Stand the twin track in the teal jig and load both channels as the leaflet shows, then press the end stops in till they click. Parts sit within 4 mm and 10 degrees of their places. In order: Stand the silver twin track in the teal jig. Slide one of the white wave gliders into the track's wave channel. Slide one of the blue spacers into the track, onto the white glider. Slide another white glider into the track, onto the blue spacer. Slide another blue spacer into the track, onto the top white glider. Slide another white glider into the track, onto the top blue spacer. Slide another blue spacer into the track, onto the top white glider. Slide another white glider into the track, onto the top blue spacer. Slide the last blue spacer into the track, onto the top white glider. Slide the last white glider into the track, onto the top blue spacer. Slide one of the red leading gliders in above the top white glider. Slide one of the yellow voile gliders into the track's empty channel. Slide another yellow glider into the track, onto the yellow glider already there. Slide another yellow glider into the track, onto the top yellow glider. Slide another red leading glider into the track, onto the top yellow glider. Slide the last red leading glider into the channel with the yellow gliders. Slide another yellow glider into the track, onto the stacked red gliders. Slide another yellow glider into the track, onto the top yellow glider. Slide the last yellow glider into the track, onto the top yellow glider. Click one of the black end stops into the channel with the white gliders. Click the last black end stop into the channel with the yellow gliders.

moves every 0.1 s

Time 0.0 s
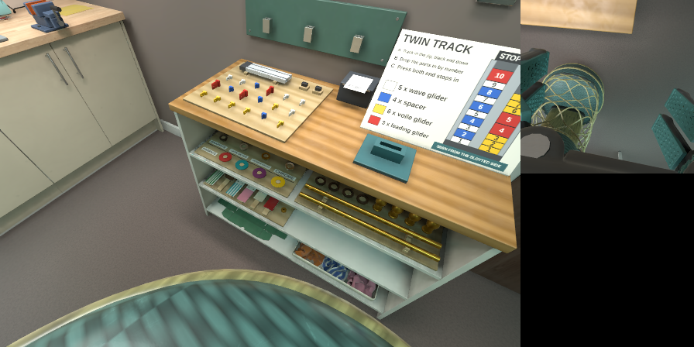C549 R624556305500600500571500429112e575449206 E544548

hold
B500500502
B500500506
B500500513
B500500520
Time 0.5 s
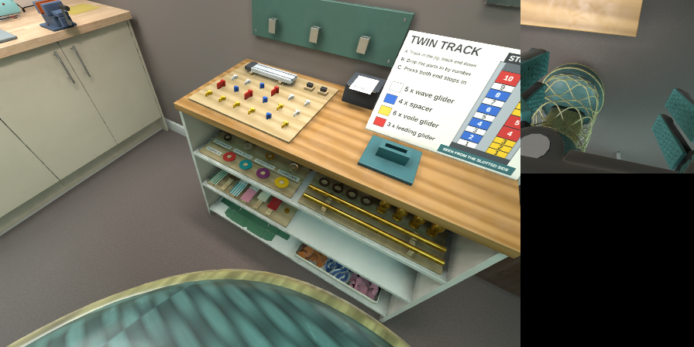C549 R624556305500600500571500429112e575449206 E544548

B500500526
R499500501 B500500531
B500500537
B500500543
B500500549
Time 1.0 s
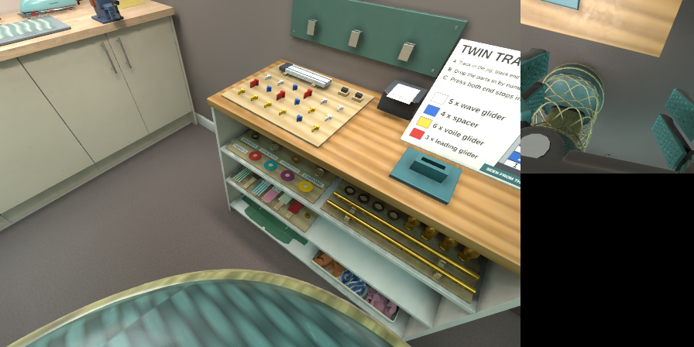C549 R624556305500600500571500429112e575449207 E544548

R499500501 B500500554
B500500559
B500500563
B500500567
B500500570
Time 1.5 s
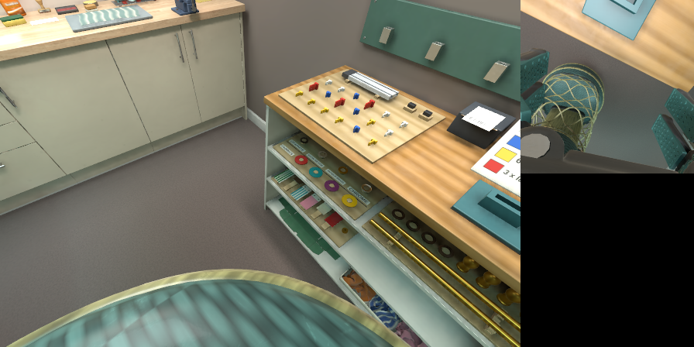C549 R624557305500600500571500429112e575449204 E544548

R499499501 B500500574
B500500576
B500500579
B500500582
B500500581
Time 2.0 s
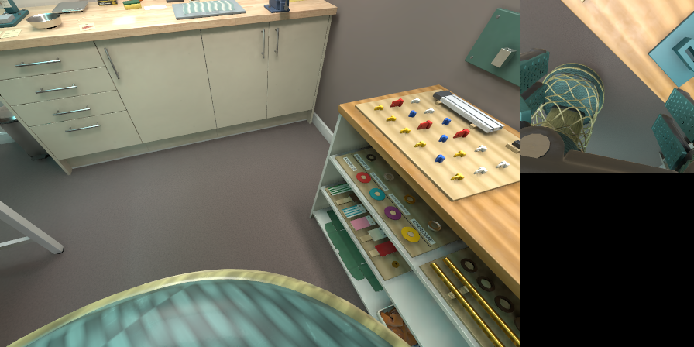C549 R624556305500600500571500429112e575449204 E544548

B500500582
B500500584
B500500584
B500500583
B500500581
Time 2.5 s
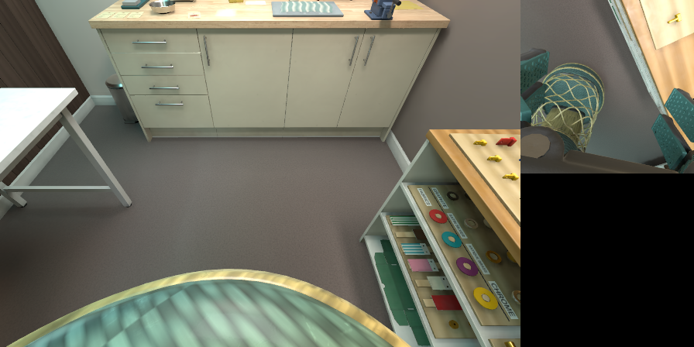C549 R624556305500600500571500429112e575449204 E544548

B500500579
B500500577
B500500575
B500500573
B500500568
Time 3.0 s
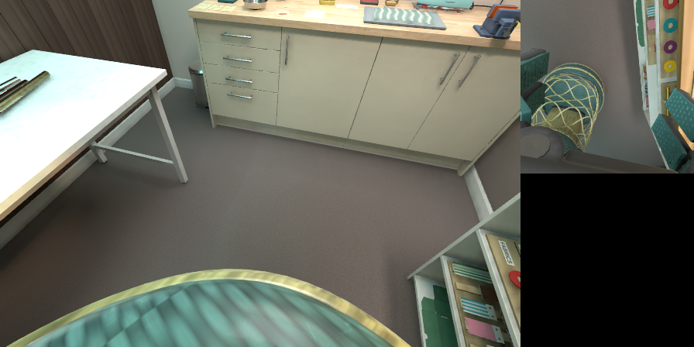C549 R624556305500600500571500429112e575449205 E544548

B500500564
R500500499 B500500559
B500500556
B500500551
B500500545
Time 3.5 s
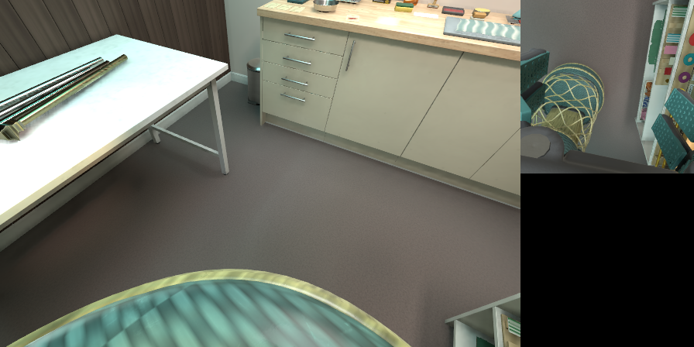C549 R624556305500600500571500429112e575449207 E544548

B500500539
B500500533
R500500499 B500500527
B500500521
B500500515
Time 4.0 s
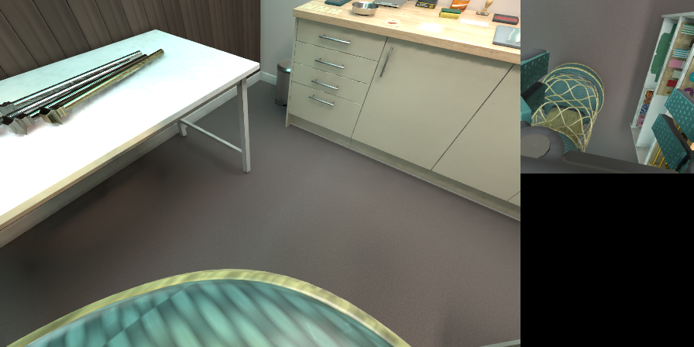C549 R624556305500600500571500429112e575449206 E544548

R501500499 B500500508
B501500503
B507500500
B515500499
B524500499
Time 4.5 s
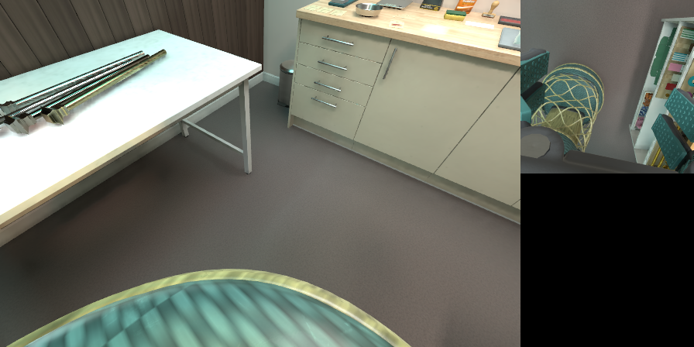C549 R624556305500600500571500429112e576449207 E544548

B533500499
B541500499
B547500499
R500500501 B554500499
B559500500
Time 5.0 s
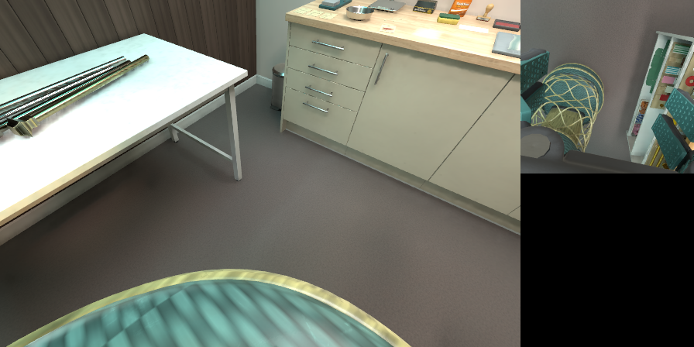C549 R624556305500600500571500429112e573449204 E544548

B563500500
B566500499
B569500499
B569500499
B568500499
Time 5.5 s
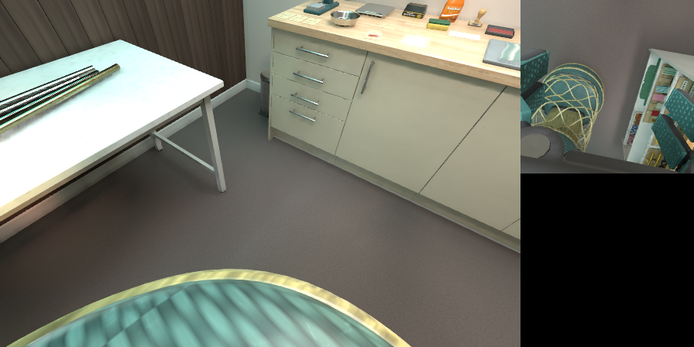C549 R624557305500600500571500429112e572449203 E544548

B565500500
B562500500
B559500499
B553500499
B546500500
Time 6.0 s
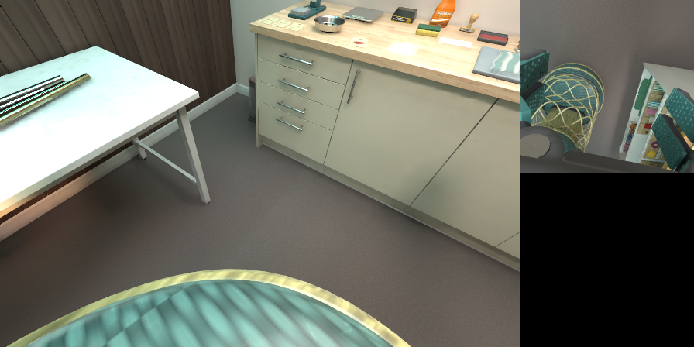C549 R624557304500600500571500429112e575449206 E544548

B539500500
B531500500
B523500500
B514500500
B505500499
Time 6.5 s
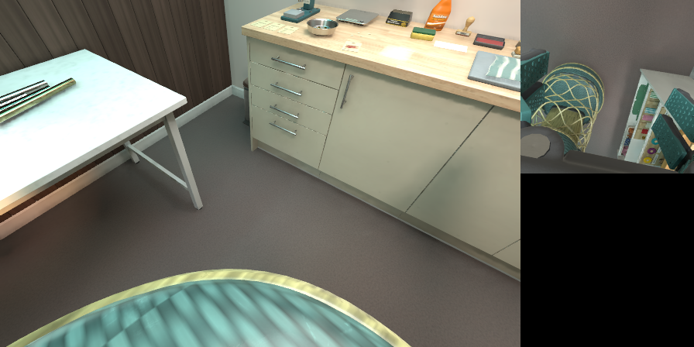C549 R624557305500600500571500429112e575449206 E544548

B500500495
B500500489
B500500481
B499500473
R500499499 B499500465
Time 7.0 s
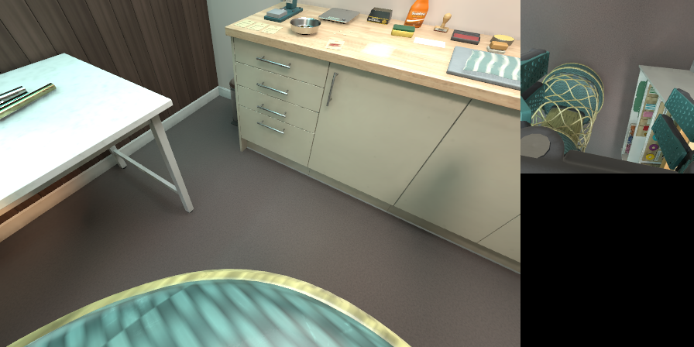C549 R624557305500600500571500429112e575449208 E544548

B500500458
B500500452
R500501500 B500500446
B500500440
R500499499 B500500434
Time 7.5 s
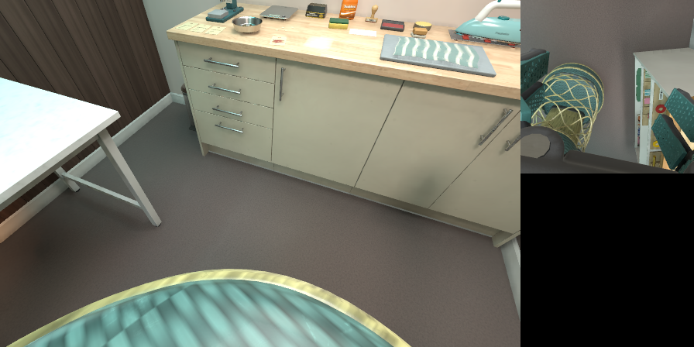C549 R624556304500600500571500429112e576449208 E544548

B500500430
R500500500 B500500426
B500500424
B500500421
B500500420
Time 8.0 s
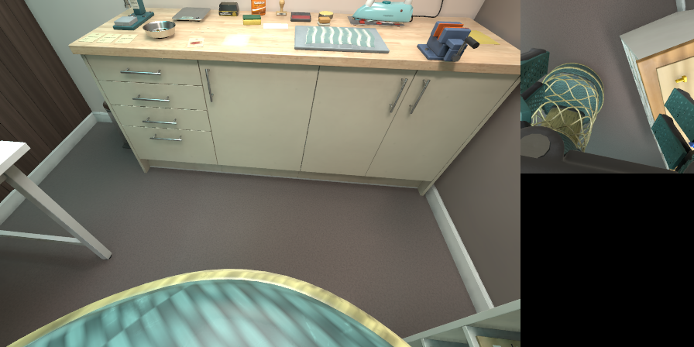C549 R625556304500600500571500429112e575449206 E544548

B500500419
B500500419
B500500419
B500500420
B500500422
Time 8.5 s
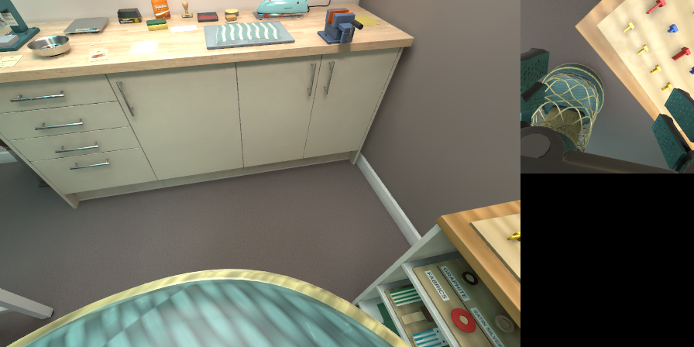C549 R625556304500600500571500429112e576449209 E544548

B500500426
B500500429
B500500433
B500500439
B500500444
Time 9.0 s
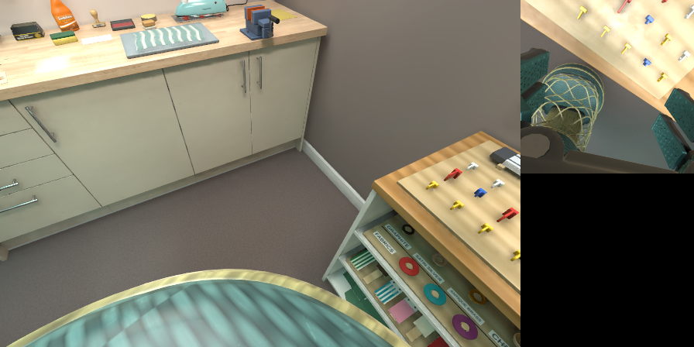C549 R625556304500600500571500429112e576449208 E544548

B500500450
B500500457
R499500501 B500500464
B500500471
B500500479
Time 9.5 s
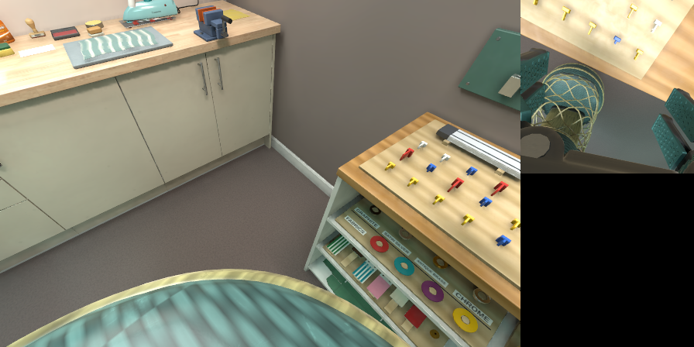C549 R624556304500600500571500429112e575449207 E544548

B500500487
R499500502
hold
hold
hold
hold
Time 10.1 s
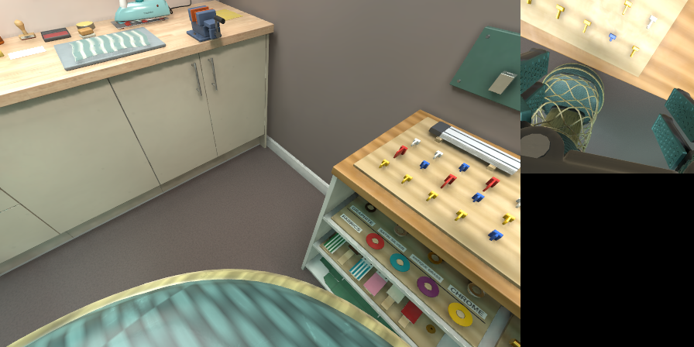C549 R624557305500600500571500429112e575449207 E544548

E494500
E473500
E441500
E407500
E382500
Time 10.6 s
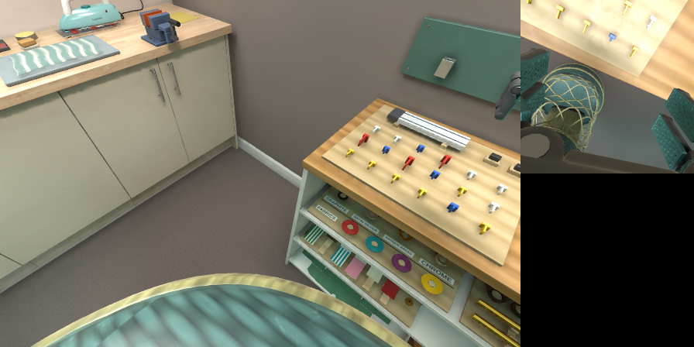C549 R611556323500600500581500441112e578449218 E536548

E370500
E374500
E393500
E424500
hold
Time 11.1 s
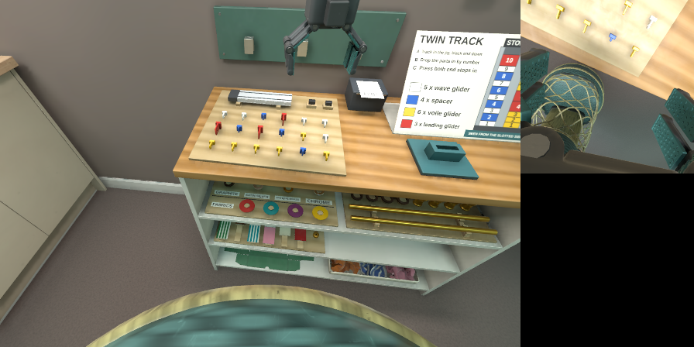C549 R531556371500600500600500502112e568449268 E499548

hold
hold
hold
hold
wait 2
R495504509499506500473
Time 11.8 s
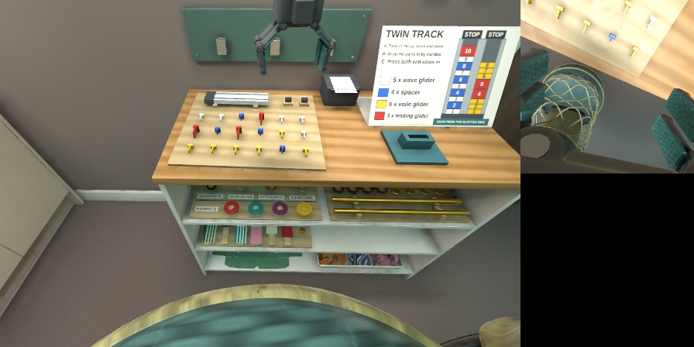C549 R517556374500600500599500512112e563449274 E493548

R491509518499512501500
R488512524499515502500
R488513525498517502500
R488513526498518501500
R487513527499517501500
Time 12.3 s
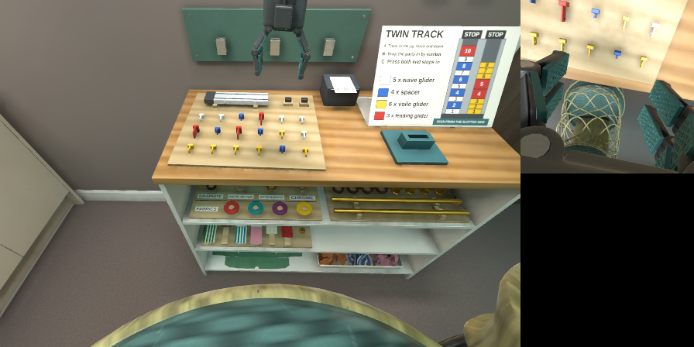C549 R511563386497600497598502482085e551453287 E493548

R487513526499517502500
R488512525499517502500
R488513525499518502500
R487513526499518502500
R487513526499517501500
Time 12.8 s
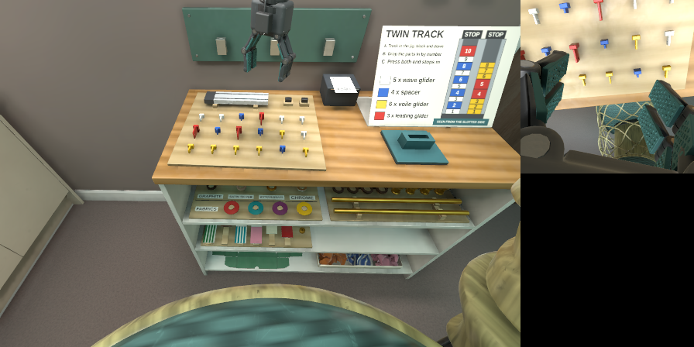C549 R504570401493600495587504450085e540460300 E493548

R487513525499517501500
R486513525499518502500
R486513526499518502500
R488513527499517502500
R489512527499517502500
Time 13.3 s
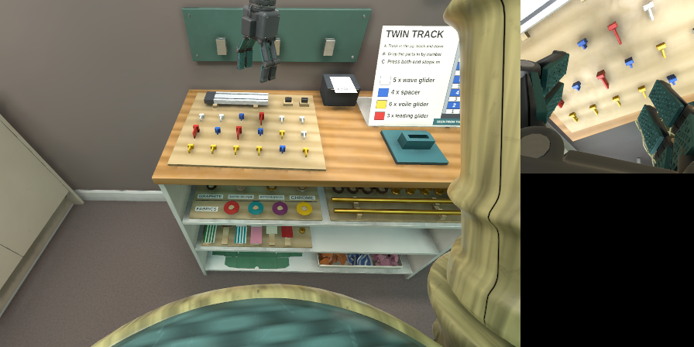C549 R497577416488599495565504424085e529469312 E493548

R488512527499518502500
R487513526499517501500
R486514526499517501500
R486513526499518502500
R487513525499517502500
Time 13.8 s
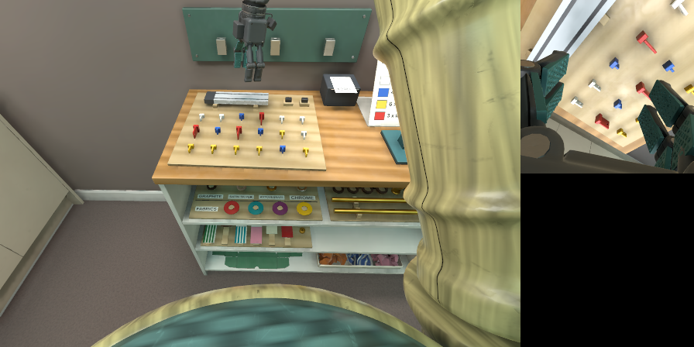C549 R491584429485599496539502408085e521481324 E493548

R488512524500516502500
R488513523500516502500
R489514521499515501500
R492515519499513501500
R493516516500511501500
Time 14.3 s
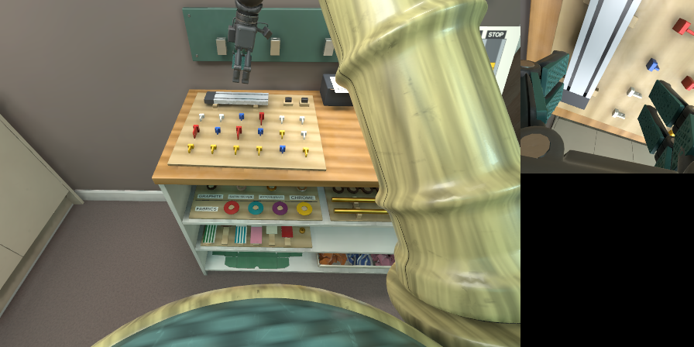C549 R484591442482598499509501400085e515493333 E493548

R495517513500509501500
R495518511500507501500
R496517508500505501500
R498515503
R500509501501501500500
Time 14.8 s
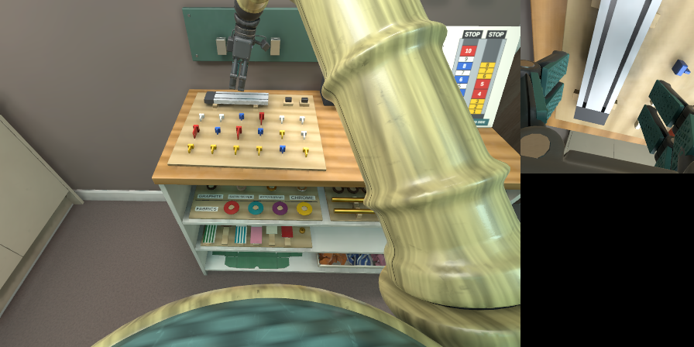C549 R482601448480598500495499400085e513500338 E493548

R500506500
hold
hold
hold
hold
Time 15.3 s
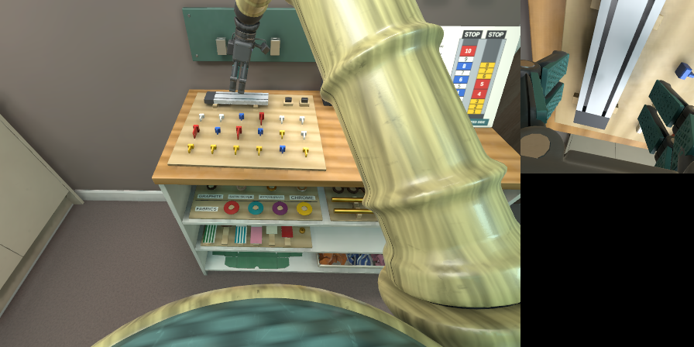C549 R482603449480598501495500400085e512500338 E493548

hold
hold
R501500500
hold
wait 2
R499509499
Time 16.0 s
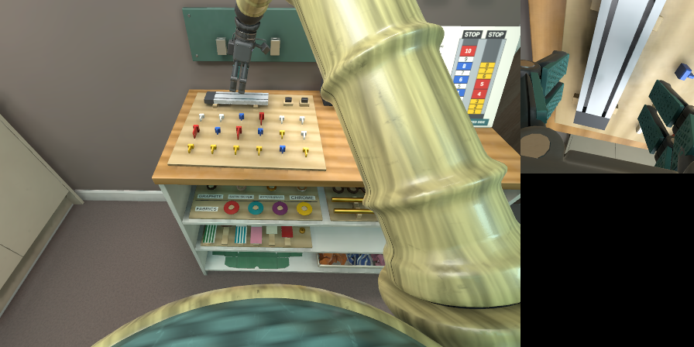C549 R482603449480598501495500400085e513500339 E493548

R499519499
R498524499
R499521500
R500516499
R500514499
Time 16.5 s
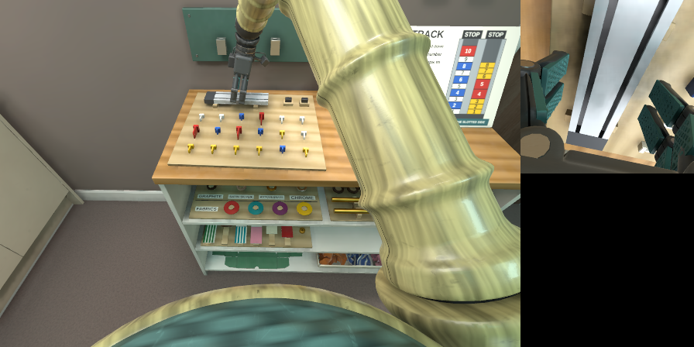C549 R482614448480598501495500400085e512505341 E493548

R500509500
R500505500
hold
hold
hold
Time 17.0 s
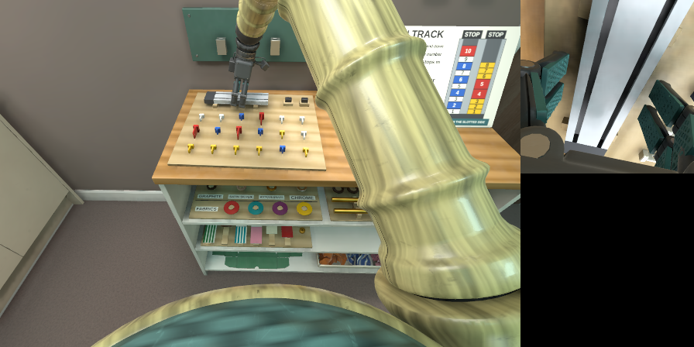C549 R482617448480598501495500400085e512506342 E493548

R499500499500500500460
R500500499500500500460
R500500500500500500460
R500500500500500500460
R500500500500500500490
R500500500500500500490
R500500500500500500490
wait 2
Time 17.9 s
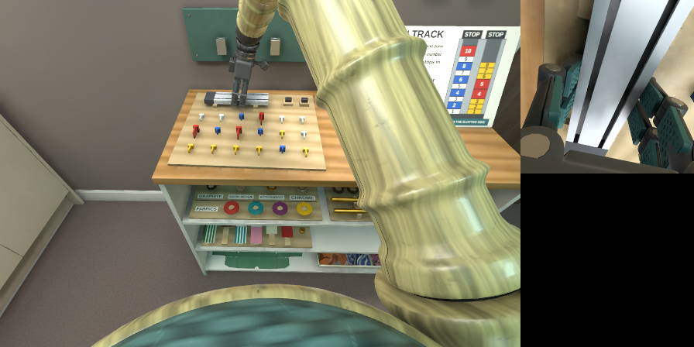C549 R482617448480598501495500400057e512506342 E493548

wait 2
R499499500
R499495500e502495501
R500489500e502490501
R501483500e501484501
R500479499e501480500
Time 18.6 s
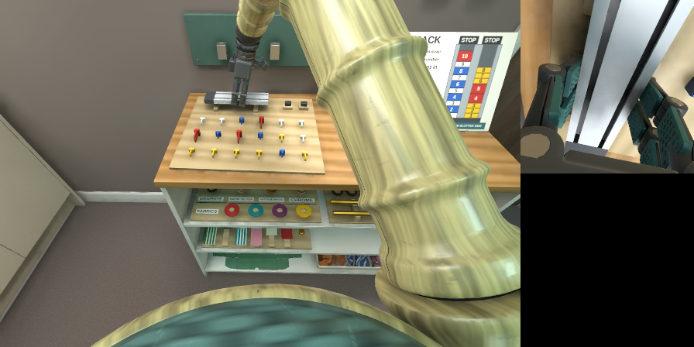C549 R482617448480598501495500400057e512507342 E493548

R500476499e501478499
R500475499e500479499
R500477500e500480500
R500478500e500480500
R500481500e500481501
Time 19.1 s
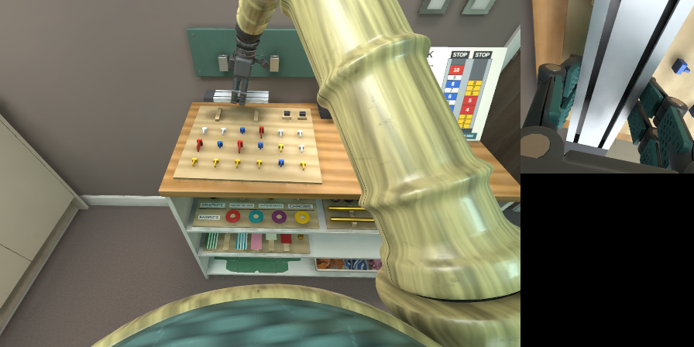C549 R482615448480598501495500400057e513506341 E493548

R500480500e500481501
R499480500e500481501
R499479499e500480500
R500480499e500481500
R500480500e500481500
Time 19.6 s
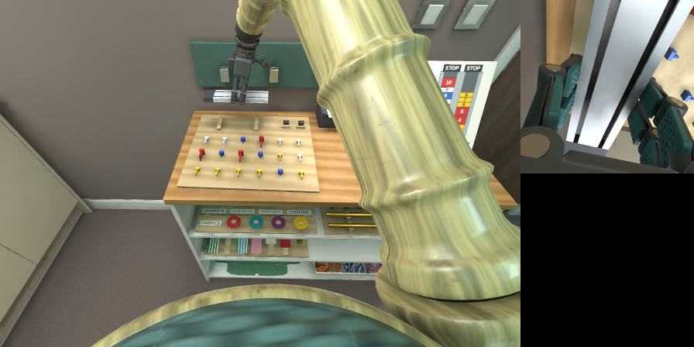C549 R481615448480598501495500400057e512506342 E493548

R500482500e500482501
R500480500e501481501
R500480499e501481500
R500481499e500482500
R500481500e500482501
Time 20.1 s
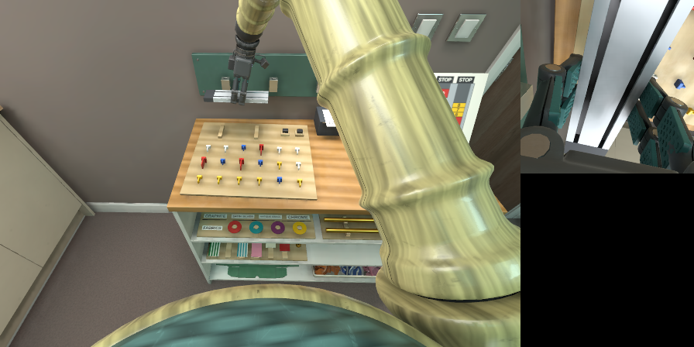C549 R481615448480598501495500400057e512506342 E493548

R500481500e500482501
R500481500e500481501
R500480499e500480501
R500479499e500480500
R500481500e500482500
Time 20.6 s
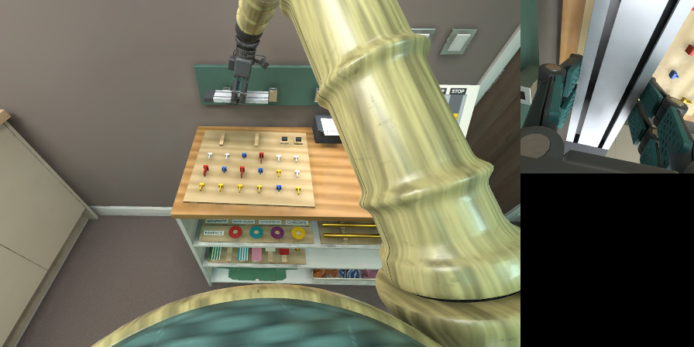C549 R481615448480598501495500400057e512506342 E493548

R500483500e500483501
R500485500e500483502
R500489499e500487502
R500494499e500493501
hold
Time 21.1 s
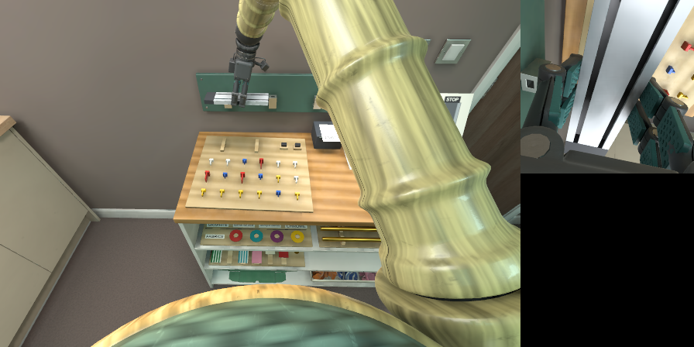C549 R482617448480598501495500400057e512506342 E493548

hold
hold
hold
R516501492501497499500
R534503485502494498500
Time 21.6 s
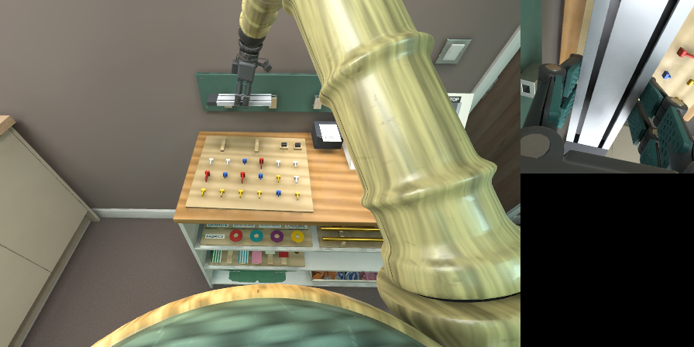C549 R484618447481598501497501400057e514504341 E493548

R545502481504490497500
R548502479505487495500
R543503479506485494500
R538502481506484493500
R536501483507484494500
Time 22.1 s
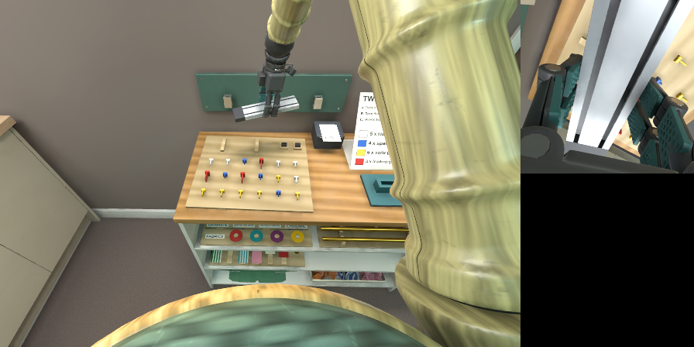C549 R510620435489599509525511404057e524491335 E493548

R535500484507485494500
R535501484507485495500
R533502485508484495500
R530503485508484495500
R528502486508485495500
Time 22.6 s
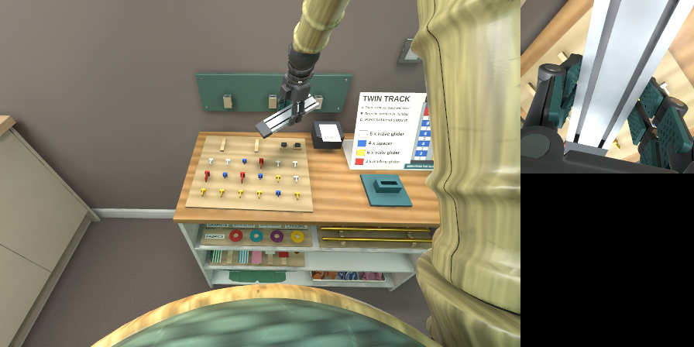C549 R528622427494597522554521419057e536482329 E493548

R529501487509485496500
R530501487509485496500
R530501486509486496500
R529501486510486497500
R528501486510486497500
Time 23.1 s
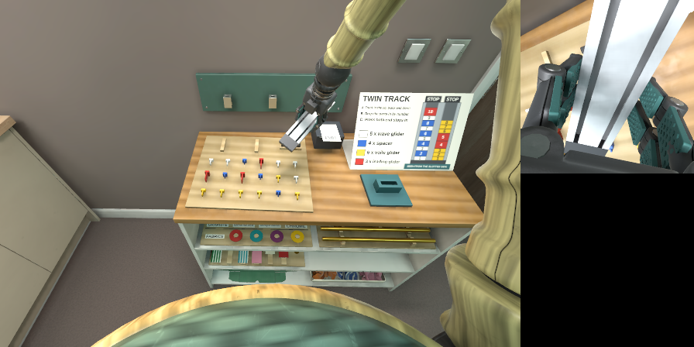C549 R545623419493592538576530443057e555475324 E493548

R529501486510486497500
R530501486511486497500
R531500486512487497500
R530501486512488497500
R530501486513488497500
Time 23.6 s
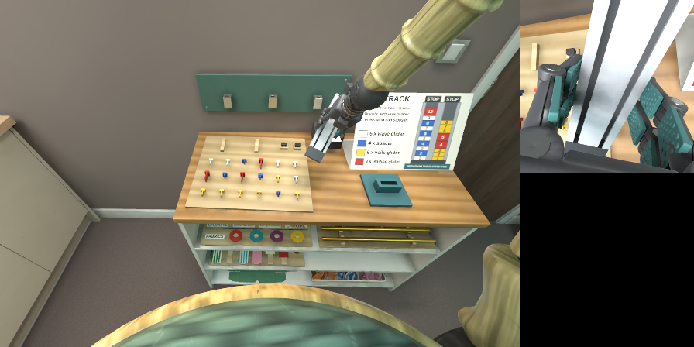C549 R561623412486582555590534472057e581474318 E493548

R533501485514489497500
R536501484515491497500e545507487
R537501484515492496500e541508487
R536501483516493496500e541511487
R538502482517495495500e537512488
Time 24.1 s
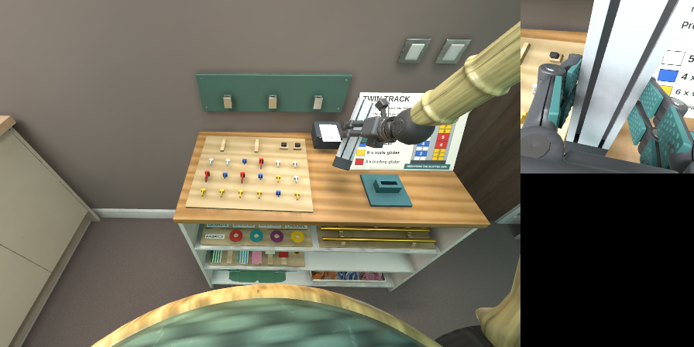C549 R581624402481564574595531497057e607479310 E493548

R537502483517497494500
R536502483517499494500
R536502483516502493500
R536502484516503492500
R535502486516504491500
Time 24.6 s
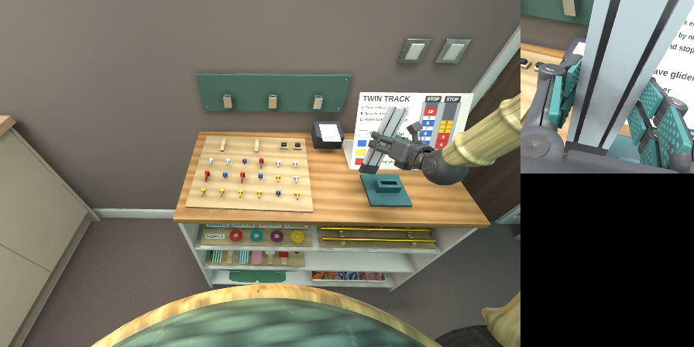C549 R602625393489540591598517505057e620486308 E493548

R532503487514505491500
R528504489512505492500
R523505490510505492500
R520507491508505492500
R517509492506503495500
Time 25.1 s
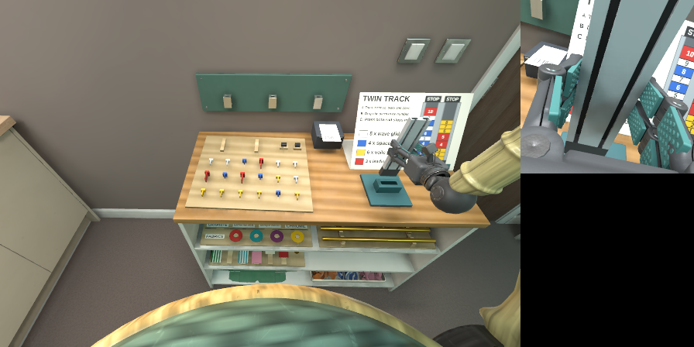C549 R616629387501523597600502498057e627496312 E493548

R516511492503502497500
R512511494
R507511496501500500500
R502509498
R500506499500500500500
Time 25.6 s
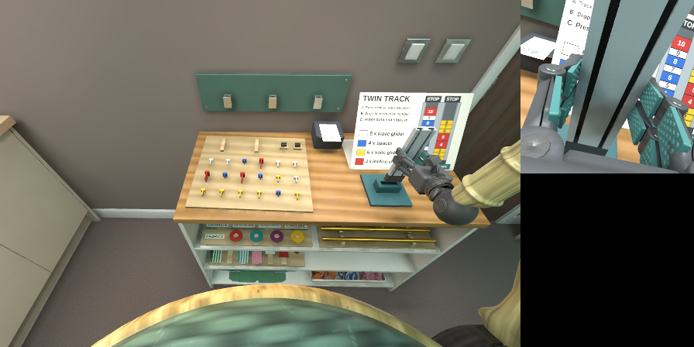C549 R620635385502520598600500497057e633504314 E493548

R500503500
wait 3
R499499499
hold
R498498499
R498498499
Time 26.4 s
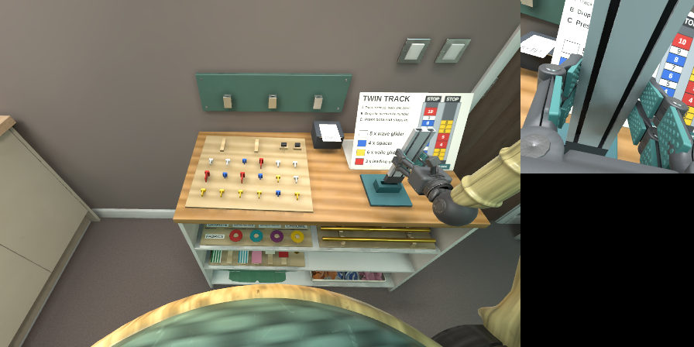C549 R620635385502521598600500497057e633504315 E493548

hold
hold
R498503501
R496505502501500499500e505509503
R497506501
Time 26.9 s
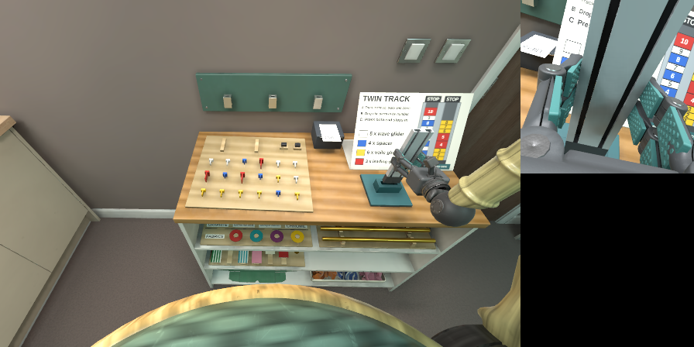C549 R620636385503520598600500497057e634506316 E493548

R500507500
R500507500
R499507500
R500511499
R500514499500500500500
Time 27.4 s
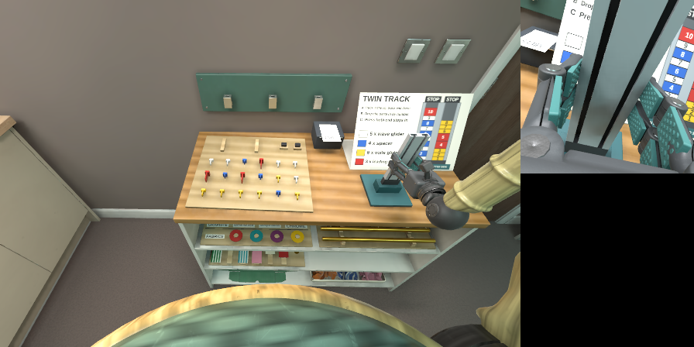C549 R620641385503520598600500497057e636511318 E493548

R500512498
R500508498
R500506499
R500504499
hold
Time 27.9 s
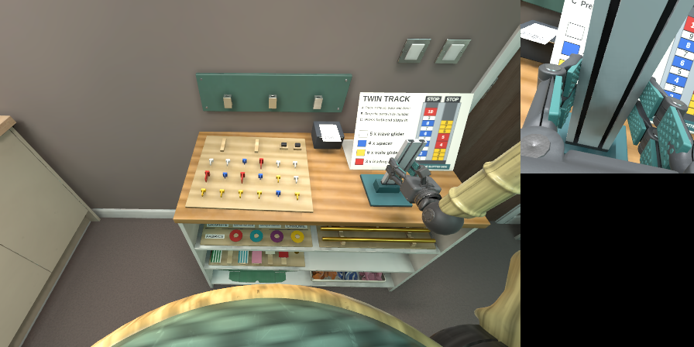C549 R620646385502519598600500498057e638516320 E493548

hold
R500501499499500500527
hold
hold
R499500500
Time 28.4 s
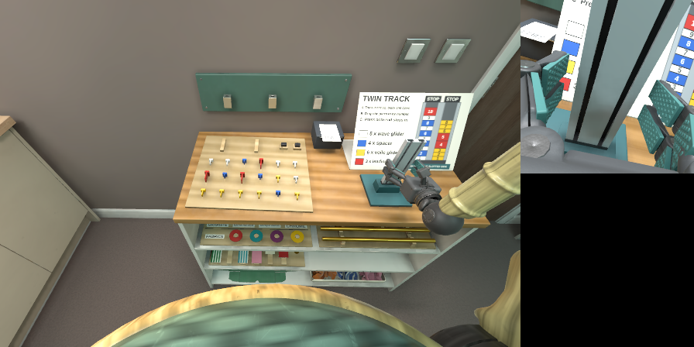C549 R620646385502520598600500498085e638516320 E493548

hold
R499499500
R499497500497500500500
R499493500490500500500
R499490499485500500500
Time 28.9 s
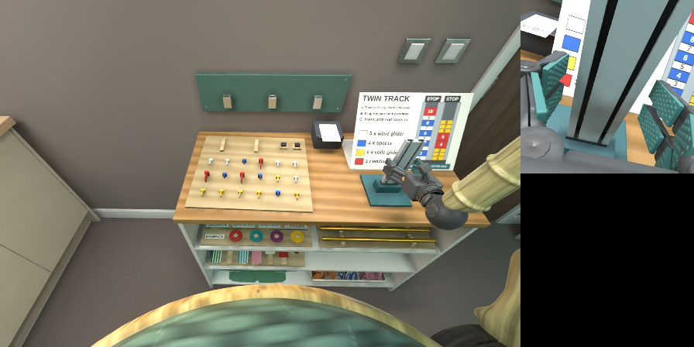C549 R619645385502529596600500498084e633511319 E493548

R498487499483500500500
R499486499482500500500
R500486499481500500500
R500486499480501500500
R499484500480501500500
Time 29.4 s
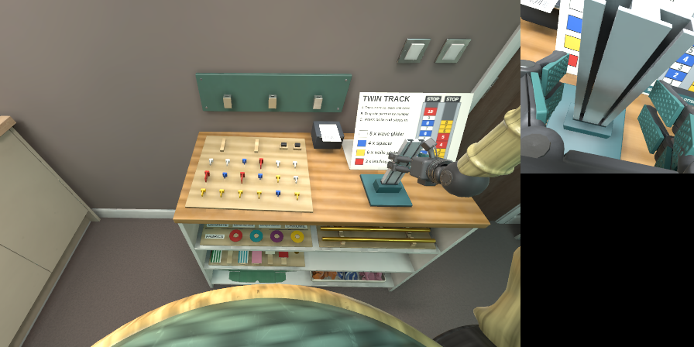C549 R620638384502557582600500498085e614487314 E493548

R499482500481500500500
R500480499481500500500
R500476499481500501500
R500470501481500501500
R500464500481500500500
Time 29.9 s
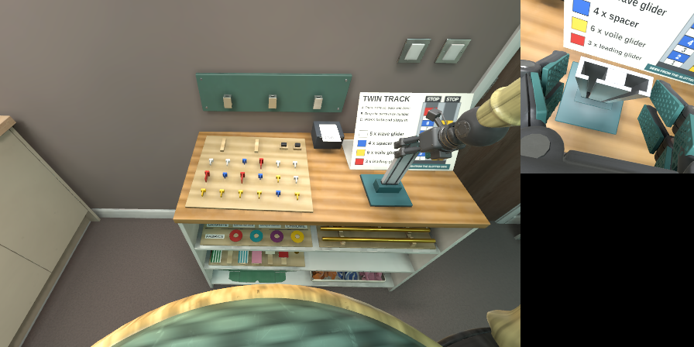C549 R620626384501582557600500498085e610472296 E493548

R500459500481500500500
R497458501481500500500
R493461502481500501500
R481471505482500501500
R463485508483501501500
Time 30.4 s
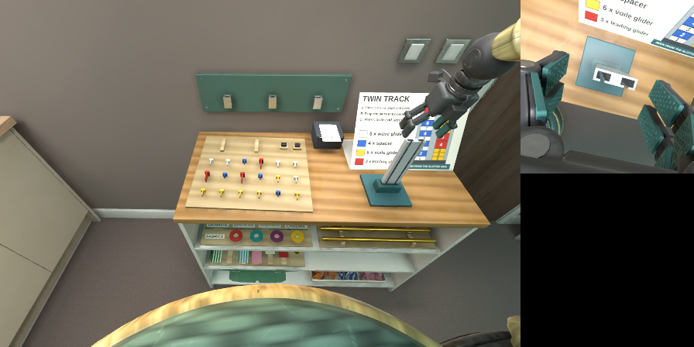C549 R614605385501597523600500497085e617469281 E493548

R450498511485501500500
R447508513489501500500
R450517512492501501500
R453524510494500501500
R453528511496500501500
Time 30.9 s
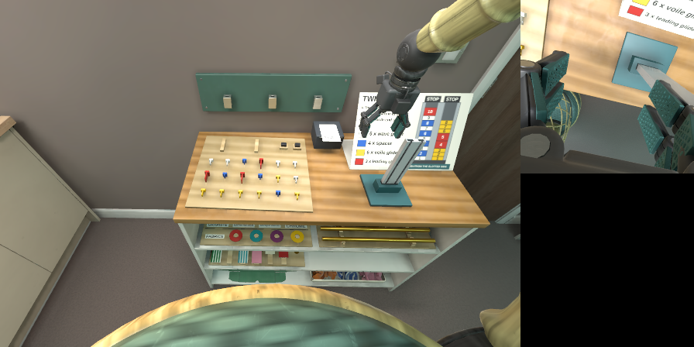C549 R587613391501600505600499495084e599470302 E493548

R453531513498500501500
R455532512499500501500
R457532510499500501500e476517534
R459533508
R460534508500500501500
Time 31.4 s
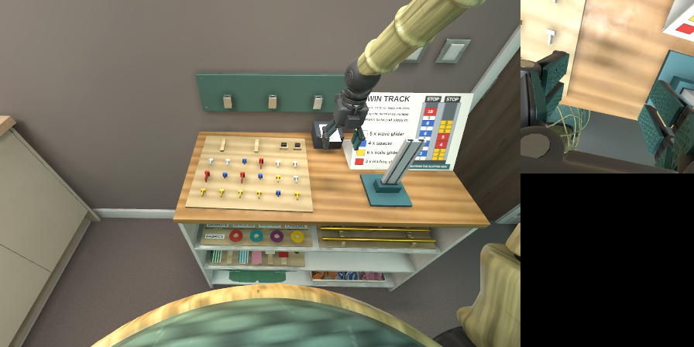C549 R564631397501600501600499494085e583478321 E493548

R460533509
R461533510500500501500
R465533509
R469533508500500501500
R473533506
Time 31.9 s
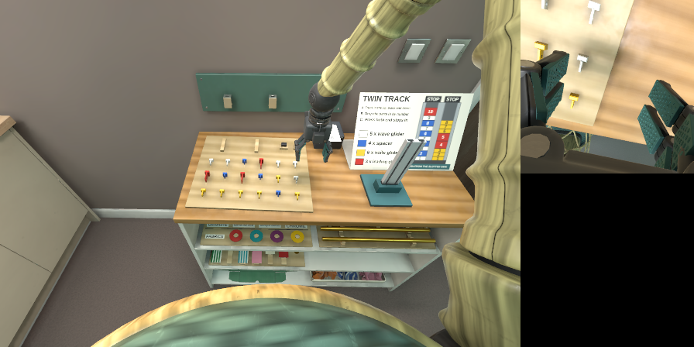C549 R545649402500600500600500494084e567490337 E493548

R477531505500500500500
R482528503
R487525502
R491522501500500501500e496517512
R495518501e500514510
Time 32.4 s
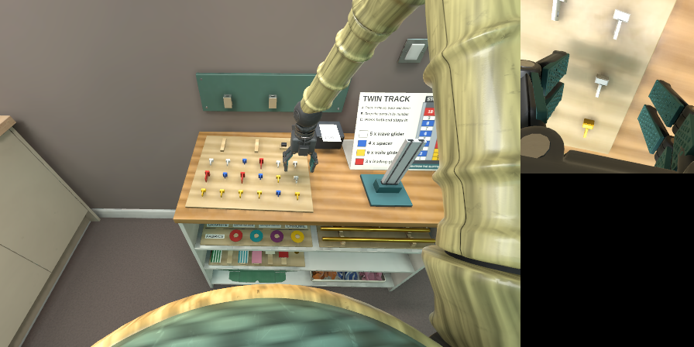C549 R537662403500600499600500494085e559501347 E493548

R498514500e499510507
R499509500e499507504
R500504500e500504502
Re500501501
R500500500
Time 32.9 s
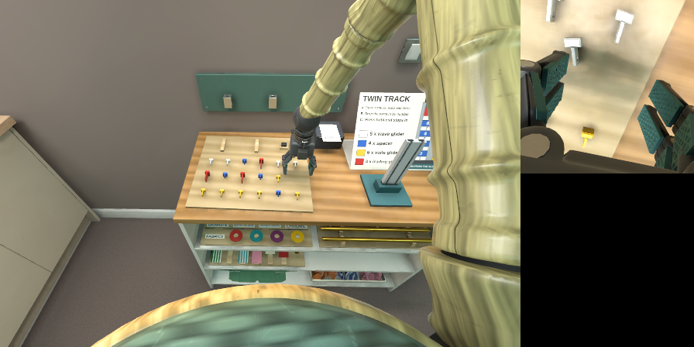C549 R537667403500600499600500494085e558504349 E493548

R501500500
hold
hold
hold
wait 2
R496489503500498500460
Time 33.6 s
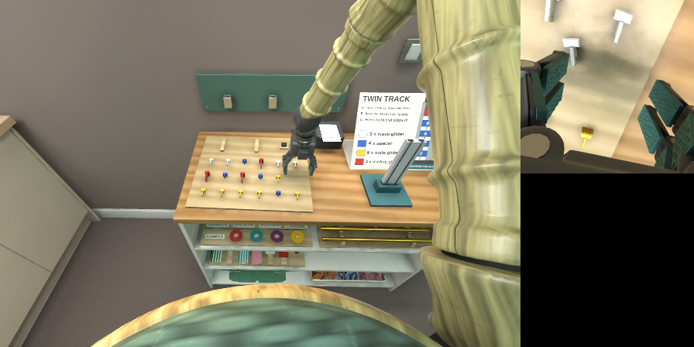C549 R537667403500600499600500494085e558504349 E493548

R492480507500495500460
R486483512500491500460
R483493516500489500470
R483500517500489500500
R484502514500489500500
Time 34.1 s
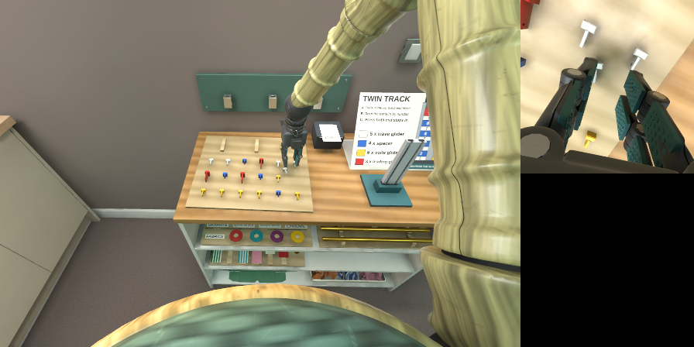C549 R529661411500600499599500513032e558504349 E493548

R485504512500490500500
R488508509500493500500
R492512505500496500500
R496512503501498500500
R499509500
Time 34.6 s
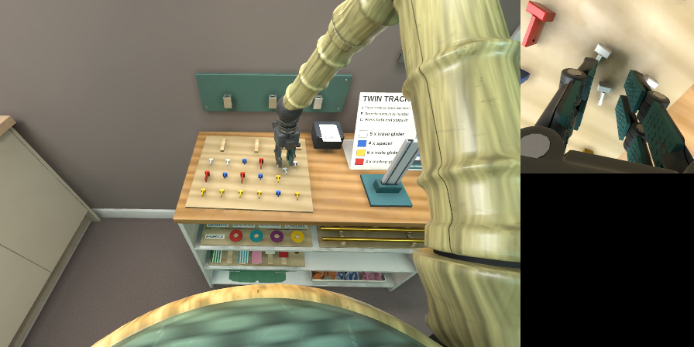C549 R524666415500600499597500523032e556510353 E493548

R500505499
R500503499
hold
hold
hold
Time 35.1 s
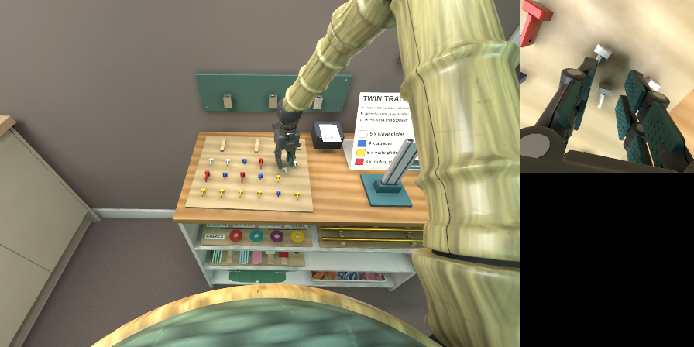C549 R524668415500600500597500523032e555511353 E493548

R498492503500503500500
R496486508500506500500e501495497
R494488511500509500500
R494495513500511500500
R494500513500511500500
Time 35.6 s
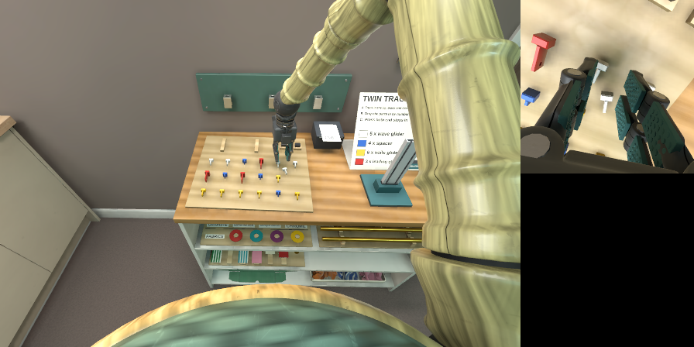C549 R522663420500600499600500508032e554510353 E493548

R494501512500509500500
R495503510500508500500
R496505508500507500500
R496508505500505500500
R497509504500503500500
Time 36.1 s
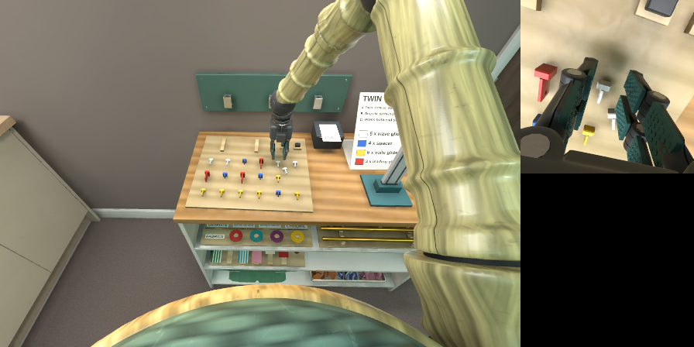C549 R520666425500600499600500495032e549515355 E493548

R499508502
R500505500
R500502500
hold
hold
R500506500
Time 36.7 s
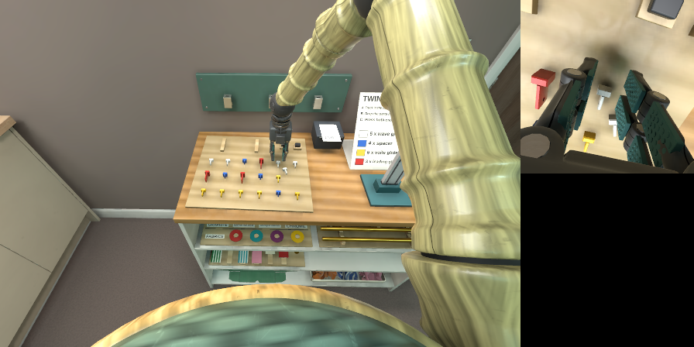C549 R520668425500600499600500494032e549517356 E493548

R500511500
R500511500
R501508500
hold
hold
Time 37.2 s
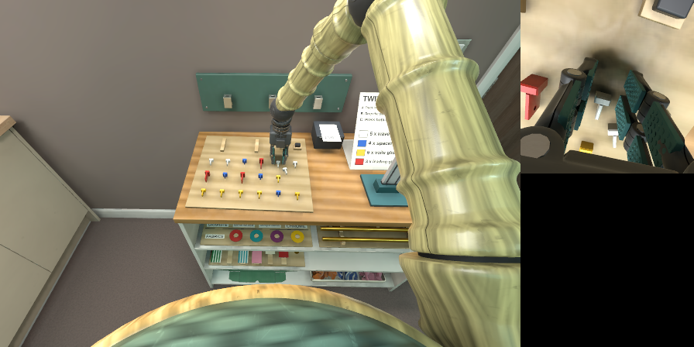C549 R520673425500600499600500494032e548520358 E493548

R499499500
hold
R499500500501500500468
hold
hold
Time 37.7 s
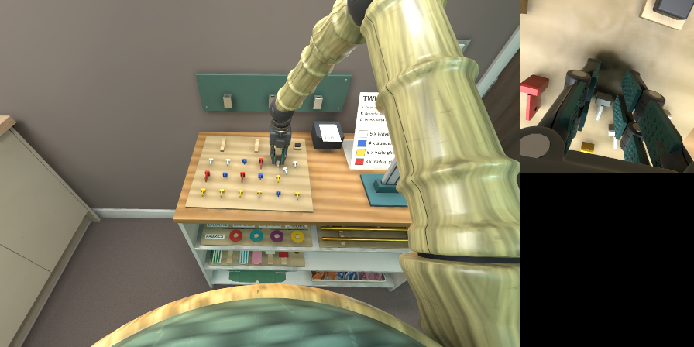C549 R520673425500600500600500494026e548520357 E493548

hold
R500498499
R501489499
R502479499
R505475497
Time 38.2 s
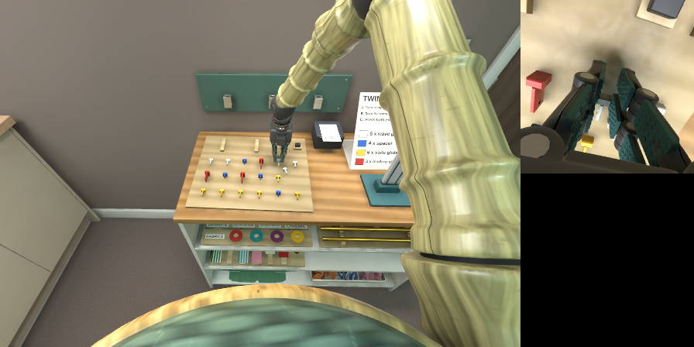C549 R520668425500600500600500494016e549516356 E493548

R508476496
R508481497
R507486497499500500500
R504492498
hold
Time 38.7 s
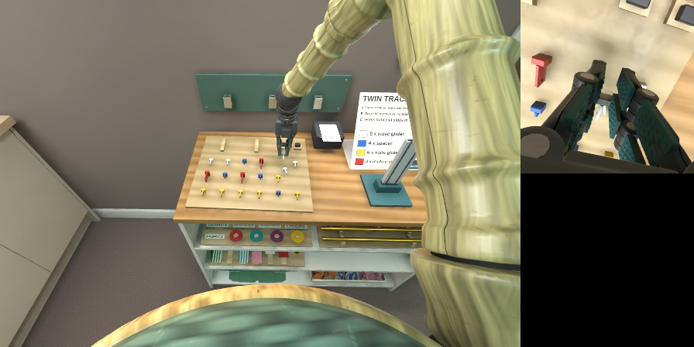C549 R524659423500600500600500494016e552509352 E493548

hold
R500501500
hold
hold
R515489495
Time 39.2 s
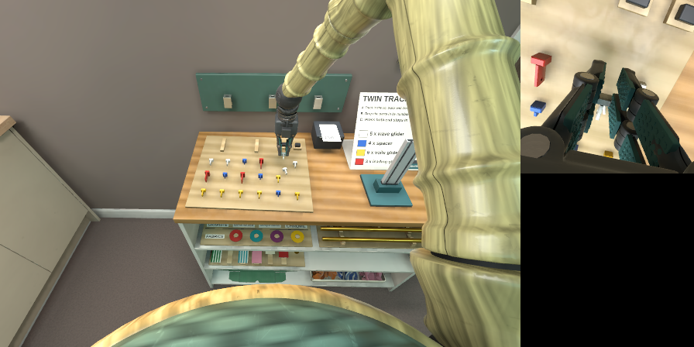C549 R524659423500600499600500494016e552509352 E493548

R529478490e526480487
R536471488
R540470488
R541471488
R541472486499499499500
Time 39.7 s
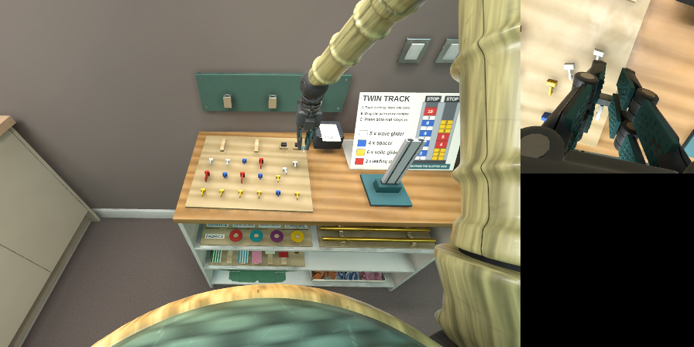C549 R543645417499600500600501494016e568496342 E493548

R541472485
R540473485
R542472485e534481474
R542471485e535482473
R542471486500499500500e531483472
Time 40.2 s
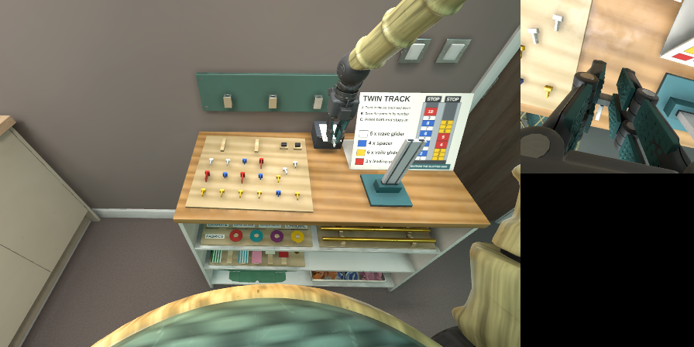C549 R564631409500600500600500495016e586485328 E493548

R541472487e528485472
R540472487e527487472
R540472486e526488471
R540474486499499499500e524490472
R539476487e523492473
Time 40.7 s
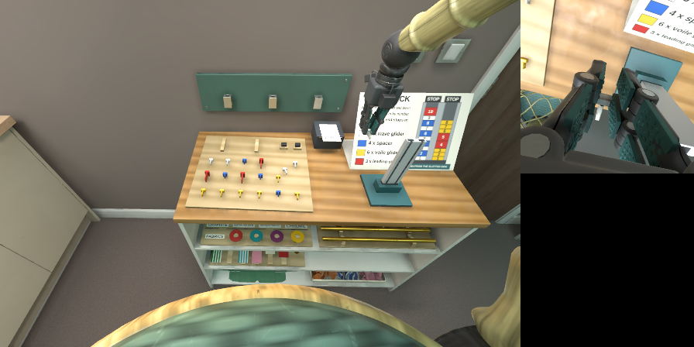C549 R589614401499600500600501497016e602477311 E493548

R537479487
R534483487
R531487489
R529492490
R526497492
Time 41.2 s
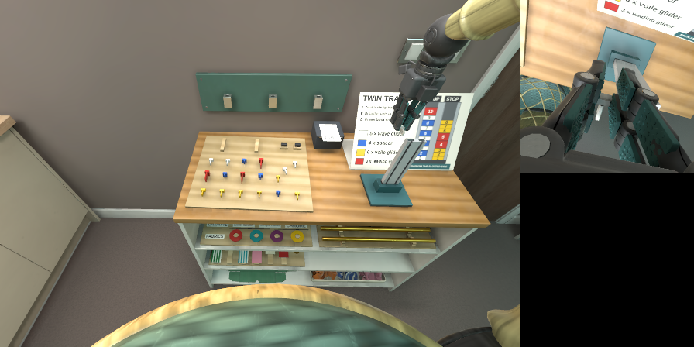C549 R607606394499600500600501497016e612475299 E493548

R522501493
R516504494
R511505495
R505505497
R501505499
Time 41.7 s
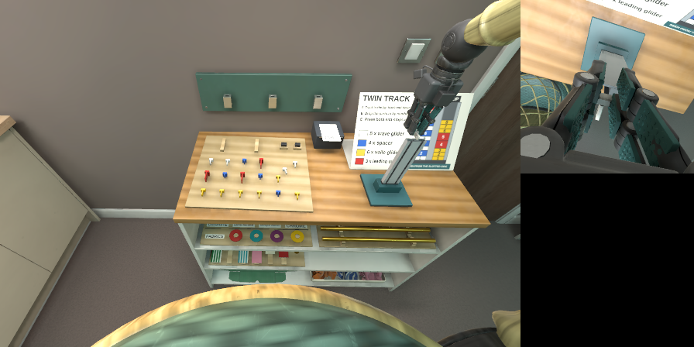C549 R616608391500600499600500497016e616476297 E493548

hold
hold
R499499500
hold
R499500500
R499503499e505502500
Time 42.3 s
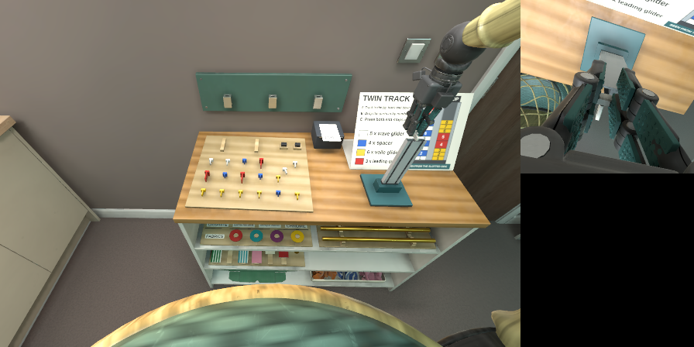C549 R616609391500600499600500497016e616476297 E493548

R499505499e505503501
R499505499e501502502
R498504499
R498503499
R499503499
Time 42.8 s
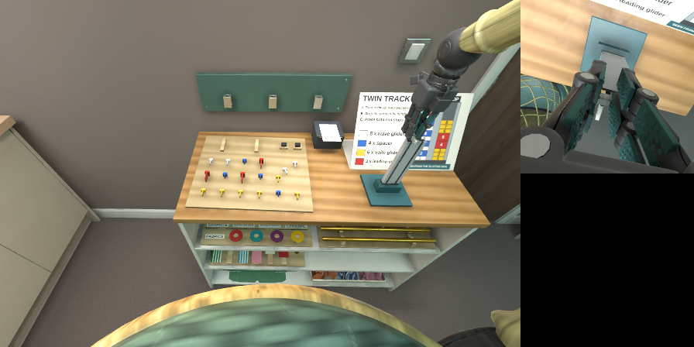C549 R615612391500600499600500497016e617478298 E493548

R500505500
R500506500
hold
R499500499
R499499499
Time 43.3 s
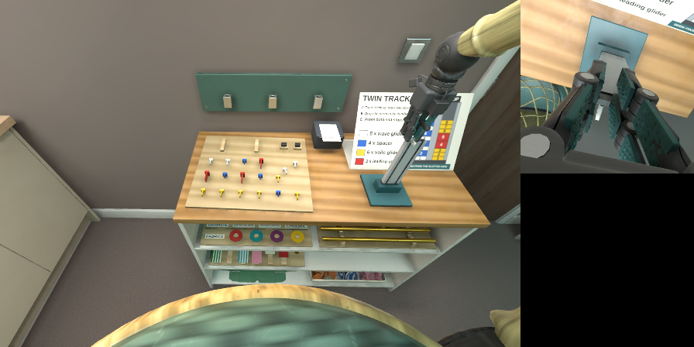C549 R615614391500600499600500497016e617478299 E493548

hold
R499500500500500500517
hold
hold
R500500499
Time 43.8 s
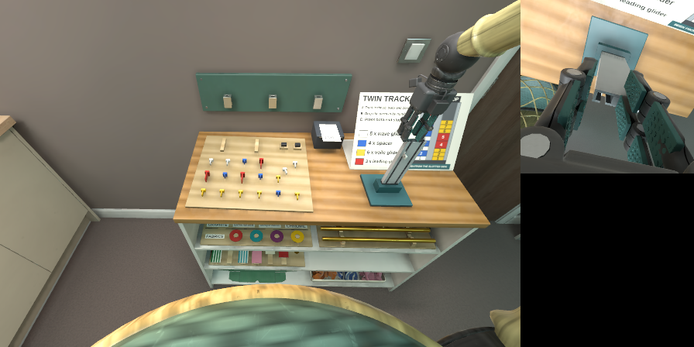C549 R615614391500600499600500497033e617478299 E493548

R499498500
R491490500
R481483499
R467489497
R456500496
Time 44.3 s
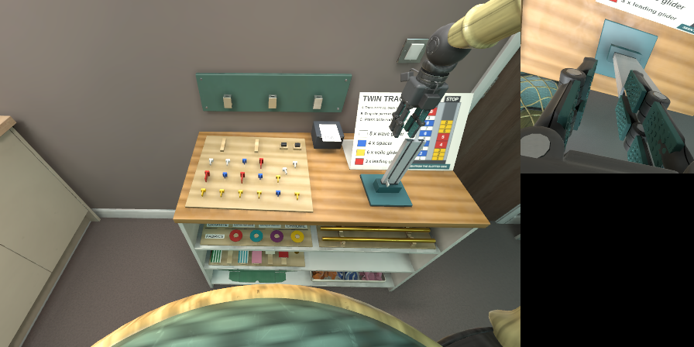C549 R605610390500600500600500497033e612474299 E493548

R453510496e476494512
R452516496e476497516
R454519496500501501500e474499519
R454521497e472501521
R453522497e471503522
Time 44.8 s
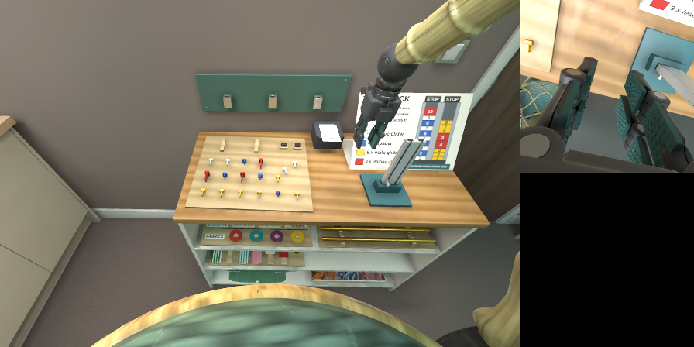C549 R579620389500600499600500496033e597473308 E493548

R453523497e470505522
R455523498e469506523
R455523499e468508523
R455524499500501500500e467509523
R455525497
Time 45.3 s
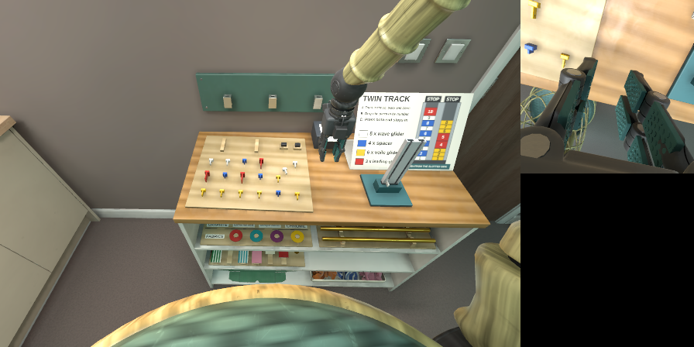C549 R553633388501600499600499495033e578476321 E493548

R455524496
R457524495
R459525496
R460525497
R464526497500501501500
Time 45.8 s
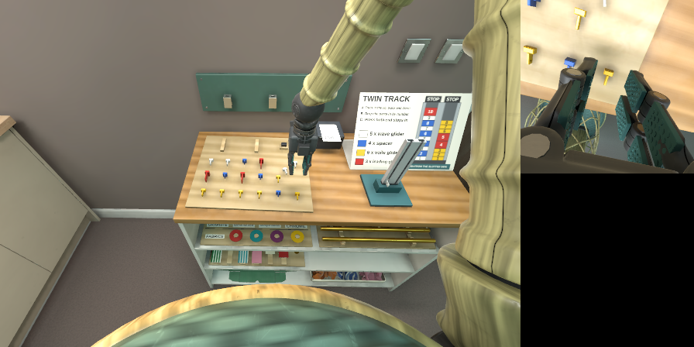C549 R533646386500600499600499495033e557483332 E493548

R469526497
R475525498
R480524498
R486522498
R491520499
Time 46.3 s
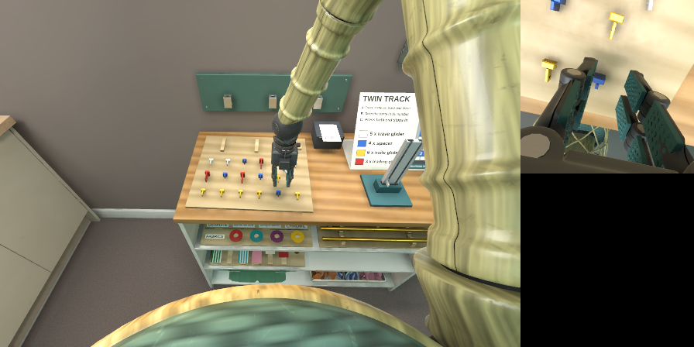C549 R520660385500600499600500494033e543493340 E493548

R494517500
R496513500
R498509500
R499505500501500500500
R500503500
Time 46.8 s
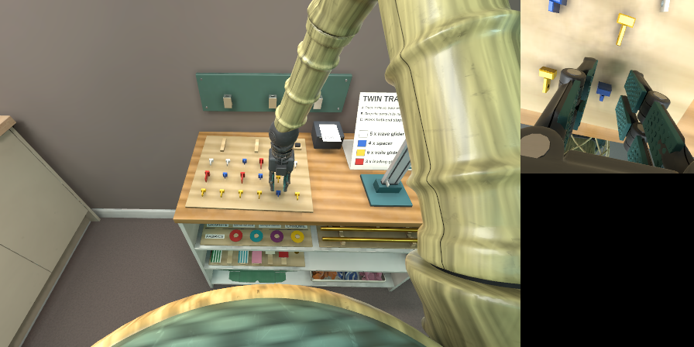C549 R517667385500600499600500494033e539498344 E493548

hold
R501500500
hold
hold
hold
R499506500
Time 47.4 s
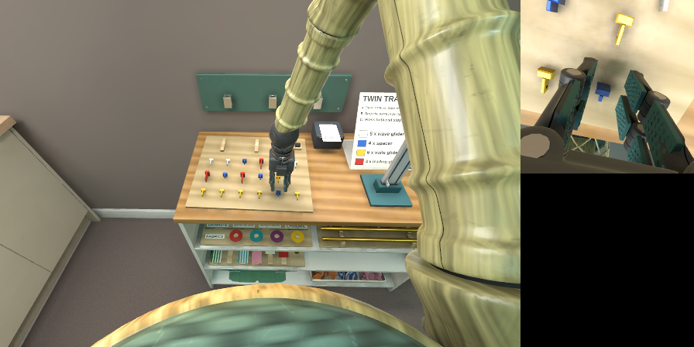C549 R518667385500600500600500494033e539498344 E493548

R499513500
R499513500
R500509500
R500504499
R499501499
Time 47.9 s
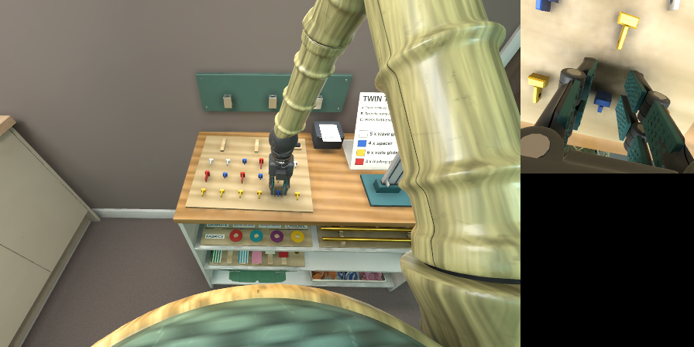C549 R518672385500600500600500494033e538502347 E493548

hold
hold
R500499500500500500467
hold
hold
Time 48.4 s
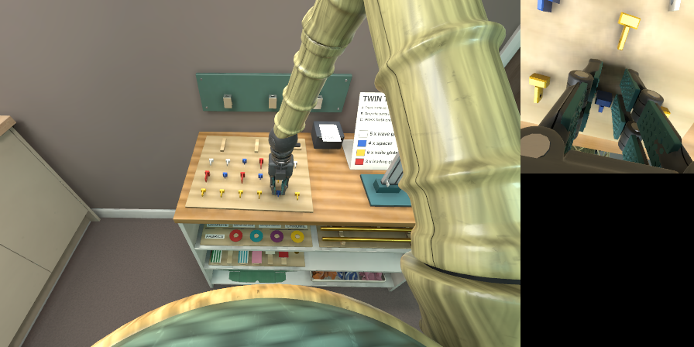C549 R517672385500600500600500494016e538502347 E493548

hold
R500499500
R500490499e507493496
R501479499
R505474499
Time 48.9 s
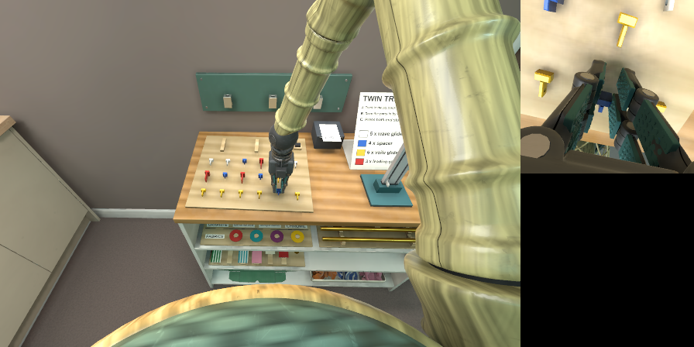C549 R518668385500600500600500494016e540499344 E493548

R508475501
R509481502
R508487501
R505493501
hold
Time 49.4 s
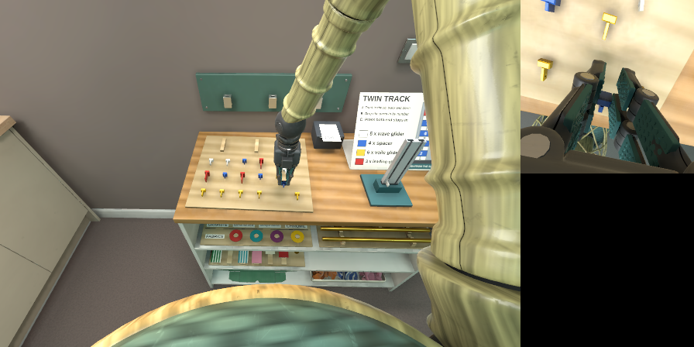C549 R521658385500600500600500494016e546492340 E493548

R500500500
hold
R503498500
R517488501
R532478503
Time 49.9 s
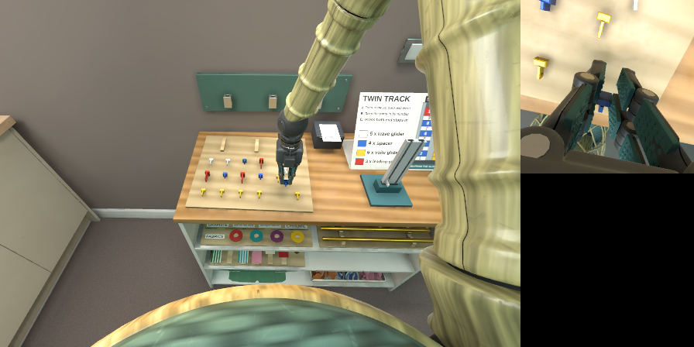C549 R523657385500600500600500494016e549490339 E493548

R539472503
R542471503499499500500
R543470503
R544471502
R546470502500499499500e540485476
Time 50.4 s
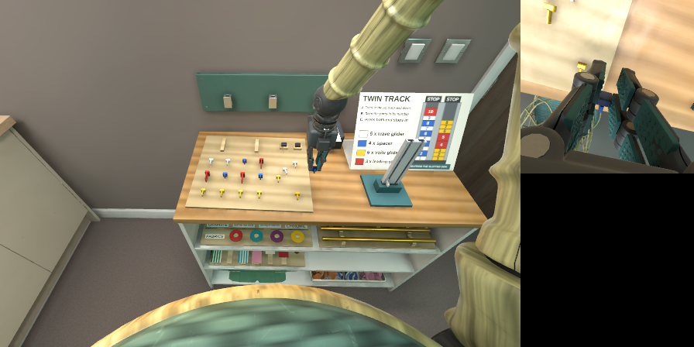C549 R548640387499600499600501495016e571480328 E493548

R545471502
R545470503
R545469503
R545469503
R545470504500499499500
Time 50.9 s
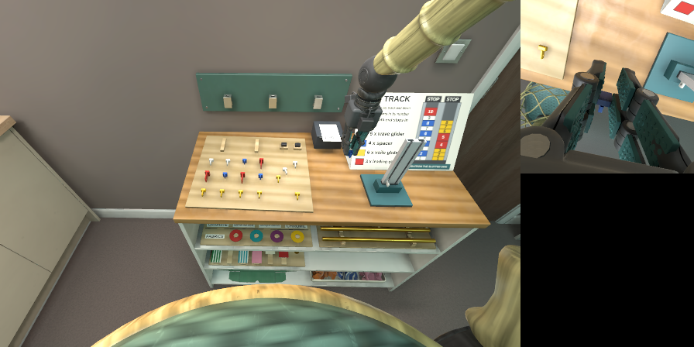C549 R574623388499600499600501496016e592474313 E493548

R545472504e533496475
R545474503
R543477503
R538479504500499500500
R535484503
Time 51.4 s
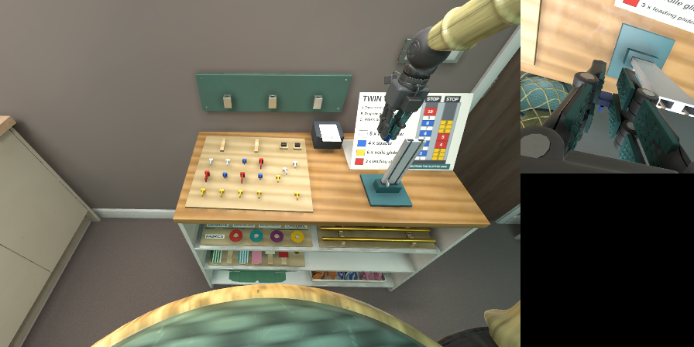C549 R596611390499600500600501497016e608473300 E493548

R533489502
R529495502
R525499501e513505496
R519504500e511506499
R513506500e507506502
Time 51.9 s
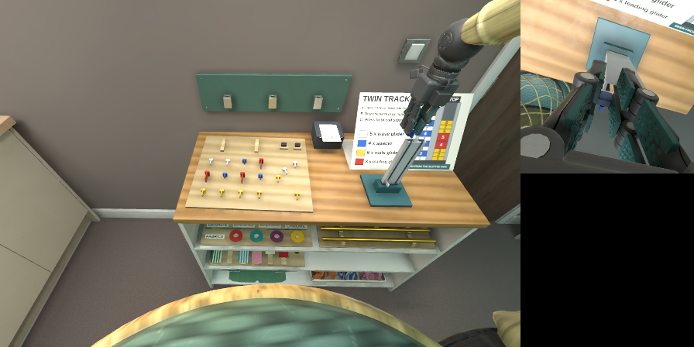C549 R613608390499600500600501498016e617476296 E493548

R507507501500500499500e503504504
R502505500
R499503500
hold
hold
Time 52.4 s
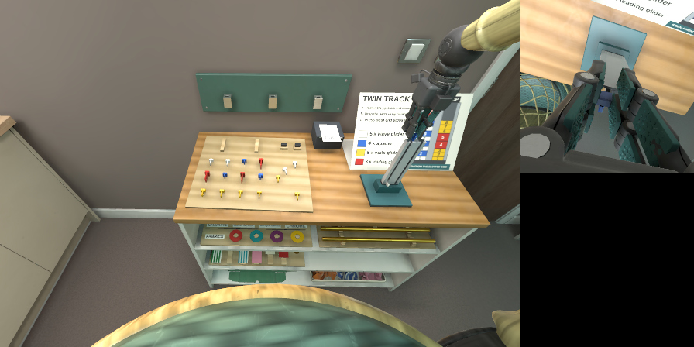C549 R615610391500600499600500498016e618477297 E493548

R500501500
R500504500
R500507500
R500508500
R500506500
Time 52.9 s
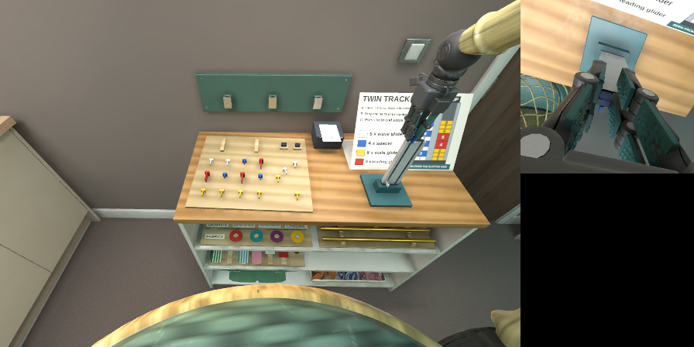C549 R616613391500600499600500498016e618478299 E493548

hold
hold
hold
hold
R499499500500500500517
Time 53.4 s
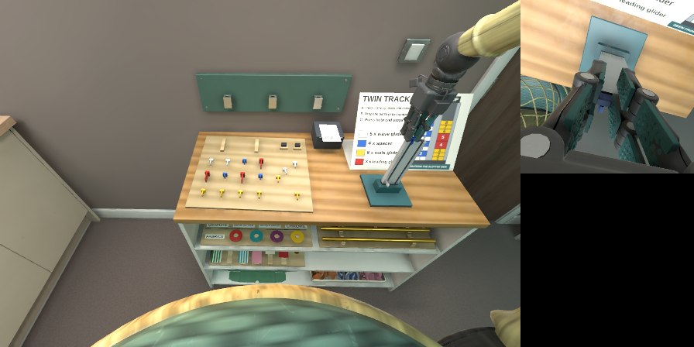C549 R616614391500600500600500498016e618478299 E493548

hold
hold
hold
R498498500
R492491503
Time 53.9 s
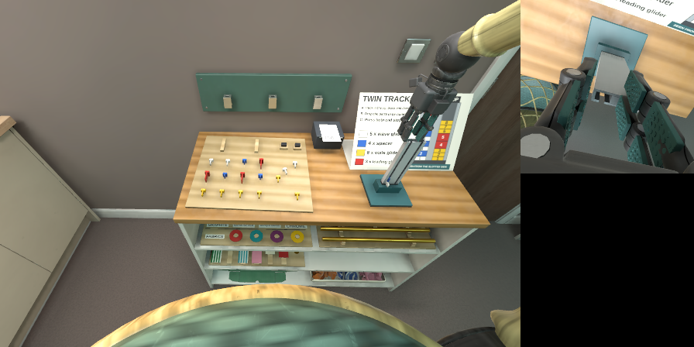C549 R615614391500600500600500497033e618478299 E493548

R484485507
R470492512
R459505516500501500500
R455515518e475505528
R457521518e476509530
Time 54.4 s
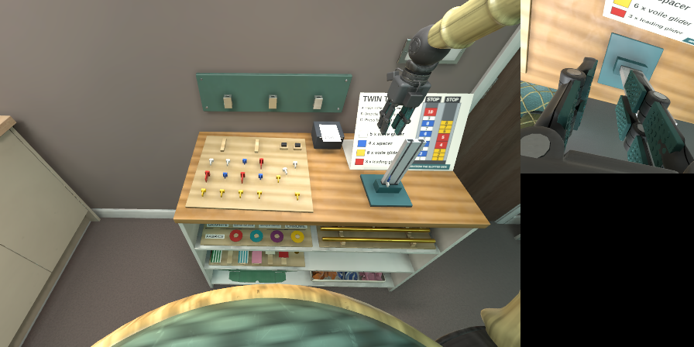C549 R599613398500600499600500497033e607477307 E493548

R458524517e476511531
R459525516e475512530
R459526516e474514531
R460526517501501500500e474516530
R460527517
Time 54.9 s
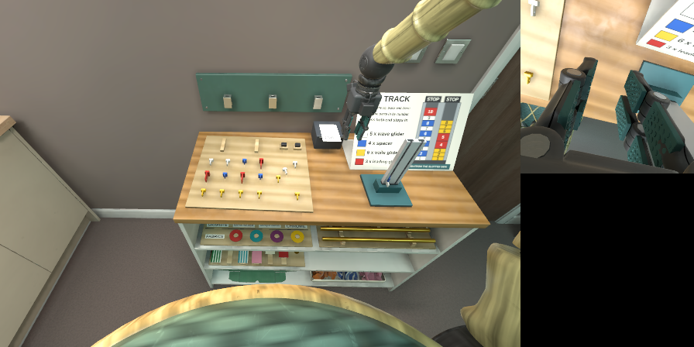C549 R576627408500600499600500496033e592484325 E493548

R460528516
R458529516500501501500
R458529516
R462529516
R464529514
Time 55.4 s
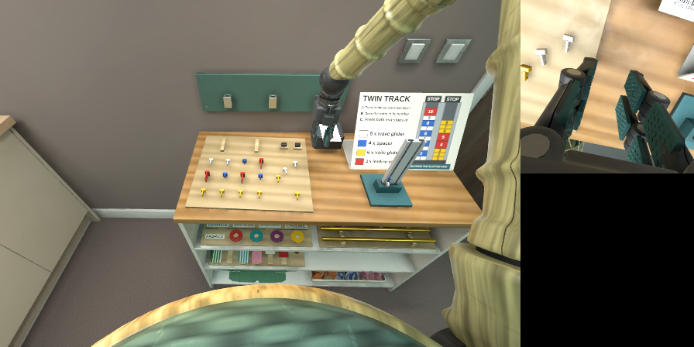C549 R553643417500600499600500495033e575496341 E493548

R468529512
R472528511
R479527509501501500500
R484525507
R488523505e493518512
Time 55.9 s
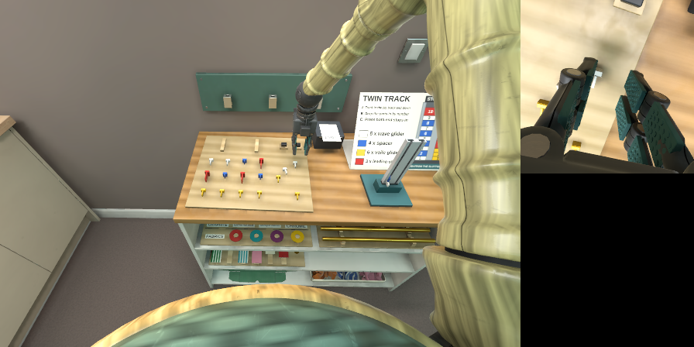C549 R540659423500600499600500494033e563508351 E493548

R492520503
R496517502
R497513501
R498510500
R500506500
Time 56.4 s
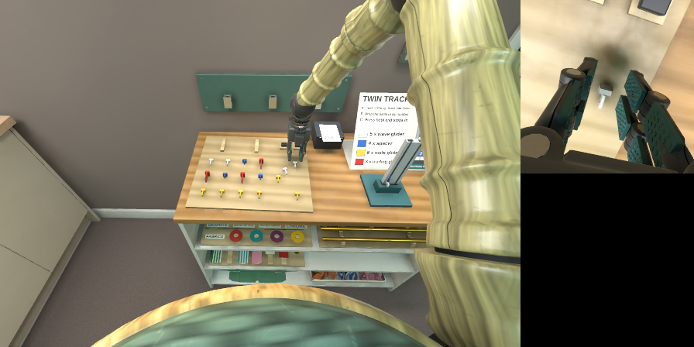C549 R537668424500600499600500494033e561515355 E493548

hold
R501500499
hold
hold
R501505500
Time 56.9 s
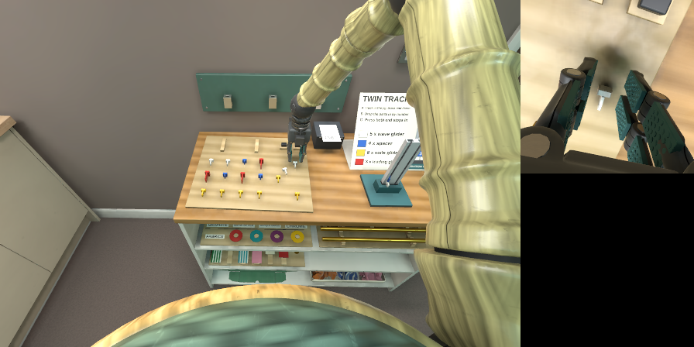C549 R537669424500600499600500494033e561516355 E493548

R501511501
R501511501
R500507500
R499502500
R499500500
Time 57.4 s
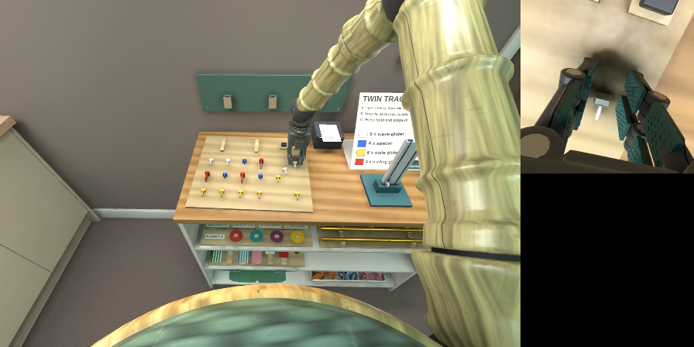C549 R537673424500600499600500494033e561519357 E493548

R499500500
hold
R500500500500500500467
hold
hold
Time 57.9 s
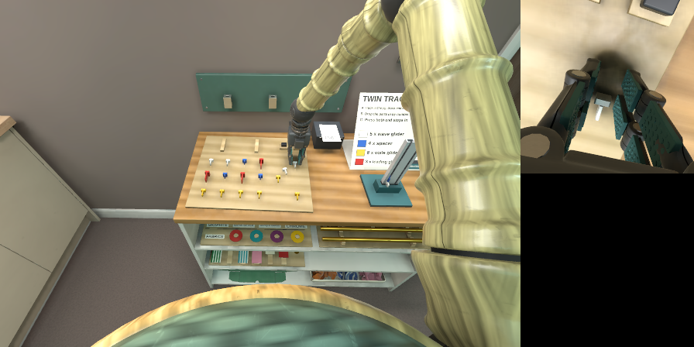C549 R537673424500600499600500494017e561519357 E493548

R499499500
R499497500
R500489500
R502479499
R506474497
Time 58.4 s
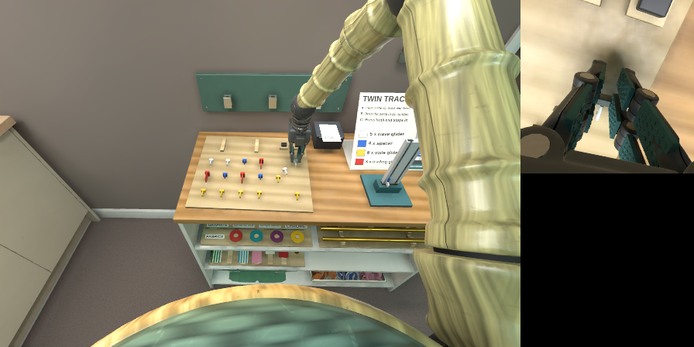C549 R537670424500600500600500494016e561515355 E493548

R508476495
R508481497
R507487498
R503494498
hold
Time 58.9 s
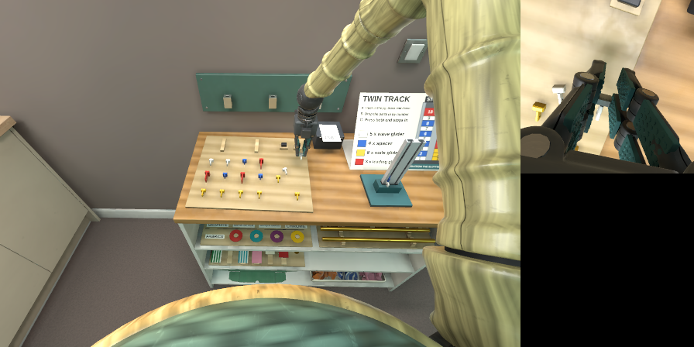C549 R541660423500600500600500494016e565508351 E493548

R501499500
R501499500
hold
hold
R514487494
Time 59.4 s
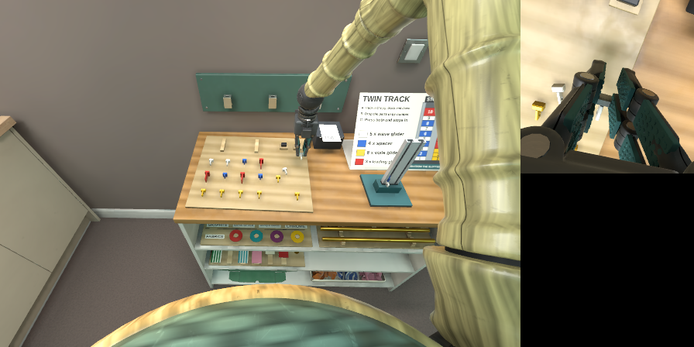C549 R541659423500600499600500494016e565508351 E493548

R529474487
R537466483e534473476
R539466482500499500500
R539467483
R539467482
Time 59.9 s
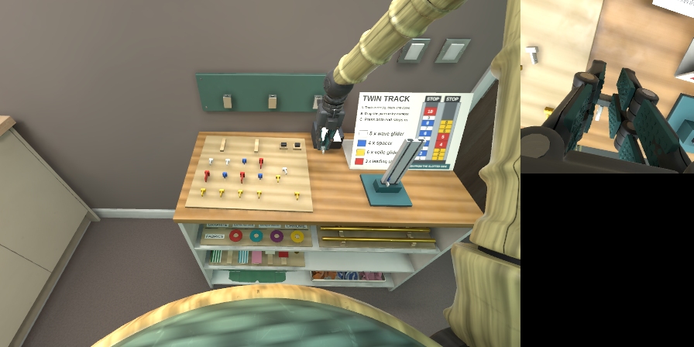C549 R561642414499600500600501495016e581494338 E493548

R537465482
R538464483499499499500
R540464484
R541466483
R540468484499500500500e531485467
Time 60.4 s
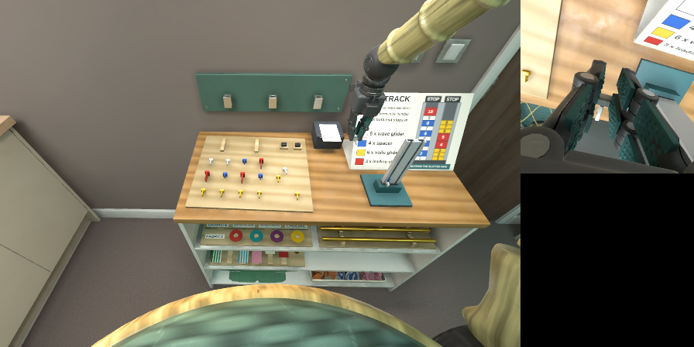C549 R580625406500600500600500496016e596481320 E493548

R539469484e530488467
R539472485
R536476486499499499500
R534480486
R532486486
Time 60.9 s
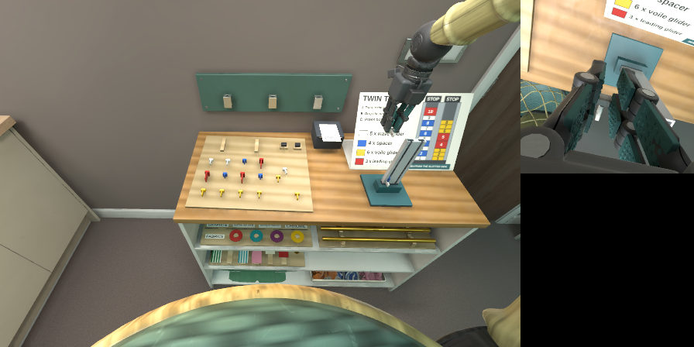C549 R603609396499600500600501497016e610476303 E493548

R528492488
R523499491
R518504494
R513506495
R507506497e507504499
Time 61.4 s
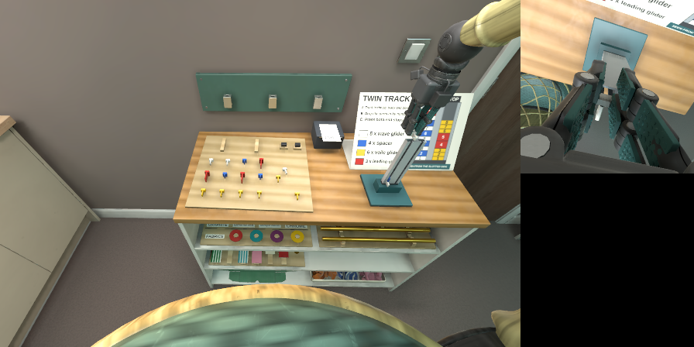C549 R615609391500600499600500497016e616476297 E493548

R502506499
hold
hold
R498499500
hold
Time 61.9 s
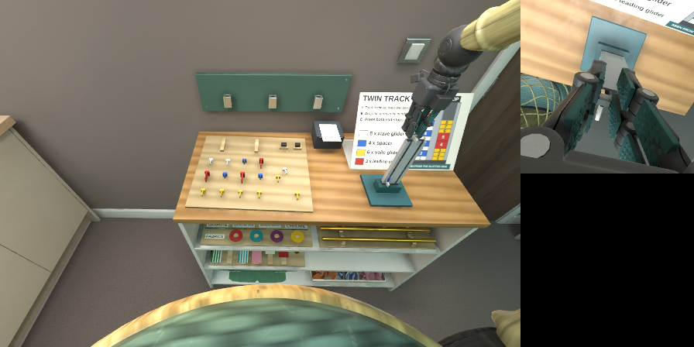C549 R615611391500600499600500497016e618477298 E493548

R499500500
R500503500
R500505499
R499507499
R499507499
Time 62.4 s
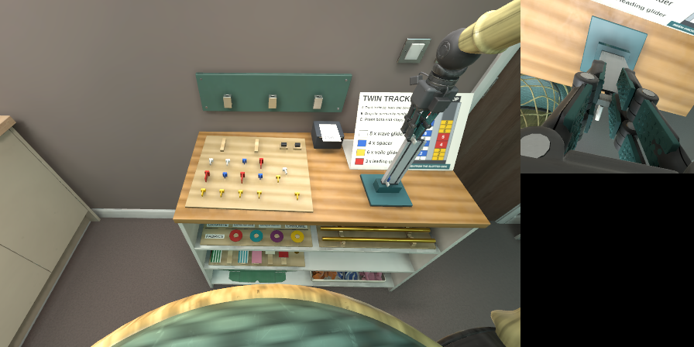C549 R615613391500600499600500497016e617478299 E493548

R499504500
hold
hold
hold
R499500500500500500517
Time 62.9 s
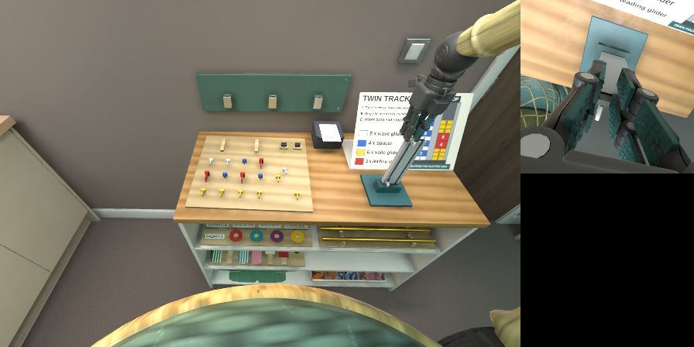C549 R615614391500600499600500497016e618478300 E493548

hold
hold
hold
R497495500
R489486501
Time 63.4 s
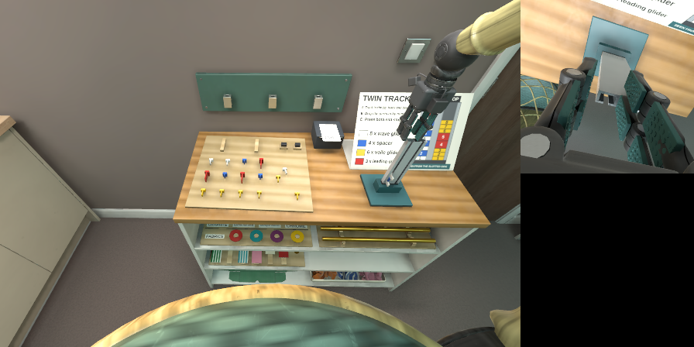C549 R614612391500600499600500497033e617478299 E493548

R474486503
R458496505
R451508506e475496518
R451514507500501500500e475500521
R453517506
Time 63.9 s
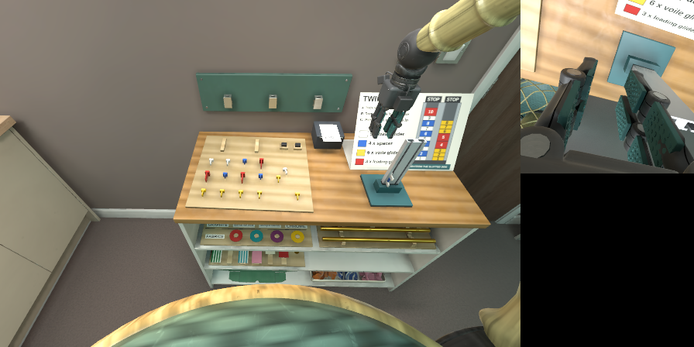C549 R591614395501600499600499496033e605475306 E493548

R452518506
R452518507
R451518506
R451518506
R452518506e472508522
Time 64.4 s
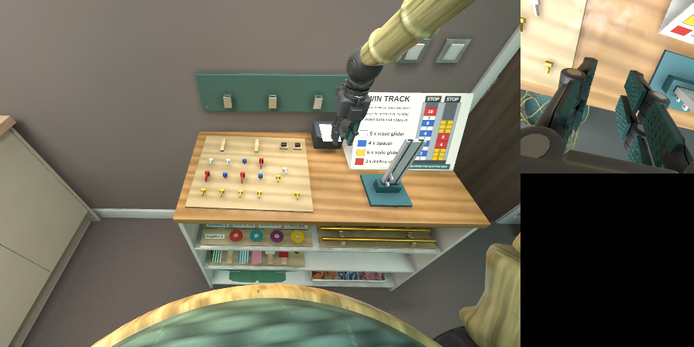C549 R564625398501600499600499496033e586477320 E493548

R452519506
R453521506
R454522506
R454521505501501501500
R454520505
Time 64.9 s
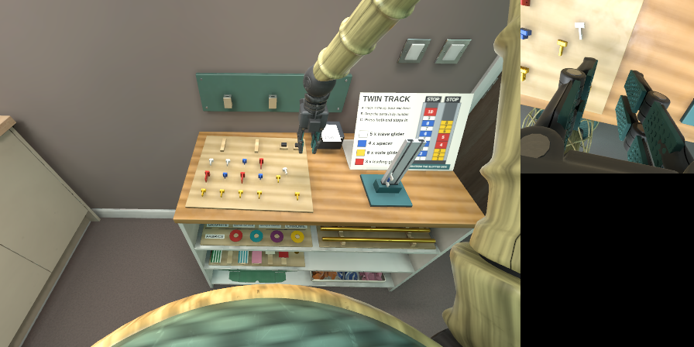C549 R538637402500600499600500496033e567484332 E493548

R453519505
R453521504
R453523504e468519516
R457523505
R463524504
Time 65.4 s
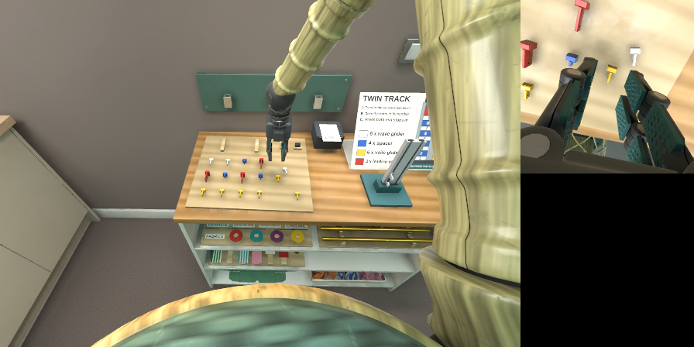C549 R513649405500600499600500495033e548493341 E493548

R468524503
R473523503
R480522502
R486521501
R491519500
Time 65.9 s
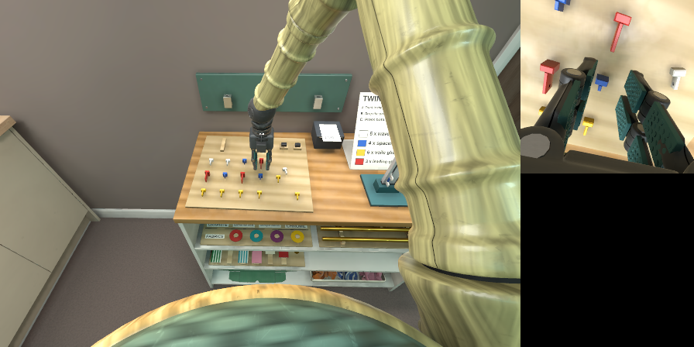C549 R502661406500600499600500495033e536504347 E493548

R495516501
R498512500
R500508500
R500504500
R500502499
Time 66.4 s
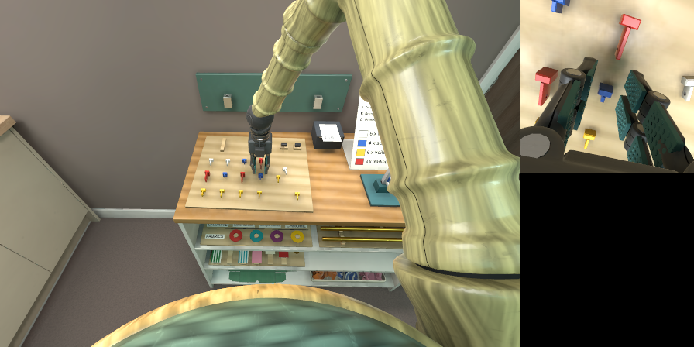C549 R500667406500600500600500496033e533508350 E493548

hold
R501500500
hold
hold
R501507500500502500500
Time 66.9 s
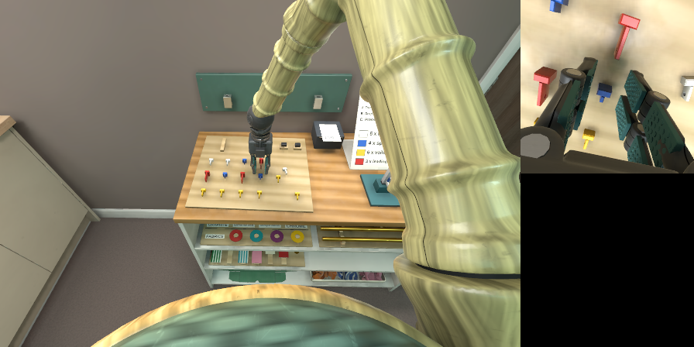C549 R501667406500600500600500495033e533508350 E493548

R501513500
R501513500
R501509500500501500500
hold
R499501500500500500500
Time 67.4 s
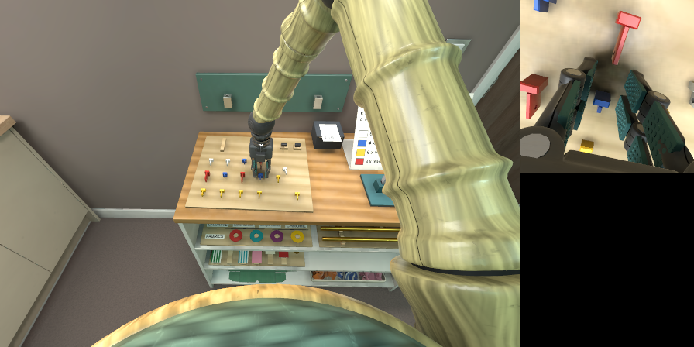C549 R501672406500600500600500493033e532512352 E493548

R499500500
hold
hold
hold
R500499500500500500467
hold
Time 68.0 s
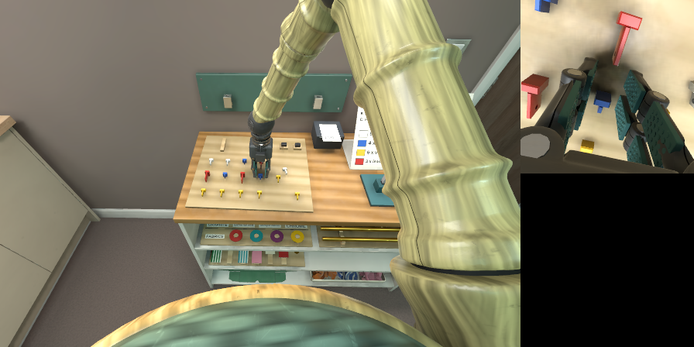C549 R501672406500600499600500493025e532512352 E493548

hold
hold
hold
hold
R500494500
R500484500
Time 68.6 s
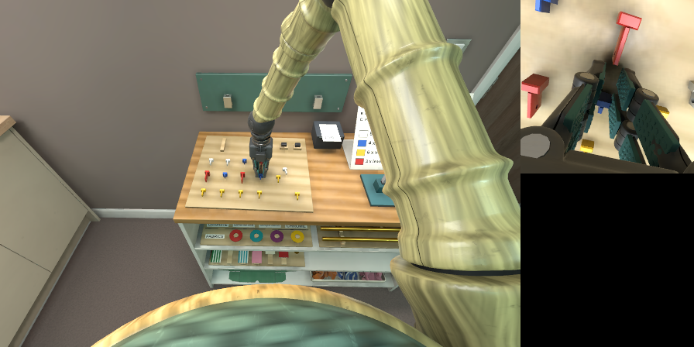C549 R501671406500600499600500493016e533511351 E493548

R503476499
R507474498
R509479498e514484493
R509484499
R507491499
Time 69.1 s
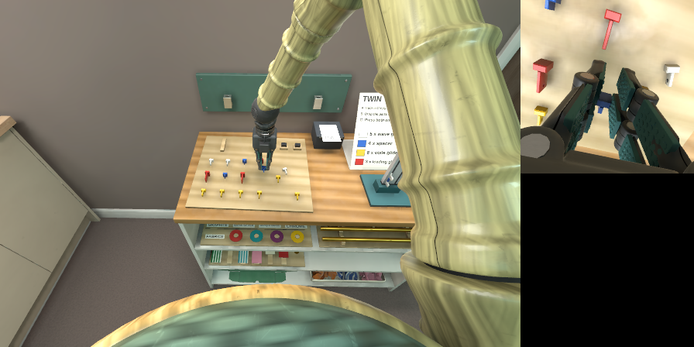C549 R504661406500600500600500493016e538503347 E493548

hold
hold
R500500500
hold
hold
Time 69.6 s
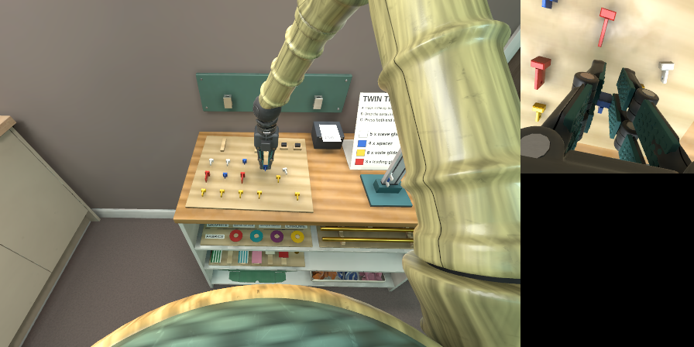C549 R506659405500600499600500493016e539502346 E493548

R516491498
R533481496
R543476494
R546476493500499500500
R545476494
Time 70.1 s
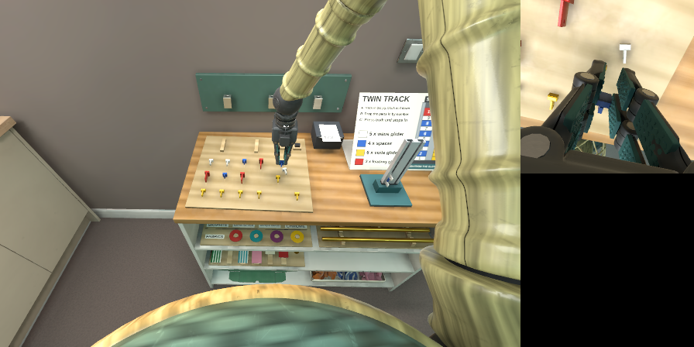C549 R523650403499600500600501494016e552493341 E493548

R544475494
R544475494e537483482
R544475495
R546476495
R544476495499499499500
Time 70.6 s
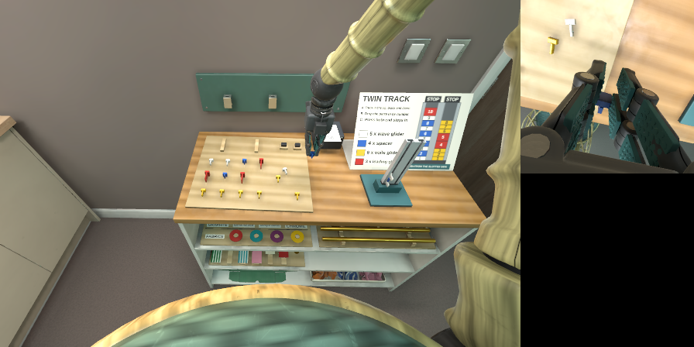C549 R545637400499600500600501494016e573483330 E493548

R544475495
R544475495
R543476495500499500500e535491476
R544476495e535492475
R544475496e530492476
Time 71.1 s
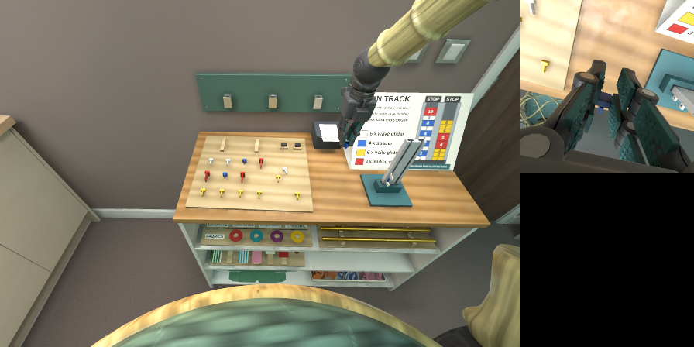C549 R572622397499600500600501496016e592477317 E493548

R544475496e529493475
R543476496e527495476
R542479496e525497477
R539482495500499499500
R537486494
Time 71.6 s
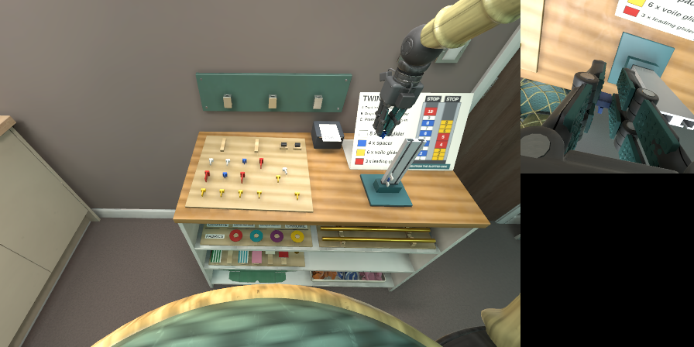C549 R596610394499600500600501497016e607475303 E493548

R533489496
R530492496
R526496497
R521501497
R516504497e511505498
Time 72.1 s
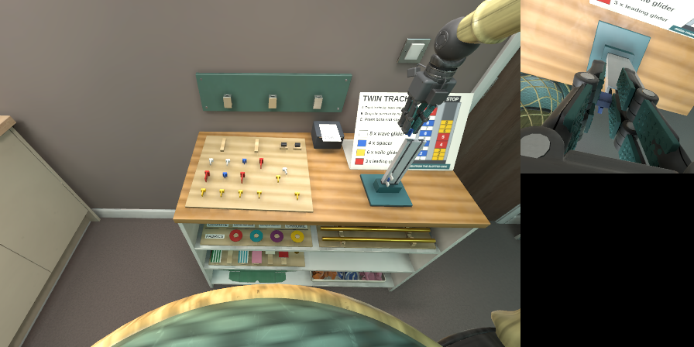C549 R612607392500600500600500497016e615476297 E493548

R511506498
R506506499
R501505500
R499502500
hold
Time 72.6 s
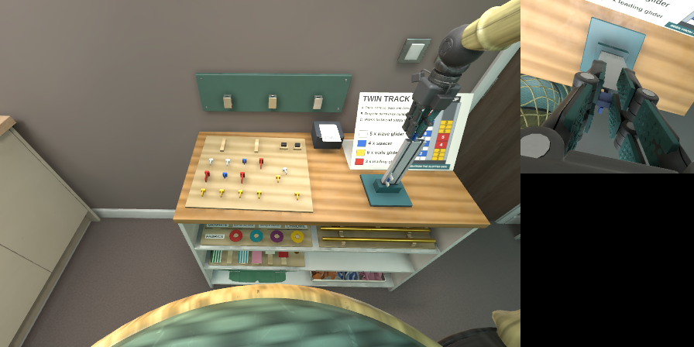C549 R616610391500600500600500497016e618477297 E493548

R499499500
hold
R499500500
R499503499
R498505498
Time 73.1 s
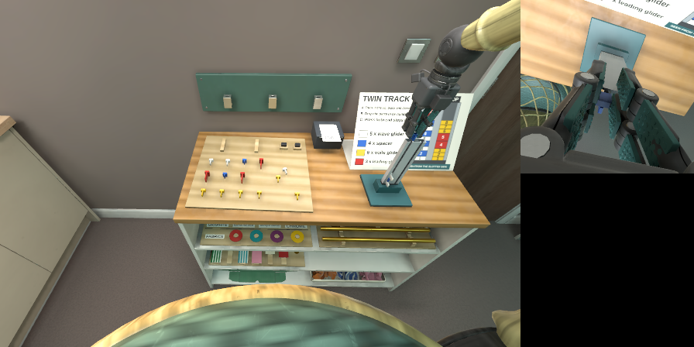C549 R616611391500600500600500497016e618478298 E493548

R498508499
R499509500
R500506500
R500501499
hold
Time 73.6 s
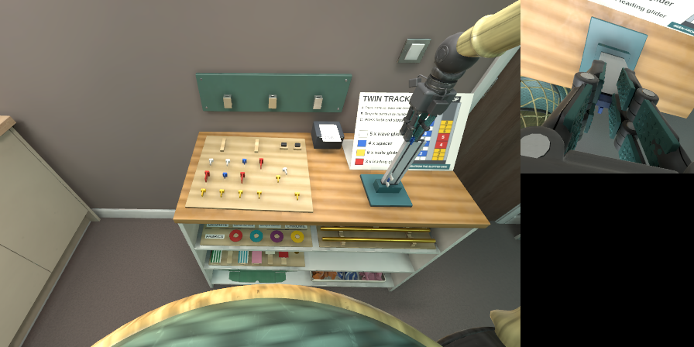C549 R615614391500600500600500497016e618478299 E493548

hold
R499500500500500500517
hold
hold
hold
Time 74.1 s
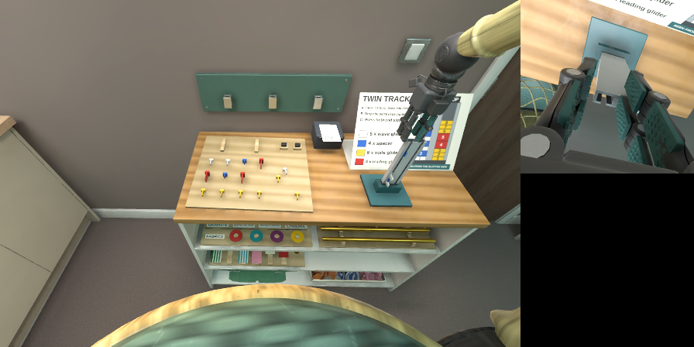C549 R615614391500600500600500497033e618478299 E493548

R498498500
R491491502
R481484504500499500500
R466490508500497500500
R455504511500496500500e481500518
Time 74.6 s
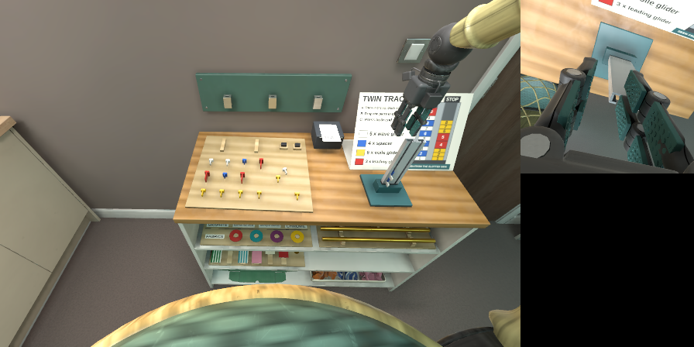C549 R607610393500600500600500499033e613476301 E493548

R452516514500496500500
R453522514500496500500
R453524513500496501500
R453525512500496501500
R454526512500497500500
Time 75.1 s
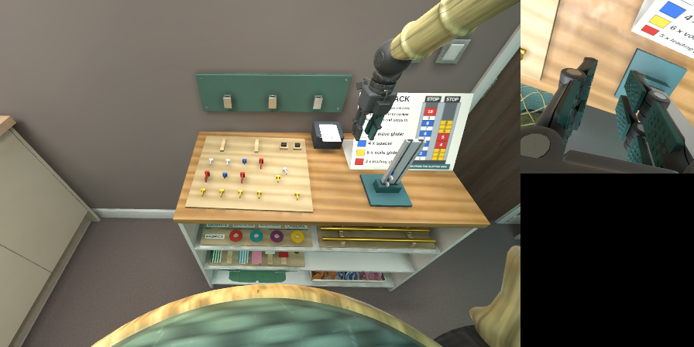C549 R581622401500600499600500507033e599480317 E493548

R454527512500496500500e474514529
R454526513501496501500
R456524512501496501500
R455524511501496501500
R454526511501497500500
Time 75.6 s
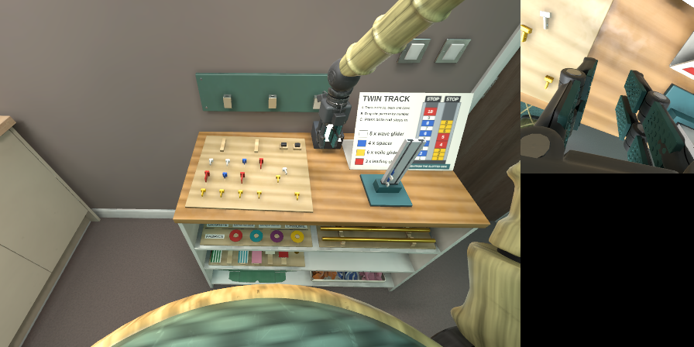C549 R556636407500600499599500514033e582488333 E493548

R455528512500497500500
R457529512500496501500
R462529511501496501500e477524522
R468528509
R473527507501498501500
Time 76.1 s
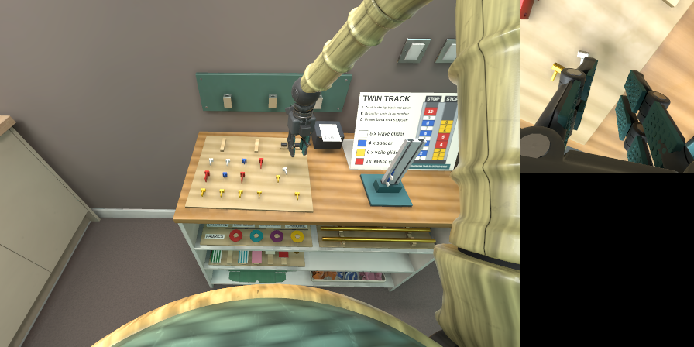C549 R534652414500600499598500520033e566500346 E493548

R477527505500498500500
R483525504500498500500
R488524502
R494520501
R497516500
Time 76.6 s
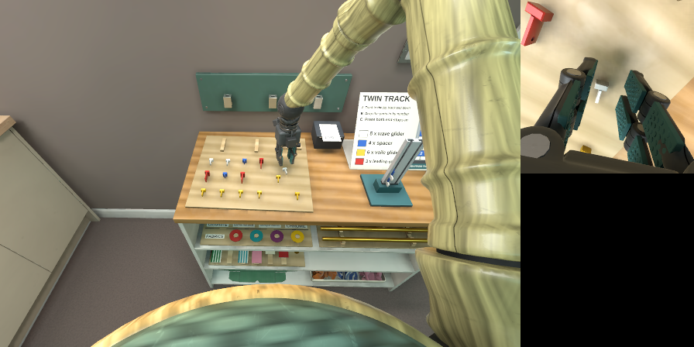C549 R525665416500600499597500523033e558511353 E493548

R498511500
R499506500
R500503499
hold
hold
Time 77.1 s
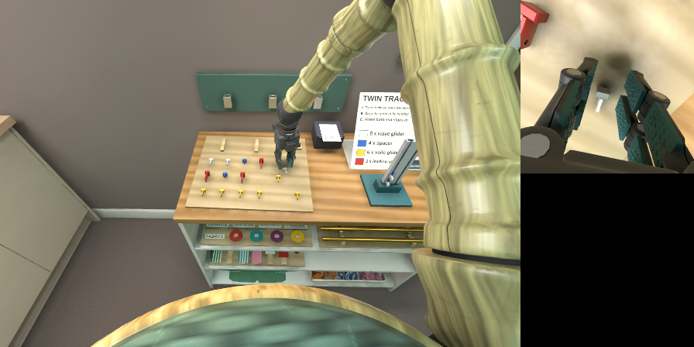C549 R525669415500600499597500523033e557513354 E493548

R500499500
R500500500
R500504499
R500509498
R499510499
R499507500
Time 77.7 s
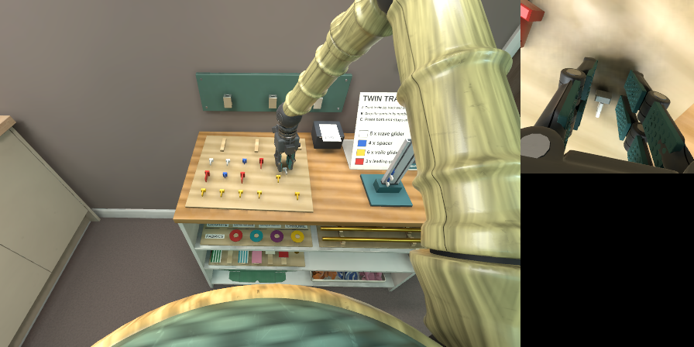C549 R525672415500600499597500523033e556515355 E493548

hold
R500500499
R499500499
hold
R499500500500500500467
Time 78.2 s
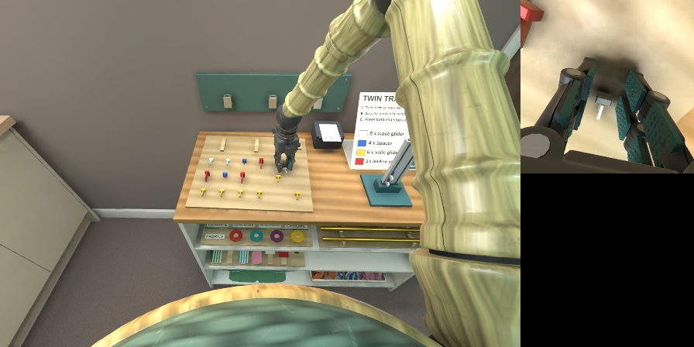C549 R525673415500600499597500523033e556516356 E493548

hold
hold
hold
R500498500
R500488500
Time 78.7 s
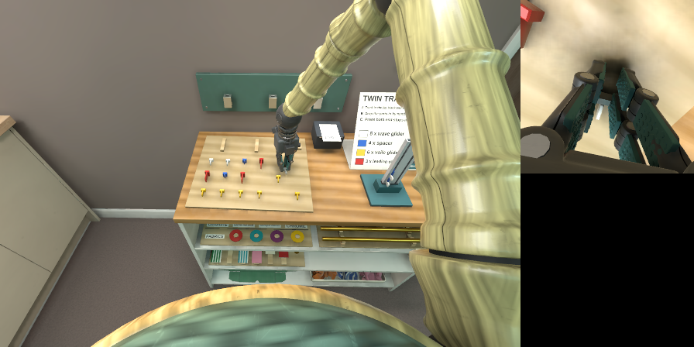C549 R525673415500600499597500523016e556515355 E493548

R501478499
R505474498e511482490
R508476497500500500500e514483490
R509481498
R508487498
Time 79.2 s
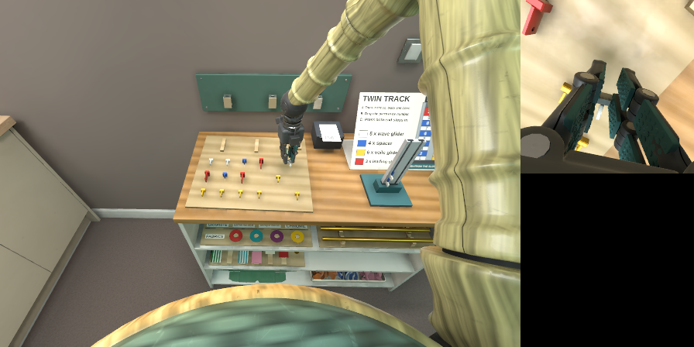C549 R528660414500600500597500523016e560507350 E493548

R504493499
R501498499
R501500499
hold
hold
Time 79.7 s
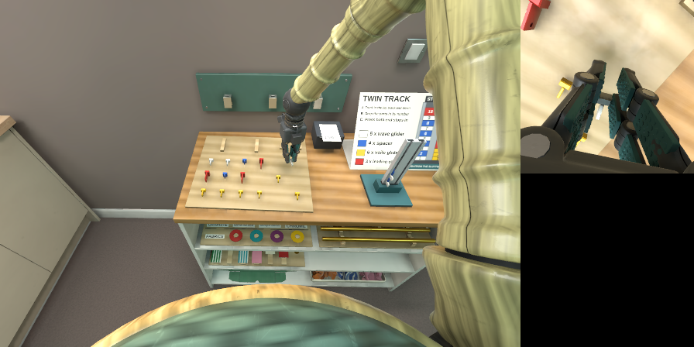C549 R529659414500600499597500523016e562505349 E493548

hold
R514488496500501500500
R530476491500503500500
R539470489500504500500
R543470489500504500500
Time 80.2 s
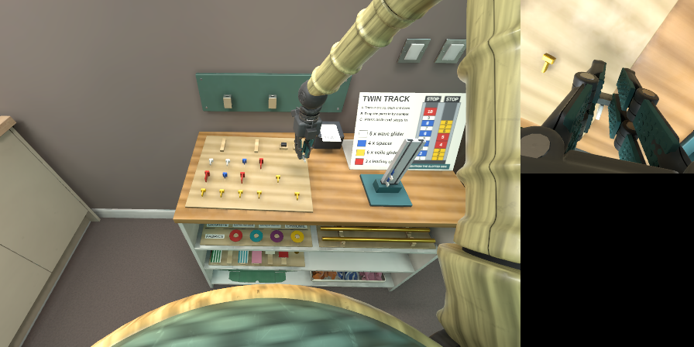C549 R540651411500600500598500519016e570498344 E493548

R542470490499504500500
R542470490499505499500
R542469489500505499500e530480474
R541468489500504500500
R543469488499504500500
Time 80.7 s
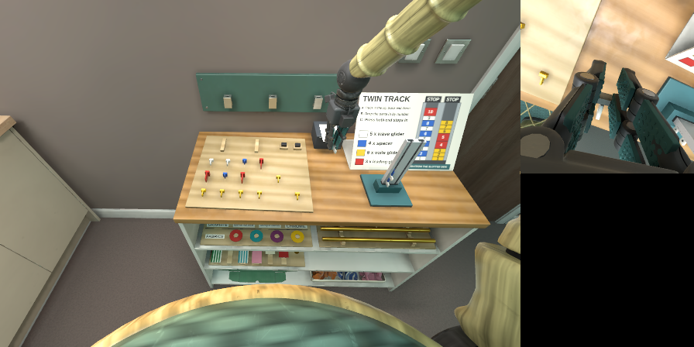C549 R566632404499600500600501510016e588486329 E493548

R543470489499505499500
R541470489500505499500
R541470489500504499500
R542471490499504499500
R542472490499504499500e525491472
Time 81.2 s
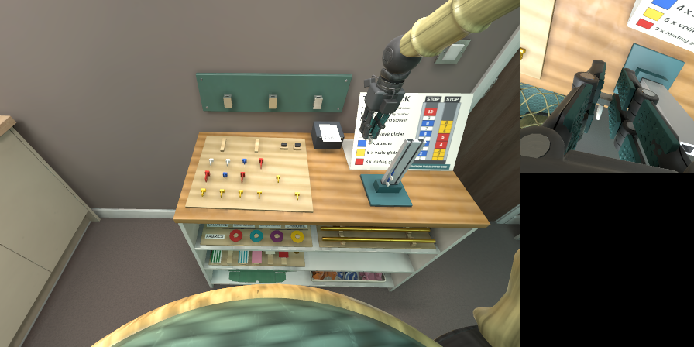C549 R589616398499600500600501501016e602478312 E493548

R539476490499503499500e523493473
R537480490500503499500
R533485491
R530489491500501499500
R527496493499501500500
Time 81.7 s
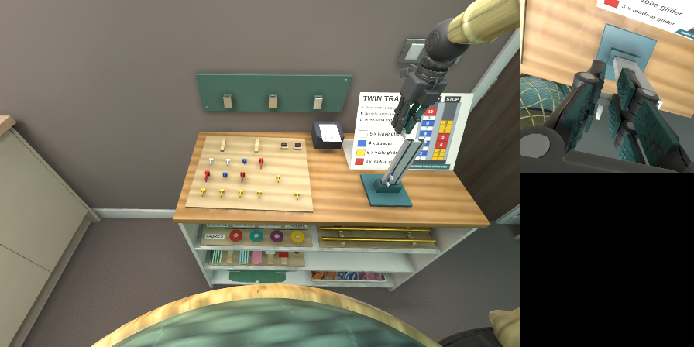C549 R608607392500600500600500497016e613475299 E493548

R524501494
R518505496
R512507497
R506507498
R502505499
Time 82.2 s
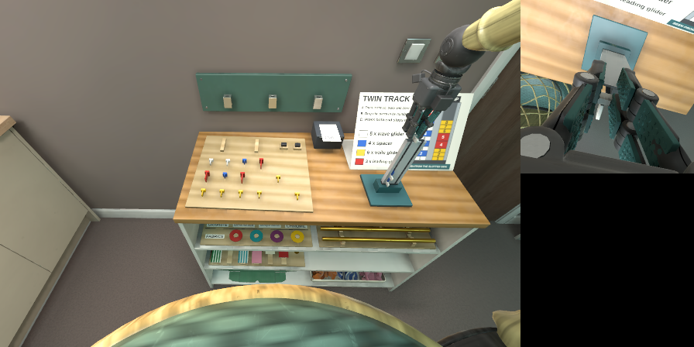C549 R615610390499600499600501497016e618477297 E493548

hold
hold
R498499500
hold
hold
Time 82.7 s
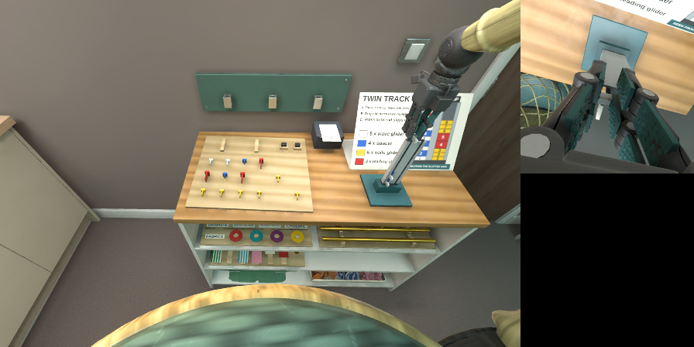C549 R615611390500600499600500497016e618477297 E493548

R500500500
hold
hold
hold
R500501500
R500504501
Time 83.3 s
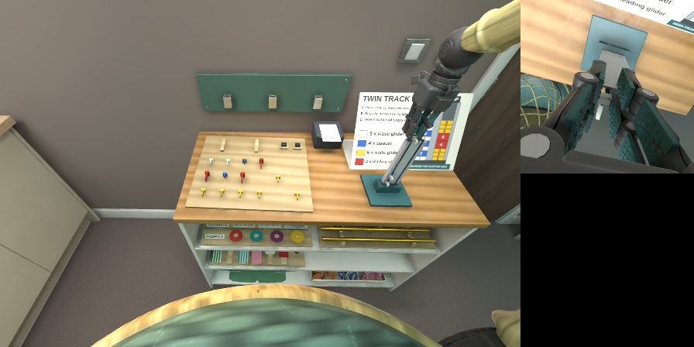C549 R616611390499600499600501497016e618477298 E493548

R500506501
R500507500
R499504500
R499501500e502501500
Re502501499
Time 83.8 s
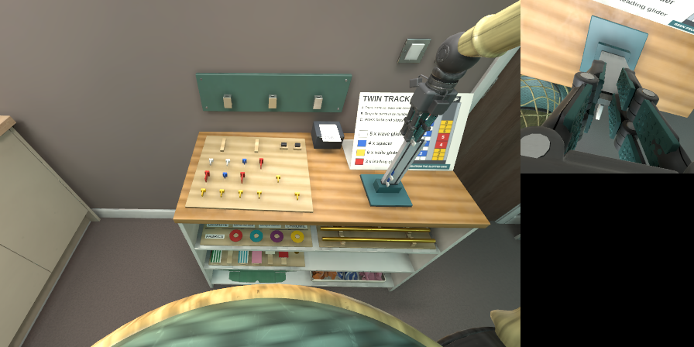C549 R616614391499600499600501497016e618479299 E493548

hold
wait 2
R499499499
hold
R499499500
hold
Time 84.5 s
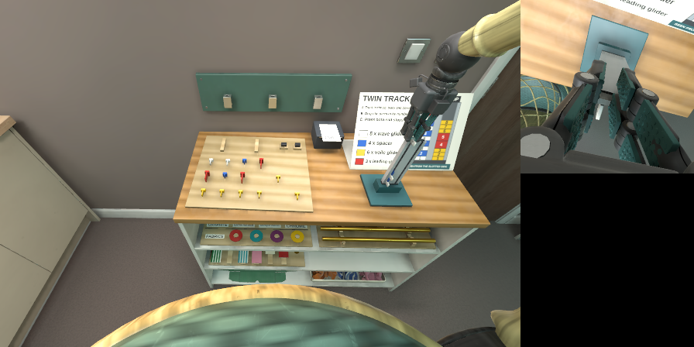C549 R616614391499600499600501497016e618479299 E493548

hold
hold
R499499499500500500517
hold
hold
hold
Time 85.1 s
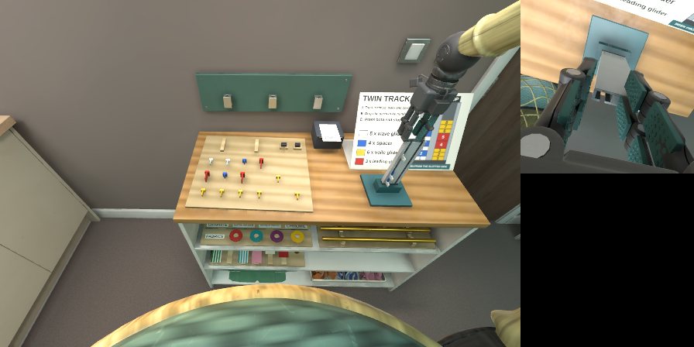C549 R615614391499600499600501497033e618478299 E493548

R495495501
R487486503
R474486507
R460496510
R451507513e474498522
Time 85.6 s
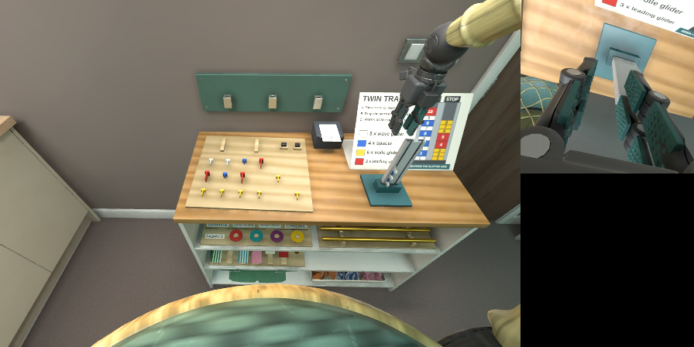C549 R605610394500600499600500497033e611476302 E493548

R449513515500501500500e472501525
R451515513e471503525
R450515512e470505525
R449516513e470506526
R448518515e468508528
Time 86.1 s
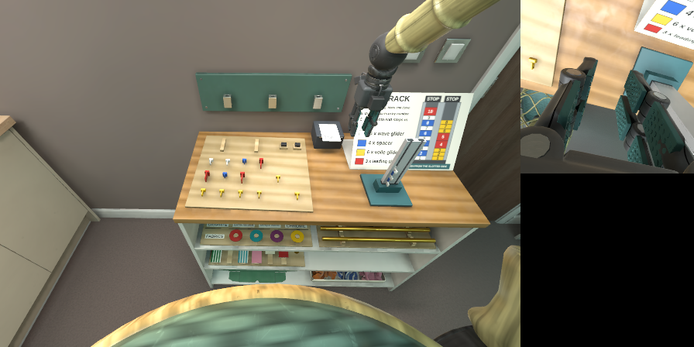C549 R577618401500600499600500496033e594478317 E493548

R448519516e467510527
R450518515e467511525
R451517513e468511523
R451516513501501500500e467512521
R450518514
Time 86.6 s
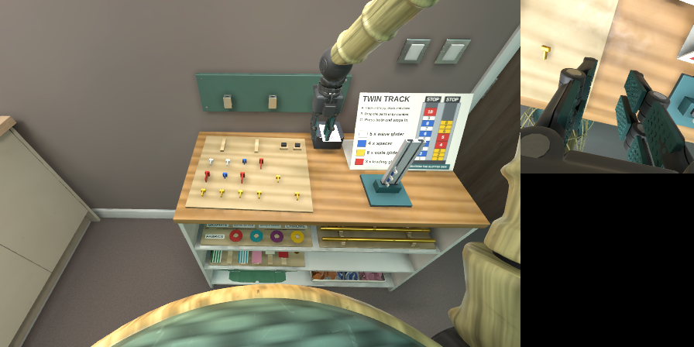C549 R552627409500600499600500496033e574484331 E493548

R451519514
R451519514
R452518513
R452518513
R454518513
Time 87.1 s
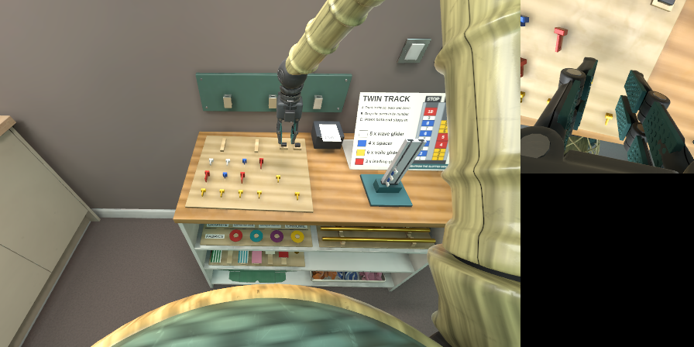C549 R522639417501600499600499495033e554494342 E493548

R454518513501501501500
R453519513e470524515
R455520512e471525514
R459521511e472525512
R465522509e475524511
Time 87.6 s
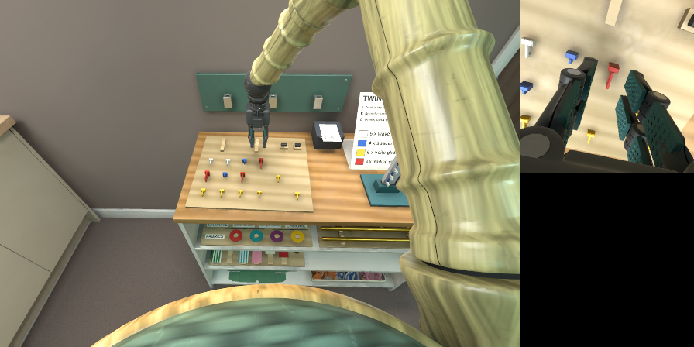C549 R497650424500600499600500494033e537507350 E493548

R470523506
R477523505
R484523504
R490520503
R494517502
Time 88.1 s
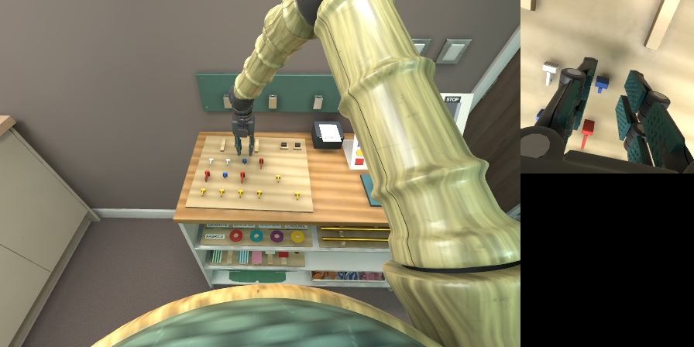C549 R485663427500600499600500494033e527519354 E493548

R497513501
R499509500
R500504500
R500501499
hold
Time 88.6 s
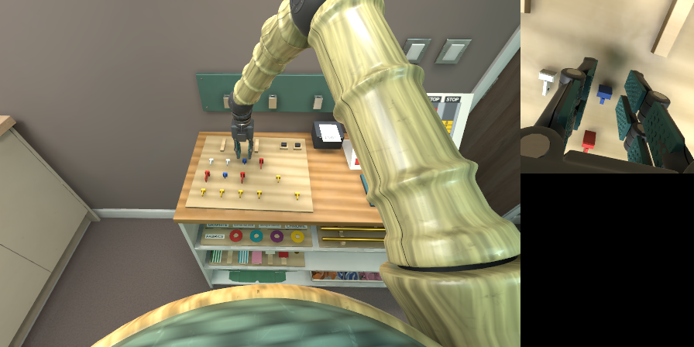C549 R484667427500600500600500494033e526522356 E493548

R500500500
hold
hold
R501506499
R502512499
R502513499
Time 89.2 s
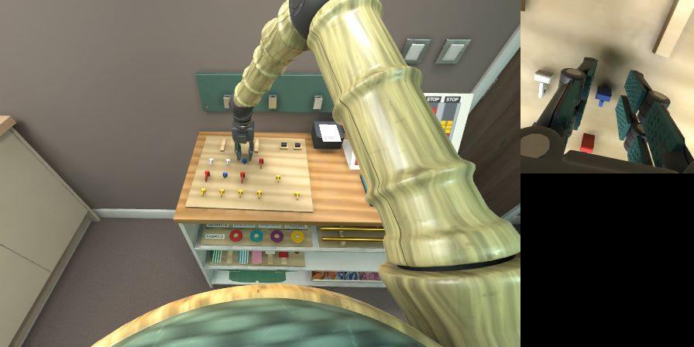C549 R485670427500600500600500494033e526524356 E493548

R501509499
R500503499500501500500
R499500500
R499500500500500500500
hold
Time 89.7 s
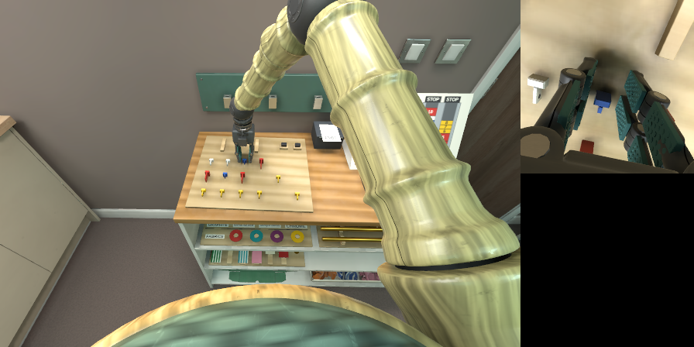C549 R485672427500600499600500494033e525526357 E493548

hold
hold
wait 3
R500499500500500500467
hold
R500500500
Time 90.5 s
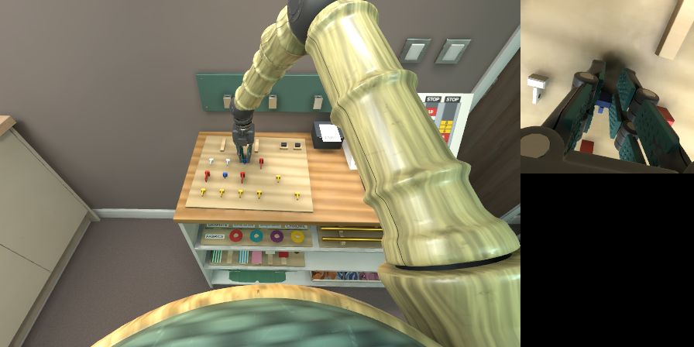C549 R485672427500600499600500494016e525526357 E493548

hold
hold
hold
R501494500
R501484500
R503476499
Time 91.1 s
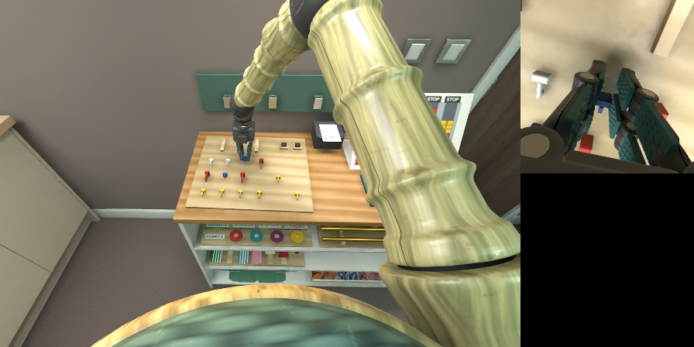C549 R485668427500600500600500494016e526523356 E493548

R506474497
R508478497
R509484497
R507490498
hold
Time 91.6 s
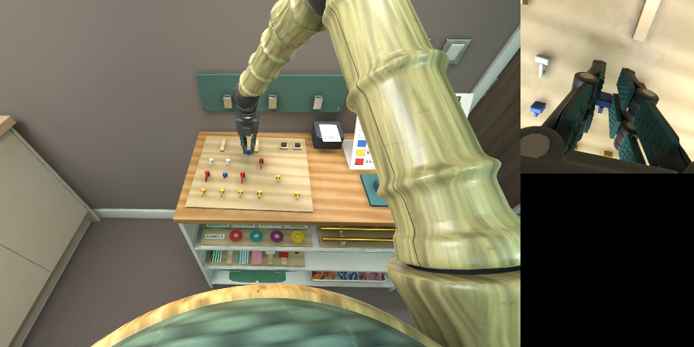C549 R489659426499600500600501494016e530515353 E493548

R500499499e503500501
R500500500e503501501
hold
R510495497
R527486493
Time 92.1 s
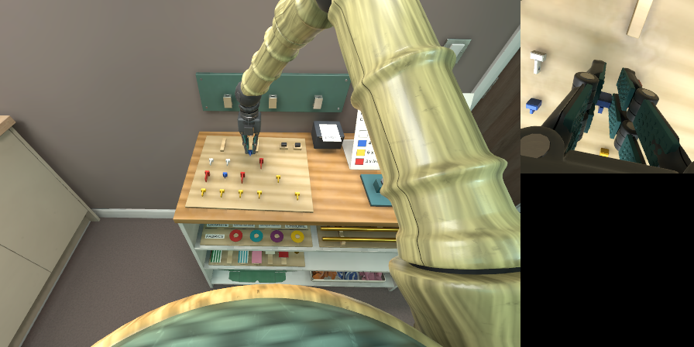C549 R493657425500600499600500494016e532513352 E493548

R539480489
R545478487
R547478487499499500500
R546479487
R546479488e534478486
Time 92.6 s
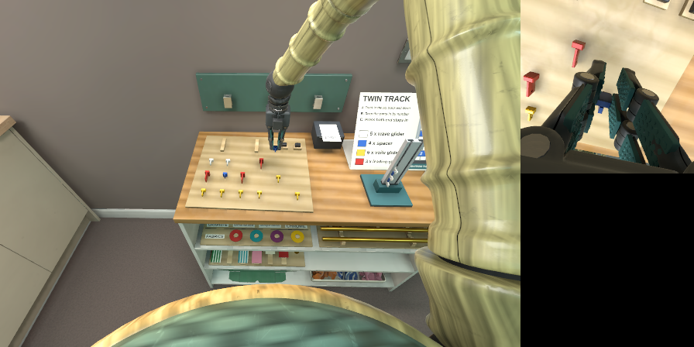C549 R515647418499600500600501495016e549499346 E493548

R546478488500500499500e535479484
R546477488
R547477487
R547477487499499499500
R547478488
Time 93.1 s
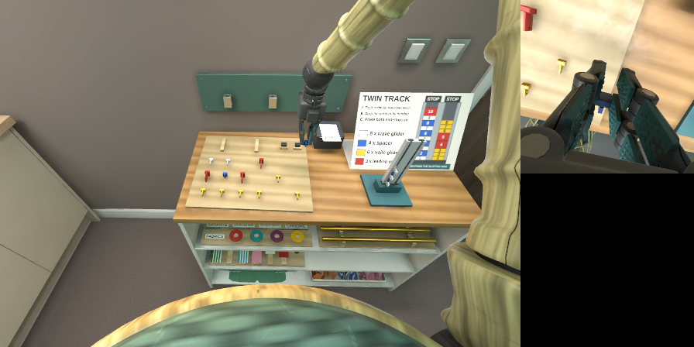C549 R543633411499600500600501496016e569487335 E493548

R547478489
R547478489
R546478488e536487477
R546478487500499500500e536488475
R546479486e532489474
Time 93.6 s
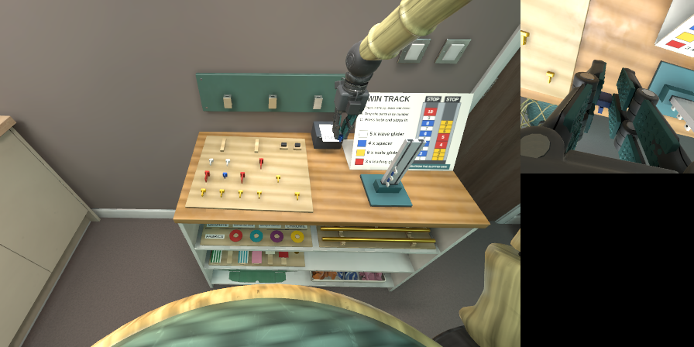C549 R569621403499600500600501496016e588480322 E493548

R547478486e532490472
R547478487e530492473
R547480488e528494474
R545482490e526496476
R541485490499499499500e523497479
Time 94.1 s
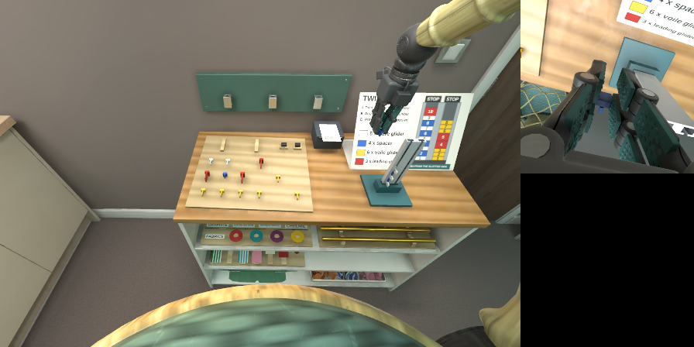C549 R593611397499600500600501497016e606476306 E493548

R538488491e520498481
R534491491e517500484
R529494492e515501487
R525497494
R521502495
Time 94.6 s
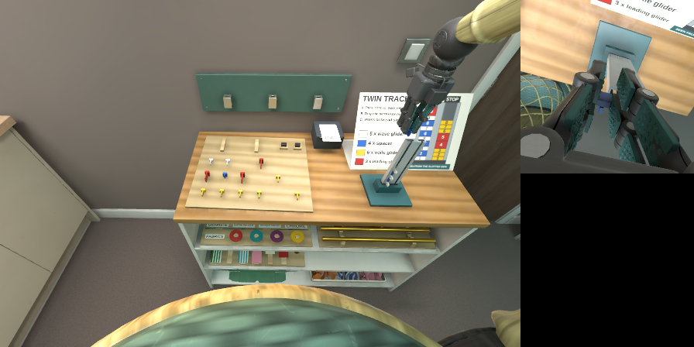C549 R612607392499600499600501498016e616476298 E493548

R515505496
R510506497
R504506498
R500504499
hold
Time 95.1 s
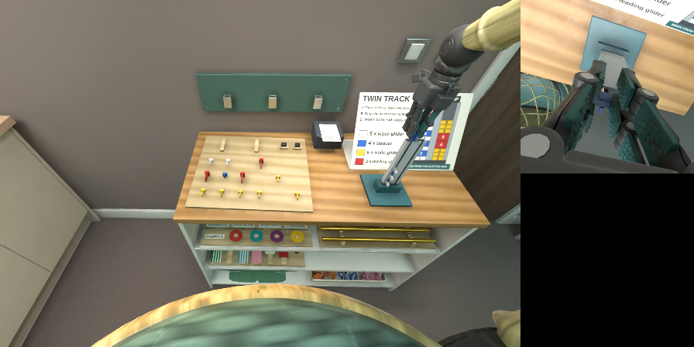C549 R616610391500600499600500497016e618477297 E493548

hold
hold
R499500500
hold
R498500500
hold
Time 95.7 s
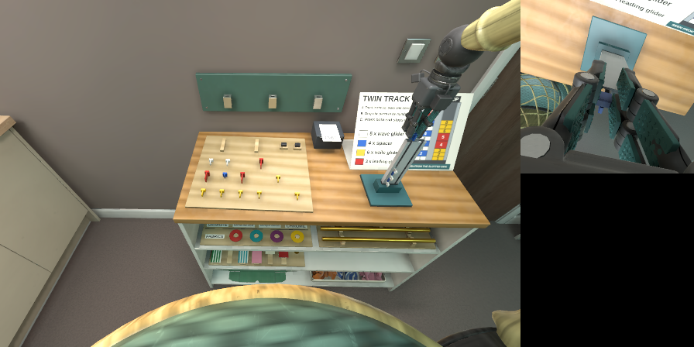C549 R615611391500600499600500497016e618477297 E493548

hold
hold
R500502500
R500505499
R499507499
R499508499
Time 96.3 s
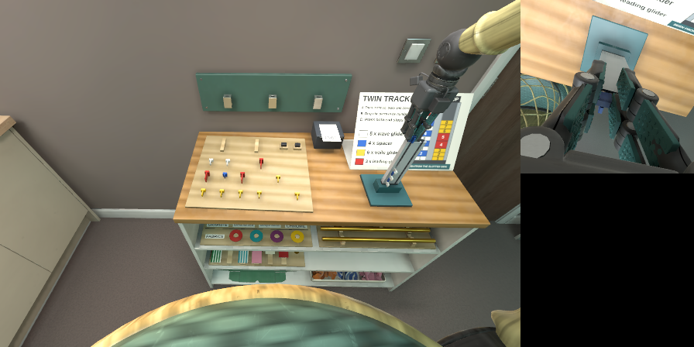C549 R615613391500600499600500497016e618478298 E493548

R499506500
hold
hold
hold
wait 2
R500500499500500500517
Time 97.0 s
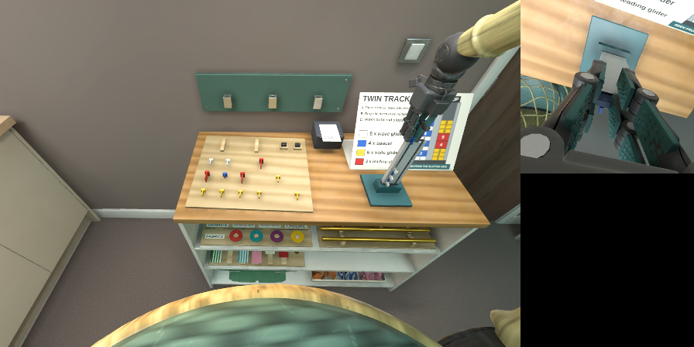C549 R615614391500600499600500497016e618479299 E493548

hold
hold
hold
R496496501
R487487503
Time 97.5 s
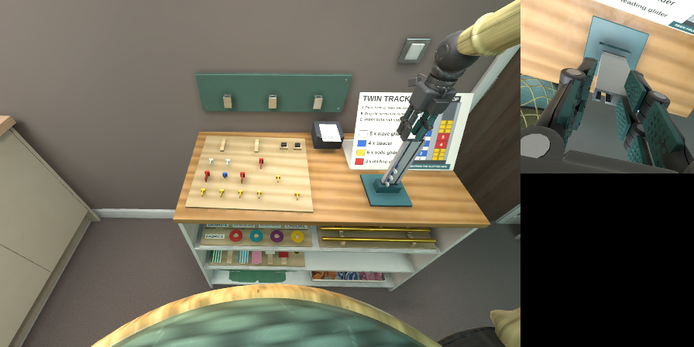C549 R614613391500600499600500497033e617478299 E493548

R474485506e488493501
R460494509e481495511
R453505511500501500500e474498520
R451511513e471500523
R451514512e471502525
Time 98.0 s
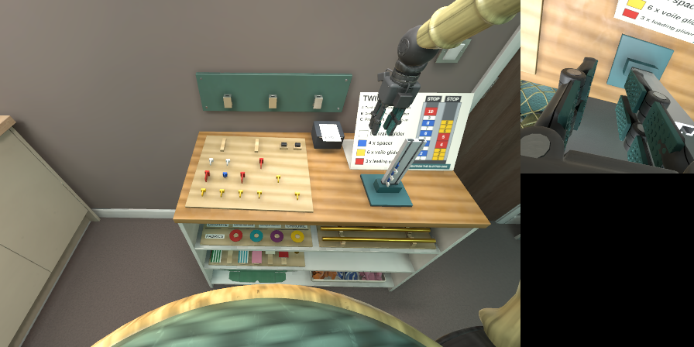C549 R591613397500600499600500497033e605476306 E493548

R451515510e471503525
R450515510e470504525
R449516511e469506524
R450516512e469508523
R452516511e469509523
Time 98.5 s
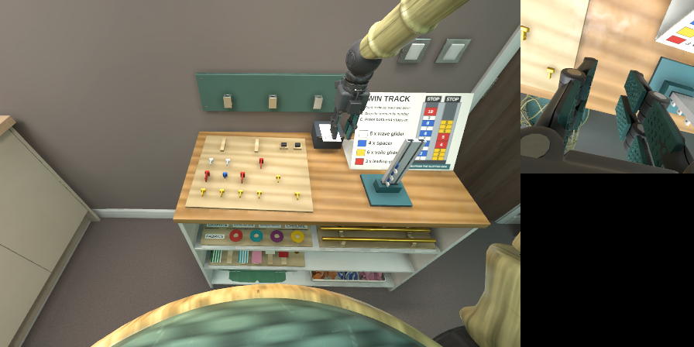C549 R564622403500600499600500497033e587478320 E493548

R453515511e469509522
R453514511e469510520
R453515511501501500500e469511519
R452516511e467513519
R452516512e466515519
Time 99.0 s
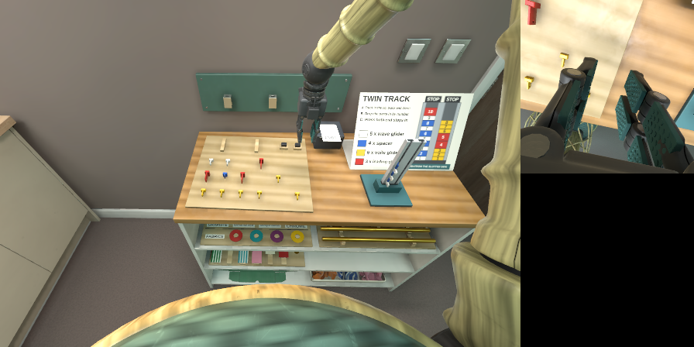C549 R537631410501600499600499496033e569484332 E493548

R452516513500500501500
R453515514
R452515512
R452516511
R452516511
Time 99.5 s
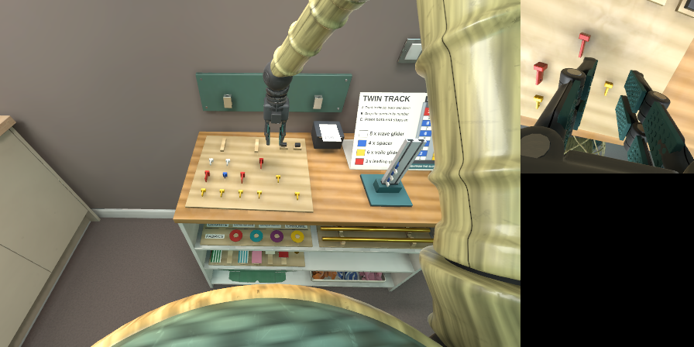C549 R511640417500600499600500496033e549494342 E493548

R452516511
R452516511501501500500
R453516511
R453517512e472525511
R457518511e476526511
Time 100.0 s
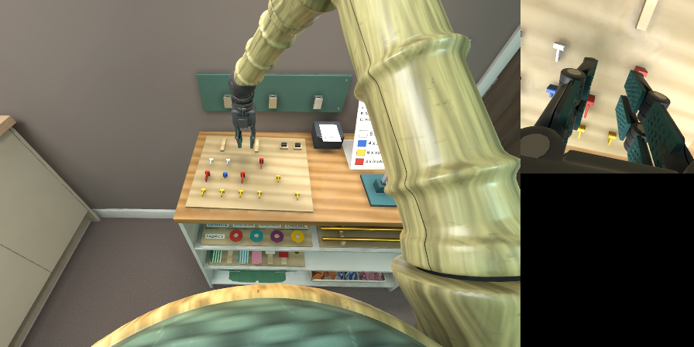C549 R485649424501600499600499495033e531507348 E493548

R463520510e475526509
R467522507e476526508
R472521505e480524507
R479521505e484522506
R486520505e488519505
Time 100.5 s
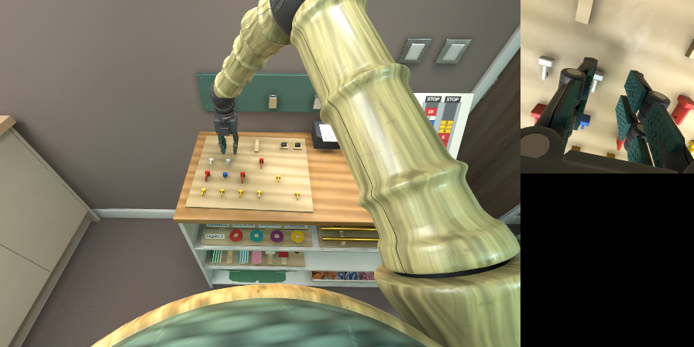C549 R469661427501600499600499495033e518521353 E493548

R491519503
R495516501
R498513501
R499508501
R500505499
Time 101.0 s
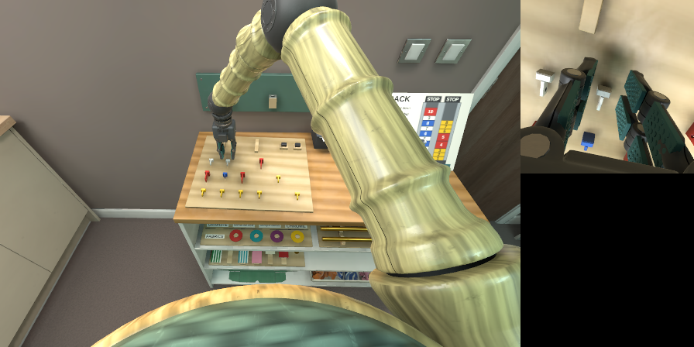C549 R467669428500600500600500495033e515528355 E493548

R500502499
R501500500
hold
hold
hold
R499504499
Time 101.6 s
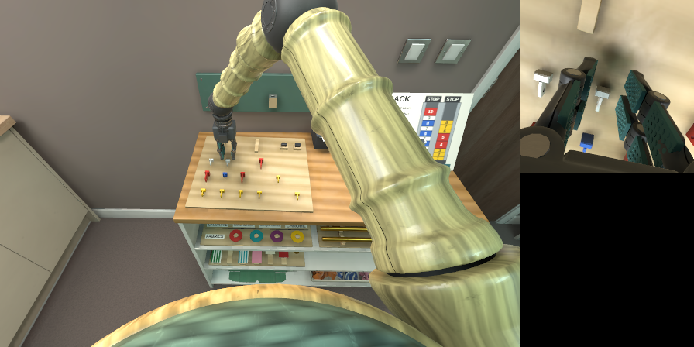C549 R467669428500600500600500495033e515528355 E493548

R499509499
R499509500
R499506500
R500503500
R499501500
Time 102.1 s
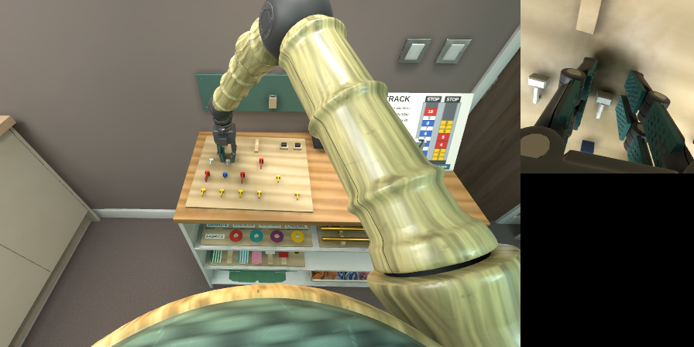C549 R467673428500600500600500495033e514531356 E493548

R499500500
hold
hold
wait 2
R501499500
hold
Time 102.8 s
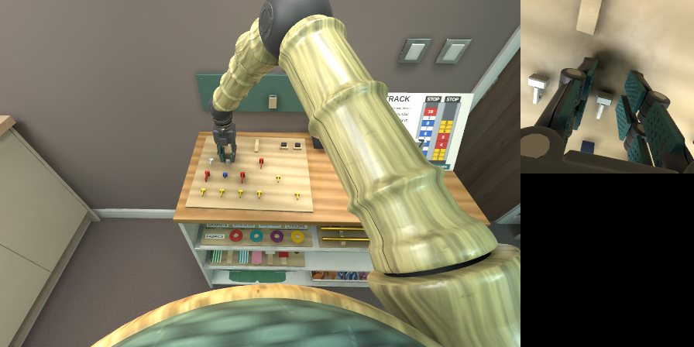C549 R467673428500600500600500495033e514531356 E493548

hold
hold
R500501500
R500502500
hold
hold
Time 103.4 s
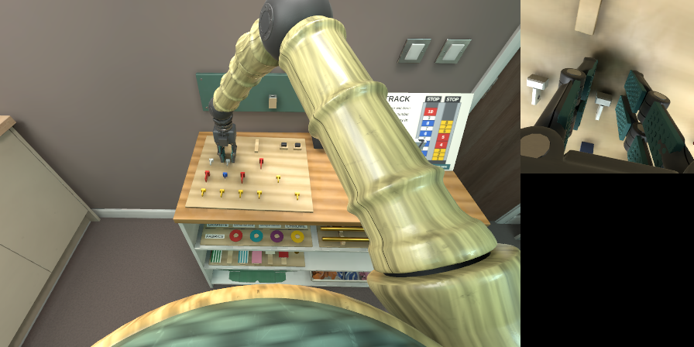C549 R467673428500600500600500495033e514532356 E493548

hold
R500500500500500500467
hold
hold
hold
hold
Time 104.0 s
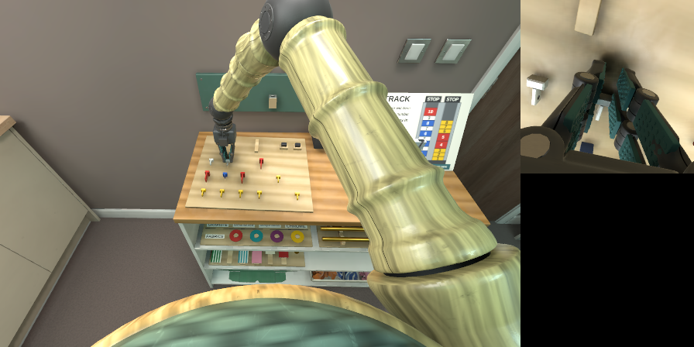C549 R467673428500600500600500495016e514532356 E493548

hold
R500494499
R501483499
R503475499
R506474498
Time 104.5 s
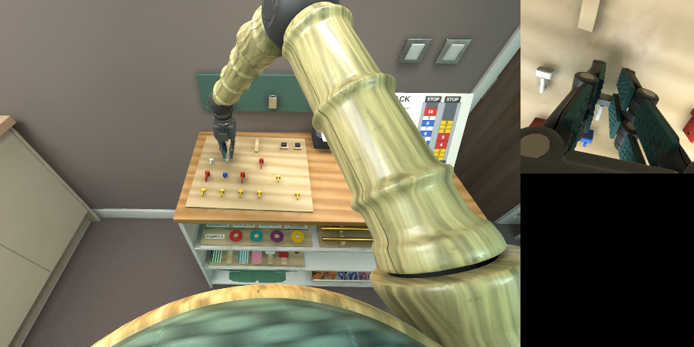C549 R468666428500600500600500495016e515527354 E493548

R509479498
R509484498
R506490498
hold
hold
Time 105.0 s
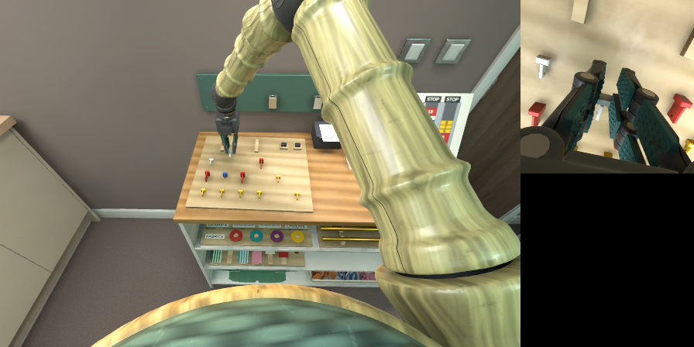C549 R471659427500600500600500495016e518520353 E493548

R501501500
hold
R511496497
R528489492
R541483489
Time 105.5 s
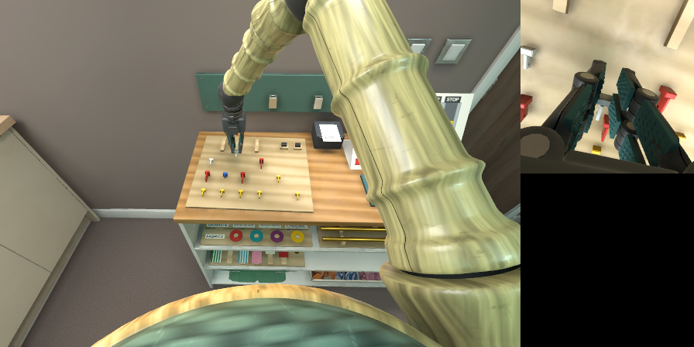C549 R478658425500600500600500495016e523516351 E493548

R547480489e536473494
R549480489499500500500
R548481489
R548481489
R549479488
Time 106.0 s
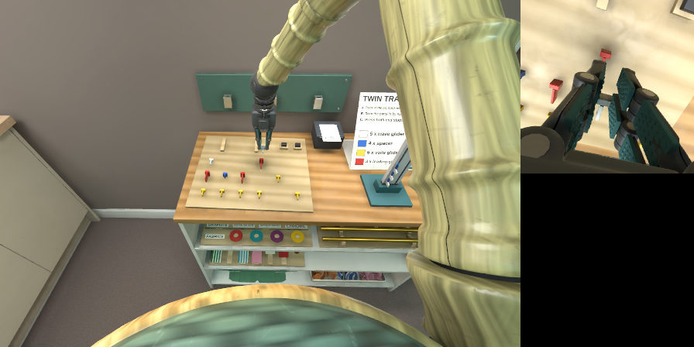C549 R507646418499600500600501495016e542501346 E493548

R551479488
R550480487
R549481487
R548480488e538482483
R549480488
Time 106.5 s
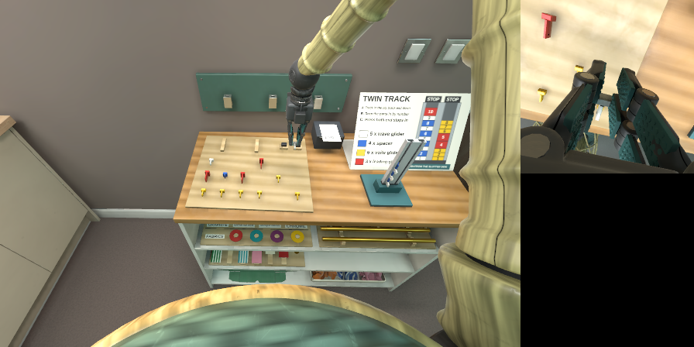C549 R531636412499600500600501495016e562489337 E493548

R550480489500499500500
R548481490
R547480489
R547479488
R549479487499499499500
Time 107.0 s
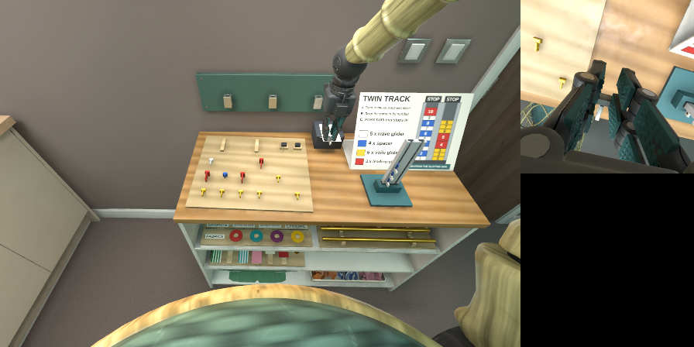C549 R561624404499600500600501496016e582480325 E493548

R548479489e534491476
R548479489e534492475
R548481489e531493475
R547482489e529494475
R546483489e527496476
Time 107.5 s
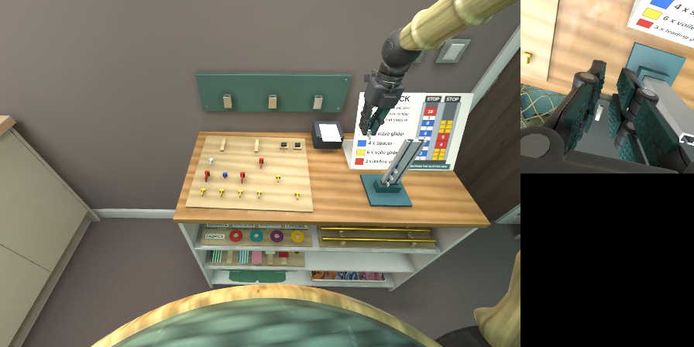C549 R588613398499600500600501497016e601476310 E493548

R544485489e526497477
R541488490
R537490492
R532493493
R528497493
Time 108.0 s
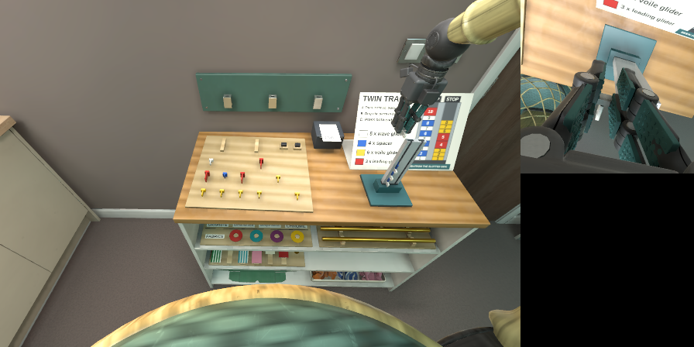C549 R608608393499600500600501497016e614476299 E493548

R523501494
R517505495
R511507497
R505506499
R502504500
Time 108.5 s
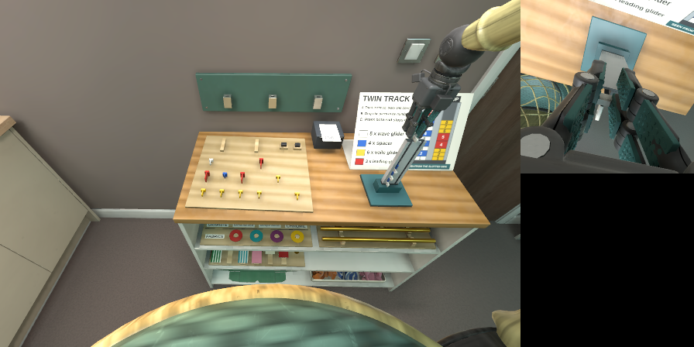C549 R616611391500600499600500497016e618477297 E493548

hold
hold
R498499500
Re503501499
hold
hold
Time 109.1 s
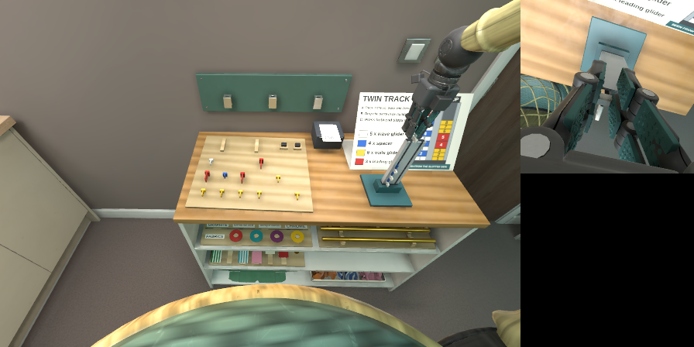C549 R616611391500600499600500497016e619478298 E493548

R500502499
R499505499
R499506499
R499506500
hold
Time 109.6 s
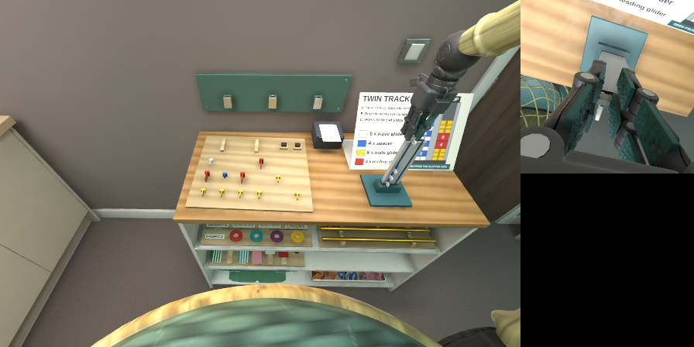C549 R616614391500600499600500497016e619479299 E493548

R499501500
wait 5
R499499499
hold
hold
hold
hold
R499500499500500500517
hold
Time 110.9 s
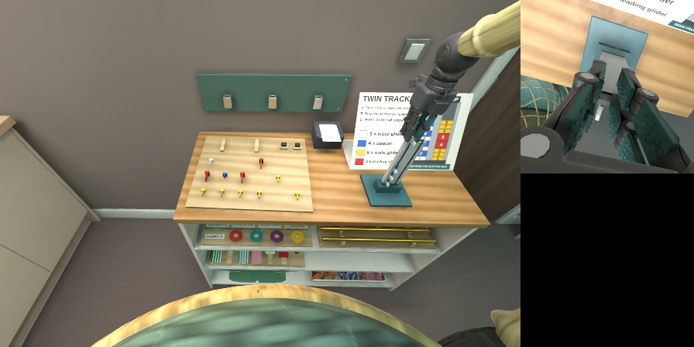C549 R615614391500600499600500497016e618479299 E493548

R500499500
R500500500
R495495501
R485485502
R471485503
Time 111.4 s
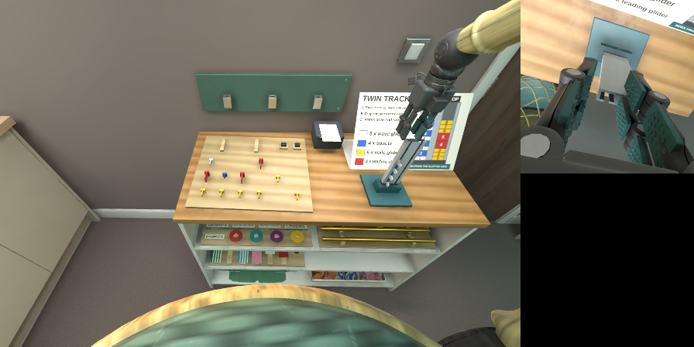C549 R614612391499600499600501496033e616477298 E493548

R457495504
R450506505e473495517
R448512506e473498519
R447514504e471500521
R447515503e469500522
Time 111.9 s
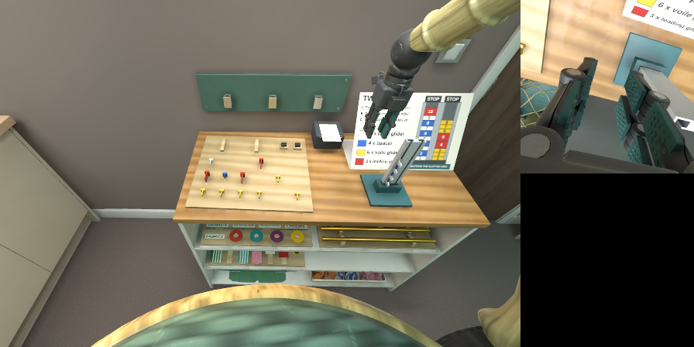C549 R586614394500600499600500496033e601474307 E493548

R447516504e468502522
R447517505e467504523
R448517506e467505522
R448516506500501501500e466506521
R448516506e465508520
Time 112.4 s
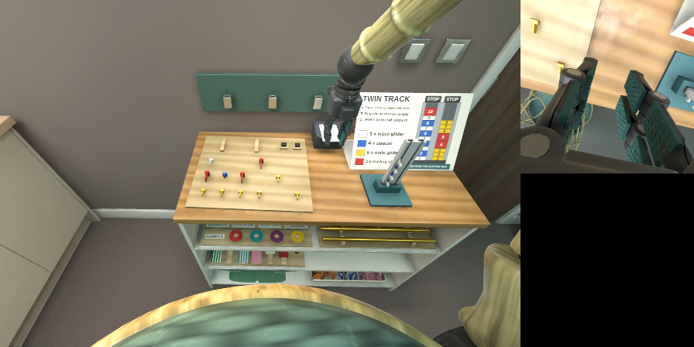C549 R557623397500600499600500496033e581476321 E493548

R449515505e466508519
R449516505501500500500e465509518
R450516506
R450516506
R448516506500501501500
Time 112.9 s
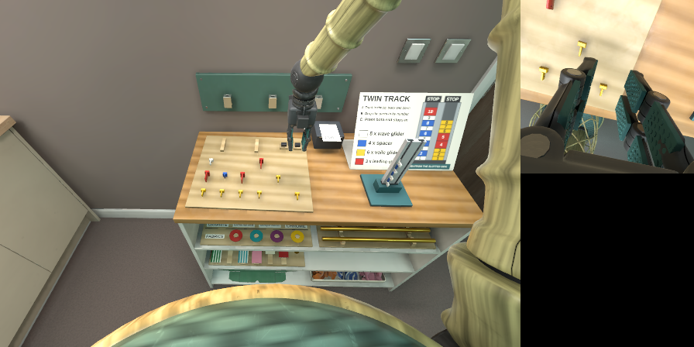C549 R529632401501600499600499496033e560482331 E493548

R448516506
R448515506
R448515506
R449517507e465519512
R449518507e466520512
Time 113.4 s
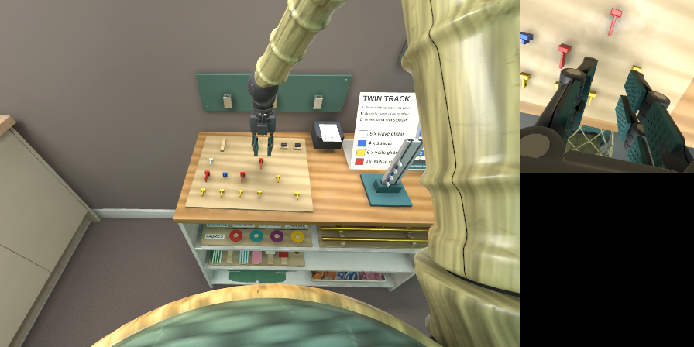C549 R503641404500600499600500495033e538491339 E493548

R450518506e466521510
R453519505e467521508
R458520504e469522508
R463520504e473521507
R470521503501501500500e477521507
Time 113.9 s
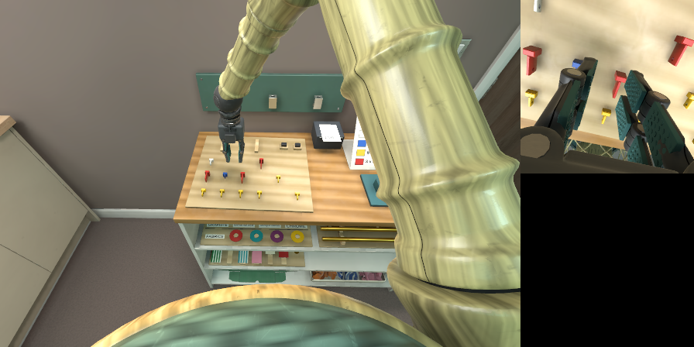C549 R475653407500600499600500495033e520504344 E493548

R476523502e481521507
R483522502e485519506
R489519501e489516505
R493517500e493513505
R497513500e496510504
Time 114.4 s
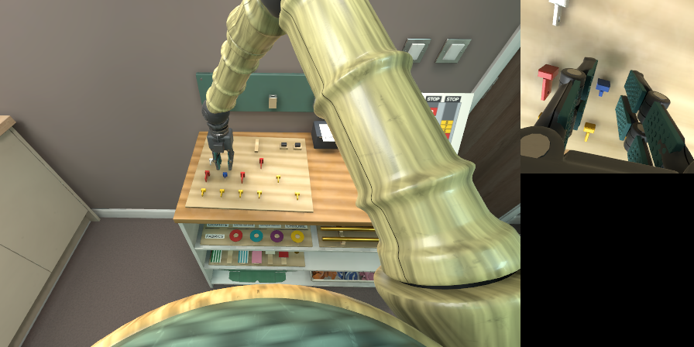C549 R466664408500600499600500494033e512514347 E493548

R499509500e498506502
R500505500e499503501
Re500501501
hold
hold
hold
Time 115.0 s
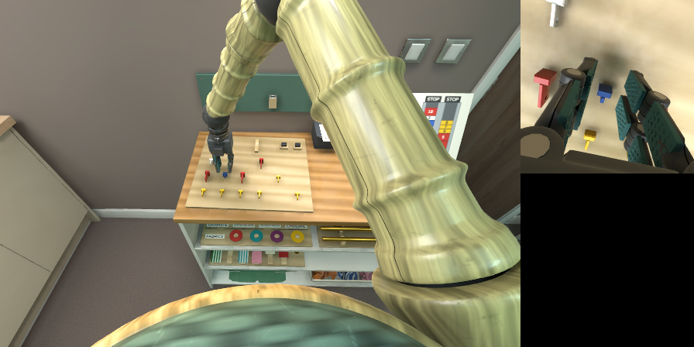C549 R466667408500600500600500494033e512516348 E493548

R501507499
R502513499
R502513499
R500509500
R500504499
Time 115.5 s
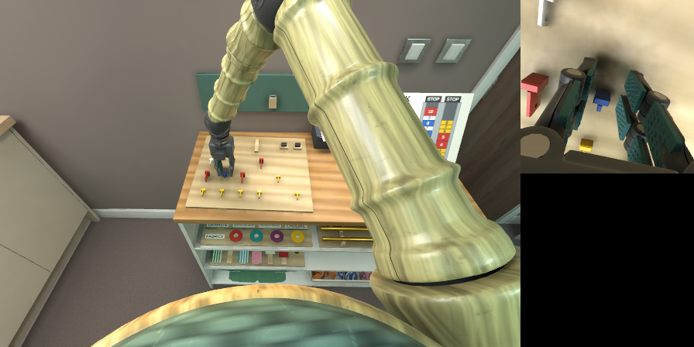C549 R467672408500600499600500494033e511519349 E493548

R500501499
R499500500
hold
hold
R500499499
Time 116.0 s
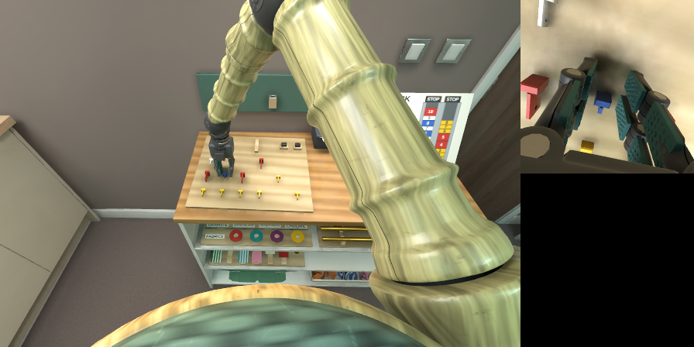C549 R466672408500600500600500494033e511520349 E493548

hold
hold
hold
R500500500500500500467
hold
hold
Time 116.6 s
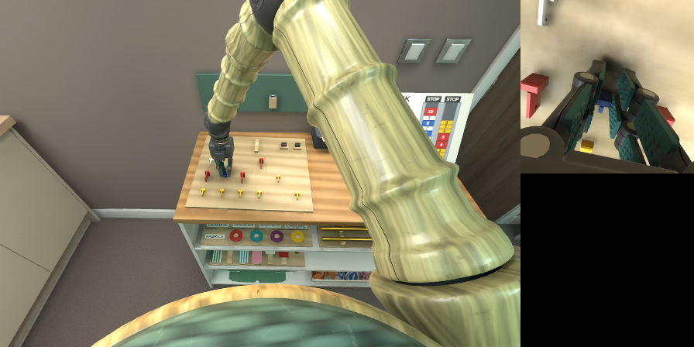C549 R466672408500600500600500494016e511519349 E493548

hold
hold
hold
R501493500
R501483500
R503476499
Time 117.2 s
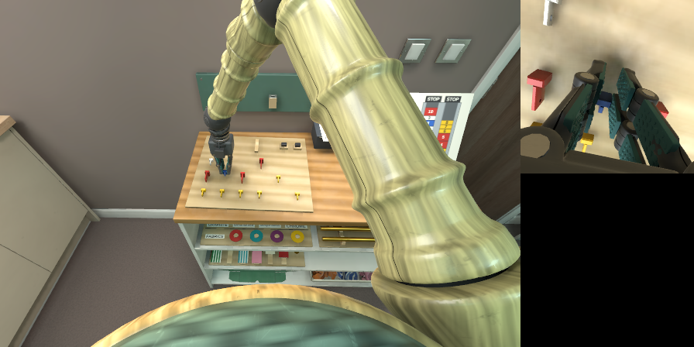C549 R467669408500600500600500494016e512517348 E493548

R507475498
R509478499
R510484499
R507490500
hold
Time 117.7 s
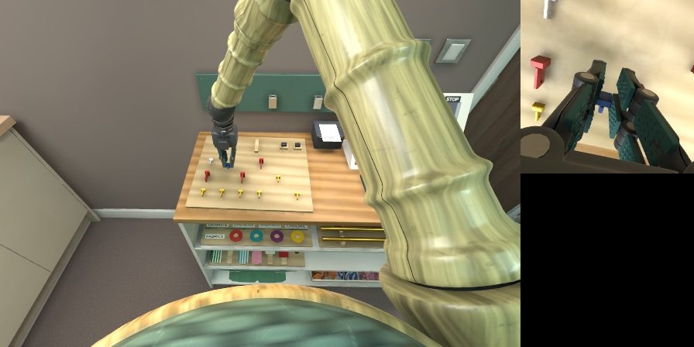C549 R471659407500600500600500494016e516508345 E493548

hold
R501500500
hold
R511496498
R528489496
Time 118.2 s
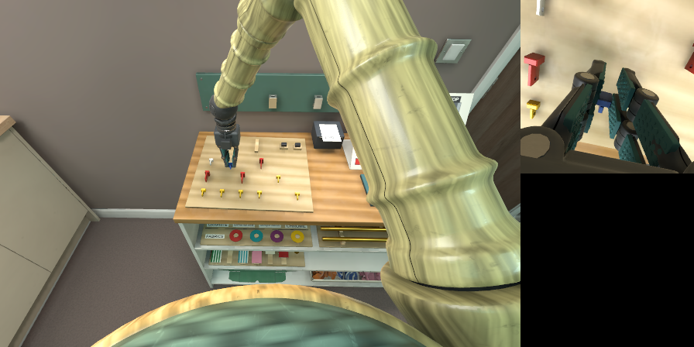C549 R475657407500600500600500494016e518507345 E493548

R540483494
R547481493
R548480493499499500500
R548480494
R549481495
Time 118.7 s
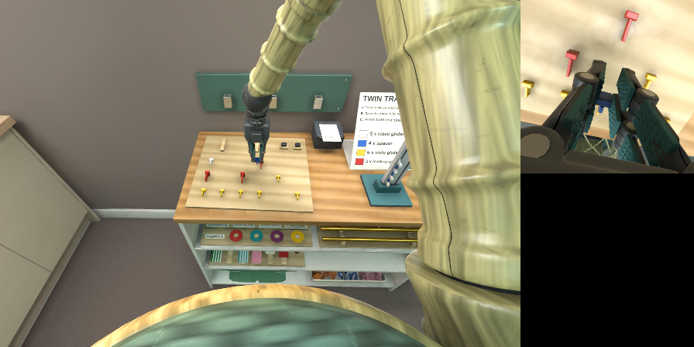C549 R501647403500600500600500495016e536495341 E493548

R549479496e540481490
R549479496
R551480494
R550481493
R549481495
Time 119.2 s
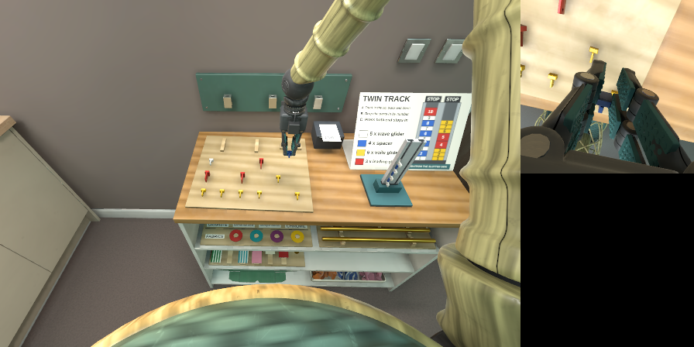C549 R529636400500600499600500495016e558484333 E493548

R551481496500499499500
R550480496e540488482
R549480495e540489481
R549481495e537490480
R548481495e534492479
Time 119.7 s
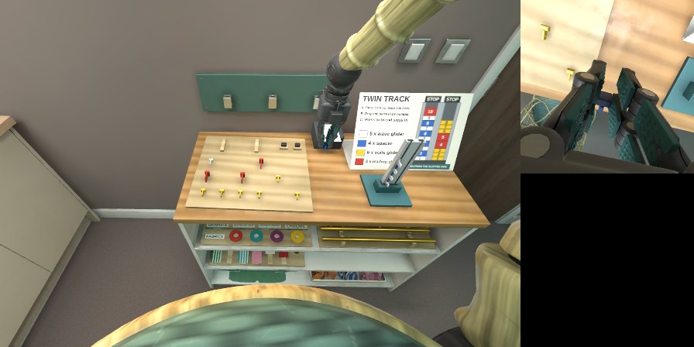C549 R556625397500600500600500496016e579478323 E493548

R547480495e533492478
R547479496500499500500e532493478
R549479496e531494477
R549480496e531496477
R549480495e530497477
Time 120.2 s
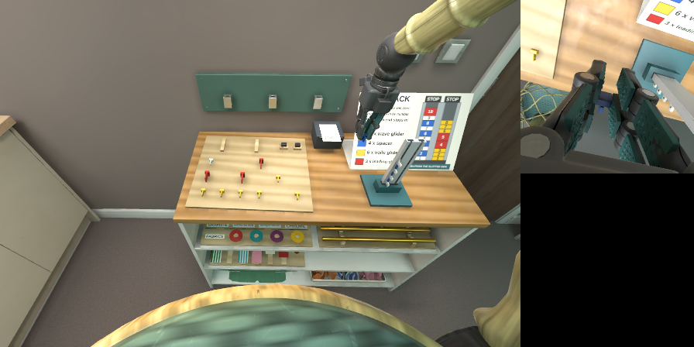C549 R581615395499600500600501497016e599474309 E493548

R547482495e527498478
R543485494e524500480
R540488494e521501482
R536491495e518502486
R531494496e515502490
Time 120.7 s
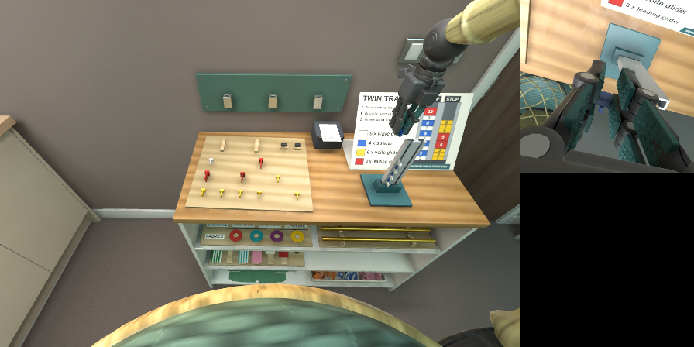C549 R604607391499600500600501497016e613474298 E493548

R527498497e513503493
R521502498e510505496
R516506498e508505499
R509507499e505504502
R504507500
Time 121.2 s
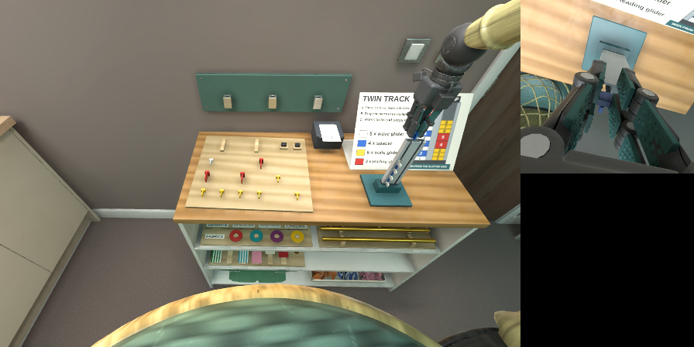C549 R615610390499600500600501497016e619477296 E493548

R501505500
hold
R498499500
hold
hold
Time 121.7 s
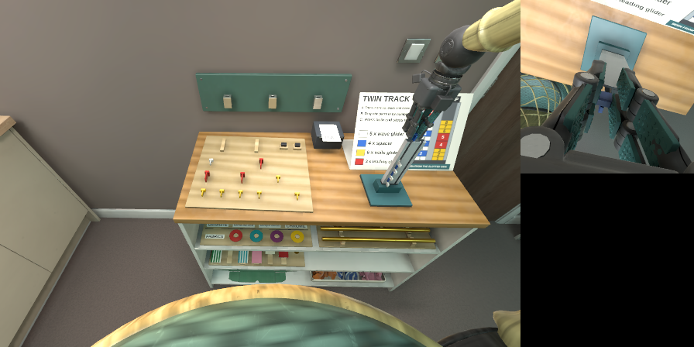C549 R616611390500600500600500497016e619477297 E493548

hold
hold
R499500500
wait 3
R499501500
R499503500
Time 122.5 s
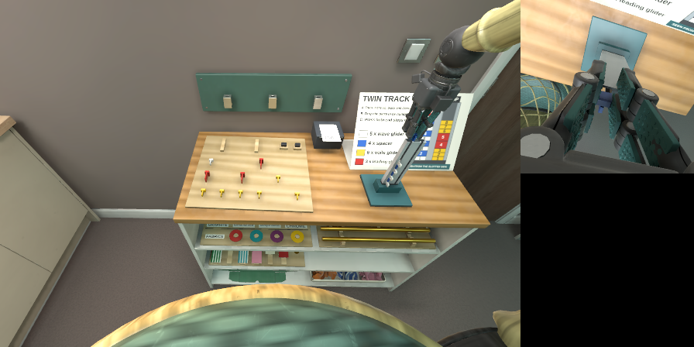C549 R615611391499600500600501497016e619478297 E493548

R499506500
R500508500
R500506500
hold
hold
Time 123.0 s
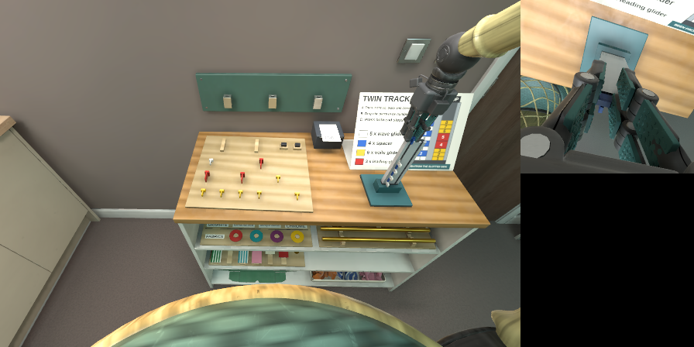C549 R615614391499600500600501497016e619479299 E493548

hold
R499499499500499500517
hold
hold
hold
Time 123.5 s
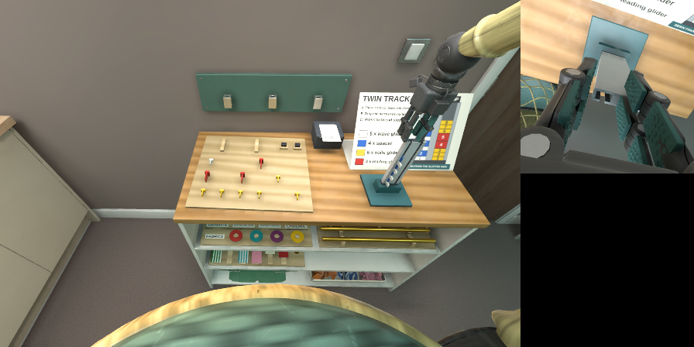C549 R615614391499600500600501498033e619479298 E493548

R495494501
R487485504
R474484506
R460494508500501499500e478494512
R452505510e474497520
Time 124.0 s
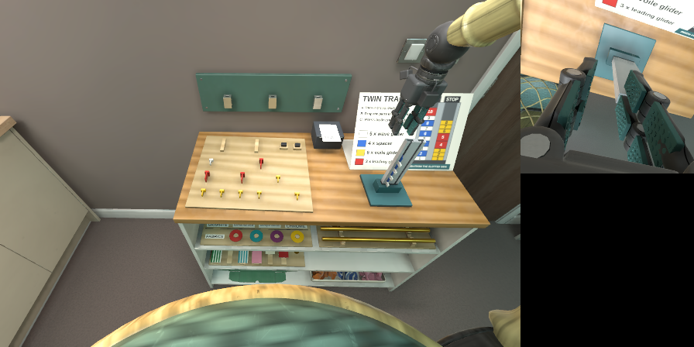C549 R604609393500600500600500497033e612476301 E493548

R451510511
R450512512500500501500
R448513512
R449513512
R448513511
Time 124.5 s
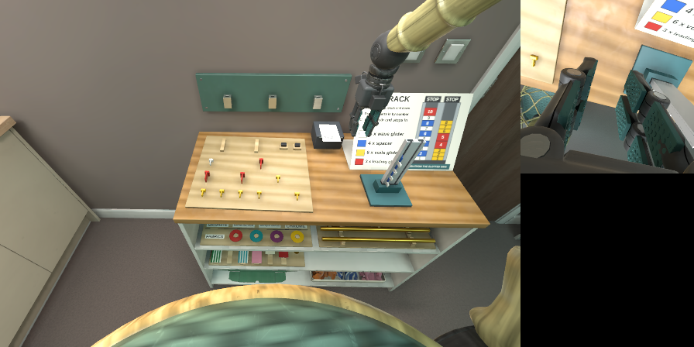C549 R577616400500600499600500497033e594476314 E493548

R448514511e469507522
R449515510e469509522
R450515510e468509522
R451515511500501500500e467510521
R450515512
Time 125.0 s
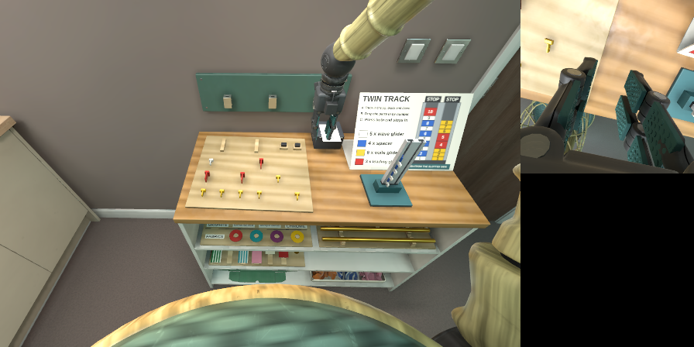C549 R551624405500600499600500497033e575481327 E493548

R450515512
R451515512501500501500
R451515511
R450515511
R450515512
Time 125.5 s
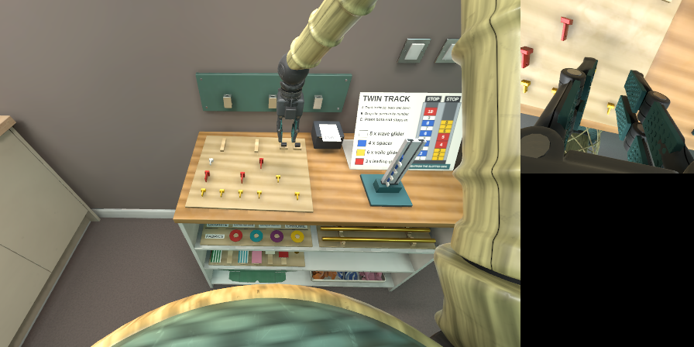C549 R521633413500600499600500496033e555488337 E493548

R449515511e467519515
R450516510e468520514
R450517510500501501500e466521513
R451517510e466522511
R451515511e467523510
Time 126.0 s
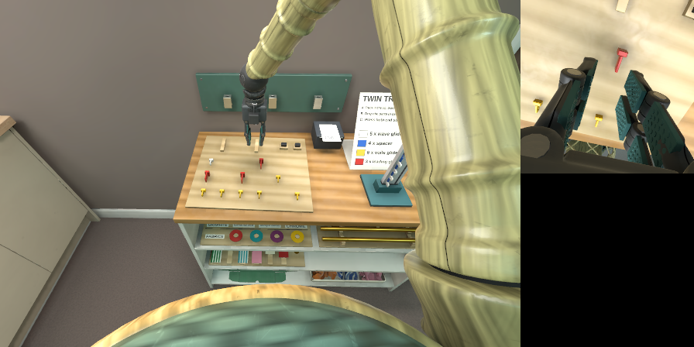C549 R493642419500600498600500495033e536500345 E493548

R452514511501500500500e468523508
R452514511e468524508
R452516511e468527507
R455517510e469528506
R459518509e472528506
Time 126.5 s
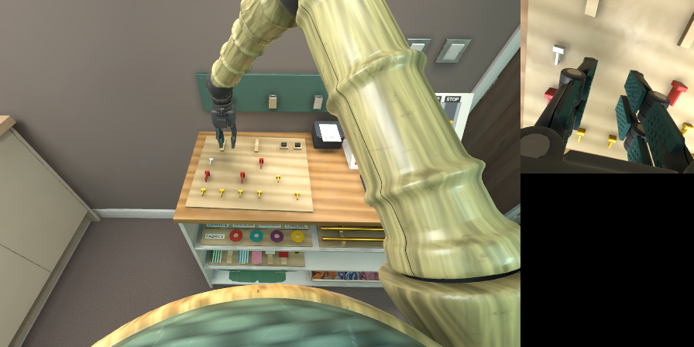C549 R469650425500600499600500495033e517515350 E493548

R465519508501501500500e476527505
R471521506
R477521505
R483520504
R488519501
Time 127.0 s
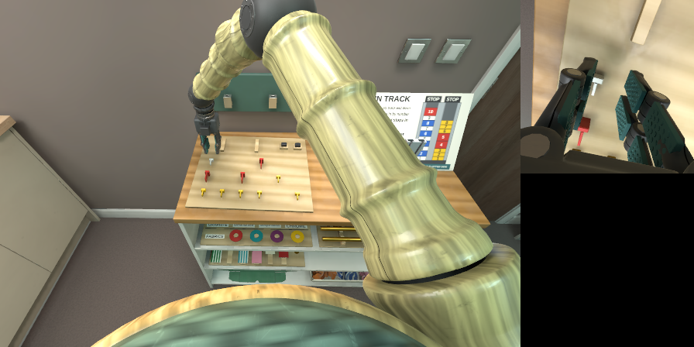C549 R452662429500600499600499494033e506530352 E493548

R494517500
R497513500
R499510499
R500505500
R500502500
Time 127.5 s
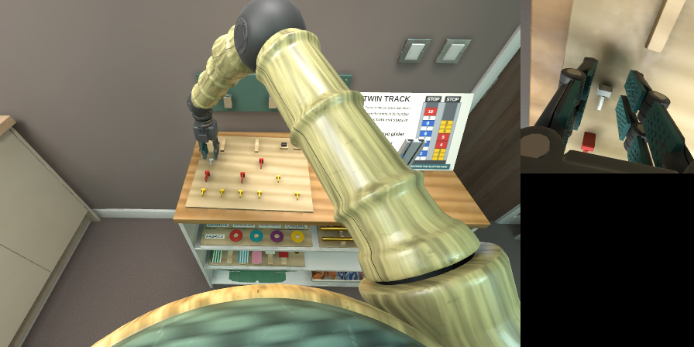C549 R450669429500600499600500494033e504535353 E493548

hold
R501500500
hold
hold
R500504501
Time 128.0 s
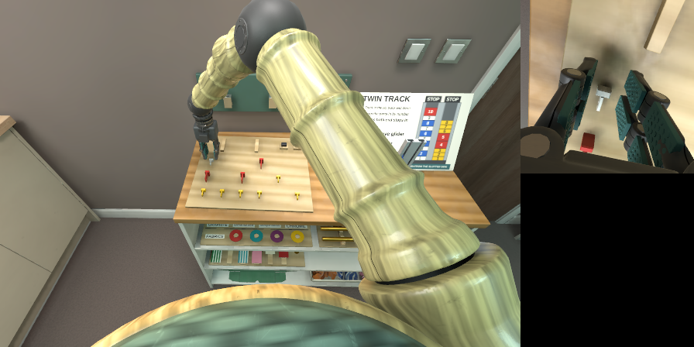C549 R450669429500600500600500494033e504535354 E493548

R500509501
R500510501
R500506500
R500502500
R499500499
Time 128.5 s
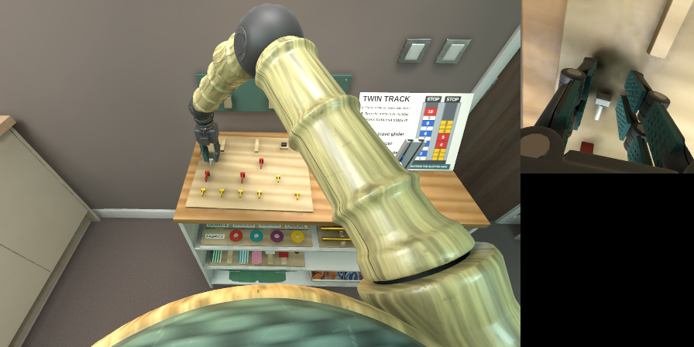C549 R450673429500600500600500494033e504538354 E493548

hold
hold
hold
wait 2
R501500501
hold
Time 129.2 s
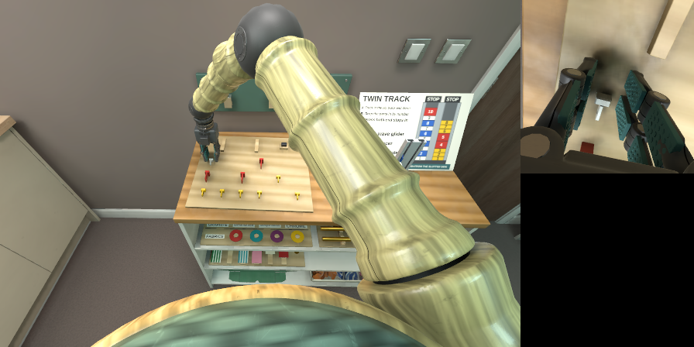C549 R450673429500600500600500494033e504538354 E493548

hold
hold
R500499499500500500467
hold
R500500500
hold
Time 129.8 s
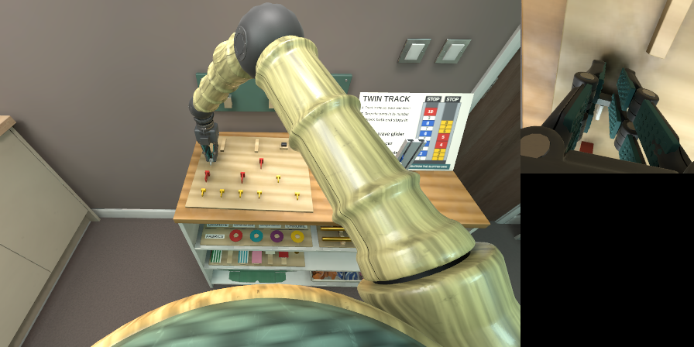C549 R450673429500600499600500494016e504538354 E493548

R500494500
R501484500
R504475500
R507474499
R509478498
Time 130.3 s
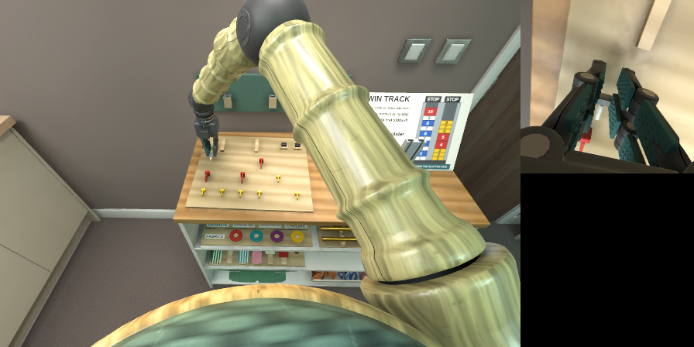C549 R452664429500600500600500494016e506531353 E493548

R508484498
R506489499
hold
hold
R501500500
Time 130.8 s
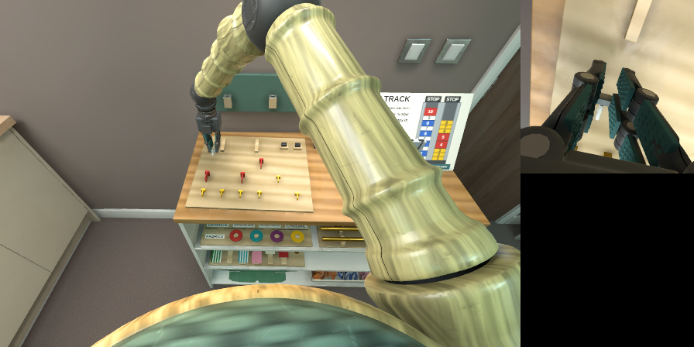C549 R454659429500600499600500494016e508526352 E493548

hold
R510496497
R526490492
R539484489e530471497
R547482489e535470497
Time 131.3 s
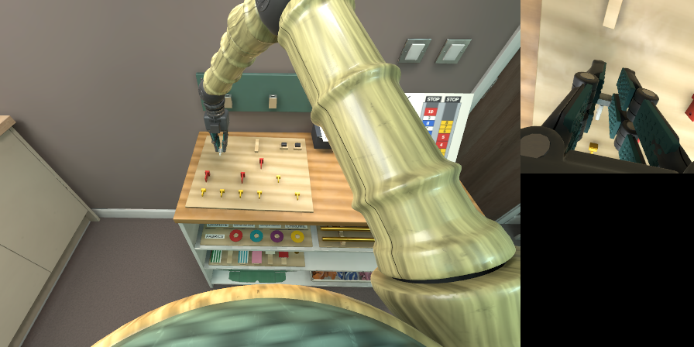C549 R462656426500600500600500494016e515518350 E493548

R549483490499499500500
R547484490
R547484489
R548483489
R549482489
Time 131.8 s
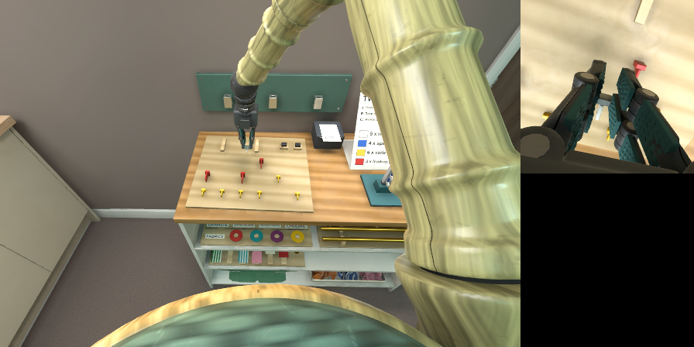C549 R491646420499600500600501495016e534503346 E493548

R549482488
R548483488
R548483489e538481488
R549482490e539482487
R549483490500499500500
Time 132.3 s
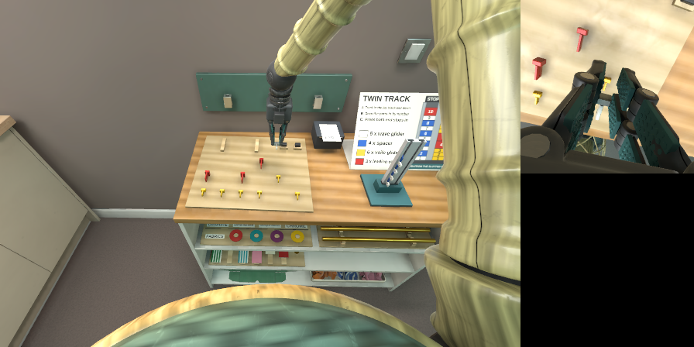C549 R518636413499600500600501495016e554491339 E493548

R547483490
R546483490
R547482491499500499500
R547482490
R547483489
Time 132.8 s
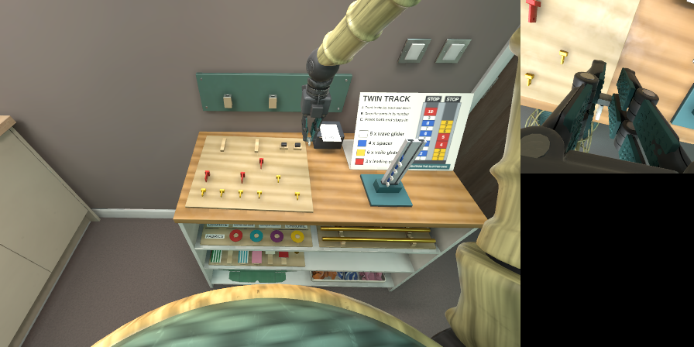C549 R545627407499600500600501496016e573482329 E493548

R548483489e536489480
R548482490500499499500
R549482491
R549482490
R547482490
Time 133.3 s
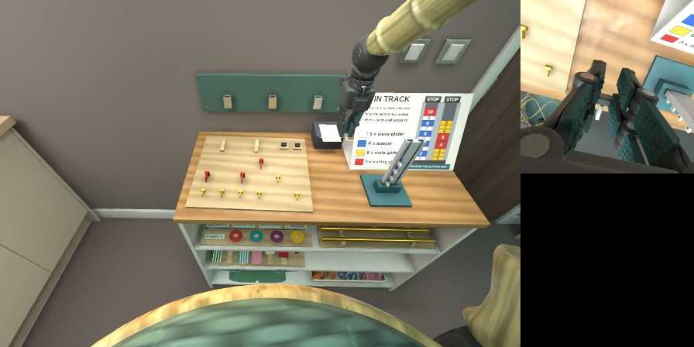C549 R569618402500600500600500497016e592477316 E493548

R547482489
R547483489e532497475
R546485490e531500476
R543489492e525501481
R537492493499499500500e520501485
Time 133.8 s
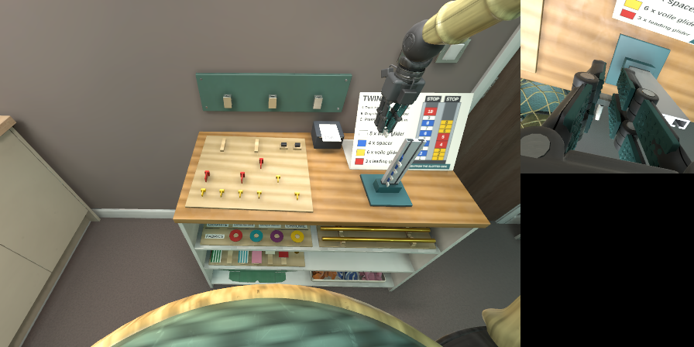C549 R597609396499600500600501497016e609475303 E493548

R534494493e518501486
R531496493500500499500e515502488
R526498495e513503491
R520502496
R514506497
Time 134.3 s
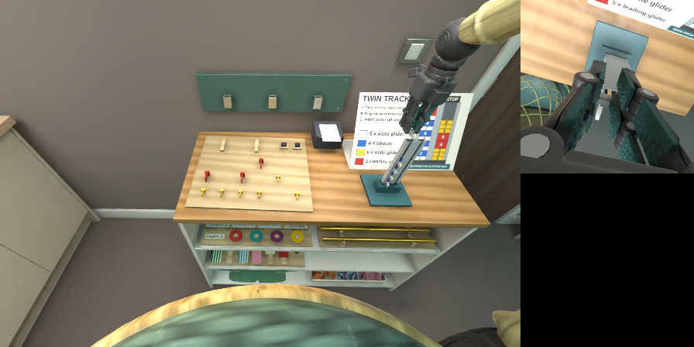C549 R613608392499600500600501498016e618477297 E493548

R509508497
R504507498
R500504499
hold
hold
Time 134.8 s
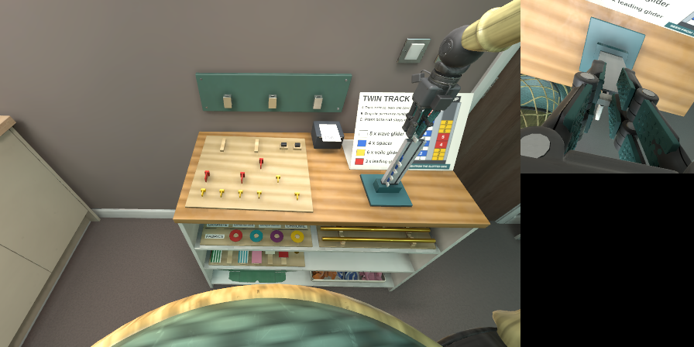C549 R616611391500600500600500497016e619478298 E493548

R499499500
hold
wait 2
R498500499
hold
hold
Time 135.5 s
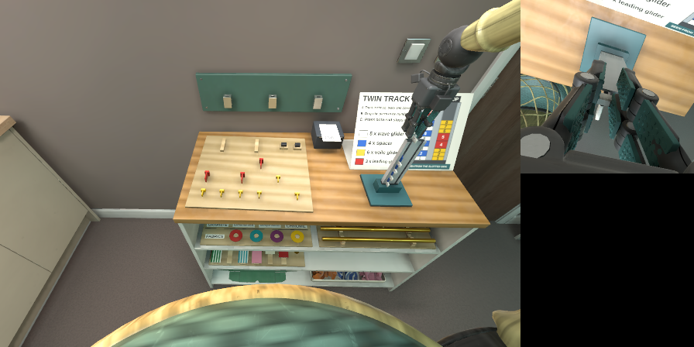C549 R616611391500600500600500497016e619478298 E493548

hold
R499501499
R499504498
R499506498
R499507499
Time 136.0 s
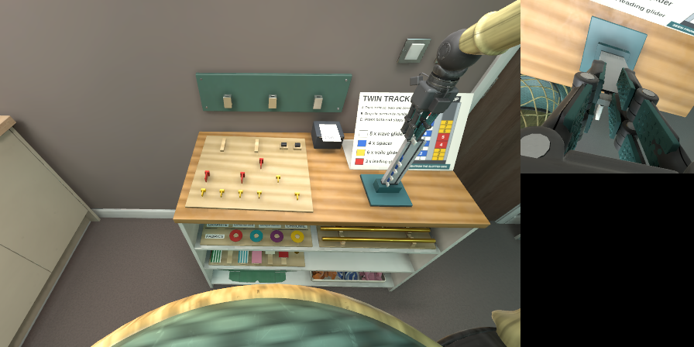C549 R615613391500600500600500497016e619478298 E493548

R500504500
R500501500
hold
hold
R499499500500500500517
hold
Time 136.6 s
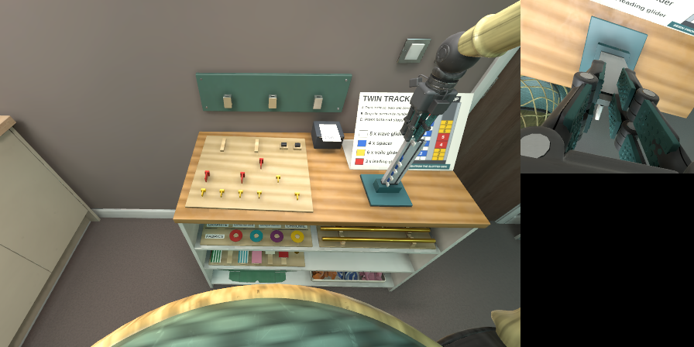C549 R616614391500600500600500497022e619479299 E493548

hold
hold
R495495501
R487485504
R474485507
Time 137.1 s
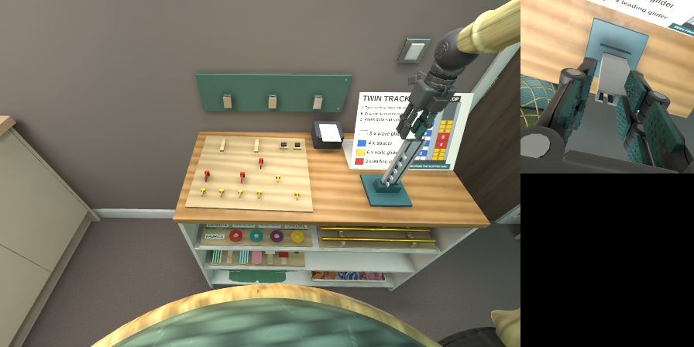C549 R613611392500600500600500498033e617477298 E493548

R460496510e479495513
R452508512e475499522
R451513514500501500500e472501525
R452516513e472504526
R453517512
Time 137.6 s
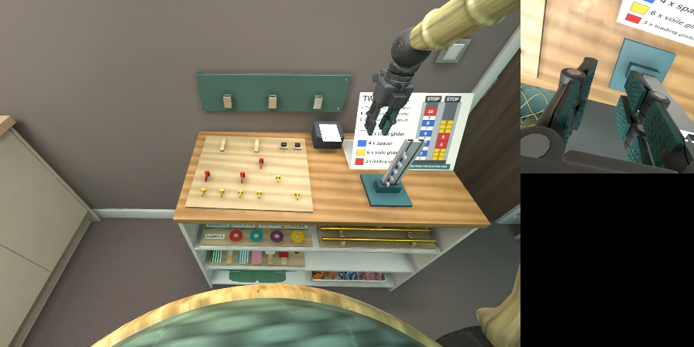C549 R591614398500600499600500497033e603477310 E493548

R453518513
R452519515
R453520516
R453521516500501501500
R453520515e471514526
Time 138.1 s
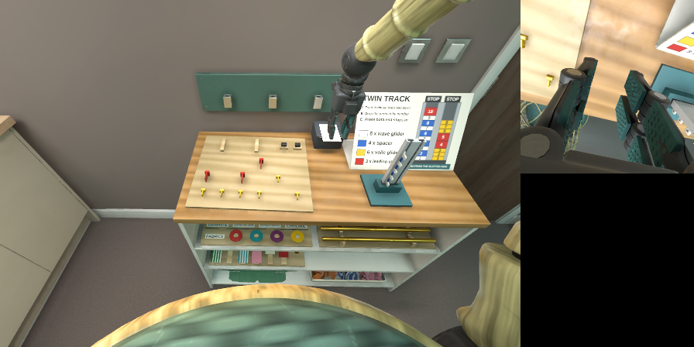C549 R565624406500600499600500496033e584482326 E493548

R454519515e471515524
R454520514e469516523
R454520514e468517522
R454521515501501500500e467518521
R454521515
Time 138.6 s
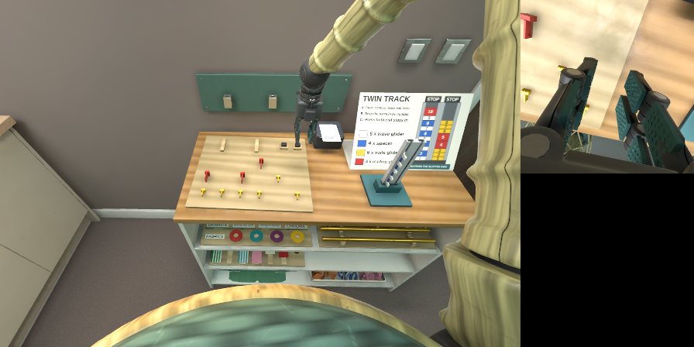C549 R537637416500600499600500495033e566492339 E493548

R455521515
R456521514
R459522512
R461523510
R467524509
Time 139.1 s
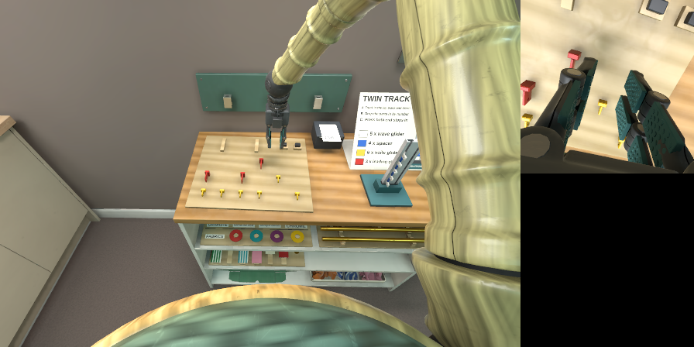C549 R513650423500600499600500495033e548504349 E493548

R473523508
R479522506
R485521503
R491519502
R496516501500501500500e499513506
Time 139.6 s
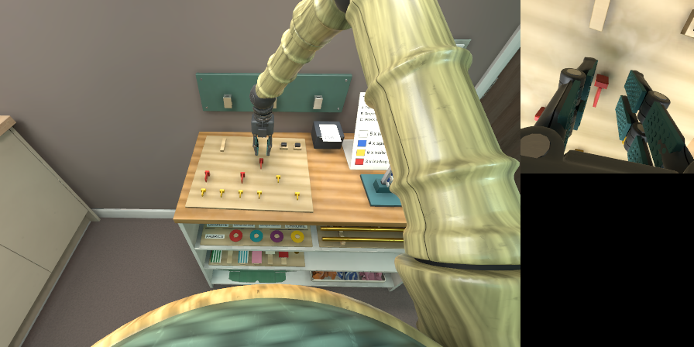C549 R503662426500600499600500495033e539515354 E493548

R498512501
R500509500
R500504500
hold
R501500499
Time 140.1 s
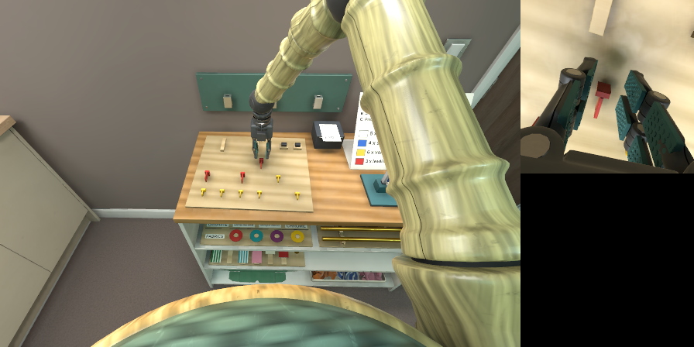C549 R502666426500600499600500494033e539518356 E493548

hold
hold
R499506500
R499511500
R500511500
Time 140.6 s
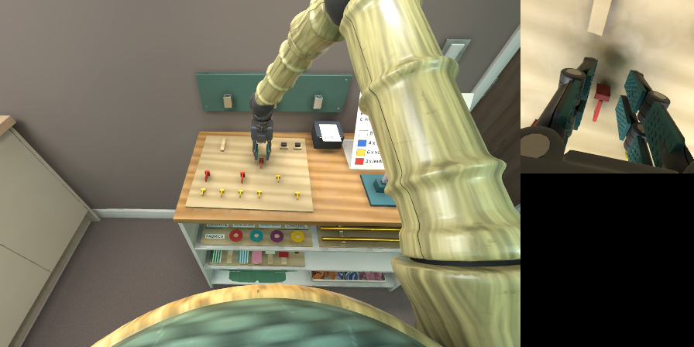C549 R503668426500600499600500494033e538520357 E493548

R500507500
R500503500
R499500500
hold
R499500500
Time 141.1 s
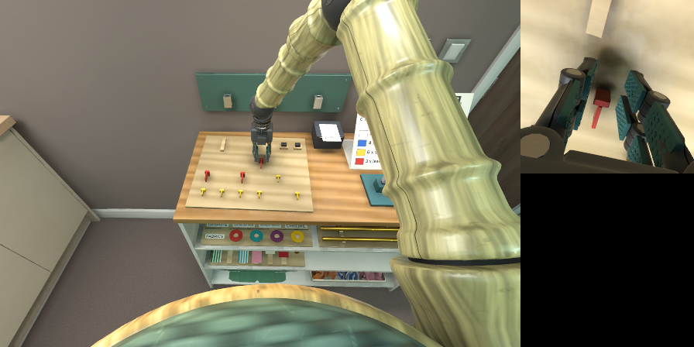C549 R503670426500600499600500494033e538521357 E493548

R499500500501500500467
hold
hold
hold
R500498499
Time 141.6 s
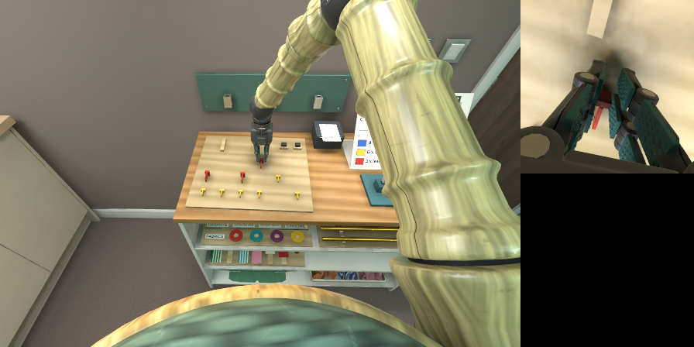C549 R502671426500600500600500494016e537521357 E493548

R501489500
R502478500
R505474498
R508476497
R509482497499500500500
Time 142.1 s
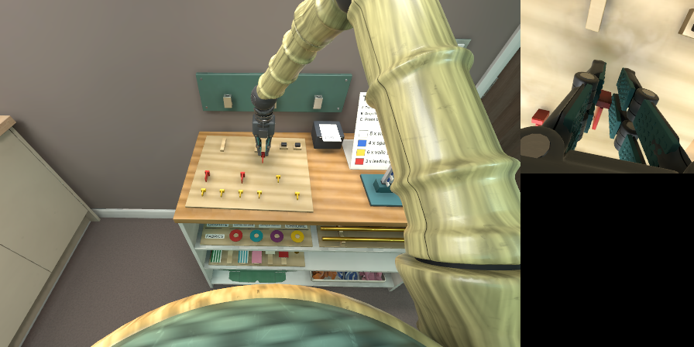C549 R504660426500600500600500494016e540513354 E493548

R508487497
R504493498
hold
R500500500
hold
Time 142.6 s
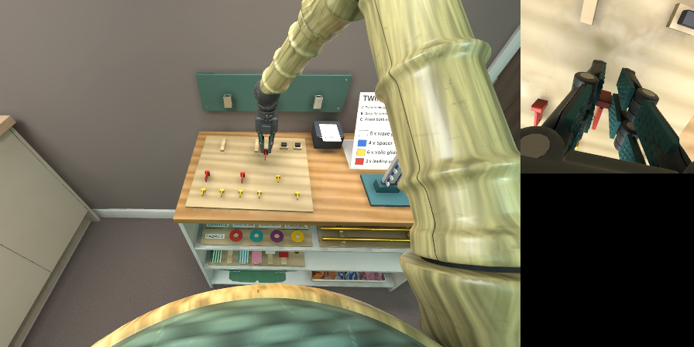C549 R507657425500600499600500494016e542510352 E493548

hold
hold
R516491495
R532482490
R541477487
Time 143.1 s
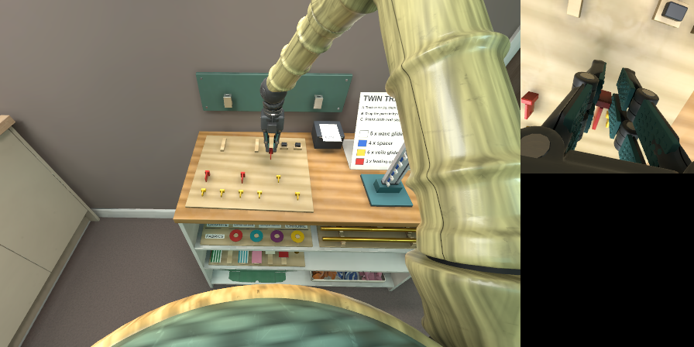C549 R514653423500600500600500494016e548506350 E493548

R544476486e537476486
R544476487499499500500e538477484
R544475487e535477481
R543475486e532478480
R543474486e532479479
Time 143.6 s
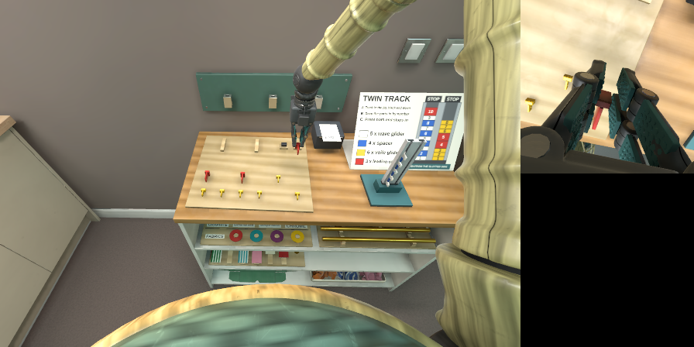C549 R538640415499600500600501495016e567493340 E493548

R544475486e533480477
R544476485
R544475486500499499500
R543475487
R543476486
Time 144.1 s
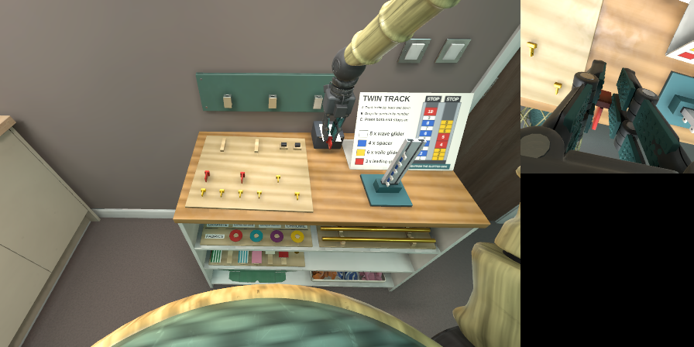C549 R562626407499600500600501496016e585482326 E493548

R544476487
R545477487e534490473
R544477488499499500500e534492473
R544477488e529493473
R542478489e525494474
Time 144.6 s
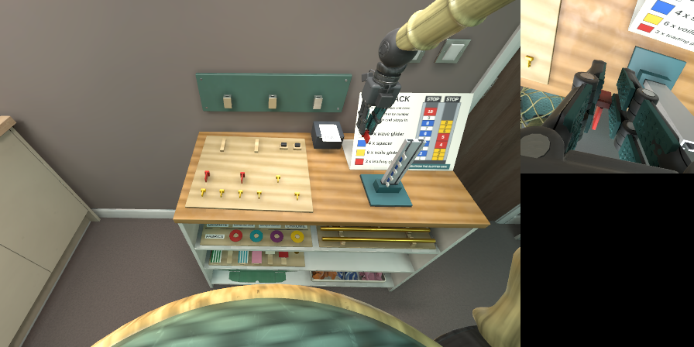C549 R584615401499600500600501497016e602477310 E493548

R539481490e522495476
R537484489e519496479
R534488489e518498481
R531492490e516499483
R527496492e513501488
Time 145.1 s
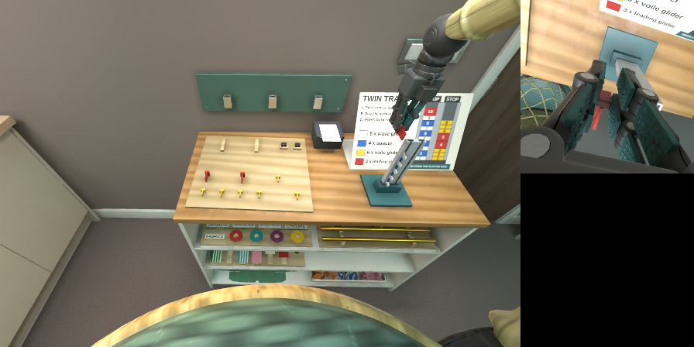C549 R605606394499600500600501497016e614475298 E493548

R522499493e511502492
R517504495e509502495
R511507496e506503499
R506507497
R502505498
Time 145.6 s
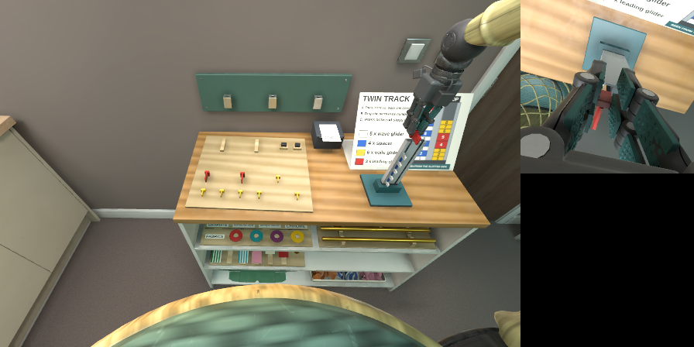C549 R615608391499600499600501497016e619477296 E493548

R500503499
R499501500
R498499501
hold
hold
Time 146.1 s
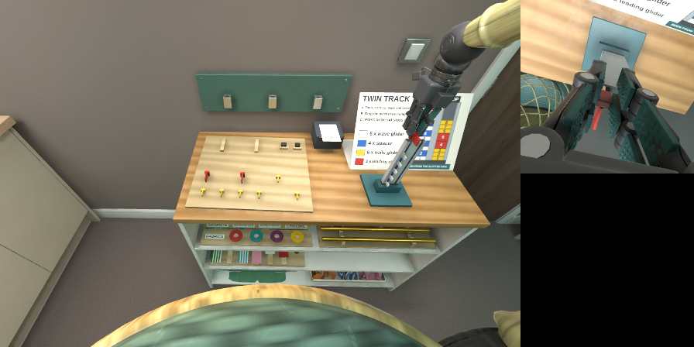C549 R615609391500600499600500497016e619477296 E493548

hold
R500502500500498500500
R500505500500497500500
R500508500
R500510499
R499507499
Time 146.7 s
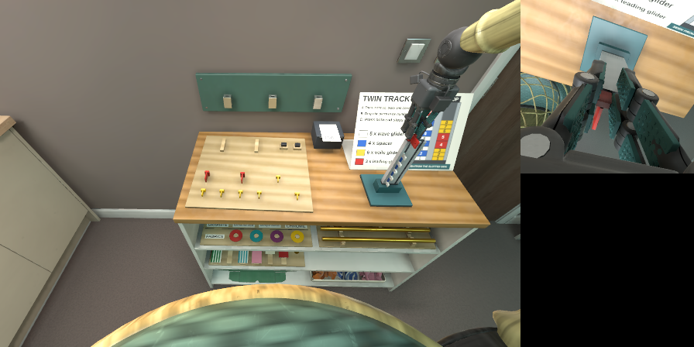C549 R615612391499600499600501499016e619479298 E493548

hold
hold
hold
R499499500500500500517
hold
hold
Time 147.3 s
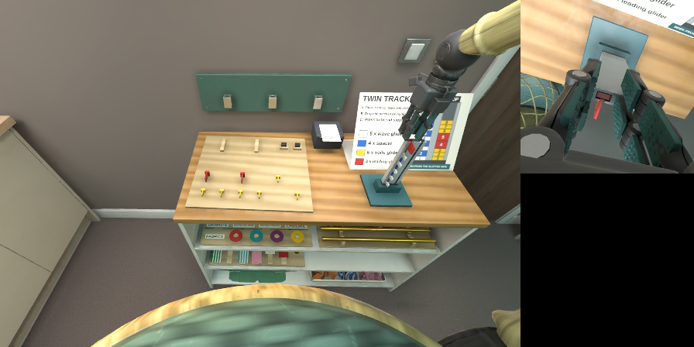C549 R615613391499600499600501499033e619479298 E493548

R500500499
R495494499
R486484498
R472486497
R458499495500501499500e479491506
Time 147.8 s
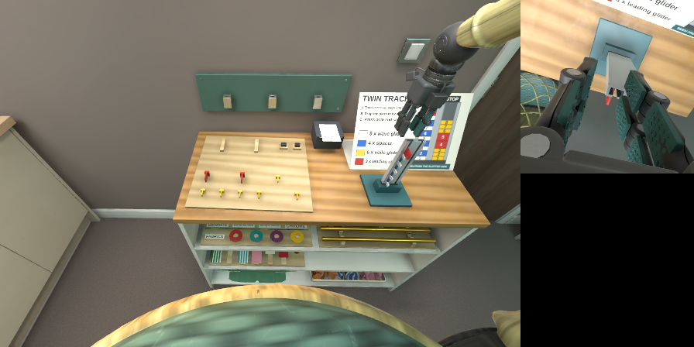C549 R611609391499600500600501499033e615476297 E493548

R452513495e476494514
R452522496
R454526496500501501500
R454528497
R454530498
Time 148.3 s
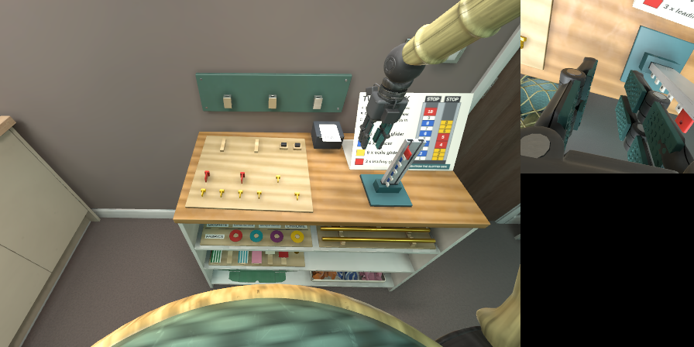C549 R585619388500600499600500498033e599474309 E493548

R453533498
R454533497500501500500e467511529
R456531496e467511527
R457531494501501501500
R457532495
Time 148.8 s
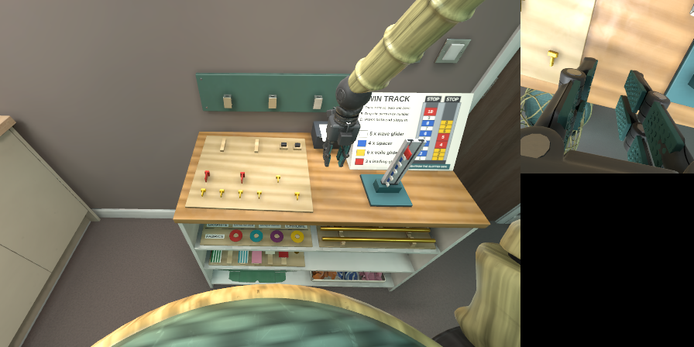C549 R558638387500600499600499496033e579480325 E493548

R459533496500501501500
R464533496
R470532496
R475529497
R480527498
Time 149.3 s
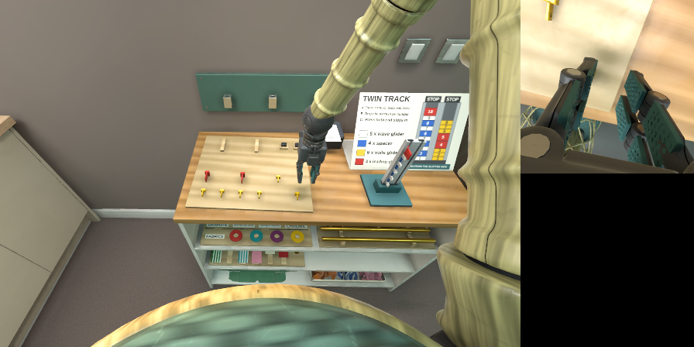C549 R539656385500600499600500495033e561490338 E493548

R486525498501501500500
R491521499
R495516499
R498512500
R500509500
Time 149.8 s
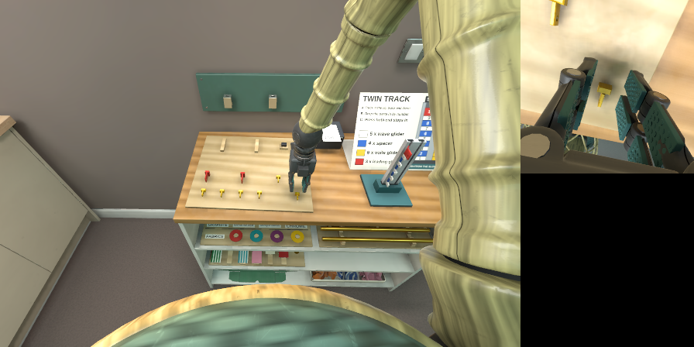C549 R535667384500600500600500494033e553498345 E493548

R501505500
hold
hold
hold
R501506499
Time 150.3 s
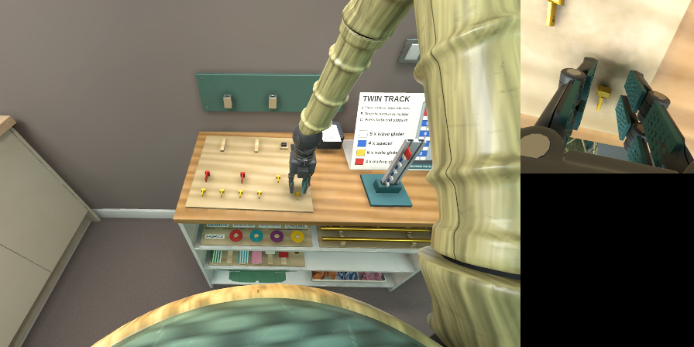C549 R535669384500600500600500494033e553499345 E493548

R501511499
R501510499
R500506500
R500503499
hold
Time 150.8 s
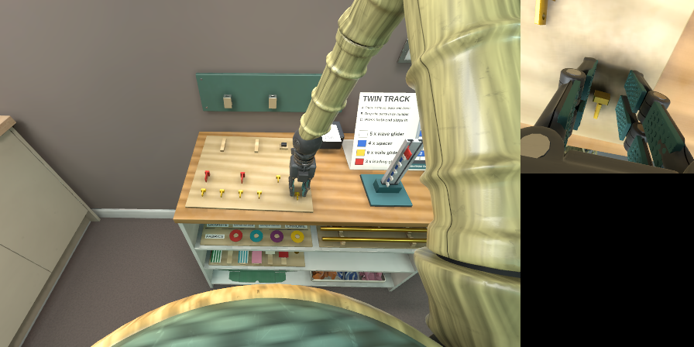C549 R535673384500600500600500494033e552502348 E493548

hold
R499500500
R499500500500500500467
hold
hold
hold
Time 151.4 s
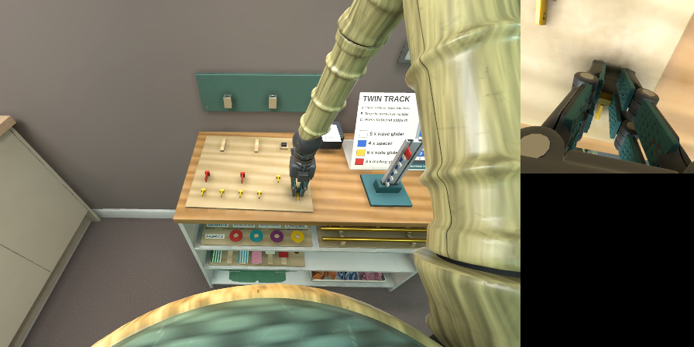C549 R535673384500600500600500494016e552502348 E493548

R500498500
R500489500
R500479500
R504475501e516483487
R508476501e520484488
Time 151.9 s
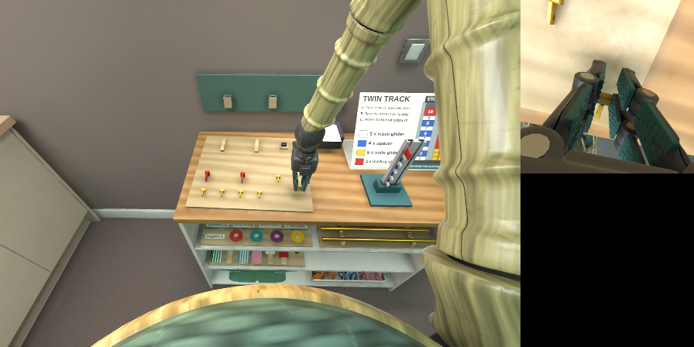C549 R536665384500600500600500494016e555496344 E493548

R510481500e516487489
R509487500e511491492
R505493500e506496496
Re501499499
R500500500
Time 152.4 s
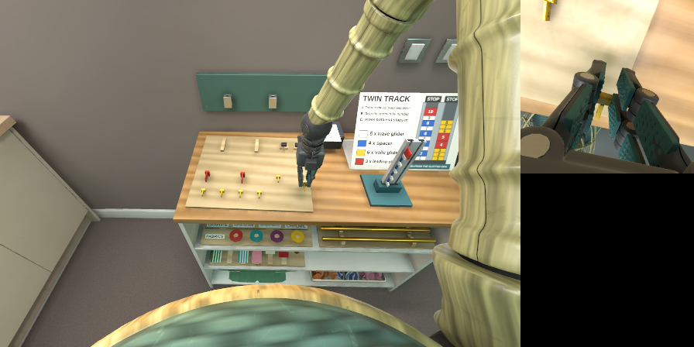C549 R540659384500600500600500494016e560492340 E493548

hold
R502497500
R514486501
R527474502
R535467502499499500500
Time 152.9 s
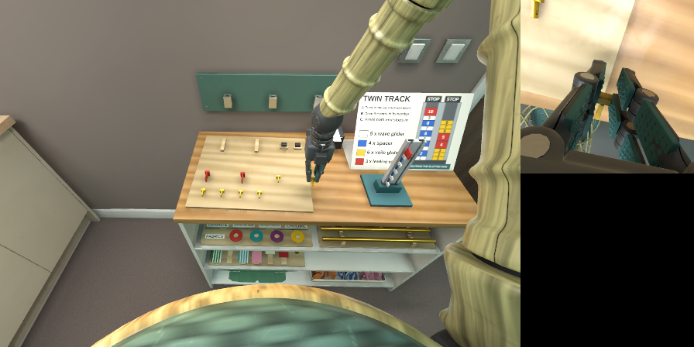C549 R548651385500600500600500495016e567488336 E493548

R539465502
R539466504
R538467505
R537466505500499500500
R538465504
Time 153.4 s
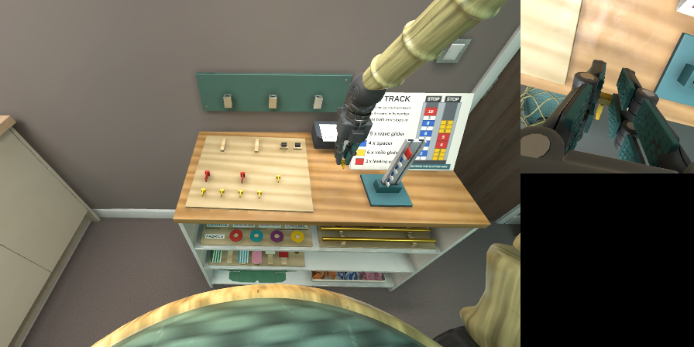C549 R567634387499600500600501496016e588478320 E493548

R540466502
R541466502e532490470
R540468502e530493472
R540470503e525495474
R540472503500499499500e523497476
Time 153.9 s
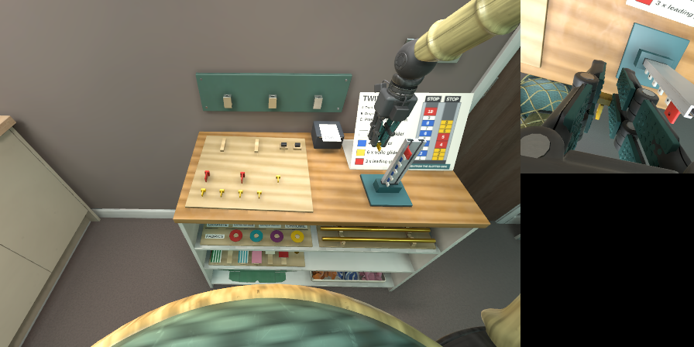C549 R592615388499600500600501496016e605474304 E493548

R540475502e522498479
R539481501e521501483
R536488502
R535495503
R533500504
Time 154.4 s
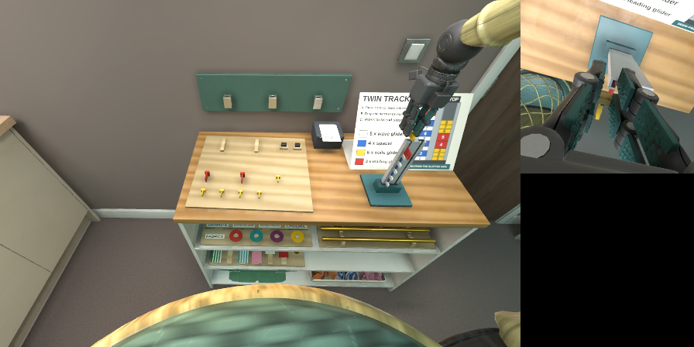C549 R613608389499600500600501497016e617475295 E493548

R528502502
R523502502
R517504501e510507500
R512506502
R506506502
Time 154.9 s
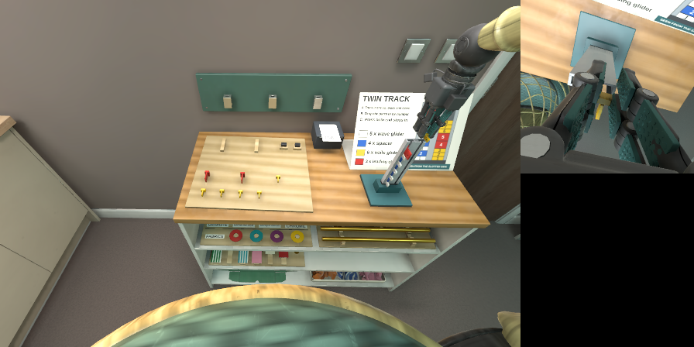C549 R624610390500600500600500497016e623479294 E493548

R501505501
R499503500
hold
hold
hold
R499501500
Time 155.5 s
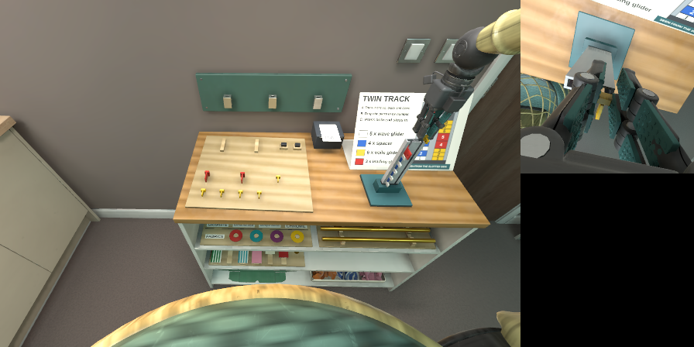C549 R624611390500600500600500497016e623480295 E493548

R499503500
R499505500
R499505500
R499503500
hold
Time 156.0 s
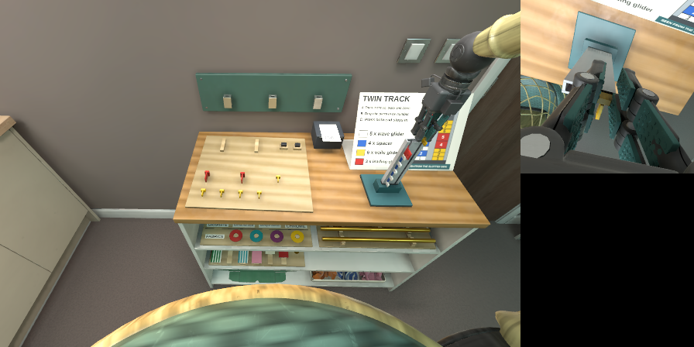C549 R624614390500600500600500497016e623481296 E493548

hold
R500500500500500500517
R500500500
hold
hold
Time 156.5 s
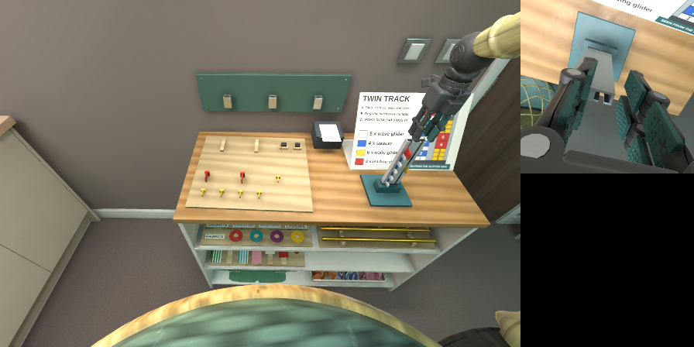C549 R624614390500600500600500497033e624481297 E493548

R497498499
R490490501
R480484503
R464487505
R452495505e476491511
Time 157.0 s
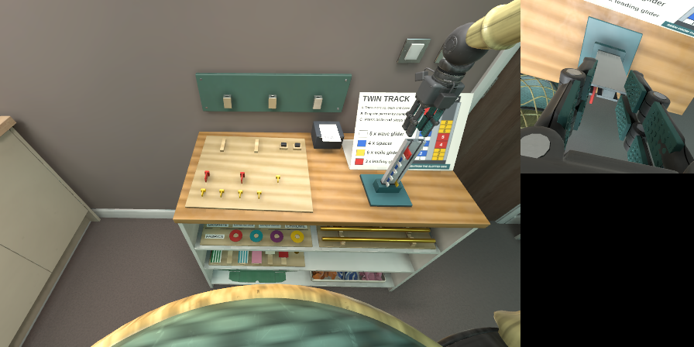C549 R618610391500600500600500497033e618477297 E493548

R448506506e475495517
R449515506500501500500e473498523
R450519506e472501525
R451521506
R451523507
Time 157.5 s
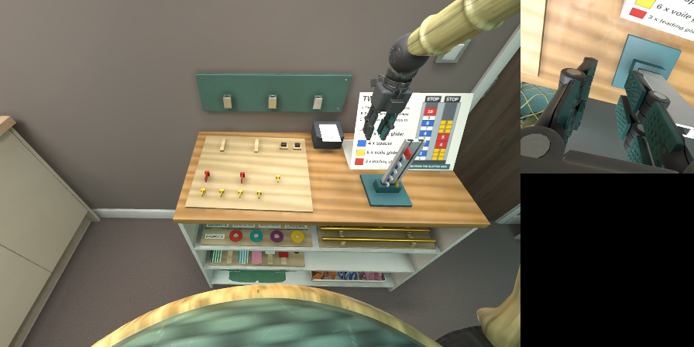C549 R590616395501600500600499496033e602476310 E493548

R451524508
R451525507
R453525506500501501500
R454525505
R453526506e469514525
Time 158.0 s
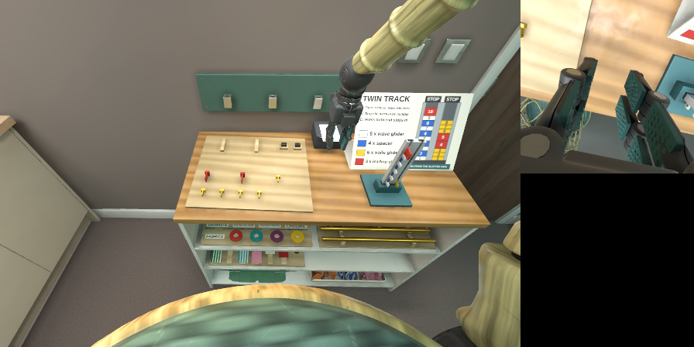C549 R561631399500600499600500495033e583481325 E493548

R453526506e469515524
R454526506e467516523
R455526506e466517522
R456526506e466518521
R460527505501501500500e468519519
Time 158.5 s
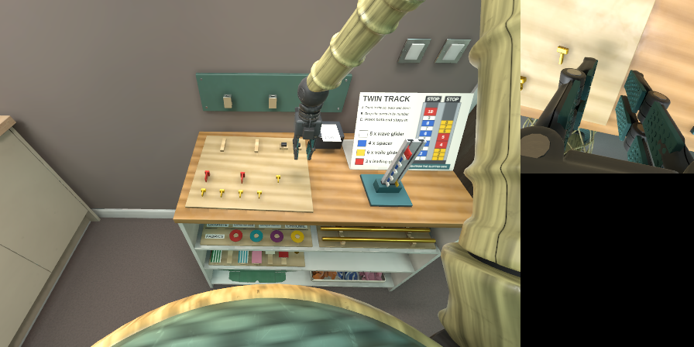C549 R538644402500600499600500495033e564490338 E493548

R464529504e470521518
R472528503e475521516
R477526503500500501500e479520515
R483524503e484518513
R488523501e488517511
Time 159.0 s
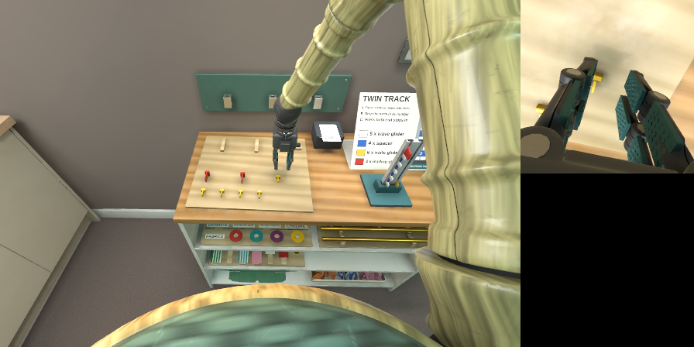C549 R521661405500600499600500494033e550502347 E493548

R493520501
R497515501
R499510500
R500506499
R500503499
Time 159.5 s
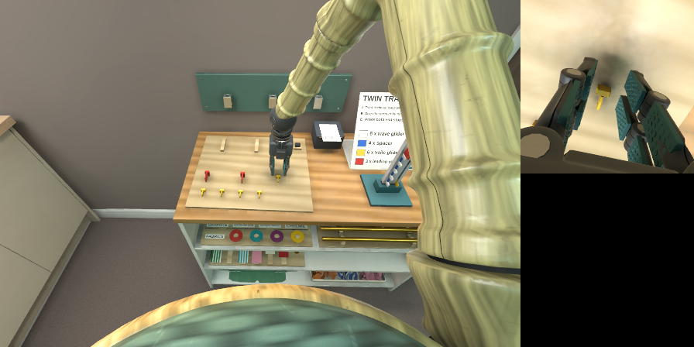C549 R519668405500600499600500494033e547507351 E493548

hold
hold
hold
R501505501500501500500
R501510501500502500500
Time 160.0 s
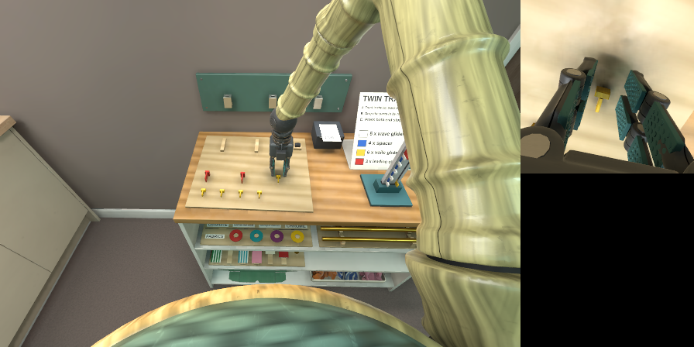C549 R519669405500600499600500494033e547508351 E493548

R500511501
R499508501
R499503500
hold
hold
hold
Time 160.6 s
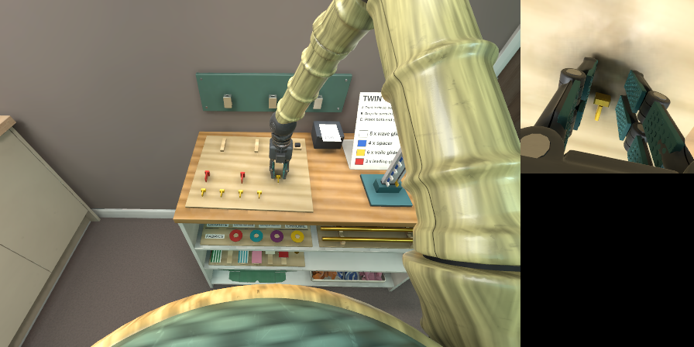C549 R519673405500600499600500493033e546511353 E493548

R499500500500500500467
hold
hold
hold
R500498500
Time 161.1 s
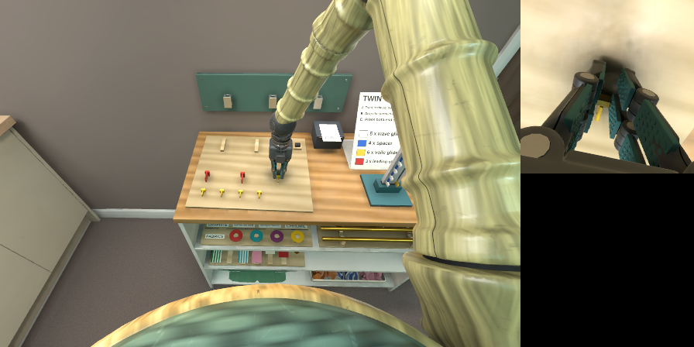C549 R519673405500600499600500493016e546511353 E493548

R501488500
R502478500
R505474498
R508477497
R509482498
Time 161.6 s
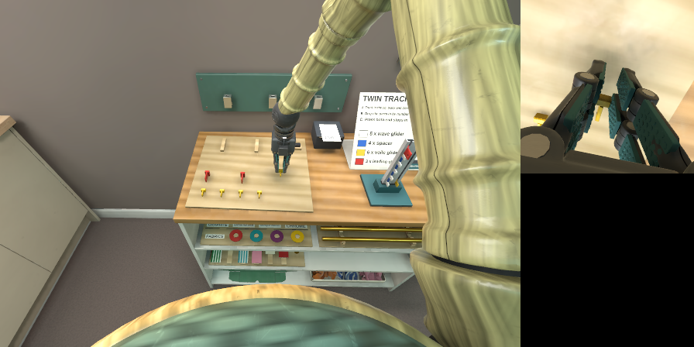C549 R520664405500600500600500493016e549503348 E493548

R508487499
R505493500
R501498500
R500500500
hold
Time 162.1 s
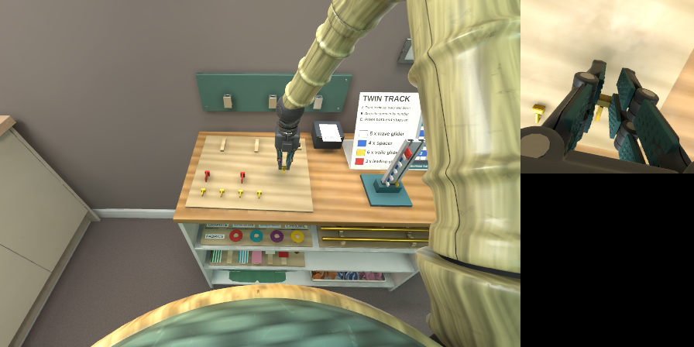C549 R523659405500600499600500493016e551500346 E493548

R502498499
R515489498
R530478496500499500500e529483488
R539472494e538479483
R544470494e538479480
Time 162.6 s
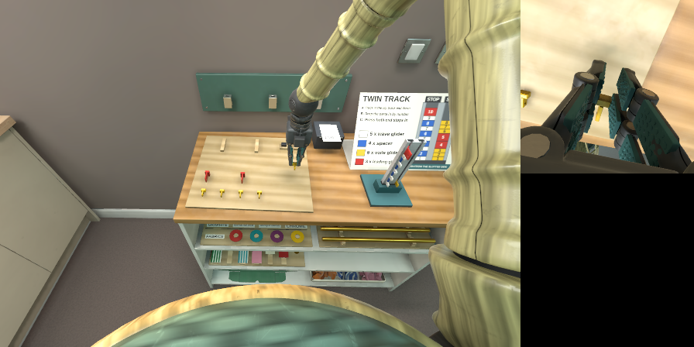C549 R535651403499600500600501494016e562494341 E493548

R543471495e536480479
R541470496500499499500e535481478
R542471495e534483477
R544471495e533484475
R545470493499499500500e534485474
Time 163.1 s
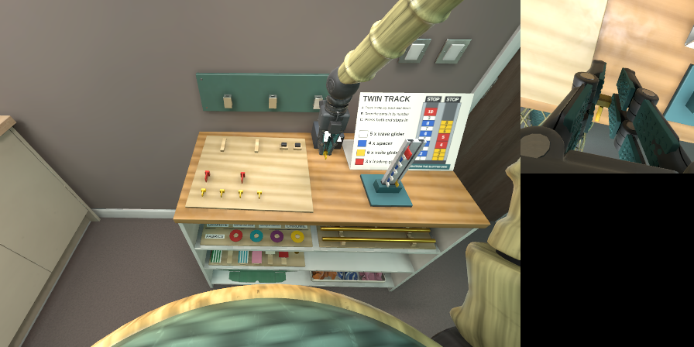C549 R559635400500600500600500494016e582484328 E493548

R545470493e533486473
R543470494e532487472
R542470493500499499500e530489471
R543471494
R543473494
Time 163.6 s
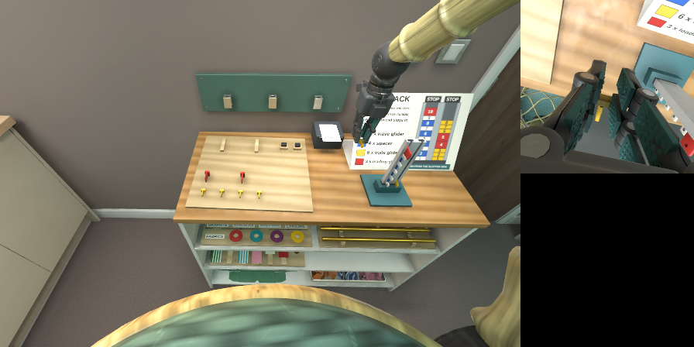C549 R583619396499600500600501496016e600477312 E493548

R544476494
R543479493
R541483494499499499500e525500479
R539487495e524503482
R536493497
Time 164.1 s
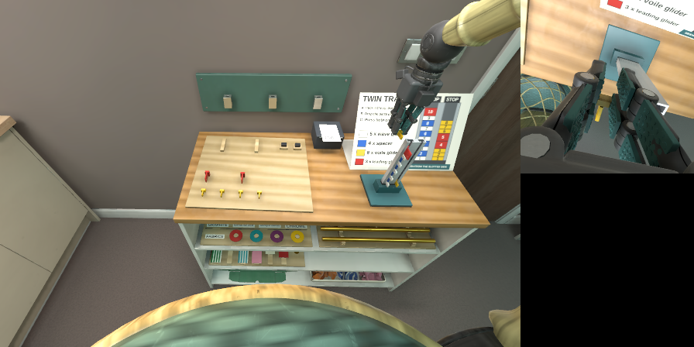C549 R607608393500600500600500497016e615476299 E493548

R533498497
R528500497
R524501497
R519504497
R513507499
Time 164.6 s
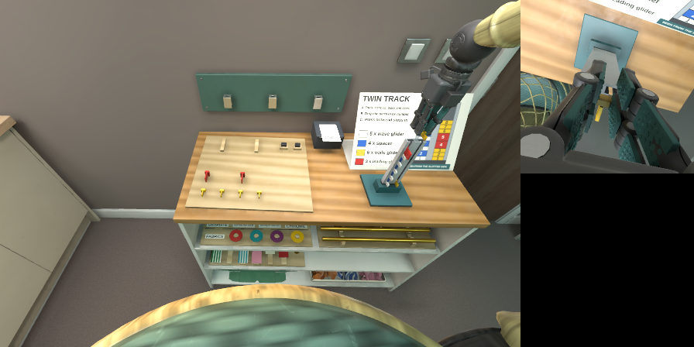C549 R622608391500600499600500497016e622479295 E493548

R507507500
R502505500
R499502500
hold
hold
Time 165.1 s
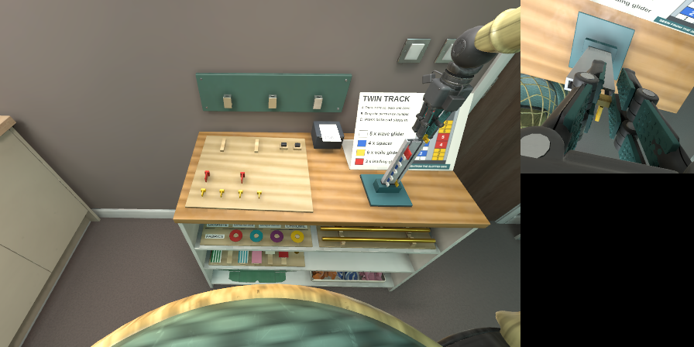C549 R624611391500600499600500497016e623480296 E493548

hold
R499502500
R499505499
R500506499
R500506500
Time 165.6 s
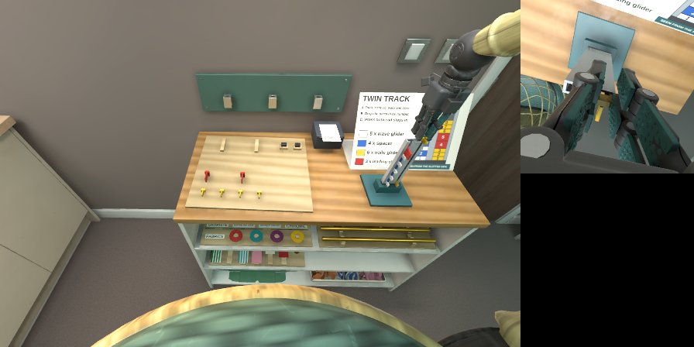C549 R624613391500600499600500497016e623480297 E493548

hold
hold
hold
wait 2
R499500500500500500517
hold
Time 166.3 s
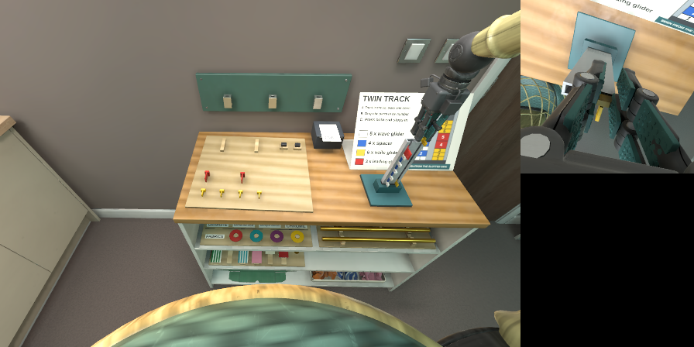C549 R624614391500600499600500497016e623481297 E493548

hold
hold
R494495499
R485485498e495492493
R471483498
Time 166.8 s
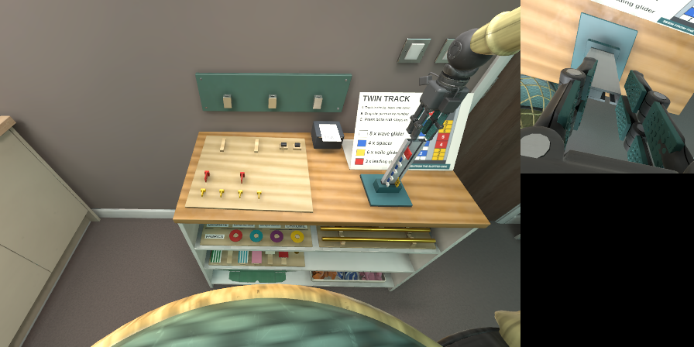C549 R622613391500600499600500497033e622479296 E493548

R456491498
R446502499500501500500
R443510499e472493516
R445514499
R449516498
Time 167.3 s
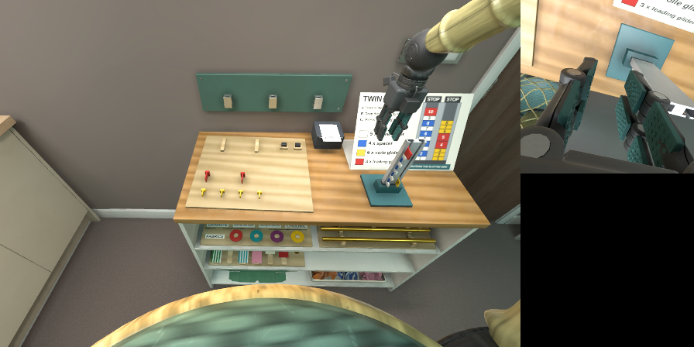C549 R593613390501600499600499496033e606474303 E493548

R450518497
R450520498
R450521499
R451523498e470506523
R451524497e469508523
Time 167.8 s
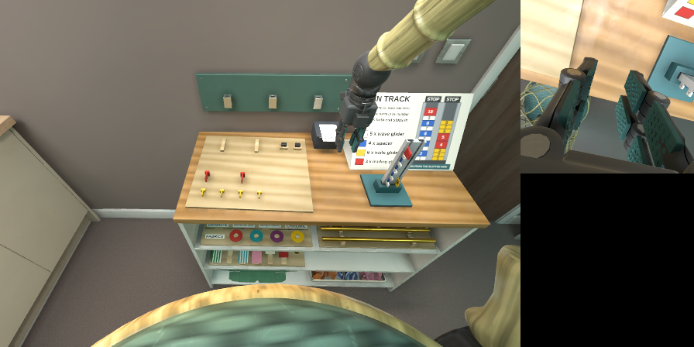C549 R565625389501600499600499496033e587475316 E493548

R452523498500501501500e466508522
R451522498e464509521
R450523498e463510521
R450523497e461511520
R450523497e459512518
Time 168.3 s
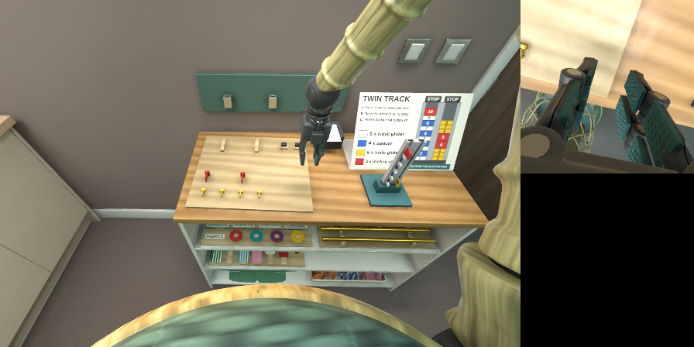C549 R538638388500600499600500496033e565480328 E493548

R450523497e459514517
R451524497e460516516
R454525497e461517515
R458524497501501501500e464517513
R464523498e469517511
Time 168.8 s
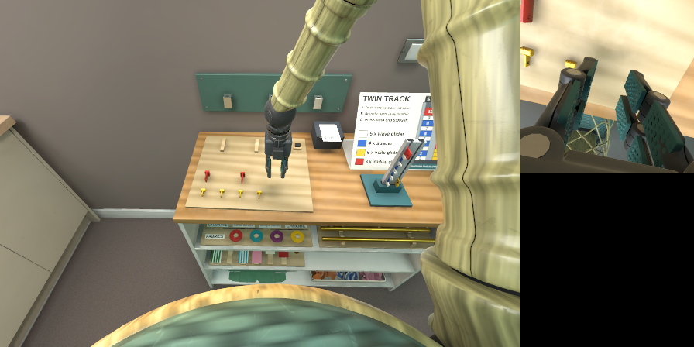C549 R512651387500600499600500495033e542489337 E493548

R471523499e474518511
R478523499e478518511
R484523500500500500500e483518511
R489521500e487516509
R494518499
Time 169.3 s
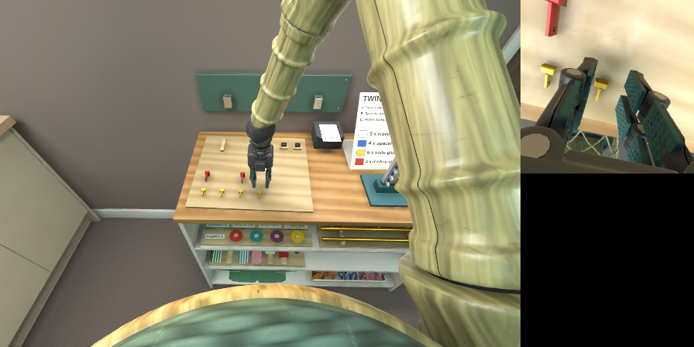C549 R500664386500600499600500494033e531499343 E493548

R498513500
R499509500
R500505500
hold
hold
hold
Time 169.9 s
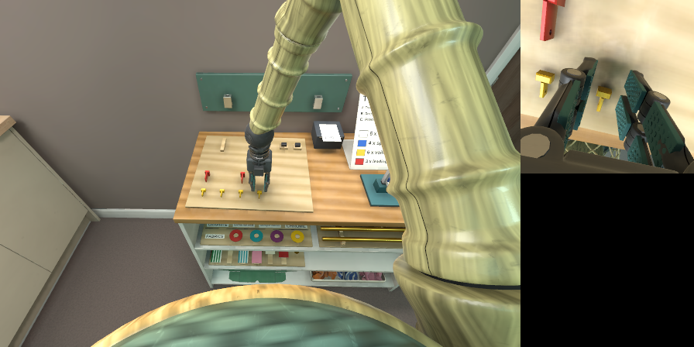C549 R500669386500600499600500494033e529502345 E493548

hold
R501505499500501500500
R502511499
R501511499
R500507500
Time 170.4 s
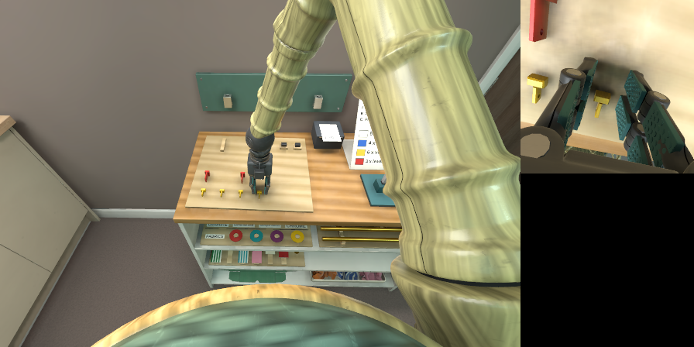C549 R500672386500600499600500494033e528504346 E493548

R500503500
hold
R499500500
hold
R500500500500500500467
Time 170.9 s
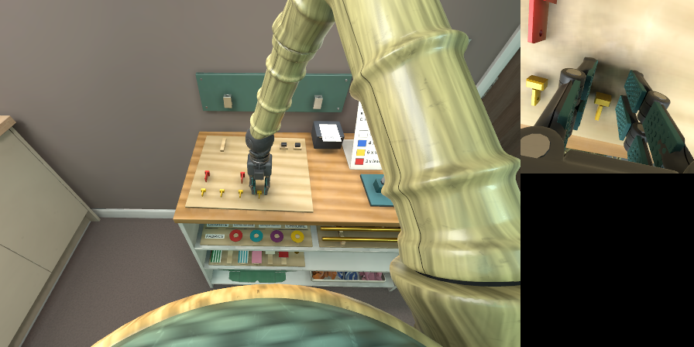C549 R500673386500600499600500494032e527505346 E493548

hold
hold
hold
R499498499
R500489499
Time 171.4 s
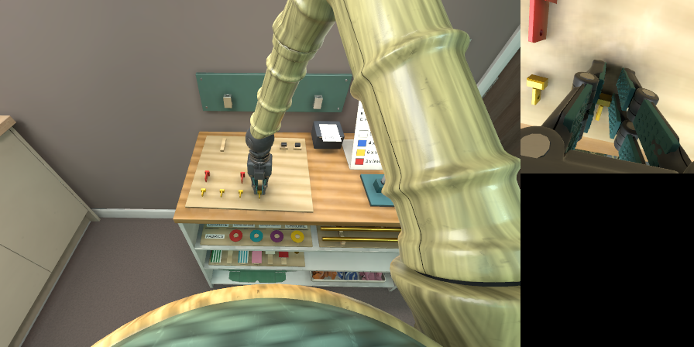C549 R500672386500600499600500494016e527505346 E493548

R501478500
R505474500
R508476500
R509481501
R508487500
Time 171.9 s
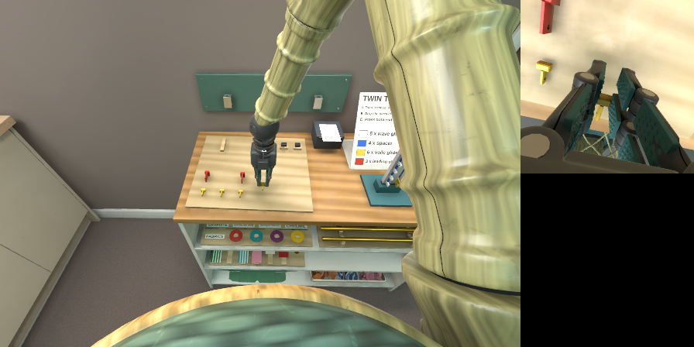C549 R503661386500600500600500494016e533496341 E493548

R505493500
hold
R500500500
R500500500
R503498500
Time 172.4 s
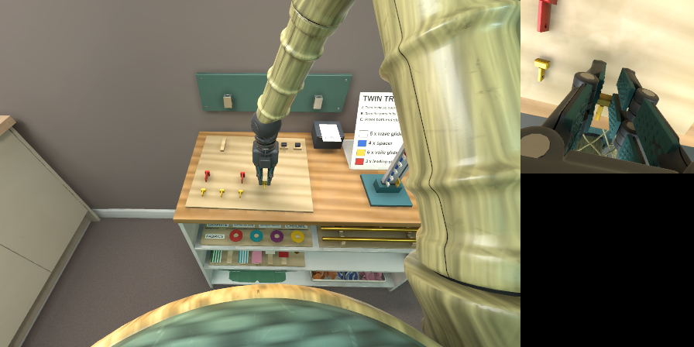C549 R505659386500600499600500494016e534494340 E493548

R518491500
R534482501
R543475501
R545474501e544481487
R544474502
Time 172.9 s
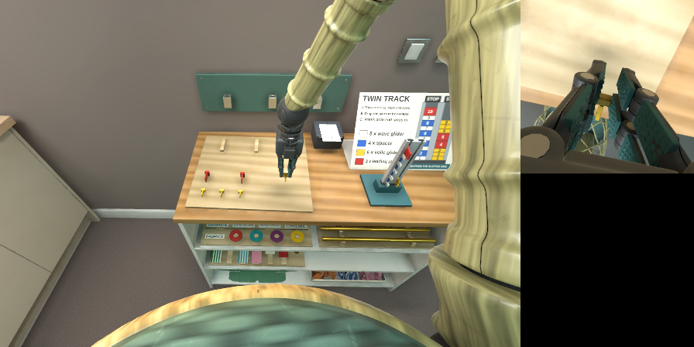C549 R522649387499600500600501494016e551487336 E493548

R545474503500499499500
R546474502
R546474500499499500500
R547473500
R546473502
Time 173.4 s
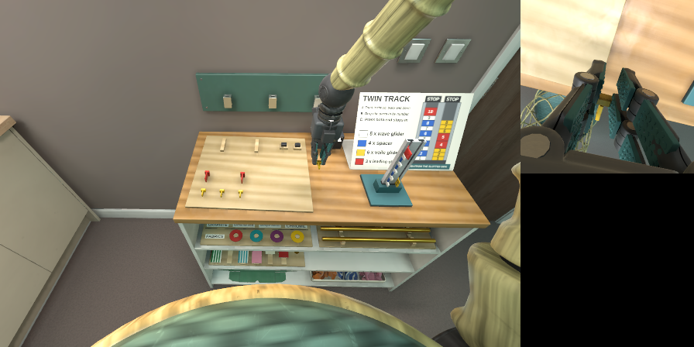C549 R548635387499600499600501495016e574478324 E493548

R546473503e538490476
R546474503500499499500e537492477
R547475504e535493477
R547474505e533495477
R548475504e532497476
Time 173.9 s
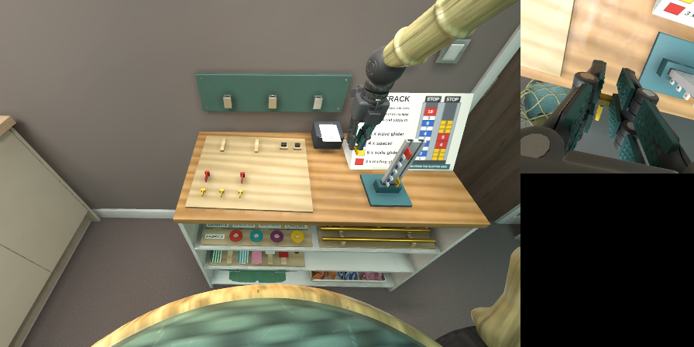C549 R577619389499600500600501496016e596474310 E493548

R549476503500499499500e531498477
R549477502e529500477
R548479503e526501480
R544484503e523503484
R541489503e521504487
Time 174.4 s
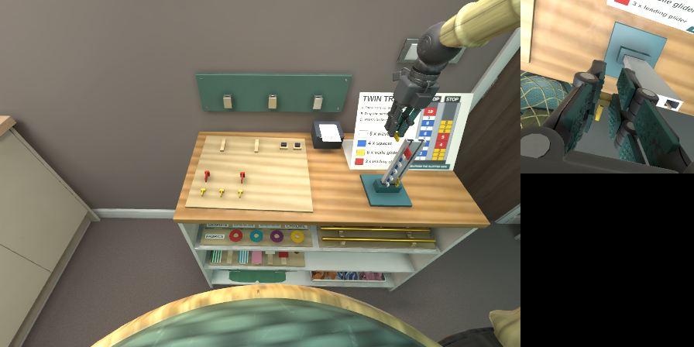C549 R603608390499600500600501497016e612474298 E493548

R539494502e519506491
R535497501e516507494
R530500502
R525502501
R519504501
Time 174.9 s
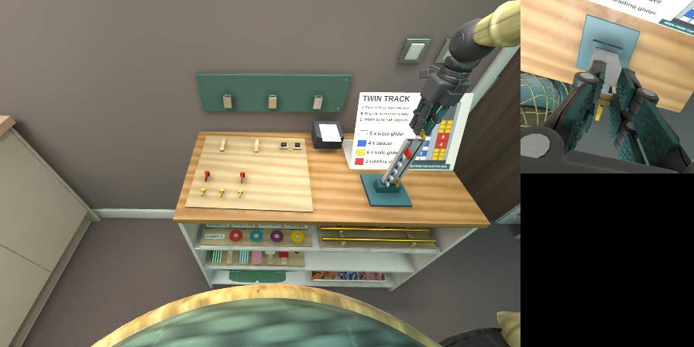C549 R621608391499600499600501497016e622478294 E493548

R512507500
R506507501
R503505500
R500503500
hold
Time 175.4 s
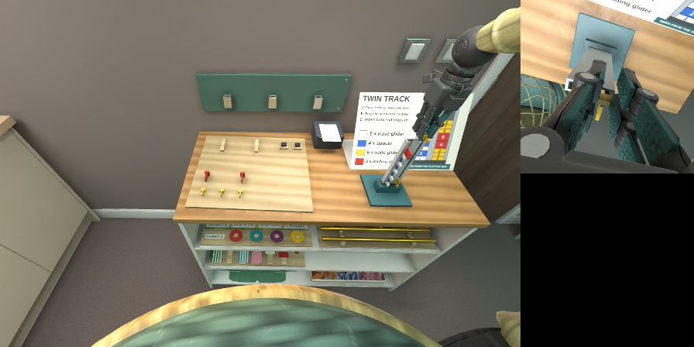C549 R624611391500600499600500497016e623480295 E493548

hold
hold
R499501499
R499504499
R500506499
R500506499
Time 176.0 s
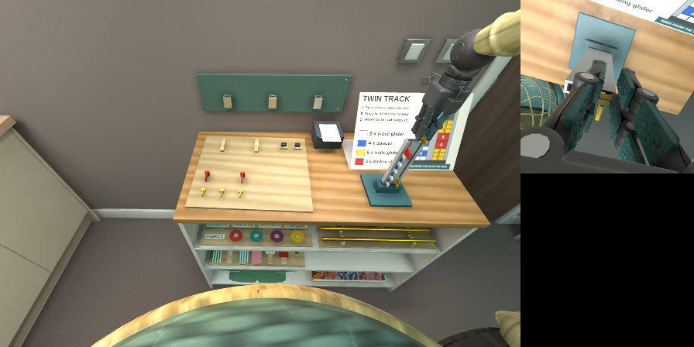C549 R624613391500600499600500497016e623481296 E493548

hold
hold
hold
R499500500
R500500500500500500517
hold
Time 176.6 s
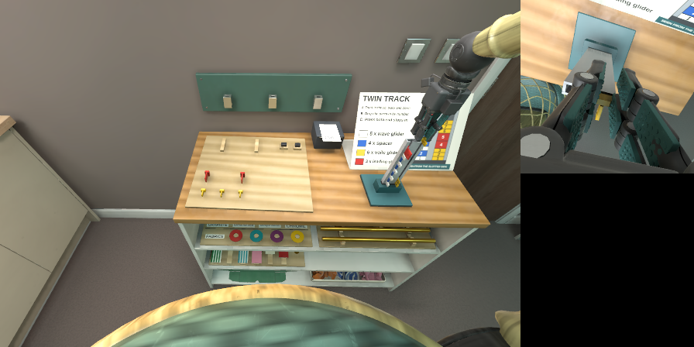C549 R624614391500600500600500497022e624481297 E493548

hold
hold
R497498500
R491491501
R482484502e492492497
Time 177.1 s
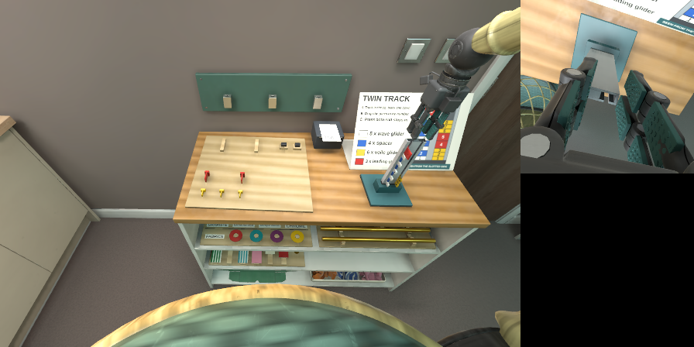C549 R622612391500600500600500497033e622480296 E493548

R466487503e485491503
R454496504e476491511
R449505505e473493517
R449510506e473496520
R449512505e471498521
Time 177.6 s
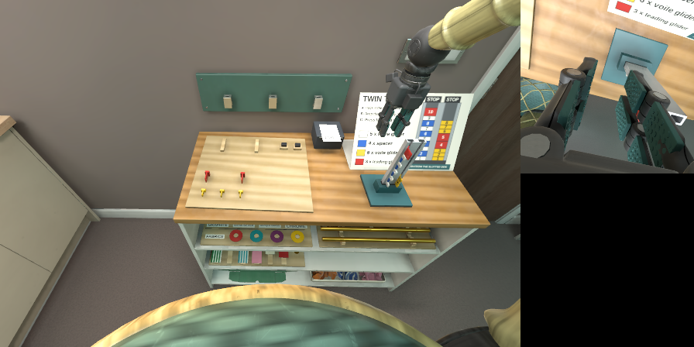C549 R599611394500600499600500497033e610476303 E493548

R450513504e471499521
R450515505500501500500e471501522
R449517507
R450518508
R452517507
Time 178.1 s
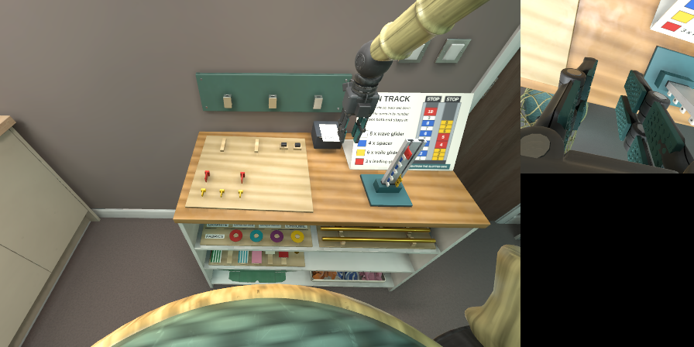C549 R568621398501600499600499496033e592476316 E493548

R451516506
R450515505
R451516505e470508519
R452517504
R452518504501501501500
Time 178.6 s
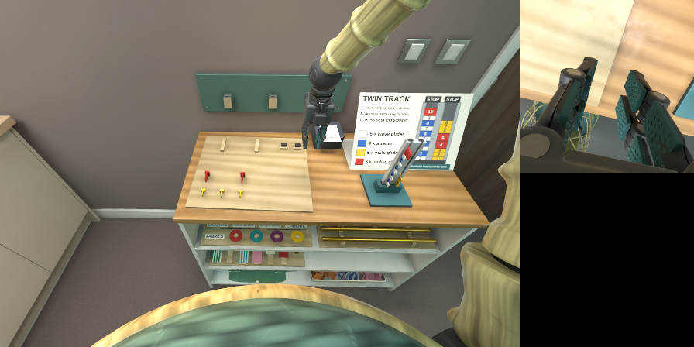C549 R541631401501600499600499496033e572481328 E493548

R451517504
R451516505
R452517506
R453518506e469517515
R453518506
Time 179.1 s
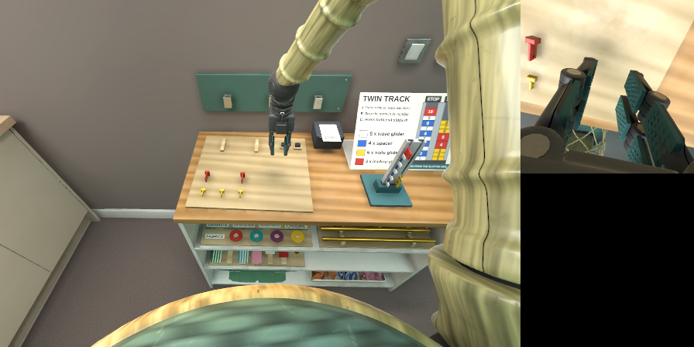C549 R514640404500600499600500495033e552488337 E493548

R453518505
R455520505
R459521505500501501500
R463522505
R471522503
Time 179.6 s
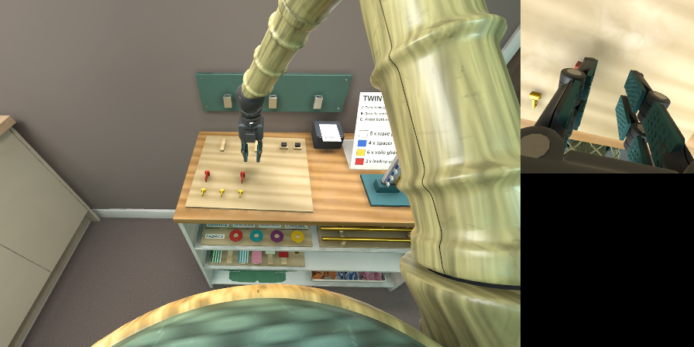C549 R492652407500600499600500494033e533499344 E493548

R476523501
R482522501
R488520500
R494517500
R497514499
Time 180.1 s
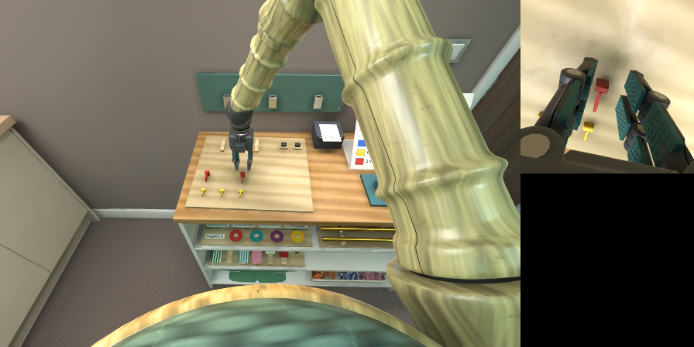C549 R484663407500600499600500494033e525509348 E493548

R498510499
R499507500
R500503500
hold
R501499500
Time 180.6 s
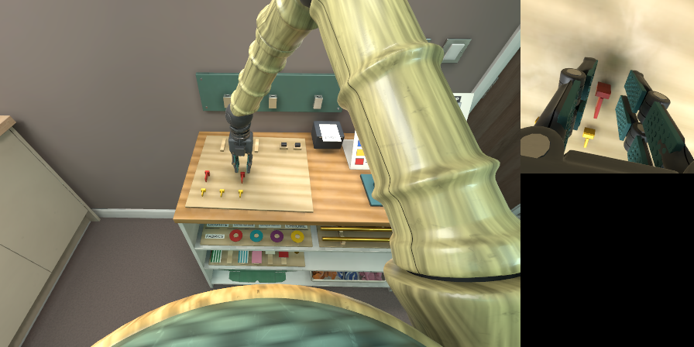C549 R484666407499600499600501494033e524511349 E493548

hold
hold
hold
R499505499
R498511498
R498512499e498508504
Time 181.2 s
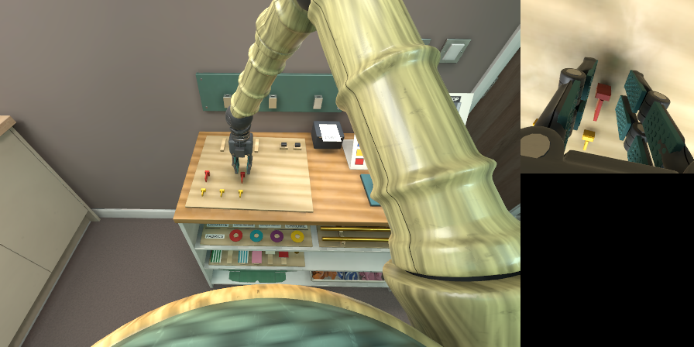C549 R484668407499600499600501494033e523512350 E493548

R499508500e500506504
R500503500e500503502
R500500500e499501500
R499500500e499501500
Re499500500
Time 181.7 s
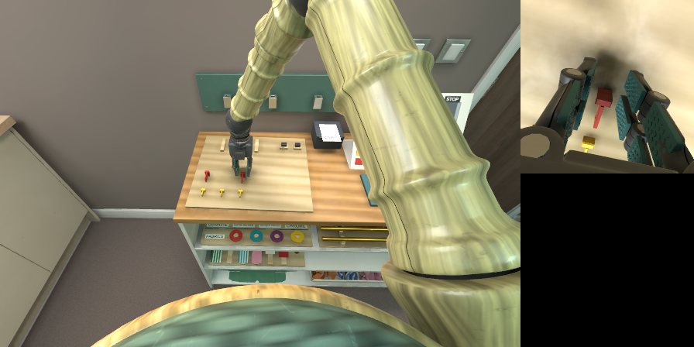C549 R483671407499600499600501494033e523514351 E493548

hold
hold
R500499499500500500467
hold
R500500500
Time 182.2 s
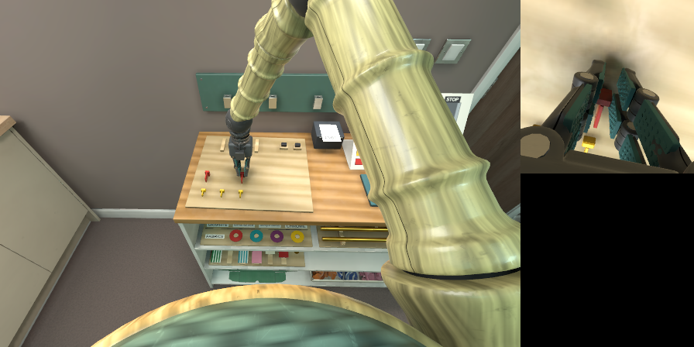C549 R483671407499600499600501494016e523514351 E493548

hold
R500498500
R500489500
R501479499
R505475498
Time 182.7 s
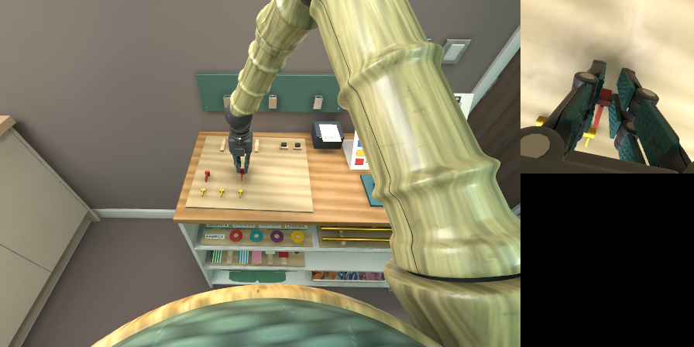C549 R484665407499600500600501494016e524511349 E493548

R509476498
R510481499
R508487500e510490496
R505493500e507495498
Re502499499
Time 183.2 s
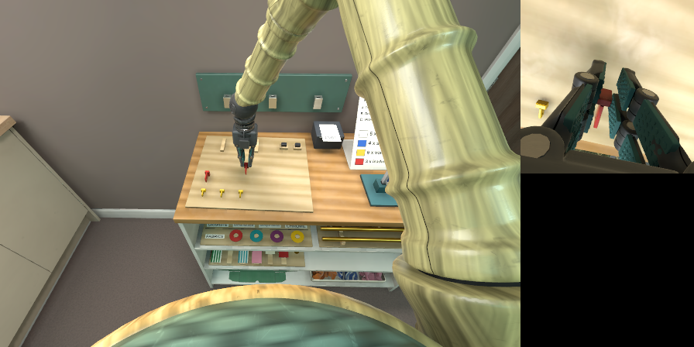C549 R488657407499600499600501494016e529504346 E493548

hold
hold
R518491497
R536482495
R544479494e535479492
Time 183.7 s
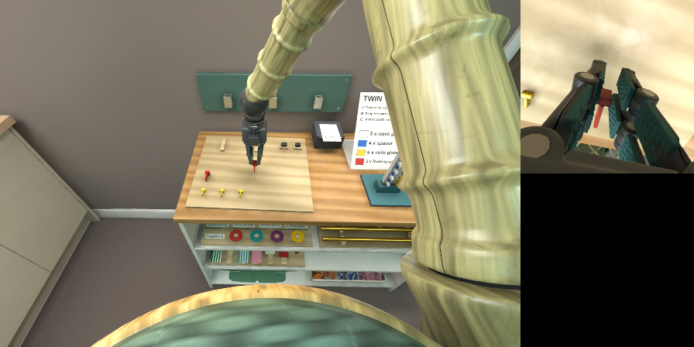C549 R498652405499600500600501494016e534499344 E493548

R545480495e536481491
R545480496500499499500e536481490
R545479496
R546478496
R547478495
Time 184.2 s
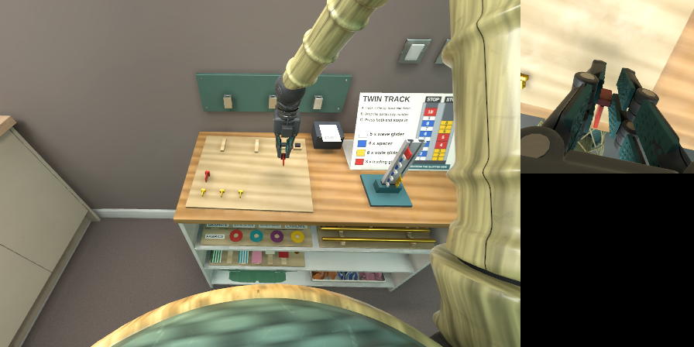C549 R521642403499600500600501495016e555489337 E493548

R547479494
R547479494
R547478495499499499500
R547478496e538489480
R547478495
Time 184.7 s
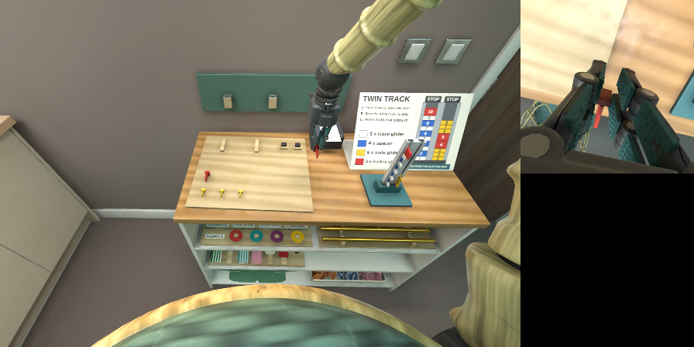C549 R548630400500600500600500496016e576480327 E493548

R546478494500500500500
R545477494
R544478494
R544478494
R547478494e533495475
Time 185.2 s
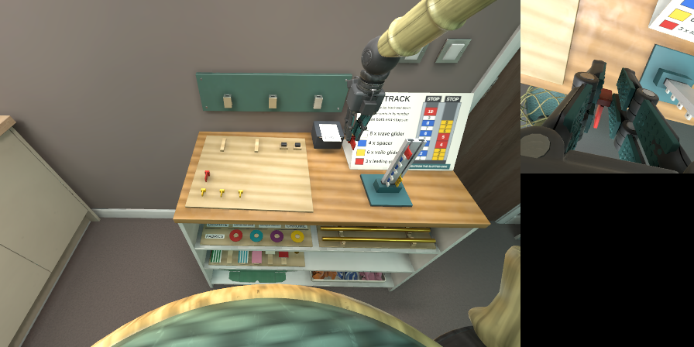C549 R576616396499600500600501496016e594475313 E493548

R547480495500499499500
R546481496
R545482496
R543484495
R542486494e524502482
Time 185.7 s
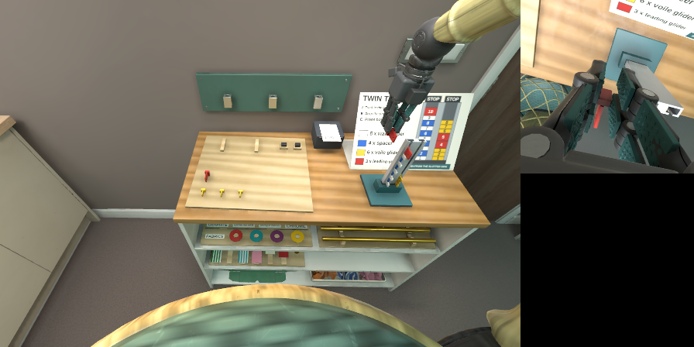C549 R601606393499600500600501497016e610474300 E493548

R539490494
R536496495
R532499497
R527501497
R522501498
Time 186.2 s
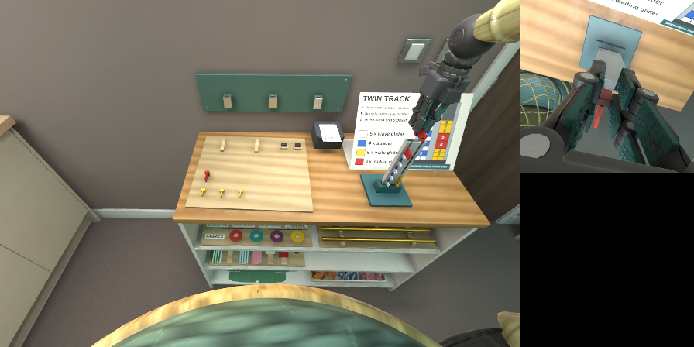C549 R619605390499600500600501497016e620477293 E493548

R517503499e510507498
R512507499
R506508499
R501506500
hold
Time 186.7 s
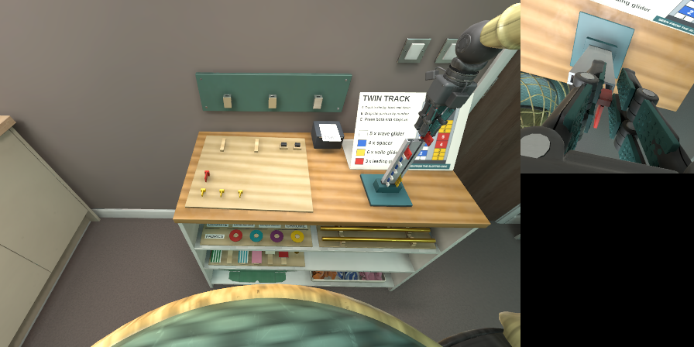C549 R624608390500600500600500497016e624479293 E493548

hold
hold
hold
R500502501
R500505501
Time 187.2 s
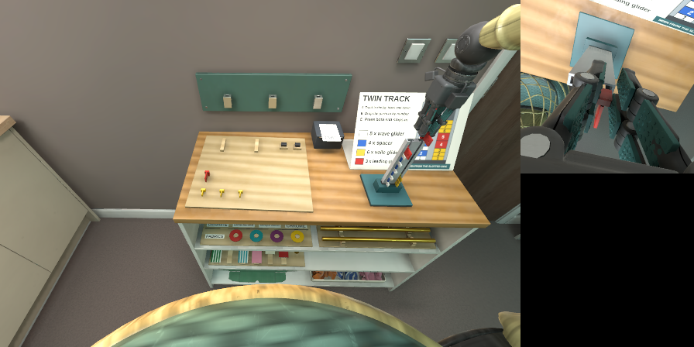C549 R624609390500600500600500497016e624479294 E493548

R499509501
R499510500
R499506500
hold
hold
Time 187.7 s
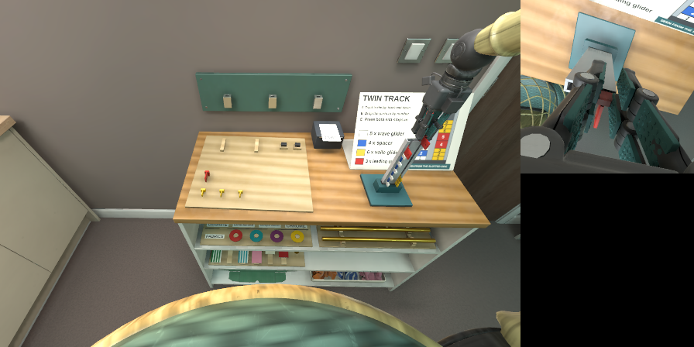C549 R624612391500600500600500497016e624481296 E493548

R500499499
hold
hold
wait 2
R500500499500499500517
hold
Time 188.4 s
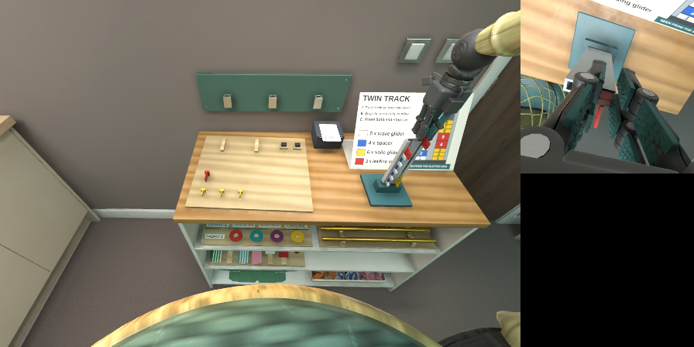C549 R624612390500600500600500497016e624481295 E493548

hold
R499499500
R494494501
R485484501
R471483502
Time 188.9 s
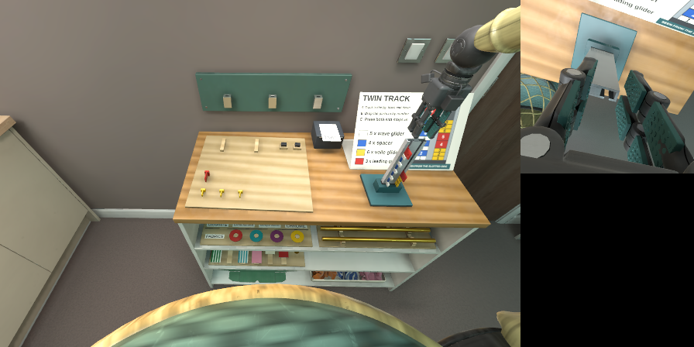C549 R621609391500600500600500498033e622479294 E493548

R457491503499501500500e479490508
R448500505e475492515
R447505506e472493518
R447509505e471495519
R448511504e471497520
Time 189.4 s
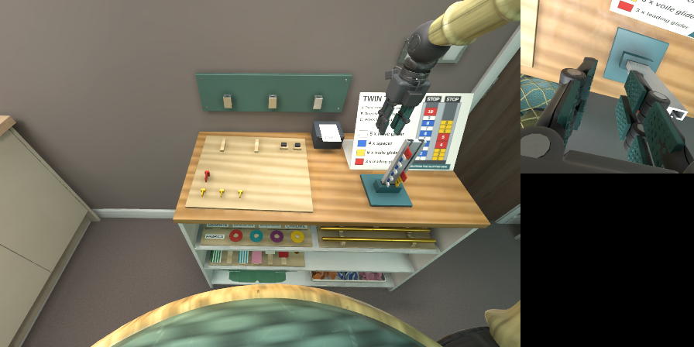C549 R597609393500600499600500497033e608474303 E493548

R447513504e471499521
R445514506e469501522
R446515506e467502522
R446516505501501500500e466503522
R447515504e466504521
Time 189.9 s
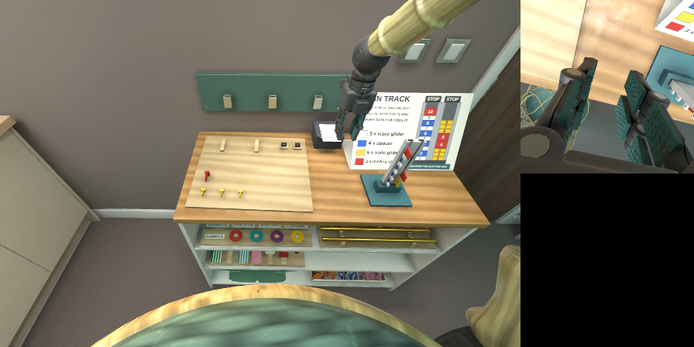C549 R565618397501600499600499496033e588475316 E493548

R448515503e465505519
R448515504500500501500
R448514507
R448514508
R448514506
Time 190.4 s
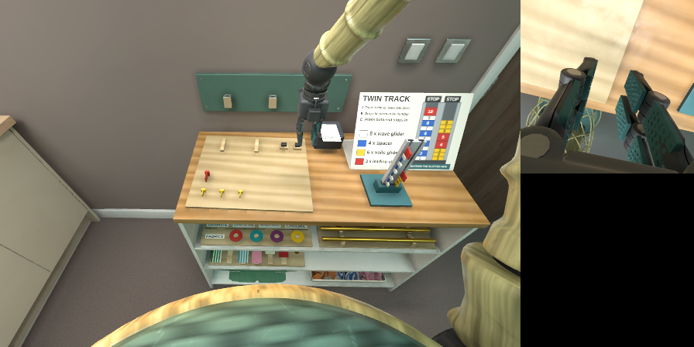C549 R536626400501600499600499496033e567479327 E493548

R448515505
R448515506
R449516505500501501500e466515515
R448516504e466515513
R448515503e464515511
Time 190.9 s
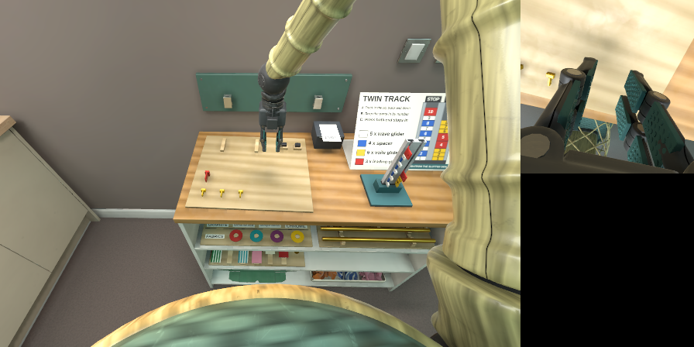C549 R507635403500600499600500495033e546486335 E493548

R448514503e464516509
R448513504e464517508
R448514505e464519508
R449515506e464521508
R449516507e465523508
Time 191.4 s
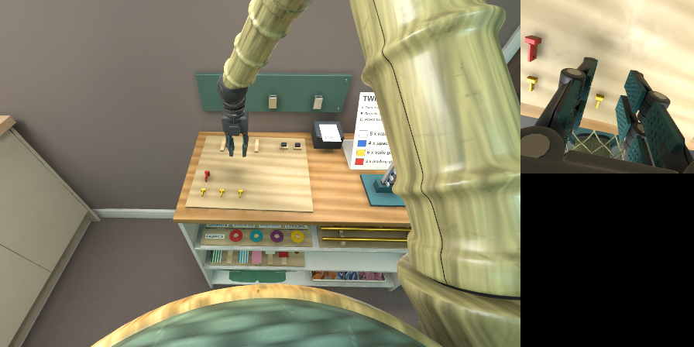C549 R478643406500600499600500495033e525497340 E493548

R451517506501501500500e467524507
R456518505e470523505
R461519503e473523505
R468520502e477522504
R476521501e481521504
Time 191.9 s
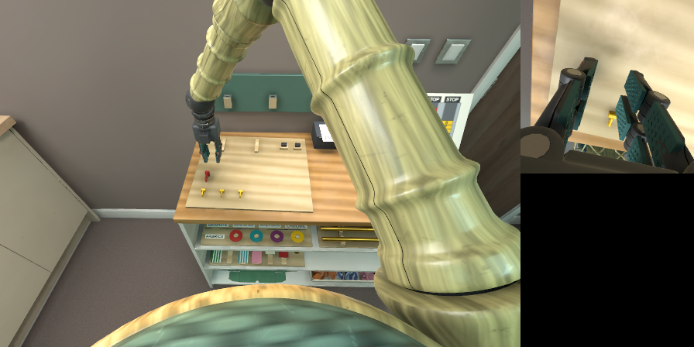C549 R455654408500600499600499494033e509510344 E493548

R483522501e485520505
R489520502e490517505
R494517501e493513504
R497513500
R499509499
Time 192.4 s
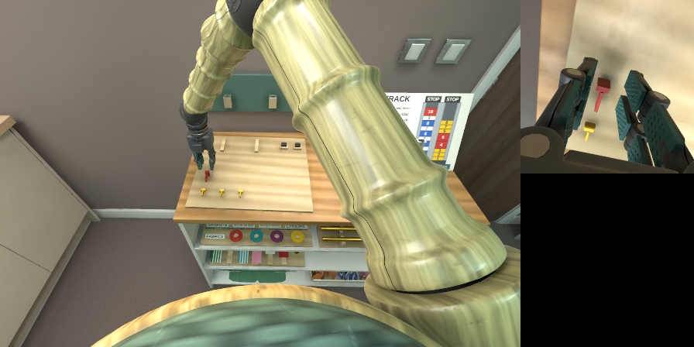C549 R449664409500600499600500494033e503519346 E493548

R500505500
hold
hold
R501500500
hold
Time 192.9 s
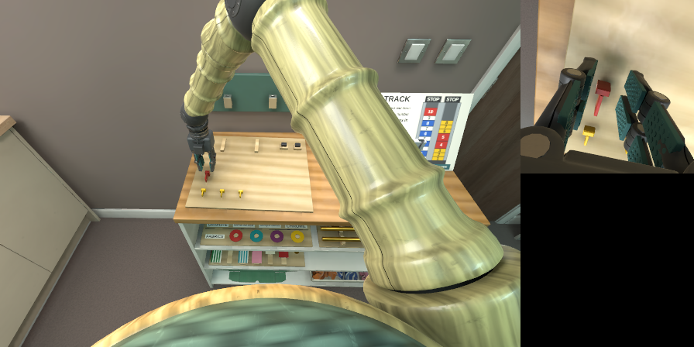C549 R449665409500600500600500494033e503520346 E493548

hold
hold
R500499500
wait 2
R499500500
hold
R499501500
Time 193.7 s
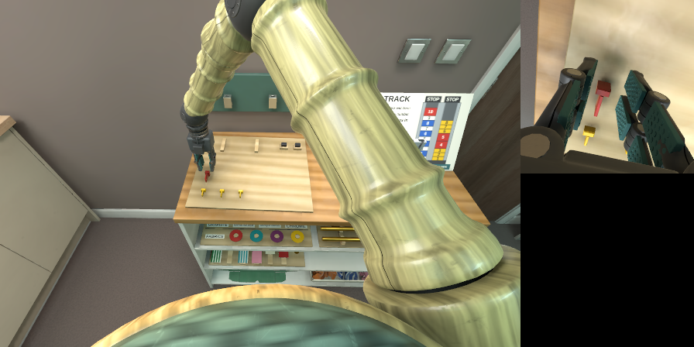C549 R449665409500600500600500494033e503520346 E493548

R499507500
R499513500e503511507
R499513500e507511508
R499509500e506509507
R500504499e503504503
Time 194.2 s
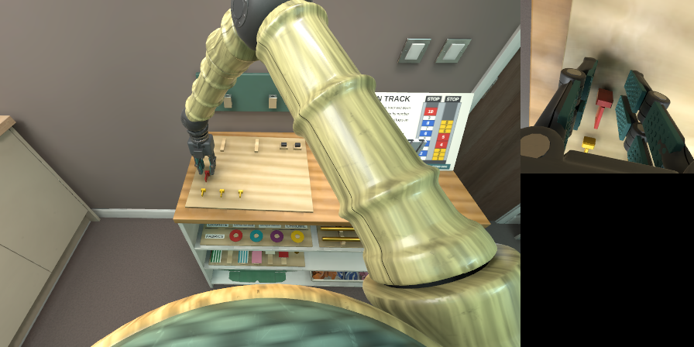C549 R448671409500600499600500494033e504525349 E493548

R500501499e500501501
hold
hold
hold
hold
R500500500500500500467
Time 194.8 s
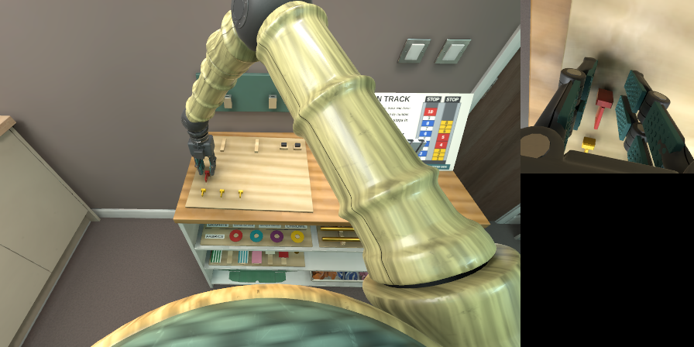C549 R448671409500600500600500494033e504525349 E493548

hold
hold
hold
hold
hold
R500494499
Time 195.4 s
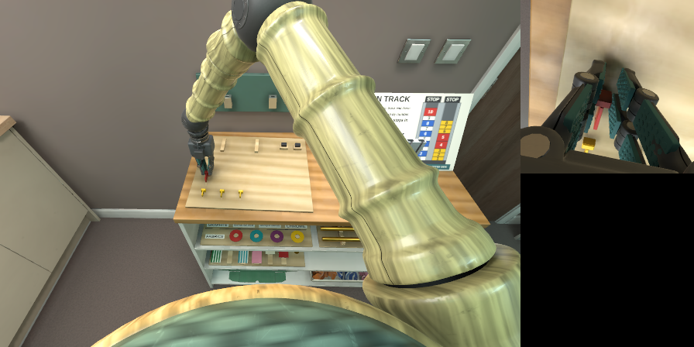C549 R448671409500600500600500494016e504525350 E493548

R500484500
R503476500
R507474499
R509478499
R509484499
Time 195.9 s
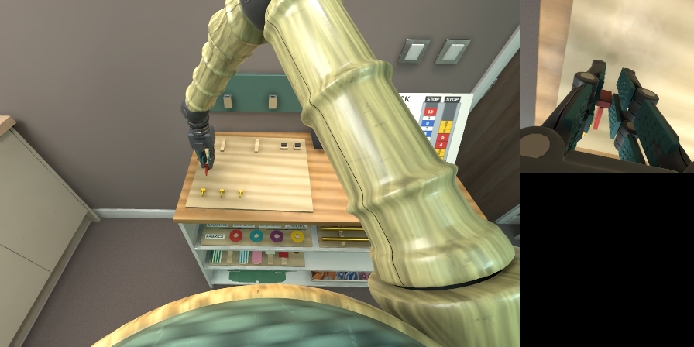C549 R451660409500600500600500494016e508516347 E493548

R507490500
hold
hold
hold
R501500500
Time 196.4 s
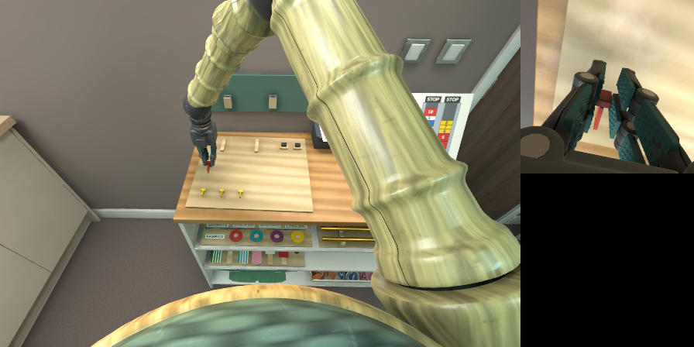C549 R453658409500600500600500494016e509514346 E493548

hold
hold
hold
hold
R519493498
R538486497
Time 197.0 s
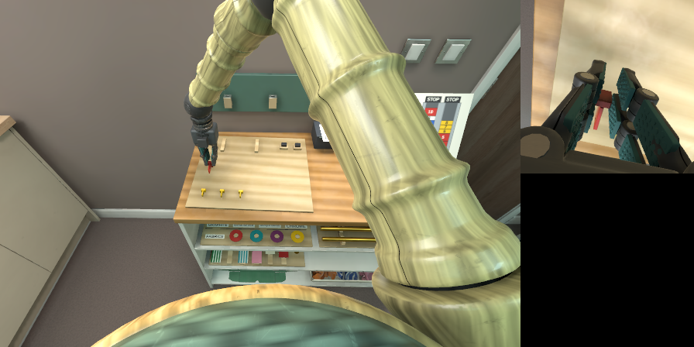C549 R456657408501600500600499494016e512512346 E493548

R549482496
R552482495e539476497
R551482496499499500500
R551482495
R551482494
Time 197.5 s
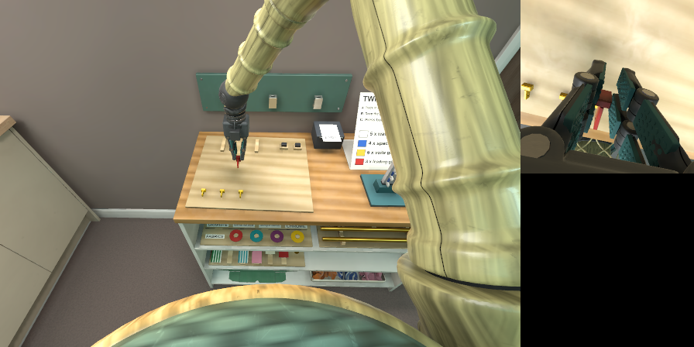C549 R481648406499600500600501495016e533498343 E493548

R550482494
R550482495
R550482496e539482488
R551482495e540483487
R551482494e539484485
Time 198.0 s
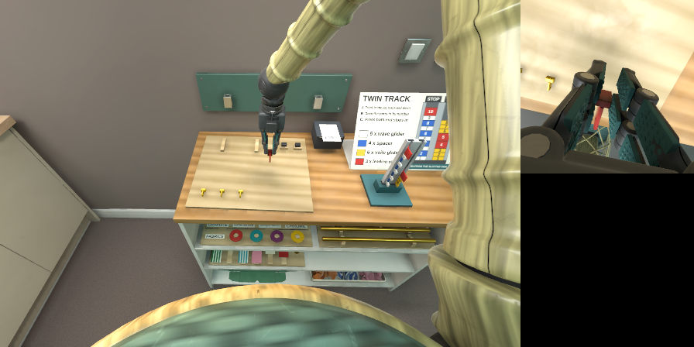C549 R512637403499600500600501495016e554487336 E493548

R549482494500499499500e538485485
R548482494
R548482495
R549483496
R550483496
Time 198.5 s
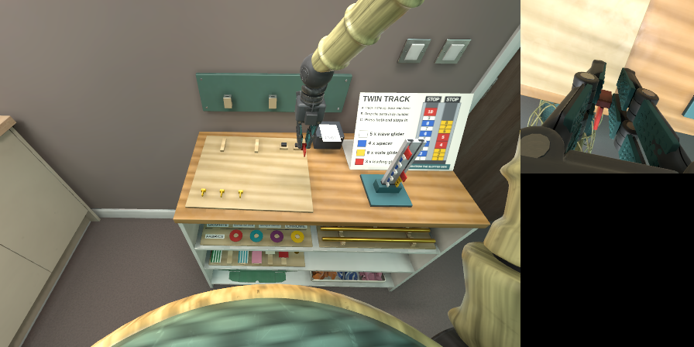C549 R540627399499600500600501496016e575480327 E493548

R552483496e540493480
R551482496
R550482496
R548481496500499499500
R547481497
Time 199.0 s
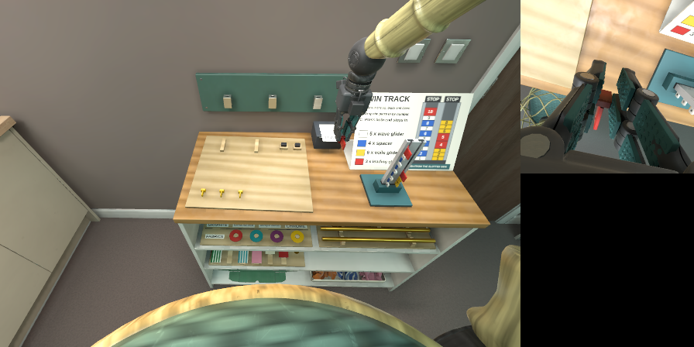C549 R568617397499600500600501497016e596477314 E493548

R548482497e533499478
R549483496e533501478
R552484495
R551485494
R547488494
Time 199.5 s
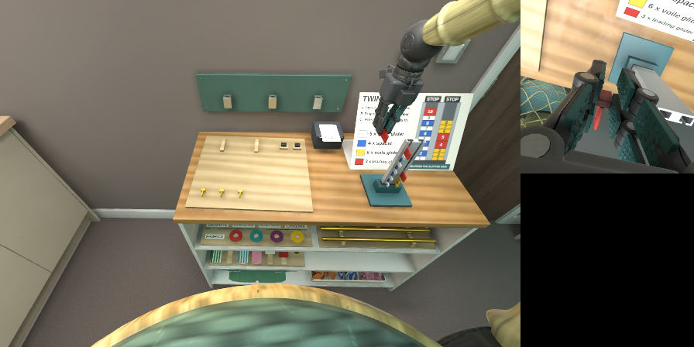C549 R593609394499600500600501497016e614477300 E493548

R543491495499499499500e524505483
R539495497
R536499497
R531501497
R524501497
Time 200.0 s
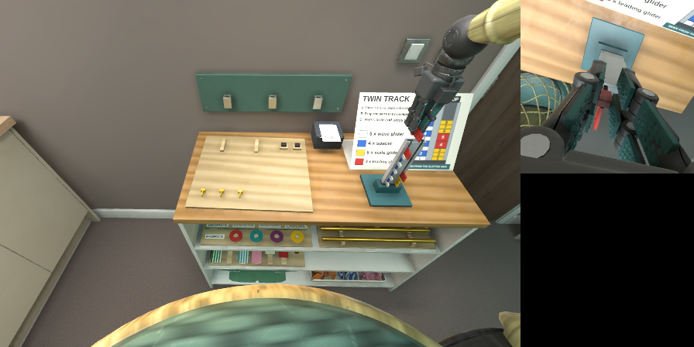C549 R617606392499600499600501498016e625480293 E493548

R518503498
R513505499
R508507499
R503506499e505504500
R500502500
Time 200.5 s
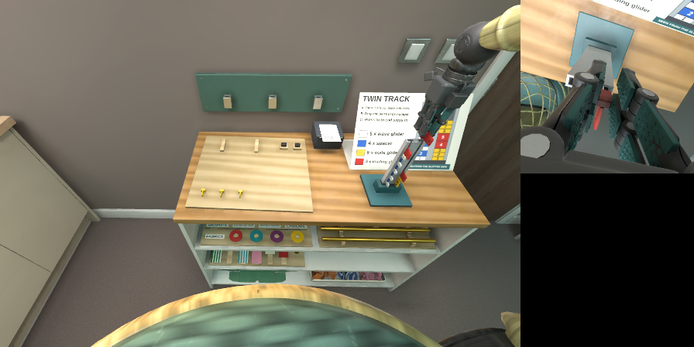C549 R624609391500600499600500498016e628482293 E493548

hold
hold
hold
hold
hold
R498499499
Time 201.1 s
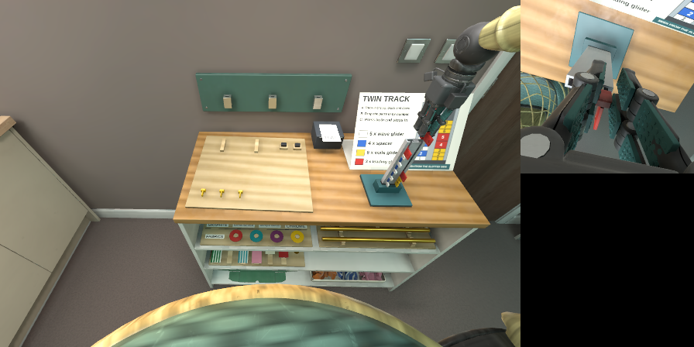C549 R624609391500600499600500498016e629483293 E493548

hold
hold
hold
R500502500500502500500
R500505500500503500500
R499508499
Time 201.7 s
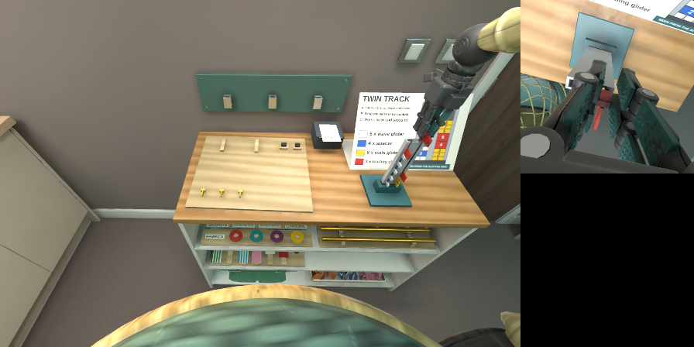C549 R624610391500600499600500496016e628483294 E493548

R499509499
R499506499
hold
hold
hold
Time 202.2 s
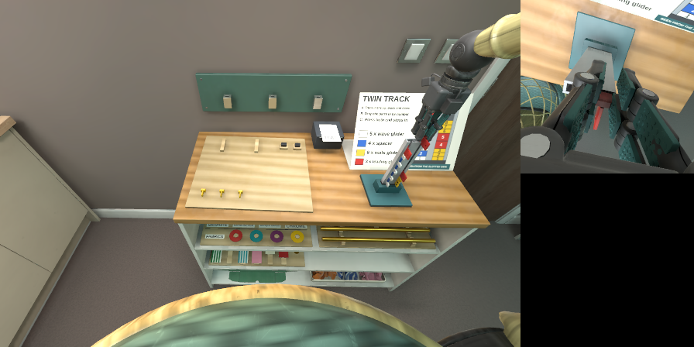C549 R624613391500600499600500495016e628483295 E493548

hold
R500500500500500500517
hold
hold
hold
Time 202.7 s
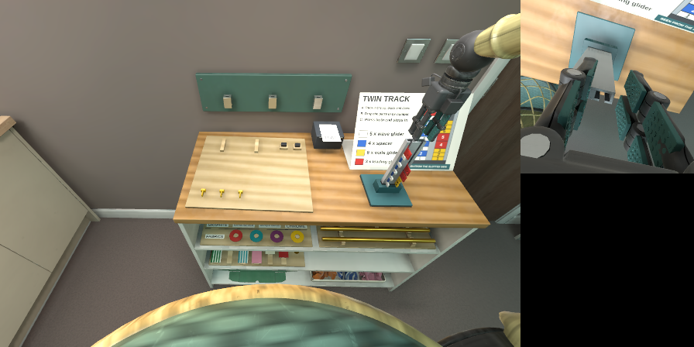C549 R624613391500600499600500495033e628483295 E493548

R497497499
R490489499
R479483498
R464487498
R453496498e479489507
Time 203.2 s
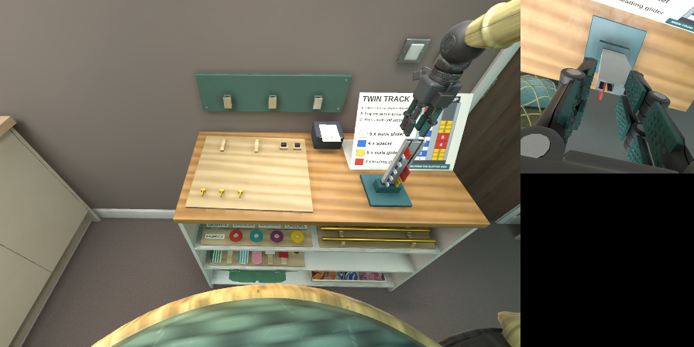C549 R612608390500600499600500495033e623479294 E493548

R449503499e478492511
R451509498
R451513498
R449515498
R448517498e473499521
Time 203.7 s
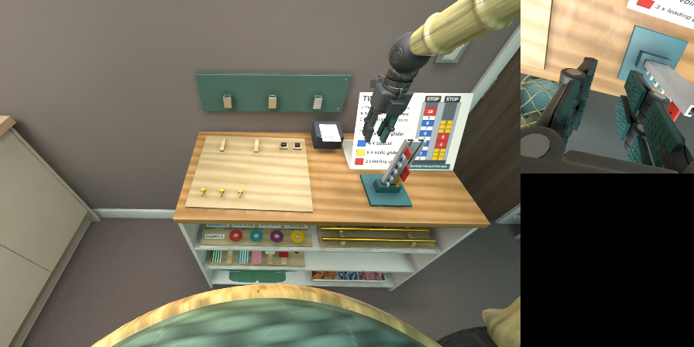C549 R584614389501600499600499495033e607475303 E493548

R449518499
R451518499
R451518498
R450518498e468504521
R450519499e468505521
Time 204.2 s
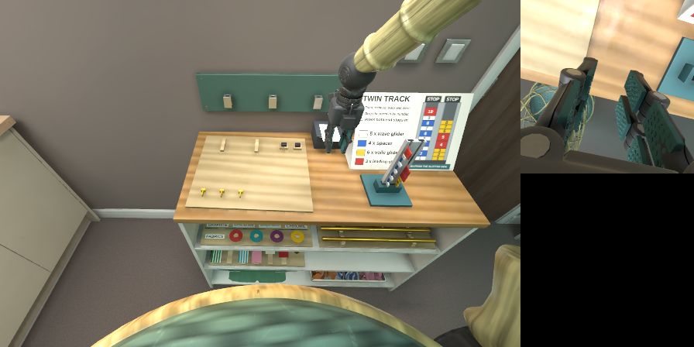C549 R560623389501600499600499495033e589475316 E493548

R451520498e465506521
R452520498e464507520
R451520499e463509520
R451520500e463510519
R453519500e463511517
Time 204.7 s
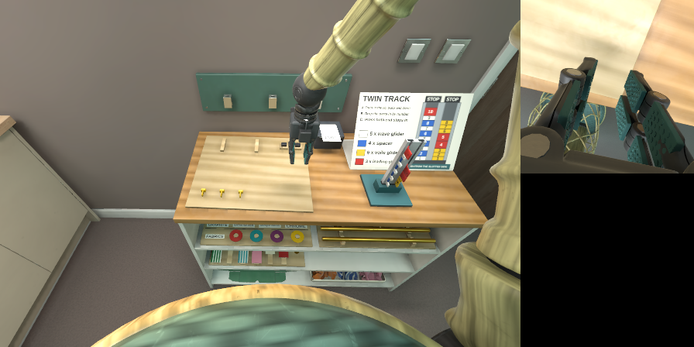C549 R530636388501600499600499495033e567480328 E493548

R452519500e462512516
R450519499e461513515
R451519499e461514513
R452520499e461515512
R454521498e462517511
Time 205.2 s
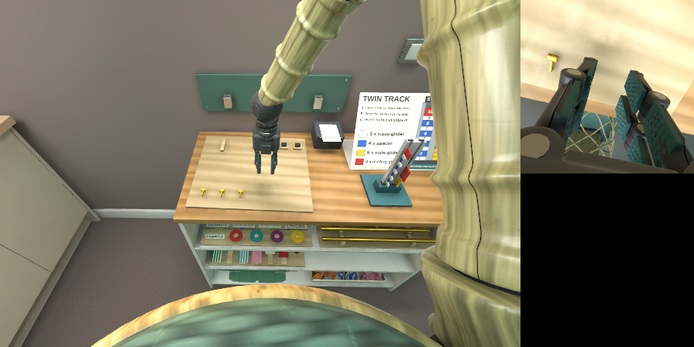C549 R503647388500600499600499495033e544488336 E493548

R459521499e466517509
R465521498e470517509
R471521498e474517508
R475522499e477518508
R481523499e481518508
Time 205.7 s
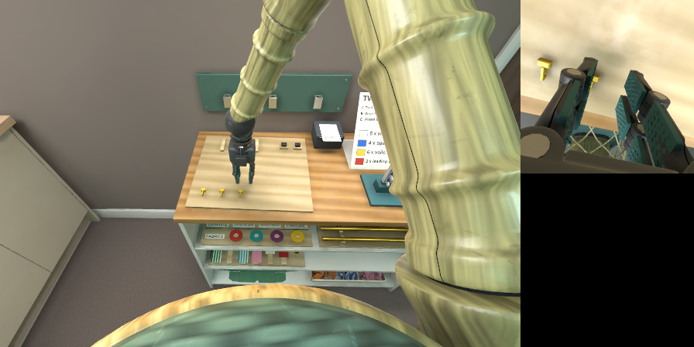C549 R486658388500600499600500495033e527498341 E493548

R487522499e484516507
R492519499e489513507
R496514499e493510505
R499510499e496507503
R500506500e498504502
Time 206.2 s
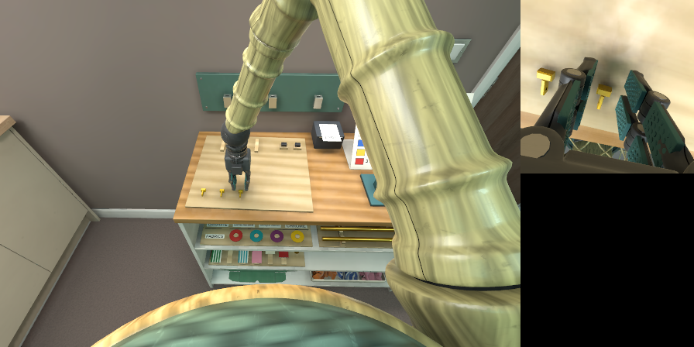C549 R482668387500600499600500495033e521505345 E493548

R500502500e499501501
Re499500500
hold
hold
R501506500500502500500
R501511500
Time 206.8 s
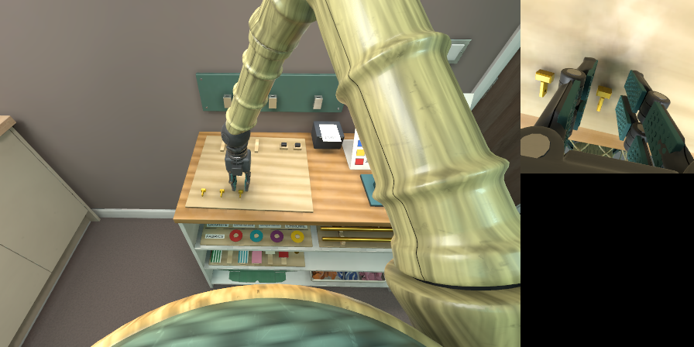C549 R482670387500600499600500494033e520506345 E493548

R500511499500501500500
R500507499
R500503499
hold
R499500500
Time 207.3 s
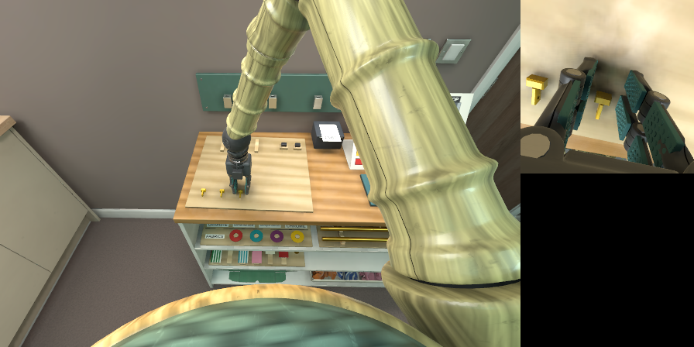C549 R483673387500600499600500493033e519508346 E493548

hold
hold
hold
R500500500500500500467
hold
hold
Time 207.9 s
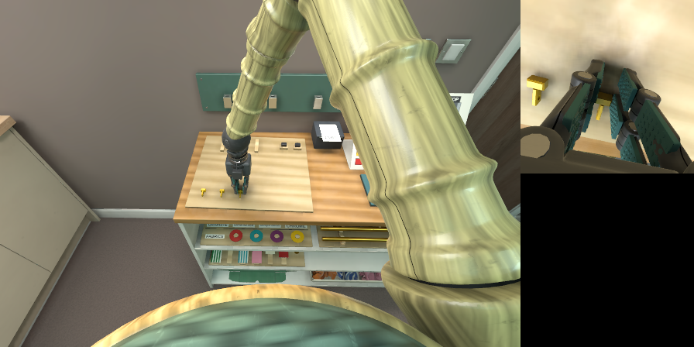C549 R482673387500600499600500493016e519509346 E493548

hold
R500494500
R501483500
R504476500
R508474500
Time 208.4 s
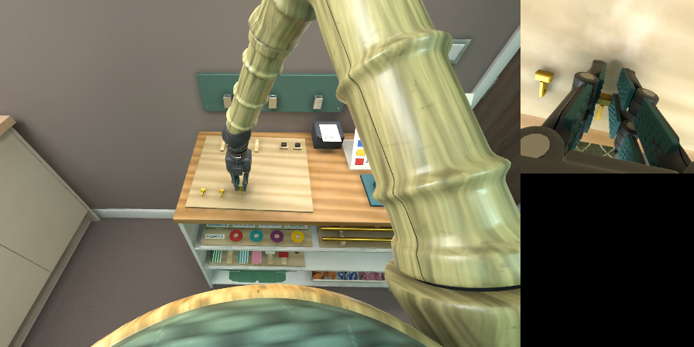C549 R483667387500600499600500493016e521504344 E493548

R509479499500500500500
R508485500e513488495
R506490500e510493498
Re505497499
hold
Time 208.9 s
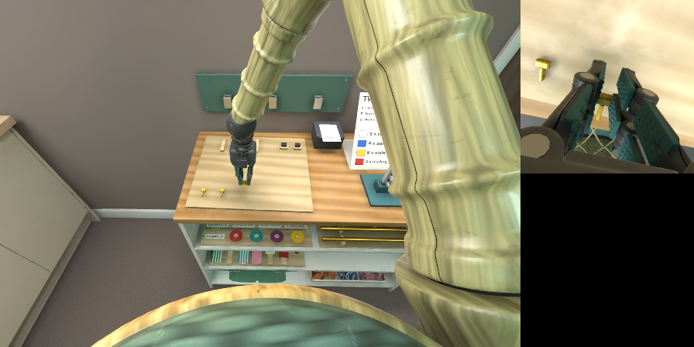C549 R487659387500600500600500493016e527498341 E493548

R500501500
R500500500
hold
R503498500
R518492500
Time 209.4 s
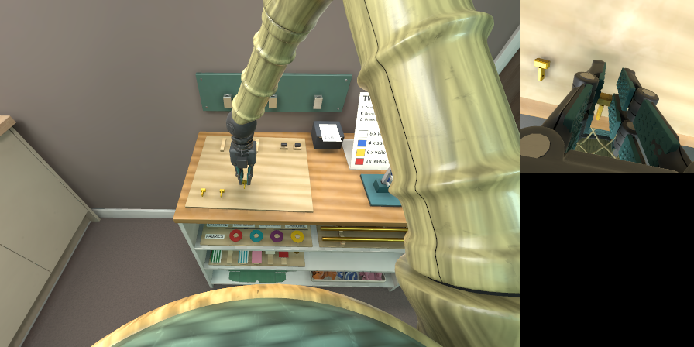C549 R487659387500600500600500493016e527498341 E493548

R533484501
R543479502
R546479502
R546478503500499500500
R546478503e544484489
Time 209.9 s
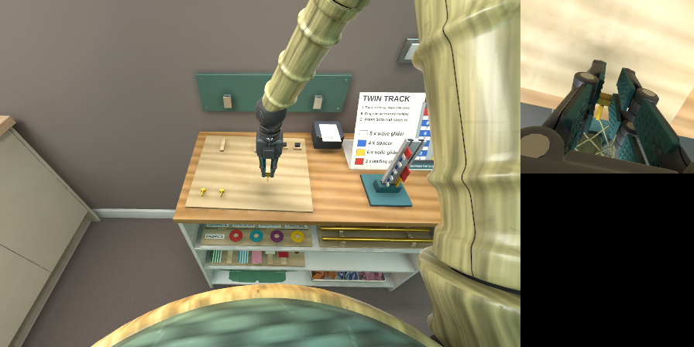C549 R507650388499600500600501493016e546488337 E493548

R547478502e543485488
R547479501e540486486
R547478501499499499500e540486484
R545477501e539488482
R546478501e538489481
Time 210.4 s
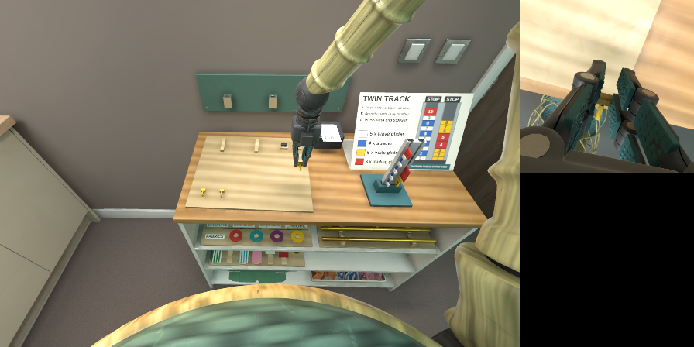C549 R534638388499600499600501495016e570481328 E493548

R546480501e537491481
R547480501e537492480
R547480502500499499500e536493479
R544480502e534494479
R544479501
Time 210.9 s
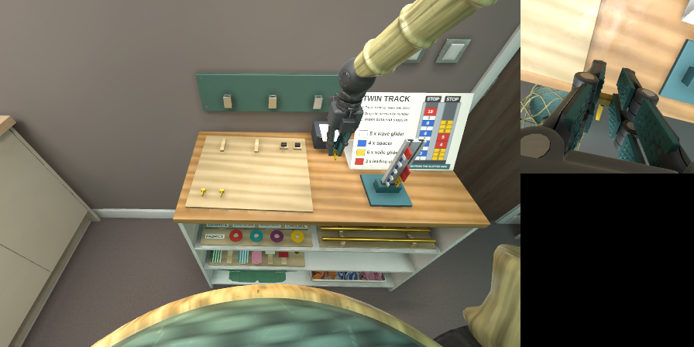C549 R562625389499600500600501496016e592477316 E493548

R545478501
R545478502
R546479502500499499500
R548481501e532501477
R548483501
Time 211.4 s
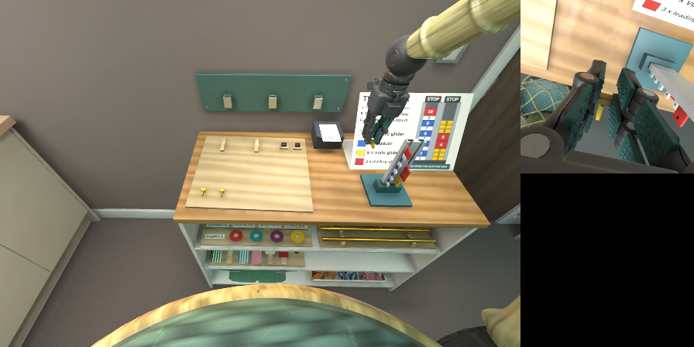C549 R585615389500600500600500497016e610476303 E493548

R547484501
R543488501
R539492501e522507487
R536495501e520508489
R534498500
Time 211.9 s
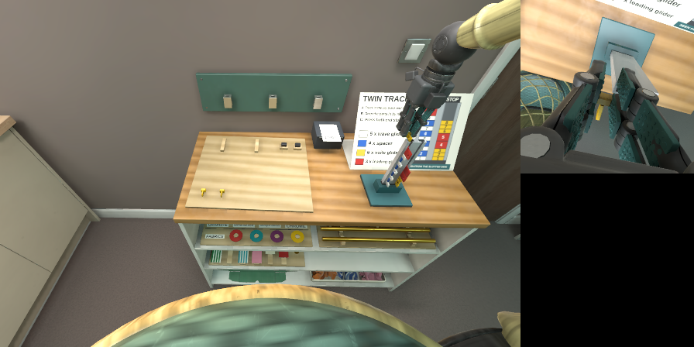C549 R610608390500600500600500497016e623479294 E493548

R528500501500500500500
R523501502
R517504501
R512507500
R506507500
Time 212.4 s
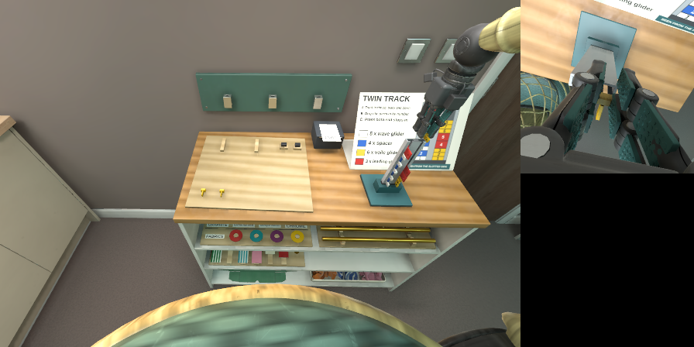C549 R624610390499600499600501497016e629482293 E493548

R501505500
R499502500
hold
hold
R498501501
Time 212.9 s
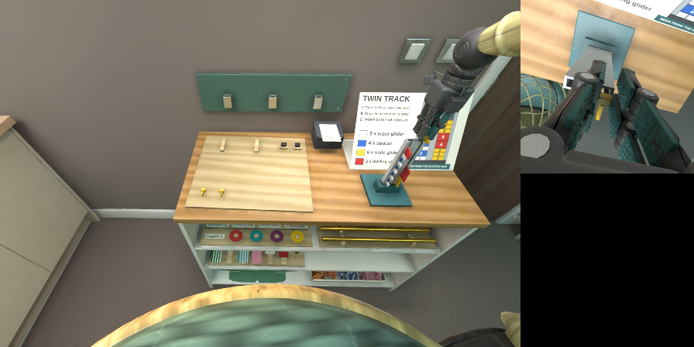C549 R624612390500600499600500497016e629483293 E493548

R497503502
R498505501
R499505500
R499503499
hold
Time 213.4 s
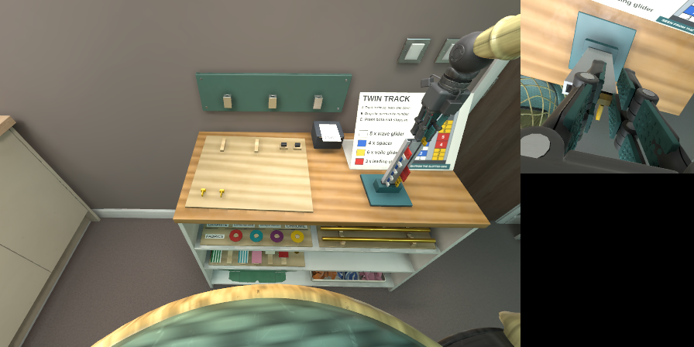C549 R624614391500600499600500497016e628484295 E493548

hold
hold
R500499500500500500517
hold
hold
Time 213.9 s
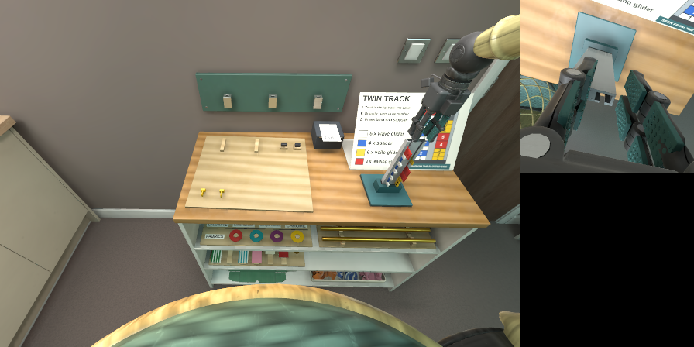C549 R624614391500600499600500497033e628484295 E493548

hold
R497498500
R490490499
R480482499e491490495
R464486498e484488500
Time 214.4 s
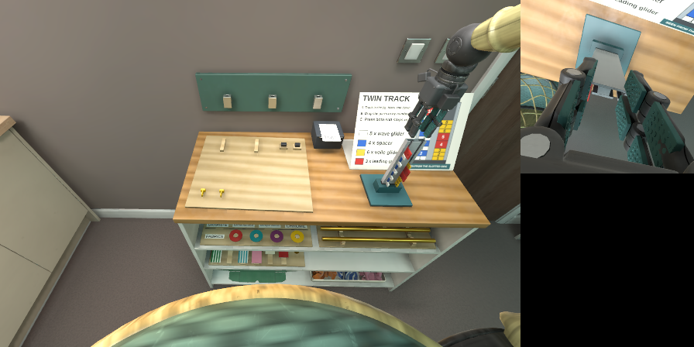C549 R617609390500600500600500497033e626481294 E493548

R451496498e477488509
R447504500e473489515
R448510500e473492517
R448513498e472495518
R448513497e471496519
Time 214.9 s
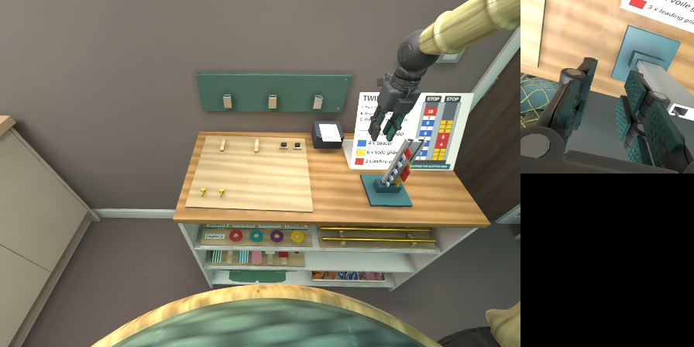C549 R592613390500600499600500497033e611476302 E493548

R448514497e470497520
R448516498e469499521
R448517498500501500500e467500522
R449517499
R449517499
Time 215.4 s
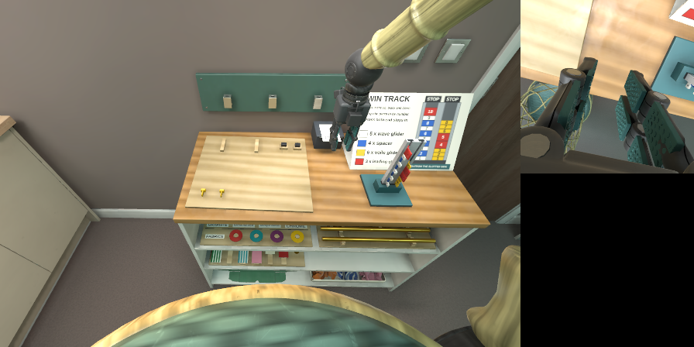C549 R563622389501600499600499496033e592475314 E493548

R450517499
R450517500
R448517500e465508520
R447517500
R448518499
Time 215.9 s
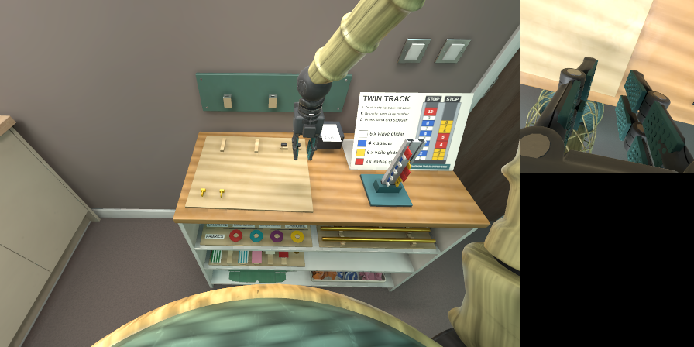C549 R535631389501600499600499496033e570478325 E493548

R448518498501501501500
R449518497
R449517498
R449515499e465513512
R449515499e465515511
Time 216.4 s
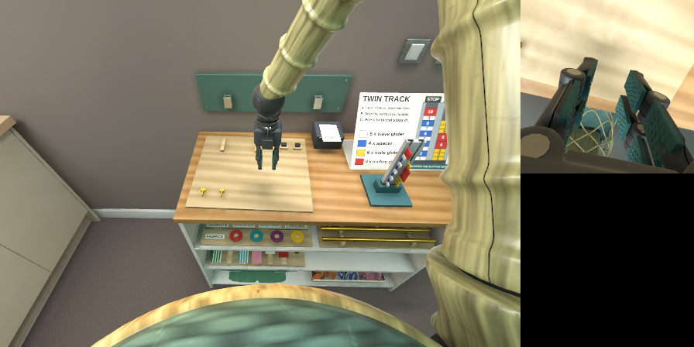C549 R503642388501600499600499495033e546485333 E493548

R450515499
R450517498
R452518499
R457520499
R461520500
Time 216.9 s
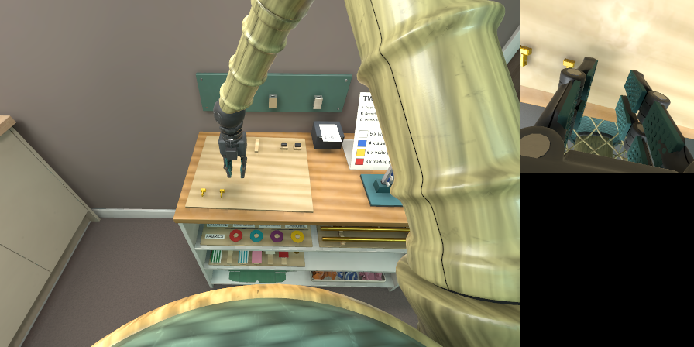C549 R478652388501600499600499495033e524494338 E493548

R467521500
R472522499500501501500
R479522500
R486522500
R493519500e492515507
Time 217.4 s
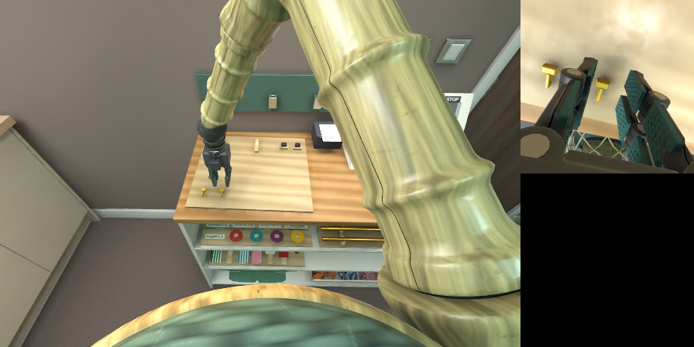C549 R465664388500600499600500494033e512505341 E493548

R497516500e496512506
R499511500e497508504
R500507500e498505502
Re499502501
R500500499
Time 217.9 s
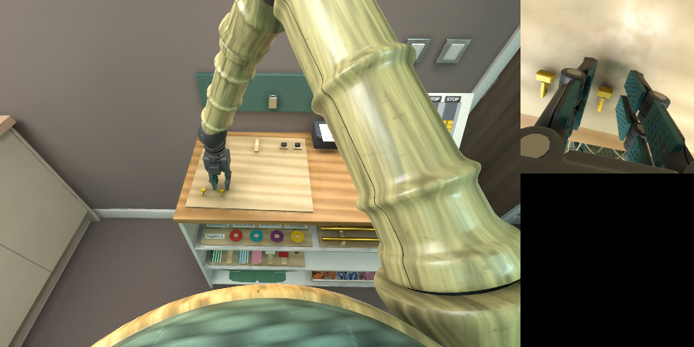C549 R465669388500600499600500494033e510509343 E493548

hold
hold
R501505500
R502510501
R501510500
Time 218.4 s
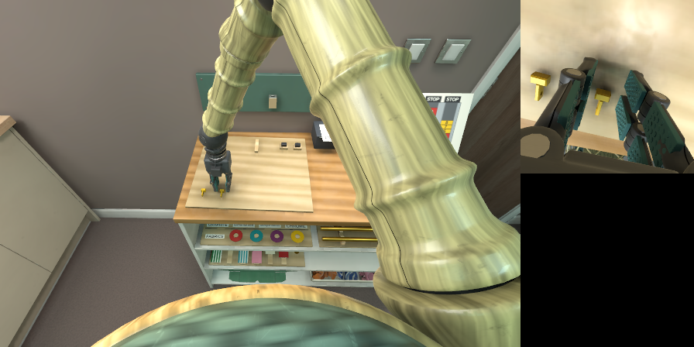C549 R465672388500600499600500494033e510511344 E493548

R500507500
R499504499
hold
hold
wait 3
R500499501
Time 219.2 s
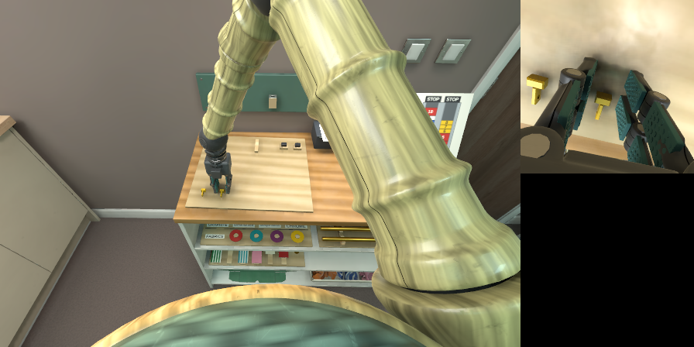C549 R465673388500600499600500494033e509512345 E493548

hold
hold
hold
R500500500500500500467
hold
hold
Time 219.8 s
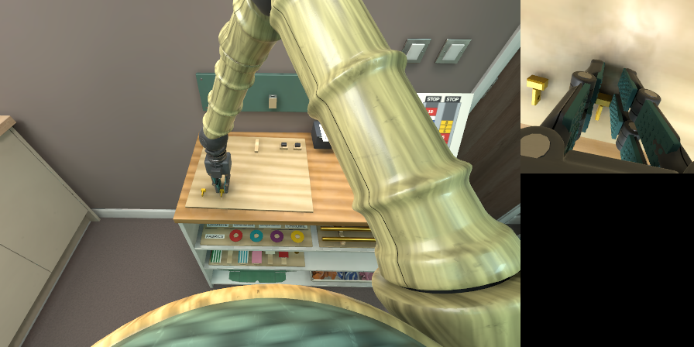C549 R465673388500600499600500494016e509512345 E493548

hold
R501494499
R502484500
R504476500
R507475499
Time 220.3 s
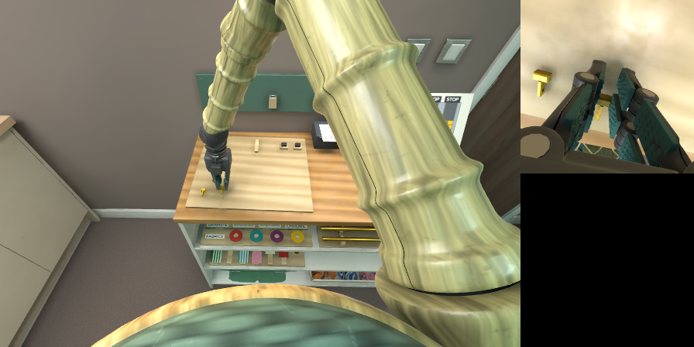C549 R466667388500600500600500494016e511507343 E493548

R509479500
R509484501
R506490501
hold
hold
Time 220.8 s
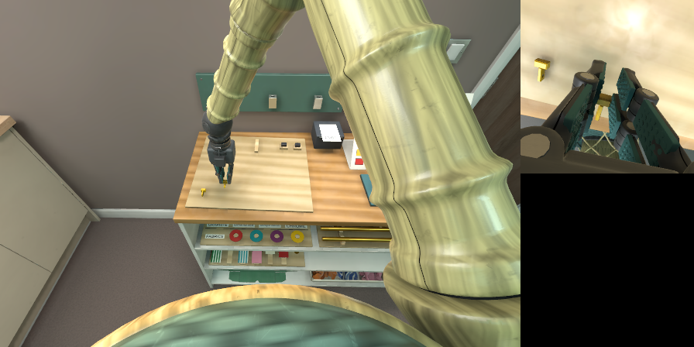C549 R470659388499600499600500494016e516502341 E493548

R501500500
R501499500
R510495500e510496501
R527488501e523488499
R540483502e532483497
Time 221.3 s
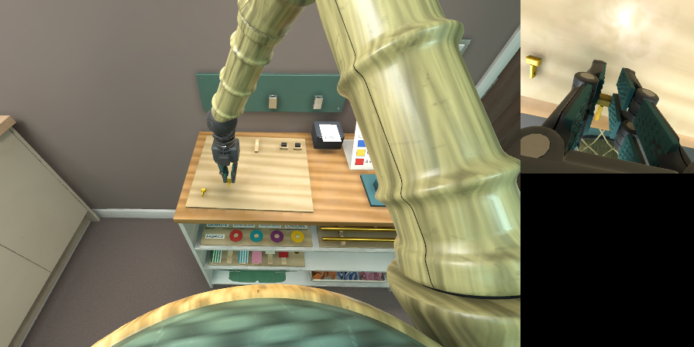C549 R476657389500600500600500494016e521499340 E493548

R547481501e538481496
R549481501500499500500e539481495
R548481501e539482493
R548480500e539483491
R549479500e540483490
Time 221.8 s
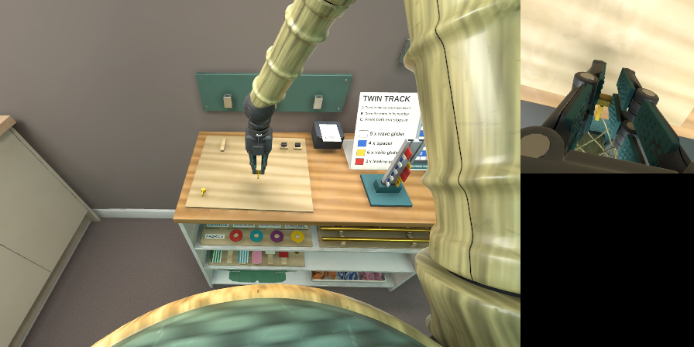C549 R502646389499600500600501495016e543488336 E493548

R549478501e541484488
R550479502e541486487
R549480501e540487486
R548481501e539489485
R548482501e538490484
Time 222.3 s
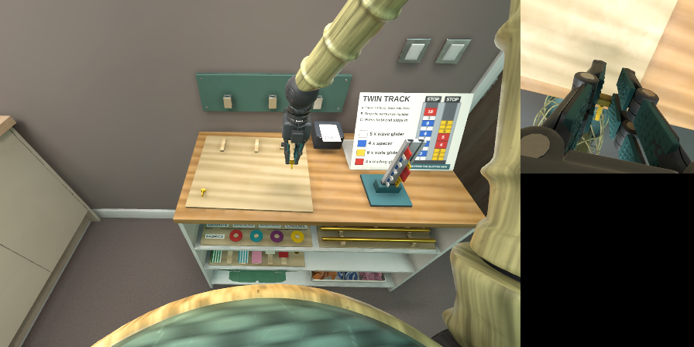C549 R526636389499600500600501495016e566480328 E493548

R550481501500499499500e539491482
R549480502e538492481
R547480502e536493481
R546481502e534495481
R548482502e534496480
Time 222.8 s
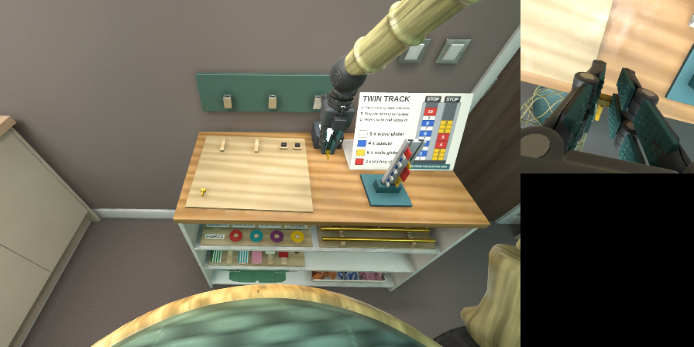C549 R556625390499600500600501496016e588476317 E493548

R548482501e534497479
R547480500
R548479500499499499500
R549480501
R549482502e529502479
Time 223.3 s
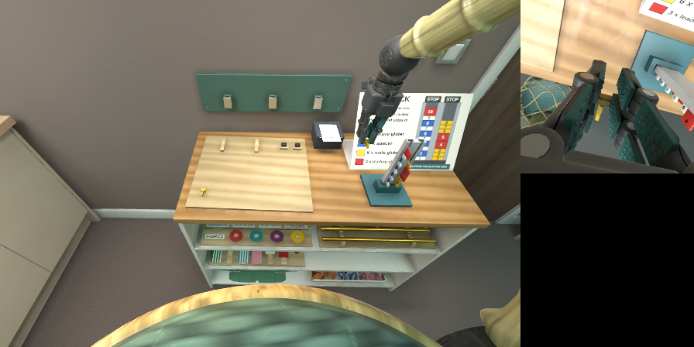C549 R581615390499600499600501497016e607475304 E493548

R548484502e528504480
R545486502e525504483
R541489502e520505486
R538494502e517506490
R535498502e516507493
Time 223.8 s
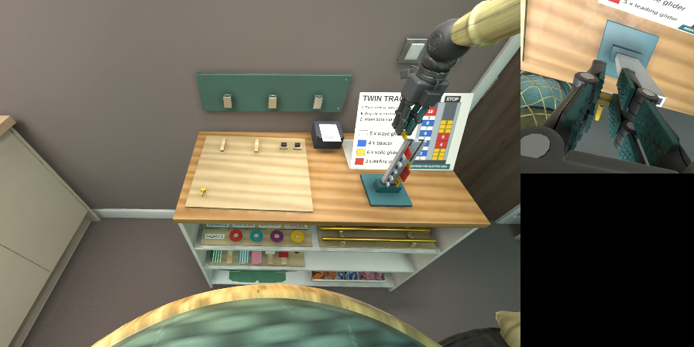C549 R608607391499600499600501497016e622478295 E493548

R532500503e514507495
R527501501
R521503500
R514505499
R509506500
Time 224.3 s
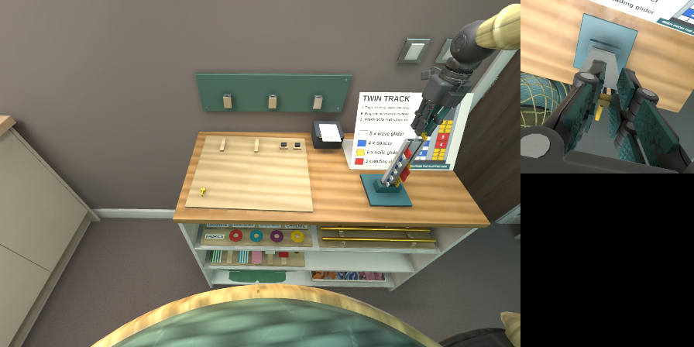C549 R621609391499600499600501497016e628482293 E493548

R504506500
R501505500
hold
hold
hold
hold
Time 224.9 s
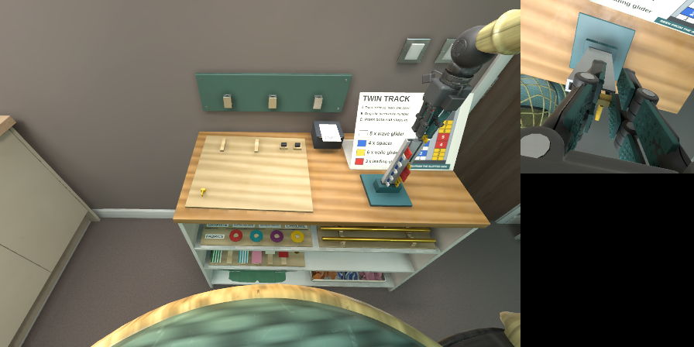C549 R623611391500600499600500497016e628483294 E493548

hold
R499499499
hold
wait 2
R500502500
R500504500
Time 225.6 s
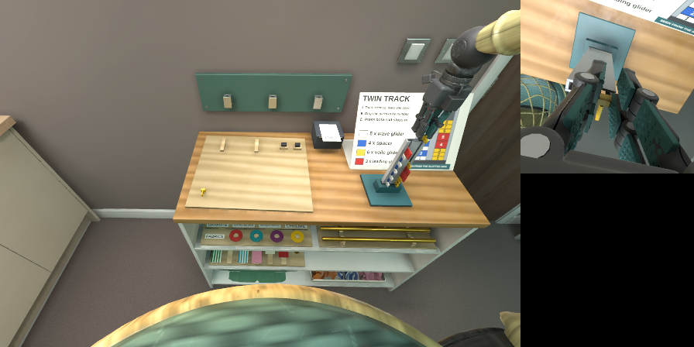C549 R623611391500600499600500497016e628483294 E493548

R500506500
R500507499
R500504499
hold
hold
hold
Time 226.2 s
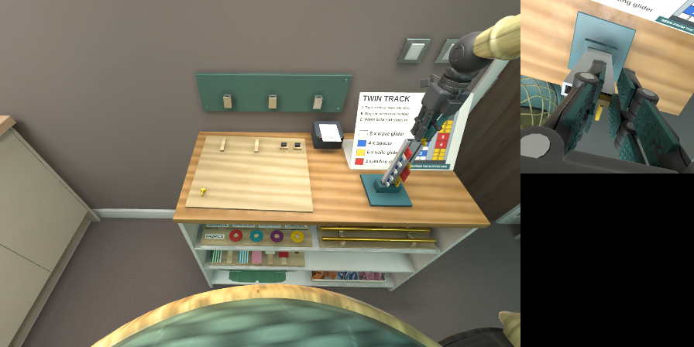C549 R624614391500600499600500497016e629484295 E493548

R499500500500500500517
hold
hold
hold
R495495500
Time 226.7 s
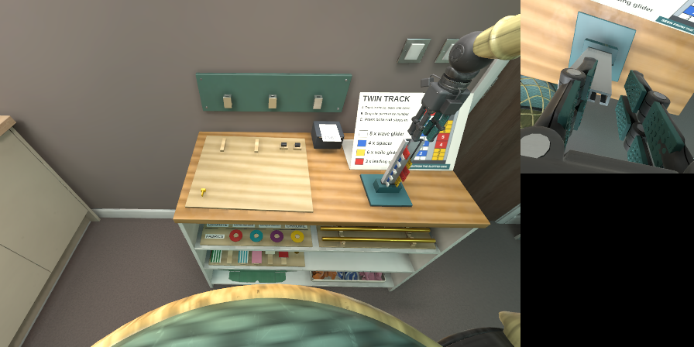C549 R624614391500600499600500497033e629484295 E493548

R486485500e495492495
R471483499e488488497
R455490497e478486504
R447499497e473487510
R446505499e473490514
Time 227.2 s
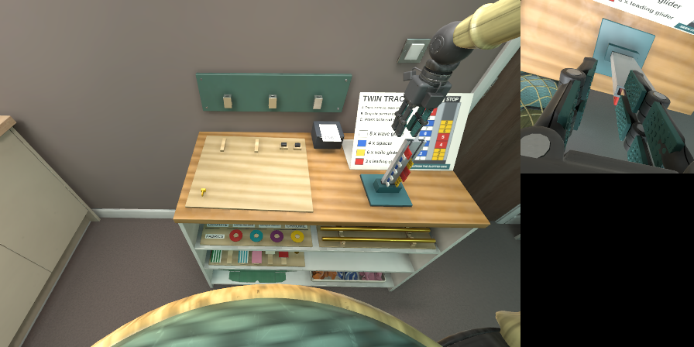C549 R606609390500600499600500497033e620478297 E493548

R447509499e472492517
R447512498e471494519
R447514498e471496519
R446515499e469498521
R446515499e467499521
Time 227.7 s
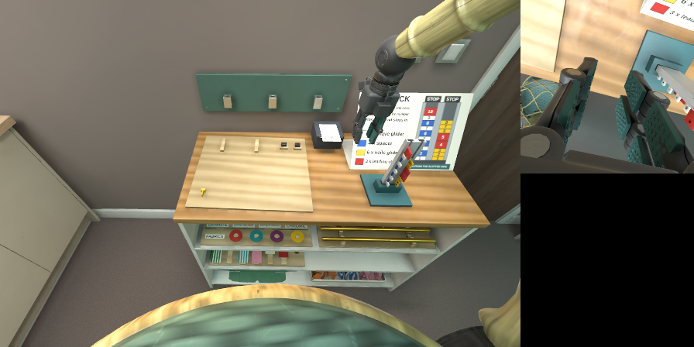C549 R579615390500600499600500497033e602475308 E493548

R447514500501501501500e466500521
R447514500e466501520
R447515499e464503521
R447517499e463505521
R448516501e463507520
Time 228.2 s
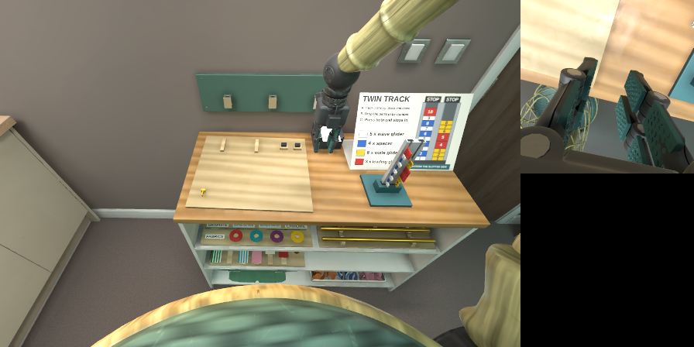C549 R547625390500600500600500496033e581476320 E493548

R447515501e462508518
R448514500e462508516
R448514499e461509516
R448515500e461511515
R448517501e460513515
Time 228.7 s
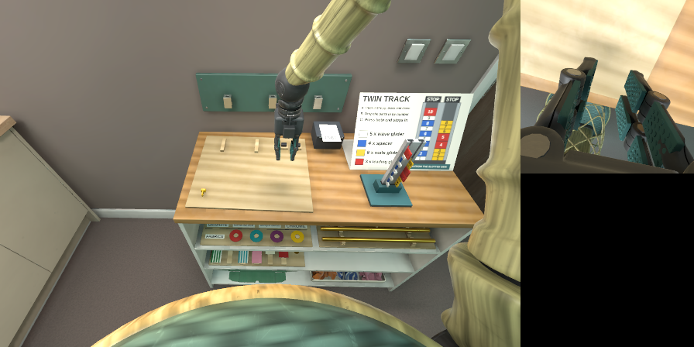C549 R518633390500600500600500496033e558480329 E493548

R449517499500501500500e461513513
R448516498e461514511
R448515498e461514509
R448514500e461515508
R448516501500500501500e461517508
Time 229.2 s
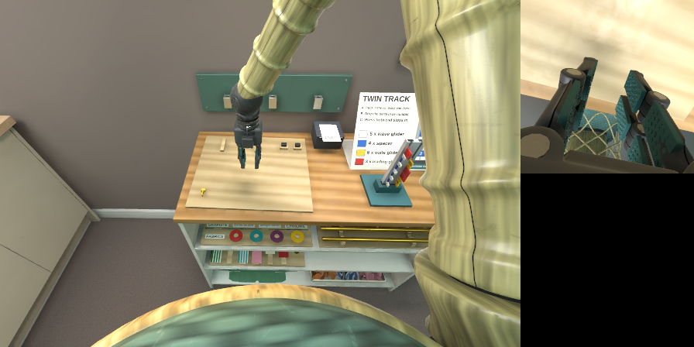C549 R489642390501600499600499495033e535488335 E493548

R449517500e462519506
R448517498e462520505
R451518498
R455518499
R460520499
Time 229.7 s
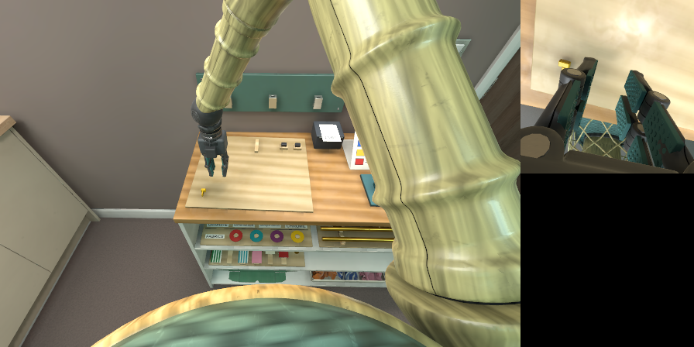C549 R462652390501600499600499495033e514500338 E493548

R466521499
R473522499
R481522499
R488519499
R494516499e497513507
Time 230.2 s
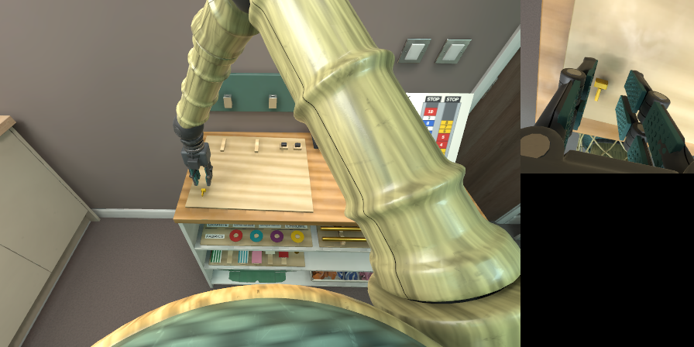C549 R449663389500600499600500495033e502511340 E493548

R498513499e504511509
R500510500e505509508
R500505500e504505505
R500502500
hold
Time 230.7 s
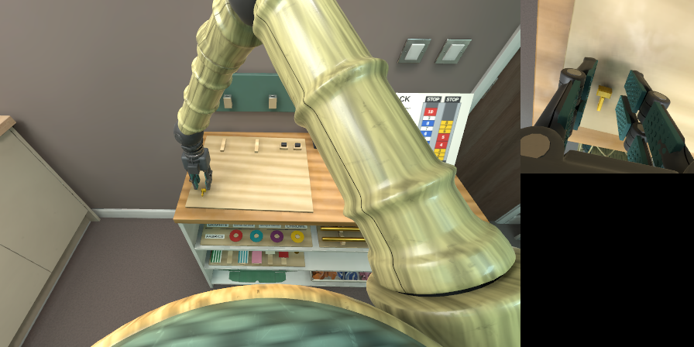C549 R447669389500600499600500495033e503515344 E493548

R501500500500501500500
hold
hold
R500505500
R501509499
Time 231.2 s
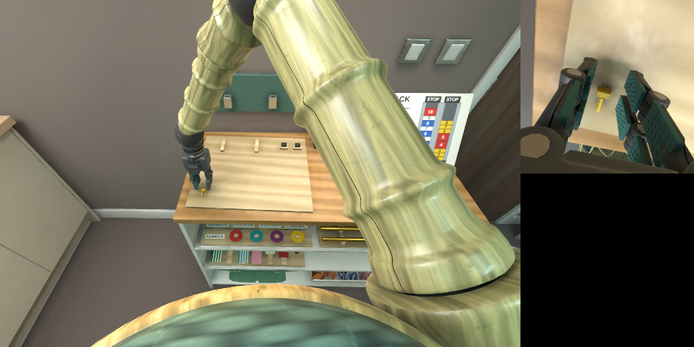C549 R448670389500600499600500494033e503516344 E493548

R501510499
R500507500
hold
R499500499
hold
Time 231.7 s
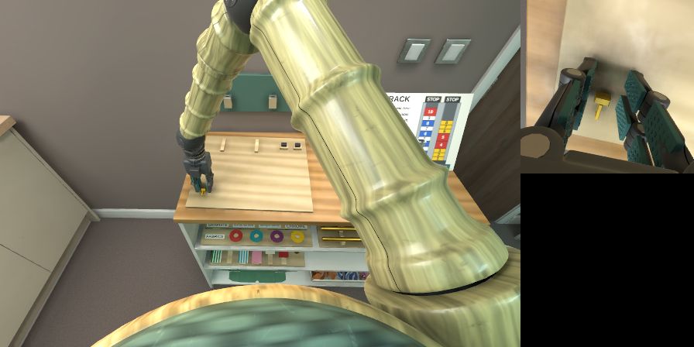C549 R448673389500600499600500494033e502518345 E493548

hold
R500500500
hold
hold
R501500501
hold
R500500500
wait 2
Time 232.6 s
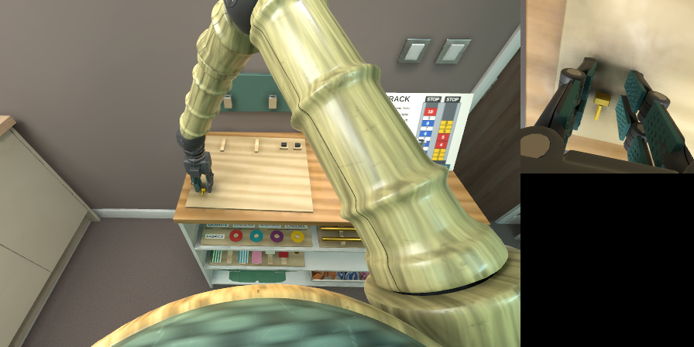C549 R448673389500600499600500494033e502518345 E493548

R500500500500500500467
hold
hold
hold
hold
hold
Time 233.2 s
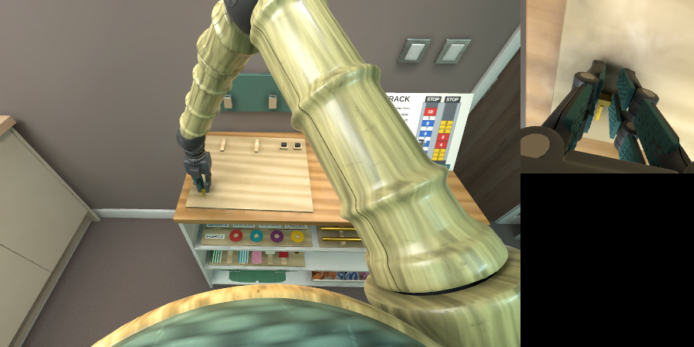C549 R448673389500600499600500494016e502518345 E493548

R500494500
R501484500
R504476499
R508474499
R510479499
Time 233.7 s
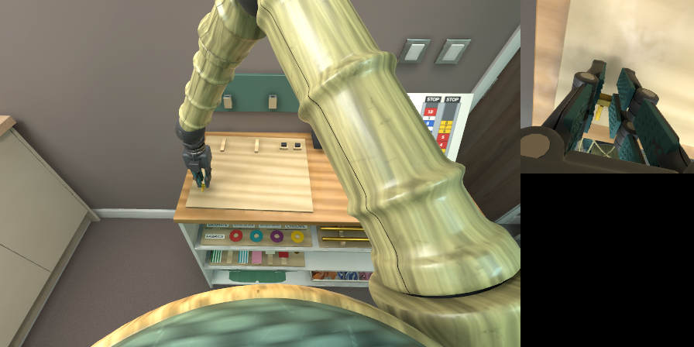C549 R449666389500600500600500494016e505511342 E493548

R509484500
R507490500
hold
hold
R500500500
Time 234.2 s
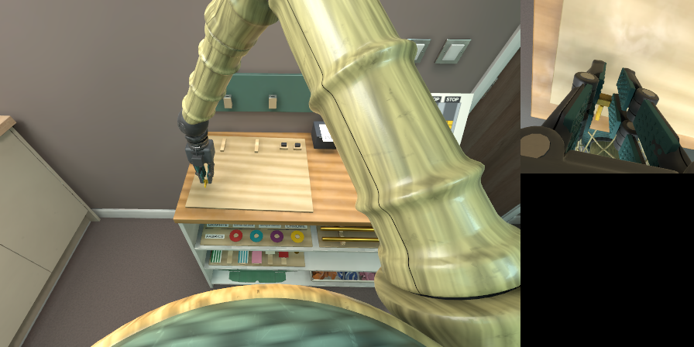C549 R453659389500600499600500494016e508507341 E493548

hold
R511496500e510496501
R529490501e524487501
R542485501e533481500
R548482500500499500500
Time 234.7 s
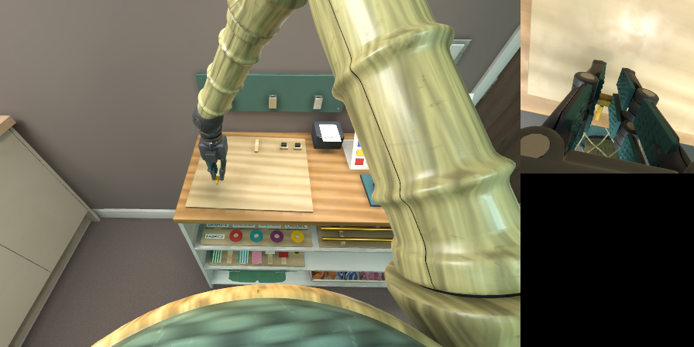C549 R464656389500600500600500494016e517501341 E493548

R550482499
R551482501
R552482502
R550483502e542484495
R551482502
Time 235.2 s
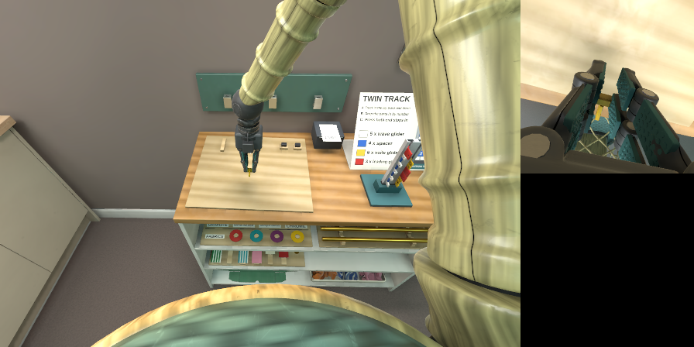C549 R494645390499600500600501495016e539490338 E493548

R550482502
R550481502
R549481501
R549482501e543488486
R549482502500499500500
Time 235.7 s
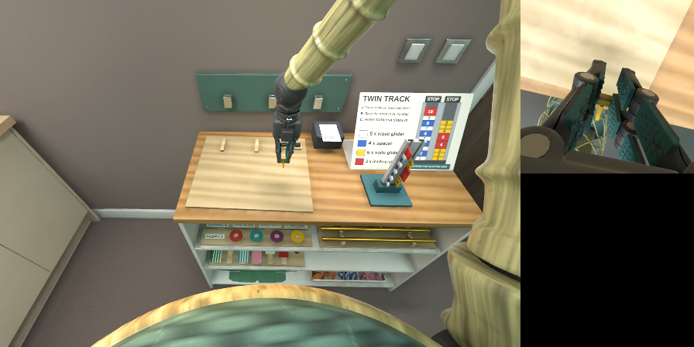C549 R522634390499600500600501495016e563482331 E493548

R549482501
R549482501
R550482500
R551482500e539494480
R551483501e539496480
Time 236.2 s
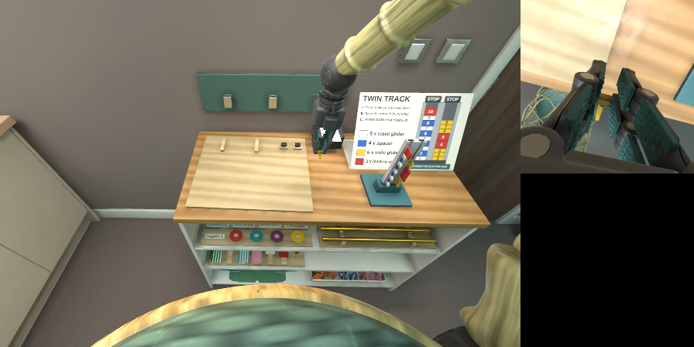C549 R548625390499600500600501496016e586478320 E493548

R551483501e538497479
R550482500500499499500e536497477
R549481500e533498477
R550481501e532500477
R551482502e531502478
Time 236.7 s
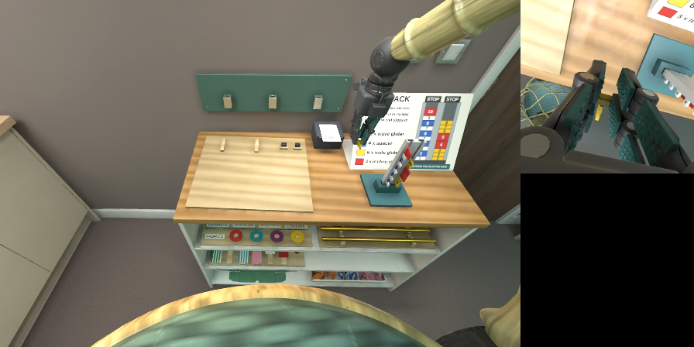C549 R576616390499600500600501497016e607477307 E493548

R551483502e530503478
R551484501e528504479
R547487500e524505481
R544489501e522506484
R541493501e519506488
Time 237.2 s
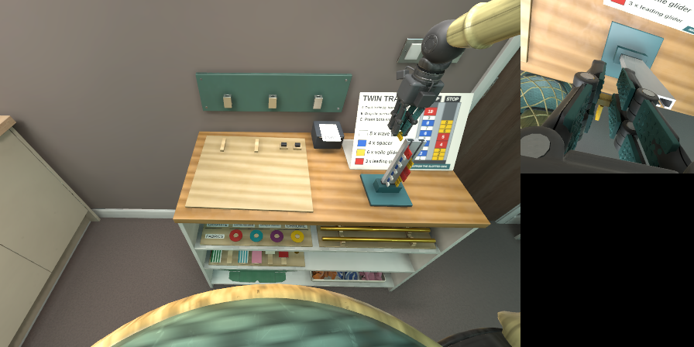C549 R605608391499600500600501497016e623480295 E493548

R538497502e517507491
R534500501e514508494
R528500501e512507495
R523502501e509506497
R517504501e507506500
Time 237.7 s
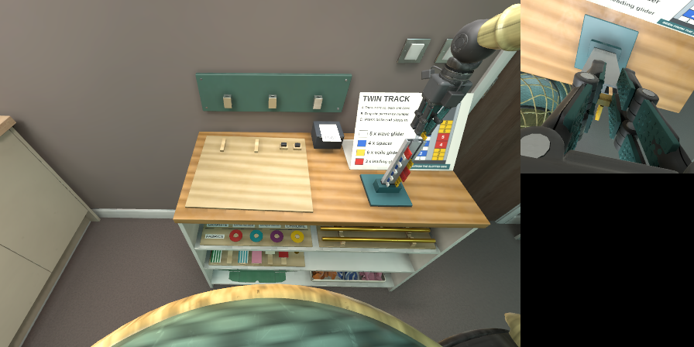C549 R622608391499600500600501497016e632484291 E493548

R511506500e504505502
R504506501e502503503
R500505500
hold
hold
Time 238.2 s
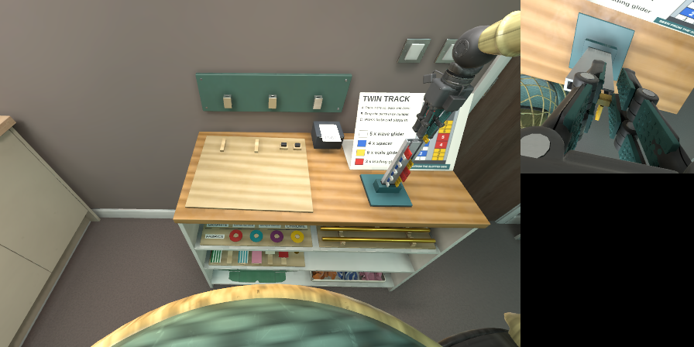C549 R624611391500600500600500497016e633486292 E493548

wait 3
R499499500
hold
R499499499
hold
hold
R499502500
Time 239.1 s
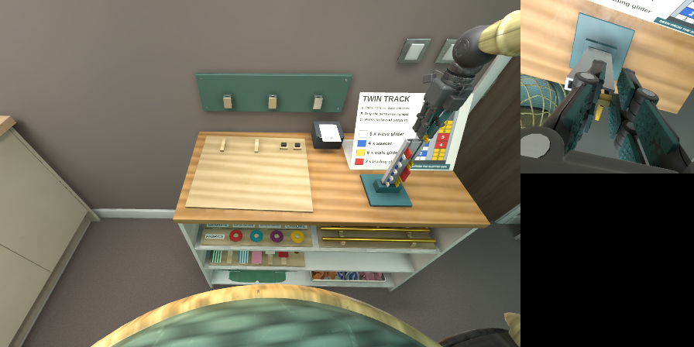C549 R624611391500600500600500497016e633486292 E493548

R499505499
R499507499
R499506500
R499504500
hold
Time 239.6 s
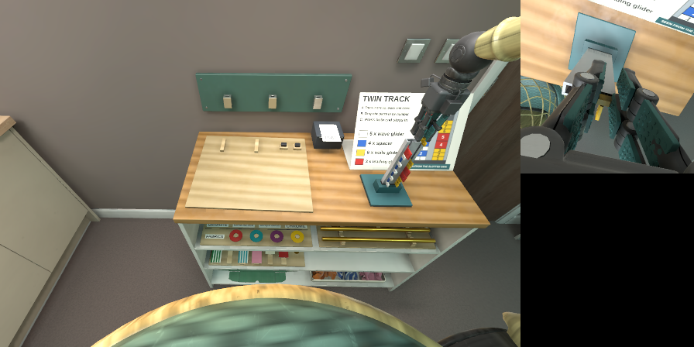C549 R624614391500600500600500497016e633487293 E493548

hold
hold
R500499500500500500517
hold
hold
hold
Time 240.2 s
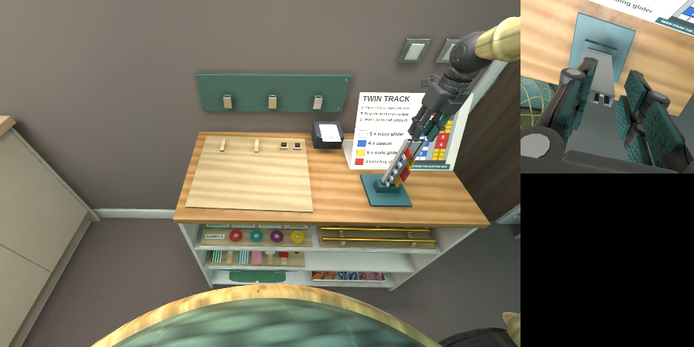C549 R624614391499600500600501497033e633487293 E493548

R495494502500502500500
R488485506500505500500
R480484512500510499500
R471491519500515499500e473492520
R466501523500517500500
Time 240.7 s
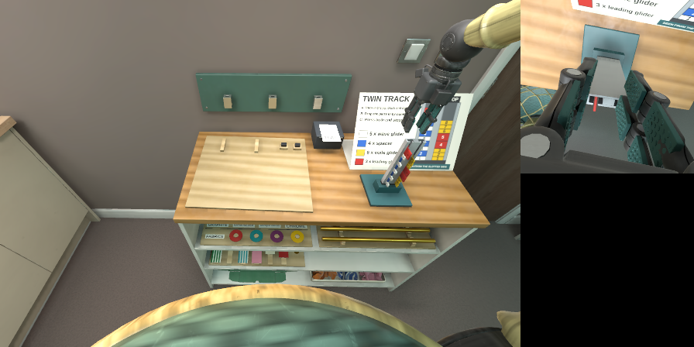C549 R616609397500600500598500482033e625483298 E493548

R467508524500518500500
R469512523500519500500
R468514521500519500500
R466515521501518500500
R467517521501518500500
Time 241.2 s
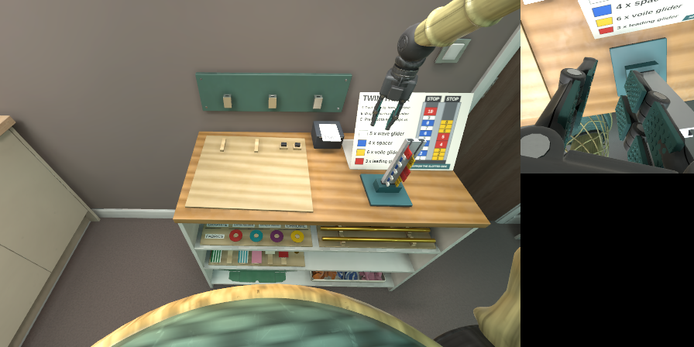C549 R600614408500600499588499452033e605483316 E493548

R469519520500518501500e471509529
R470521521500518501500e472512528
R470522522501518500500e469513528
R469522521501519500500e468514527
R469522521501519500500e467515526
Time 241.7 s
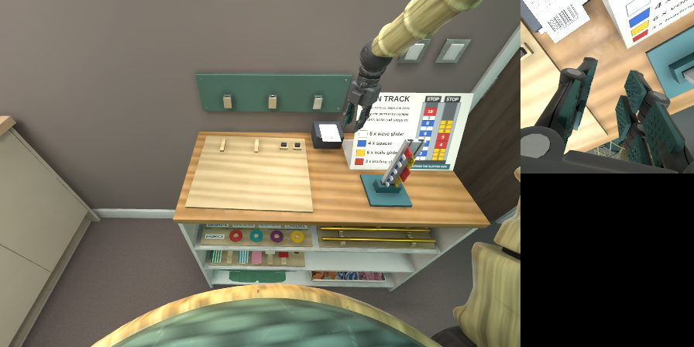C549 R582626420500600499565499424033e587490332 E493548

R469522520501518500500e467518525
R470522521500518500500
R470521522500518500500
R471521521501518500500
R470523519501518500500
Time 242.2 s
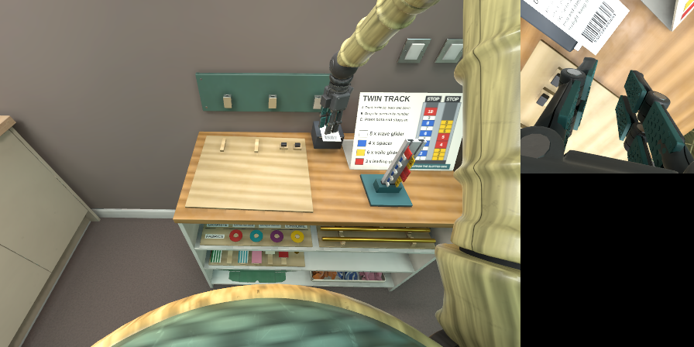C549 R566639432500600499535499406033e568501345 E493548

R471524518501517500500
R472525518501516500500
R476525516501514500500
R480525513501513500500
R484524510501510500500
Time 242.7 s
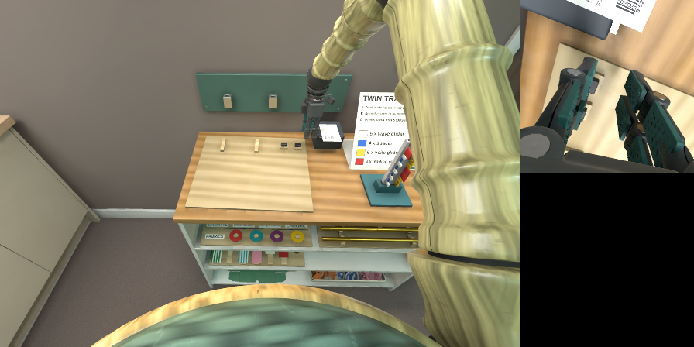C549 R550654443500600499502499400033e553514355 E493548

R488524507500507500500
R493521504500505500500
R496517502e501513506
R498513500501501500500e503508504
R500508499e501505502
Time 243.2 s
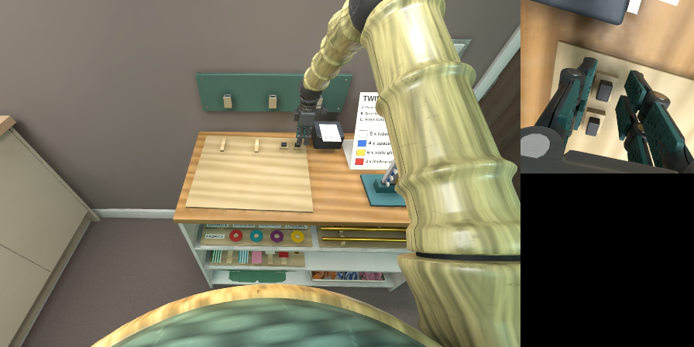C549 R546665445500600499494499400033e550523359 E493548

R499505499e500503501
Re500501500
R501499499
R501499499
hold
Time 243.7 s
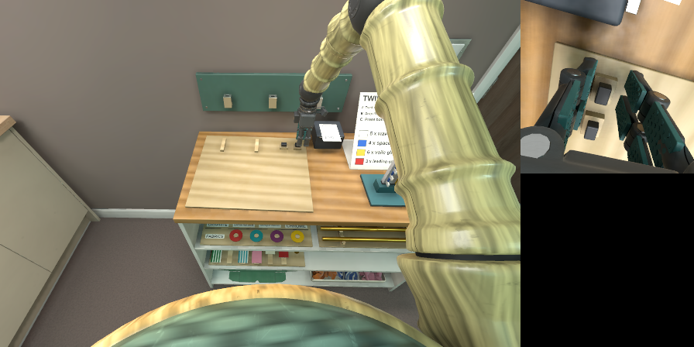C549 R546666445500600499494499400033e550524359 E493548

R500503500
R500509499
R500511499
R499509500
R499505500
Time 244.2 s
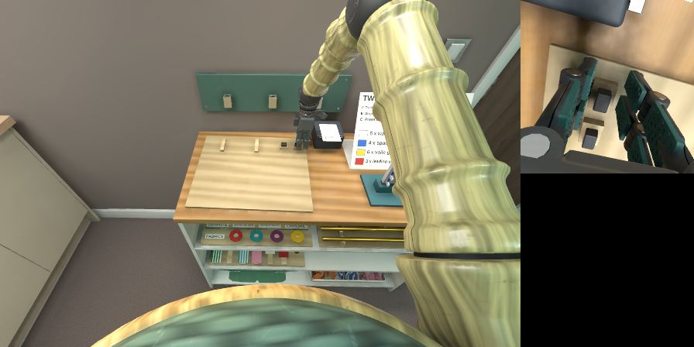C549 R546670445500600499494499400033e550527360 E493548

hold
R499500500
hold
hold
R500500500500500500467
hold
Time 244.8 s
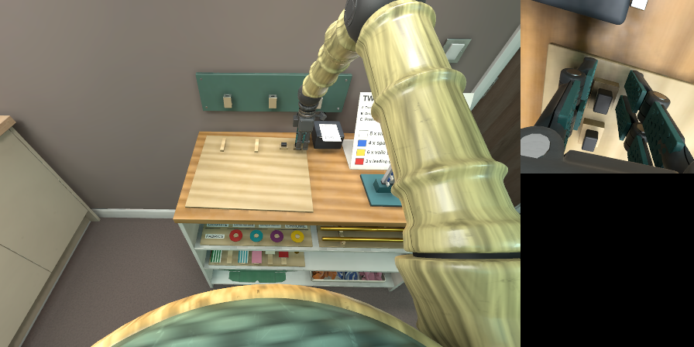C549 R546671445500600499494499400032e550527361 E493548

hold
hold
hold
hold
R499497500
R499492500
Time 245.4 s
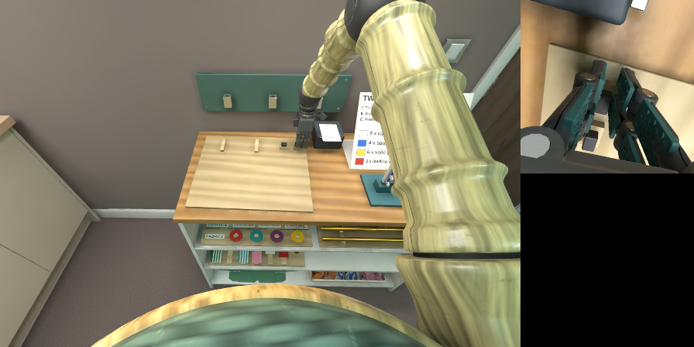C549 R546670445500600499494499400015e549527361 E493548

R501484498
R503473496
R505470494
R508476492
R507486494
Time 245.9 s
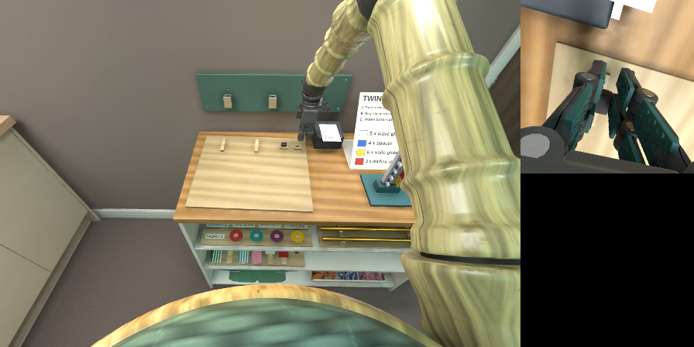C549 R548658443500600500494500400015e551517356 E493548

R504494498
hold
hold
hold
R513487490
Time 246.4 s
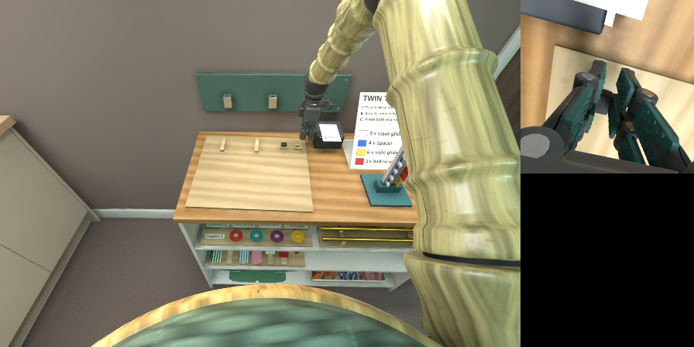C549 R549657442500600499494499400015e551515355 E493548

R527475481
R532468477500499501500
R533468475
R533469475
R533469474e524469476
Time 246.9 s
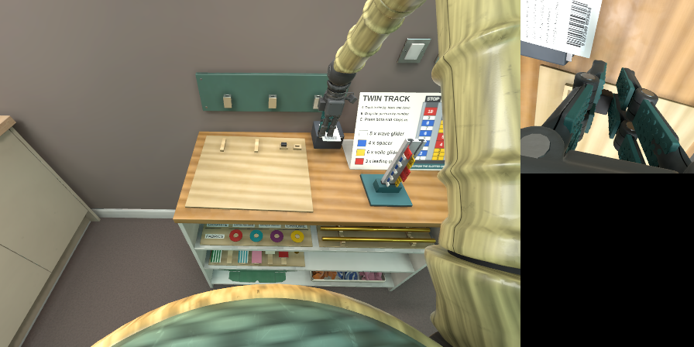C549 R566641429499600500495500400015e563498344 E493548

R533469474499499499500e524471475
R535468473e523472473
R533469473e521473472
R533470473499500500500e520475471
R533470473499499500500e520476471
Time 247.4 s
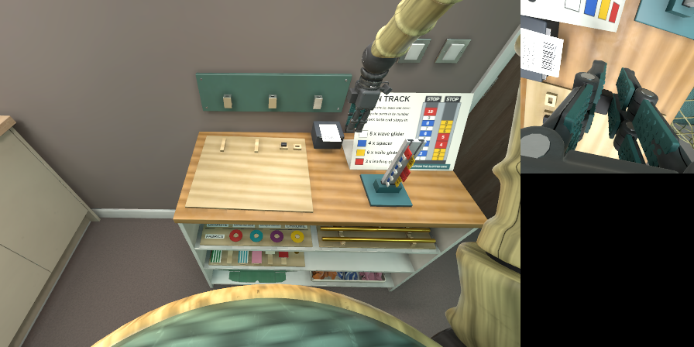C549 R584624415500600500496500400015e576483329 E493548

R534470473
R535470474
R535473474
R533477474
R531481476500499499500
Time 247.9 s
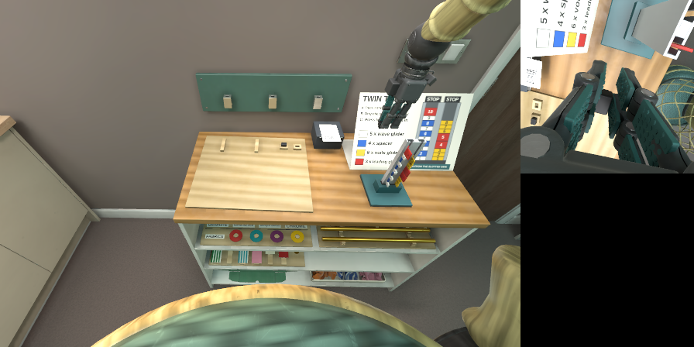C549 R601611402499600500496500400015e587472312 E493548

R528487478e518491478
R525493479e518495482
R523499482499500500500e513497487
R519501486
R515504488
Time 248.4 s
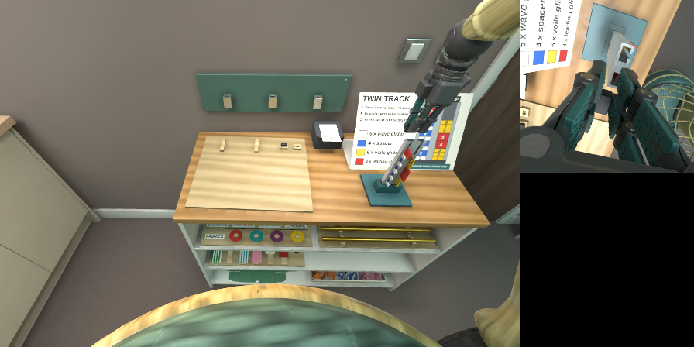C549 R616606390499600500497500400015e595468303 E493548

R510506491
R506507495
R502506499
hold
hold
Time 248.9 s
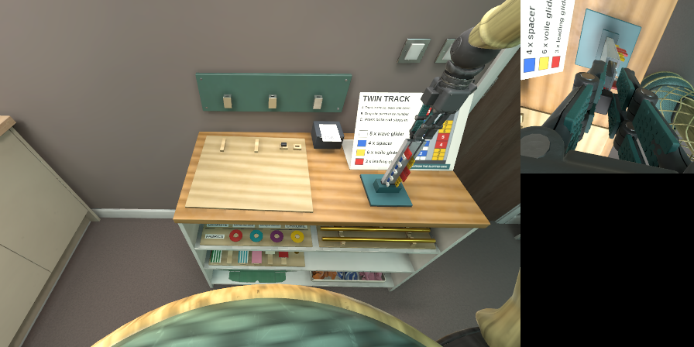C549 R620610387500600499497499400015e597469303 E493548

R498499500
hold
hold
R499502500
R498503499
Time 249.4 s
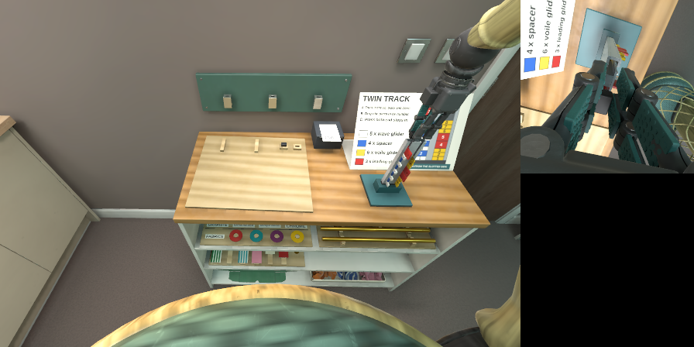C549 R620610387500600499497499400015e597469303 E493548

R499505499
R499506500
hold
hold
R500499500
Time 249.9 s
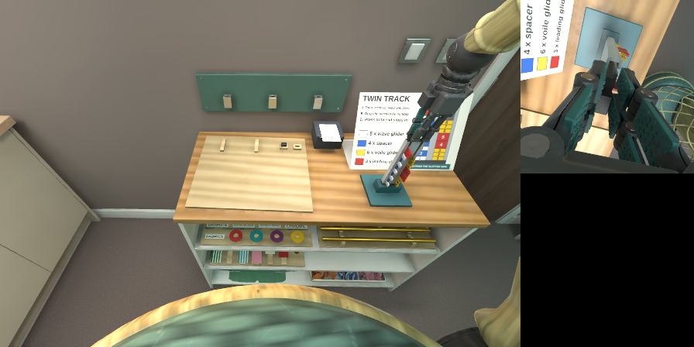C549 R619612387500600499497499400015e597470304 E493548

hold
hold
R500502500
R499505499
R499506499
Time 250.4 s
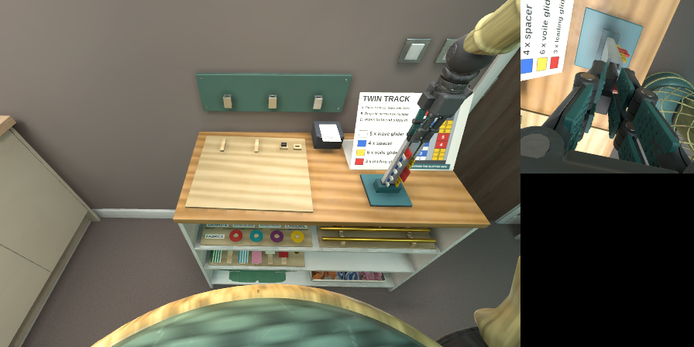C549 R620613387500600499497499400015e597471305 E493548

R499504500
R499504500
hold
R500501500
R500498499
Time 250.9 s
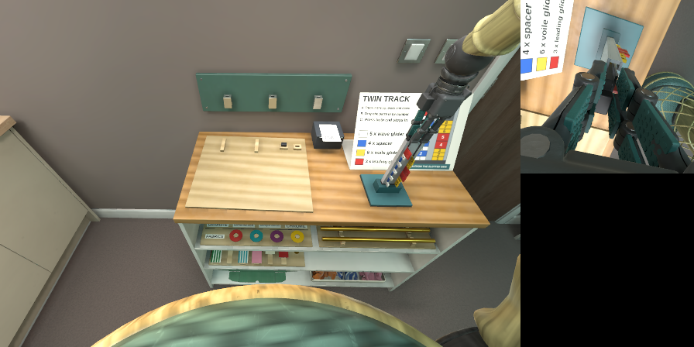C549 R619614387500600499497499400015e597471305 E493548

R499495499
R499493500
R499494500
hold
R500499499
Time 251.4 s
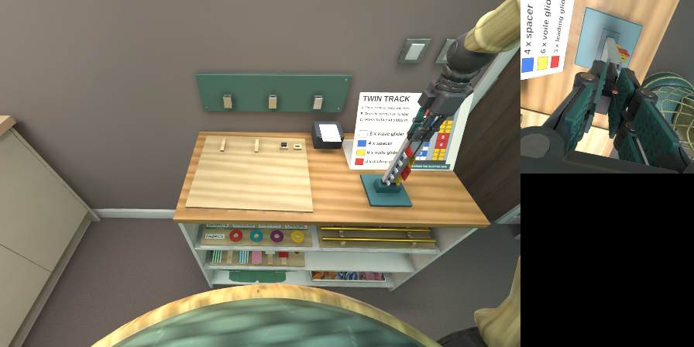C549 R619612387500600499497499400015e596470304 E493548

hold
hold
hold
R499502500
R499505500
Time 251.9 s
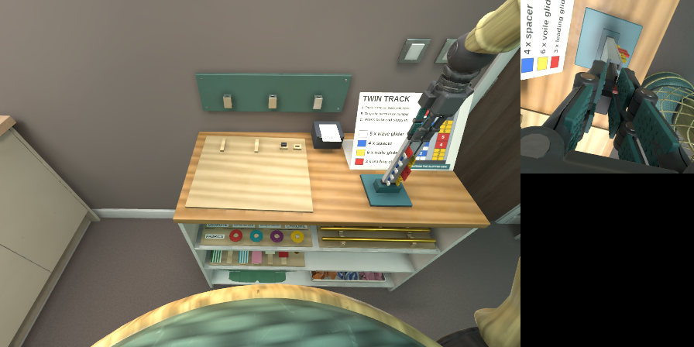C549 R619612387500600500497500400015e597470304 E493548

R499504500
hold
hold
hold
R499499500500500500518
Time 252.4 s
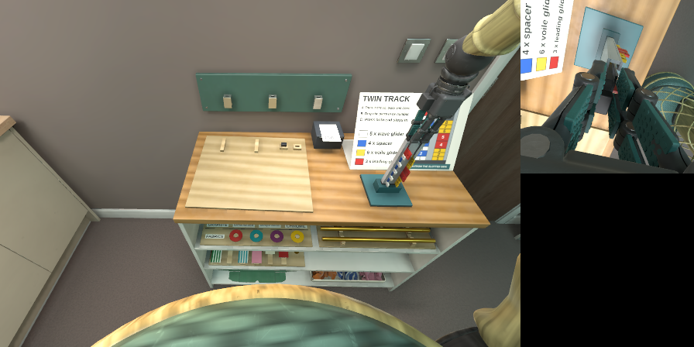C549 R619614387500600500497500400015e597471305 E493548

hold
hold
hold
R499498500e503500497
R497487501e500495492
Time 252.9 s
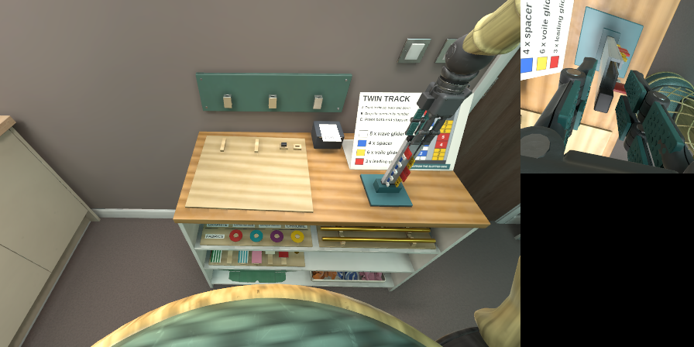C549 R619612387500600499497499400033e597470304 E493548

R492476504e493491490
R478479513
R464491521
R458502526500501500500
R458507527
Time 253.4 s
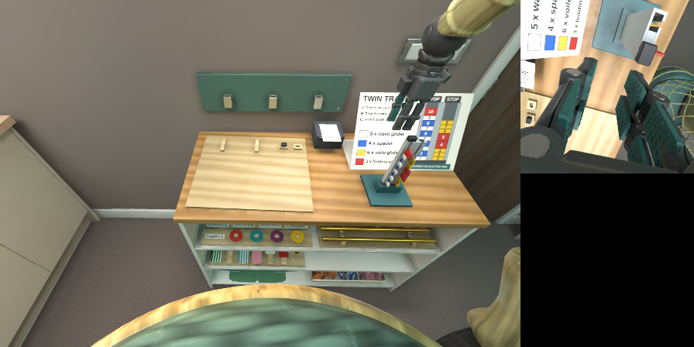C549 R603607397500600500496500400033e588469307 E493548

R459512526e478511525
R460517525500501500500e480514527
R461520525
R460522526
R460524525
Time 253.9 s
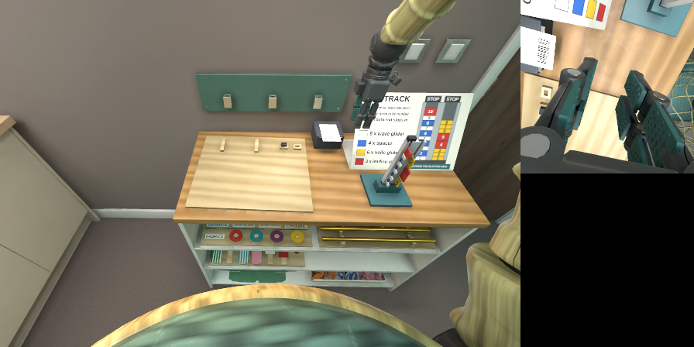C549 R581617412500600499496499400033e574477323 E493548

R462525524
R463526524
R465526524501501501500
R464527525
R464526526e479527524
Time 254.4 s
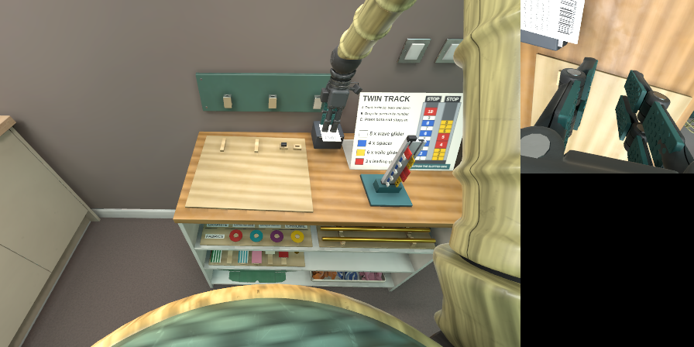C549 R563630424500600499495499400033e560489338 E493548

R463525525e479527523
R463525524501501500500e478527521
R465525523
R467525522
R472525519
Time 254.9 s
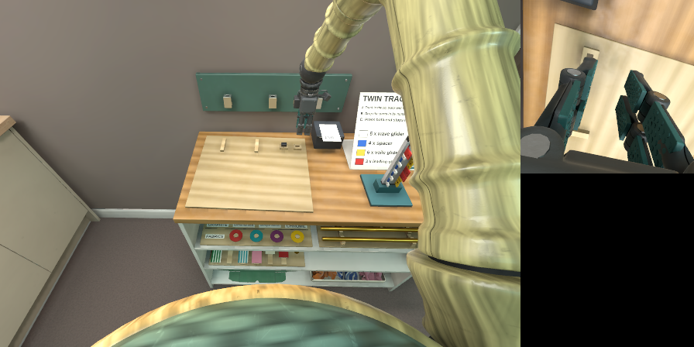C549 R542646439500600499494499400033e548505350 E493548

R475526517
R479525514
R481524511
R486522508
R492521505500501500500
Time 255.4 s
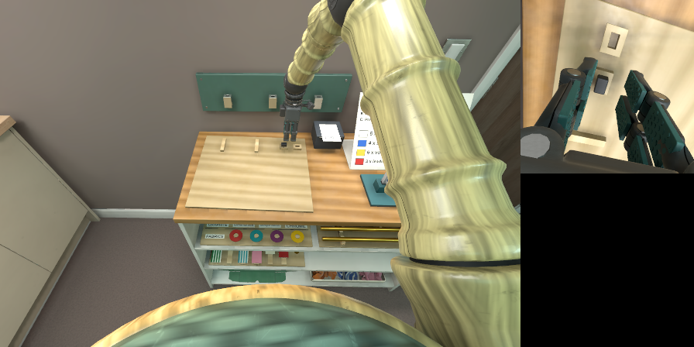C549 R532660445500600499493499400033e540520357 E493548

R496518503
R498515502
R499510500
R500506499
hold
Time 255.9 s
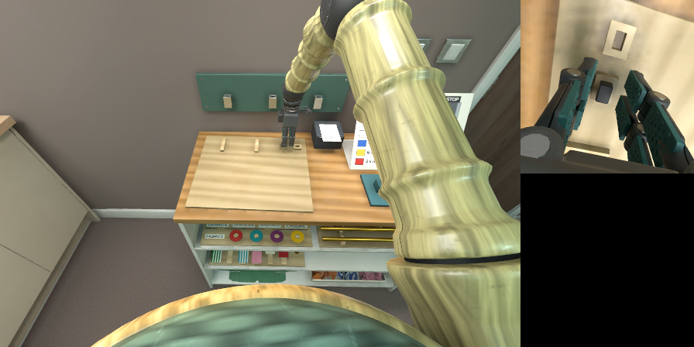C549 R531666446500600499493499400033e539526359 E493548

hold
R501500500
hold
hold
hold
R498504499500499500500
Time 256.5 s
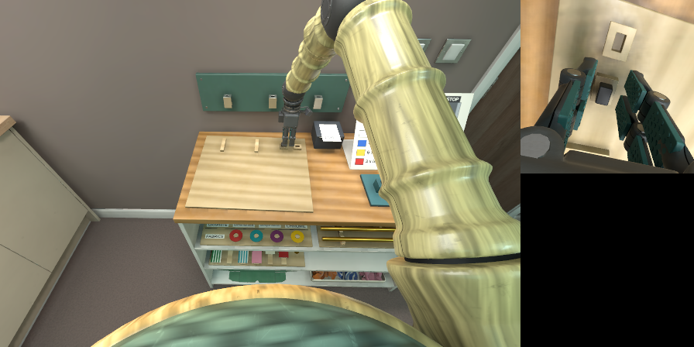C549 R531666446500600499493499400033e539526359 E493548

R498509499500498500500
R499509499
R499506499
R499503500
hold
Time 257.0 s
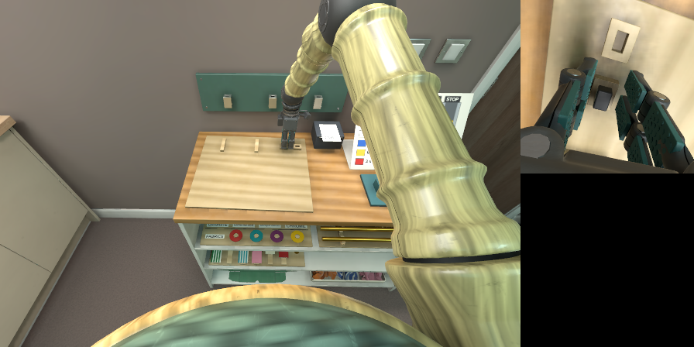C549 R530670446500600499495499400033e539528360 E493548

hold
hold
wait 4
R500499499500500500467
hold
hold
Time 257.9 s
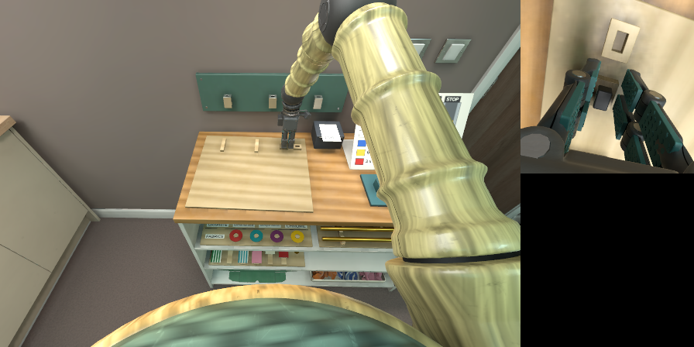C549 R531670446500600499495499400016e539528360 E493548

R500500500
hold
hold
R500498500
R500493500
R502484498e504488496
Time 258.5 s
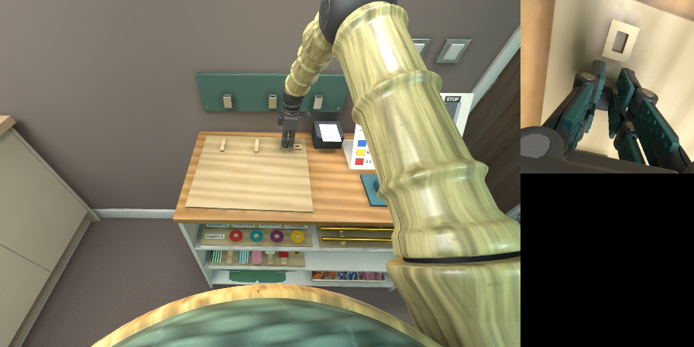C549 R531669446500600499495499400015e539527360 E493548

R505473496e508479492
R508471495
R509476494
R508486495
R504494498
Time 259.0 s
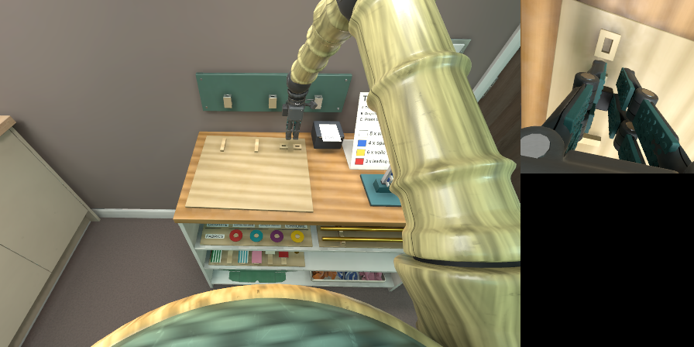C549 R534657443500600499495499400015e542517356 E493548

hold
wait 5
R499500500
hold
hold
hold
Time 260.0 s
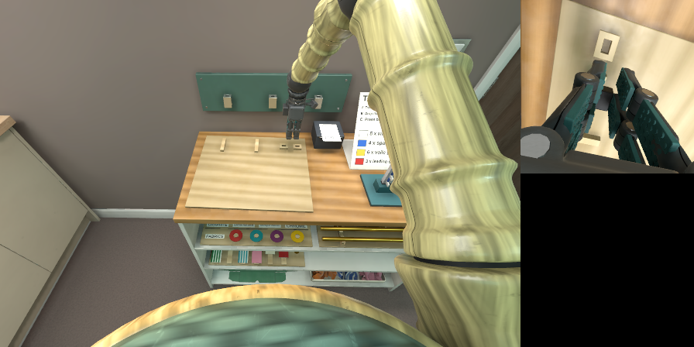C549 R535656443500600499495499400015e542517356 E493548

R513489491
R527478482501499500500
R535471477
R537471476
R536472478
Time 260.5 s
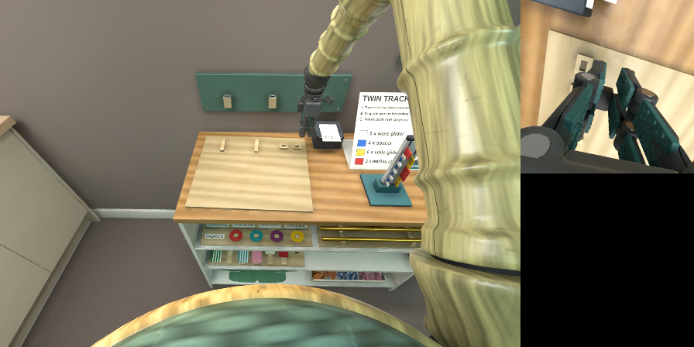C549 R548645434499600501495501400015e551503349 E493548

R535473480
R537471478e527473480
R539470477
R538471478499499500500
R537473479
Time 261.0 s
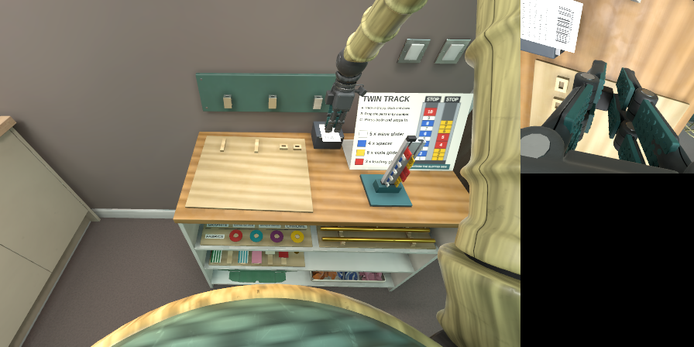C549 R569630422499600500496500400015e566488336 E493548

R536473479
R536472479
R537470478
R537471477e523481472
R537474477e524483472
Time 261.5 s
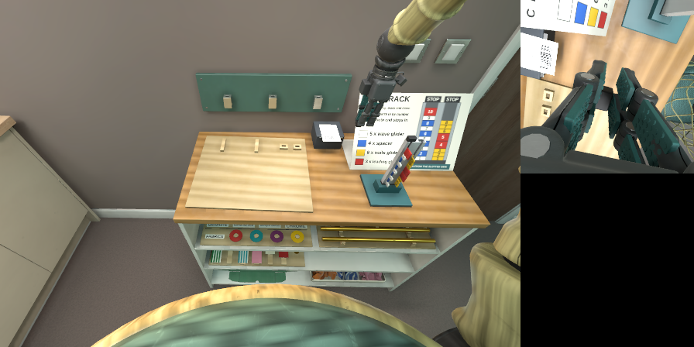C549 R589614410499600500496500400015e579476321 E493548

R538476477e522485473
R539478477499499499500e521487474
R538482477
R536488478
R535493479
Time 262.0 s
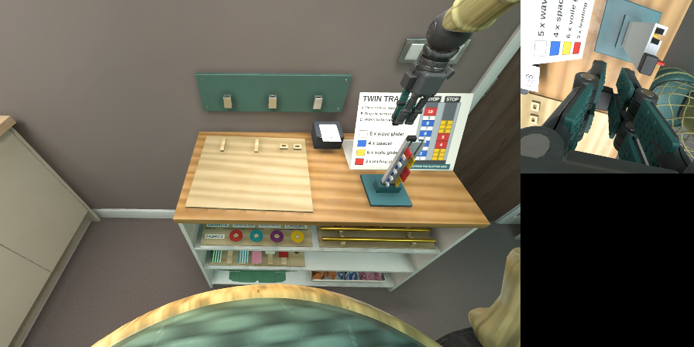C549 R610604397500600500497500400015e591469307 E493548

R531497482
R528499484
R523502486
R518505488500500500500
R512508492
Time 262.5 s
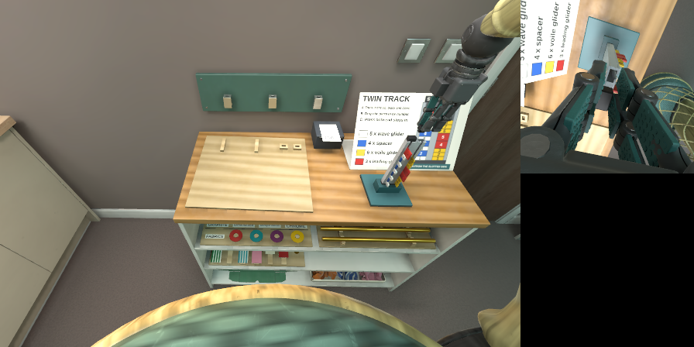C549 R624604389500600499497499400015e599469300 E493548

R507510495e508504501
R503509498e506504502
R501506499
hold
R499500500
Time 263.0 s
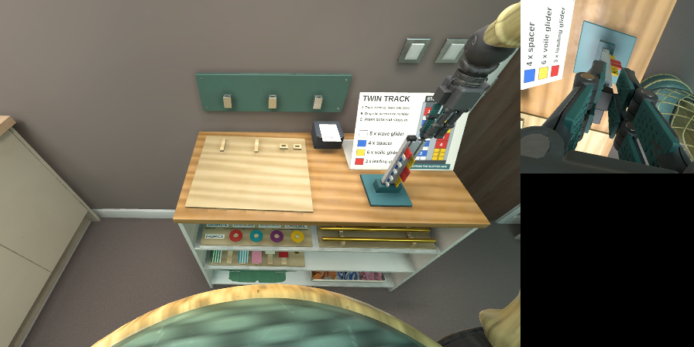C549 R627609387500600499497499400015e601470301 E493548

hold
hold
R499502500
R499505500
R500507500
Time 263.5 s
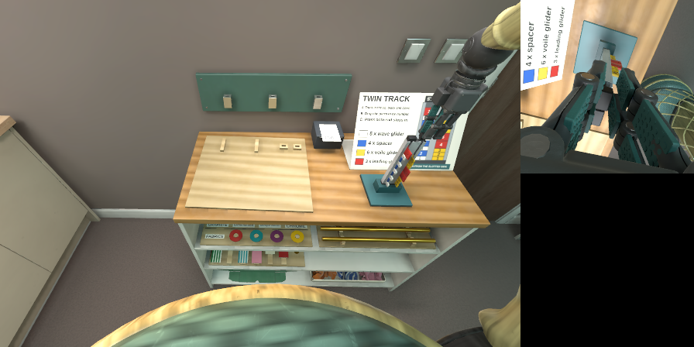C549 R627610387500600499497499400015e601471302 E493548

R500507500
R500504500
hold
hold
hold
hold
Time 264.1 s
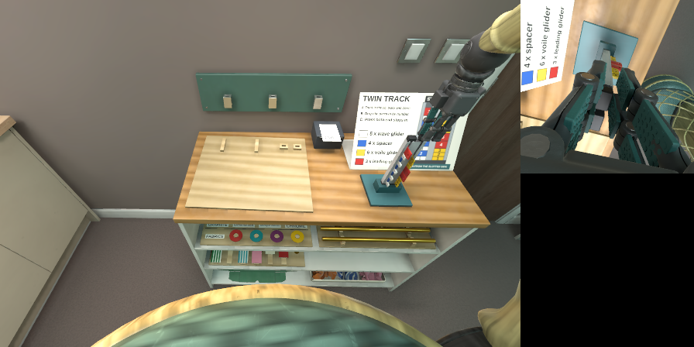C549 R627612387500600500497499400015e602472303 E493548

R499502499
R499504499
R499505500
R499505500
R499506500
R499505500
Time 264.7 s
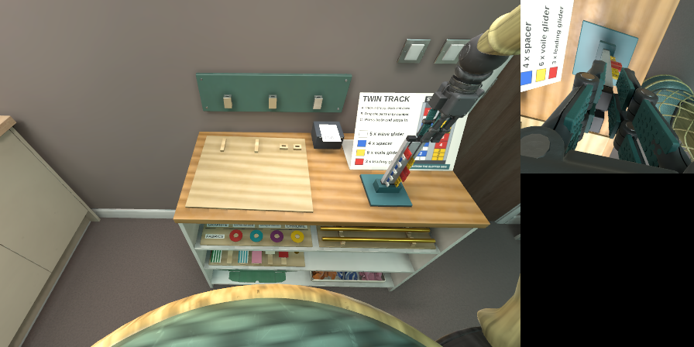C549 R627613387500600499497499400015e602472304 E493548

R499502500
R499499500
R499497500
R500495500
R500494500
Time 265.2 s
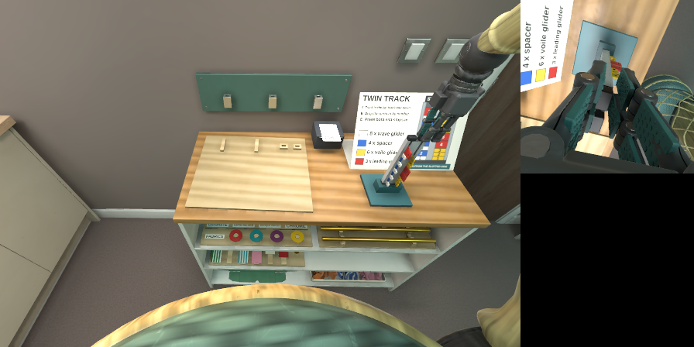C549 R627612387500600499497499400015e601472303 E493548

hold
hold
R500499499
R500500499
R499502500
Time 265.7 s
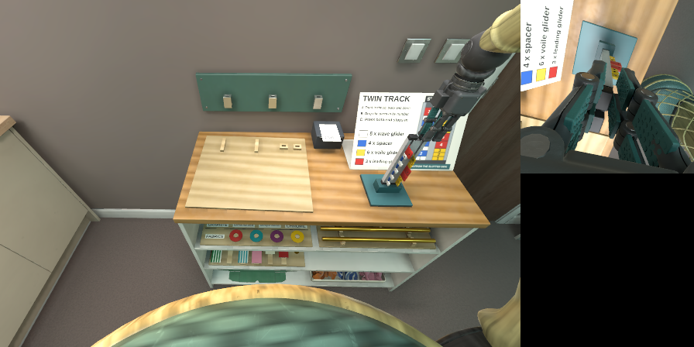C549 R627612387500600499497499400015e601472303 E493548

R499504500
hold
R499500500
hold
hold
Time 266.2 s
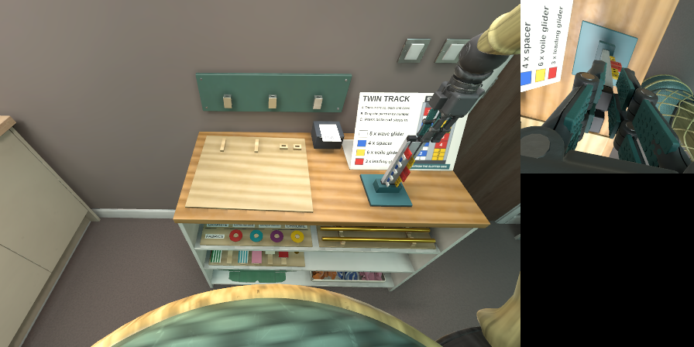C549 R627613387500600499497499400015e601472304 E493548

R499500500501500500535
hold
R500500500500500500500
hold
hold
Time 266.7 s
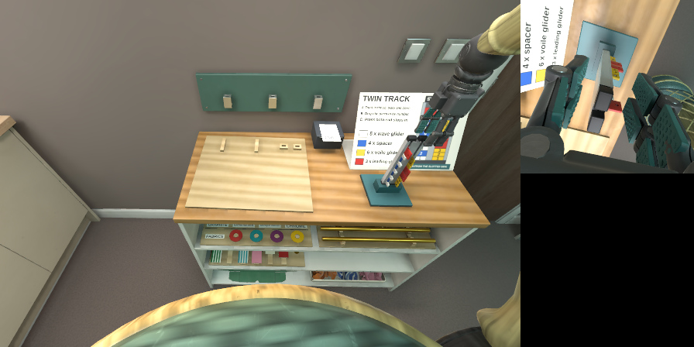C549 R627613387500600499497499400050e601472304 E493548

hold
R499492499
R499479499e499492488
R497467497e496486480
R494457492e491481474
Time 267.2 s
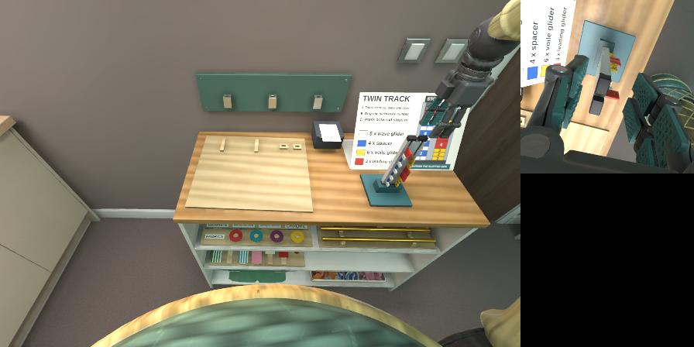C549 R626602386500600500497500400050e600469299 E493548

R489457486e487479470
R485465481e486481470
R486474481
R489482485
R493490490
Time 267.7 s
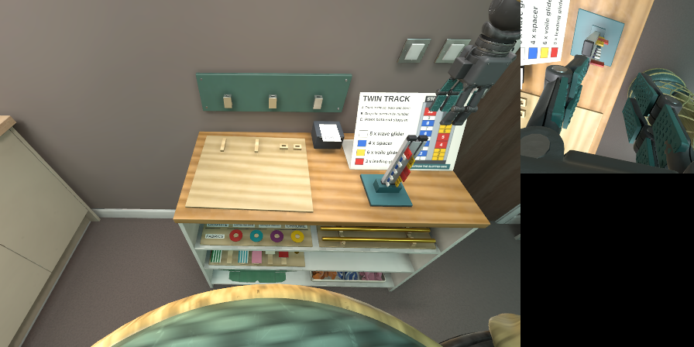C549 R620587378500600500497500400050e593459284 E493548

R497497495
hold
hold
hold
R498499501
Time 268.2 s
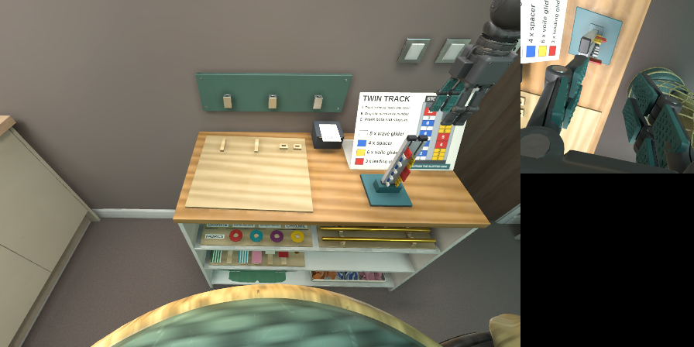C549 R620586377500600499497499400050e593458283 E493548

hold
hold
hold
hold
hold
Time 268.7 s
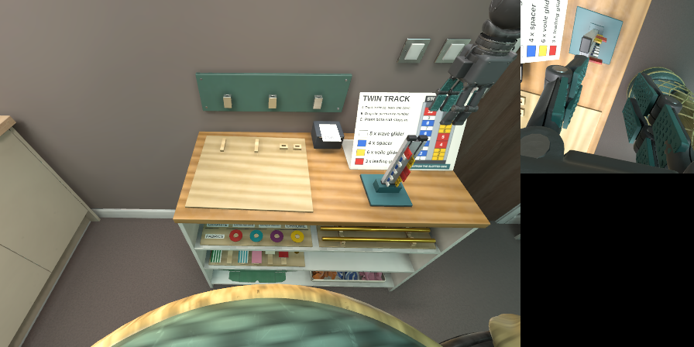C549 R619586377500600499497499400050e593458283 E493548

hold
hold
hold
hold
hold
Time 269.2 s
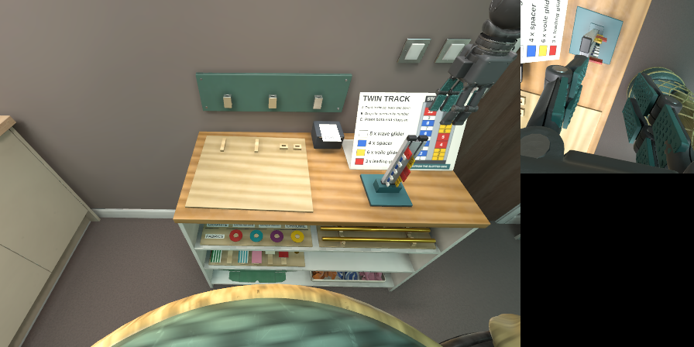C549 R619586377500600499497499400050e593458283 E493548

done
